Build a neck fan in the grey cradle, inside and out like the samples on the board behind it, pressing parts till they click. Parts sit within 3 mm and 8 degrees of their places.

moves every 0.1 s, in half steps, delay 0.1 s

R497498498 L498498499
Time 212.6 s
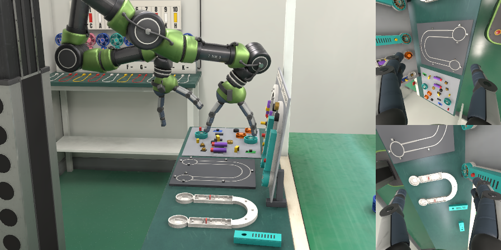C517 R533612607500600500598500478126t500425646i512574647m488574647e470533581 L494612654547588490414548520126t500575645i512426647m488426647e399564674

R497504498e503502499 L498504499
R497516498e503516499 L498518499e503520499
R498530499e503530499 L497532498e503534499
R498536499e502536501 L497538498e502540501
R498528499e502528501 L497528498e502532501
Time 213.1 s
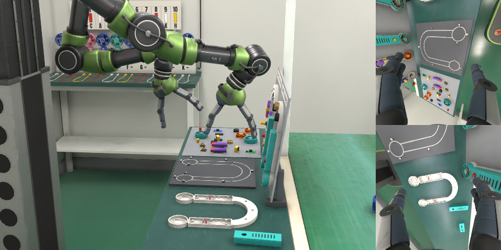C517 R533615607500600500598500478126t500425646i512574647m488574647e470535581 L494615654547588489414548520126t500575645i512426647m488426647e399567674

hold
hold
R496500499
hold
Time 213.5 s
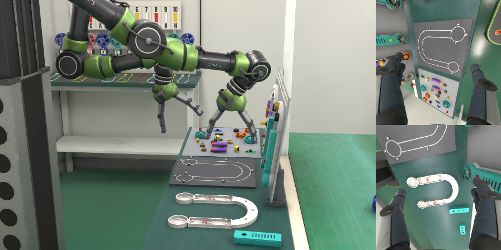C517 R533618607500600500598500478126t500425646i512574647m488574647e470539581 L494618653547588489414548520126t500575645i512426647m488426647e399571674

hold
hold
R504508483502508489500t500505500i500495500m500495500 L518504517502514497500t500495500i500505500m500505500
R508520467505518482500t500512500i500488500m500488500 L531510536505530493500t500488500i500512500m500512500
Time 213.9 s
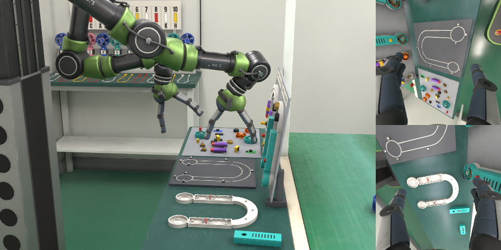C517 R533618607500600500598500478126t500425646i512573647m488573647e470539581 L494619653547588489414548520126t500575645i512426647m488426647e399571674

R500532440505530479500i500489500m500489500 L521522568511558502500t500488500i500512500m500512500
R485536419505538482500t500511499i500490499m500490499 L497534590517582514500t500489500i500511500m500511500
R465536399505546486500t500511499i500490499m500490499 L466540603522602527500t500489500i500511500m500511500
R449536387506550492500t500511500i500489500m500489500 L449542606524612536500t500489500i500511500m500511500
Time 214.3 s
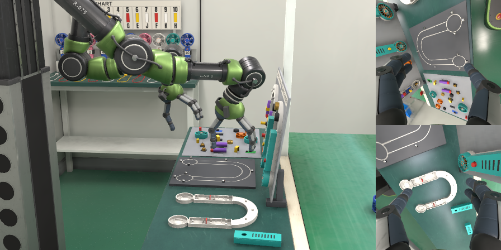C517 R533623598510599501592491462102t500440646i512559647m488559647e462549575 L497623664539590480425544549102t500560646i512441647m488441647e401571670

R434534380504556498500t500512500i500488500m500488500 L452540603527618531500t500489500i500511500m500511500
R423532379503558502500t500513500i500487500m500487500 L463538601530622523500t500489500i500511500m500511500
R414532378503560507500t500512500i500488500m500488500 L474540598530622513500t500489500i500511500m500511500
R406532375503560509500t500501500i500499500m500499500 L478540599532618507500t500489500i500511500m500511500
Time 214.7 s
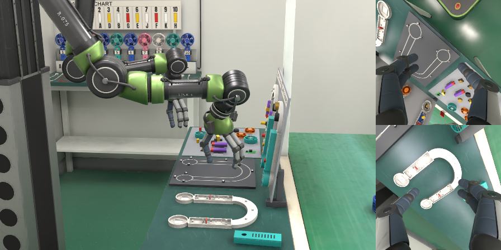C517 R522630577512599500573491432069t500457645i512543646m488543646e442564562 L490630682507597477475524594072t500545646i512456647m488456647e404572666

R399532375504560512500t500509500i500493500m500493500 L479538595529604503500t500489500i500512500m500512500
R393530376504560515500t500504500i500496500m500496500 L480532586530584499500t500488500i500512500m500512500
R393530381504558515500t500505500i500495500m500495500 L483524571529556496500t500488500i500512500m500512500
R396532386503558514500t500508499i500494500m500494500 L487520551526534494500t500487500i500513500m500513500
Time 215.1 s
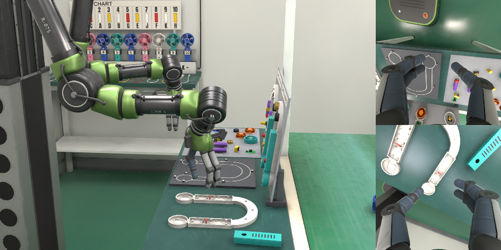C517 R508634559505600500551497414059t500462646i512538647m488538647e430569557 L487635695498599489521511597047t500533646i512468647m488468647e401571664

R406534385500560510500t500518496i500486498m500486498 L490512532519516494500t500492498i500507499m500507499
R418536386501562506500t500499500i500499500m500499500 Lt500497500i500503500m500503500
R425536383499560502500 Lt500493498i500505499m500505499
R425536383499558502500 L499500502t500485495i500512497m500512497
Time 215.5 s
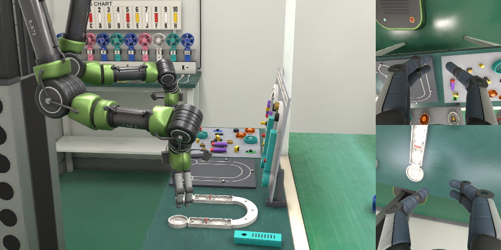C517 R492640538500600501515501401049t500467645i512533646m488533646e416572554 L485638701500600499531501595028t500522645i512478647m488478647e398570662

R425536383497552501500 Lt500497499i500503499m500503499
R426534384497546501500 Lt500505502i500498501m500498501
R434532394498538499500
R442528407498530499500
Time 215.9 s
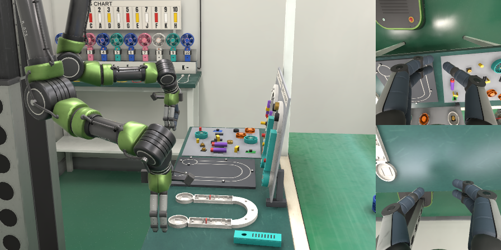C517 R480646519500600501488501401055t500463645i512535647m488535647e411573553 L485638701500600500531500595023t500521645i512480646m488480646e398570662

R454522425497520501500
R465516442497512501500 Li500499500
R476510464
hold
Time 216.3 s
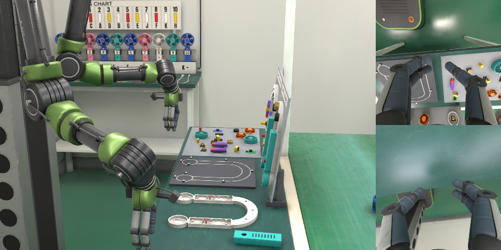C517 R474649509500600500479500402055t500463645i512535647m488535647e410573551 L485638701500600500531500595025t500522646i512479647m488480647e398570662

hold
hold
R497498501500500500500
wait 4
R497498501 L496500502
hold
hold
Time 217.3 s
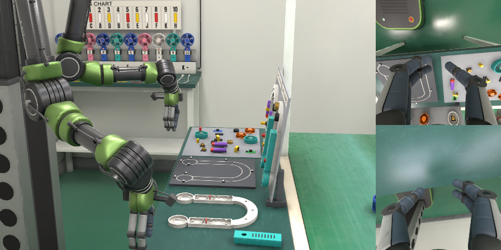C517 R473650508500600500478500402055t500463645i512535647m488535647e411573550 L485638701500600500531500595025t500522646i512479647m488480647e398570662

L499498502
hold
R499498502
B502503501
B506511503
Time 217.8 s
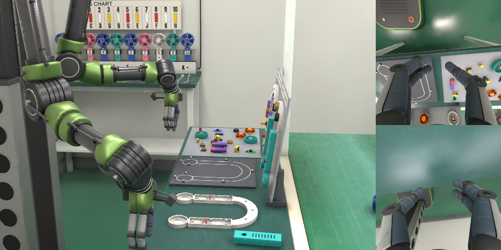C517 R473650508500600500478500402055t500463645i512535647m488535647e411573550 L485637701500600500531500595025t500522646i512479647m488480647e398570662

B512523506
L503504507500500500500 B519535510
B524544513
B528551514
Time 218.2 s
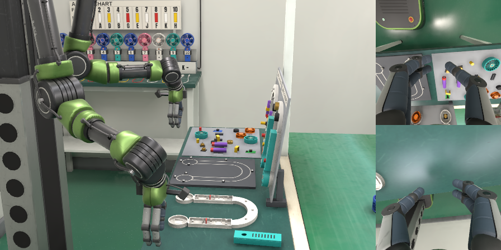C517 R483650518501600501480501402055t500463645i512535647m488535647e418573558 L491637712501600500529500596025t500522646i512479647m488480647e403570669

B530555515
B530556516
B529554515
R494498498 B526548513
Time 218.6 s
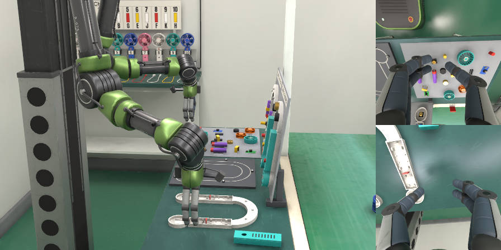C517 R506650543500600500485500401055t500463645i512535647m488535647e437573578 L505638737500600500524500597025t500522646i512479647m488480647e418570689

B522540511
B516530509
B510519506
hold
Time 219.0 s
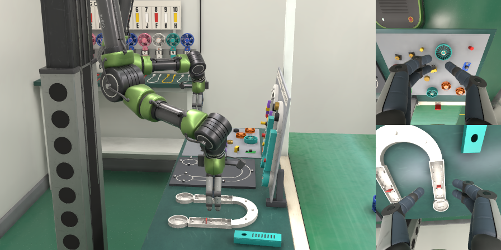C517 R519649561500600500488500401055t500463645i512535647m488535647e451573595 L513638755500600500522500598025t500522646i512479647m488480647e428570705

hold
hold
hold
hold
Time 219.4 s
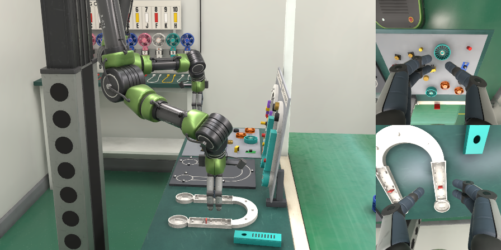C517 R519650560500600500488500401055t500463645i512535647m488535647e453573597 L512637754500600500521500598025t500522646i512479647m488480647e429570707

hold
hold
hold
hold
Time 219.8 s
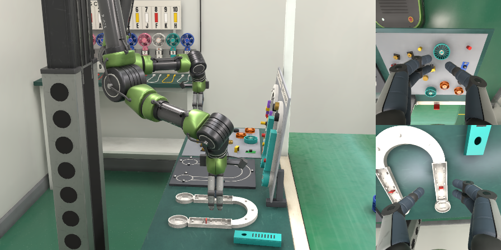C517 R520650561500600500488500401055t500463645i512535647m488535647e453573597 L513638755500600500521500598025t500522646i512479647m488480647e429570707

R489524498
R485548497
R485564497
R488564497
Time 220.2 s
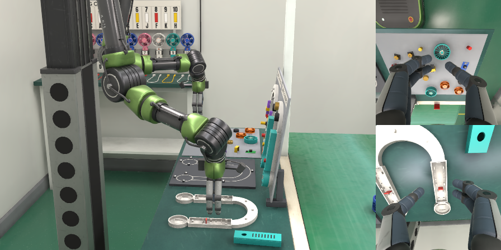C517 R518654561500600500488500401055t500463645i512535647m488535647e453573597 L513637755500600500521500598025t500522646i512479647m488480647e429570707

R494552498
R496540499
R496526502
R496518502
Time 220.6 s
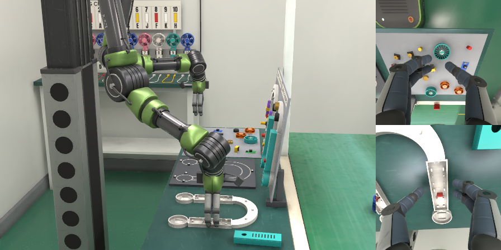C517 R517663560500600500488500401055t500463645i512535647m488535647e455572594 L513638755500600500521500598025t500522646i512479647m488480647e429570707

R498510503
R499506502
hold
hold
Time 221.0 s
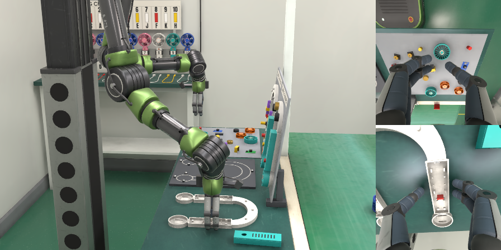C517 R517665560500600500488500401055t500463645i512535647m488535647e456572594 L513638755500600500521500598025t500522646i512479647m488480647e429570707

hold
Rt500504500i500496500m500496500
Rt500512500i500488500m500488500
Rt500512500i500488500m500488500
Rt500512500i500489500m500489500
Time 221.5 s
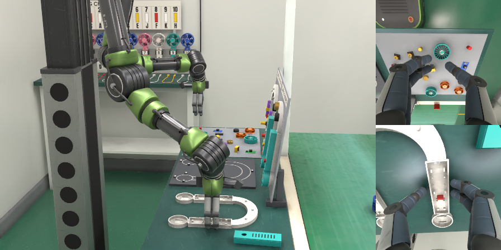C517 R517665560500600500488500401042t500470646i512529647m488529647e456572594 L513638755500600500521500598025t500522646i512479647m488480647e429570707

Rt500505499i500496499m500496499
Rt500514495i500489497m500490497
Rt500523490i500482493m500482493
Rt500524489i500481493m500481493
R497496501t500525489i500478492m500478492
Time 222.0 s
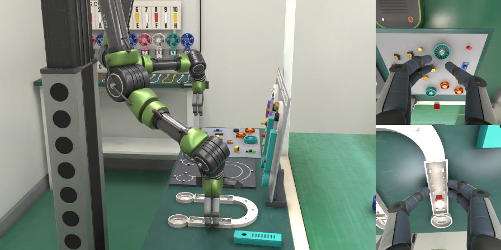C517 R517665560500600500488500401032t500475645i512525647m488525646e456572594 L513638755500600500521500598025t500522646i512479647m488480647e429570707

R497482501t500525490m500478493
R496464502
R498436506
R496416517
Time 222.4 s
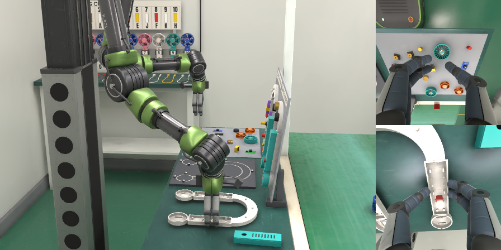C517 R517662560500600500488500401032t500476644i512525646m488525646e454572595 L513638755500600500521500598025t500522646i512479647m488480647e429570707

R498414542
R500426568
R503454594
R504478612
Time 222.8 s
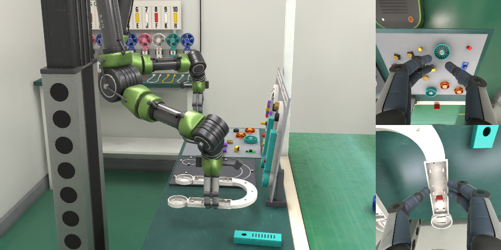C517 R517650566500600500488500401032t500476644i512525646m488525646e449573600 L513638755500600500521500598025t500522646i512479647m488480647e429570707

R504496619
R503504620500502500500
R501506619
R500506616
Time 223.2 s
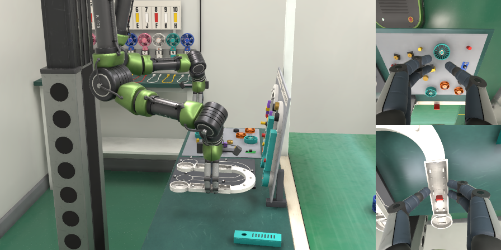C517 R518648586500600499488499401032t500476644i512525646m488525646e440574607 L513638755500600500521500598025t500522646i512479647m488480647e429570707

R503504616
R505504617
R506504618
R504506619
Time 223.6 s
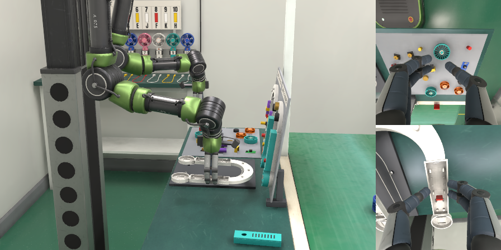C517 R519649603499600499487499401032t500476644i512525646m488525646e436574608 L513638755500600500521500598025t500522646i512479647m488480647e429570707

R502504618
R499504615
R499504608
R501504598
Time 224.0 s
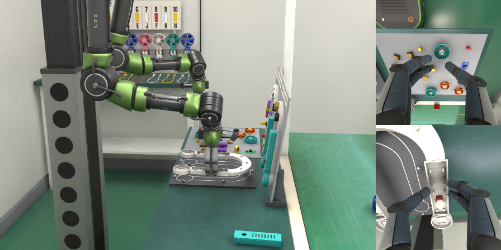C517 R520650622499600499487498401032t500476644i512525646m488525646e434574607 L513638755500600500521500598025t500522646i512479647m488480647e429570707

R504504580
R503502563
R502502540
hold
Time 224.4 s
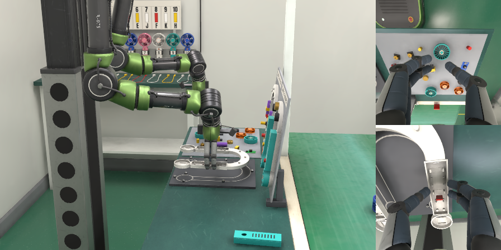C517 R520650636500600499487499401032t500476644i512525646m488525646e435574606 L513638755500600500521500598025t500522646i512479647m488480647e429570707

hold
hold
hold
R502506497501500498500
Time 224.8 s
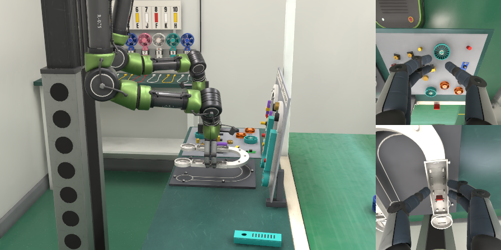C517 R520651638500600499487499401032t500476644i512525646m488525646e435574606 L513638755500600500521500598025t500522646i512479647m488480647e429570707

R505512496499500497500
R508520496
R505522496498500496500t500524491m500478492
R504522498
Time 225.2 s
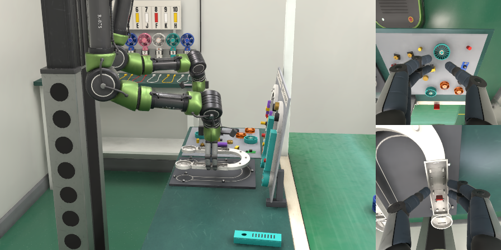C517 R521653638501600499487499401032t500476644i512525646m488525646e436574606 L513638755500600500521500598025t500522646i512479647m488480647e429570707

R501518498
R500514500
R500512500
R499510502
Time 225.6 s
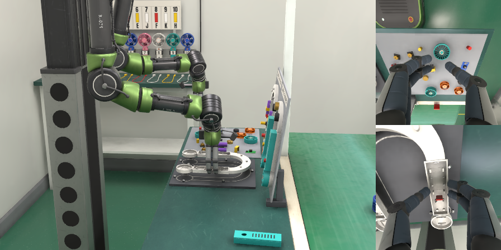C517 R522656638502600498487499401032t500476644i512525646m488524646e437574606 L513638755500600500521500598025t500522646i512479647m488480647e429570707

R499508502
hold
R498502499
hold
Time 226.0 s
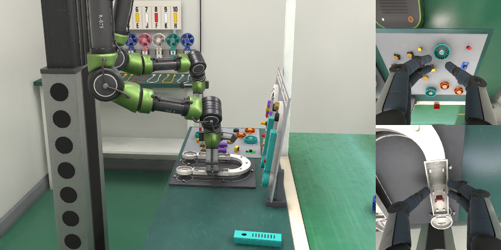C517 R522657638502600498487499401032t500476644i512525646m488524646e438574606 L513638755500600500521500598025t500522646i512479647m488480647e429570707

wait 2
R498500499
R498502496
R499506494501498498500
R499510494
R498514496
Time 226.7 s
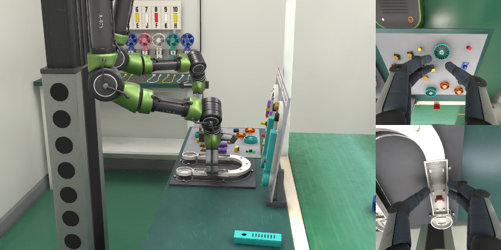C517 R522658637502600499488499401032t500476644i512525646m488524646e438574606 L513638755500600500521500598025t500522646i512479647m488480647e429570707

R498514499
R498512499
R498512499
R497512501
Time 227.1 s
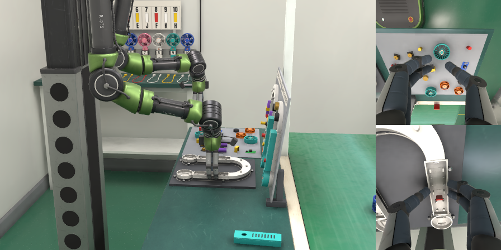C517 R522661637502600499488499401032t500476644i512525646m488524646e439574606 L513638755500600500521500598025t500522646i512479647m488480647e429570707

R497512501
R499510502
R500510500
R500508500
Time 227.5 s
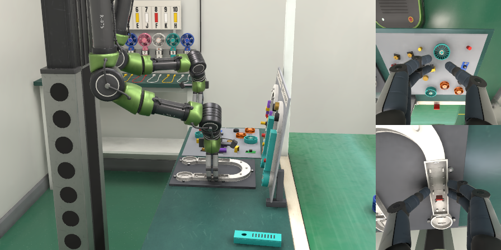C517 R522663637502600499488499401032t500476644i512525646m488524646e439574607 L513638755500600500521500598025t500522646i512479647m488480647e429570707

hold
R498498499
hold
hold
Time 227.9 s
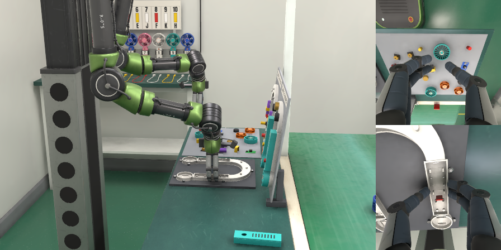C517 R522663637503600499488499401032t500476644i512525646m488524646e440574607 L513638755500600500521500598025t500522646i512479647m488480647e429570707

hold
hold
hold
R497500501t500514496i500487496m500488496 L507510490
Rt500501500i500499500m500499500 L519522479500498500500
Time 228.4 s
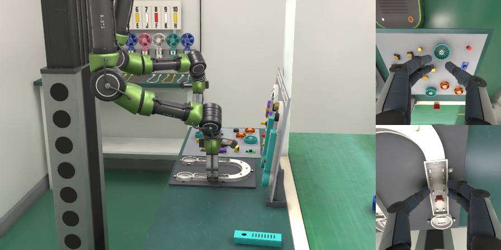C517 R522663637502600499488499401032t500475644i512525646m488524646e440574607 L513638755500600500521500598025t500522646i512479647m488480647e429570707

Rt500499500i500501500m500501500 L533540462500490500500
R497498501t500498500i500502500m500502500 L538550451500478500500
Rt500497500i500503500m500503500 L516550438500464500500
R497492501t500493500i500507500m500507500 L487546433500456500500
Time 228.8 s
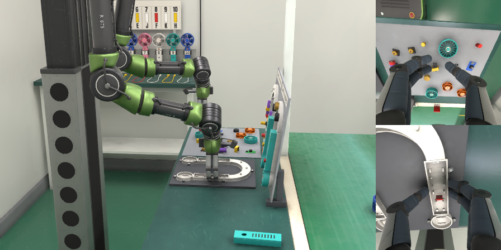C517 R522663637502600499488499401037t500473645i512527647m488527646e439574607 L518644749500600500515500599025t500522646i512479647m488480647e432571711

R497472501t500491500i500508500m500508500 L465544442500456500500
R495446497500496500500t500494500i500506500m500506500 L456544458500464500500
R491420484500474500500 L468544476498476499500
R485406465500446500500t500499501 L479542488497486501500
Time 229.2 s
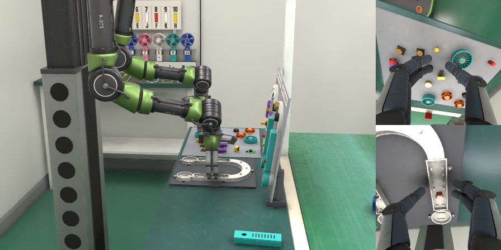C517 R521658637502600499489499401052t500465645i512534647m488534646e438574606 L513651740500600501492499600025t500522646i512479647m488480647e432571714

R473418433499414502500 L491534496
R464442403497390501500 L497526501
R474468385495380494500
R495486380491376484500 L500506500
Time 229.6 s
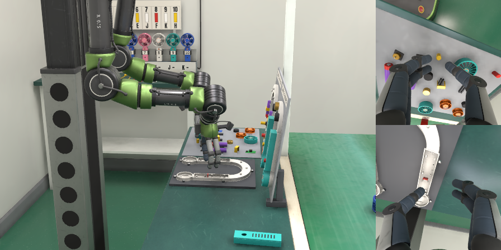C517 R517645626504600499535498406053t500464646i512535647m488535646e436574607 L512657739500600499487501599025t500522646i512479647m488480647e433572715

R519496380484374474500
R533500384477374467500
R523500399475384473500
R505498419475398483500
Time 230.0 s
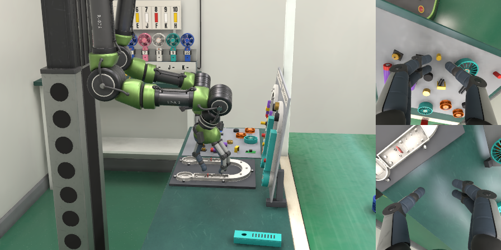C517 R520645607520598499585482451053t500464646i512535647m488535646e439574607 L512658739500600499488501599025t500522646i512479647m488480647e434572715

R489496432477410494500
R478496437477412501500
R449490426477398513500
R413482414476382527500
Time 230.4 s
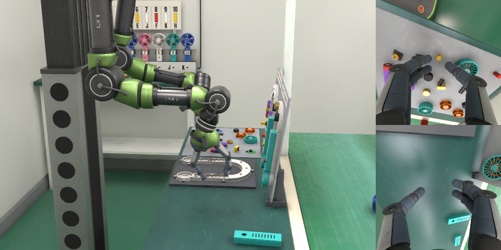C517 R519644596525597499597475502053t500464646i512535647m488535646e438574607 L512658739500600499488501599025t500522646i512479647m488480647e434572715

R382474407481376538500
R367470404487378544500
R381474394489380534500
R405480384491382520500
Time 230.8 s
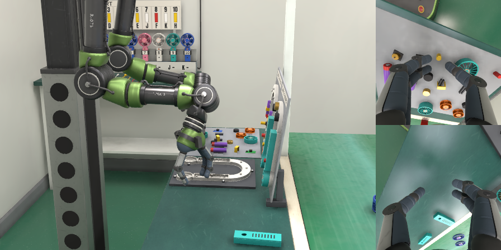C517 R502640581507600502576493564053t500464646i512535647m488535646e430573609 L512658739500600499488501599025t500522646i512479647m488480647e434572715

R431484385493394510500
R446488395492412504500
R459490414494440501500
R470490434496462499500
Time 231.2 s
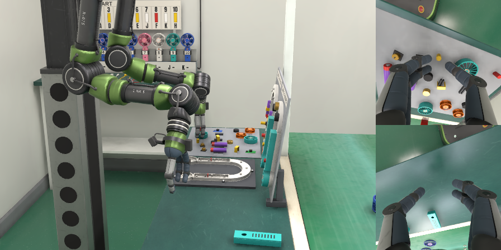C517 R490638563500600502530498595053t500464646i512535647m488535646e420571617 L512658739500600499488501599025t500522646i512479647m488480647e434572715

R482494459
R490496479496492499500
hold
hold
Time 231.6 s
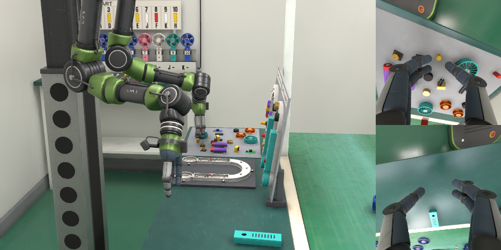C517 R487637556500600500519500598053t500464646i512535647m488535646e420570621 L512658739500600499488501599025t500522646i512479647m488480647e434572715

hold
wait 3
R500502500
hold
hold
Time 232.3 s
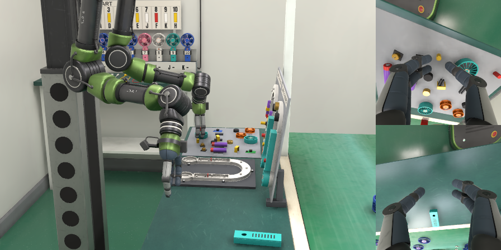C517 R487637556500600500519500598053t500464646i512535647m488535646e420570621 L512658739500600499488501599025t500522646i512479647m488480647e434572715

hold
L502510501
L503520502501500498500
L502526504
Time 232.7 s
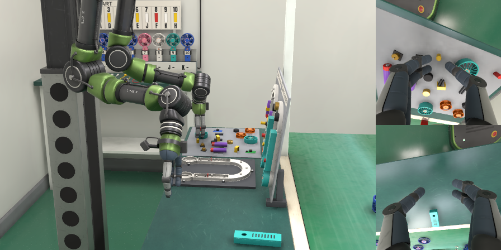C517 R488637556500600500519500598053t500464646i512535647m488535646e420570621 L512658739500600499488501599025t500522646i512479647m488480647e434572715

L502526504
L501522503
L500518500
L498512499
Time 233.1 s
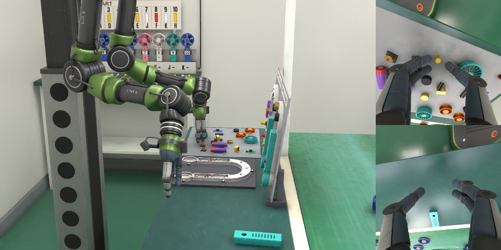C517 R488637556500600500519500598053t500464646i512535647m488535646e420570621 L512662740500600500488500599025t500522646i512479647m488480647e436572715

hold
hold
hold
L500500500
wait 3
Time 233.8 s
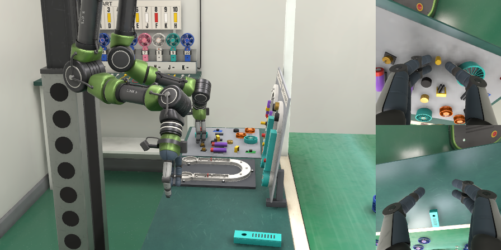C517 R488637556500600500519500598053t500464646i512535647m488535646e420570621 L512664740500600500488500599025t500522646i512479647m488480647e436572715

Lt500496500i500504500m500504500
L497500501t500495500i500505500m500505500
Lt500495500i500505500m500505500
Lt500495500i500505500m500505500
Lt500495500i500505500m500505500
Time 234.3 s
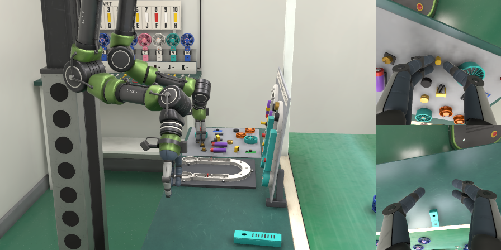C517 R488637556500600500519500598053t500464646i512535647m488535646e420570621 L512664740500600500488500599016t500517646i512484647m488484647e436572715

Lt500495500i500505500m500505500
Lt500495500i500505500m500505500
Lt500495500i500505500m500506500
L498496499t500500499i500501500m500506500
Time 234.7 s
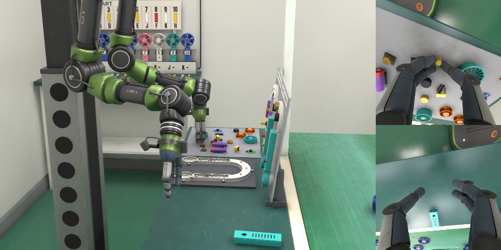C517 R488637556500600500519500598053t500464646i512535647m488535646e420570621 L512664740500600500488500599006t500512646i512488647m488490647e436572715

L498484499t500498499i500503499m500501499
L501468503t500494497i500506497m500502498
L506448516502506501500t500489496i500509496m500505497
L516438533502514501500t500487495i500511495m500507497
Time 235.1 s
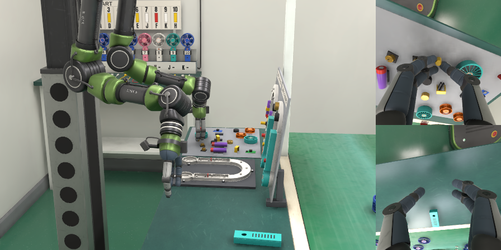C517 R488637556500600500519500598053t500464646i512535647m488535646e420570621 L512661740501600500488500599002t500510645i512488647m488494646e435572715

L533448561500526500500t500489495i500512495
L551466588500536500500t500491496i500514494
L561484605500546500500t500492497
L566494613502552501500
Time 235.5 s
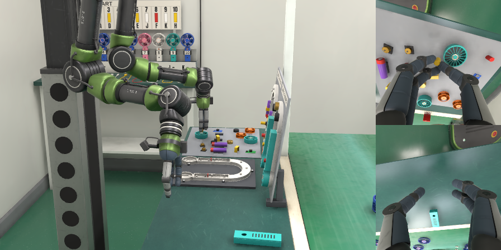C517 R487637556500600500519500598053t500464646i512535647m488535646e420570621 L518653750500600499502501600000t500508644i512487647m488498644e436572713

L563498613503554499500
L563498611503552499500
L557498602501544498500
L553500589501536498500
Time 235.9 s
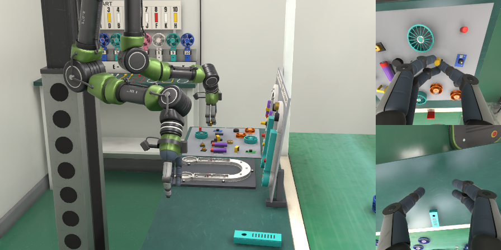C517 R488637556500600500519500598053t500464646i512535647m488535646e420570621 L529653767499600499531501595000t500508645i512487647m488498644e448574713

L539508568501524498500
L528518548
L514522526503506499500
L505520513
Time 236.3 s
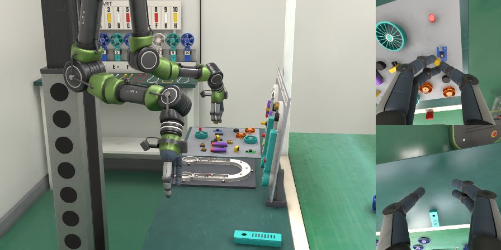C517 R488637556500600500519500598053t500464646i512535647m488535646e420570621 L535655778500600499543501590000t500508645i512487647m488498644e457574718

L502516504
L502512501
L500510500
L500508500
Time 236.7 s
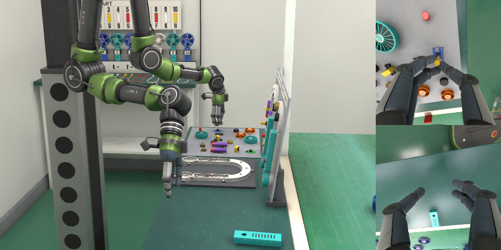C517 R488637556500600500519500598053t500464646i512535647m488535646e420570621 L536658779500600500544500590000t500508645i512487647m488498644e459574720

hold
hold
L497502501
hold
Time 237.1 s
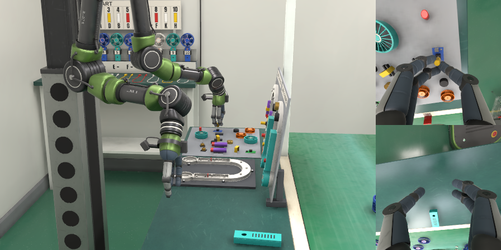C517 R488637556500600500519500598053t500464646i512535647m488535646e420570621 L536659779500600500544500590000t500508645i512487647m488498644e460574720

hold
L498498499
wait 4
L498498499
hold
hold
L500500500494500505500
L501504503490500510500
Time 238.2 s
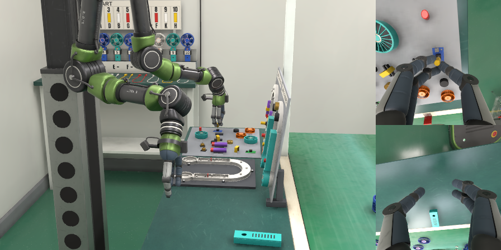C517 R488637556500600500519500598053t500464646i512535647m488535646e420570621 L536659779500600500544500590000t500508645i512487647m488498644e460574720

L502504504487500515500
L502504504489500517500
L502504504
L501504503495500507500t500493497i500515494
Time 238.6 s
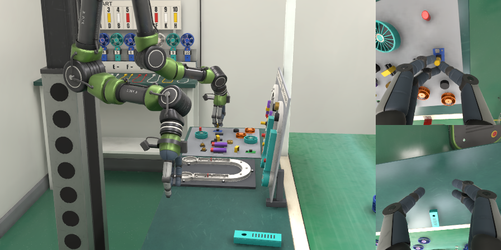C517 R488637556500600500519500598053t500464646i512535647m488535646e420570621 L536660780493600495543508590000t500508645i512487647m488498644e464573723

L497504501
L497504498
L497506498
L498506499
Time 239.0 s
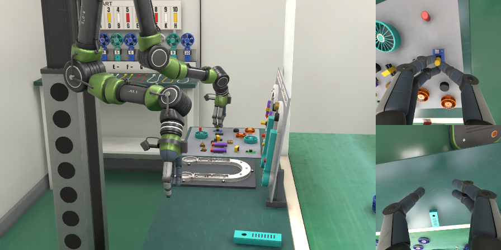C517 R488637556500600500519500598053t500464646i512535647m488535646e420570621 L536660780490599493543511590000t500508645i512488647m488498644e466573724

hold
L500504500
hold
L498500499
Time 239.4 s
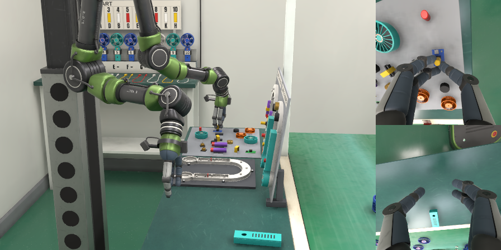C517 R488637556500600500519500598053t500464646i512535647m488535646e420570621 L536661780490599493543511589000t500508645i512488647m488498644e467573725

hold
hold
Lt500496499i500508497m500501500
L498502499t500499500i500501500m500501500
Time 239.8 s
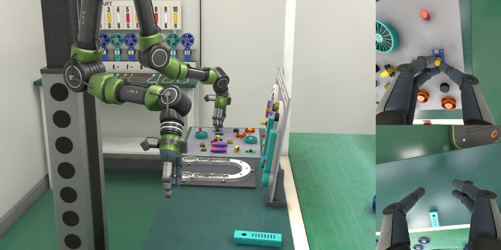C517 R488637556500600500519500598053t500464646i512535647m488535646e420570621 L537662780490599493543511590000t500509645i512488647m488498644e467573725

L498500499t500501500i500498500m500498500
Lt500503500i500497500m500497500
L497496501t500504500i500497500m500495500
L497492501t500509500i500493499m500489501
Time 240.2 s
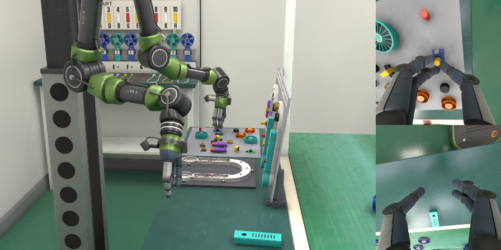C517 R488637556500600500519500598053t500464646i512535647m488535646e420570621 L537662780490599493543511590003t500511645i512485648m488497644e467573725

L497484501501500498500t500510500i500493499m500486502
L498474499502500497500t500508500i500496499m500487502
L495468497505500493500
L491468492507500490500m500495501
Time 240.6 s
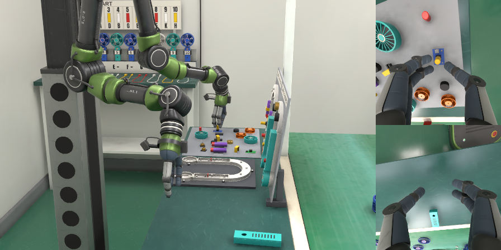C517 R488637556500600500519500598053t500464646i512535647m488535646e420570621 L536659780491599493543510590023t500521645i512479647m488483646e466573724

L484478482509500487500
L479486474510500485500
L476496471508500488500
L478502475506500492500
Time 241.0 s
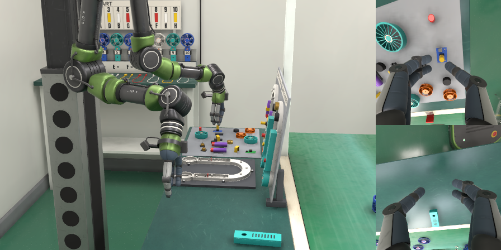C517 R488637556500600500519500598053t500464646i512535647m488535646e420570621 L534656777498600498544503590025t500522645i512479646m488480647e459574720

L484508484
L491512492
L498516496
L500514500
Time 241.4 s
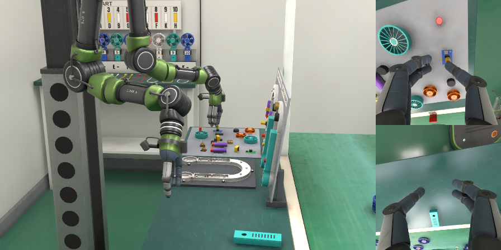C517 R488637556500600500519500598053t500464646i512535647m488535646e420570621 L532658774500600500544500590025t500522645i512479646m488479647e454574717

L500512500
L498512499t500501501
Lt500502501
Lt500503501
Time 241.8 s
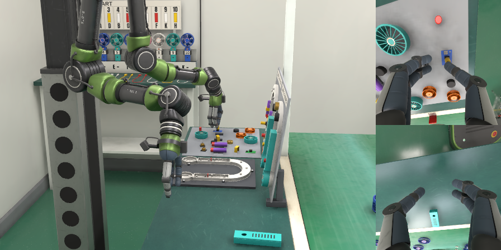C517 R487637556500600500519500598053t500464646i512535647m488535646e420570621 L533658775501600501544499590024t500520645i512479646m488479647e455574717

hold
Lt500504502
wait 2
L497500498t500505502
L498494499
L502488504t500505502
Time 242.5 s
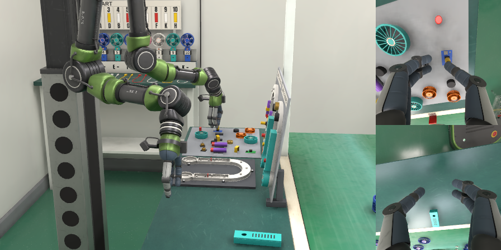C517 R487637556500600500519500598053t500464646i512535647m488535646e420570621 L533658775501600501544499590024t500521645i512479646m488479647e455574717

L508488513
L515492520t500501500
L519502525t500498499
L517514521t500497499
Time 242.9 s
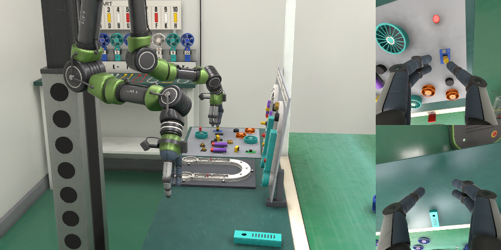C517 R488637556500600500519500598053t500464646i512535647m488535646e420570621 L534657776500600500544500590029t500525647i512479646m488479647e457574718

L511522515
L504522508
L502516504
L499512502
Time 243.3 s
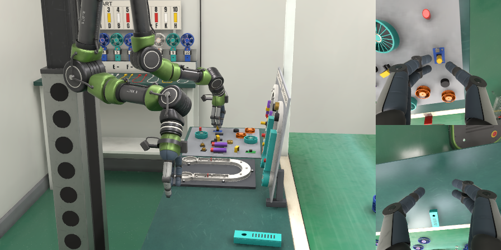C517 R488637556500600500519500598053t500464646i512535647m488535646e420570621 L536660779500600500544500590026t500523646i512479646m488479647e460574720

hold
hold
L498500499
hold
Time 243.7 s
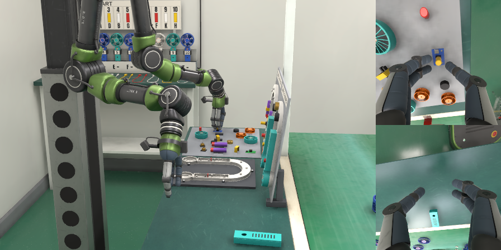C517 R488637556500600500519500598053t500464646i512535647m488535646e420570621 L536661779500600500544500590026t500523646i512479646m488479647e461574720

hold
Lt500494499i500505500m500505500
hold
Lt500494500i500505500m500505500
Lt500495500i500505500m500505500
Lt500495500i500505500m500505500
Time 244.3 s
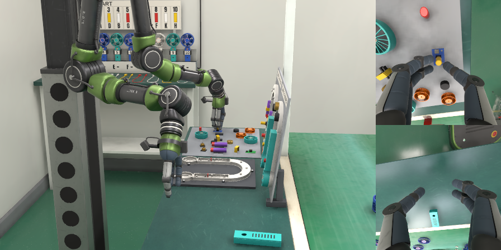C517 R488637556500600500519500598053t500464646i512535647m488535646e420570621 L536661779500600500544500590016t500517645i512483647m488484647e460574720

Lt500495500i500505500m500505500
Lt500495500i500505500m500505500
Lt500495500i500505500m500505500
L498490499t500501500i500500499m500505500
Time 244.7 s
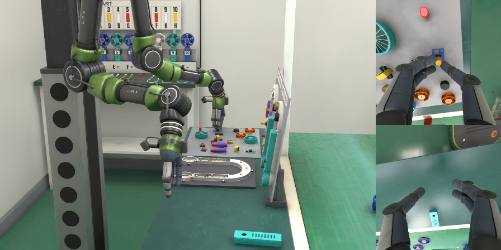C517 R488637556500600500519500598053t500464646i512535647m488535646e420570621 L536661779500600500544500590006t500512646i512488647m488489647e460574720

L497474501499500502500t500498499i500502499m500501500
L497452493t500493497i500506497m500503498
L495428479t500487494i500510496m500506496
L491426450499498502500t500485493i500513495m500509495
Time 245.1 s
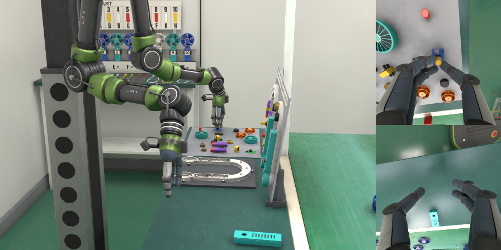C517 R488637556500600500519500598053t500464646i512535647m488535646e420570621 L536658779500600500544500590003t500511646i512488647m488493646e460574720

L485440415498498503500t500488495i500514495m500507497
L477466385498496503500i500515494
L471484369498496503500t500491496i500516494m500503499
L467496364498494503500
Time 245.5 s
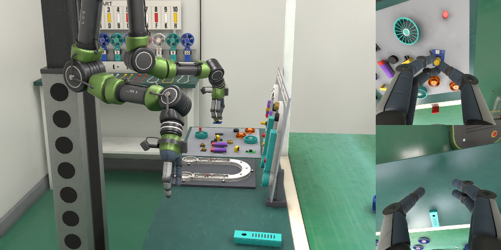C517 R488637556500600500519500598053t500464646i512535647m488535646e420570621 L534648768498600499543501590000t500507644i512487647m488499644e452574715

L468500362496494502500
L471500362496494502500
L472500360496494502500
L474500361496494502500
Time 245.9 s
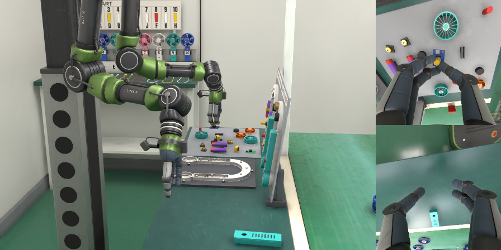C517 R488637556500600500519500598053t500464646i512535647m488535646e420570621 L530648746497600498540503592000t500507644i512487647m488499644e441573714

L471502362496494502500
L471502362496494502500
L469502360496494502500
L471500359496494502500i500517493
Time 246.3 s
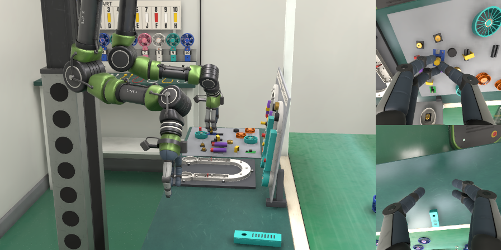C517 R488637556500600500519500598053t500464646i512535647m488535646e420570621 L525648723496600498537504593000t500507644i512487648m488499644e437572719

L472500357496494502500
L473500358495494504500
L472500360497494505500
L474502368
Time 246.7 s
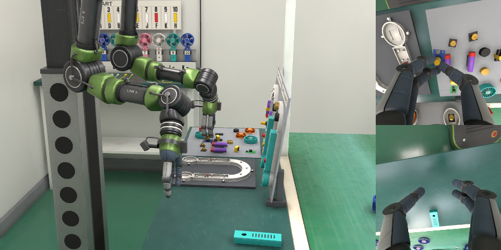C517 R488637556500600500519500598053t500464646i512535647m488535646e420570621 L521648700496600497534505594000t500507644i512487647m488499644e441573723

L474504378497496505500
L477512402
L486524432495498504500
L493530461
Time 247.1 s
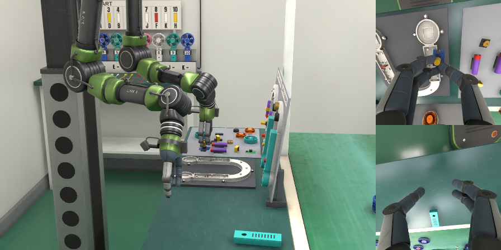C517 R488637556500600500519500598053t500464646i512535647m488535646e420570621 L517649681494600496531506595000t500507644i512487647m488499644e450574720

L498528482
L500522493
L501516498
L499512502
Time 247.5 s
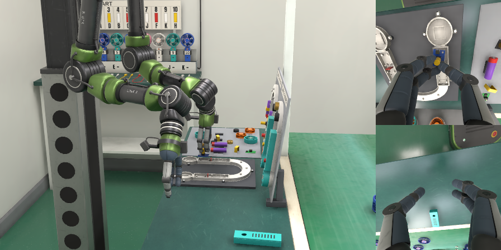C517 R488637556500600500519500598053t500464646i512535647m488535646e420570621 L516653676493600494531508595000t500507644i512487647m488499644e453574718

L499508502
L498506503t500492496i500517492
hold
L499502502
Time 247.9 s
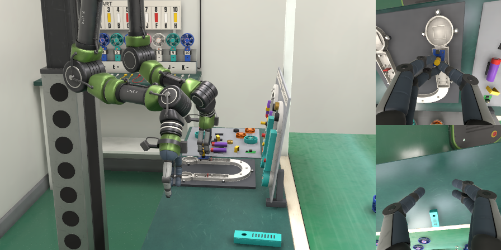C517 R488637556500600500519500598053t500464646i512535647m488535646e420570621 L516655676493600494531508595000t500508644i512487647m488499644e453574718

hold
hold
hold
L501500503499494502500
L503502507496486502500
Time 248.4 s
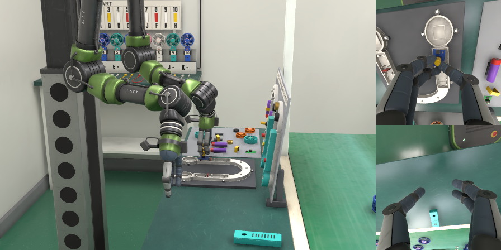C517 R488637556500600500519500598053t500464646i512535647m488535646e420570621 L516655676493600494531508595000t500508644i512488647m488499643e453574718

L503502509494478505500
L505502511494474505500
L504502508495478507500
L502504504
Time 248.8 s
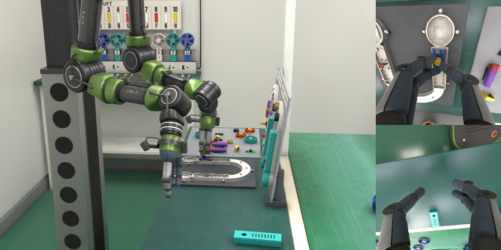C517 R488637556500600500519500598053t500464646i512535647m488535646e420570621 L517656677491599490519511597000t500508644i512488647m488499643e454574717

L501506503499494502500
L499508502
L499508502
L497506501
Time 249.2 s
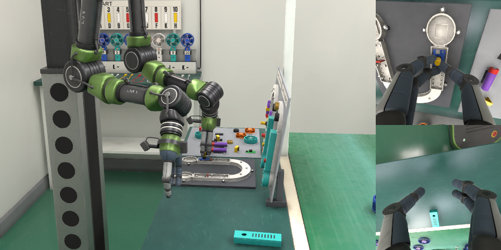C517 R488637556500600500519500598053t500464646i512535647m488535646e420570621 L517657677490599489515512598000t500508644i512488647m488499643e454574716

L497506501
L497508501
L497508501
L500508500
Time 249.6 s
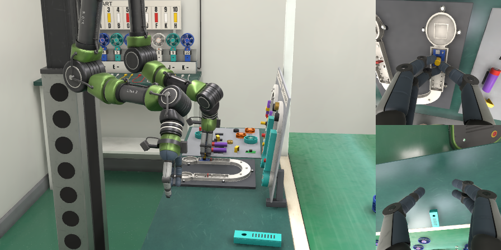C517 R488637556500600500519500598053t500464646i512535647m488535646e420570621 L517658677490599489515512598000t500508644i512488647m488499643e455574716

L499508502
L499506502
L499498502
Lt500492498i500517493
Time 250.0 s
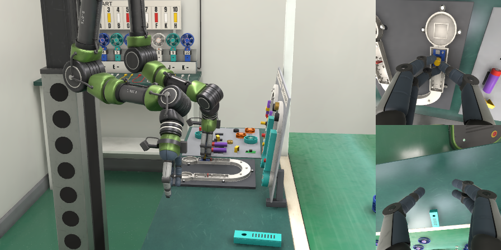C517 R487637556500600500519500598053t500464646i512535647m488535646e420570621 L517658677490599489515512598000t500508644i512488647m488499643e455574716

hold
hold
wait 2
L497502501t500496498i500509496m500501499
Lt500500499i500501500m500501500
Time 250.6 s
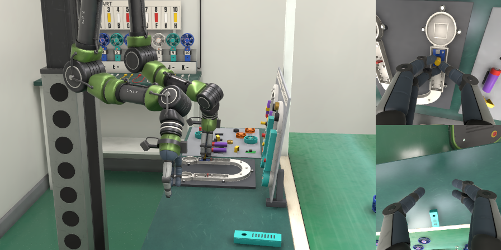C517 R488637556500600500519500598053t500464646i512535647m488535646e420570621 L517658677490599489515512598000t500508645i512488647m488499643e455574716

Lt500502500i500499500m500498500
Lt500503500i500497500m500497500
L497498501t500504500i500496499m500495500
L499492502t500509500i500493499m500489501
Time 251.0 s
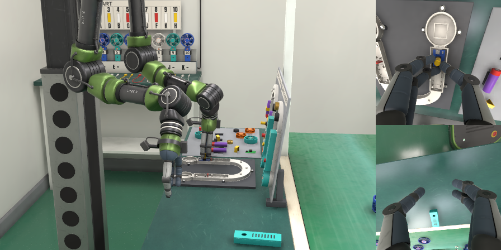C517 R488637556500600500519500598053t500464646i512535647m488535646e420570621 L517658677490599489515512598002t500510645i512486647m488498643e455574716

L499476502501500498500t500513501i500489500m500482503
L502458508505500496500i500493500m500484502
L512448532506500495500m500489502
L526448561506498495500t500503500m500494501
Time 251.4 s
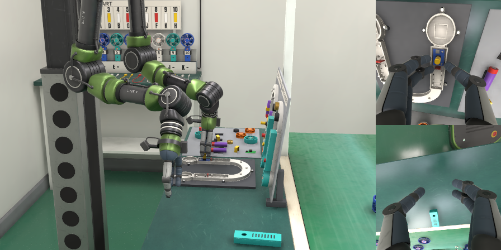C517 R488637556500600500519500598053t500464646i512535647m488535646e420570621 L517655678491599490515511598026t500522646i512476647m488482646e454574717

L540464590506498495500
L548480608506496495500
L550494612507498493500
L546502609507498493500
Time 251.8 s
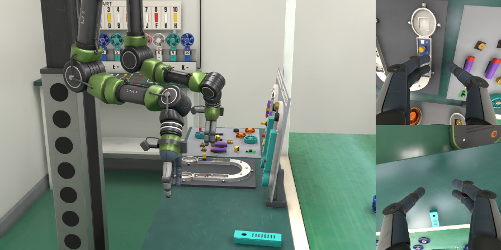C517 R488637556500600500519500598053t500464646i512535647m488535646e420570621 L523649689494600493515508599031t500525646i512476647m488477647e451574719

L537516595509498494500
L527528577509498494500
L517538550509498494500
L506542526507500493500
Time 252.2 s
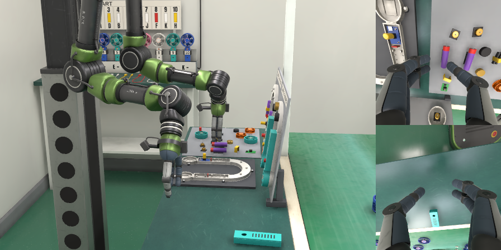C517 R488637556500600500519500598053t500464646i512535647m488535646e420570621 L530651705497600496513504599032t500525646i512476647m488477647e450574718

L502536508506500495500
L500526500
hold
hold
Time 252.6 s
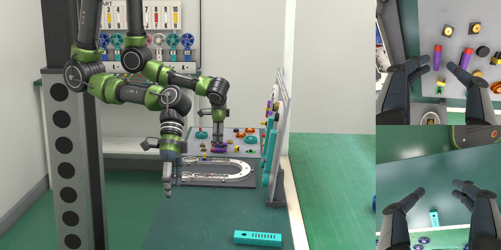C517 R488637556500600500519500598053t500464646i512535647m488535646e420570621 L531657709499600500513500599032t500525646i512476647m488477647e451574718

L498502499
hold
hold
hold
L498508499
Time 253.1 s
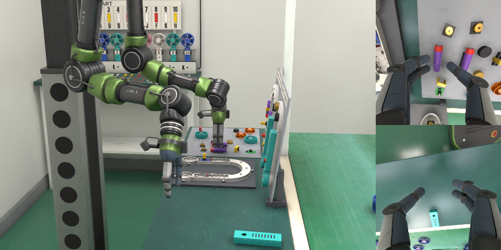C517 R488637556500600500519500598053t500464646i512535647m488535646e420570621 L531658708500600500513500599032t500525646i512476647m488477647e451574718

L499516497
L499524497
L498526499
L498524499
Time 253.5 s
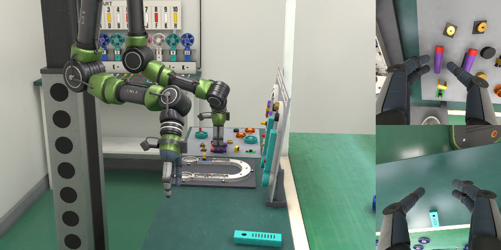C517 R488637556500600500519500598053t500464646i512535647m488535646e420570621 L531660708500600500513500599032t500525646i512476647m488477647e452574717

L498518499
L498512499
hold
hold
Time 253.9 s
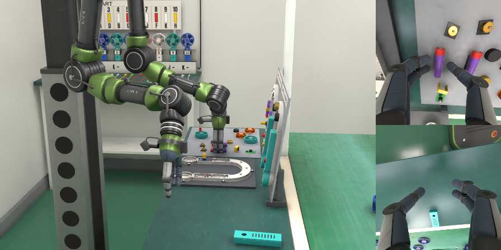C517 R488637556500600500519500598053t500464646i512535647m488535646e420570621 L531663708500600500513500599032t500525646i512476647m488477647e454574717

hold
L499500502
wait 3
Lt500495500i500504500m500504500
Lt500488500i500512500m500512500
Li500512500
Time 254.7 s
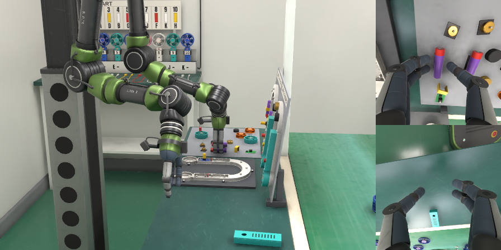C517 R488637556500600500519500598053t500464646i512535647m488535646e420570621 L531664708500600500513500599030t500524646i512477647m488477647e454574717

Lt500497499i500503499m500503499
Lt500494497i500503498m500504498
Lt500490495i500506497m500506497
L499496502t500491497m500507498
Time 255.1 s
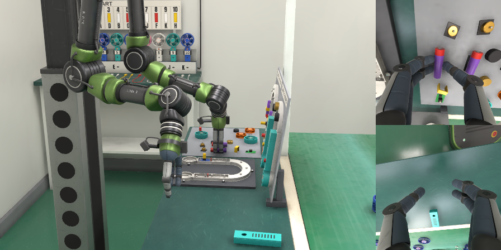C517 R488637556500600500519500598053t500464646i512535647m488535646e420570621 L531664708500600500513500599015t500516645i512484646m488485646e454574717

L498482499
L497460498t500493498
L496434485
L493416468
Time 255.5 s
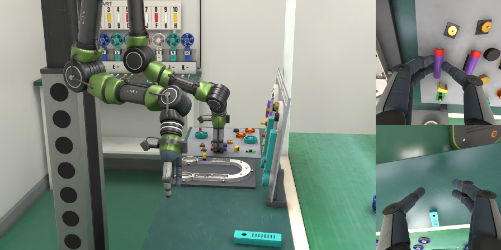C517 R488637556500600500519500598053t500464646i512535647m488535646e420570621 L531661708500600500513500599013t500515645i512485646m488485646e453574717

L493428432
L493452396
L491476371
L489490360
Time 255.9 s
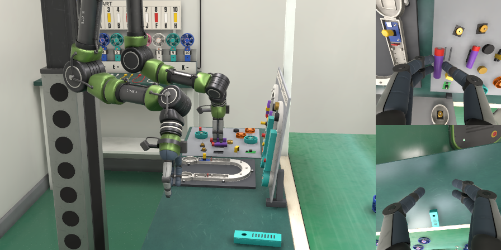C517 R488637556500600500519500598053t500464646i512535647m488535646e420570621 L530650699500600500513500599013t500515645i512485646m488485646e452574718

L487496356
L488498354
L488498354
L488500354
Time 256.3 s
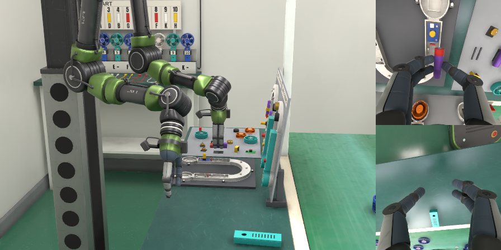C517 R488637556500600500519500598053t500464646i512535647m488535646e420570621 L529649676500600501513499599013t500515645i512485646m488485646e461574711

L488500354
L489502357
L489504367i500507498m500508497
L490510384
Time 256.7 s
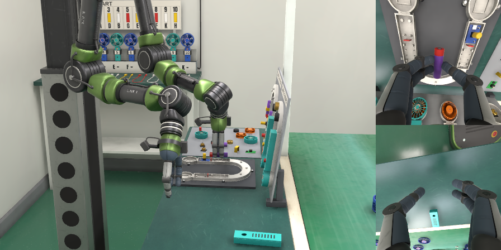C517 R488637556500600500519500598053t500464646i512535647m488535646e420570621 L527649653500600501513499599012t500515645i512485646m488485646e470571698

L492522417
L493532449
L495532479
L497526493
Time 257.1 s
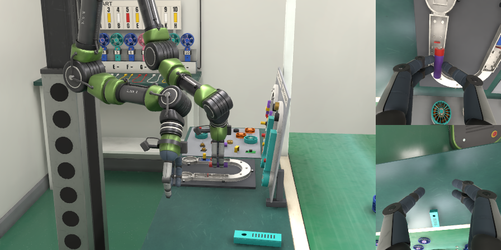C517 R488637556500600500519500598053t500464646i512535647m488535646e420570621 L526653637500600501513499599012t500515645i512485646m488485646e477565685

L497518501
L499514502
L499510502
L499506502
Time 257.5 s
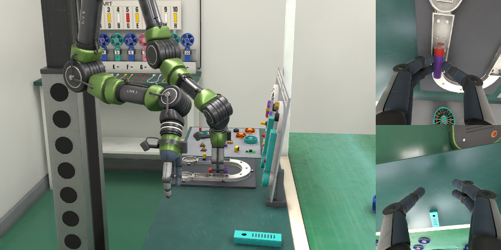C517 R488637556500600500519500598053t500464646i512535647m488535646e420570621 L526657636500600500513500599012t500515645i512485646m488485646e478564682

hold
L498502503
hold
hold
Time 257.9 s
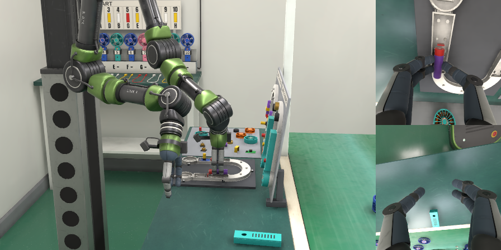C517 R488637556500600500519500598053t500464646i512535647m488535646e420570621 L526658636500600500513500599012t500515645i512485646m488485646e479564682

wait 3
L501498503
hold
hold
L499498504
L499500504499500504500
L499502504
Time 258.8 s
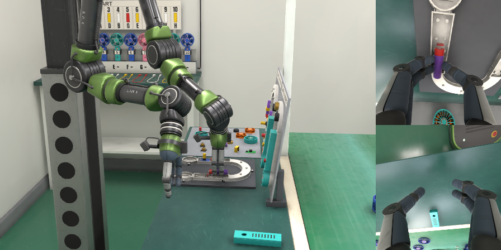C517 R488637556500600500519500598053t500464646i512535647m488535646e420570621 L526658636500600500513500599012t500515645i512485646m488485646e479564682

L499504504499502504500
L499506504
L498506503
L499506502
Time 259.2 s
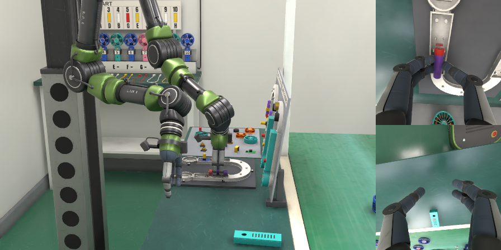C517 R488637556500600500519500598053t500464646i512535647m488535646e420570621 L526658637497600500514500599012t500515645i512485646m488485646e480563682

L499508502
L499508502
L499508502
L499506502
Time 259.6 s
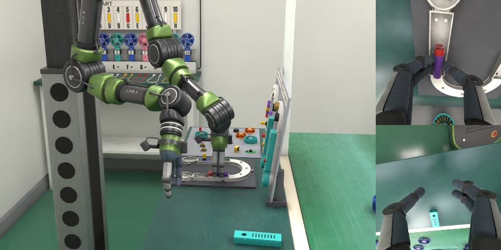C517 R488637556500600500519500598053t500464646i512535647m488535646e420570621 L526660637497600500514500599012t500515645i512485646m488485646e480563681

L499498502
hold
hold
hold
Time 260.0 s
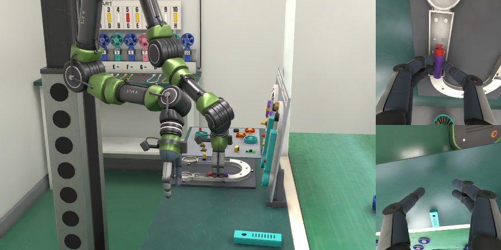C517 R488637556500600500519500598053t500464646i512535647m488535646e420570621 L526660637497600500514500599012t500515645i512485646m488485646e480563680

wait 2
Li500506498
L499500502t500497499i500503499m500504499
Lt500501500i500499500m500499500
L499498502t500502500i500498500m500498500
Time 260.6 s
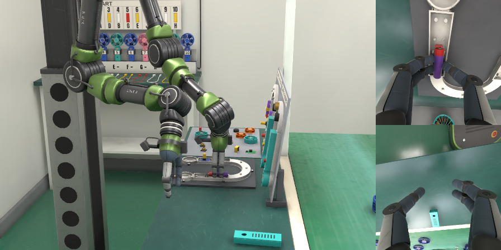C517 R488637556500600500519500598053t500464646i512535647m488535646e420570621 L526660637497600500514500599013t500515645i512485646m488485646e480563681

Lt500503500i500497500m500497500
L499496502t500504500i500496500m500496500
L499492502t500507500i500494500m500493500
L496486502t500507500i500494500
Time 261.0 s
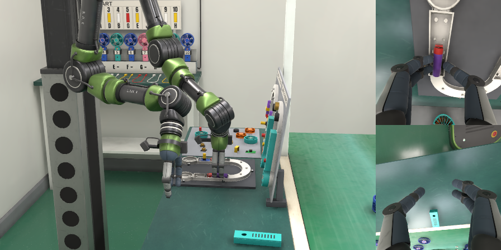C517 R488637556500600500519500598053t500464646i512535647m488535646e420570621 L526660637497600500514500599020t500519645i512481646m488481646e480563681

L496478502
L496476499
L496476492499498497500
L495482479
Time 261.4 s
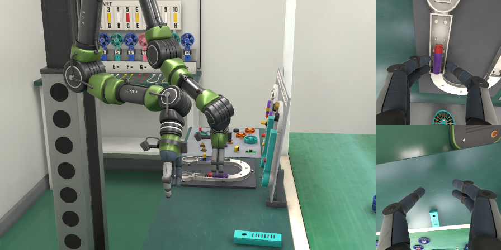C517 R488637556500600500519500598053t500464646i512535647m488535646e420570621 L526657636497600500514500599031t500525645i512476646m488477646e479564682

L494490469501500496500
L494498467
L493502471
L494508484
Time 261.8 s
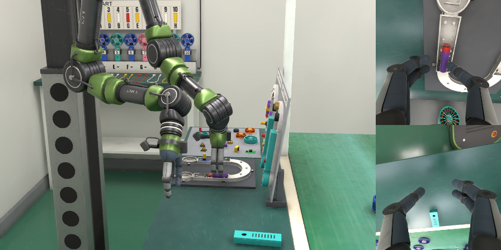C517 R488637556500600500519500598053t500464646i512535647m488535646e420570621 L525656632499600500514500599031t500525645i512476646m488477646e479563680

L496510492498500499500
L497514501
L499512502
L499510502
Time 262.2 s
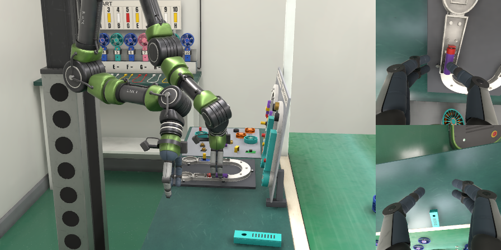C517 R488637556500600500519500598053t500464646i512535647m488535646e420570621 L525657630500600500514500599031t500525645i512476646m488477646e480561677

L500508500
hold
Lt500500501
L499506502
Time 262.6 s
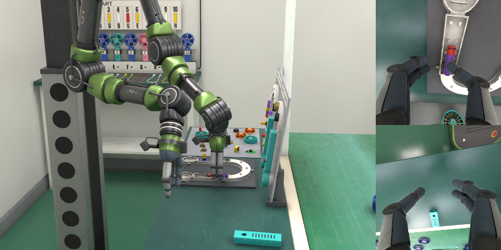C517 R487637556500600500519500598053t500464646i512535647m488535646e420570621 L525658630500600500514500599032t500525645i512476646m488477646e481560676

hold
hold
L499484502t500499501
L500464507
L501448534
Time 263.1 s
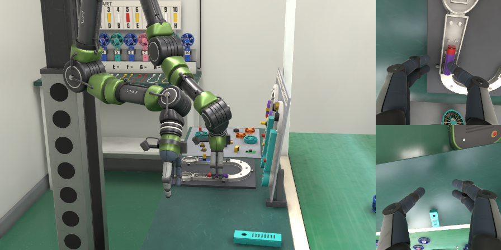C517 R488637556500600500519500598053t500464646i512535647m488535646e420570621 L525657630500600500514500599032t500525646i512476646m488477646e481560676

L504446568
L504460607
L506476630
L507490643
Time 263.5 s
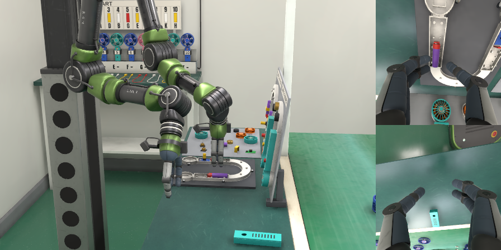C517 R488637556500600500519500598053t500464646i512535647m488535646e420570621 L526650640500600499514501599031t500524646i512476646m488477646e475567687

L509496647
L512500646
L512502646
L511502643
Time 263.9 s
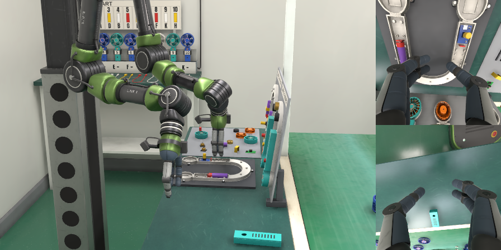C517 R488637556500600500519500598053t500464646i512535647m488535646e420570621 L528649664500600499514501599031t500524646i512476646m488477646e467572704

L509502642501498498500
L508500644
L508500644
L510498645
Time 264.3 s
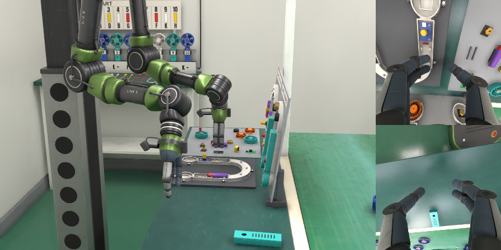C517 R488637556500600500519500598053t500464646i512535647m488535646e420570621 L530649687500600499513501599031t500524646i512476646m488477646e458574714

L510498645
L511498643
L511500636
L510512620
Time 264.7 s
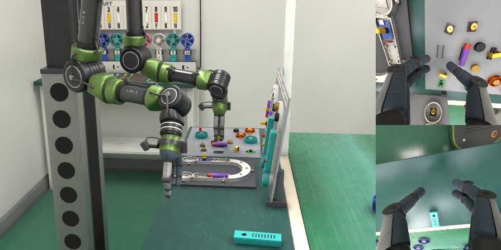C517 R488637556500600500519500598053t500464646i512535647m488535646e420570621 L532649710500600499513502599031t500524646i512476646m488477646e450574718

L507526599
L504540566
L502546533503500499500
L499538512
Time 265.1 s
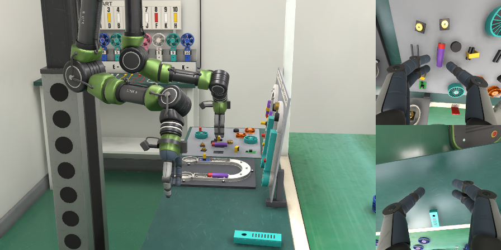C517 R488637556500600500519500598053t500464646i512535647m488535646e420570621 L533654725500600499513501599031t500524646i512476646m488477646e449574717

L499528502
hold
hold
hold
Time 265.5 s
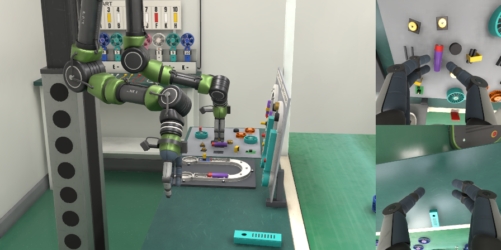C517 R488637556500600500519500598053t500464646i512535647m488535646e420570621 L533658726500600500513500599031t500524646i512476646m488477646e450574717

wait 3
L497506501
L496514499
L496522499
L496522499
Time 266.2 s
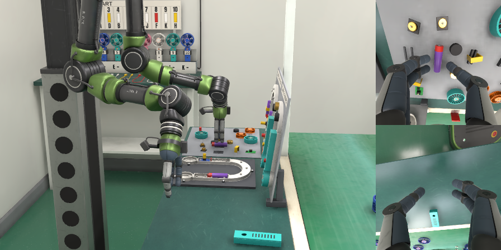C517 R488637556500600500519500598053t500464646i512535647m488535646e420570621 L533659726500600500513500599031t500524646i512476646m488477646e450574717

L497520501
L497516501
L497512501
L497508501
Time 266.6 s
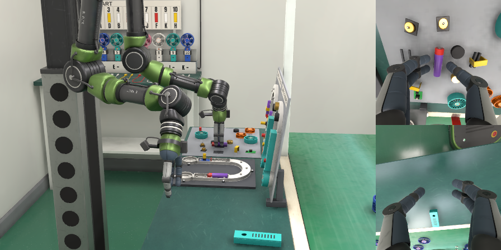C517 R488637556500600500519500598053t500464646i512535647m488535646e420570621 L533662726500600500513500599031t500524646i512476646m488477646e451574717

hold
hold
hold
L501500498t500495499i500503500m500504500
Lt500488499i500511500m500511500
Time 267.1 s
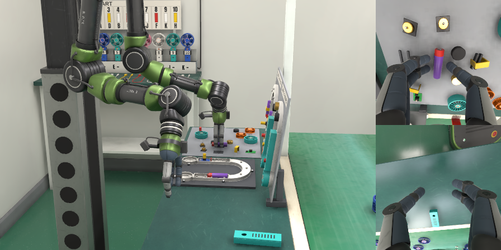C517 R488637556500600500519500598053t500464646i512535647m488535646e420570621 L533664726500600500513500599031t500524646i512476646m488477646e451574717

Lm500511500
Lt500495500i500506500m500505500
L500498500t500501500i500505500m500501500
Lt500497499i500501500m500502499
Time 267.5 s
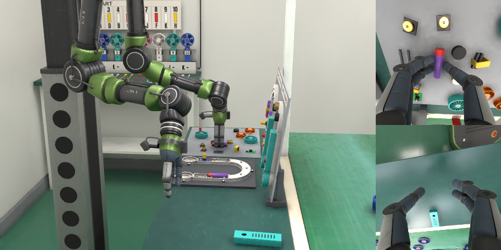C517 R488637556500600500519500598053t500464646i512535647m488535646e420570621 L533664725500600500513500599014t500516646i512485647m488485647e452574717

Lt500493497i500504498m500505498
Lt500489496i500506497m500508497
L498500499
L498498499
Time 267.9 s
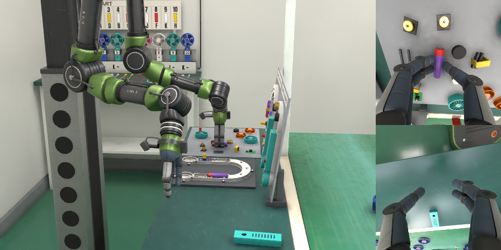C517 R488637556500600500519500598053t500464646i512535647m488535646e420570621 L533663725500600500513500599012t500515645i512485646m488485646e452574717

L498484499
L497468498
L497442493i500507498
L497426483t500497499i500503499m500503499
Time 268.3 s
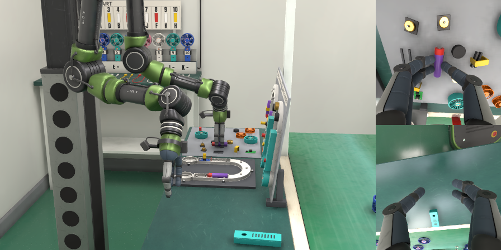C517 R488637556500600500519500598053t500464646i512535647m488535646e420570621 L533662725500600500513500599005t500510643i512488645m488489645e451574717

L496430453t500499500i500502500m500502500
L499502502t500506503i500498502m500497502
Lt500503502
Lt500499500i500501500m500501500
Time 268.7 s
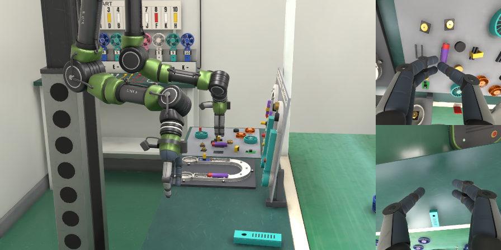C517 R488637556500600500519500598053t500464646i512535647m488535646e420570621 L533652721500600500513500599000t500508643i512491645m488492645e449574718

Lt500493497i500505498m500505498
hold
Lt500506503i500497502m500497502
hold
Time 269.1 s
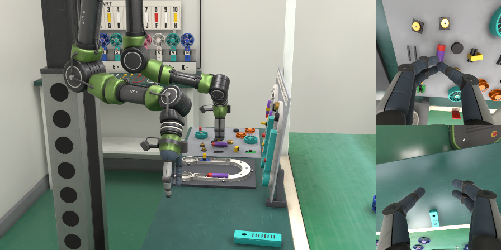C517 R488637556500600500519500598053t500464646i512535647m488535646e420570621 L533657724500600500513500599000t500505642i512493644m488494644e450574717

Lt500507503i500496502
hold
Lm500499500
hold
L497494501t500509500i500491500m500491500
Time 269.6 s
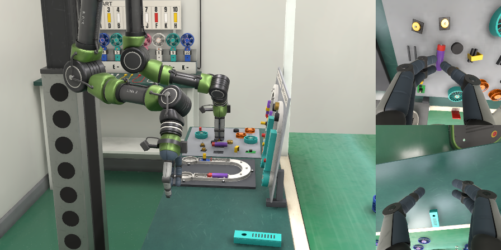C517 R488637556500600500519500598053t500464646i512535647m488535646e420570621 L533657724500600500513500599006t500512646i512489647m488489647e450574717

L497486505t500513500i500487500m500487500
L497490508t500511500
L498504506
L498514503
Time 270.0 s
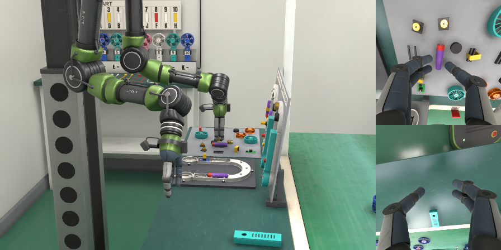C517 R488637556500600500519500598053t500464646i512535647m488535646e420570621 L533655725500600500513500599027t500523646i512479647m488479647e449574717

L499518502
hold
hold
L498502499
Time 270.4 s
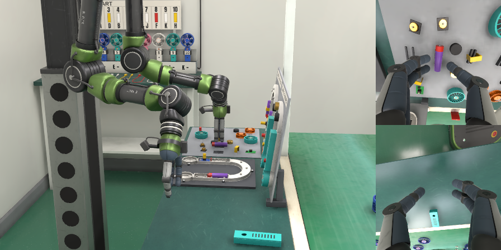C517 R488637556500600500519500598053t500464646i512535647m488535646e420570621 L533658725500600500513500599032t500525646i512476647m488476647e450574717

hold
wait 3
L499500502
L499508502
L502516501
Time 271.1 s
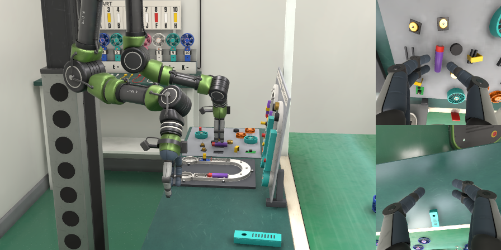C517 R488637556500600500519500598053t500464646i512535647m488535646e420570621 L533658725500600500513500599032t500525646i512476647m488476647e450574717

L502522501
L503522499
L500520500
L498516499
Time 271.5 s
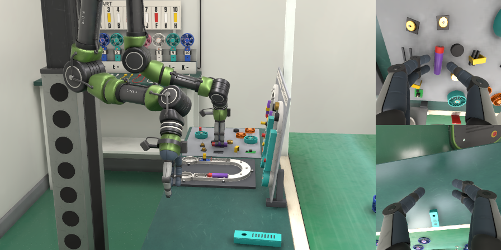C517 R488637556500600500519500598053t500464646i512535647m488535646e420570621 L533661725500600500513500599032t500525646i512476647m488476647e451574717

L497512501
L497508501
hold
hold
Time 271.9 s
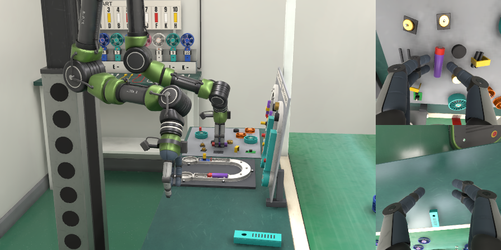C517 R488637556500600500519500598053t500464646i512535647m488535646e420570621 L534663725500600500513500599032t500525646i512476647m488476647e452574717

hold
Lt500495500i500505500m500505500
Lt500488500i500512500m500512500
Lt500498500i500502500m500501500
Lt500495498i500505498m500505498
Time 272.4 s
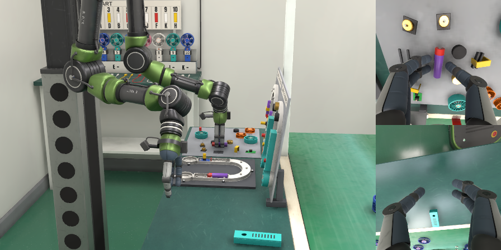C517 R488637556500600500519500598053t500464646i512535647m488535646e420570621 L533664725500600500513500599023t500520646i512480647m488480647e452574717

Lt500495500i500505500m500506500
Lt500495499i500504499m500505499
Lt500494498i500505499m500505499
Lt500491496i500507497m500507497
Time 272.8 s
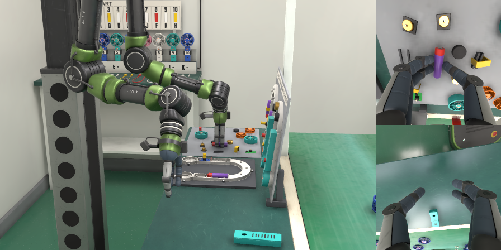C517 R488637556500600500519500598053t500464646i512535647m488535646e420570621 L533664725500600500513500599014t500516646i512485647m488485647e452574717

L500498500
L499484502i500507497
L497468501
L497444493i500507498
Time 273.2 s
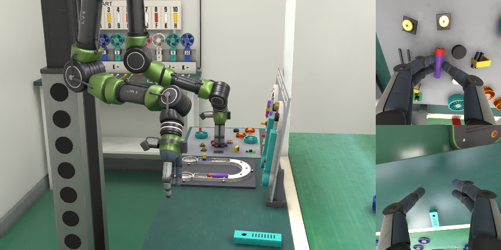C517 R488637556500600500519500598053t500464646i512535647m488535646e420570621 L534663725500600500513500599012t500515645i512485646m488485646e452574717

L497428479
L497430447
L494444416
L495466390
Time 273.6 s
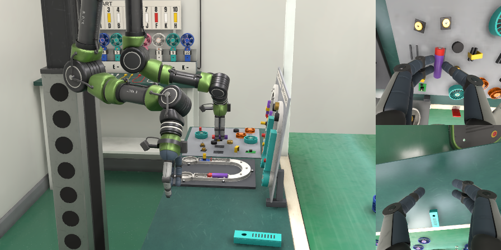C517 R488637556500600500519500598053t500464646i512535647m488535646e420570621 L533654722500600500513500599012t500515645i512486646m488485646e449574717

L494482377500500500500
L490494372
L489498371
L490500370
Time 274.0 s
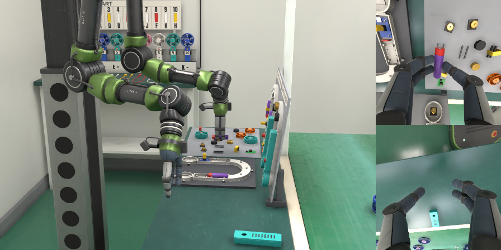C517 R488637556500600500519500598053t500464646i512535647m488535646e420570621 L532649704500600501513499599012t500515645i512486646m488485646e452574717

L492500373
L493504386
L493510403
L495524433
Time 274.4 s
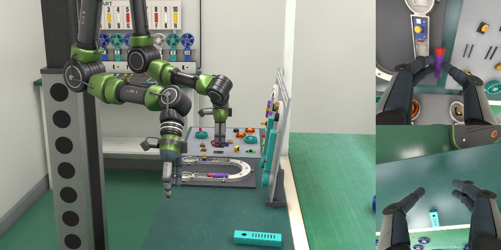C517 R488637556500600500519500598053t500464646i512535647m488535646e420570621 L531650682501600501513499599011t500514644i512486646m488486646e461574712

L495534461
L497534483
L498526496
L497518501
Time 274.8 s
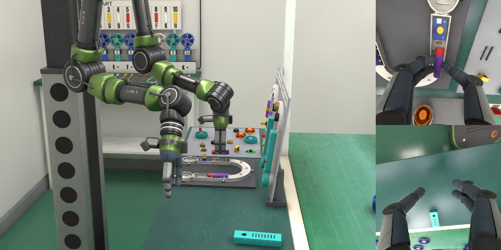C517 R488637556500600500519500598053t500464646i512535647m488535646e420570621 L531654675500600501513499599011t500514644i512486646m488486646e464573709

L497514501
hold
L500506500
L499504502
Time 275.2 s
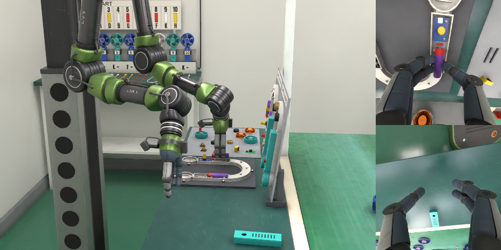C517 R488637556500600500519500598053t500464646i512535647m488535646e420570621 L531657675500600500513500599011t500514644i512486646m488486646e465573708

L499504502
hold
hold
hold
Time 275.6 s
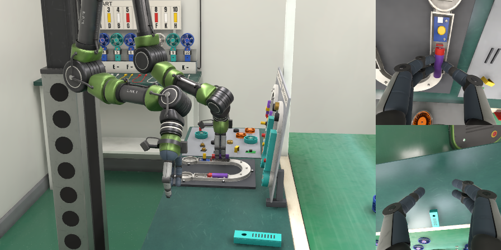C517 R488637556500600500519500598053t500464646i512535647m488535646e420570621 L531658675500600500513500599011t500514644i512486646m488486646e465573708

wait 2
L499500502497498501500
L499504502
L499506502
L499508502
L499506502
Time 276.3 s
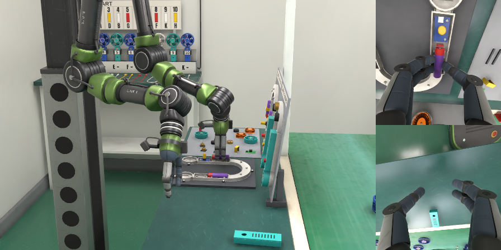C517 R488637556500600500519500598053t500464646i512535647m488535646e420570621 L531659675500600499512501599011t500514644i512486646m488486646e465573708

L499508502
L499508502
L497508501
L498506499500500500500
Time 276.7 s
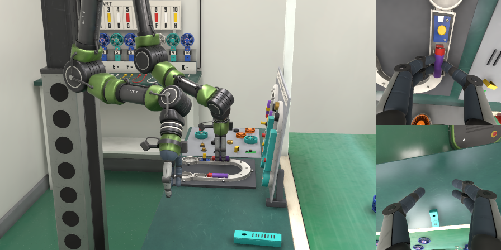C517 R488637556500600500519500598053t500464646i512535647m488535646e420570621 L531660675500600499512501599011t500514644i512486646m488486646e466573708

L497504501
hold
L499502502
hold
L499498502t500494498i500507497m500507497
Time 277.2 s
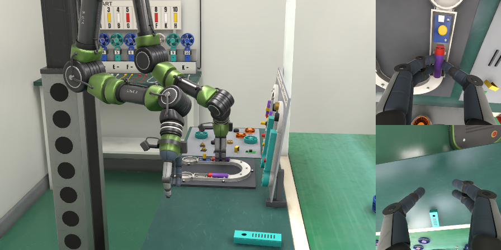C517 R488637556500600500519500598053t500464646i512535647m488535646e420570621 L531661675500600499512501599011t500514644i512486646m488486646e466573707

hold
hold
hold
Lt500496499i500504499m500504499
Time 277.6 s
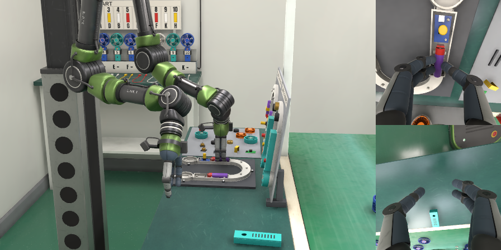C517 R488637556500600500519500598053t500464646i512535647m488535646e420570621 L531661675499600499512501599009t500514644i512488645m488488645e466573707

Lt500498500i500502500m500501500
hold
L499502502t500499500i500501500m500501500
Lt500500499i500500499m500500499
Lt500501500i500499500m500499500
Lt500503500i500497500m500497500
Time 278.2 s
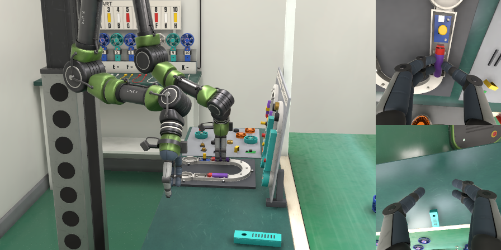C517 R488637556500600500519500598053t500464646i512535647m488535646e420570621 L531660675500600499512501599010t500515645i512487646m488487645e466573708

Lt500504500i500496500m500496500
L499498502t500511500i500489500m500490500
L497492501t500515501i500490501m500490501
L497486501t500516502i500489501m500490501
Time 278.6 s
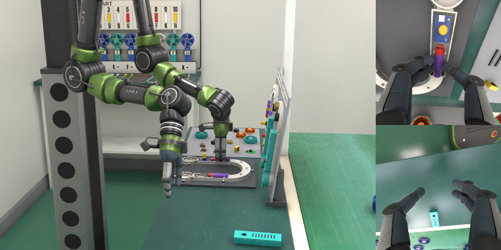C517 R488637556500600500519500598053t500464646i512535647m488535646e420570621 L531661675500600499512501599016t500516643i512483645m488483645e466573707

L498480496t500507501i500495501m500495501
L497476493t500500501
L494480484501500498500
L493488471
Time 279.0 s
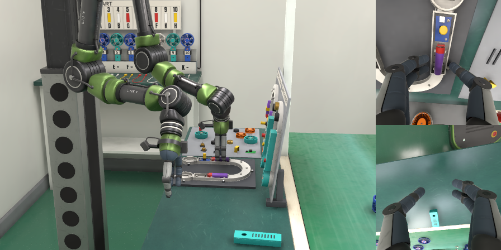C517 R488637556500600500519500598053t500464646i512535647m488535646e420570621 L531658674500600499512501599039t500530645i512474647m488474646e465573708

L492496466t500499500
L494500467
L494506477
L495510487
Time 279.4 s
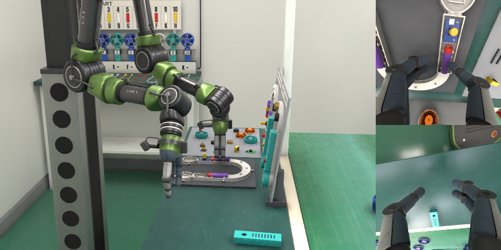C517 R488637556500600500519500598053t500464646i512535647m488535646e420570621 L530657669500600500512500599037t500528646i512473647m488474646e467572705

L496512495500500500500
L498512499
L500514500t500499500
L500516500
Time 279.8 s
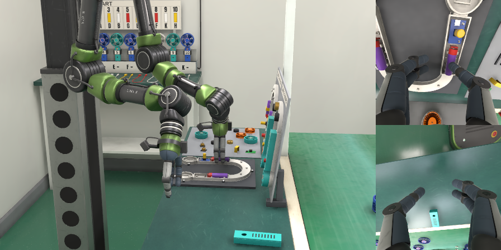C517 R488637556500600500519500598053t500464646i512535647m488535646e420570621 L530658668500600501512499599038t500529645i512473647m488474646e467572705

L500516500
Lt500498500
Lt500498501
hold
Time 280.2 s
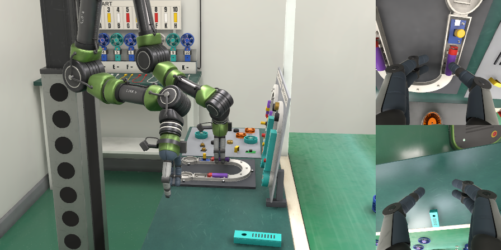C517 R487637556500600500519500598053t500464646i512535647m488535646e420570621 L530658668500600502512498599038t500529645i512473647m488474646e468572704

Lt500498501
hold
L499510502t500497501
L499492502492500494500
L502472508487500487500
L510454531485500480500t500497501
L524444560486500478500t500499500
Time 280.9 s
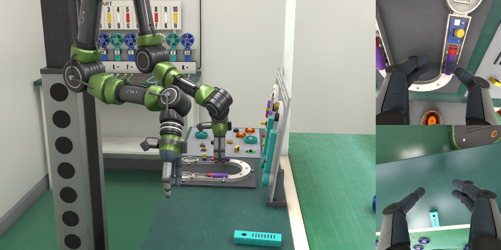C517 R488637556500600500519500598053t500464646i512535647m488535646e420571621 L530657668503600500512500599036t500527646i512473647m488474646e466573706

L538456589486502478500t500501500
L549474609487502477500t500502499
L555488618487504477500
L556494620489504478500
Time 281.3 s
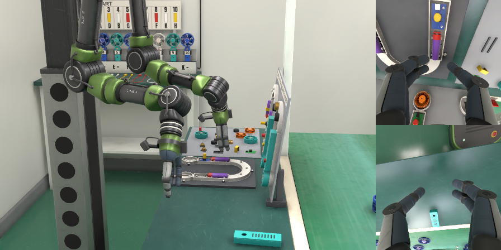C517 R487637556500600500519500598053t500464646i512535647m488535646e420570621 L536650679514599491513507599036t500527646i512473647m488474646e456574715

L554498619489504478500
L549504616489502478500
L544510605490502476500
L535518587490500476500
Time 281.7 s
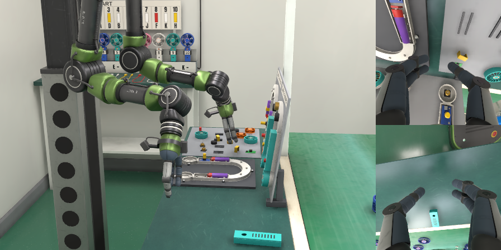C517 R488637556500600500519500598053t500464646i512535647m488535646e420570621 L545649698525595484516513598037t500528645i512473647m488474646e449574718

L523530559487500477500
L511538534487498479500
L501536516491498484500
L498526506
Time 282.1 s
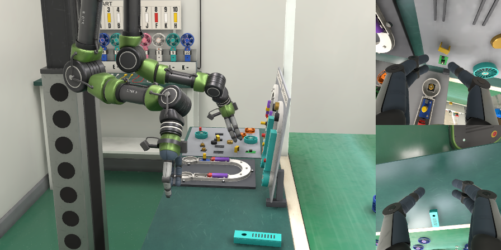C517 R488637556500600500519500598053t500464646i512535647m488535646e420570621 L550653710537590477518518597037t500528645i512473647m488474646e445573718

hold
hold
hold
hold
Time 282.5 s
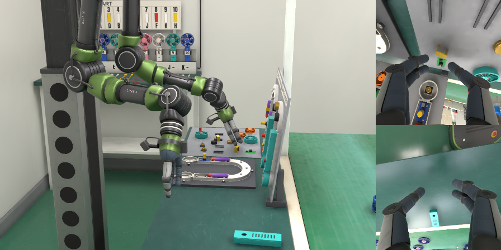C517 R488637556500600500519500598053t500464646i512535647m488535646e420570621 L550657710541588476518519597037t500528645i512473647m488474646e444573718

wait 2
L499506502500502500500
L501512503
L502520504
L502522504
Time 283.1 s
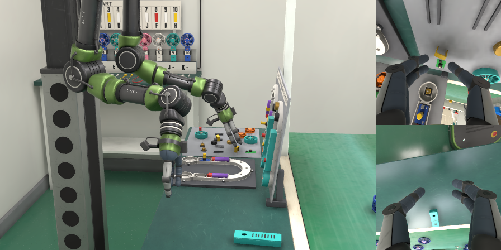C517 R488637556500600500519500598053t500464646i512535647m488535646e420570621 L550658711540588475519518596037t500528645i512473647m488474646e445573718

L501520503
L499516502
L497512501
L497508501
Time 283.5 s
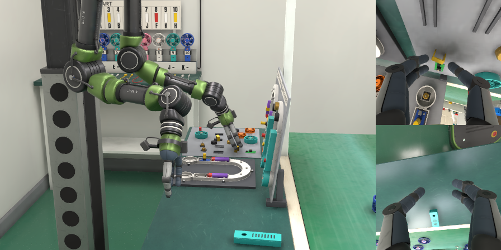C517 R488637556500600500519500598053t500464646i512535647m488535646e420570621 L551661711540588475519519596037t500528645i512473647m488474646e446574718

hold
hold
L499500502
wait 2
Lt500492500i500509500m500508500
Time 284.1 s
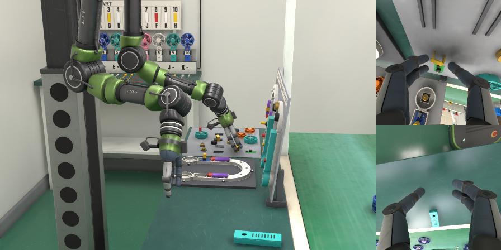C517 R488637556500600500519500598053t500464646i512535647m488535646e420570621 L551662711540588475519518596037t500528645i512473647m488474646e447574717

Lt500499500i500501500m500501500
Lt500495499i500504499m500504499
L498500499t500495500i500505500m500505500
Lt500496500i500505500m500504500
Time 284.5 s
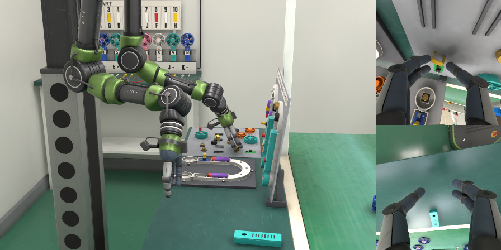C517 R488637556500600500519500598053t500464646i512535647m488535646e420570621 L551662711540588475519518596026t500522645i512479646m488479646e447574717

Lt500496501i500504501m500504501
Lt500496500i500504500m500504500
Lt500497499i500503499m500501499
Lt500495497i500506497m500503498
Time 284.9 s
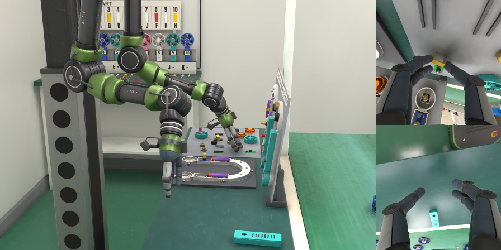C517 R488637556500600500519500598053t500464646i512535647m488535646e420570621 L551662711540588475519518596019t500519646i512481647m488483647e447574717

Lt500492497i500508497m500504498
L497490501t500493497
L497472501t500493498i500509497m500504499
L493452488
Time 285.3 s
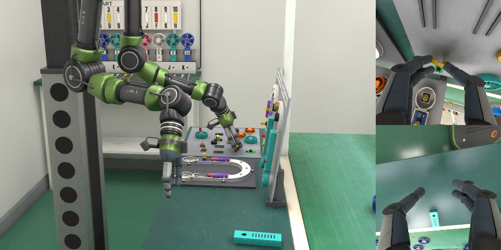C517 R488637556500600500519500598053t500464646i512535647m488535646e420570621 L551661711540588475519518596016t500517644i512481647m488486644e447574717

L489432470500496500500i500510497
L478432439500492500500
L467448407500488500500
L458472381500484500500
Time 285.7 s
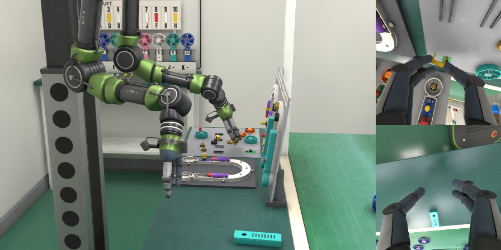C517 R488637556500600500519500598053t500464646i512535647m488535646e420570621 L548651703541588477515518597015t500517644i512481647m488488644e442573720

L455490367500482500500
L453498359498480499500
L454500357498480499500
L453500356499478502500
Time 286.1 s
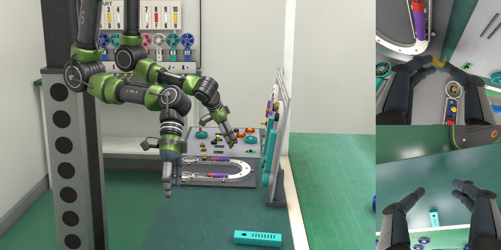C517 R488637556500600500519500598053t500464646i512535647m488535646e420570621 L542650684544588481506518598015t500517644i512481647m488488644e445573722

L456500356499478502500
L454500355499478502500
L451500355499480502500
L451500362499484502500
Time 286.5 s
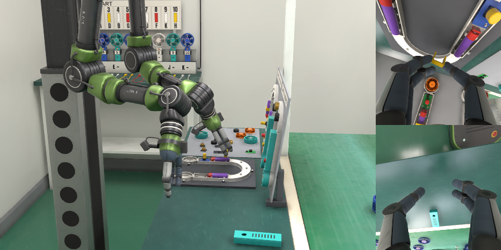C517 R488637556500600500519500598053t500464646i512535647m488535646e420570621 L535650661546588487494518598015t500517644i512481647m488488644e455574716

L456502373499486502500
L465504396499490502500
L475510420
L482512449
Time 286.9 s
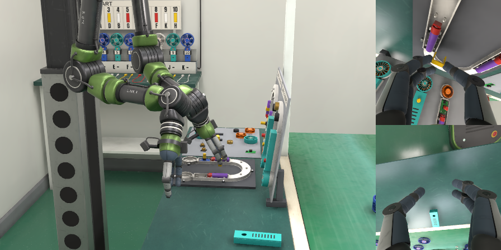C517 R488637556500600500519500598053t500464646i512535647m488535646e420570621 L528650642547588491486518597015t500517644i512481647m488488644e462573703

L489514473
L495514489
L497514501
L499512502
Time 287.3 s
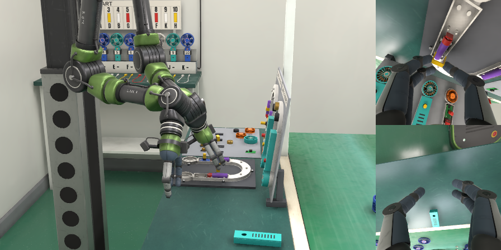C517 R488637556500600500519500598053t500464646i512535647m488535646e420570621 L526653637546588491486518597015t500517644i512481647m488488644e465571697

L498510503
hold
hold
L499500502i500511496
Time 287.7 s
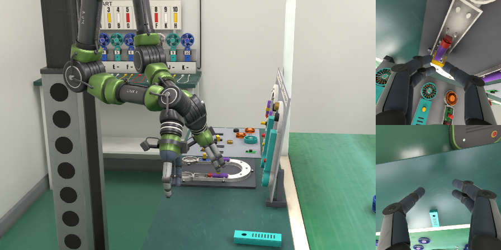C517 R488637556500600500519500598053t500464646i512535647m488535646e420570621 L526655637546588490486518597015t500517644i512481647m488488644e465571696

hold
hold
L499502502497498501500
L499504502492498502500
L499508502
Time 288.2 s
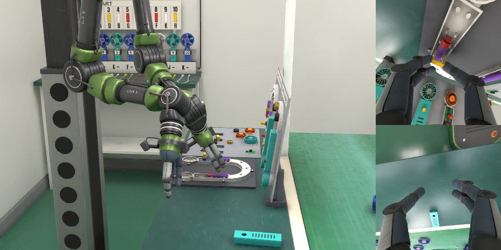C517 R488637556500600500519500598053t500464646i512535647m488535646e420570621 L526655637546588490486518597015t500517644i512481647m488488644e465571696

L499512502
L499514502497500501500
L499514502497500501500
L499512502
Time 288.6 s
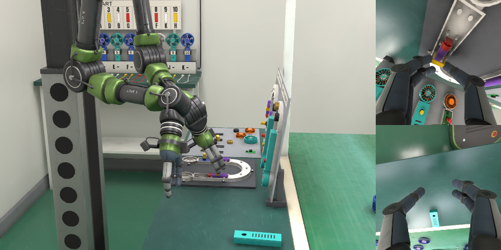C517 R488637556500600500519500598053t500464646i512535647m488535646e420570621 L526657637546588488485521597015t500517644i512481647m488488644e465571697

L499510502
L499508502
L498508503
L498506503
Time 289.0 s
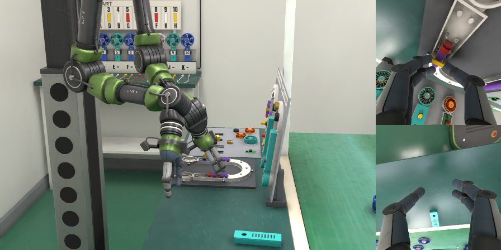C517 R488637556500600500519500598053t500464646i512535647m488535646e420570621 L526659637545588487485522596015t500517644i512481647m488488644e465571697

L498506503
L499506502
L499508502
L499498502
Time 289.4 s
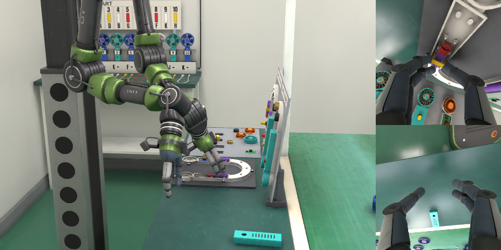C517 R488637556500600500519500598053t500464646i512535647m488535646e420570621 L526659637545588487485522596014t500516644i512481647m488488644e465571697

hold
Lt500495499i500512496
hold
hold
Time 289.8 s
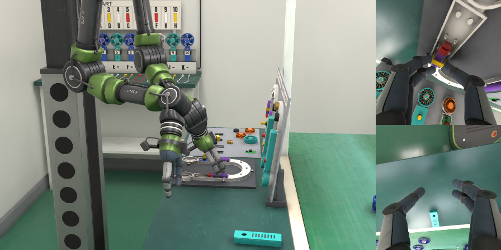C517 R488637556500600500519500598053t500464646i512535647m488535646e420570621 L526659637545588487485522596015t500516644i512481647m488488644e465571697

hold
L497500501t500497499i500507498
Lt500499500i500501500
Lt500501500i500499500m500499500
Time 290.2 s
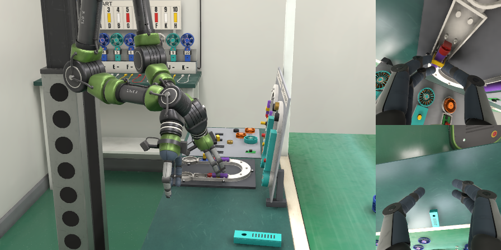C517 R488637556500600500519500598053t500464646i512535647m488535646e420570621 L526659637545588487485522596015t500517645i512480647m488488644e465571697

Lt500503500i500498500m500497500
L499498502t500504500i500497499m500495500
L499494502t500509500i500493499m500490501
L499486502501500506500t500510501i500494500m500490502
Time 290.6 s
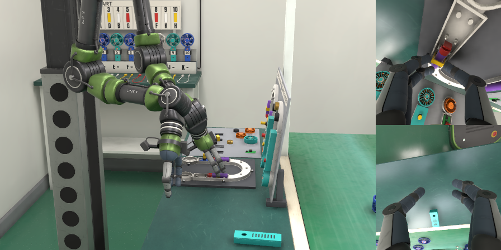C517 R488637556500600500519500598053t500464646i512535647m488535646e420570621 L526659637545588487485522596024t500521644i512477646m488483644e465571697

L502478501504502512500t500507501i500497500m500491502
L503474495510504528500
L506476487514506546500t500501500m500497501
L508482474520506560500
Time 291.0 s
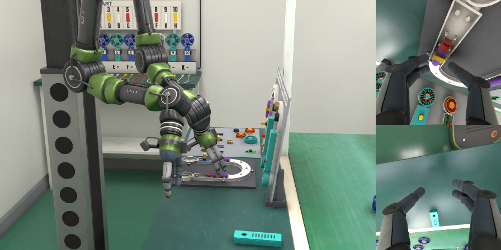C517 R488637556500600500519500598053t500464646i512535647m488535646e420570621 L526656637537592489484518597036t500528645i512473646m488475646e466571696

L510490461520506562500m500499500
L509496458515504552500m500499500
L505498465511502537500
L500502478505502521500
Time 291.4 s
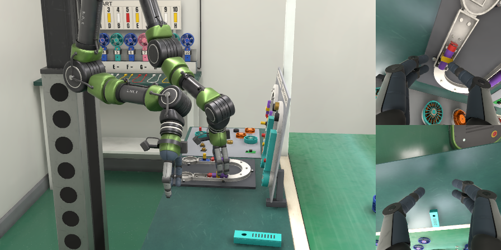C517 R488637556500600500519500598053t500464646i512535647m488535646e420570621 L527655631506600498484503599037t500528645i512473646m488474646e480563680

L497506491
L497510501
L498512503
L499510502
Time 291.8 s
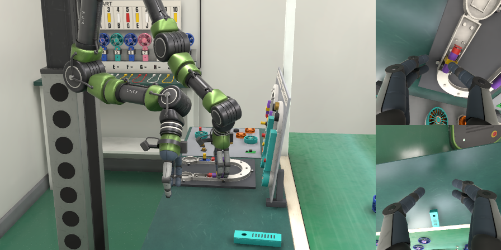C517 R487637556500600500519500598053t500464646i512535647m488535646e420570621 L527657629500600500485500599037t500528645i512473646m488474646e487556671

L499510502
Lt500500501
hold
hold
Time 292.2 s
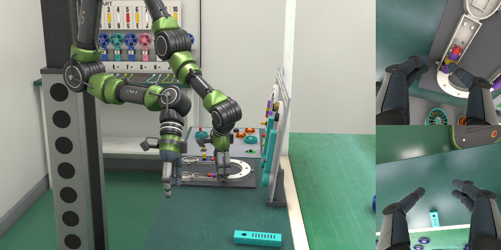C517 R488637556500600500519500598053t500464646i512535647m488535646e420570621 L527657629500600501485499599037t500528645i512473646m488474646e488555670

hold
L499486504496500495500
L500466510497498491500
L500452539495498487500t500499501
L501450573495496487500
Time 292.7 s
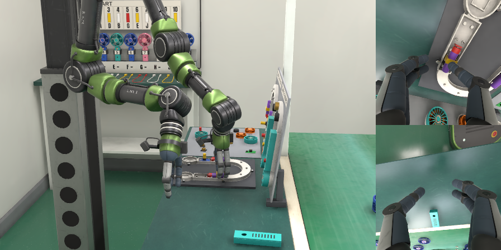C517 R488638556500600500519500598053t500464646i512535647m488535646e420570621 L528655630502600500484500599037t500528646i512473646m488474646e483560676

L499464608496494488500t500500499
L500478628497492486500t500500499
L500490638497490486500
L502496642497490486500
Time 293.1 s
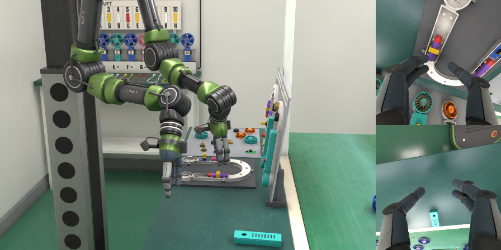C517 R487637556500600500519500598053t500464646i512535647m488535646e420570621 L528649643508600498482503598036t500527645i512473646m488474646e475568691

L503498645499488484500
L502498646500488486500
L502498646500488486500
L504498646500488486500
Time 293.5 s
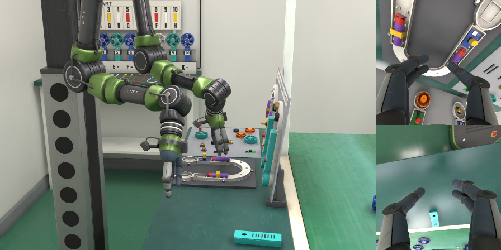C517 R488637556500600500519500598053t500464646i512535647m488535646e420570621 L529649666516599497476507597036t500527645i512473646m488474646e463573708

L504500643500488486500
L503500640500488486500
L502502639500488486500
L502502639500488486500
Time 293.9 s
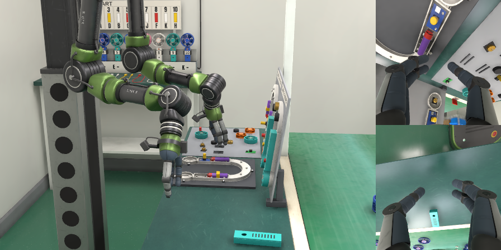C517 R488637556500600500519500598053t500464646i512535647m488535646e420570621 L530649689523597498470509595036t500527645i512473646m488474646e451574718

L502502639501486484500
L505500639501486484500
L505498639501488484500
L505498639502490487500
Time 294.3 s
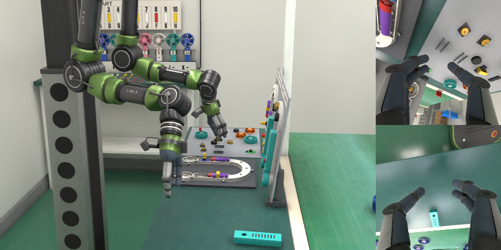C517 R488637556500600500519500598053t500464646i512535647m488535646e420570621 L531649714532595499464513592036t500527645i512473646m488474646e438573720

L503496638502490487500
L501498634503490485500
L501506619503492485500
L500518599503492485500
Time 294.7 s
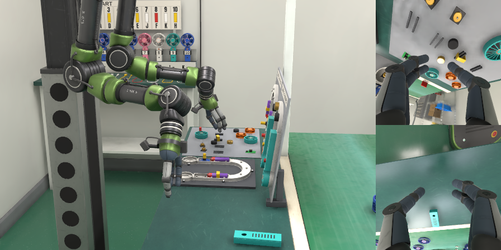C517 R488637556500600500519500598053t500464646i512535647m488535646e420570621 L532649734538593501461516591036t500527645i512473646m488474646e435572716

L501530566503494485500
L501538537502496487500
L501536516
L501528506
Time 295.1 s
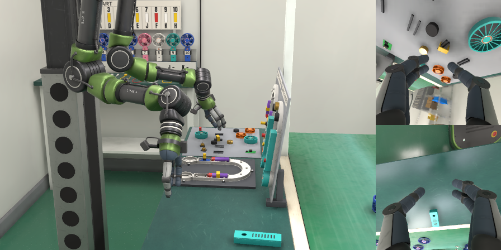C517 R488637556500600500519500598053t500464646i512535647m488535646e420570621 L533652747545589503459518589036t500527645i512473646m488474646e435572712

hold
L500508500501500498500
hold
hold
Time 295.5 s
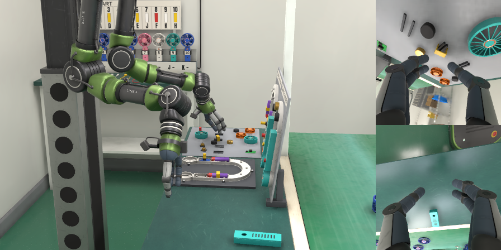C517 R488637556500600500519500598053t500464646i512535647m488535646e420570621 L533656747547588503459519589036t500527645i512473646m488474646e436572712

hold
L499506502
L499512502500502500500
L499520502
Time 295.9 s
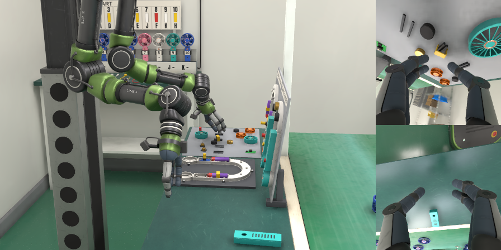C517 R488637556500600500519500598053t500464646i512535647m488535646e420570621 L533657747547588503459519589036t500527645i512473646m488474646e436572712

L499524502
L497522501500502500500
L499518502
L497512501
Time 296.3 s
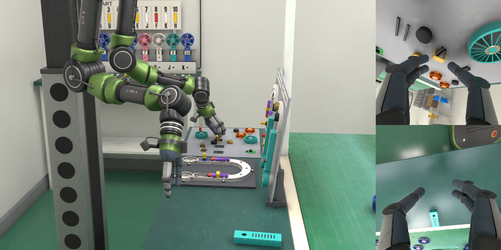C517 R488637556500600500519500598053t500464646i512535647m488535646e420570621 L533660747547588503460519590036t500527645i512473646m488474646e437572713

L497508501
hold
hold
hold
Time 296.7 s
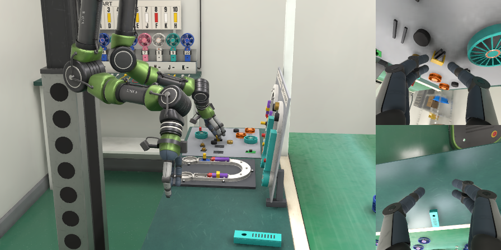C517 R488637556500600500519500598053t500464646i512535647m488535646e420570621 L533662748547588502461519590036t500527645i512473646m488474646e437572713

hold
hold
hold
L499500497
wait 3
L502500501t500496500i500504500m500504500
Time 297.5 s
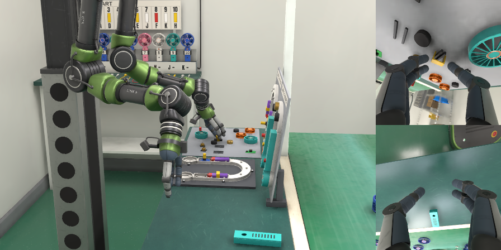C517 R488637556500600500519500598053t500464646i512535647m488535646e420570621 L533662747547588502461519590036t500527645i512473646m488474646e437572713

L503498499t500489500i500511500m500511500
Lt500497500i500502500m500502500
Lt500498500i500502500m500502500
Lt500498500i500502500m500502500
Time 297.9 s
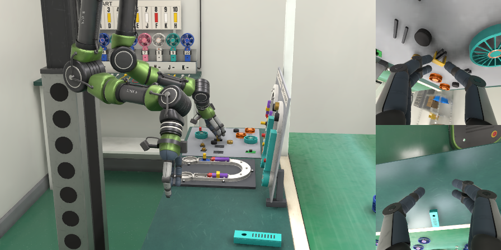C517 R488637556500600500519500598053t500464646i512535647m488535646e420570621 L533662747547588502461519590025t500521645i512479647m488479647e438572713

Lt500495499i500504499m500504499
Lt500497500i500503500m500503500
Lt500499500i500501500m500501500
Lt500496499i500504499m500503499
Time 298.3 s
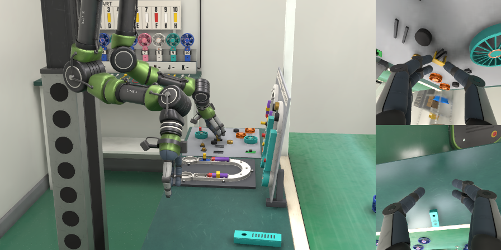C517 R488637556500600500519500598053t500464646i512535647m488535646e420570621 L533662747547588502461519590020t500519645i512480647m488482646e438572713

L499498502t500492497i500507498m500505498
L499484502t500492497i500508498m500506498
L498466499t500492497i500509497m500505499
L497442486500502500500t500494498i500510497
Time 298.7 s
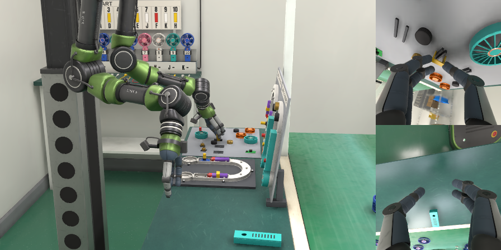C517 R488637556500600500519500598053t500464646i512535647m488535646e420570621 L533661747547588502461519590015t500516644i512480647m488487645e438572713

L498428467500504500500i500511497
L497436430500508500500
L496456396500512500500m500501500
L496478374500514500500
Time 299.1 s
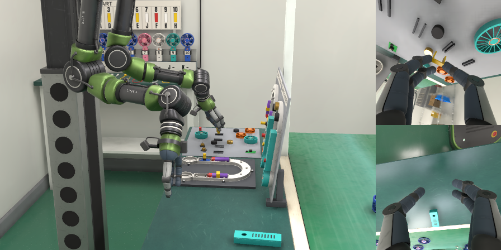C517 R488637556500600500519500598053t500464646i512535647m488535646e420570621 L533651741547588502463518591014t500516644i512480647m488489644e433571713

L495490366500516500500
L496496364498518499500
L497498362498520499500
L497500360498520499500
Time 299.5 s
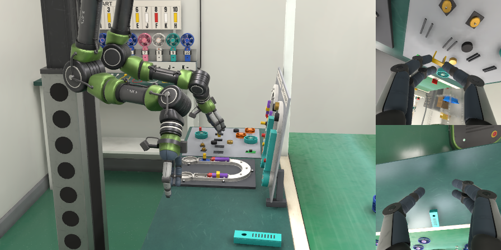C517 R488637556500600500519500598053t500464646i512535647m488535646e420570621 L532648719547588498471518594014t500516644i512480647m488490644e431571721

L493500357497520501500
L493500357497518501500
L493500362497516501500
L495502373499514502500
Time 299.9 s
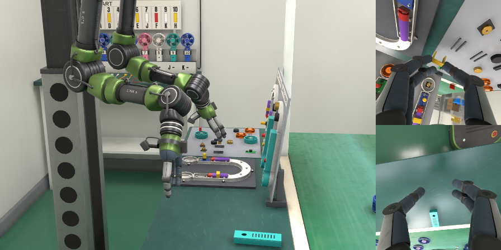C517 R488637556500600500519500598053t500464646i512535647m488535646e420570621 L532648696547588493480518596014t500516644i512480647m488490644e437572726

L497504391499512502500
L498508414
L498514438i500512496
L499516463
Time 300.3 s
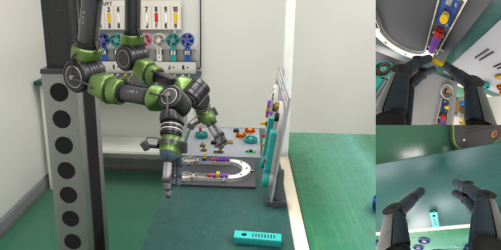C517 R488637556500600500519500598053t500464646i512535647m488535646e420570621 L531649679546588491486518597014t500516644i512480647m488490644e446573724

L500518483
L499516494
L498514499
L497512501
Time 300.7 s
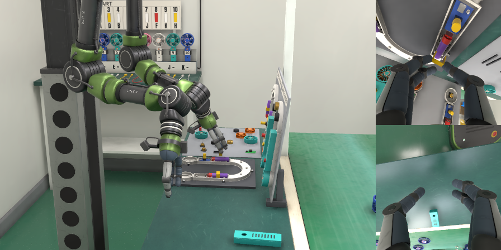C517 R488637556500600500519500598053t500464646i512535647m488535646e420570621 L531652676546588490486518597014t500516644i512480647m488490644e449574722

L500508500
L500506500
hold
hold
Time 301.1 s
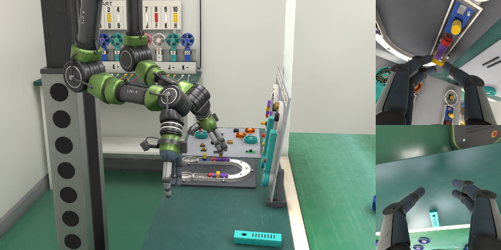C517 R488637556500600500519500598053t500464646i512535647m488535646e420570621 L531654676546588490486518597014t500516644i512480647m488490644e449574721

hold
L499500502
L497504501497498501500
L496510502494494498500
L496514502491492499500
L496514502491492499500
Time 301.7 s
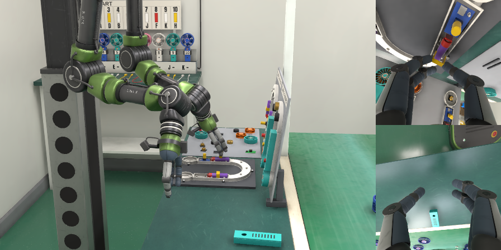C517 R488637556500600500519500598053t500464646i512535647m488535646e420570621 L531654676546588489485519597014t500516644i512480647m488490644e449574721

L497514501493494500500
L499514502
L500512500
L500510500
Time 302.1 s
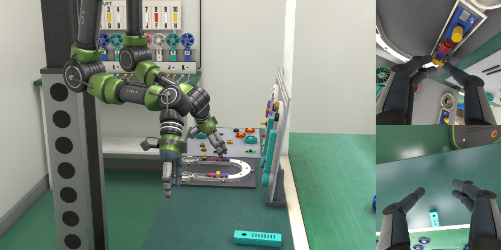C517 R488637556500600500519500598053t500464646i512535647m488535646e420570621 L531657676547587487482523595014t500516644i512480647m488490644e449574721

L498508499
L497508501
L497508501
L499508502
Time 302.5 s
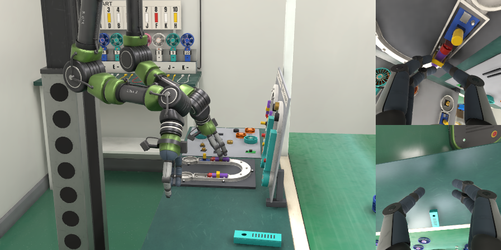C517 R488637556500600500519500598053t500464646i512535647m488535646e420570621 L531659676547587487481524595014t500516644i512480647m488490644e450574721

L500498500
hold
hold
L499498502
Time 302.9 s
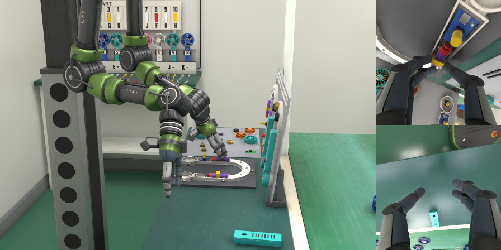C517 R488637556500600500519500598053t500464646i512535647m488535646e420570621 L531659676547587487482524595013t500516644i512482646m488490644e450574721

hold
hold
L497496501
L499494502
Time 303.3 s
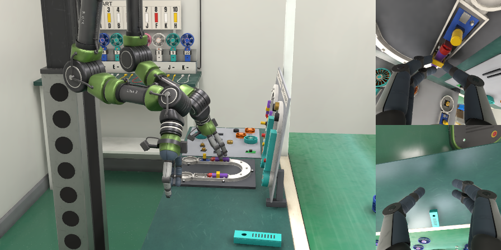C517 R488637556500600500519500598053t500464646i512535647m488535646e420570621 L531659676547588487482524595012t500516644i512483646m488490644e450574721

L497492501
hold
L498494499
hold
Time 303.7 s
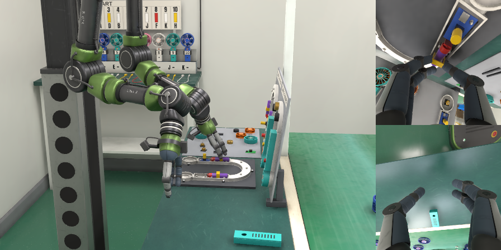C517 R488637556500600500519500598053t500464646i512535647m488535646e420570621 L531658676547588487481524595012t500516644i512483646m488490644e449574721

hold
hold
hold
L500498500501502506500
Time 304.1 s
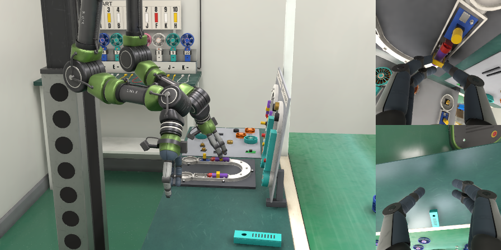C517 R488637556500600500519500598053t500464646i512535647m488535646e420570621 L531657676547588487481524595012t500516644i512483646m488490644e449574721

L503498499503504517500
L504498501505506525500
L504500501504508529500
L502502501505508525500
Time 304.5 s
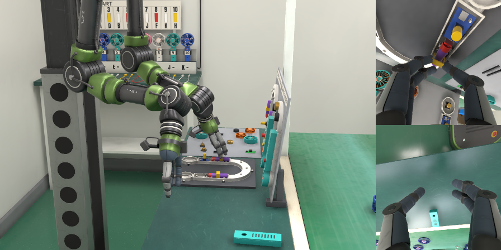C517 R488637556500600500519500598053t500464646i512535647m488535646e420570621 L531657676539591488482520596012t500516644i512483646m488490644e451574719

L502504501
L499506502502502508500
L499506502
L497506501
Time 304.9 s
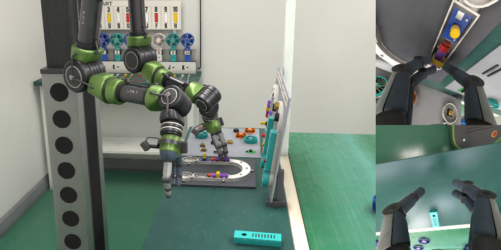C517 R488637556500600500519500598053t500464646i512535647m488535646e420570621 L532658676530595488483517597012t500516644i512483646m488490644e454574717

L497506501
L499506502t500495499i500511496
L499506502
L499500502
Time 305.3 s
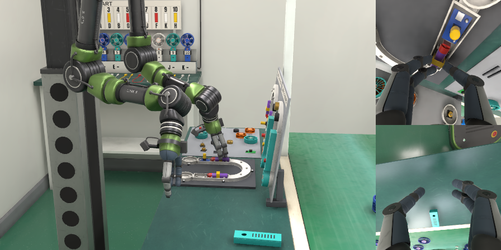C517 R488637556500600500519500598053t500464646i512535647m488535646e420570621 L531659676529595488483517597013t500517645i512482646m488490644e455574716

hold
L499498502
hold
hold
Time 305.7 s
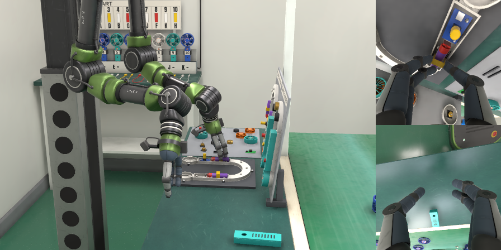C517 R488637556500600500519500598053t500464646i512535647m488535646e420570621 L532659676529595488483517597014t500517645i512482646m488490644e455574716

hold
L499496502
L499494502
L499492502
L498492499
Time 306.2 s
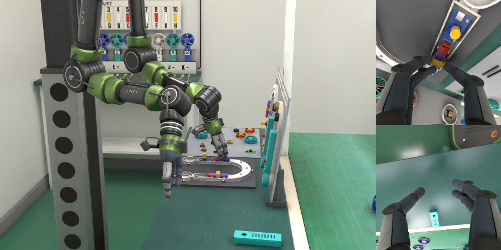C517 R488637556500600500519500598053t500464646i512535647m488535646e420570621 L532659676529595488483517597014t500517645i512482646m488490644e455574716

L498492499
hold
hold
hold
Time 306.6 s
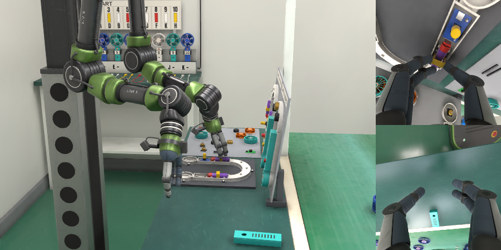C517 R488637556500600500519500598053t500464646i512535647m488535646e420570621 L531658676529595488482517597014t500517645i512482646m488490644e454574716

hold
L499500502502500504500
L500500500505502511500
L501500498506502516500
L501500498509502518500
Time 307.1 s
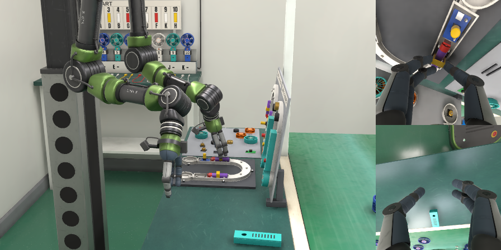C517 R488637556500600500519500598053t500464646i512535647m488535646e420570621 L531658676526596490483515597014t500517645i512482646m488490644e455574716

L501500498509502516500
L500502500505500511500
L499504502
L499506502
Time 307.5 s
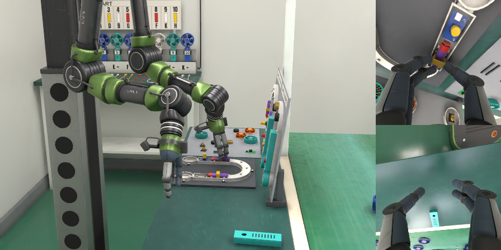C517 R488637556500600500519500598053t500464646i512535647m488535646e420570621 L532658676518598493482510598014t500517645i512482646m488490644e460574712

L499506502
L499506502
L497506501
L497508501
L499498502
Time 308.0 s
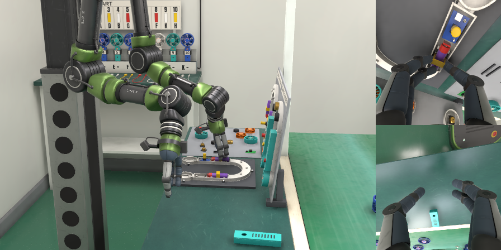C517 R488637556500600500519500598053t500464646i512535647m488535646e420570621 L532659675518598493482510598014t500517645i512482646m488490644e460574712

hold
hold
hold
hold
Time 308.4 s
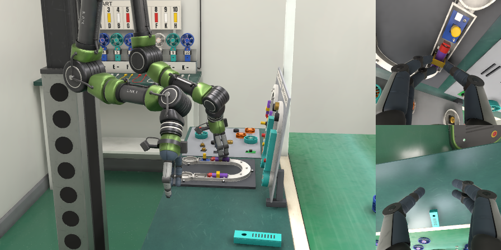C517 R488637556500600500519500598053t500464646i512535647m488535646e420570621 L532659676518598493482510598014t500517645i512482646m488490644e460574712

hold
L497496501
L497494501
L497492501
L498492499
hold
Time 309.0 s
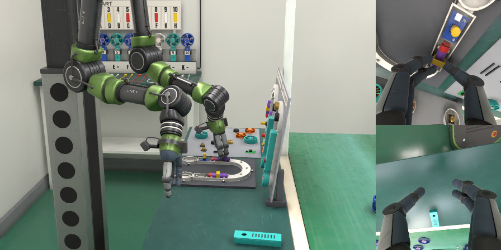C517 R488637556500600500519500598053t500464646i512535647m488535646e420570621 L532658676518598493482510598014t500517645i512482646m488490644e460574712

hold
hold
L499498502
hold
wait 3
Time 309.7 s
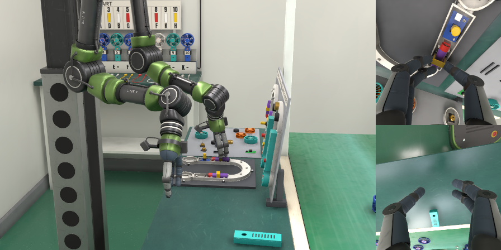C517 R488637556500600500519500598053t500464646i512535647m488535646e420570621 L532658676518598493482510598014t500517645i512482646m488490644e460574712

hold
L499500502
L499502502
L497506501
L497506501
L497508501
L499508502
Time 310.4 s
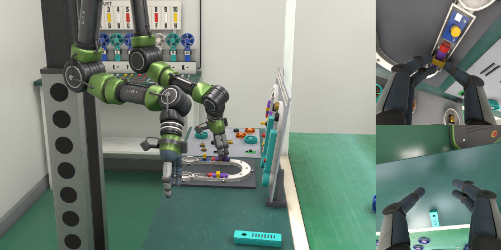C517 R488637556500600500519500598053t500464646i512535647m488535646e420570621 L532658676518598493482510598014t500517645i512482646m488490644e460574712

L499508502
L498508503
L499498502t500492497i500511496
L498498503
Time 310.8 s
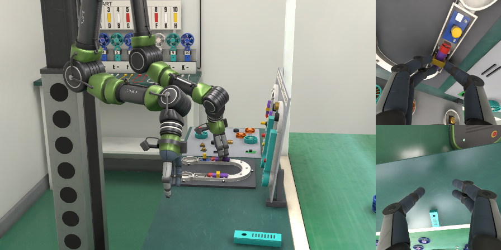C517 R487637556500600500519500598053t500464646i512535647m488535646e420570621 L532659675518598493482511598014t500517645i512482646m488490644e460574712

hold
hold
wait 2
Lt500496499i500506498
Lt500499500i500501500
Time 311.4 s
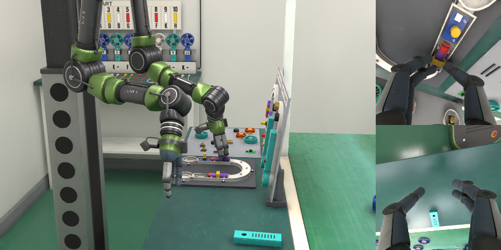C517 R488637556500600500519500598053t500464646i512535647m488535646e420570621 L532659676518598493482510598014t500517645i512482646m488489644e460574712

Lt500501500i500499500m500499500
L499498502t500503500i500498500m500497500
L499496502t500504500i500497500m500495500
L499494502t500505500i500496500m500492501
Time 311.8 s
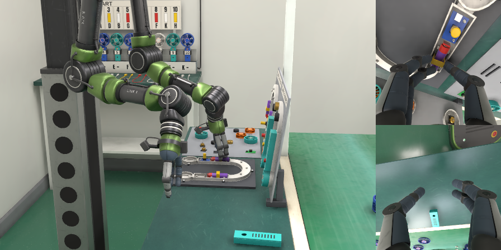C517 R488637556500600500519500598053t500464646i512535647m488535646e420570621 L532659676518598493482510598017t500519645i512479647m488489644e460574712

L499488502502500501500t500504500i500497500m500492501
L497482501502502504500t500503500i500499500m500493502
L499478497505502511500m500495501
L500478490506502519500
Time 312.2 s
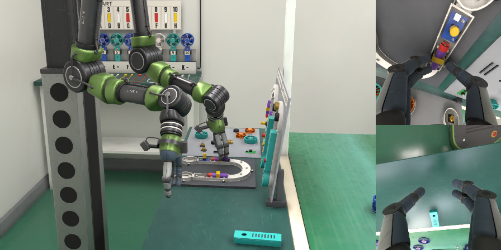C517 R488637556500600500519500598053t500464646i512535647m488535646e420570621 L531657676517598494482509598029t500524645i512476647m488479646e460574712

L503482478509500523500
L503488468510500524500m500499500
L502496465508500520500
L501500470505500513500
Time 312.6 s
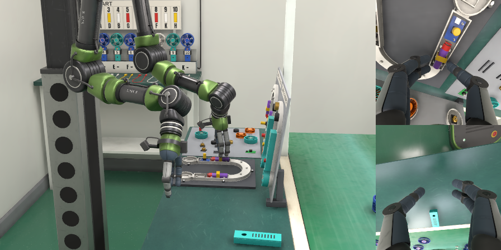C517 R488637556500600500519500598053t500464646i512535647m488535646e420570621 L532655673506600498482503598030t500524645i512476647m488477646e466573707

L501506481
L498512492
L499514497
L498514499
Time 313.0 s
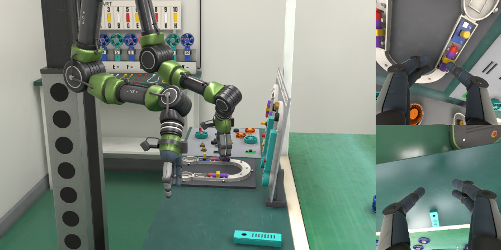C517 R488637556500600500519500598053t500464646i512535647m488535646e420570621 L532656669501600500482500598030t500524645i512476647m488477646e471571703

L500512500
L499510502
L499510502
hold
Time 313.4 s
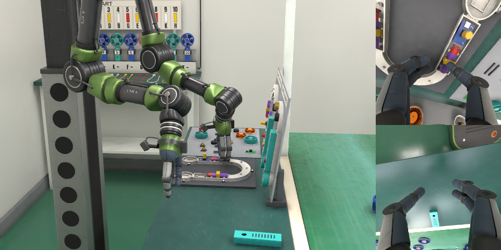C517 R488637556500600500519500598053t500464646i512535647m488535646e420570621 L532657669500600501482500598030t500524645i512476647m488477646e472571702

hold
Lt500501501
hold
L497508501497502501500t500501502
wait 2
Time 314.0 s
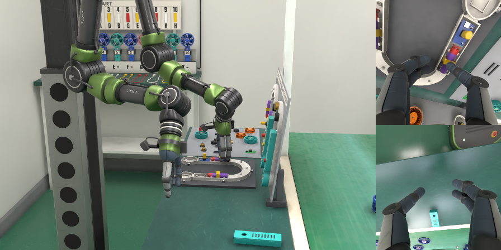C517 R487637556500600500519500598053t500464646i512535647m488535646e420570621 L532657669500600501482499598030t500524645i512476647m488477646e472571702

hold
L498488503496500499500
L500468507494504498500t500501501
L510450531493530500500
L522440556493562500500
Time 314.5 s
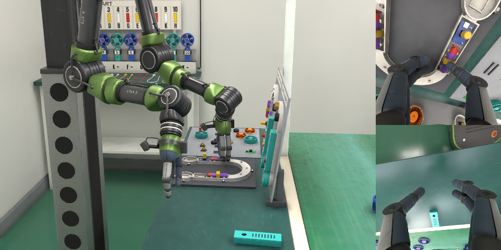C517 R488637556500600500519500598053t500464646i512535647m488535646e420571621 L532656669500600500483500599031t500525646i512476647m488477646e471571703

L528454580493594500500t500499499
L533472590494612501500
L536486592496622499500
L541494593497626501500
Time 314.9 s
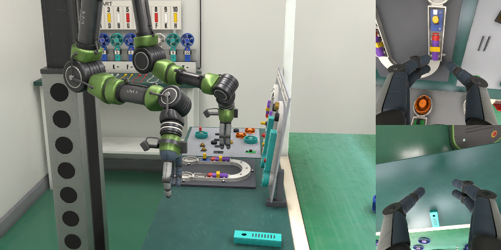C517 R488637556500600500519500598053t500464646i512535647m488535646e420570621 L536648679498600495525505597030t500524646i512476647m488477646e462573711

L541498593497628501500
L542502594497628501500
L543508590497614501500
L540516583498596499500
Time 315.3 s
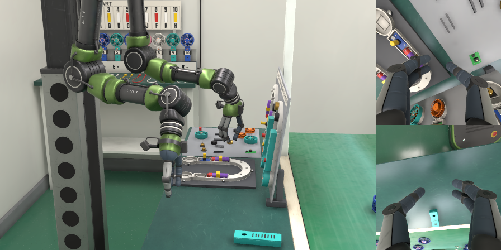C517 R488637556500600500519500598053t500464646i512535647m488535646e420570621 L542648694492600495581509557030t500524646i512476647m488477646e454574717

L531526560498568499500
L519534540499542502500
L509532518
L503524507
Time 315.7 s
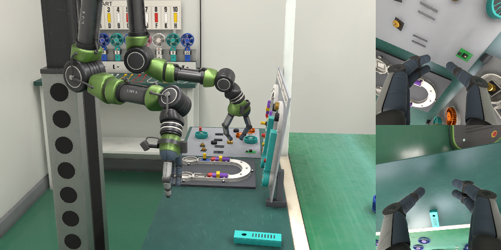C517 R488637556500600500519500598053t500464646i512535647m488535646e420570621 L548651705489599498598511516030t500524646i512476647m488477646e454574717

hold
hold
hold
L497500501
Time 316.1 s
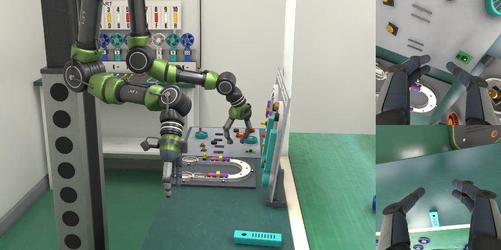C517 R488637556500600500519500598053t500464646i512535647m488535646e420570621 L548654706489599499598511513030t500524646i512476647m488477646e455574716

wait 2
Lt500509500i500492500m500491501
L500498500t500517500i500483500m500483501
Lt500524500i500476500m500476500
Lt500526500i500473500m500473500
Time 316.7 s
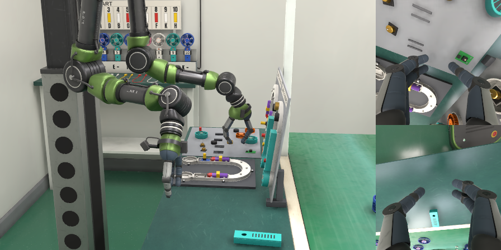C517 R488637556500600500519500598053t500464646i512535647m488535646e420570621 L548654706489599499598511513045t500532646i512470647m488470647e455574716

Lt500527499i500473499m500472499
Lt500523500i500480500m500479500
Li500485499m500485499
Lt500507500
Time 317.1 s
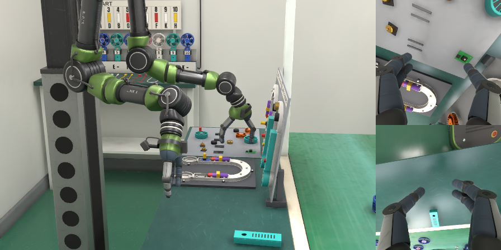C517 R488637556500600500519500598053t500464646i512535647m488535646e420570621 L549654705489599499598511513110t500564646i512438647m488437647e455574716

hold
hold
L498502499
L497506498
L501512498
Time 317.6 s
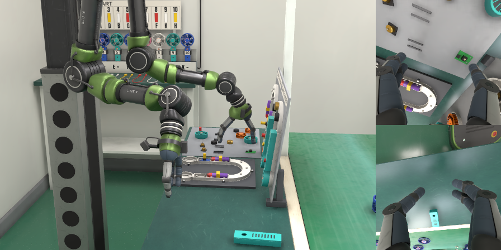C517 R488637556500600500519500598053t500464646i512535647m488535646e420570621 L549654705489599499598511513124t500571646i512430646m488430647e455574716

L507518497
L511524498
L512526496
L508526498
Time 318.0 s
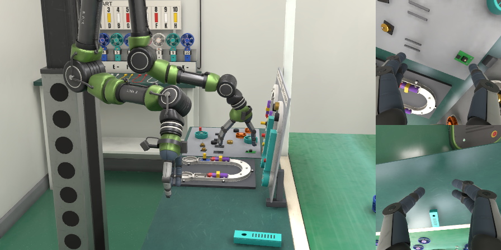C517 R488637556500600500519500598053t500464646i512535647m488535646e420570621 L549657705489599499598512513124t500571646i512430646m488430647e457574716

L504522498
L498516499
L496508499
L492504502
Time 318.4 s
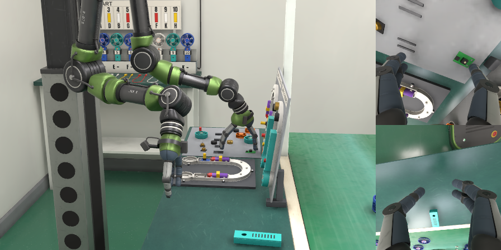C517 R488637556500600500519500598053t500464646i512535647m488535646e420570621 L551661705488599499598512513124t500571646i512430646m488430647e460574716

L488502504
L485502504
L481500506
L478500507
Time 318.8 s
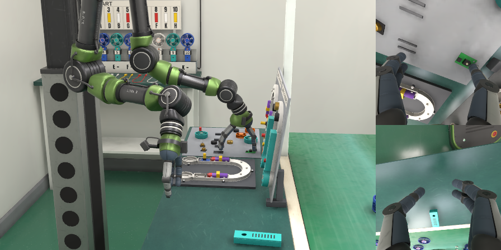C517 R488637556500600500519500598053t500464646i512535647m488535646e420570621 L549662705489599499598511513124t500571646i512430646m488430647e458574716

L477500506
L478500504
L476500503
L475500505
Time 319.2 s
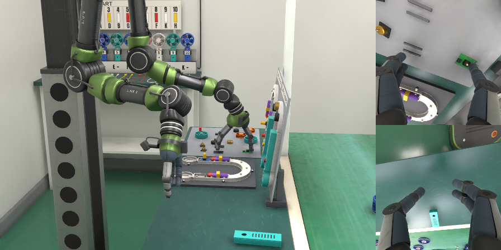C517 R488637556500600500519500598053t500464646i512535647m488535646e420570621 L546662706489599499598511513124t500571646i512430646m488430647e455574716

L475498505
L477498506
L475498505
L475498505
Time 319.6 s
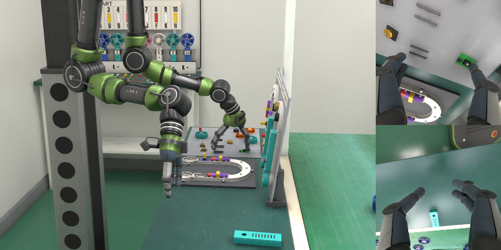C517 R488637556500600500519500598053t500464646i512535647m488535646e420570621 L542662706489599499598511513124t500571646i512430646m488430647e452574717

L476498503
L481500504
L489500502
L499496502
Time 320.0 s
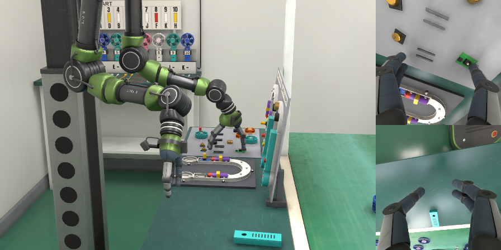C517 R488637556500600500519500598053t500464646i512535647m488535646e420570621 L539662707489599499598511513124t500571646i512430646m488430647e448574717

L502492501
L502484501
L499478502
L497472501
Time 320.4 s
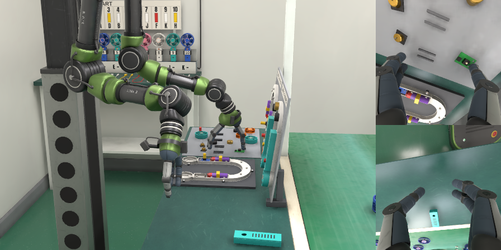C517 R488637556500600500519500598053t500464646i512535647m488535646e420570621 L539661707489599499598511513124t500571646i512430646m488430647e448574718

L497468501
L496472499
L497480501
L498488499
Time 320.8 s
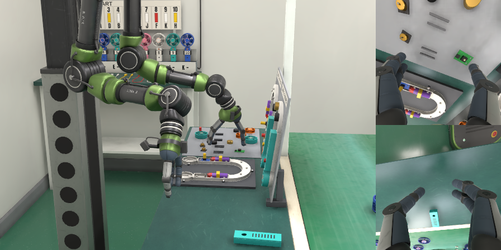C517 R488637556500600500519500598053t500464646i512535647m488535646e420570621 L539656707489599499598511513124t500571646i512430646m488430647e446574718

hold
hold
hold
L496480509499500497500t500496500i500505500m500504500
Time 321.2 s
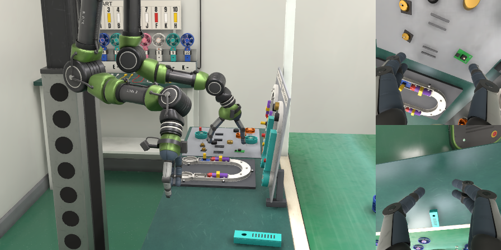C517 R488637556500600500519500598053t500464646i512535647m488535646e420570621 L539655707489599499598511513124t500571646i512430646m488430647e446574718

L494464523t500489500i500512500m500512500
L484462555501492496500t500489500i500512500m500512500
L475472587501482496500t500490500i500512500m500511500
L461484614501470496500t500490500i500512500m500511500
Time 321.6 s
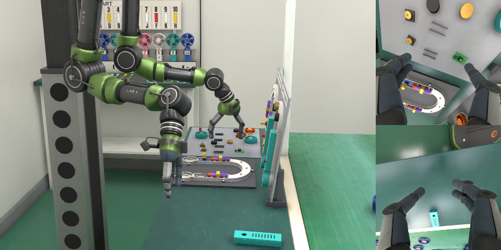C517 R488637556500600500519500598053t500464646i512535647m488535646e420570621 L538651712490600498598510515102t500561646i512442647m488442647e443573718

L455492627502462497500t500490499i500512500m500512500
L453496633503454495500t500490500i500512500m500512500
L452498634503450495500t500489500i500512500m500512500
L454498638503446495500t500488500i500512500m500512500
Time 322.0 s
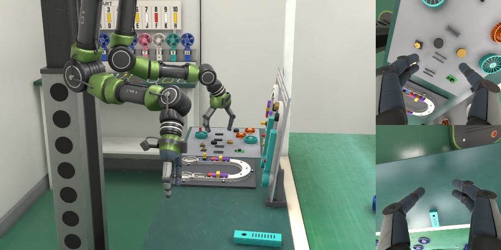C517 R488637556500600500519500598053t500464646i512535647m488535646e420570621 L531649732493600497593507536076t500549646i512456647m488455647e436572714

L454498638504444498500t500489500i500512500m500512500
L454500638504444498500t500488500i500512500m500512500
L455500637506444499500t500488500i500512500m500512500
L456502635507448497500t500488500i500511500m500511500
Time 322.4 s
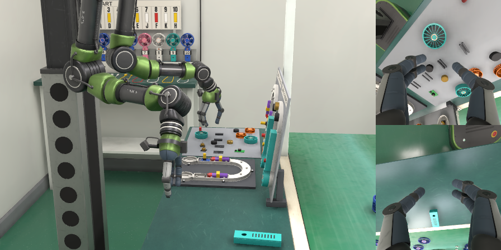C517 R488637556500600500519500598053t500464646i512535647m488535646e420570621 L524649754497600496578505562048t500535646i512470647m488469647e437572708

L459502632507454497500i500505500m500505500
L464512616507462497500t500494500i500504500m500504500
L468526597506470499500t500497499m500502499
L479538566506480499500t500494498i500505499m500505499
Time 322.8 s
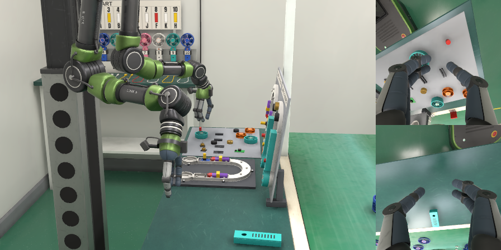C517 R488637556500600500519500598053t500464646i512535647m488535646e420570621 L517651776499600498559502581028t500524646i512479647m488478647e445573708

L488544538506488499500t500497499i500502499m500502499
L496536517t500495499i500503499m500503499
L498526503t500501501i500498501m500499501
L497514501t500502501i500498501
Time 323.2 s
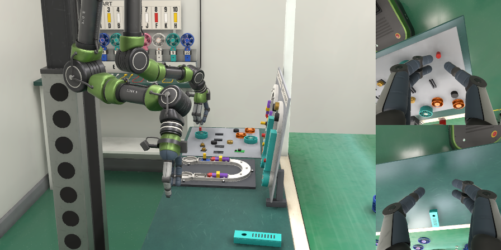C517 R488637556500600500519500598053t500464646i512535647m488535646e420570621 L516657781500600499555501584021t500519644i512481646m488481646e447573710

hold
hold
hold
L497508501
L497518501
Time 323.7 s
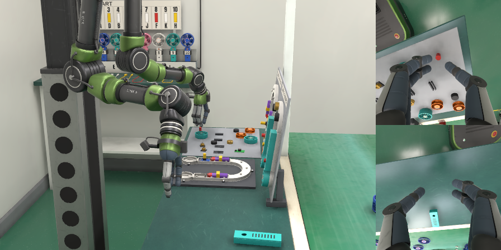C517 R488637556500600500519500598053t500464646i512535647m488535646e420570621 L516658781500600500555500584025t500522645i512480647m488479647e447573710

L497526501
L498526499
L498522499
L498518499
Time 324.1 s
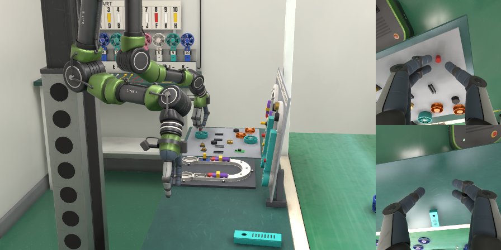C517 R488637556500600500519500598053t500464646i512535647m488535646e420570621 L516661781500600500554500584025t500522645i512480647m488479647e448574711

hold
L499508502
hold
hold
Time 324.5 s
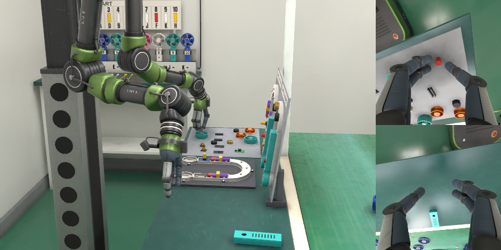C517 R488637556500600500519500598053t500464646i512535647m488535646e420570621 L516664781500600500555500584025t500522645i512480647m488479647e449574711

hold
hold
Lt500495500i500505500m500506500
hold
Lt500495500i500505500m500506500
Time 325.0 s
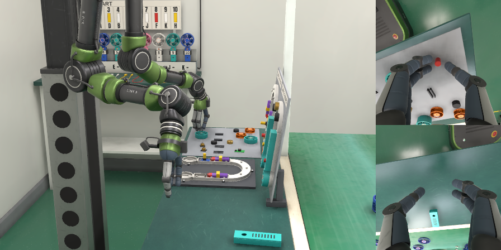C517 R488637556500600500519500598053t500464646i512535647m488535646e420570621 L516664781500600500555500584021t500520645i512482647m488481647e449574712

Lt500495500i500505500m500506500
Lt500495500i500505500m500506500
Lt500495500i500505500m500506500
Lt500495500i500506500m500506500
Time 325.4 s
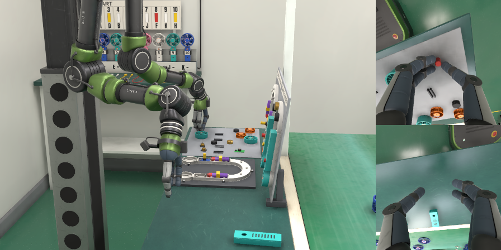C517 R488637556500600500519500598053t500464646i512535647m488535646e420570621 L516664781500600500555500584008t500513645i512487647m488488647e449574712

Lt500498500i500503500m500506500
L497490501t500498499i500503499m500502499
L497476501t500494497i500506497m500504497
L503458492t500489495i500510495m500506496
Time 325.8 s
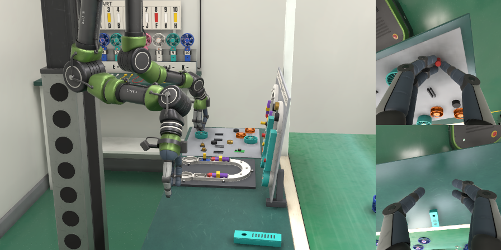C517 R488637556500600500519500598053t500464646i512535647m488535646e420570621 L516663781500600500555500584003t500512646i512489648m488494647e449574712

L511440476t500489495m500506497
L528440449i500511495
L544454421t500492497i500512495
L556474397i500513495
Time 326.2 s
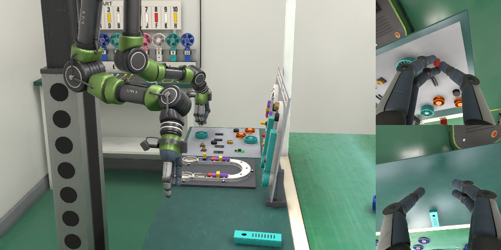C517 R488637556500600500519500598053t500464646i512535647m488535646e420570621 L518655777500600500555500584000t500509644i512488647m488499644e446573709

L561490386498502499500
L561498382
L562500380498502499500
L561498379
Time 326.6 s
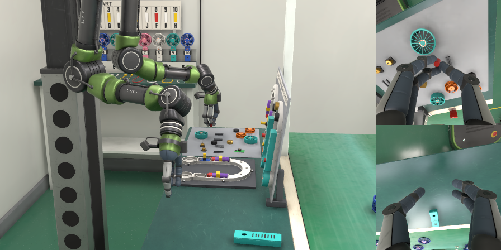C517 R488637556500600500519500598053t500464646i512535647m488535646e420570621 L528653759500600500555500583000t500509644i512488647m488499644e442573711

L559498378498502499500
L557500377
L559502375498502499500
L563500376
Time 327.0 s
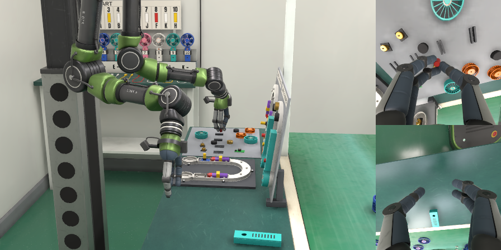C517 R488637556500600500519500598053t500464646i512535647m488535646e420570621 L538653739500600501556499583000t500509644i512488647m488499644e445573715

L564498379500502500500
L563496386
L557498399497502501500
L546504418497502501500
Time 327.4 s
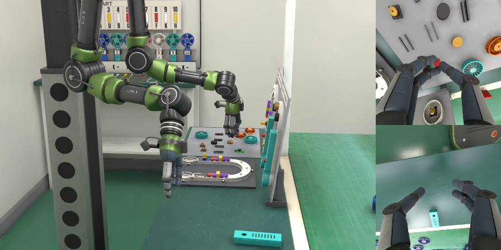C517 R488637556500600500519500598053t500464646i512535647m488535646e420570621 L548653720500600501557499582000t500509644i512488647m488499644e454574717

L532514439
L519522462
L508522481t500493497i500514494m500502499
L502520494
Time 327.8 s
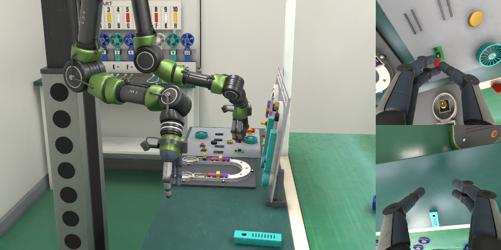C517 R488637556500600500519500598053t500464646i512535647m488535646e420570621 L554656710500600500557500582000t500509644i512488647m488499644e464573714

L497516501
L497512501
L499510502
hold
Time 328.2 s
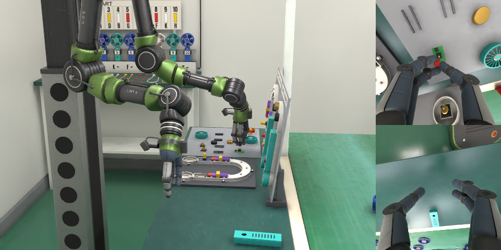C517 R488637556500600500519500598053t500464646i512535647m488535646e420570621 L554658710500600500557500582000t500509644i512488647m488499644e464573714

L499504502
hold
hold
L497500501
hold
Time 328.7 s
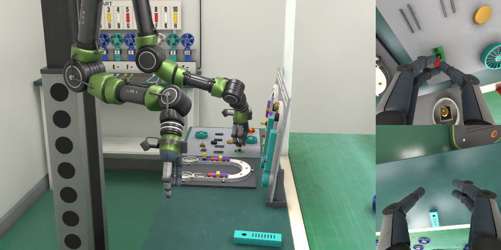C517 R488637556500600500519500598053t500464646i512535647m488535646e420570621 L554659710500600500557500582000t500509644i512488647m488499644e465573714

hold
L498502503497500508500
L500502507493500514500
L502504508491500520500
L502504508491500520500
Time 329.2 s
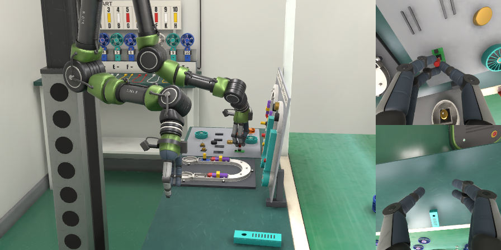C517 R488637556500600500519500598053t500464646i512535647m488535646e420570621 L554659710495600498557504582000t500509644i512488647m488499644e466573714

L499506504
L498504503
L496504502
L497504501
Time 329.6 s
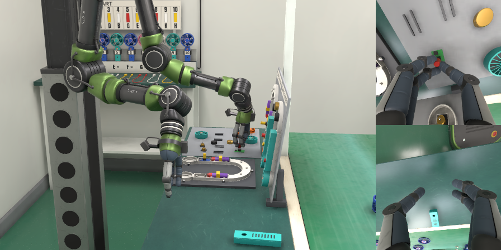C517 R488637556500600500519500598053t500464646i512535647m488535646e420570621 L554661711488599495557511582000t500509644i512488647m488499644e471572714

hold
L500504500
L500504500
hold
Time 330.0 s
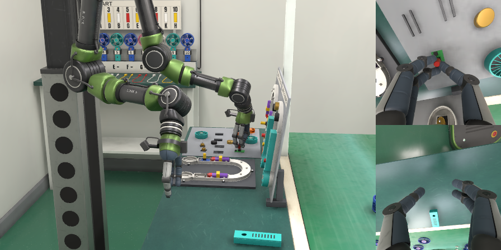C517 R488637556500600500519500598053t500464646i512535647m488535646e420570621 L554661711488599495557511582000t500509644i512488647m488499644e471572714

hold
hold
Lt500494498i500515493
hold
hold
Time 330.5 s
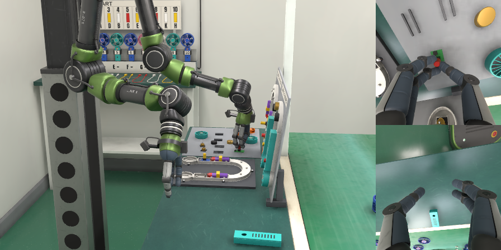C517 R488637556500600500519500598053t500464646i512535647m488535646e420570621 L554662711488599495557511582000t500509644i512488647m488499644e471572713

L498500499t500496499i500507498m500501500
Lt500499499i500499500m500499500
Lt500501499i500498500m500498500
Lt500503500i500497500m500497500
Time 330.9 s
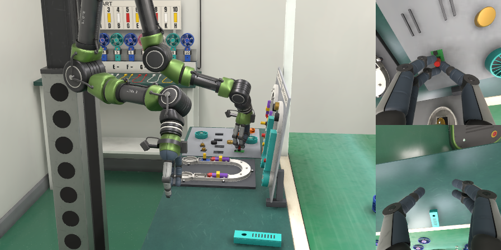C517 R488637556500600500519500598053t500464646i512535647m488535646e420570621 L554662711488599495557511582000t500510645i512488647m488499644e471572713

L499496502t500504500i500497500m500496500
L499494502t500509500i500493499m500488501
L499482502t500509500m500485502
L497474501499500497500t500507501i500495500m500487503
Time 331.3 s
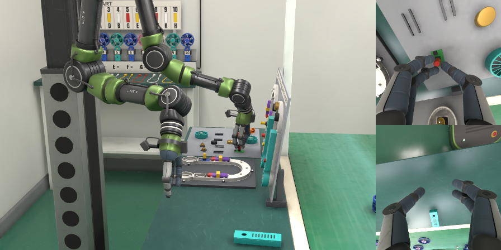C517 R488637556500600500519500598053t500464646i512535647m488535646e420570621 L554661711488599495557511582009t500514645i512484647m488494644e471572713

L495468497503500492500m500492502
L490470493506500487500m500496501
L481478485509500484500t500501500
L475486476507498483500m500498500
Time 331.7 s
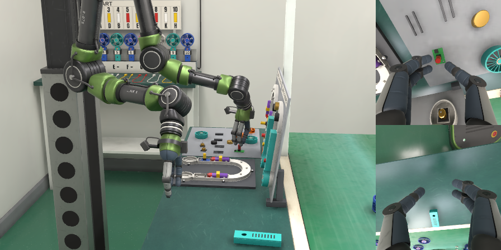C517 R488637556500600500519500598053t500464646i512535647m488535646e420570621 L553657711491600496557508582024t500521645i512479647m488481646e468573714

L472496474505498486500
L477502477504500491500
L486508485
L491512492
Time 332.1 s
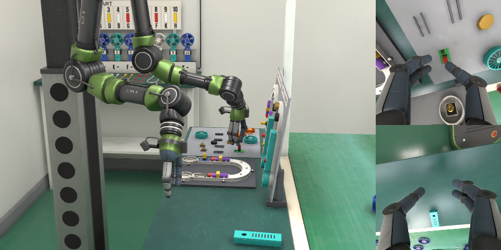C517 R488637556500600500519500598053t500464646i512535647m488535646e420570621 L550656707499600500557501582026t500522645i512479647m488479646e461574715

L494514498
L497514501
L497512501
L497512501
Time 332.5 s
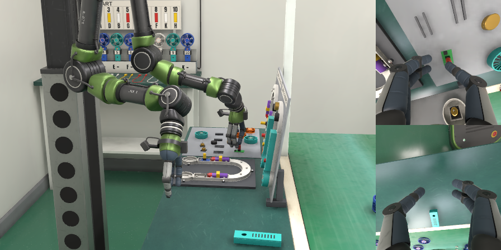C517 R488637556500600500519500598053t500464646i512535647m488535646e420570621 L549658706500600500557500582025t500521645i512479647m488479646e461574715

hold
Lt500502501
hold
Lt500503502
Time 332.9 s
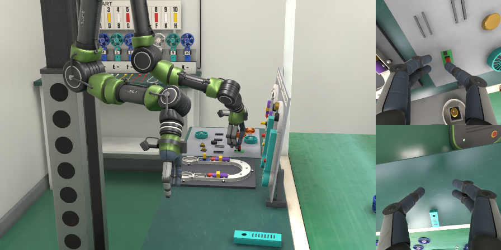C517 R487637556500600500519500598053t500464646i512535647m488535646e420570621 L549658706501600501557499582024t500521644i512479647m488479646e461574714

hold
hold
L497510501497500501500t500503502
L497506501
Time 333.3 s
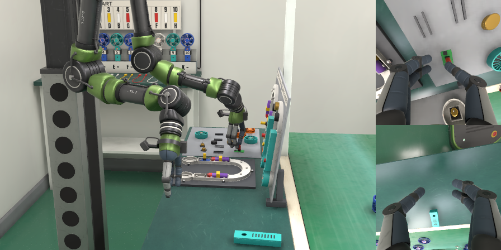C517 R487637556500600500519500598053t500464646i512535647m488535646e420570621 L549658706501600501557499582025t500521645i512479647m488479646e461574714

L496498499
L499492502t500504502
L504488508t500503501
L513490516
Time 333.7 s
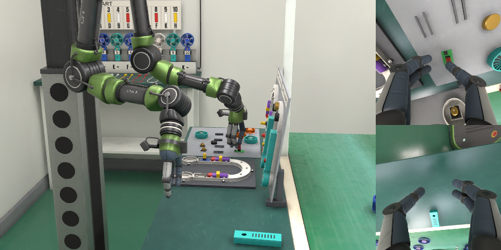C517 R488637556500600500519500598053t500464646i512535647m488535646e420570621 L549657706500600500557500582028t500524647i512479647m488479646e461574715

L521496522t500499499
L521508522t500498499
L516518518t500498499
L511524512
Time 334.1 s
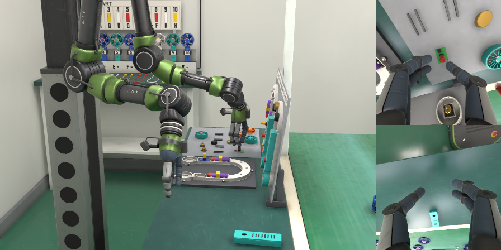C517 R488637556500600500519500598053t500464646i512535647m488535646e420570621 L552658709500600500557500582027t500523646i512479647m488479646e462574714

L505522506
L501516503
hold
L498504499
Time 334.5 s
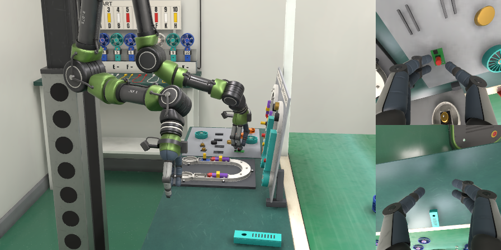C517 R488637556500600500519500598053t500464646i512535647m488535646e420570621 L553661710500600500557500582026t500522646i512479647m488479646e465573714

hold
hold
hold
Lt500495500i500505500m500504500
L499498502m500505500
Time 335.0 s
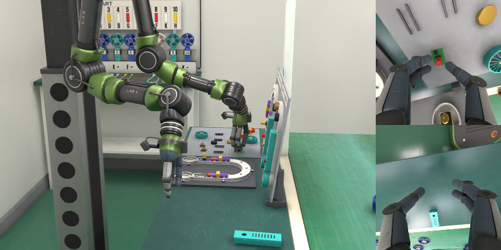C517 R488637556500600500519500598053t500464646i512535647m488535646e420570621 L553662710500600500557500582026t500522646i512479647m488479646e465573714

Lt500494500i500506500
Lt500494500i500506500m500505500
Lt500494500i500506500m500505500
Lt500494500i500506500m500505500
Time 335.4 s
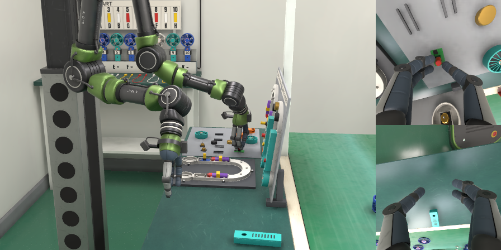C517 R488637556500600500519500598053t500464646i512535647m488535646e420570621 L553661710500600500557500582012t500515646i512486647m488485647e465573714

Lt500494500i500506500m500505500
Lt500499499i500501499m500505500
L497496501t500500499m500505500
L497482501m500505500
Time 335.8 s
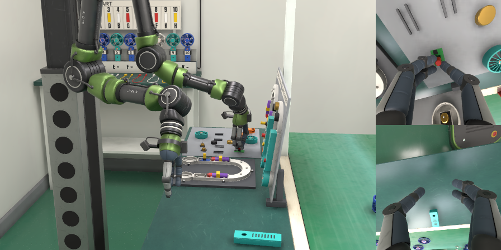C517 R488637556500600500519500598053t500464646i512535647m488535646e420570621 L553661710500600500557500582005t500512646i512488647m488491647e465573714

L496462499499500502500t500499500m500500499
L491438489t500493497i500506498m500503498
L480424472499498504500t500488495i500510497m500506497
L464434439499498504500t500486493i500512495m500508496
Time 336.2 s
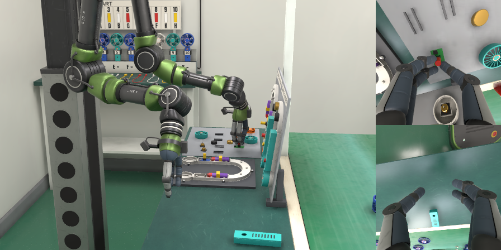C517 R488637556500600500519500598053t500464646i512535647m488535646e420570621 L553655709500600499557501582002t500510645i512488647m488494645e463573714

L448454409498496503500t500489495i500513495
L436476388498496503500t500491496i500515494m500504498
L430488382498494503500
L428494378498492503500
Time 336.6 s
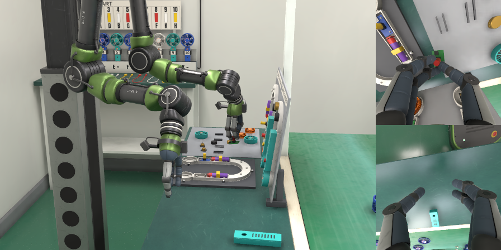C517 R488637556500600500519500598053t500464646i512535647m488535646e420570621 L544648693498600499555502584000t500508644i512487647m488499643e458574715

L427500377497492505500
L426502374497492505500
L426504374497492505500
L426502374
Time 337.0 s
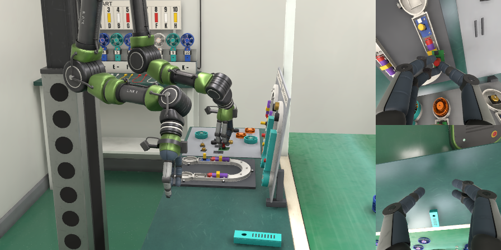C517 R488637556500600500519500598053t500464646i512535647m488535646e420570621 L533648675497600498552503586000t500508644i512487647m488499643e459574713

L425502376498494503500
L425500376498494503500
L427500380497494505500
L434500387497494505500
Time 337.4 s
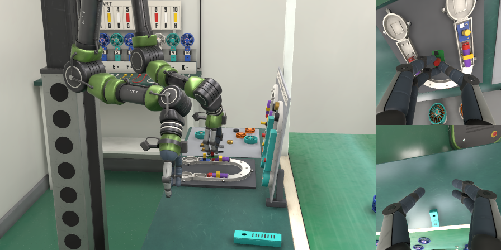C517 R488637556500600500519500598053t500464646i512535647m488535646e420570621 L522648655495600497548505587000t500508644i512487647m488499643e462573708

L443504403
L459516429497496505500
L474528453t500492497i500516493
L487532477t500494498i500515494m500502500
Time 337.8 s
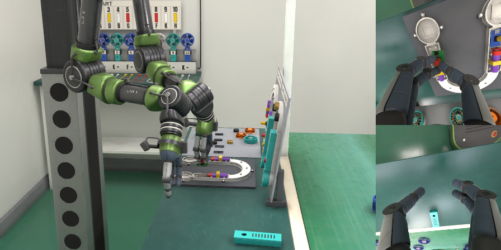C517 R488637556500600500519500598053t500464646i512535647m488535646e420570621 L513649640493600496546507588000t500508644i512487647m488499643e465572699

L494526491t500498500i500512495m500499501
L498518496t500499500i500509496m500497501
L498514499
L500510500t500497499i500508497
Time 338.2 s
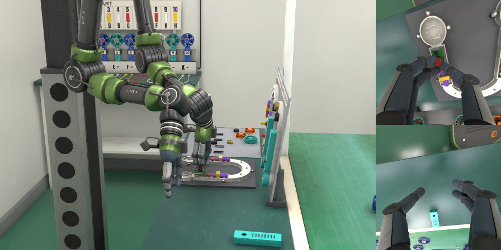C517 R488637556500600500519500598053t500464646i512535647m488535646e420570621 L512654638492600495546508589000t500510645i512489647m488497644e466571696

L499508502t500496498
hold
L499504502
hold
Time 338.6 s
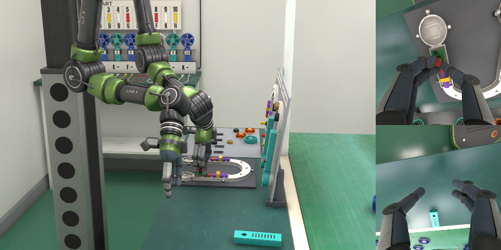C517 R488637556500600500519500598053t500464646i512535647m488535646e420570621 L512655638492600495546508589001t500511645i512489647m488496644e467571695

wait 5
L498498503
hold
hold
hold
hold
L496500502501496498500
L496500502502492497500
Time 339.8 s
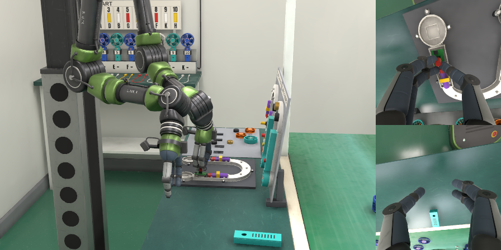C517 R488637556500600500519500598053t500464646i512535647m488535646e420570621 L512655638492600495546508589001t500511645i512489647m488496644e467571696

L495500504503488495500
L495500504505488493500
L495502504
L496504502
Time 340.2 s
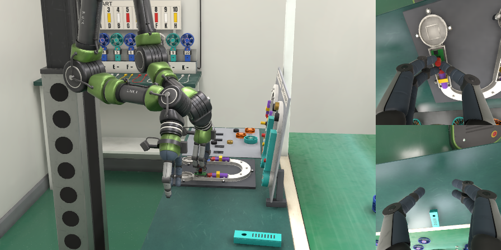C517 R488637556500600500519500598053t500464646i512535647m488535646e420570621 L512655638495600496541505591001t500511645i512489647m488496644e467571695

L497504501500498500500
L500506500
L500506500
L499506502
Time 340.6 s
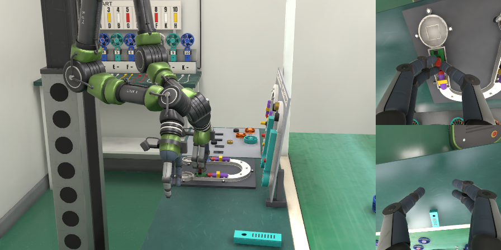C517 R488637556500600500519500598053t500464646i512535647m488535646e420570621 L512656638496600497539504592001t500511645i512489647m488496644e467570694

L498506503
L498508503
L498508503
L499508502
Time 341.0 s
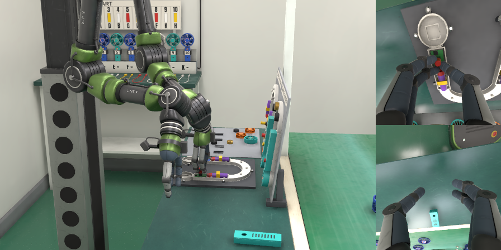C517 R488637556500600500519500598053t500464646i512535647m488535646e420570621 L512658638496600497539504592001t500510645i512489647m488496644e467570694

hold
Lt500495499i500509497m500501500
Lt500494498i500510496m500502499
Lt500492497i500511495m500503499
Lt500491497i500512495m500503499
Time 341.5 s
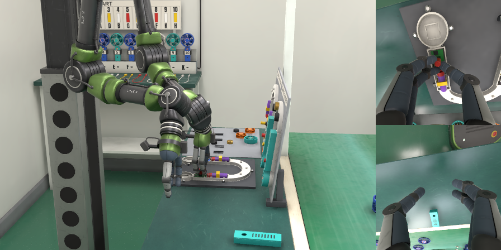C517 R488637556500600500519500598053t500464646i512535647m488535646e420570621 L512658638496600497539505592000t500510645i512489646m488497644e467570694

Lt500490496i500513495m500504499
Lt500495498i500507497m500501499
L497504501t500501500i500501500m500499500
Lt500502500i500499500m500497500
L497502501t500503500i500497500m500495501
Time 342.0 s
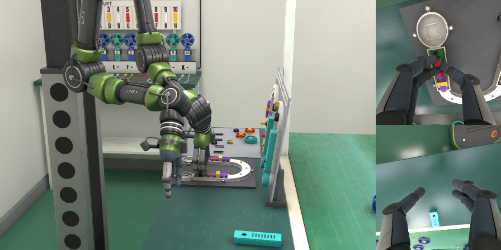C517 R488637556500600500519500598053t500464646i512535647m488535646e420570621 L512659638496600497539504592000t500511645i512488647m488498643e467570694

Lt500504500i500496500m500495501
L499494502t500508500i500492500m500488501
L498482503t500515500i500486500m500481502
L498462506501500498500i500489500m500482502
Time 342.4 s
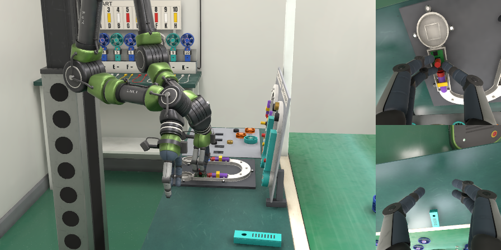C517 R488637556500600500519500598053t500464646i512535647m488535646e420570621 L512658638496600497539504592014t500517645i512482647m488490644e467570693

L502448526501502498500
L509446557501508498500m500494501
L515460595501514498500
L519476622501520498500m500498500
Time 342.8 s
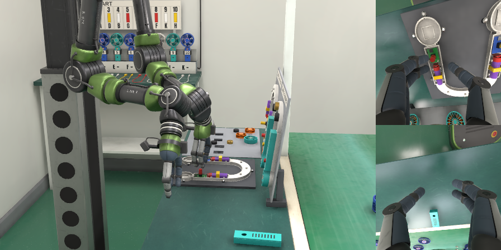C517 R488637556500600500519500598053t500464646i512535647m488535646e420570621 L513651643496600497541504591037t500528645i512473647m488475646e465572698

L520490637501524498500
L522498641501526498500
L523498644502530497500
L526498643502532497500
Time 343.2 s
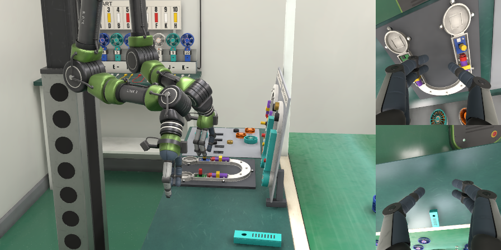C517 R488637556500600500519500598053t500464646i512535647m488535646e420570621 L516649664496600498553504585038t500528645i512473647m488473646e457574714

L524498645502534497500
L523498647502534497500
L522500646501534496500
L522500646501534496500
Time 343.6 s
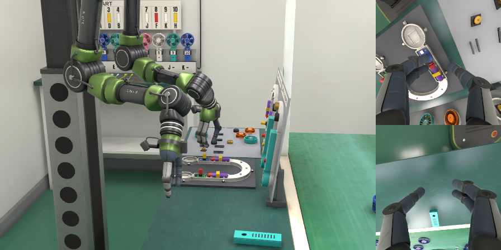C517 R488637556500600500519500598053t500464646i512535647m488535646e420570621 L521649688497600499568503573038t500528645i512473647m488473646e445573724

L521500643501534496500
L521498643502534497500
L519500642502530497500
L522502641503528495500
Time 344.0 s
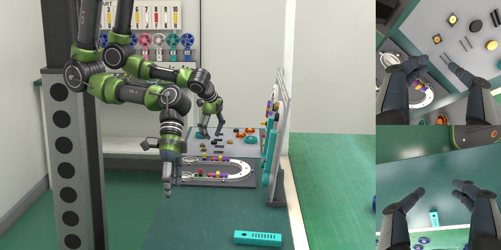C517 R488637556500600500519500598053t500464646i512535647m488535646e420570621 L524649711497600499581503559038t500528645i512473647m488473646e432571724

L522508631502524494500
L518518616502520494500
L513532587501514496500
L508544552502508497500
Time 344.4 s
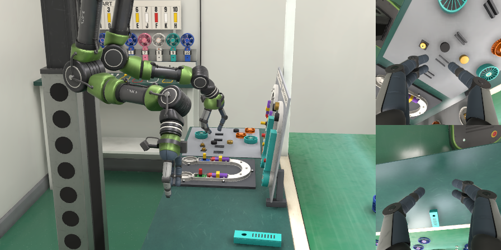C517 R488637556500600500519500598053t500464646i512535647m488535646e420570621 L527651731499600499588501548038t500528645i512473647m488473646e430571715

L505542525
L500534507
L498520503
hold
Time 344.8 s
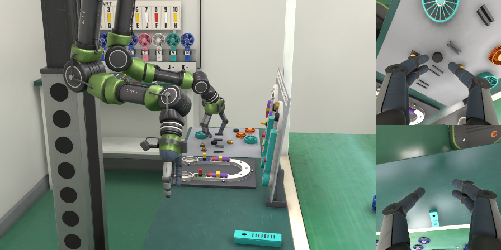C517 R488637556500600500519500598053t500464646i512535647m488535646e420570621 L528657736500600500589500546038t500528645i512473647m488473646e433571713

hold
hold
L500500500
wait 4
L499500497
hold
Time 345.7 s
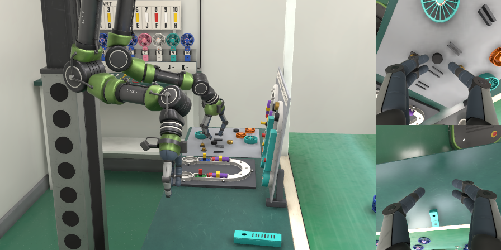C517 R488637556500600500519500598053t500464646i512535647m488535646e420570621 L528658736500600500589500546038t500528645i512473647m488473646e433571713

hold
hold
L499512502
L499524502
L499530502
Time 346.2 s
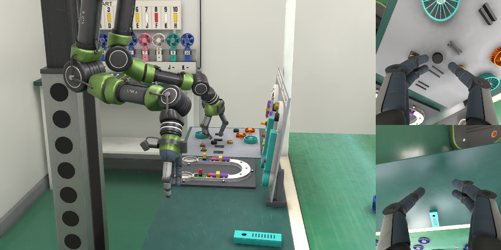C517 R488637556500600500519500598053t500464646i512535647m488535646e420570621 L528658735500600500589500546038t500528645i512473647m488473646e433572713

L498528499
L498524499
L497518498
L497512501
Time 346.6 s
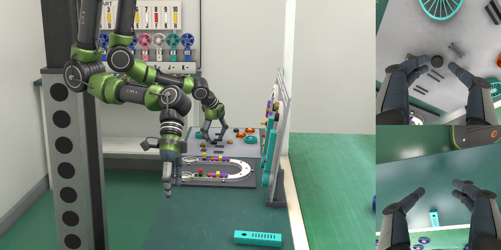C517 R488637556500600500519500598053t500464646i512535647m488535646e420570621 L528664735500600500589500546038t500528645i512473647m488473646e436572713

L497508501
hold
hold
hold
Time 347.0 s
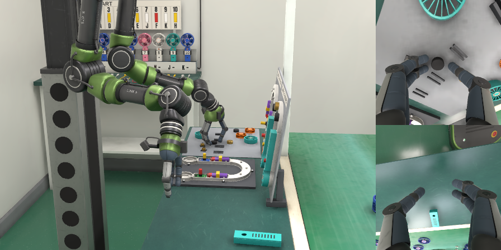C517 R488637556500600500519500598053t500464646i512535647m488535646e420570621 L528665735500600500589500546038t500528645i512473646m488473646e436572713

Lt500493500i500508500m500508500
Lt500489500i500512500m500511500
L501500503t500489500i500512500m500512500
Lt500499500i500501500m500501500
Lt500495498i500504498m500504498
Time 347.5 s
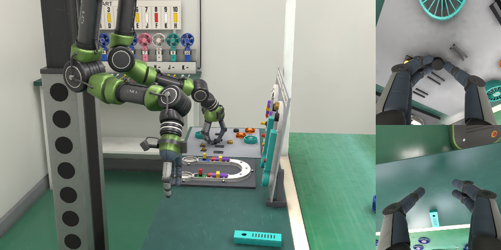C517 R488637556500600500519500598053t500464646i512535647m488535646e420570621 L528665735500600500589500546019t500519645i512482647m488483647e436572713

Lt500488495i500509496m500508496
Lt500485494i500512496m500511496
hold
L498490499i500512496m500510497
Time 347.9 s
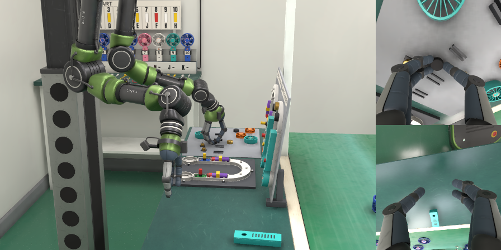C517 R488637556500600500519500598053t500464646i512535647m488535646e420570621 L528665736500600500589500546016t500516644i512482646m488484645e436572713

L498474499
L499452494t500489496i500513496m500508498
L499428487500498500500m500507498
L503422463500494500500
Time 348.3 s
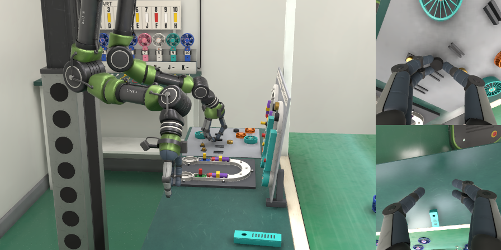C517 R488637556500600500519500598053t500464646i512535647m488535646e420570621 L528659735500600500589500546015t500516644i512482646m488486645e433572713

L512432429500492500500
L519454397500488500500
L523476378500486500500
L526488370498484499500
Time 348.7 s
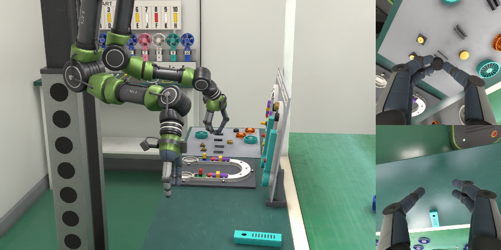C517 R487637556500600500519500598053t500464646i512535647m488535646e420570621 L530650724500600501587500550015t500516644i512483646m488485646e432571716

L524494366497482501500
L524496366497480501500
L522496365499480502500
L522496365500480500500m500510496
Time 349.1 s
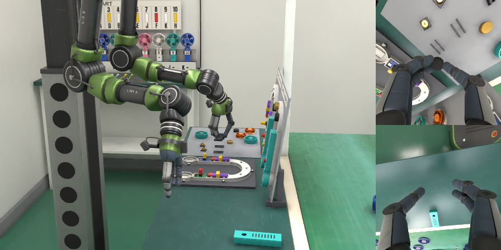C517 R488637556500600500519500598053t500464646i512535647m488535646e420570621 L534649703500600500581500559016t500517644i512483646m488484646e440573721

L523496363500480500500
L523496363497480501500
L523498363497480501500
L522498365499480502500
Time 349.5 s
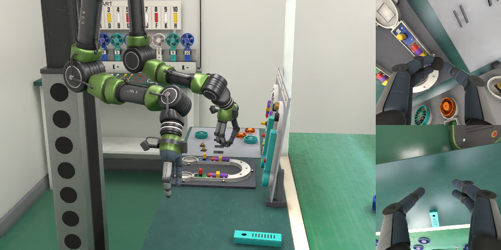C517 R488637556500600500519500598053t500464646i512535647m488535646e420570621 L539649678500600500573499568016t500517644i512483646m488484646e457574714

L524498366499482502500
L525498367499482502500
L525496367499484502500
L524500376500486500500
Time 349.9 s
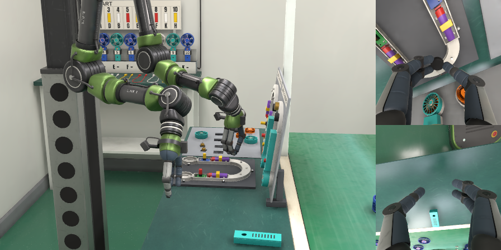C517 R488637556500600500519500598053t500464646i512535647m488535646e420570621 L542649659500600500566500575016t500517644i512483646m488484646e468572704

L519508387500490500500
L514520413498492499500
L508534445
L504536473
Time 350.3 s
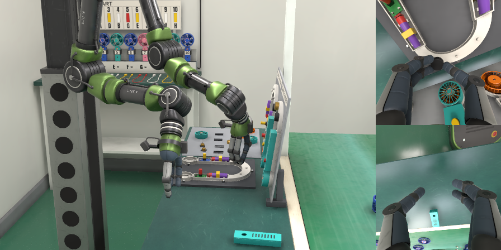C517 R488637556500600500519500598053t500464646i512535647m488535646e420570621 L546651641500600501562499579016t500517644i512483646m488484646e480566688

L498532492
L498522499
L496516502
L499510502
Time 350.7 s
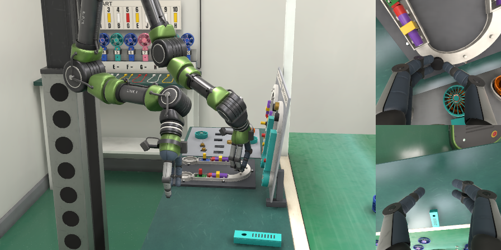C517 R488637556500600500519500598053t500464646i512535647m488535646e420570621 L546656639500600500561500579016t500517644i512483646m488484646e484563683

L499508502
L499504502
hold
hold
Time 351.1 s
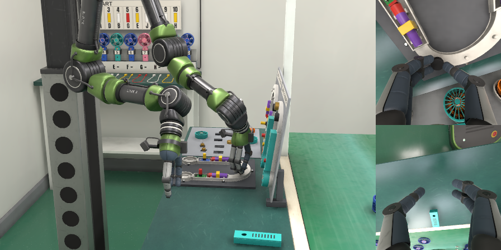C517 R488637556500600500519500598053t500464646i512535647m488535646e420570621 L546658639500600500561500579016t500517644i512483646m488484646e484562683

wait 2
L499500502
hold
L498502503
L497504505
L497506505
L498506503
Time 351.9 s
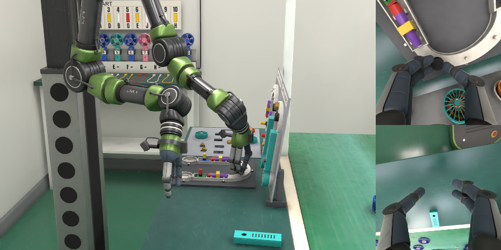C517 R488637556500600500519500598053t500464646i512535647m488535646e420570621 L546658639500600500561500579016t500517644i512483646m488484646e484562683

L499506502
L499508502
L499508502
L499508502
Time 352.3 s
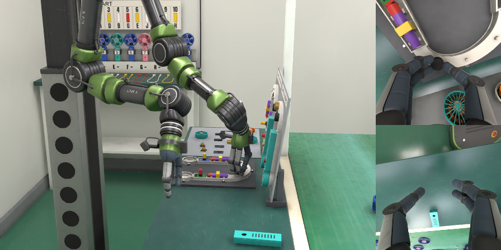C517 R488637556500600500519500598053t500464646i512535647m488535646e420570621 L546660639500600500561500579016t500517644i512483646m488484646e485562682

L499508502
L498510503
L498512503
L498512503
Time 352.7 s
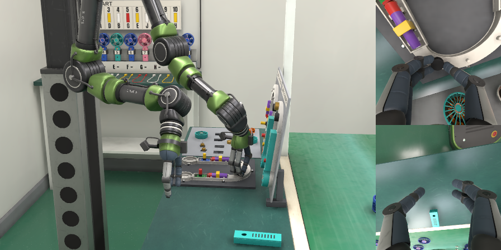C517 R487637556500600500519500598053t500464646i512535647m488535646e420570621 L546660639500600500561500579016t500517644i512484646m488485645e486561681

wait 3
L498514503t500491497i500508497m500506498
Lt500497499i500503499m500502499
L497514505t500501500i500499500m500499500
L497512505t500502500i500498500m500498500
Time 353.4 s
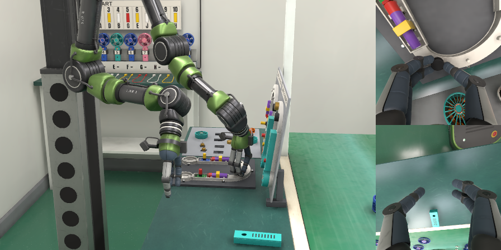C517 R487637556500600500519500598053t500464646i512535647m488535646e420570621 L546661639500600500561500579017t500518644i512483645m488484645e486561681

L497510505t500504501i500497501m500497501
L497504505t500505501i500495501m500495501
L497486505t500510502i500490502m500489502
L498462511t500512502i500489502m500487502
L499438533500498500500t500511502i500490502m500488502
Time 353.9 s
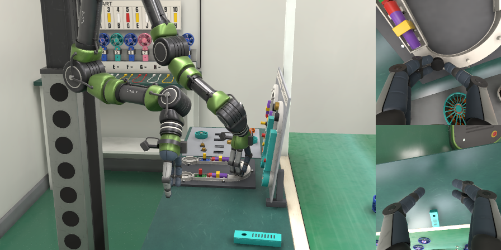C517 R488637556500600500519500598053t500464646i512535647m488535646e420571621 L546660639500600500561500579030t500525645i512477646m488478646e484562683

L498426567t500502501i500497501m500496501
L495444603i500501500m500501500
L492468628500498500500t500497500
L492490642500496500500
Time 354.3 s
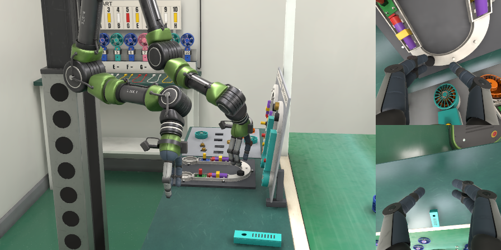C517 R488637556500600500519500598053t500464646i512535647m488535646e420570621 L546651647500600500561500579041t500530646i512472647m488471647e478568692

L493498648
L495498649500496500500
L494496646
L494498646503496499500
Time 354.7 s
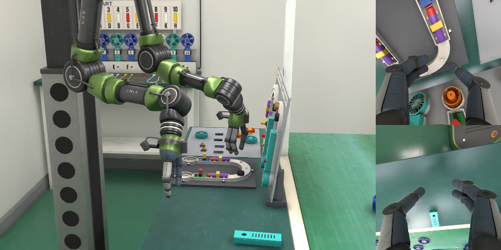C517 R488637556500600500519500598053t500464646i512535647m488535646e420570621 L545650670500600499559501581038t500528646i512473647m488472647e468572706

L493498648503496499500
L496498648503494499500
L499498647
L501500648501496498500
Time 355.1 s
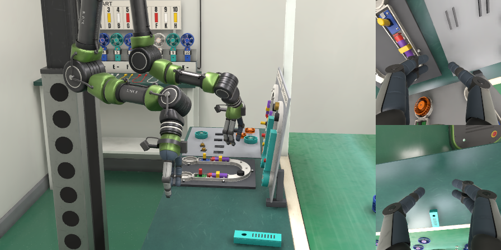C517 R488637556500600500519500598053t500464646i512535647m488535646e420570621 L545649694500600500557501582038t500528646i512473647m488473647e459574715

L499502647501496498500
L498502644501496498500
L499504640
L499512625
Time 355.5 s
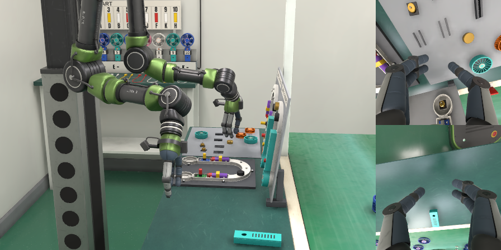C517 R488637556500600500519500598053t500464646i512535647m488535646e420570621 L545649717500600499555501583038t500528646i512473647m488473647e453574717

L498524603503498499500
L498538567
L498544535
L498538513
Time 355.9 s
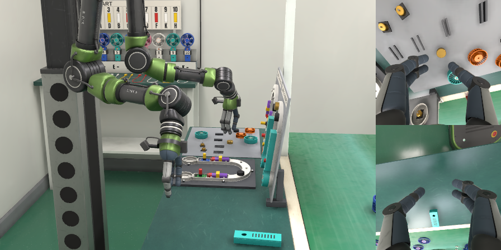C517 R488637556500600500519500598053t500464646i512535647m488535646e420570621 L545653735500600499555501584038t500528646i512473647m488473647e453574716

L498526503
hold
L498506499
hold
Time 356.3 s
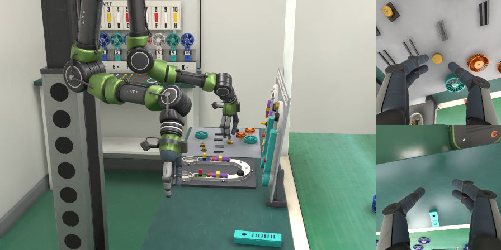C517 R488637556500600500519500598053t500464646i512535647m488535646e420570621 L545658737500600500554500584038t500528646i512473647m488473647e454574717

hold
hold
L500510500
L500522500
L498528499
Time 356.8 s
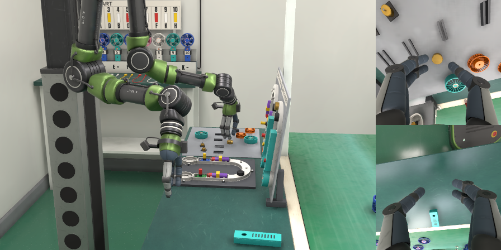C517 R488637556500600500519500598053t500464646i512535647m488535646e420570621 L545659737500600500554500584038t500528646i512473647m488473647e454574717

L498528499
L497522501
L499516502
L499512502
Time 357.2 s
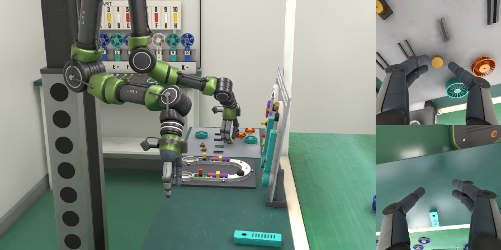C517 R488637556500600500519500598053t500464646i512535647m488535646e420570621 L545663737500600500555500584038t500528646i512473647m488473647e456574717

hold
hold
L497500501
hold
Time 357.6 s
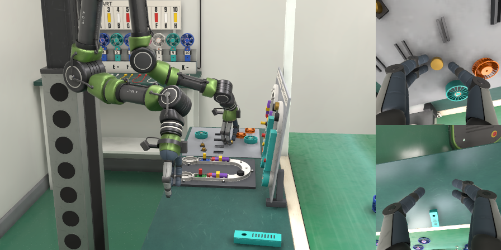C517 R488637556500600500519500598053t500464646i512535647m488535646e420570621 L545665737500600500554500584038t500528646i512473647m488473647e457574717

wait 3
L497500501m500501500
hold
hold
Lt500491500i500509500m500509500
L497500498t500487500i500512500m500512500
L497492498t500487500i500512500m500512500
L497474498t500493498i500505499m500505499
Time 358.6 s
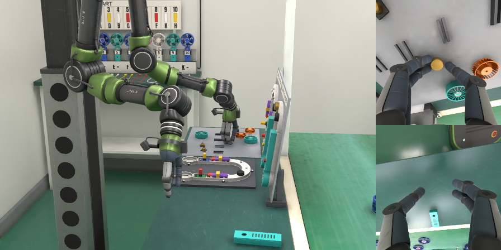C517 R488637556500600500519500598053t500464646i512535647m488535646e420570621 L545665737500600500554500584021t500520646i512481647m488481647e457574717

L499448494498498499500t500489495i500508497m500509497
L501422484t500484493i500512495m500513495
L502418458500494500500t500485494m500513495
L504432420500492500500i500513495m500514495
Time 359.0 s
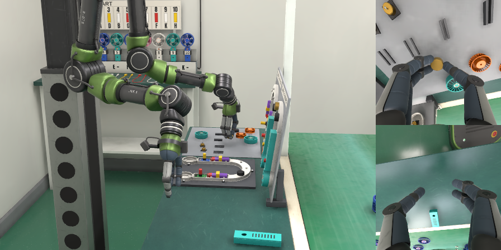C517 R488637556500600500519500598053t500464646i512535647m488535646e420570621 L545657735500600500554500584016t500516645i512483647m488483647e454574717

L506456385500490500500
L509478363499488502500
L513490354499486502500
L512496351499486502500
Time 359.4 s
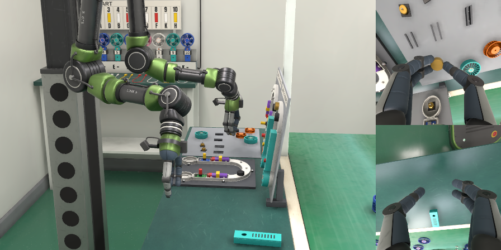C517 R488637556500600500519500598053t500464646i512535647m488535646e420570621 L546649718500600500549499587016t500516645i512483646m488483647e454574717

L512496351500486500500
L512496351500484500500
L512496351498484499500
L513496349497484501500
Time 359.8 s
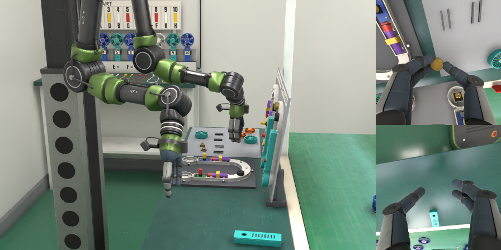C517 R488637556500600500519500598053t500464646i512535647m488535646e420570621 L549649694500600501541499591016t500516645i512483646m488483647e463573713

L511496350497486501500
L509494349499488502500
L507498359499490502500
L509504373499490502500
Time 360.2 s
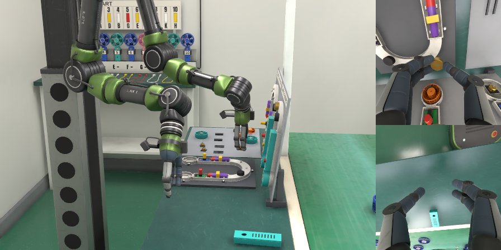C517 R488637556500600500519500598053t500464646i512535647m488535646e420570621 L551649667500600501533499594016t500516645i512483646m488483647e478569699

L509516402
L505530436
L501536467498498499500
L499532487
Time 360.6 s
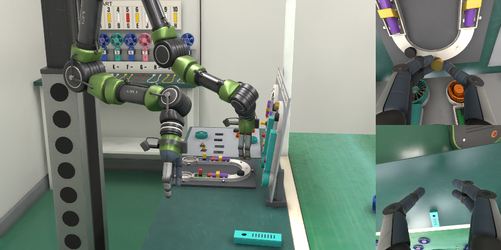C517 R488637556500600500519500598053t500464646i512535647m488535646e420570621 L552652654500600501531499595016t500516645i512483646m488483647e485565690

L499524497
L499516502
L499512502
L499508502
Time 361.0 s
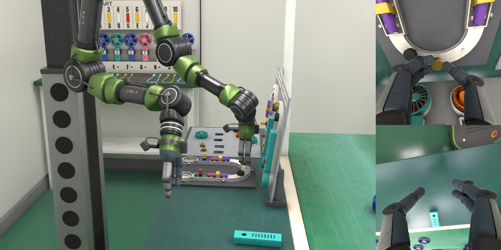C517 R488637556500600500519500598053t500464646i512535647m488535646e420570621 L552656653500600500530500595016t500516645i512483646m488483647e488563687

L497506501
L499504502
hold
hold
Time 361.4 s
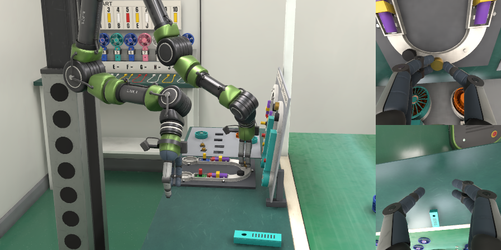C517 R488637556500600500519500598053t500464646i512535647m488535646e420570621 L552657653500600500530500595016t500516645i512483646m488483647e488562687

hold
L497500501
hold
L499502502
L499504504
L499508504
L498508503
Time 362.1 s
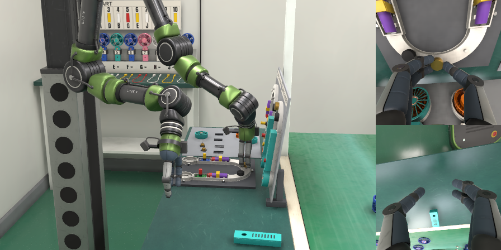C517 R488637556500600500519500598053t500464646i512535647m488535646e420570621 L552658653500600500530500595016t500516645i512483646m488483647e489562686

L499508502
L499506502
L499506502
L499508502
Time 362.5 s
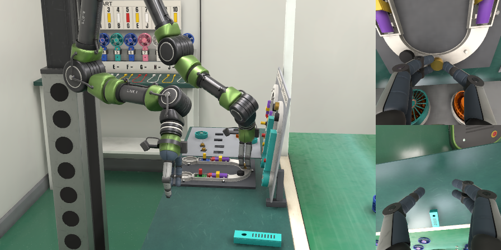C517 R488637556500600500519500598053t500464646i512535647m488535646e420570621 L552659653500600500530500595016t500516645i512483646m488483647e490561686

L497508501m500514494
L497508501
L497510501
L496512502
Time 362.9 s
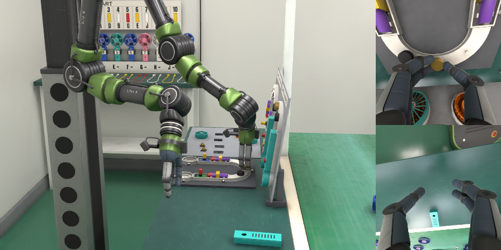C517 R488637556500600500519500598053t500464646i512535647m488535646e420570621 L552660653500600500530500595016t500517645i512484646m488484646e490561685

hold
hold
hold
L498514503t500489496i500509497m500510496
Lt500496499i500503499m500503499
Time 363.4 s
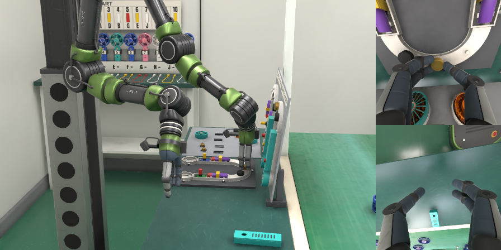C517 R487637556500600500519500598053t500464646i512535647m488535646e420570621 L552660653501600501530499595016t500517645i512484646m488484646e491560684

Lt500501500i500499500m500499500
Lt500502500i500498500m500498500
L496512502t500503500i500496500m500496500
L498506503t500505501i500495501m500495501
L498488503t500510502i500490502m500490502
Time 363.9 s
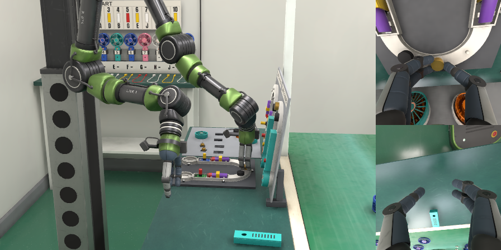C517 R487637556500600500519500598053t500464646i512535647m488535646e420570621 L552661653501600500530499595018t500518644i512483645m488483645e491560684

L497466508t500512502i500488502m500488502
L498442528t500511501i500489501m500489501
L498426552500502500500t500503500i500497500m500497500
L495438589500504500500t500499500i500501500m500501500
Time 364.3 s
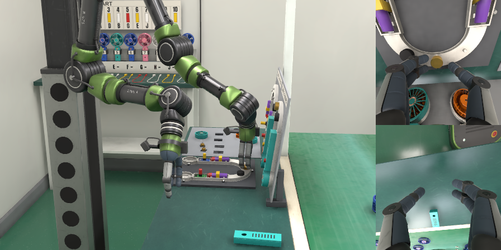C517 R488637556500600500519500598053t500464646i512535647m488535646e420570621 L553657654500600500530500595040t500530645i512472647m488472647e488563688

L496460616500506500500
L497482631500506500500t500498500
L501494636500508500500
L502500639500508500500
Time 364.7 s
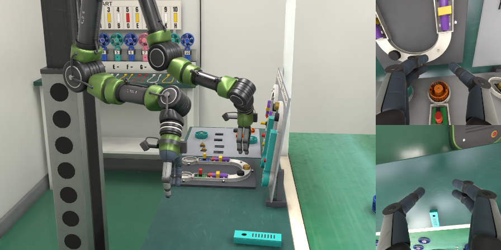C517 R487637556500600500519500598053t500464646i512535647m488535646e420570621 L552649669500600500533500594039t500529645i512473647m488472647e478569700

L502500642500510500500
L502500639501510498500
L502498639501510498500
L503498638503510499500
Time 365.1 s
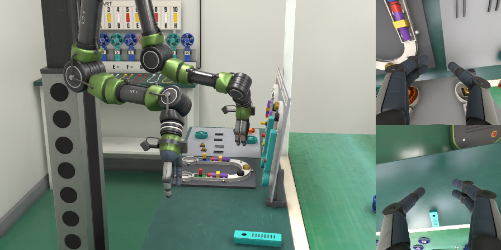C517 R488637556500600500519500598053t500464646i512535647m488535646e420570621 L553649692500600499538501593038t500528645i512473647m488473647e470572710

L502498639503510499500
L502500639503510499500
L502500639501510498500
L502500639501510498500
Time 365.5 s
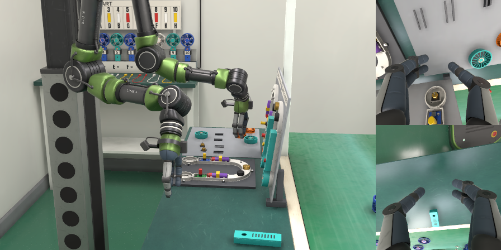C517 R488637556500600500519500598053t500464646i512535647m488535646e420570621 L554649714500600500543501590038t500528645i512473647m488473647e464573715

L503500640501510498500
L502500642501508498500
L502500642501508498500
L501500641503508499500
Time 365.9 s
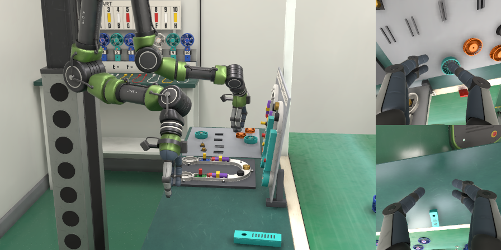C517 R488637556500600500519500598053t500464646i512535647m488535646e420570621 L555649737500600499548501588038t500528645i512473647m488473647e463574717

L500500638503508499500
L500500635503508499500
L500502631501506498500
L501512615501506498500
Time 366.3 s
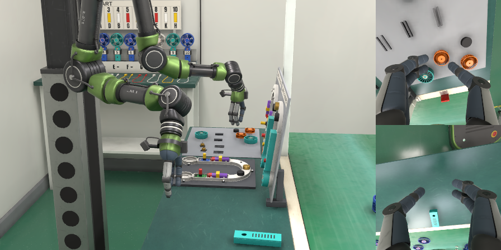C517 R488637556500600500519500598053t500464646i512535647m488535646e420570621 L555650759500600499552501586038t500528645i512473647m488473647e466573720

L500524592
L498536559
L497540532
L498534511
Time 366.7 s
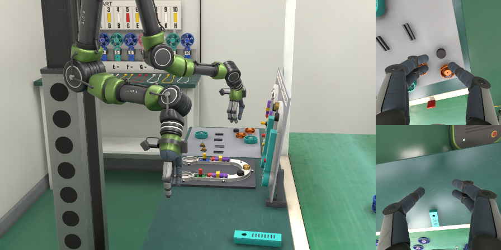C517 R488637556500600500519500598053t500464646i512535647m488535646e420570621 L556653776500600499554501584038t500528645i512473647m488473647e472572725

L499524502
hold
L498506499
hold
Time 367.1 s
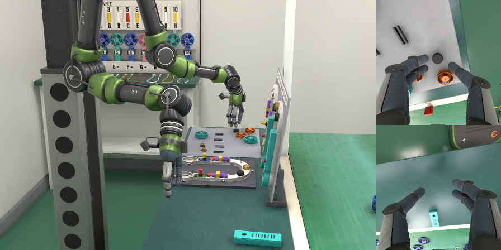C517 R488637556500600500519500598053t500464646i512535647m488535646e420570621 L556658777500600500554500584038t500528645i512473647m488473647e474571726

hold
hold
L498512499
L501526498
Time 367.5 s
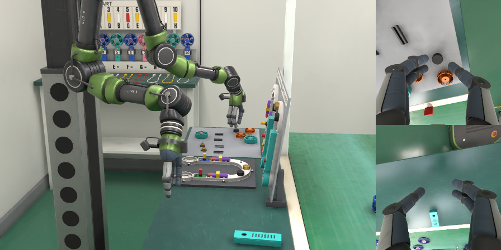C517 R488637556500600500519500598053t500464646i512535647m488535646e420570621 L556658777500600500554500584038t500528645i512473647m488473647e474571726

L501532498
L501528498
L498522499
L498516499
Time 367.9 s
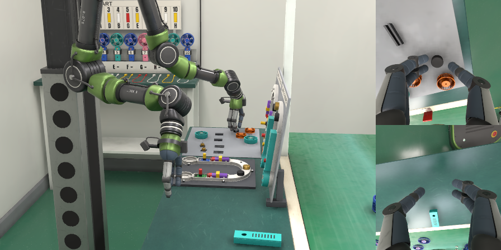C517 R488637556500600500519500598053t500464646i512535647m488535646e420570621 L556663777500600500554500584038t500528645i512473647m488473647e476571728

L498510499
L498506499
hold
hold
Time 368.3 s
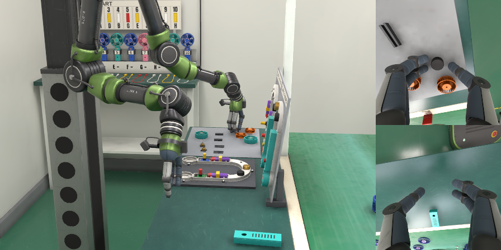C517 R488637556500600500519500598053t500464646i512535647m488535646e420570621 L556665777500600500554500584038t500528645i512473646m488473647e477570728

hold
Lt500492500i500508500m500508500
Lt500488500i500512500m500512500
L498492499t500488500i500512500m500512500
L498478499t500497499i500503499m500503499
L498454496500502500500t500492497i500506498m500506498
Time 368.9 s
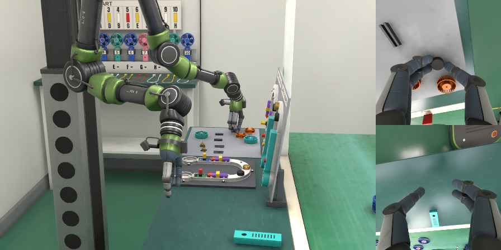C517 R488637556500600500519500598053t500464646i512535647m488535646e420570621 L556665777500600500554500584020t500519646i512482647m488482647e477570728

L497426491t500486494i500510496m500510496
L495418465500504500500t500485494i500512496m500511496
L495428429500504500500i500512496m500512496
L495452395500506500500i500513496
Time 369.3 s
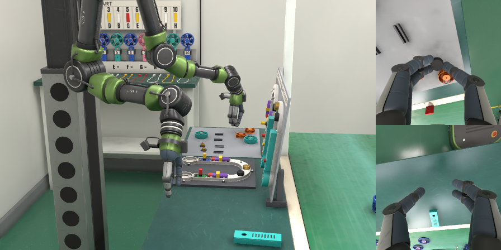C517 R488637556500600500519500598053t500464646i512535647m488535646e420570621 L556655775500600500555500584016t500516644i512482646m488483646e472572725

L494474375500508500500
L493490365499508502500
L490498362499510502500
L488500361497510501500
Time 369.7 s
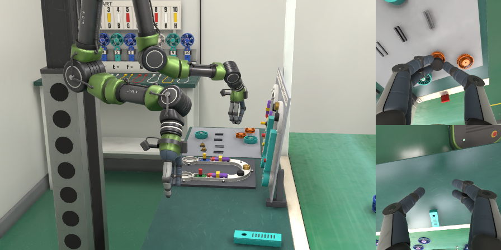C517 R488637556500600500519500598053t500464646i512535647m488535646e420570621 L555650757500600501558499582016t500516644i512483646m488483646e464573719

L488500361498510499500
L489500360498510499500
L490500362498510499500
L489500364497510501500
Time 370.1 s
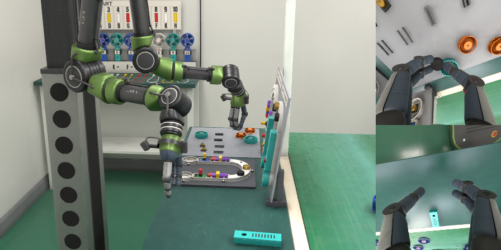C517 R488637556500600500519500598053t500464646i512535647m488535646e420570621 L554650735500600501562499578016t500516644i512483646m488483646e459574717

L488500366497510501500
L488500366499512502500
L488498366500512500500
L489498364498510499500
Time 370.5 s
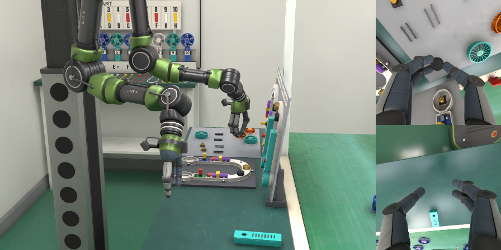C517 R488637556500600500519500598053t500464646i512535647m488535646e420570621 L552650713500600500567500574016t500516644i512483646m488483646e458574716

L490498365497510501500
L493498365497508501500
L492496366497508501500
L492500373
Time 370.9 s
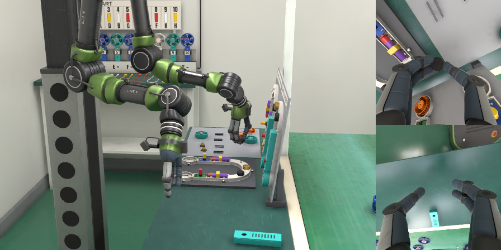C517 R488637556500600500519500598053t500464646i512535647m488535646e420570621 L551650691500600500571499570016t500516644i512483646m488483646e462574713

L489506386499506502500
L492516409
L495528441
L497534469498502499500
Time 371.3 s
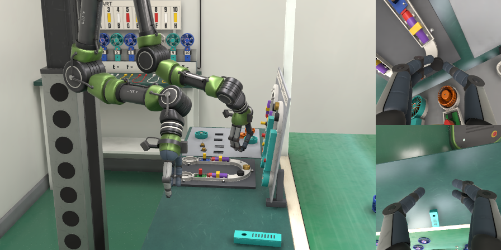C517 R488637556500600500519500598053t500464646i512535647m488535646e420570621 L550651672500600500573500568016t500516644i512483646m488483646e468572707

L498532489
L497524498
L497516501
L499510502
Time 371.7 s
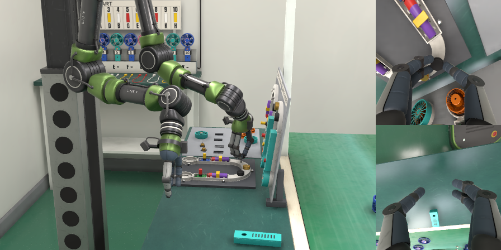C517 R488637556500600500519500598053t500464646i512535647m488535646e420570621 L550656668500600500574500568016t500516644i512483646m488483646e471572704

L499508502
hold
L499504502
hold
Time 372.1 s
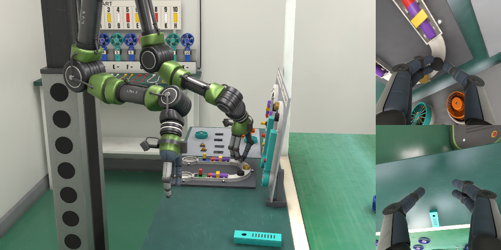C517 R488637556500600500519500598053t500464646i512535647m488535646e420570621 L550658668500600500574500567016t500516644i512483646m488483646e471572704

hold
Lt500488496i500513495
hold
hold
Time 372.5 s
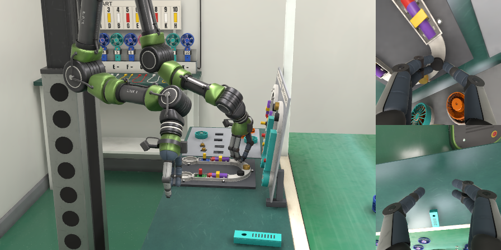C517 R488637556500600500519500598053t500464646i512535647m488535646e420570621 L550658668501600500574500567016t500516644i512483646m488483646e471572704

L499500502
L499504502
L498506503
L499506502
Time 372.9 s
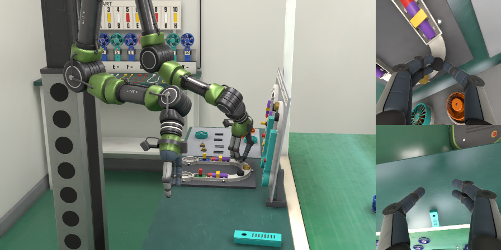C517 R488637556500600500519500598053t500464646i512535647m488535646e420570621 L550658668501600500574500567016t500517645i512483646m488484646e471572704

L498506503
L497506501
L497508501
L497508501
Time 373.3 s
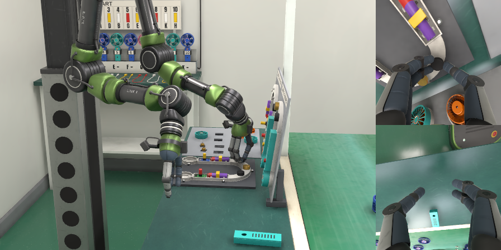C517 R488637556500600500519500598053t500464646i512535647m488535646e420570621 L550659668500600500574500568016t500517645i512484646m488484646e472571704

L497508501
L499510502
L499512502
L499514502
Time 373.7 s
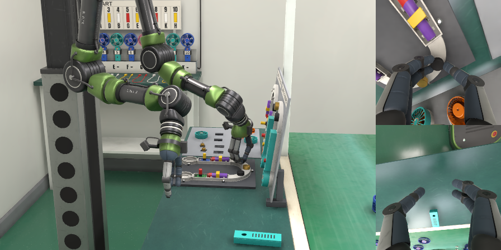C517 R488637556500600500519500598053t500464646i512535647m488535646e420570621 L549660668501600500574500567016t500517645i512484646m488484646e472571703

hold
hold
Lt500486494i500510496m500509497
hold
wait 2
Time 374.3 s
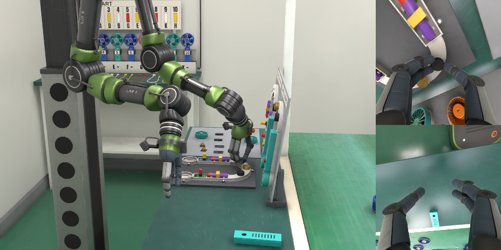C517 R487637556500600500519500598053t500464646i512535647m488535646e420570621 L549661668500600499574500567016t500518644i512484645m488484645e473571703

L498514503t500489496i500508498m500507498
Lt500496499i500503500m500503500
Lt500501500i500499500m500499500
L498512503t500502500i500498500m500498500
L498510503t500503500i500496501m500496501
L498502503t500504500i500494502m500494502
L498484503t500513500i500483503m500483503
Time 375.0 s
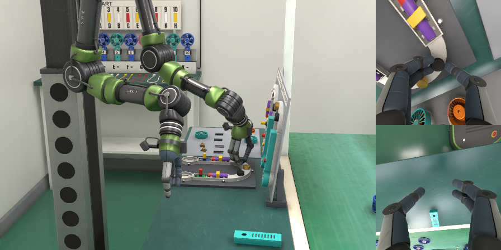C517 R487637556500600500519500598053t500464646i512535647m488535646e420570621 L549661668500600499574500567019t500520645i512484643m488484643e472571703

L499462509t500516501i500475503m500475503
L502438526m500474501
L504426551500502500500i500492500m500490500
L507442585t500503500i500501500m500501500
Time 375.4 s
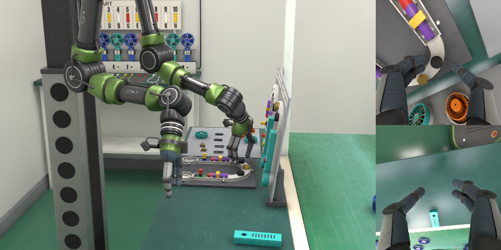C517 R488637556500600500519500598053t500464646i512535647m488535646e420570621 L550657669500600500574500567056t500535646i512463647m488462647e470572705

L509466610i500503500
L511486629500504500500i500502500
L511496636
L512500639501504498500
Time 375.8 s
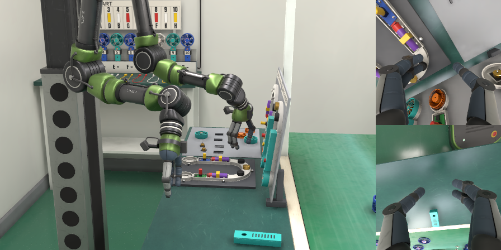C517 R488637556500600500519500598053t500464646i512535647m488535646e420570621 L551649684500600499575501567058t500538646i512463647m488462647e464573712

L510502638503504499500
L508500637503504499500
L508500637503506499500
L510498635
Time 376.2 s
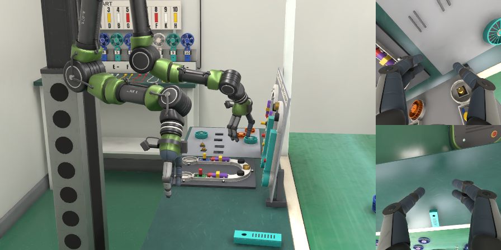C517 R488637556500600500519500598053t500464646i512535647m488535646e420570621 L554650706500600499576501565058t500538646i512463646m488463647e459574715

L512496634501504498500
L516496637501504498500
L516496639501504498500
L513498640501504498500
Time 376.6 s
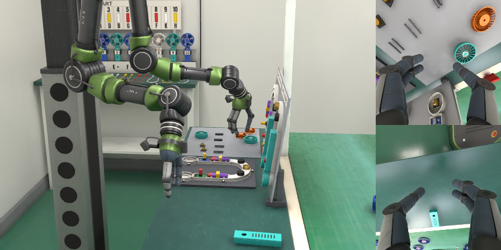C517 R488637556500600500519500598053t500464646i512535647m488535646e420570621 L556649728500600499578501563058t500538646i512463646m488463647e458574717

L512502634
L510512616503504499500
L507524592
L504534558
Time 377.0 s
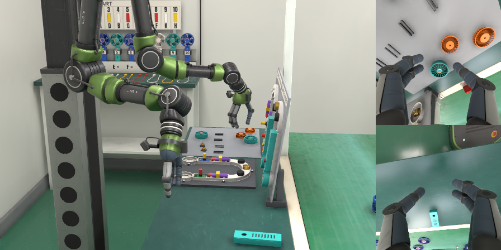C517 R488637556500600500519500598053t500464646i512535647m488535646e420570621 L558650750500600499579501561058t500538646i512463646m488463647e463573719

L501540530
L500534510
L499526502
L498514499
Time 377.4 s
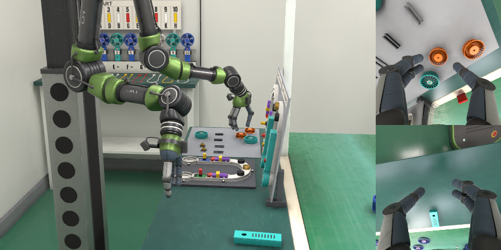C517 R488637556500600500519500598053t500464646i512535647m488535646e420570621 L559656757500600500580500560058t500538646i512463646m488463647e468573721

hold
hold
hold
L500508500
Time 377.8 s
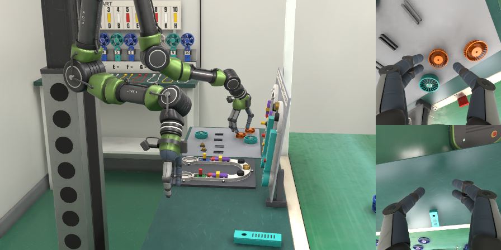C517 R488637556500600500519500598053t500464646i512535647m488535646e420570621 L559658757500600500580500560058t500538646i512463646m488463647e468573721

L500516500
L502524501
L499526502
L499522502
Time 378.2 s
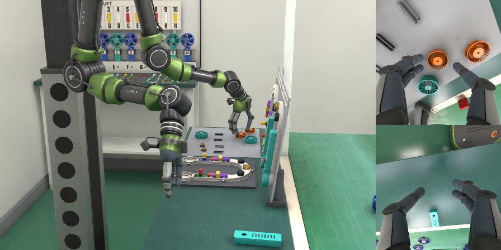C517 R488637556500600500519500598053t500464646i512535647m488535646e420570621 L560661757500600500580500560058t500538646i512463646m488463647e469573721

L497516501
L497512501
hold
hold
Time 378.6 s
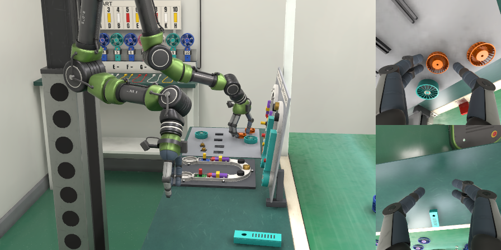C517 R488637556500600500519500598053t500464646i512535647m488535646e420570621 L559664757500600500580500560058t500538646i512463646m488463647e470572722

hold
L500500500
hold
hold
hold
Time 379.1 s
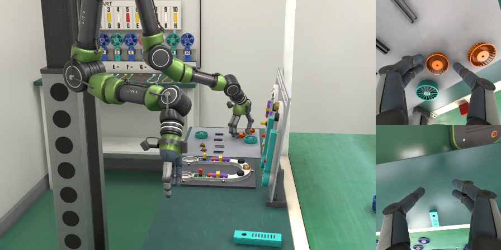C517 R488637556500600500519500598053t500464646i512535647m488535646e420570621 L560664758500600500580500560058t500538646i512463646m488463647e471572722

Lt500492500i500508500m500508500
L497498498t500498500i500501500m500501500
Lt500493499i500505499m500505499
Lt500495500i500505500m500505500
Li500505500
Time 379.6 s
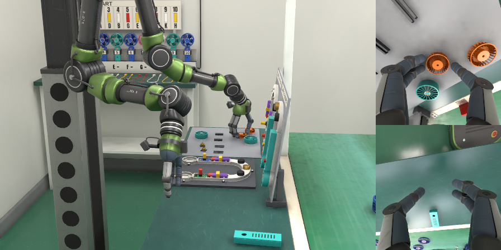C517 R488637556500600500519500598053t500464646i512535647m488535646e420570621 L559664757500600500580500560046t500531645i512468646m488468646e471572722

Lt500495500i500504500m500505500
Li500505500m500505500
Lt500495498i500504499m500504499
Lt500489497i500508498m500508498
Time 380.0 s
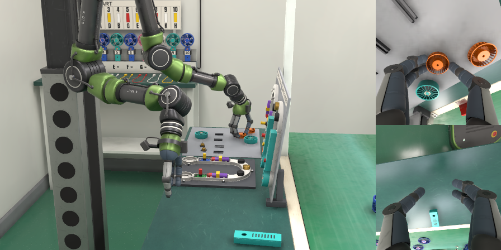C517 R488637556500600500519500598053t500464646i512535647m488535646e420570621 L559664757500600500580500560040t500529646i512472646m488472647e471572722

Lt500484495i500511497m500512497
Li500511497
L500498500t500485496i500513497m500513497
L500496500
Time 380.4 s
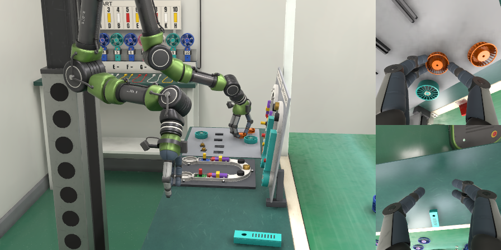C517 R488637556500600500519500598053t500464646i512535647m488535646e420570621 L559664757500600500580500560037t500527645i512472646m488473646e471572722

hold
L498486499
L498472499
L490454490
L475440476
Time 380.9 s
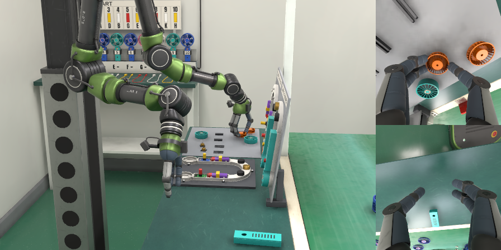C517 R488637556500600500519500598053t500464646i512535647m488535646e420570621 L560662757500600500580500560037t500527645i512473646m488473646e470572722

L455442452
L435456429500498500500
L420474411
L411486400
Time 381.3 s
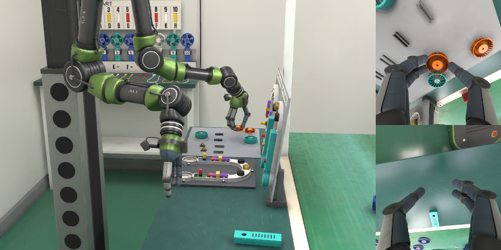C517 R488637556500600500519500598053t500464646i512535647m488535646e420570621 L554654751500600500580500560037t500527645i512473646m488473646e460574718

L409492396498498499500
L407494395497496501500
L407494398
L409494399
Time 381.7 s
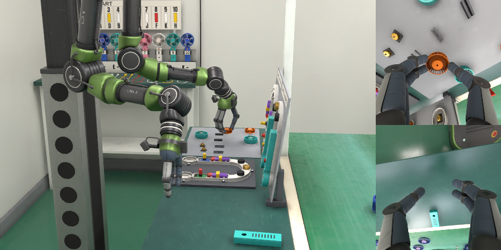C517 R488637556500600500519500598053t500464646i512535647m488535646e420570621 L540652735500600500579499562037t500527645i512473646m488473646e443573715

L412494406500498500500
L421496414
L434500430
L448506448
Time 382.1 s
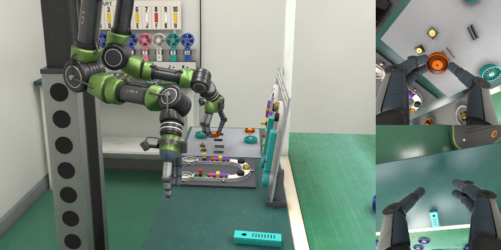C517 R488637556500600500519500598053t500464646i512535647m488535646e420570621 L526651719500600501578499563037t500527645i512473646m488473646e430571720

L465512466
L479516481
L491516492
L498514496
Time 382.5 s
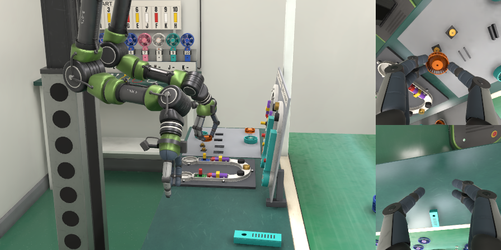C517 R488637556500600500519500598053t500464646i512535647m488535646e420570621 L519652712500600501578499563037t500527645i512473646m488473646e427569725

L499512497
L498510499
hold
L499504502
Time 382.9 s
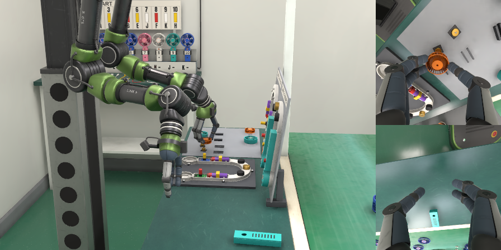C517 R488637556500600500519500598053t500464646i512535647m488535646e420570621 L519655712500600500578500563037t500527645i512473646m488473646e428570725

hold
hold
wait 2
L496502502
L494506505499500502500
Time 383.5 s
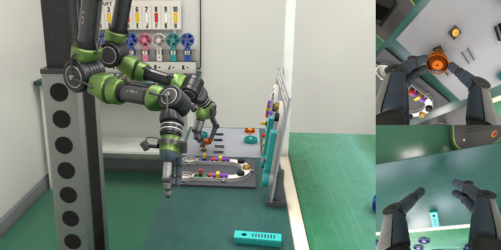C517 R488637556500600500519500598053t500464646i512535647m488535646e420570621 L519655712500600500578500563037t500527645i512473646m488473646e428570725

L493508507
L493508510
L493508510499500502500
L493510510
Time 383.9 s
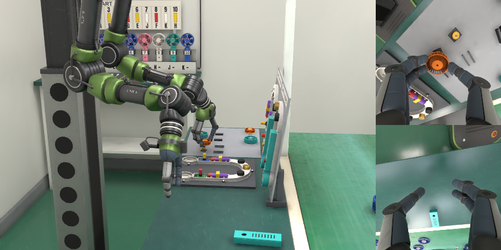C517 R488637556500600500519500598053t500464646i512535647m488535646e420570621 L518656713499600500578501563037t500527645i512473646m488473646e427570725

L493510510
L494510508499500502500
L495510507
L498510503
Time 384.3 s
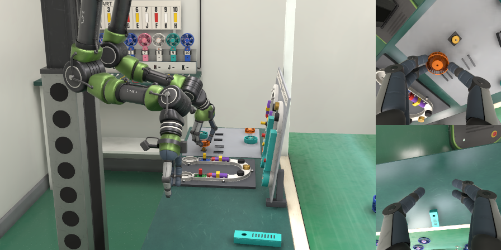C517 R488637556500600500519500598053t500464646i512535647m488535646e420570621 L517658714498600499578502563037t500527645i512473646m488473646e427569724

L499510502
L499510502
L497512501
L497512501
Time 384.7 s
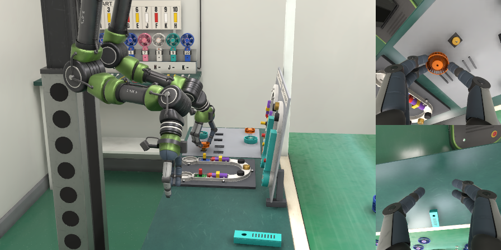C517 R488637556500600500519500598053t500464646i512535647m488535646e420570621 L517660715498600499578502563037t500527645i512473646m488473646e427570723

L498512499
L500510500
L500512500
L500512500
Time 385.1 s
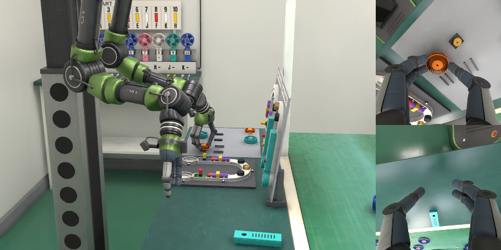C517 R488637556500600500519500598053t500464646i512535647m488535646e420570621 L517662715498600499578502563037t500527645i512473646m488473646e428570723

L500512500t500484496i500514496m500514496
L500510500
L500512500
L499512502
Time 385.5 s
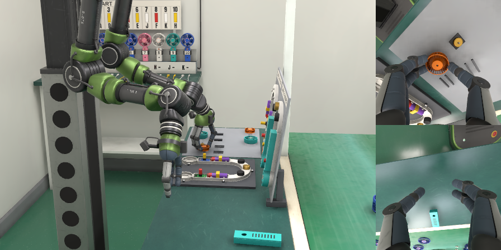C517 R487637556500600500519500598053t500464646i512535647m488535646e420570621 L517663714498600499578502563036t500526645i512473646m488473646e428570723

L499512502
L499500502
hold
hold
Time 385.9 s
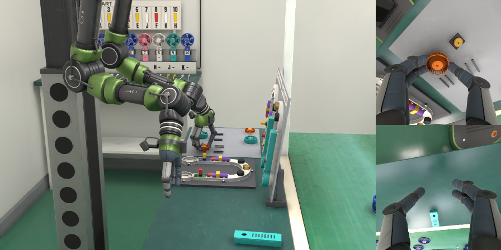C517 R487637556500600500519500598053t500464646i512535647m488535646e420570621 L517663715498600499578502563036t500527645i512473646m488473646e428570723

hold
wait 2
L498486499
L498466499
L497438493500498500500
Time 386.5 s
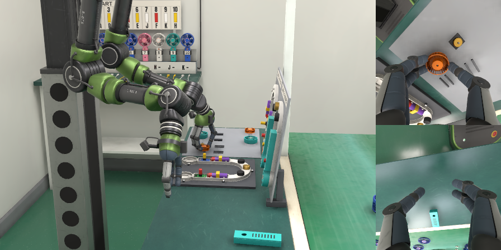C517 R488637556500600500519500598053t500464646i512535647m488535646e420570621 L517663715498600499578502563037t500527645i512473646m488473646e428570723

L494420481500496500500
L485424451500494500500
L478440415500492500500
L470464388500490500500
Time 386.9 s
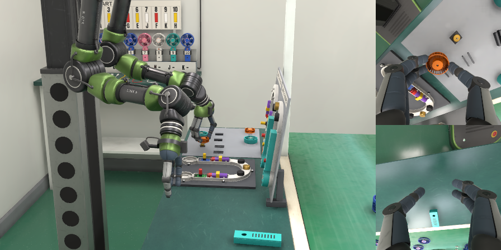C517 R488637556500600500519500598053t500464646i512535647m488535646e420570621 L516652712499600499577502564037t500527645i512473646m488473646e425569726

L466484373500490500500
L463496366499488502500
L462500360499488502500
L462500360499486502500
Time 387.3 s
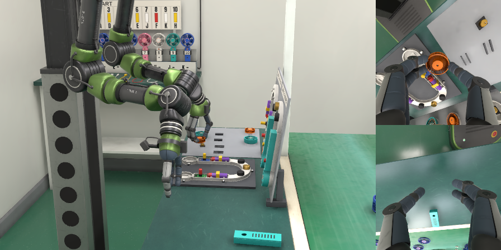C517 R488637556500600500519500598053t500464646i512535647m488535646e420570621 L510648690499600499572501569036t500527645i512473646m488473646e437571733

L463498359499486502500
L462500360499486502500
L461500359499486502500
L463502363499488502500
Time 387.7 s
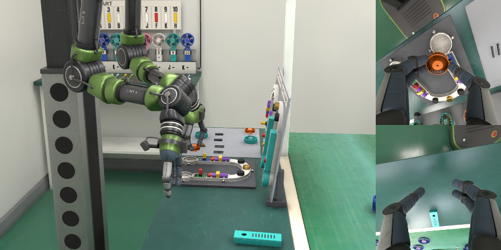C517 R488637556500600500519500598053t500464646i512535647m488535646e420570621 L505648671499600499568501574036t500527645i512473646m488473646e447573728

L465502367499490502500
L468508381499492502500
L471516398499492502500
L478530429
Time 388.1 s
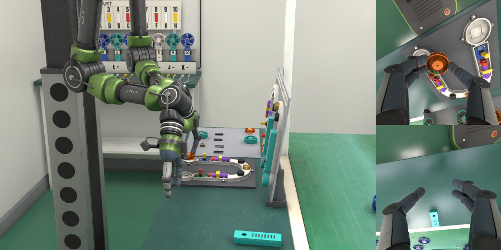C517 R488637556500600500519500598053t500464646i512535647m488535646e420570621 L500648649499600499563501578036t500527645i512473646m488473646e456574713

L487538459
L494536484
L498526496
L499518502
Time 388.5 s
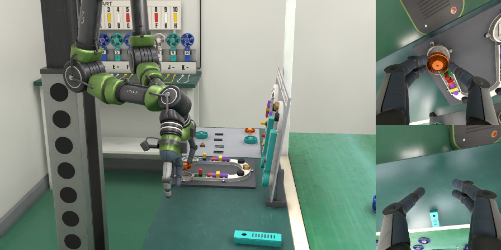C517 R488637556500600500519500598053t500464646i512535647m488535646e420570621 L497654640499600499561501579036t500527645i512473646m488473646e459573704

L499514502
L499510502
L499506502
L499504502
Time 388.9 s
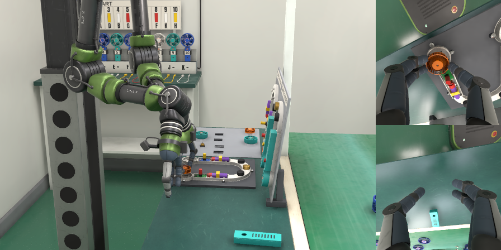C517 R488637556500600500519500598053t500464646i512535647m488535646e420570621 L497657640499600499561502579036t500527645i512473646m488473646e459573703

hold
hold
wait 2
L498502503501500498500
L499504504
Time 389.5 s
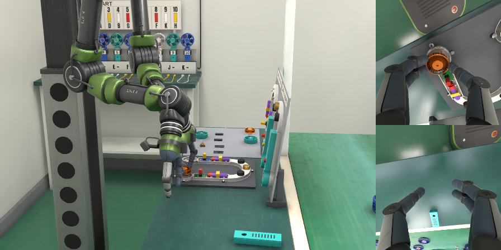C517 R488637556500600500519500598053t500464646i512535647m488535646e420570621 L497657640499600499561502579036t500527645i512473646m488473646e459573703

L499506504503500499500
L498508503
L498508503
L498508503
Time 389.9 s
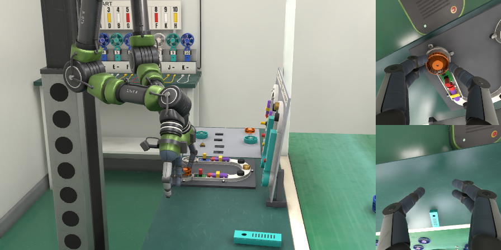C517 R488637556500600500519500598053t500464646i512535647m488535646e420570621 L497658640499600500561501579036t500527645i512473646m488473646e459573703

L499508502
hold
L499506502
L499506502
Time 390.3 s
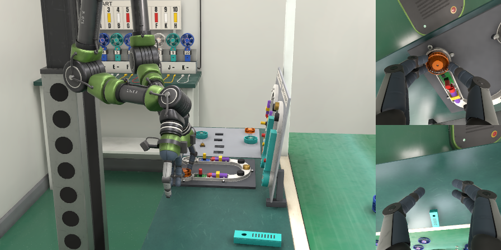C517 R488637556500600500519500598053t500464646i512535647m488535646e420570621 L497660640499600500561501579036t500527645i512473646m488473646e459573702

L499508502
L499508502
hold
L499498502
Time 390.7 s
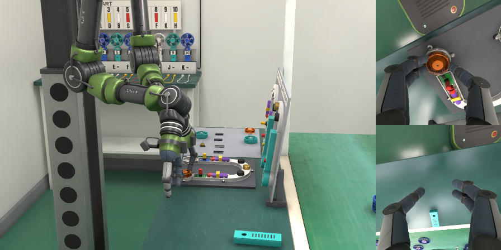C517 R488637556500600500519500598053t500464646i512535647m488535646e420570621 L497660640499600500561501579036t500527645i512473646m488473646e460573702

Li500512497m500512497
hold
L499500502
hold
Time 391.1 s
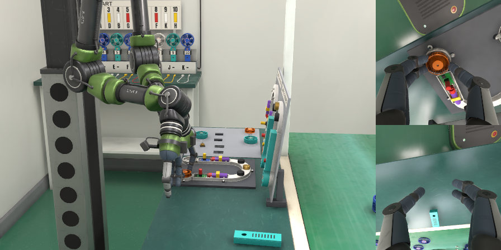C517 R488637556500600500519500598053t500464646i512535647m488535646e420570621 L497660640499600500561501579036t500527645i512473646m488473646e460573702

hold
Lt500486496i500511498m500510498
L499502502t500494498i500504499m500504499
Lt500501500i500499500m500499500
L499500502t500502500i500498500m500498500
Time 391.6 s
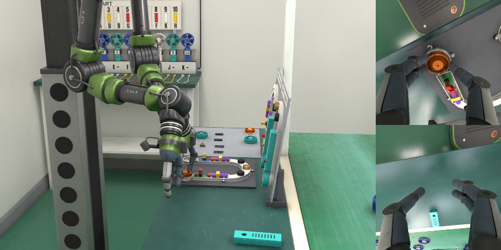C517 R488637556500600500519500598053t500464646i512535647m488535646e420570621 L497660640499600500561501579038t500528645i512473646m488473646e460573702

L499498502t500503500i500497500m500497500
L499492502t500503500i500496500m500496500
L499474502t500508500i500491500m500491500
L500452507i500493501m500492501
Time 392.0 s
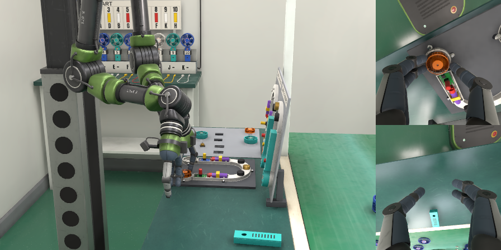C517 R488637556500600500519500598053t500464646i512535647m488535646e420570621 L497659640499600500561501579048t500533645i512468646m488468646e459573702

L515440532m500495501
L533440561
L549454592501498498500
L560472611
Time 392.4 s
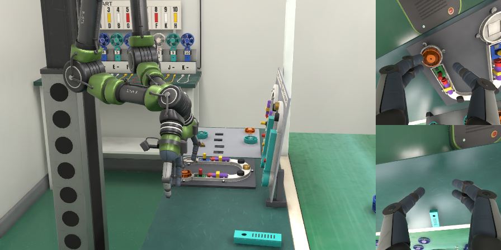C517 R488637556500600500519500598053t500464646i512535647m488535646e420570621 L500651646499600500561501579057t500538645i512463647m488463647e458573707

L565486622
L567496626501498498500
L566498627
L567500628499498497500
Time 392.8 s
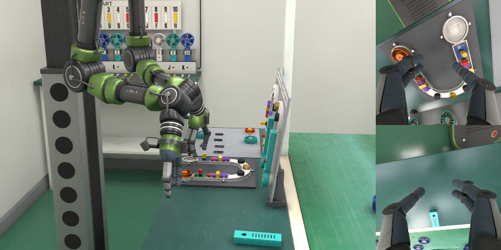C517 R488637556500600500519500598053t500464646i512535647m488535646e420570621 L511649665499600500560501580057t500538645i512463647m488463647e453574718

L567502628499498497500
L566504630499496497500
L565502629
L563498628
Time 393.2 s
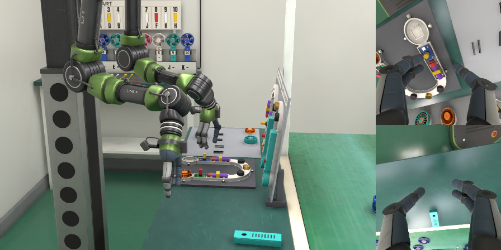C517 R488637556500600500519500598053t500464646i512535647m488535646e420570621 L523649688499600499559501581057t500538645i512463647m488463647e445573723

L566496627501498498500
L568496627
L570498628502496497500
L570500628
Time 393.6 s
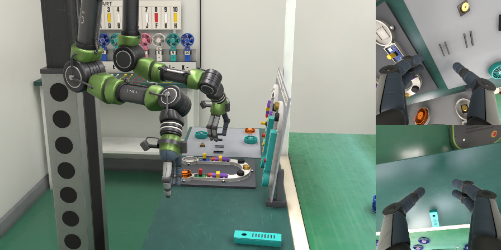C517 R488637556500600500519500598053t500464646i512535647m488535646e420570621 L532648706499600499558502581057t500538645i512463647m488463647e443573721

L568500627
L571500623503498499500
L570502625503498499500
L571504626
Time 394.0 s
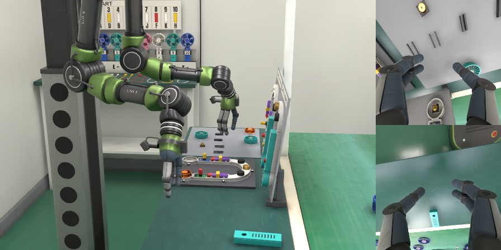C517 R488637556500600500519500598053t500464646i512535647m488535646e420570621 L544649726499600499557501582057t500538645i512463647m488463647e449574717

L570504628501496498500
L570502628
L568500627
L567498626
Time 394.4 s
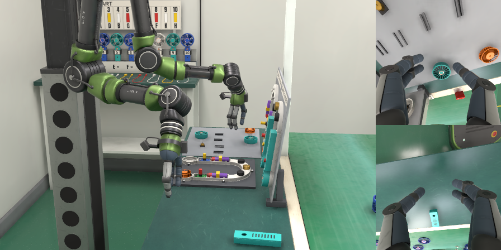C517 R488637556500600500519500598053t500464646i512535647m488535646e420570621 L555649746499600499555501583057t500538645i512463647m488463647e461574718

L565498624501498498500
L563500621
L556512606
L545524586
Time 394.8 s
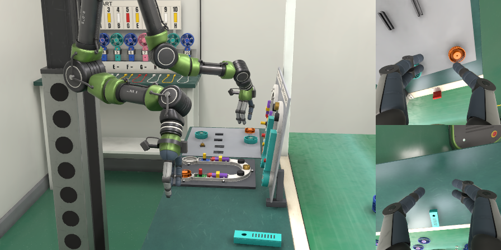C517 R488637556500600500519500598053t500464646i512535647m488535646e420570621 L566650766499600499555501584057t500538645i512463647m488463647e476571724

L529536556
L515542527
L504536508
L500524500
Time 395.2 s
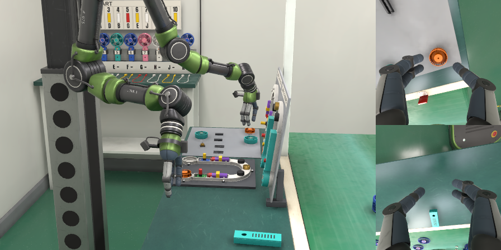C517 R488637556500600500519500598053t500464646i512535647m488535646e420570621 L571656775499600499555501584057t500538645i512463647m488463647e487567730

L498512499
L499504497501500498500
hold
hold
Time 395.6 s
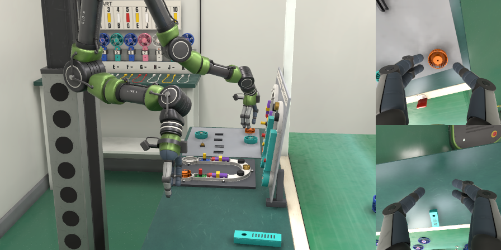C517 R488637556500600500519500598053t500464646i512535647m488535646e420570621 L571658775500600500555500584057t500538645i512463647m488463647e489566731

hold
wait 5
L500504500
L500512500
L501520498
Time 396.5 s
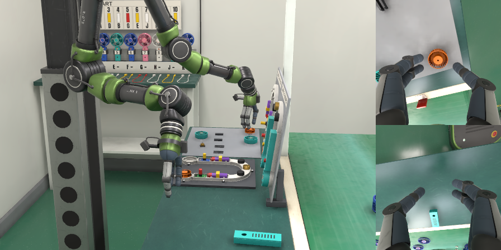C517 R488637556500600500519500598053t500464646i512535647m488535646e420570621 L571659775500600500555500584057t500538645i512463647m488463647e489566731

L499524497
L499522497
L498516499
L497510501
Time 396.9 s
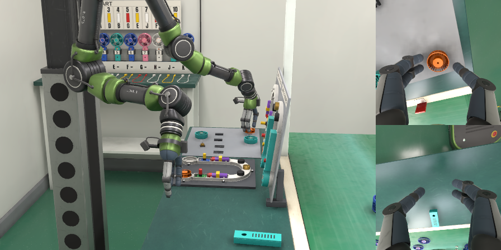C517 R488637556500600500519500598053t500464646i512535647m488535646e420570621 L572663775500600500555500584057t500538645i512463647m488463647e492565732

hold
hold
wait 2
L496500499t500492500i500509500m500508500
L496502499t500498500i500502500m500502500
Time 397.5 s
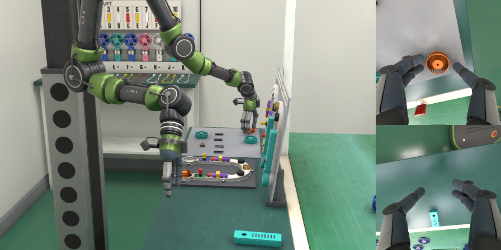C517 R488637556500600500519500598053t500464646i512535647m488535646e420570621 L571664775500600500555500584057t500538645i512463647m488463647e492564732

Lt500493499i500506499m500506499
L496498499t500495500i500506500m500505500
L497496501i500505500
L497492501t500496500i500505500m500504500
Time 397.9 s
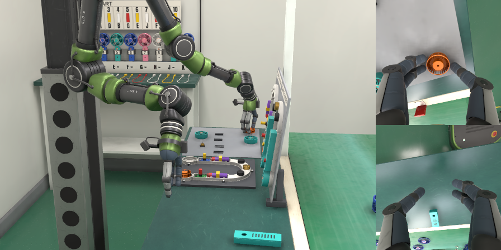C517 R488637556500600500519500598053t500464646i512535647m488535646e420570621 L571664775500600500555500584044t500531645i512470646m488469646e492565732

L498478499t500498500i500502500m500502500
L497462498500498500500t500492498i500506498m500506498
L485444487500496500500t500486496i500510497m500510497
L468434473500494500500t500485495i500512497m500512497
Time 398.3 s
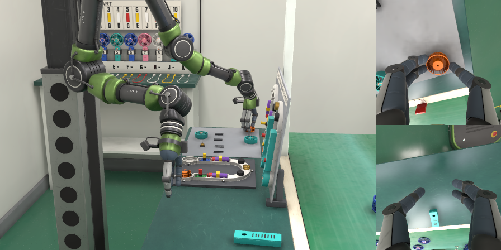C517 R488637556500600500519500598053t500464646i512535647m488535646e420570621 L571662775500600500554500584039t500529645i512473647m488472646e490565731

L441446448500488500500t500484495i500513497m500512497
L422462427500484500500t500485496
L404480413500478500500
L399488407500476500500m500511498
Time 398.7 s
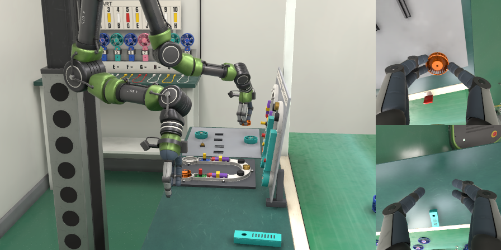C517 R488637556500600500519500598053t500464646i512535647m488535646e420570621 L564653769500600500550500587036t500526644i512473646m488474646e478571725

L396490407500472500500
L398492408499472502500
L398492408499472502500t500487496i500515496m500509498
L400494410499472502500
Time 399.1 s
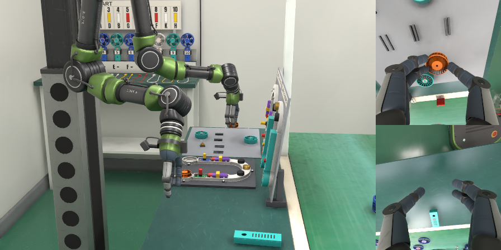C517 R488637556500600500519500598053t500464646i512535647m488535646e420570621 L548651754501600500537500593035t500526644i512473647m488475646e460574718

L400494410500474500500
L401494415500476500500
L409496424499480502500
L420498436499484502500
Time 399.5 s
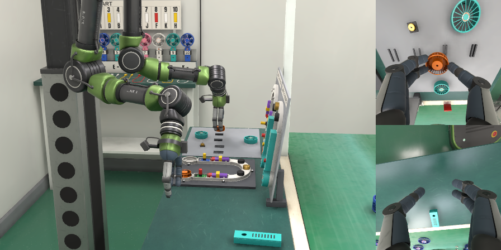C517 R488637556500600500519500598053t500464646i512535647m488535646e420570621 L530650737501600501521499598036t500526644i512473646m488474646e441573716

L438504448
L454510461499494502500
L472516474
L485518487i500514496m500512496
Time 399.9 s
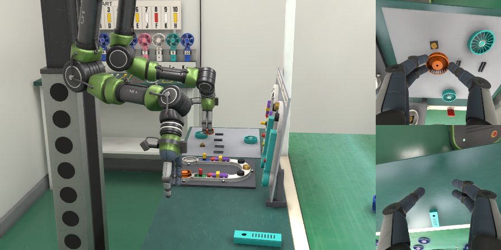C517 R488637556500600500519500598053t500464646i512535647m488535646e420570621 L521650730500600501516499599036t500527644i512473646m488473647e435572718

L495516494
L497514498
L498510499498500499500
L498508499
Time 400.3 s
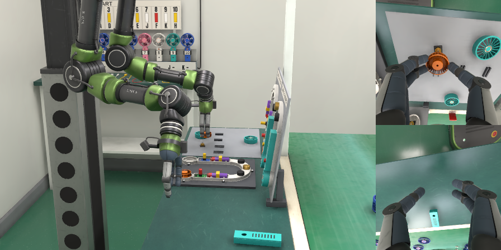C517 R488637556500600500519500598053t500464646i512535647m488535646e420570621 L519653728500600500515500599036t500527644i512473646m488473646e435572719

hold
L499504502
hold
hold
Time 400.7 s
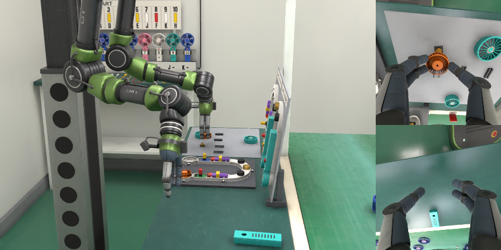C517 R488637556500600500519500598053t500464646i512535647m488535646e420570621 L519654728500600500515500599036t500527644i512473646m488473646e435572718

hold
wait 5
L497502501
L494506501
L492508502
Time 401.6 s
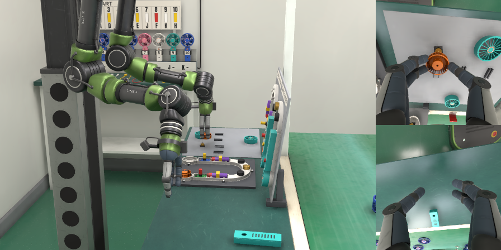C517 R488637556500600500519500598053t500464646i512535647m488535646e420570621 L519655728500600500515500599036t500527644i512473646m488473646e435572718

L489510502497500501500
L489510502
L487512501
L487510501
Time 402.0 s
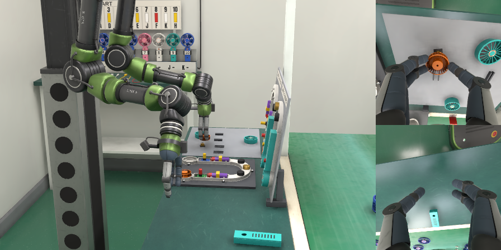C517 R488637556500600500519500598053t500464646i512535647m488535646e420570621 L517656728500600499515501599036t500527644i512473646m488473646e434572718

L487510501497500501500
L489510502
L492512502
L494512501
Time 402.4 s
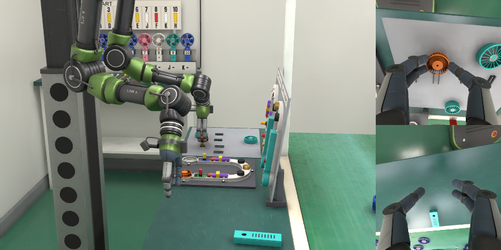C517 R488637556500600500519500598053t500464646i512535647m488535646e420570621 L516658728499600498515503599036t500527644i512473646m488473646e433571718

L497512501
L499510502
L500508500
L500508500
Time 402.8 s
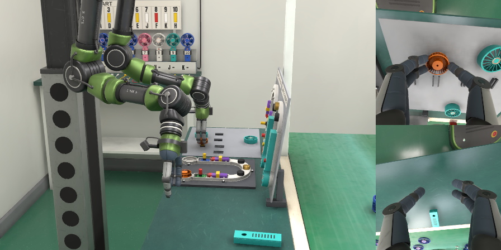C517 R488637556500600500519500598053t500464646i512535647m488535646e420570621 L515660728499600497515503599036t500527644i512473646m488473646e433572718

L500510500
L499510502
L499512502
L497512501
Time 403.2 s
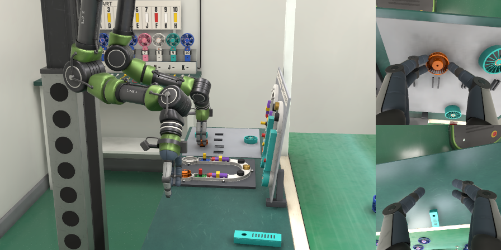C517 R488637556500600500519500598053t500464646i512535647m488535646e420570621 L515662729499600497515503599036t500527644i512473646m488473646e434572718

L498512499
L498512499
L498514499
L498514499
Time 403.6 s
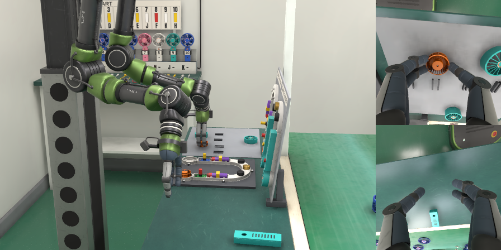C517 R487637556500600500519500598053t500464646i512535647m488535646e420570621 L515663728500600497515503599036t500527644i512474646m488473646e434572718

L500500500
hold
hold
hold
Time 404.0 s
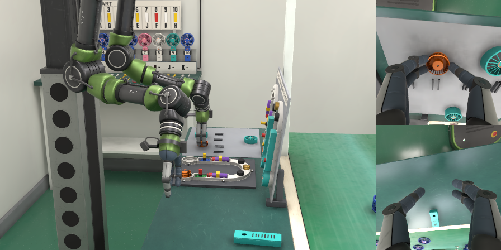C517 R487637556500600500519500598053t500464646i512535647m488535646e420570621 L515663728499600497515503599036t500527644i512474646m488474645e435572718

hold
hold
L497498501
L497486501
L497468501
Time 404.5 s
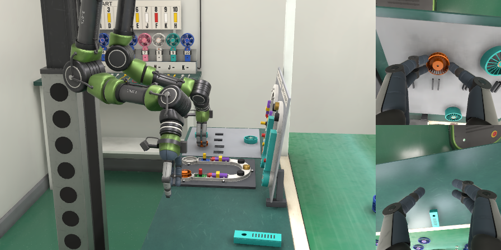C517 R488637556500600500519500598053t500464646i512535647m488535646e420570621 L515663728499600497515503599036t500527644i512474646m488474645e434572718

L496440495
L491422484500502500500
L484422453500506500500
L474440417500508500500
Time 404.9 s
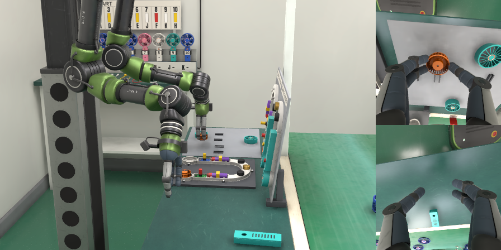C517 R488637556500600500519500598053t500464646i512535647m488535646e420570621 L515654727500600498516502599036t500527644i512474646m488474646e431571718

L469462389500510500500
L465482377500512500500
L466492373497512501500
L465498370497512501500
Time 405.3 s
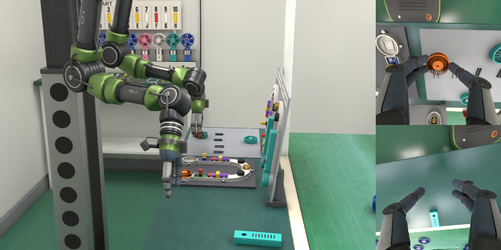C517 R487637556500600500519500598053t500464646i512535647m488535646e420570621 L510648710500600498521502598036t500527644i512474646m488474646e429570726

L464502371497512501500
L464506376499512502500
L466512387497510501500
L471518400497508501500
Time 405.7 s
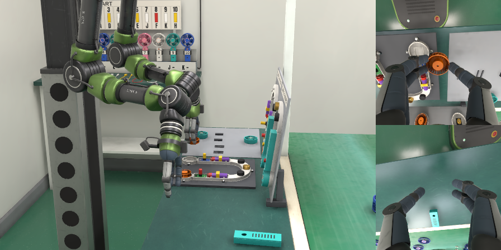C517 R488637556500600500519500598053t500464646i512535647m488535646e420570621 L505648690500600498528502596036t500527644i512474646m488474646e437571731

L480530430
L487540459
L494538484
L496530495
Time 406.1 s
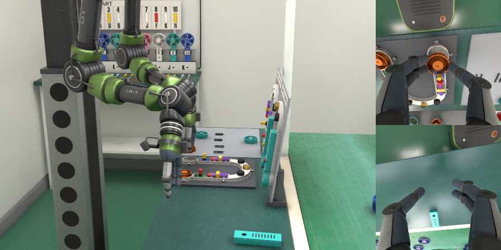C517 R488637556500600500519500598053t500464646i512535647m488535646e420570621 L501653679500600498530502595036t500527644i512474646m488474646e444573729

L500520500
L500514500
L499510502
L499506502
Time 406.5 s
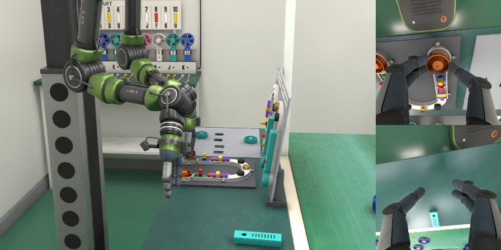C517 R488637556500600500519500598053t500464646i512535647m488535646e420570621 L501656679500600497530503595036t500527644i512474646m488474646e445573728

L499504502
L499504502
hold
hold
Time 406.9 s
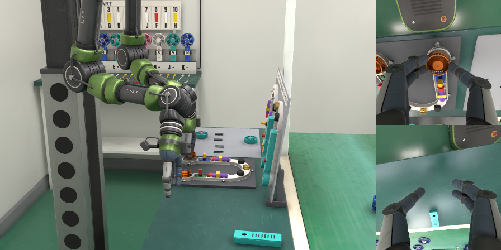C517 R488637556500600500519500598053t500464646i512535647m488535646e420570621 L501657679500600497530503595036t500527644i512474646m488474646e446573728

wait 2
L501502503502500501500
L502506504
L503508502
L502508501
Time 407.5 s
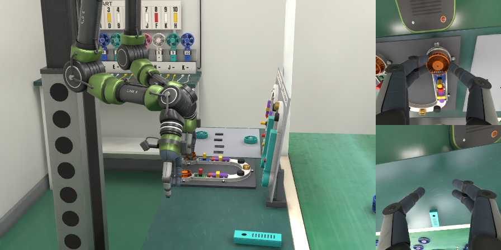C517 R488637556500600500519500598053t500464646i512535647m488535646e420570621 L502658679499600498530502595036t500527644i512474646m488474646e446573727

L500508500
hold
L497506501
L497506501
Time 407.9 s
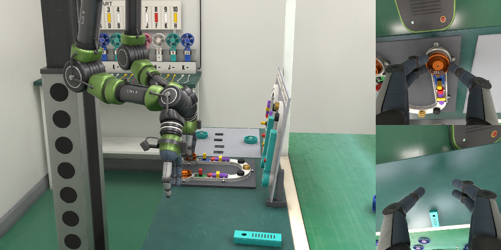C517 R488637556500600500519500598053t500464646i512535647m488535646e420570621 L502659679499600498530502595036t500527644i512474646m488474646e446573727

L499508502
L500508500
L500508500
L497508501
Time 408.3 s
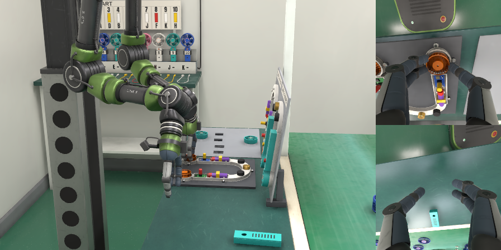C517 R488637556500600500519500598053t500464646i512535647m488535646e420570621 L502660679499600498530502595036t500527644i512474646m488474646e446573726

hold
L499498502
hold
Lt500484496m500511498
hold
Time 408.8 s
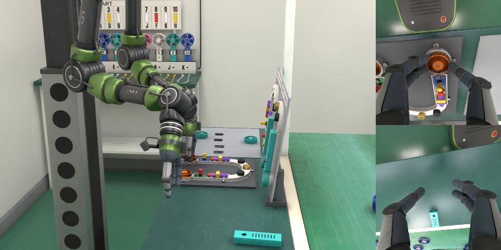C517 R488637556500600500519500598053t500464646i512535647m488535646e420570621 L502660679499600497530503595036t500528644i512474646m488474645e446573726

hold
hold
L500502500t500491498i500509498m500507499
Lt500498500i500502500m500501500
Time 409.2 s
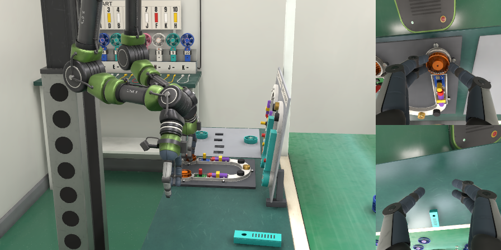C517 R488637556500600500519500598053t500464646i512535647m488535646e420570621 L502660679499600498530502595036t500527644i512474646m488473646e446573726

Lt500501500i500499500m500499500
L500500500t500502500i500497500m500497500
Lt500503500i500496500m500496500
L499494502t500506500i500492500m500493500
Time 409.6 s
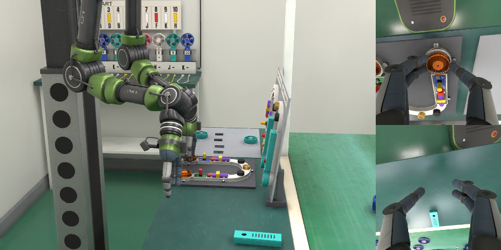C517 R488637556500600500519500598053t500464646i512535647m488535646e420570621 L502660679499600498530503595041t500530645i512472646m488471646e447573726

L499476502t500515500i500482500m500483500
L501454506t500513500m500487500
L518440520i500491500
L538438540502502501500t500503500
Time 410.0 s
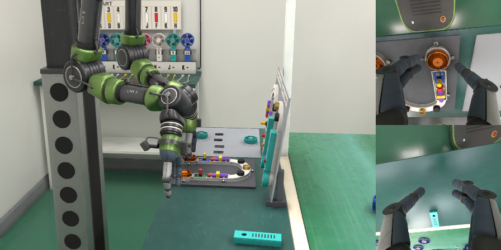C517 R488637556500600500519500598053t500464646i512535647m488535646e420570621 L502656679499600498530502595069t500543645i512456646m488458646e446573727

L562454562
L582474575502504501500
L592490585501504498500
L599496589501504498500
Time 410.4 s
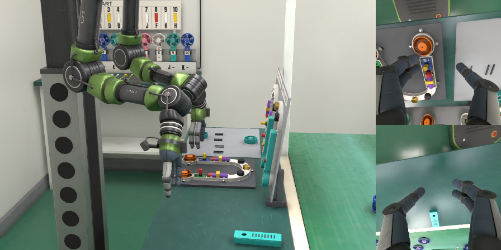C517 R488637556500600500519500598053t500464646i512535647m488535646e420570621 L512649689498600498531503595071t500545645i512456646m488456646e443573727

L601498593502504497500
L600500595502504497500
L602502596502504497500
L603502597504504498500
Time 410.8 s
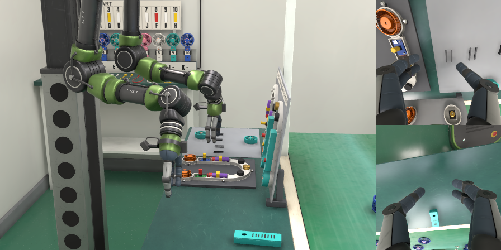C517 R488637556500600500519500598053t500464646i512535647m488535646e420570621 L528649703499600498534503594071t500545645i512456646m488456646e445573721

L604502595504506498500
L604500593
L602500592501504498500
L600498590501504498500
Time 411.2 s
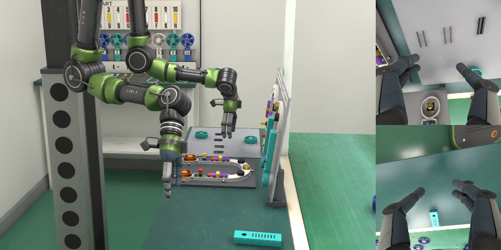C517 R488637556500600500519500598053t500464646i512535647m488535646e420570621 L547649720499600499536502593071t500545645i512456646m488456646e458574716

L596498590502504497500
L589500585502504497500
L577512575
L563526560
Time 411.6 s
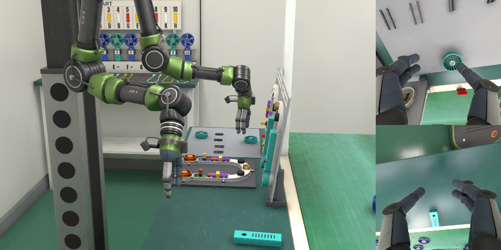C517 R488637556500600500519500598053t500464646i512535647m488535646e420570621 L561650733499600499538501593071t500545645i512456646m488456646e469573716

L540536537501502498500
L520540521
L504534508
L498524503
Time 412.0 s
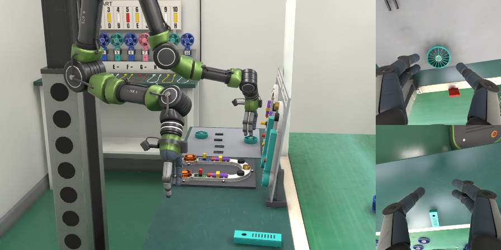C517 R488637556500600500519500598053t500464646i512535647m488535646e420570621 L568655739499600499539501592071t500545645i512456646m488456646e479571718

L497512501501500498500
hold
hold
hold
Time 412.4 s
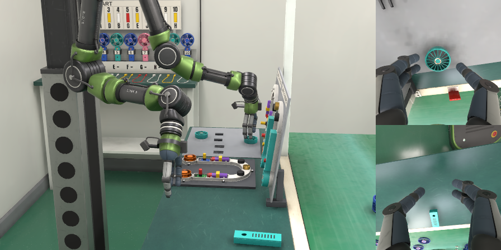C517 R488637556500600500519500598053t500464646i512535647m488535646e420570621 L567658739500600500539500592071t500545645i512456646m488456646e480570718

L498508499
L498516499
L498524499
L498524499
L497522501
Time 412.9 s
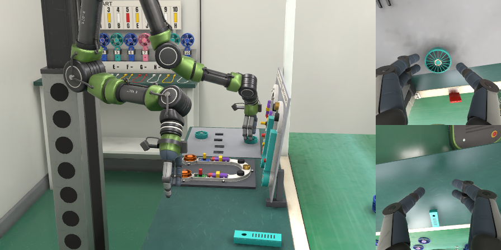C517 R488637556500600500519500598053t500464646i512535647m488535646e420570621 L568660739500600500539500592071t500545645i512456646m488456646e481570718

L500516500
L500512500
hold
L497504501
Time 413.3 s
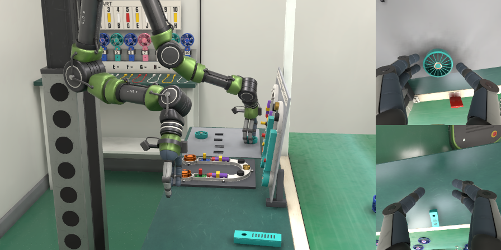C517 R488637556500600500519500598053t500464646i512535647m488535646e420570621 L568663739500600500539500592071t500545645i512456646m488456646e483569718

hold
hold
hold
Lt500495500i500505500m500505500
L498500499t500487500i500512500m500512500
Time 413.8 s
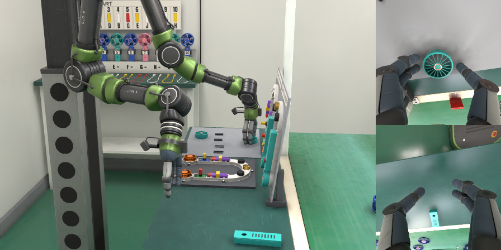C517 R488637556500600500519500598053t500464646i512535647m488535646e420570621 L568664739500600500539500592071t500545645i512456646m488456646e483569718

Li500512500m500512500
L500498500t500498500i500502500m500502500
Lt500492498i500506499m500507499
L499492502t500483496i500512498m500513498
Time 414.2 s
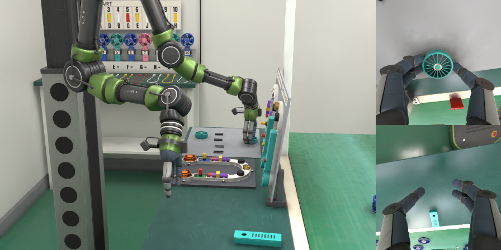C517 R488637556500600500519500598053t500464646i512535647m488535646e420570621 L568664739500600500539500592053t500535645i512465646m488465646e484569718

L497478501t500478494i500517497m500517497
L494460498t500480495
L489434488t500479495i500518497m500518497
L480420472500502500500
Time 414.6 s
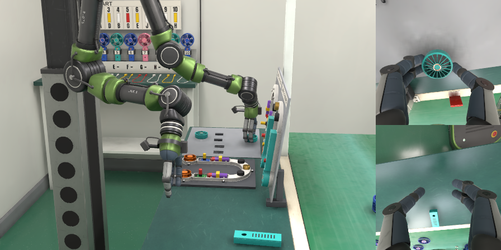C517 R488637556500600500519500598053t500464646i512535647m488535646e420570621 L567662739500600500539500592049t500532644i512466646m488466646e482570718

L462428442500504500500m500518496
L443450413500506500500i500518496
L428472393500508500500
L422486384500508500500
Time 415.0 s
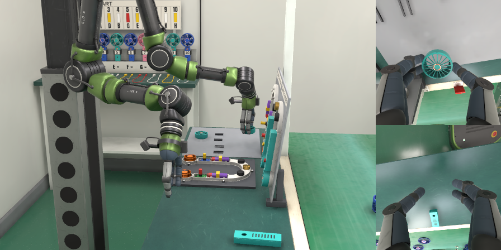C517 R488637556500600500519500598053t500464646i512535647m488535646e420570621 L563650732500600500540500591049t500532644i512466646m488466646e472572716

L420494380499508502500
L418498379499510502500
L417498380499510502500
L417498380499510502500
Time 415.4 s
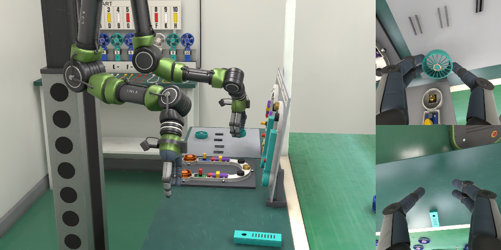C517 R488637556500600500519500598053t500464646i512535647m488535646e420570621 L550649712500600500545499590049t500532644i512466646m488466646e460574715

L415496379499510502500
L417496378497510501500
L415496379497512501500
L417496380497512501500
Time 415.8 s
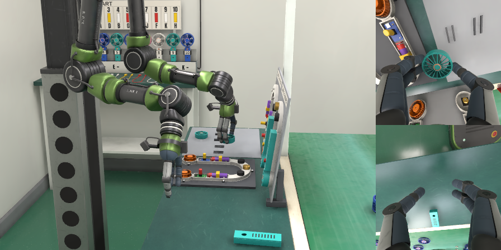C517 R488637556500600500519500598053t500464646i512535647m488535646e420570621 L537648693500600501550499587049t500532644i512466646m488466646e454574717

L417496380499510502500
L417498380499510502500
L417500380499510502500
L415502379499510502500
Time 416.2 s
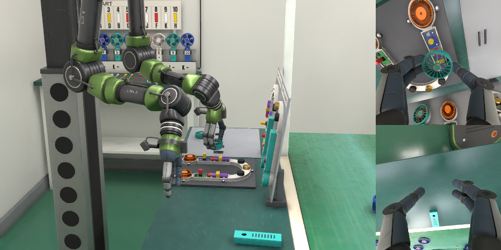C517 R488637556500600500519500598053t500464646i512535647m488535646e420570621 L524647674501600501555499584049t500532644i512466646m488466646e453574717

L415502379499508502500
L416502382499508502500
L423500389
L431500402499506502500
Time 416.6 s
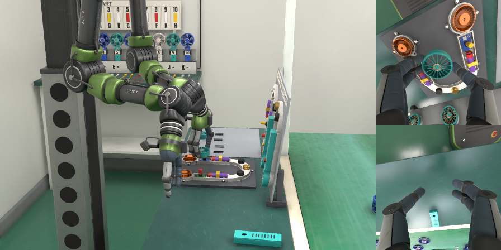C517 R488637556500600500519500598053t500464646i512535647m488535646e420570621 L511648654501600501559499581049t500532644i512466646m488466646e457574712

L445504421
L460510439
L475514461
L487516479
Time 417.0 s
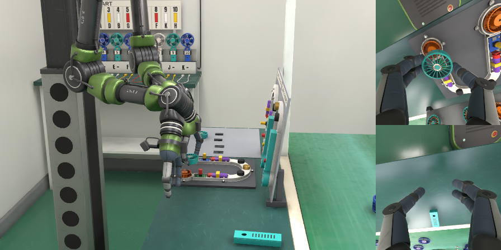C517 R488637556500600500519500598053t500464646i512535647m488535646e420570621 L501648640500600501561499579049t500532644i512466646m488466646e459573704

L496514492
L498512499
L497510501
hold
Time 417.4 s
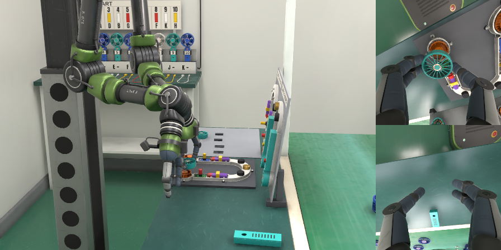C517 R488637556500600500519500598053t500464646i512535647m488535646e420570621 L500651638500600500561500579049t500532644i512466646m488466646e460573701

L499504502
hold
hold
hold
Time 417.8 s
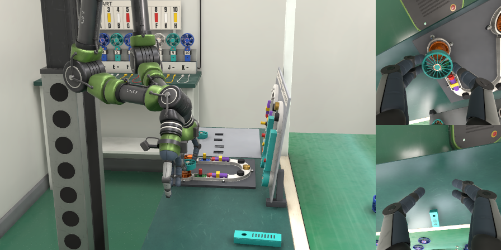C517 R488637556500600500519500598053t500464646i512535647m488535646e420570621 L500652638500600500561500579049t500532644i512466646m488466646e460573701

L499500502
L493502503
L491504503504500501500
L486504503507500500500
L486504503508500498500
L486506503508500498500
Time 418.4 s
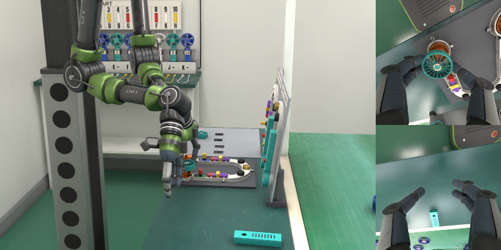C517 R488637556500600500519500598053t500464646i512535647m488535646e420570621 L499653638500600503561498579049t500532644i512466646m488466646e460572700

L488506504510500500500
L491508503516500499500
L494510505521500497500
L498512503521500497500
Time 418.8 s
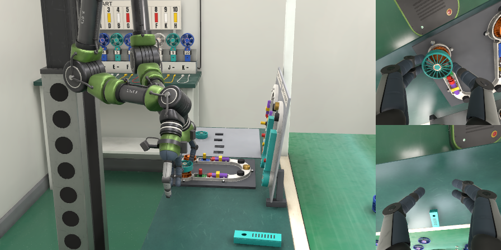C517 R488637556500600500519500598053t500464646i512535647m488535646e420570621 L497654638500600508561494579049t500532644i512466646m488466646e460572698

L501510503516500499500
L499508502510500500500
L499506504
L499504504
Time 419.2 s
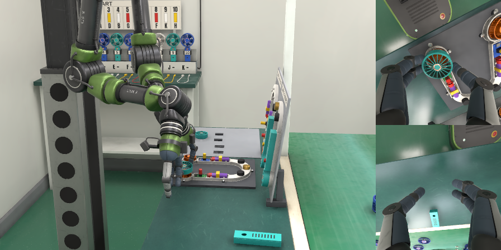C517 R488637556500600500519500598053t500464646i512535647m488535646e420570621 L497656639501598518561485578049t500532644i512466646m488466646e462570691

L500504507
L499502509
L499502509497500501500
L499502509489500502500
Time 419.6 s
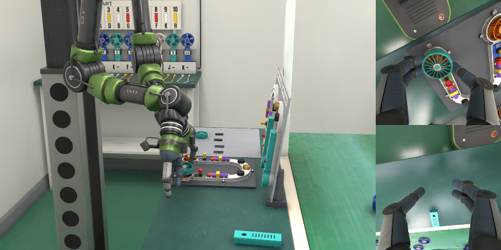C517 R488637556500600500519500598053t500464646i512535647m488535646e420570621 L497656640501598519561484578049t500532644i512466646m488466646e462570691

L499502509480500501500
L500504510474500502500
L500504510472500502500
L500508507476500503500
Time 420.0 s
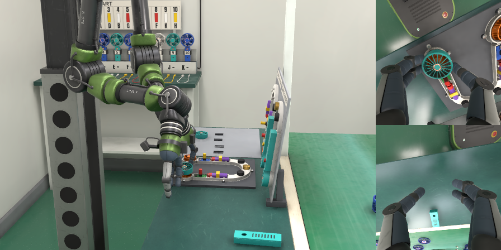C517 R488637556500600500519500598053t500464646i512535647m488535646e420570621 L497657640501599510561491579049t500532644i512466646m488466646e461572697

L498510503482500502500
L497512501487500501500
L498512499
L500514500
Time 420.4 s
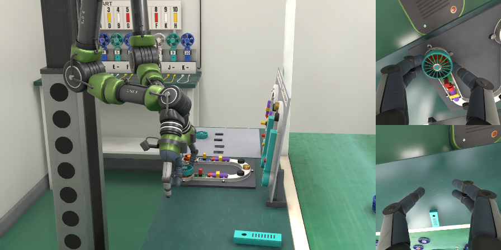C517 R488637556500600500519500598053t500464646i512535647m488535646e420570621 L497659641499600498561502579049t500532644i512466646m488466646e459573704

L500514500
L499514502
L499500502
hold
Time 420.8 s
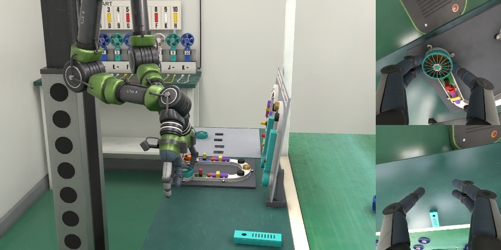C517 R488637556500600500519500598053t500464646i512535647m488535646e420570621 L497660640499600497561503579049t500532644i512466646m488466646e459573703

hold
hold
hold
hold
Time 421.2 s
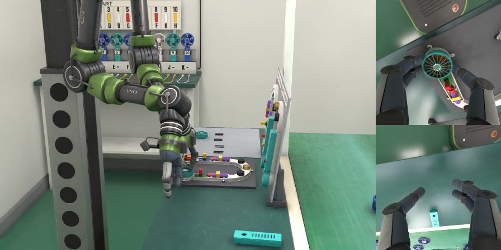C517 R488637556500600500519500598053t500464646i512535647m488535646e420570621 L497660640499600497561503579049t500532644i512466646m488466646e459573703

Lt500481496i500517496
Lt500491499i500508499m500509499
L499500502t500501500i500500501m500499500
Lt500501500i500498500m500498500
L499498502t500502500i500497500m500497500
Lt500503500i500497500m500497500
L499492502t500510500i500492500m500492500
L501472503
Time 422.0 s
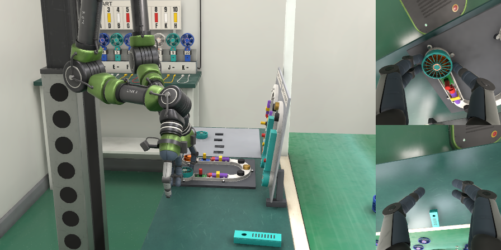C517 R488637556500600500519500598053t500464646i512535647m488535646e420570621 L497660640499600497561503579060t500538645i512461647m488461647e459573704

L503452509m500495500
L517442536500498500500
L530444569503494499500t500501501
L546460599503490499500
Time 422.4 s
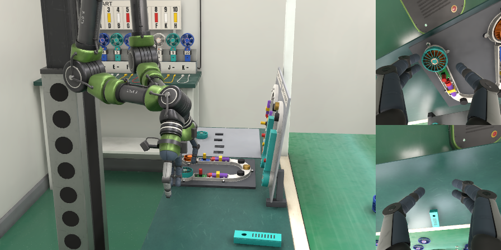C517 R488637556500600500519500598053t500464646i512535647m488535646e420570621 L499652645499600498560503580071t500544645i512456647m488456647e457574709

L554476619501488498500
L562492629500488500500
L567498633501488498500
L568500634501486498500
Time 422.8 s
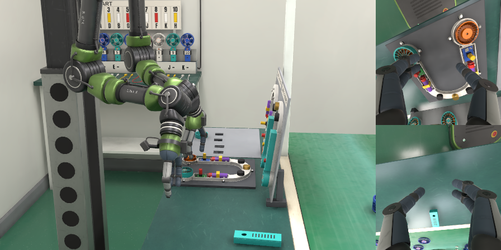C517 R488637556500600500519500598053t500464646i512535647m488535646e420570621 L508649662499600498556503583071t500545646i512456647m488456647e454574718

L567498633501484498500
L563498635501482498500
L557498636504482498500
L543500639504482498500
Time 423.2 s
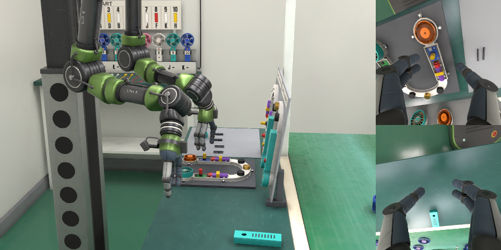C517 R488637556500600500519500598053t500464646i512535647m488535646e420570621 L519649683499600497548503588071t500545646i512456647m488456647e447573723

L529502641504482498500
L510500645502482497500
L494498646502484497500
L481498645503484499500
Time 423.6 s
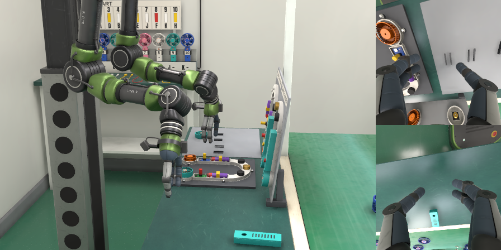C517 R488637556500600500519500598053t500464646i512535647m488535646e420570621 L524649706499600498539502592071t500545646i512456647m488456647e441573723

L474498644503484499500
L474500644503484499500
L474502644504484498500
L474502644504486498500
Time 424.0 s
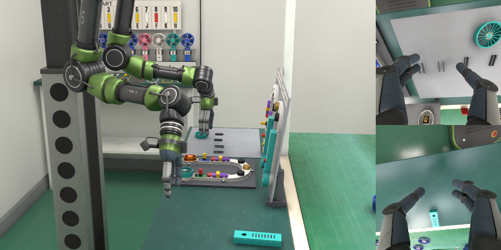C517 R488637556500600500519500598053t500464646i512535647m488535646e420570621 L520649729499600498531502595071t500545646i512456647m488456647e432571719

L472504641504488498500
L474512627503490499500
L477522608503492499500
L488534571
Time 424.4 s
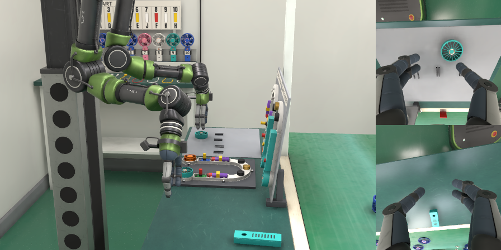C517 R488637556500600500519500598053t500464646i512535647m488535646e420570621 L516650751500600498524502597071t500545646i512456647m488456647e432571710

L493542539503496499500
L500538514
L499528504
hold
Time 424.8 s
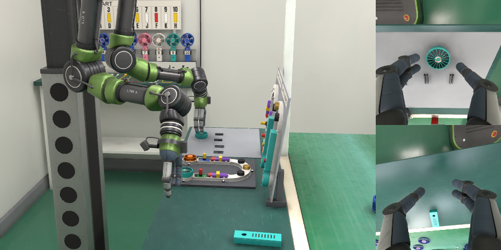C517 R488637556500600500519500598053t500464646i512535647m488535646e420570621 L515656758500600499522501598071t500545646i512456647m488456647e436572709

L498508499
hold
hold
hold
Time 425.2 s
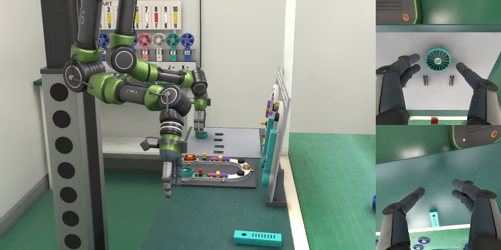C517 R488637556500600500519500598053t500464646i512535647m488535646e420570621 L515658758500600500522500598071t500545646i512456647m488456647e436572709

L500510500
L502520501
L503526499
L503526499
L501522498
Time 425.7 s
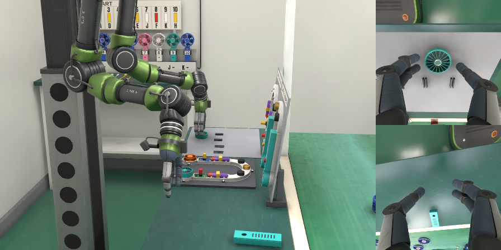C517 R488637556500600500519500598053t500464646i512535647m488535646e420570621 L515661758500600500522500598071t500545646i512456647m488456647e438572710

L500518500
L498514499
hold
L497504501
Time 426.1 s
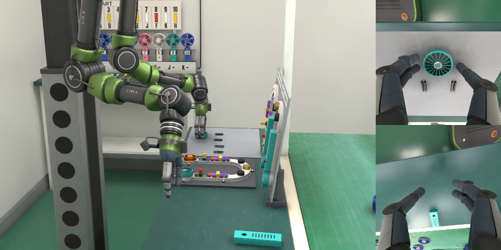C517 R488637556500600500519500598053t500464646i512535647m488535646e420570621 L516663758500600500522500598071t500545646i512456647m488456647e439572710

hold
hold
hold
Lt500496500i500504500m500504500
L497500501t500489500i500512500m500512500
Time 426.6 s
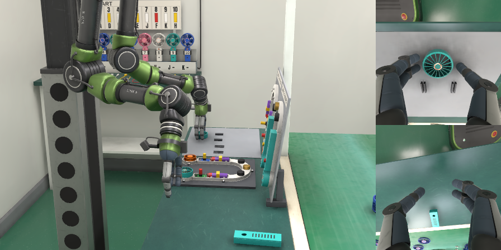C517 R488637556500600500519500598053t500464646i512535647m488535646e420570621 L515664758500600500522500598070t500544646i512457647m488457647e439572710

Lt500488500m500512500
L497498501t500499500i500501500m500501500
Lt500493498i500505499m500505499
L500492500t500485496i500511498m500511498
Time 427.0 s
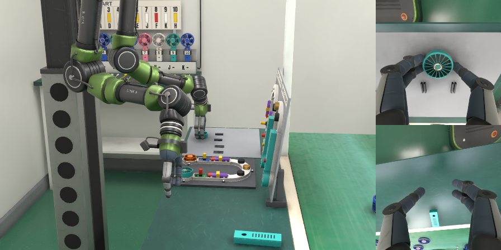C517 R488637556500600500519500598053t500464646i512535647m488535646e420570621 L515664758500600500522500598055t500537646i512464647m488465647e439572710

L501480498t500477493i500518496m500518496
L502462497t500479494i500518496m500518496
L503440488t500479495i500519496m500519496
L502426472500502500500
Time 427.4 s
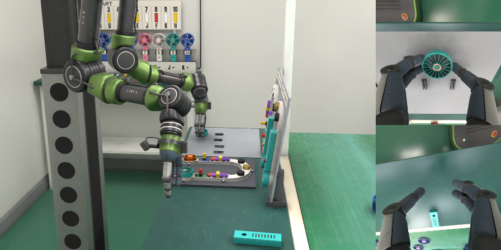C517 R488637556500600500519500598053t500464646i512535647m488535646e420570621 L515660758500600500522500598049t500532644i512466646m488466646e438572710

L506430438
L506448402500504500500
L513470375
L512488363500504500500
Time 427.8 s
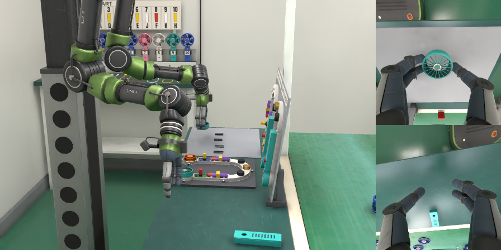C517 R488637556500600500519500598053t500464646i512535647m488535646e420570621 L517650744500600500524500597049t500533645i512466646m488467646e431571712

L512498358499504502500
L508502358499504502500
L499500356497504501500
L488498358497504501500
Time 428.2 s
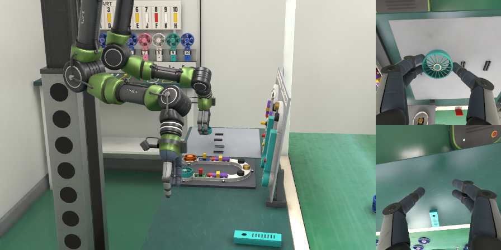C517 R488637556500600500519500598053t500464646i512535647m488535646e420570621 L518649722500600501526499597049t500533645i512466646m488467646e432571721

L475498362497506501500
L465496367
L457494371497504501500
L452494375497504501500
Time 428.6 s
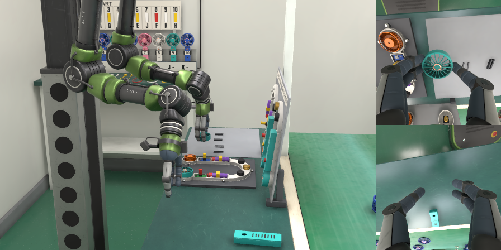C517 R488637556500600500519500598053t500464646i512535647m488535646e420570621 L515649703501600501528499596049t500533645i512466646m488467646e436572726

L452494385
L458496399
L467500417
L475506437
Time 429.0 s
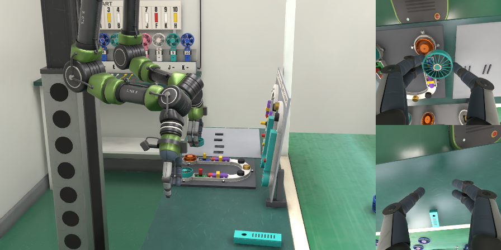C517 R488637556500600500519500598053t500464646i512535647m488535646e420570621 L508648685501600501530499596049t500533645i512466646m488467646e443573728

L487512459
L495516479499502502500
L497516493
L498514499
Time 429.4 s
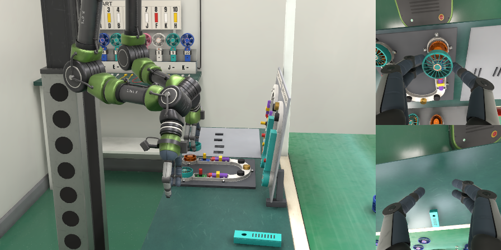C517 R488637556500600500519500598053t500464646i512535647m488535646e420570621 L505650678500600500530500595049t500533645i512466646m488467646e447573726

L500510500
L500508500
hold
L497504501
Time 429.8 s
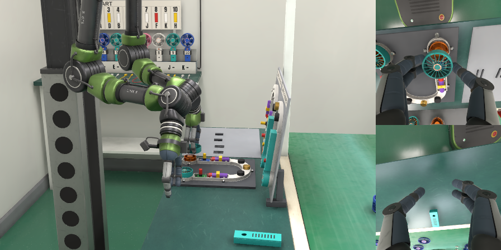C517 R488637556500600500519500598053t500464646i512535647m488535646e420570621 L506652678500600500530500595049t500533645i512466646m488467646e447573725

hold
hold
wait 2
L496500499
L491502499503500499500
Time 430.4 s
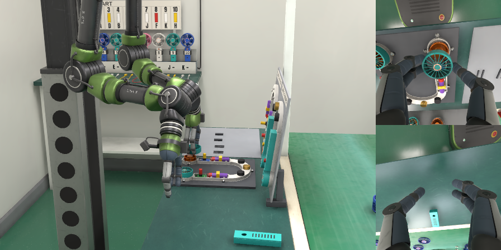C517 R488637556500600500519500598053t500464646i512535647m488535646e420570621 L505652678500600500530500595049t500533645i512466646m488467646e447573725

L487504498506500499500
L485506497506500499500
L484506499506500499500
L485506497506500499500
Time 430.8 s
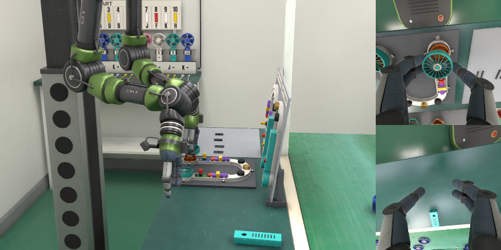C517 R488637556500600500519500598053t500464646i512535647m488535646e420570621 L504653677500600503530497595049t500533645i512466646m488467646e448573725

L487506498508500498500
L488508499513500499500
L492510502518500498500
L496510502521500497500
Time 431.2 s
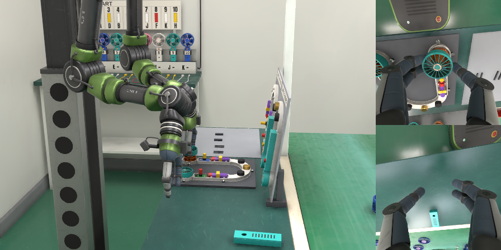C517 R488637556500600500519500598053t500464646i512535647m488535646e420570621 L502654677501600508530492595049t500533645i512466646m488467646e450574723

L499510502518500498500
L499510502
L501508503
L499506504503500499500
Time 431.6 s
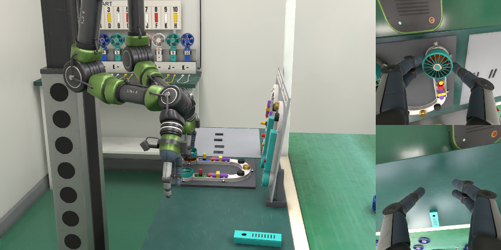C517 R488637556500600500519500598053t500464646i512535647m488535646e420570621 L501656678502599517530483594049t500533645i512466646m488467646e452574720

L501504506
L500502507500500500500
L500502507
L500502507492500502500
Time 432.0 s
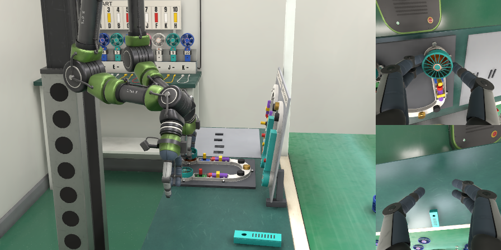C517 R488637556500600500519500598053t500464646i512535647m488535646e420570621 L502656678502598518530482594049t500533645i512466646m488467646e452574720

L500504507483500503500
L499504509476500503500
L499506509472500502500
L498506506474500502500
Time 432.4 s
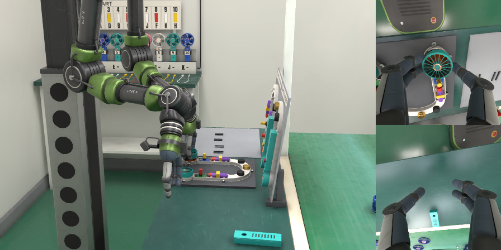C517 R488637556500600500519500598053t500464646i512535647m488535646e420570621 L502657679501599511530490595049t500533645i512466646m488467646e450574723

L498508503480500501500
L497510501487500501500
L498512499
L498512499
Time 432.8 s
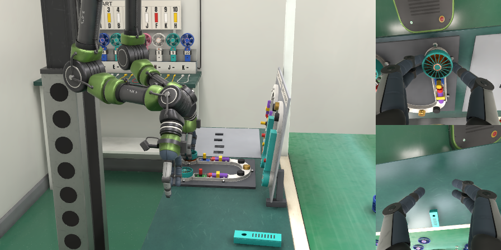C517 R488637556500600500519500598053t500464646i512535647m488535646e420570621 L502658679500600498530502595049t500533645i512466646m488467646e446573727

L500514500
L500514500
L500514500
L499498502
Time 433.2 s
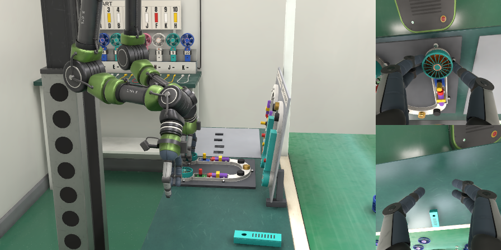C517 R488637556500600500519500598053t500464646i512535647m488535646e420570621 L502660679500600497530503595049t500533645i512466646m488467646e446573726

hold
hold
hold
hold
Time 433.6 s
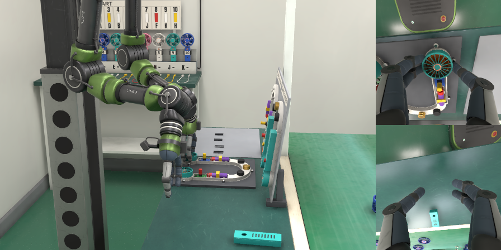C517 R488637556500600500519500598053t500464646i512535647m488535646e420570621 L502660679500600497530503595049t500533645i512466646m488467646e446573727

hold
R516502494 L499500502t500489498i500510498m500511498
R538506487 Lt500499500i500501500m500501500
R569512477 Lt500501500i500499500m500499500
R591518470 L500498500t500502500i500498500m500498500
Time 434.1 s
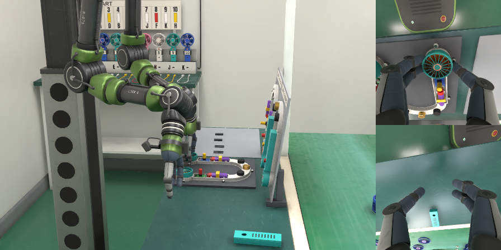C517 R490638555500600500519500598053t500464646i512535647m488535646e422571620 L502660679500600497530503595050t500533645i512466646m488466646e446573727

R605522463 Lt500503500i500497500m500497500
R614524457 L500492500t500507500i500494500m500494500
R618524455 L498474499t500507500i500494500
R620522456 L499454504i500497500
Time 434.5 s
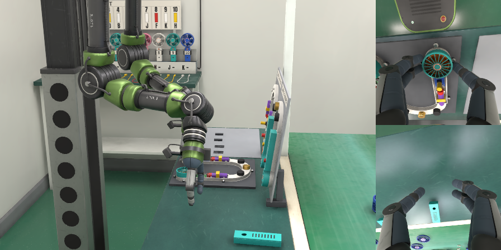C517 R505641550500600500519500598053t500464646i512535647m488535646e435574610 L502660679500600497530503595058t500537645i512462647m488462647e446573727

R620520456 L513436521t500502501m500499500
R619518458 L528430544500498500500
R618520459 L548444572500496500500
R612522460 L561464595503496499500
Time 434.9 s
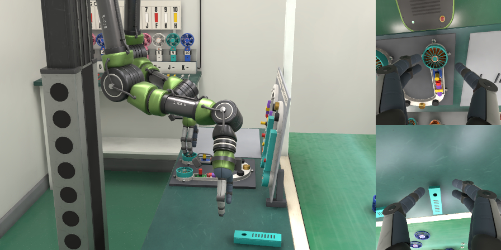C517 R525645542500600500519500598053t500464646i512535647m488535646e454573600 L504651682500600497530503595066t500542645i512459647m488459647e443572729

R597530464 L571484609503496499500
R575538471 L574494616503496499500
R546544483 L570496621501494498500
R523544491 L561496627502494497500
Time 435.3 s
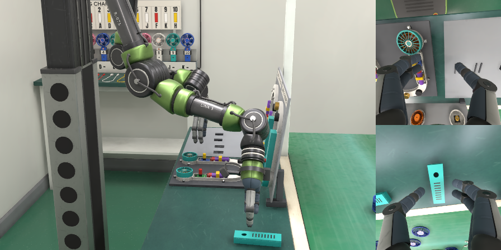C517 R543651536500600500519500598053t500464646i512535647m488535646e475566589 L516647700499600497528503596066t500542646i512459647m488459647e438572725

R508536498 L541492632504494498500
R502524501 L520488634504496498500
R499514502 L493482634504496498500
L475478633504496498500
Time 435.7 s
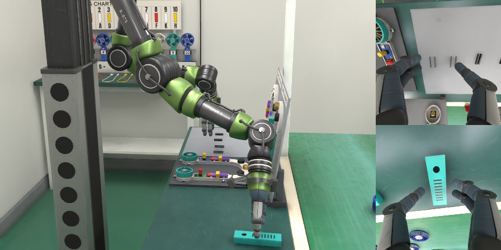C517 R545657535500600500519500598053t500464646i512535647m488535646e479564588 L523646718499600498525503597066t500542646i512459647m488459647e436572721

L462474629504494498500
L460472623
L459474613
L464476599503498499500
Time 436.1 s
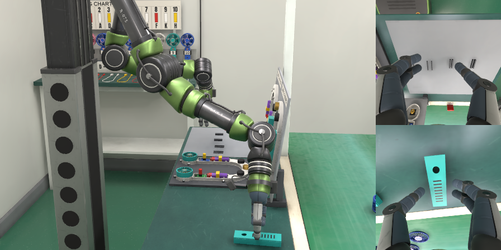C517 R545658535500600500519500598053t500464646i512535647m488535646e479564587 L518642739500600498522502597066t500542646i512459647m488459647e430571714

L469482578503498499500
L477486559
L484492538
hold
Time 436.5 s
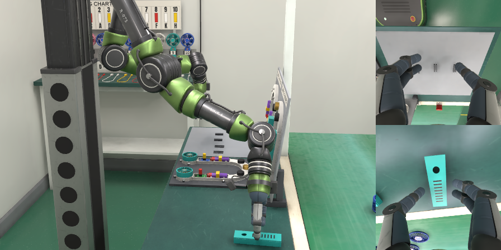C517 R545658535500600500519500598053t500464646i512535647m488535646e480564587 L513639752500600499521501598066t500542646i512459647m488459647e429570708

hold
hold
hold
hold
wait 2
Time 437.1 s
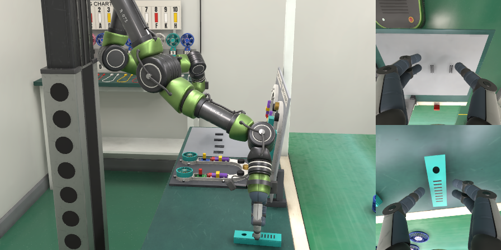C517 R545658535500600500519500598053t500464646i512535647m488535646e480564587 L512638755500600500521500598066t500542646i512459647m488459647e429570707

R497496501
hold
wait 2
R500508500
R501520498
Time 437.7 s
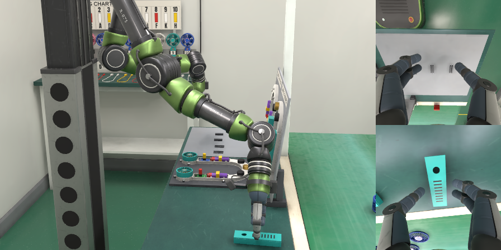C517 R545658535500600500519500598053t500464646i512535647m488535646e479564588 L512638755500600500521500598066t500542646i512459647m488459647e429570707

R501526498
R499526497
R498518499
R497514501
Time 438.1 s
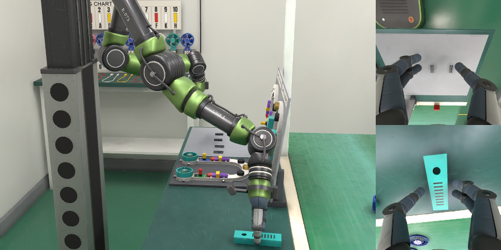C517 R545662534500600500519500598053t500464646i512535647m488535646e482562586 L512638755500600500521500598066t500542646i512459647m488459647e429570707

R497508501
R497506501
hold
hold
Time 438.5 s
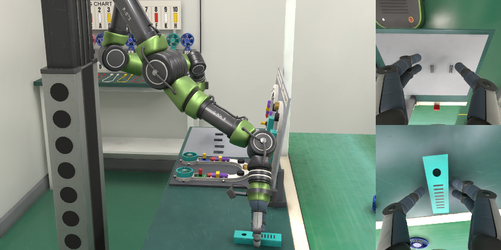C517 R545664534500600500519500598053t500464646i512535647m488535646e484561585 L512638755500600500521500598066t500542646i512459647m488459647e429570707

hold
Rt500504500i500496500m500496500
R499500502t500512500i500488500m500488500
Rt500512500i500488500
R499498502t500502499i500499500m500499500
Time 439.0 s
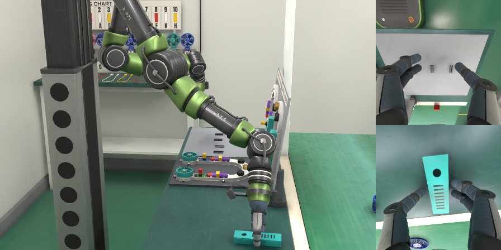C517 R545664534500600500519500598045t500468646i512531647m488531646e484561585 L512638755500600500521500598066t500542646i512459647m488459647e429570707

R497496501t500506498i500496499m500496499
R497492501t500514495i500490497m500490497
R497478501t500522492i500483495m500483495
R499460502i500483495
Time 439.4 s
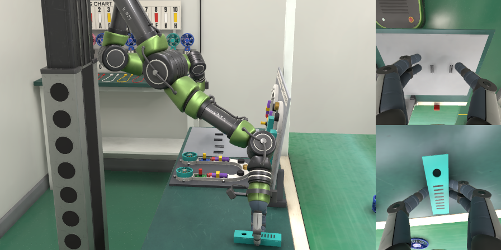C517 R545664534500600500519500598034t500475645i512526646m488526646e484561585 L512638755500600500521500598066t500542646i512459647m488459647e429570707

R498434511m500483495
R494418527
R488424564i500483495
R482444601
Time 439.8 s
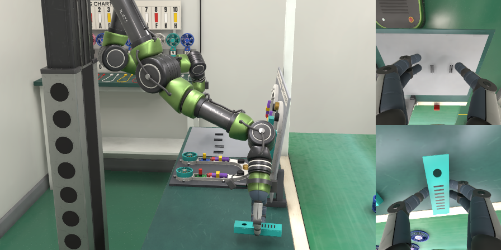C517 R545655535500600499519500598032t500476644i512526646m488526646e478565589 L512638755500600500521500598066t500542646i512459647m488459647e429570707

R477468630500498500500
R475484643
R476494646502498501500
R477500644502498501500
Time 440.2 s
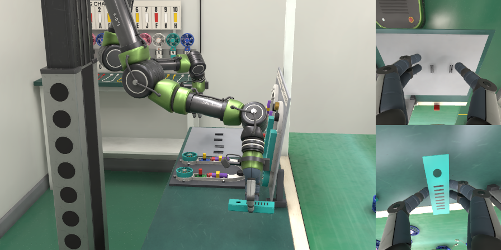C517 R542648553501600499518501598032t500476644i512526646m488526646e466570598 L512638755500600500521500598066t500542646i512459647m488459647e429570707

R478502645
R478502645
R478500645502498501500
R477498644
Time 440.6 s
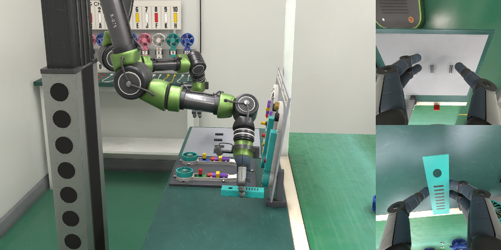C517 R539648577500600499518501598032t500476644i512526646m488526646e459572605 L512638755500600500521500598066t500542646i512459647m488459647e429570707

R477498644
R477500644503498499500
R475500643
R475498640501498498500 L498498499
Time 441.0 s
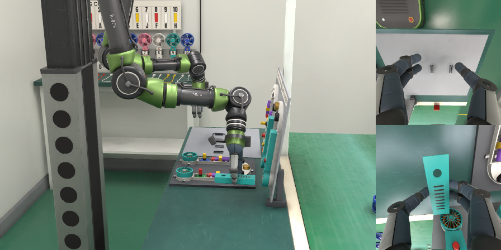C517 R535648600500600499517501599032t500476644i512526646m488526646e455573608 L512638755500600500521500598066t500542646i512459647m488459647e429570707

R475496640500498500500
R477496640502498501500
R479496641502498501500
R479498641502498501500
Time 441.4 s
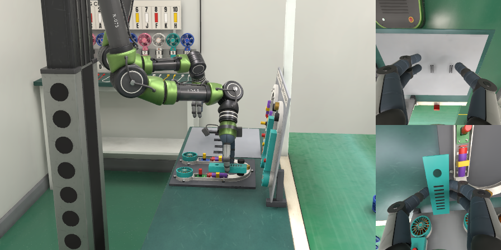C517 R532648622501600499515501599032t500476644i512526646m488526646e455573612 L512638755500600500521500598066t500542646i512459647m488459647e429570707

R478498642
R477498644502498501500
R477498644
R475500640
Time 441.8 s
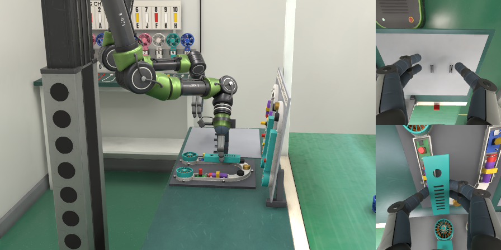C517 R529647645500600499514501599032t500476644i512526646m488526646e460571619 L512638755500600500521500598066t500542646i512459647m488459647e429570707

R477500630
R481500613
R485504589502498501500
R488508567
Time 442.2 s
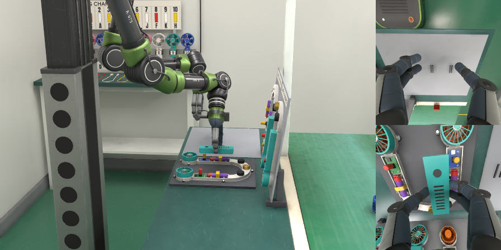C517 R525648669500600499514501599032t500476644i512526646m488526646e467567632 L512638755500600500521500598066t500542646i512459647m488459647e429570707

R492512540
R496514519t500518494
R498514506
R497512501
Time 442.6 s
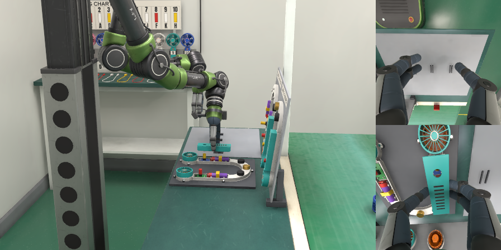C517 R524649676500600499513501599032t500476644i512526646m488526646e470565636 L512638755500600500521500598066t500542646i512459647m488459647e429570707

R498508499
R499506497
R499504497
hold
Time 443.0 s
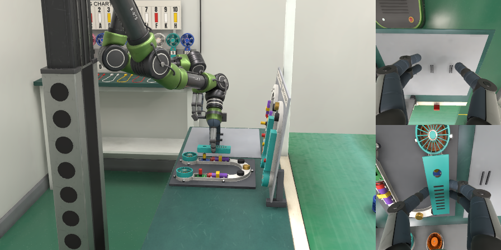C517 R524651676500600499513501599032t500476644i512526646m488526646e470564637 L512638755500600500521500598066t500542646i512459647m488459647e429570707

hold
R498500499
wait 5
R498498496
hold
hold
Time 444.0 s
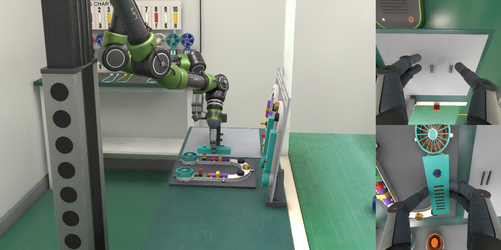C517 R524652676500600500513501599032t500476644i512526646m488526646e470564637 L512638755500600500521500598066t500542646i512459647m488459647e429570707

hold
R498500499501500498500
R498504496504500498500
R496510495508500496500
R495512494509500497500
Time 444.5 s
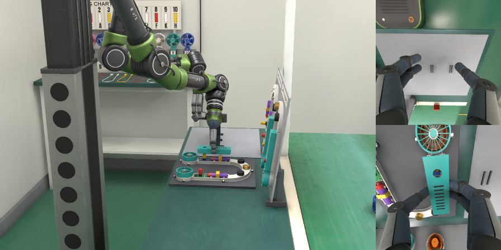C517 R524652675500600500513500599032t500476644i512526646m488526646e470565636 L512638755500600500521500598066t500542646i512459647m488459647e429570707

R495514494
R497514498
R497514498
R497514501
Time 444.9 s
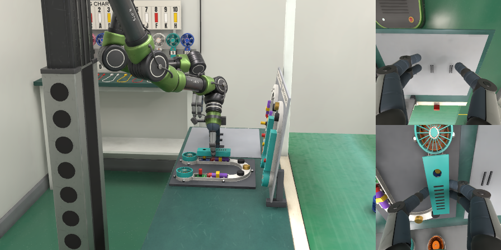C517 R524655675502600504513496599032t500476644i512526646m488526646e469566634 L512638755500600500521500598066t500542646i512459647m488459647e429570707

R496512499
R497512501
R497512498
R499512497
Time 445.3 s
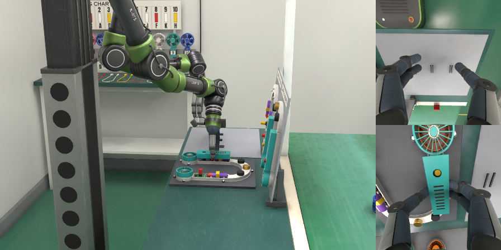C517 R524657675501600504513496599032t500476644i512526646m488525646e469565635 L513638755500600500521500598066t500542646i512459647m488459647e429570707

R498512496
R498512499
R497512498
R498510499
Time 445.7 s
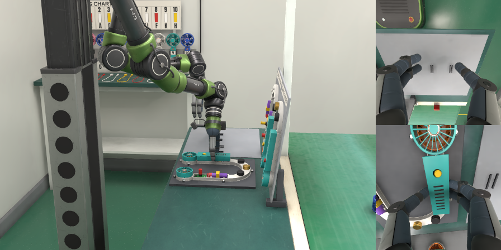C517 R524659675502600504513496599032t500476644i512526646m488526646e470565636 L512638755500600500521500598066t500542646i512459647m488459647e429570707

R498510499
R498514499
R497516498
R498498499
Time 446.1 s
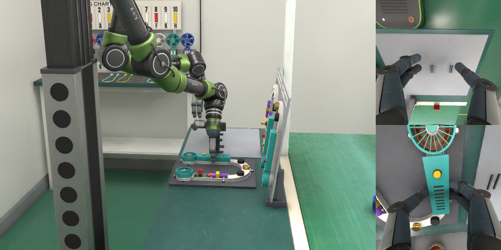C517 R524660675502600504513496599032t500476644i512525646m488525646e471564637 L512638755500600500521500598066t500542646i512459647m488459647e429570707

Rt500519493m500484496
hold
hold
hold
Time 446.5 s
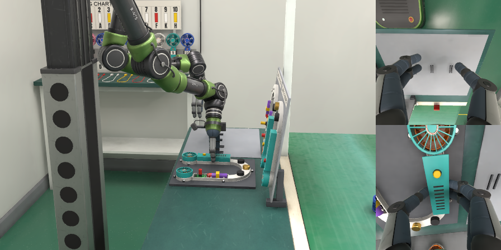C517 R524660675501600504513496599032t500476644i512525646m488525646e471564636 L513638755500600500521500598066t500542646i512459647m488459647e429570707

hold
R497502498t500514496i500489497m500489497 L497480498
Rt500504499i500497499m500497499 L496460499
Rt500499500i500501500m500501500 L497434501
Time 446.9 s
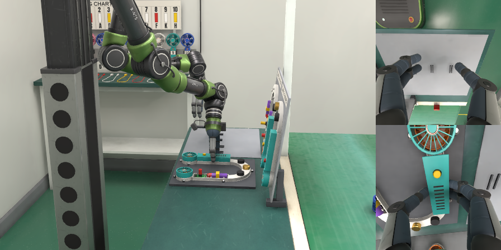C517 R524660675502600504513496599032t500476644i512525646m488525646e471564636 L512638755500600500521500598066t500542646i512459647m488459647e429570707

R497500498t500498500i500502500m500502500 L497418501
R497498498t500497500i500503500m500503500 L497412498
R498490499t500495500i500504500m500504500 L495416497
R498472499t500492500i500507500m500507500 L497430498
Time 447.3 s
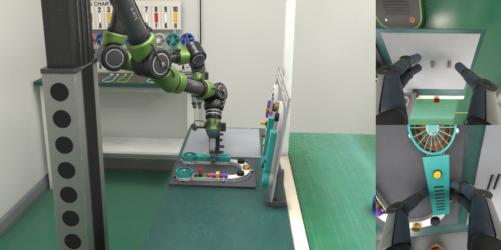C517 R524660675501600504513496599038t500474644i512528646m488528646e471564636 L512626755500600500521500598066t500542646i512459647m488459647e428570706

R500452493500502500500t500493501 L498444499
R502434472500518500500t500495501 L500464500
R507426447502536497500t500497501
R520442421507556493500
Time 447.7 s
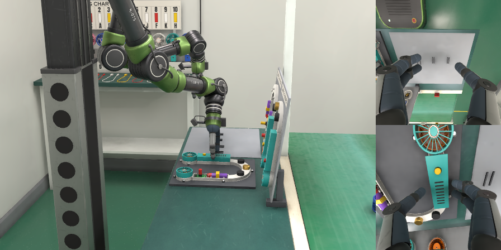C517 R524654674502600504515496599052t500466645i512534646m488534646e468566633 L512617755500600500521500598066t500542646i512459647m488459647e429570706

R535466403513570487500
R546486386516584484500
R550496377516596484500
R547500367516608487500
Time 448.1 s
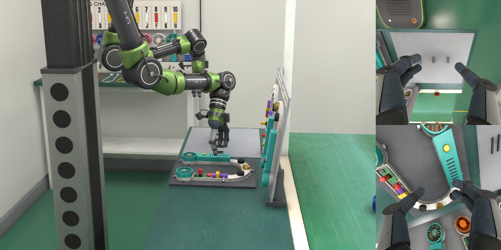C517 R529647660509599508548488587053t500464646i512535646m488535646e464570623 L512616755500600499521501598066t500542646i512459647m488459647e429570707

R542500361515618489500
R534498351515628493500
R528494345514634497500
R516490342513638502500
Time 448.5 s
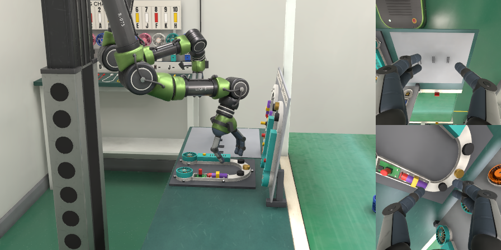C517 R537647639521597507589478541053t500464646i512535646m488535646e461572614 L512616755500600499521501598066t500542646i512459647m488459647e429570706

R505488344513638506500
R496482350514638512500
R490478355513634516500
R488472366514630522500
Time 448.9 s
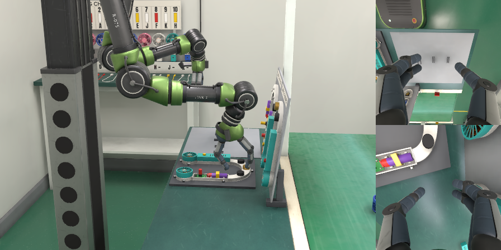C517 R539645614521598498592480465053t500464646i512535646m488535646e459572607 L512616755500600500521500598066t500542646i512459647m488459647e429570706

R488470376512624525500
R500470384511622522500
R515470389510622517500
R537472389508626510500
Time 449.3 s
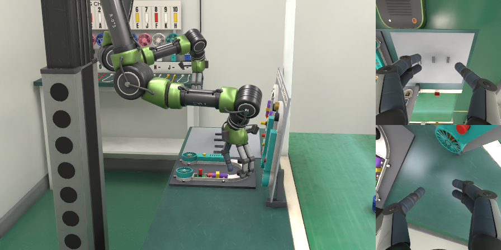C517 R538640590504600496540495408053t500464646i512535646m488535646e462571600 L512616755500600500521500598066t500542646i512459647m488459647e429570706

R548472387505628503500
R559472385502630501500
R562472385500630500500
R568472382499628497500
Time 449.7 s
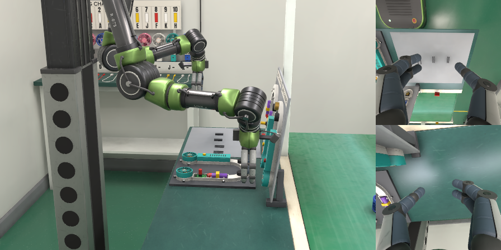C517 R546636572499600499470498405053t500464646i512535646m488535646e466570594 L512616755500600500521500598066t500542646i512459647m488459647e429570706

R570472380499624497500
R570472380499616497500
R567470381499610497500
R566470383497600498500
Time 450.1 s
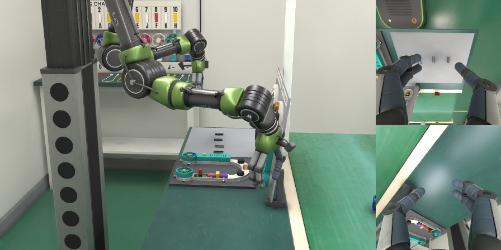C517 R556632555498600500421499439053t500464646i512535646m488535646e470568589 L512616755500600500521500598066t500542646i512459647m488459647e429570706

R563472386497590498500
R558476397497574498500
R552478410497558498500
R541482429497540498500
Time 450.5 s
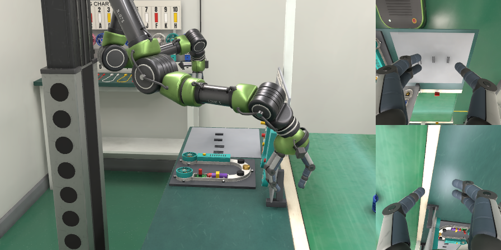C517 R567628536499600502401499488053t500464646i512535646m488535646e478563582 L512616755500600500521500598066t500542646i512459647m488459647e429570706

R531484444497524498500
R516490465
R507492483
R501496496
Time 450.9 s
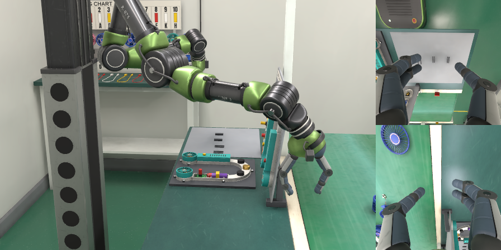C517 R573626525500600501400500506053t500464646i512535646m488535646e485557575 L512616755500600500521500598066t500542646i512459647m488459647e429570706

hold
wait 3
R501498503
R499498504
hold
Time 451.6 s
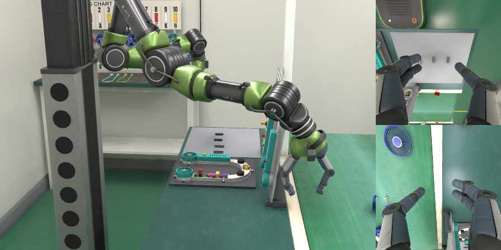C517 R573626525500600500400500506053t500464646i512535646m488535646e485557575 L512616755500600500521500598066t500542646i512459647m488459647e429570706

hold
hold
hold
R499506502e502508501 L497508501e502508501
R499522502e502522501 L497524501e502524501
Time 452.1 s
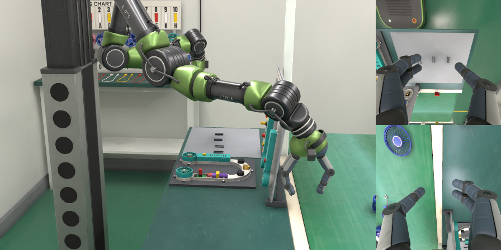C517 R573625525500600500400500506053t500464646i512535646m488535646e485557576 L512616755500600500521500598066t500542646i512459647m488459647e429570706

R499542502e503540499 L497544501e500540500
R499558502e503550499 L499560502e500552500
R499564502e503554499 L499566502e500556500
R497562501e503554499 L499564502e500556500
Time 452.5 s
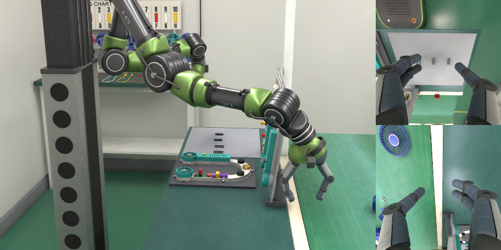C517 R573631525500600500400500506053t500464646i512535646m488535646e485562576 L512622755500600500521500598066t500542646i512459647m488459647e429575706

R497556501e503554499 L499558502e500556500
R497552501e500554500 L497554501e502556501
R499552502e502556501 L497554501e502556501
R499546502e500556500 L499546502e502558501
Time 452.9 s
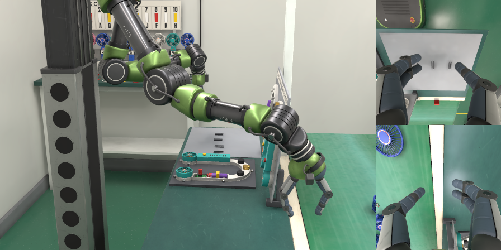C517 R573641525500600500400500506053t500464646i512535646m488535646e485571575 L512632755500600500521500598066t500542646i512459647m488459647e429584706

R499532502e499548502 L499532502e503548502
hold
hold
hold
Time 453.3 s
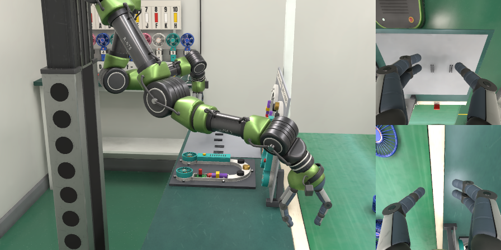C517 R573648525500600500400500506053t500464646i512535646m488535646e485579576 L512638755500600500521500598066t500542646i512459647m488459647e429592706

hold
B500499500
B497493500
B491481500
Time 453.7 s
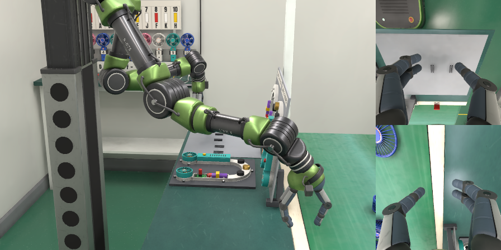C517 R573648525500600500400500506053t500464646i512535646m488535646e485579576 L512638755500600500521500598066t500542646i512459647m488459647e429592706

B485468500
B480457499
B477449499
B475444499
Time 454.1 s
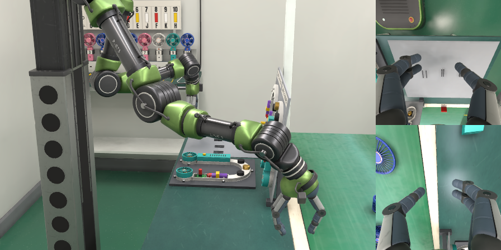C517 R564647511500600500400500506053t500464646i512535646m488535646e478579564 L504638741500600499521501598066t500542646i512459647m488459647e421592695

B474443499
B474444499
B477449499
B480457499
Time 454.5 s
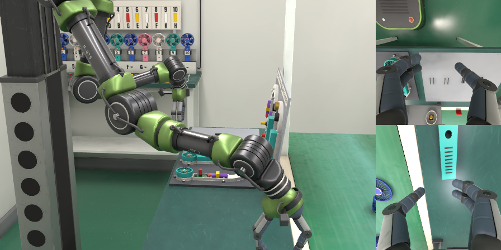C517 R550648488500600500400500506053t500464646i512535646m488535646e464579542 L490638718500600500521500598066t500542646i512459647m488459647e408592673

B485467499
R501496506 B490478500
B496490500
hold
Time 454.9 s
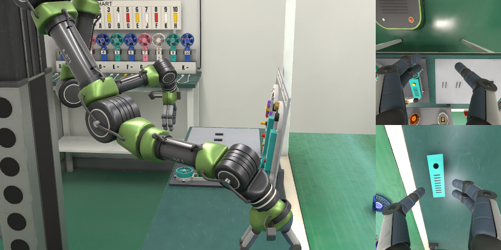C517 R543648476500600501400500507053t500464646i512535646m488535646e456579528 L483637706500600500522500598066t500542646i512459647m488459647e400592659

hold
hold
hold
hold
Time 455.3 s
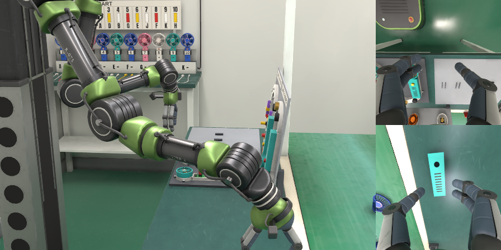C517 R543648477500600500400500507053t500464646i512535646m488535646e456579528 L484638707500600499522501598066t500542646i512459647m488459647e400592659

hold
hold
hold
hold
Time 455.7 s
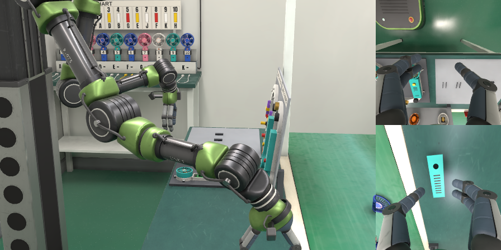C517 R543648476500600500400500507053t500464646i512535646m488535646e455579527 L483638706500600500522500598066t500542646i512459647m488459647e400592658

hold
hold
hold
R502528501
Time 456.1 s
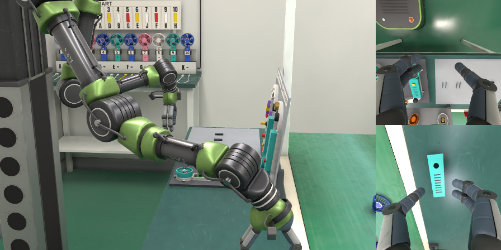C517 R543648476500600500400500507053t500464646i512535646m488535646e455579527 L484638706500600500522500598066t500542646i512459647m488459647e400592659

R503554502
R504572501
R503568499
R500554500
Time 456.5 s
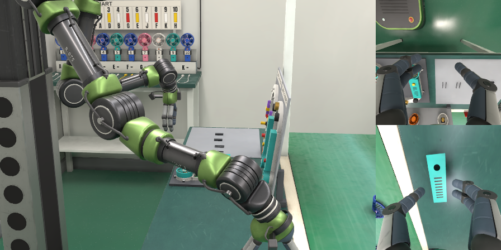C517 R544656476500600500400500506053t500464646i512535646m488535646e457577526 L484638706500600500522500598066t500542646i512459647m488459647e400592659

R497538501
R496526502
R496516502
R497510501
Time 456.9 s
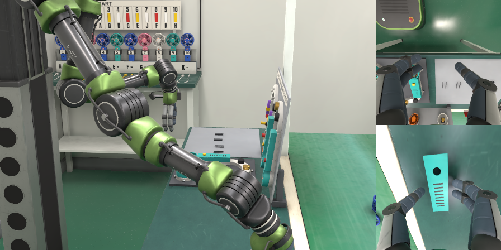C517 R544663476500600500400500507053t500464646i512535646m488535646e460575524 L484638706500600500522500598066t500542646i512459647m488459647e400592659

R499506502
R499504502
hold
hold
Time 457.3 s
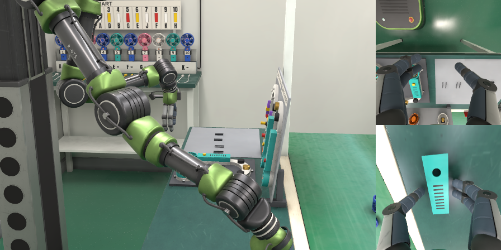C517 R544664476500600500400500507053t500464646i512535646m488535646e461574523 L484638706500600500522500598066t500542646i512459647m488459647e400592659

hold
Rt500504500i500496500m500496500
Rt500512500i500488500m500489500
Rt500512500m500489500
Rt500504500i500497501m500497501
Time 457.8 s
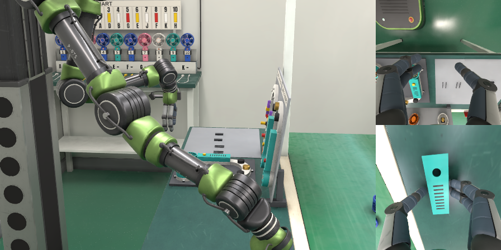C517 R544664476500600500400500507040t500471646i512528646m488529646e461574523 L484638706500600500522500598066t500542646i512459647m488459647e400592659

R497496501t500505498i500497499m500497499
R497492501t500513495i500490497m500491497
R497478501t500520492i500484495m500484495
R498458503500498500500t500519493i500484495
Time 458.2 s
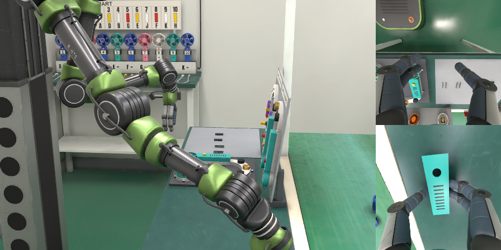C517 R544664476500600500400500507033t500476644i512526646m488526646e461574523 L484638706500600500522500598066t500542646i512459647m488459647e400592659

R495434514500486500500i500483495m500483495
R494416530500470500500t500518494
R488424567500448500500
R484444601500432500500
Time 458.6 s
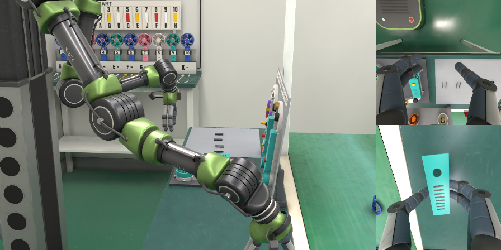C517 R543654479500600500400500497032t500476644i512526646m488526646e457578526 L484638706500600500522500598066t500542646i512459647m488459647e400592659

R479470626500416500500
R478484638502404501500
R476492641502394501500
R477496644502386501500
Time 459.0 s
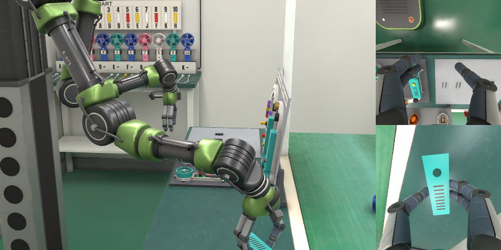C517 R540649498500600499412500453032t500476644i512526646m488526646e451584534 L484638706500600500522500598066t500542646i512459647m488459647e400592659

R477498644502378501500
R478498645502372501500
R477500644502368501500
R480500643503368499500
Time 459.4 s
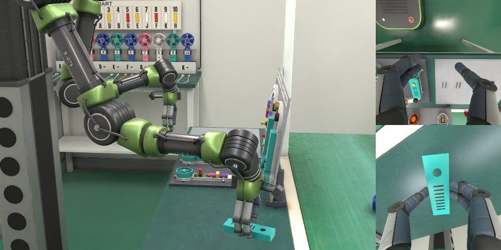C517 R537648524500600498469499405032t500476644i512526646m488526646e451586542 L484638706500600500522500598066t500542646i512459647m488459647e400592659

R486500638501368498500
R497500636498370496500
R517504635495374487500
R538506635490378479500
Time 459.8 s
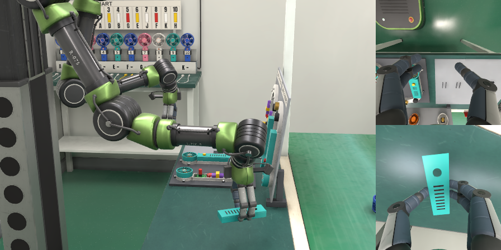C517 R535649543503600498531497405032t500476644i512526646m488526646e455585547 L484638706500600500522500598066t500542646i512459647m488459647e400592659

R546510638488378472500
R543510643484374470500
R530508651482368473500
R515504655481362478500
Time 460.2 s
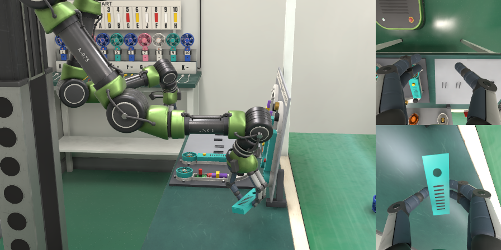C517 R543650565520598498583482448032t500476644i512526646m488526646e460583557 L484638706500600500522500598066t500542646i512459647m488459647e400592659

R497500658480356484500
R482496657478354490500
R464494655477358499500
R451492650477364506500
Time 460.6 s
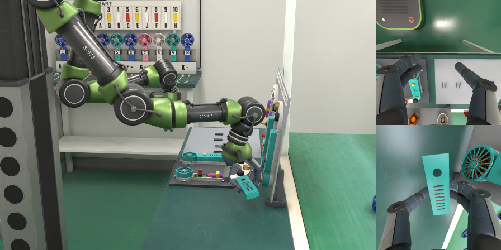C517 R543651590527596506593472525032t500476644i512526646m488526646e461581569 L484638707500600500522500598066t500542646i512459647m488459647e400592659

R438490644476374510500
R431490637478384514500
R425490631479398517500
R425490623480412518500
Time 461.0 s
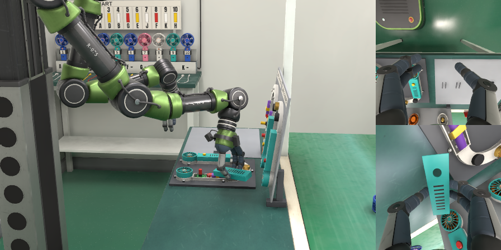C517 R533650614516598509555484582032t500476644i512526646m488526646e459580582 L484638707500600500522500598066t500542646i512459647m488459647e400592659

R432490611480428518500
R440492595484444516500
R453498572488464514500
R466504554493478510500
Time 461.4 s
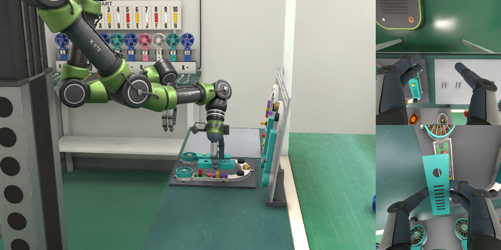C517 R522648633503600502517498599032t500476644i512526646m488526646e457575596 L484638707500600500522500598066t500542646i512459647m488459647e400592659

R479510531
R489512517
R495514504t500517495i500482494
R499512502
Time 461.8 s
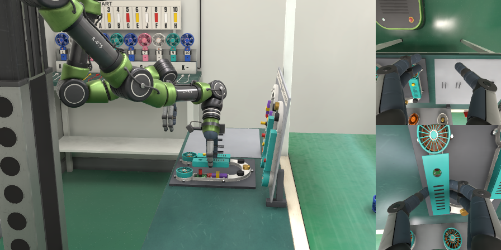C517 R519650637500600500512500599032t500476644i512526646m488526646e458573599 L484638707500600500522500598066t500542646i512459647m488459647e400592659

R498508499
R498506499
hold
hold
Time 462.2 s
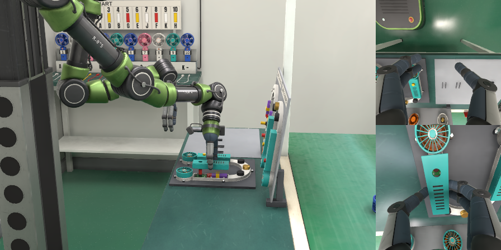C517 R519652637500600500513500599032t500475645i512525646m488525646e459572600 L484638707500600500522500598066t500542646i512459647m488459647e400592659

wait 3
R498500496
R497500493
hold
R498498496
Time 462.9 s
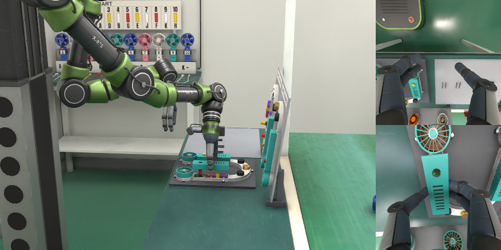C517 R519652636500600500513500599032t500475645i512525646m488525646e459573600 L484638707500600500522500598066t500542646i512459647m488459647e400592659

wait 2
R498500499
R498506499499500497500
R499510497
R498514496
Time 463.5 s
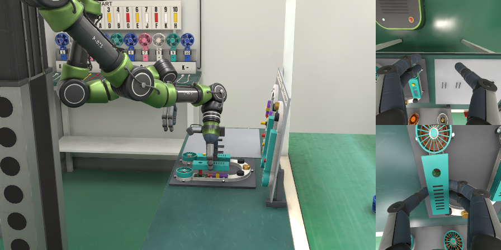C517 R519652636500600500513500599032t500475645i512525646m488525646e459573600 L484638707500600500522500598066t500542646i512459647m488459647e400592659

R498514496
R497514498
R498512499
R497512498
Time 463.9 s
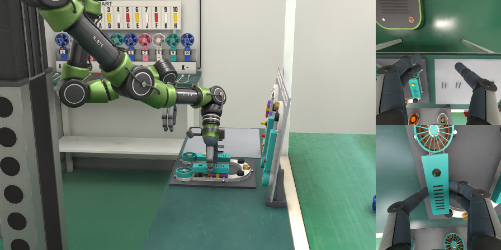C517 R519655636501600500513500599032t500475645i512525646m488525646e459572600 L484638707500600500522500598066t500542646i512459647m488459647e400592659

R498512499501500498500
R497514498
R498514499
R498512499
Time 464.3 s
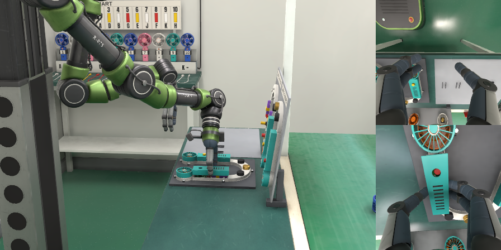C517 R519657636502600500513500599032t500475645i512525646m488525646e460572601 L484638707500600500522500598066t500542646i512459647m488459647e400592659

R498510499
R498510499
R497510498
R498512496
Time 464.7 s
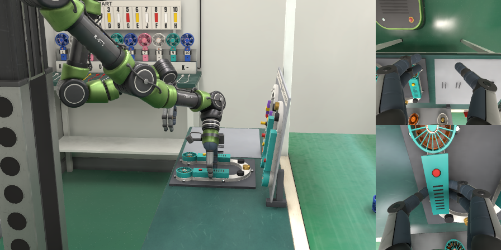C517 R519659636502600500513499599032t500475645i512525646m488525646e460570601 L484638707500600500522500598066t500542646i512459647m488459647e400592659

R498514496
R498518496
R498498499
R498498496i500485495
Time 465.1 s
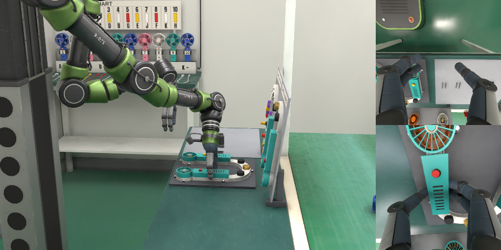C517 R519660636502600500513499599032t500475645i512524645m488524645e462569602 L483638707500600500522500598066t500542646i512459647m488459647e400592659

hold
hold
hold
hold
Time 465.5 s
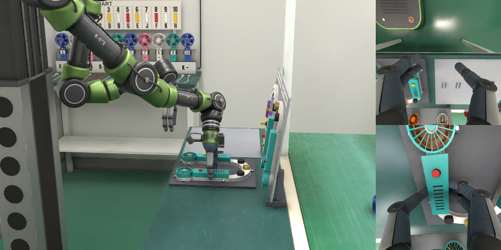C517 R519660636502600500513499599032t500475645i512524645m488524645e461570602 L484638707500600499522501598066t500542646i512459647m488459647e400592659

R499500494t500517495i500486496m500486496
R499502494t500508498i500493498m500493498
Rt500499500i500501500m500501500
R499500494t500498500i500501500m500501500
R498498496t500497500i500502500m500502500
R499492497t500496500i500503500m500503500
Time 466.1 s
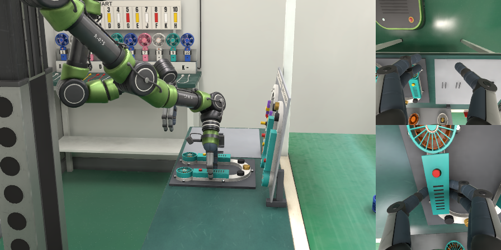C517 R519660636502600501513499599036t500474645i512527646m488527646e461570602 L484638707500600500522500598066t500542646i512459647m488459647e400592659

R498472499t500490500i500510500m500509500
R501450496t500489501i500512501m500511501
R509430484501498498500i500508501m500508501
R518422464505496496500
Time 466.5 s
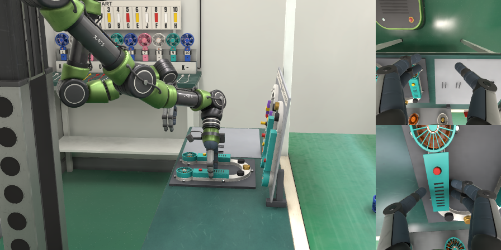C517 R520657636502600500513499599053t500465645i512535646m488534646e459572600 L484638707500600500522500598066t500542646i512459647m488459647e400592659

R525436428503496495500
R528458395503496495500
R526478370
R521488359498500499500
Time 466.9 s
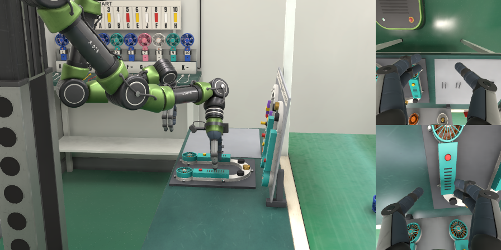C517 R523646627504600502510497599060t500461646i512539647m488538647e455579592 L484638707500600499522501598066t500542646i512459647m488459647e400592659

R514490355496502502500
R507488359495502504500
R500490372497504505500
R496492388497504505500
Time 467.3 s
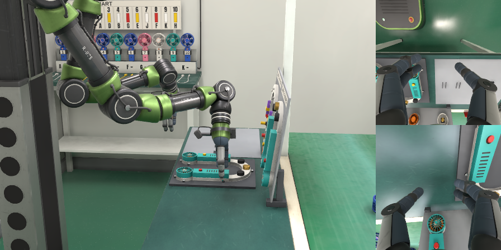C517 R527645605503600502511498599060t500461646i512539647m488538647e451585580 L484638707500600499522501598066t500542646i512459647m488459647e400592659

R498496411497504505500
R499496434
R499498458
hold
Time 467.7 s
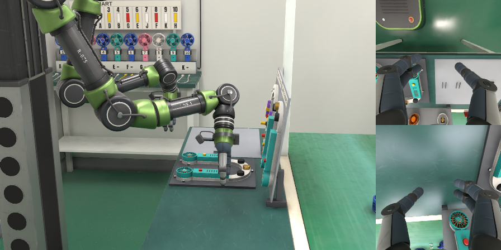C517 R526644588500600500513500599060t500461646i512539647m488538647e448588573 L484638707500600500522500598066t500542646i512459647m488459647e400592659

hold
hold
hold
hold
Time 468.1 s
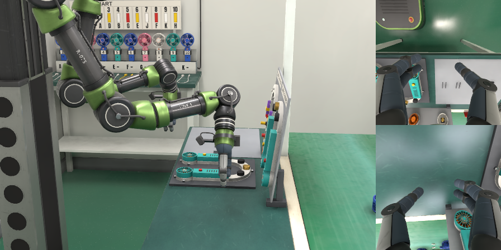C517 R526644586500600500513500599060t500461646i512539647m488538647e448588573 L484638707500600500522500598066t500542646i512459647m488459647e400592659

hold
hold
hold
hold
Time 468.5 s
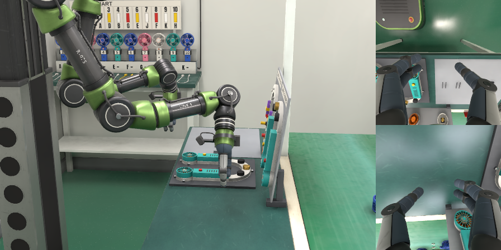C517 R527644586500600500513500599060t500461646i512539647m488538647e448588573 L484638707500600500522500598066t500542646i512459647m488459647e400592659

hold
hold
hold
hold
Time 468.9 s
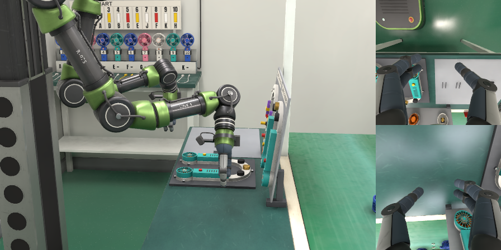C517 R527644586500600500513500599060t500461646i512539647m488538647e448588573 L484638707500600500522500598066t500542646i512459647m488459647e400592659

done
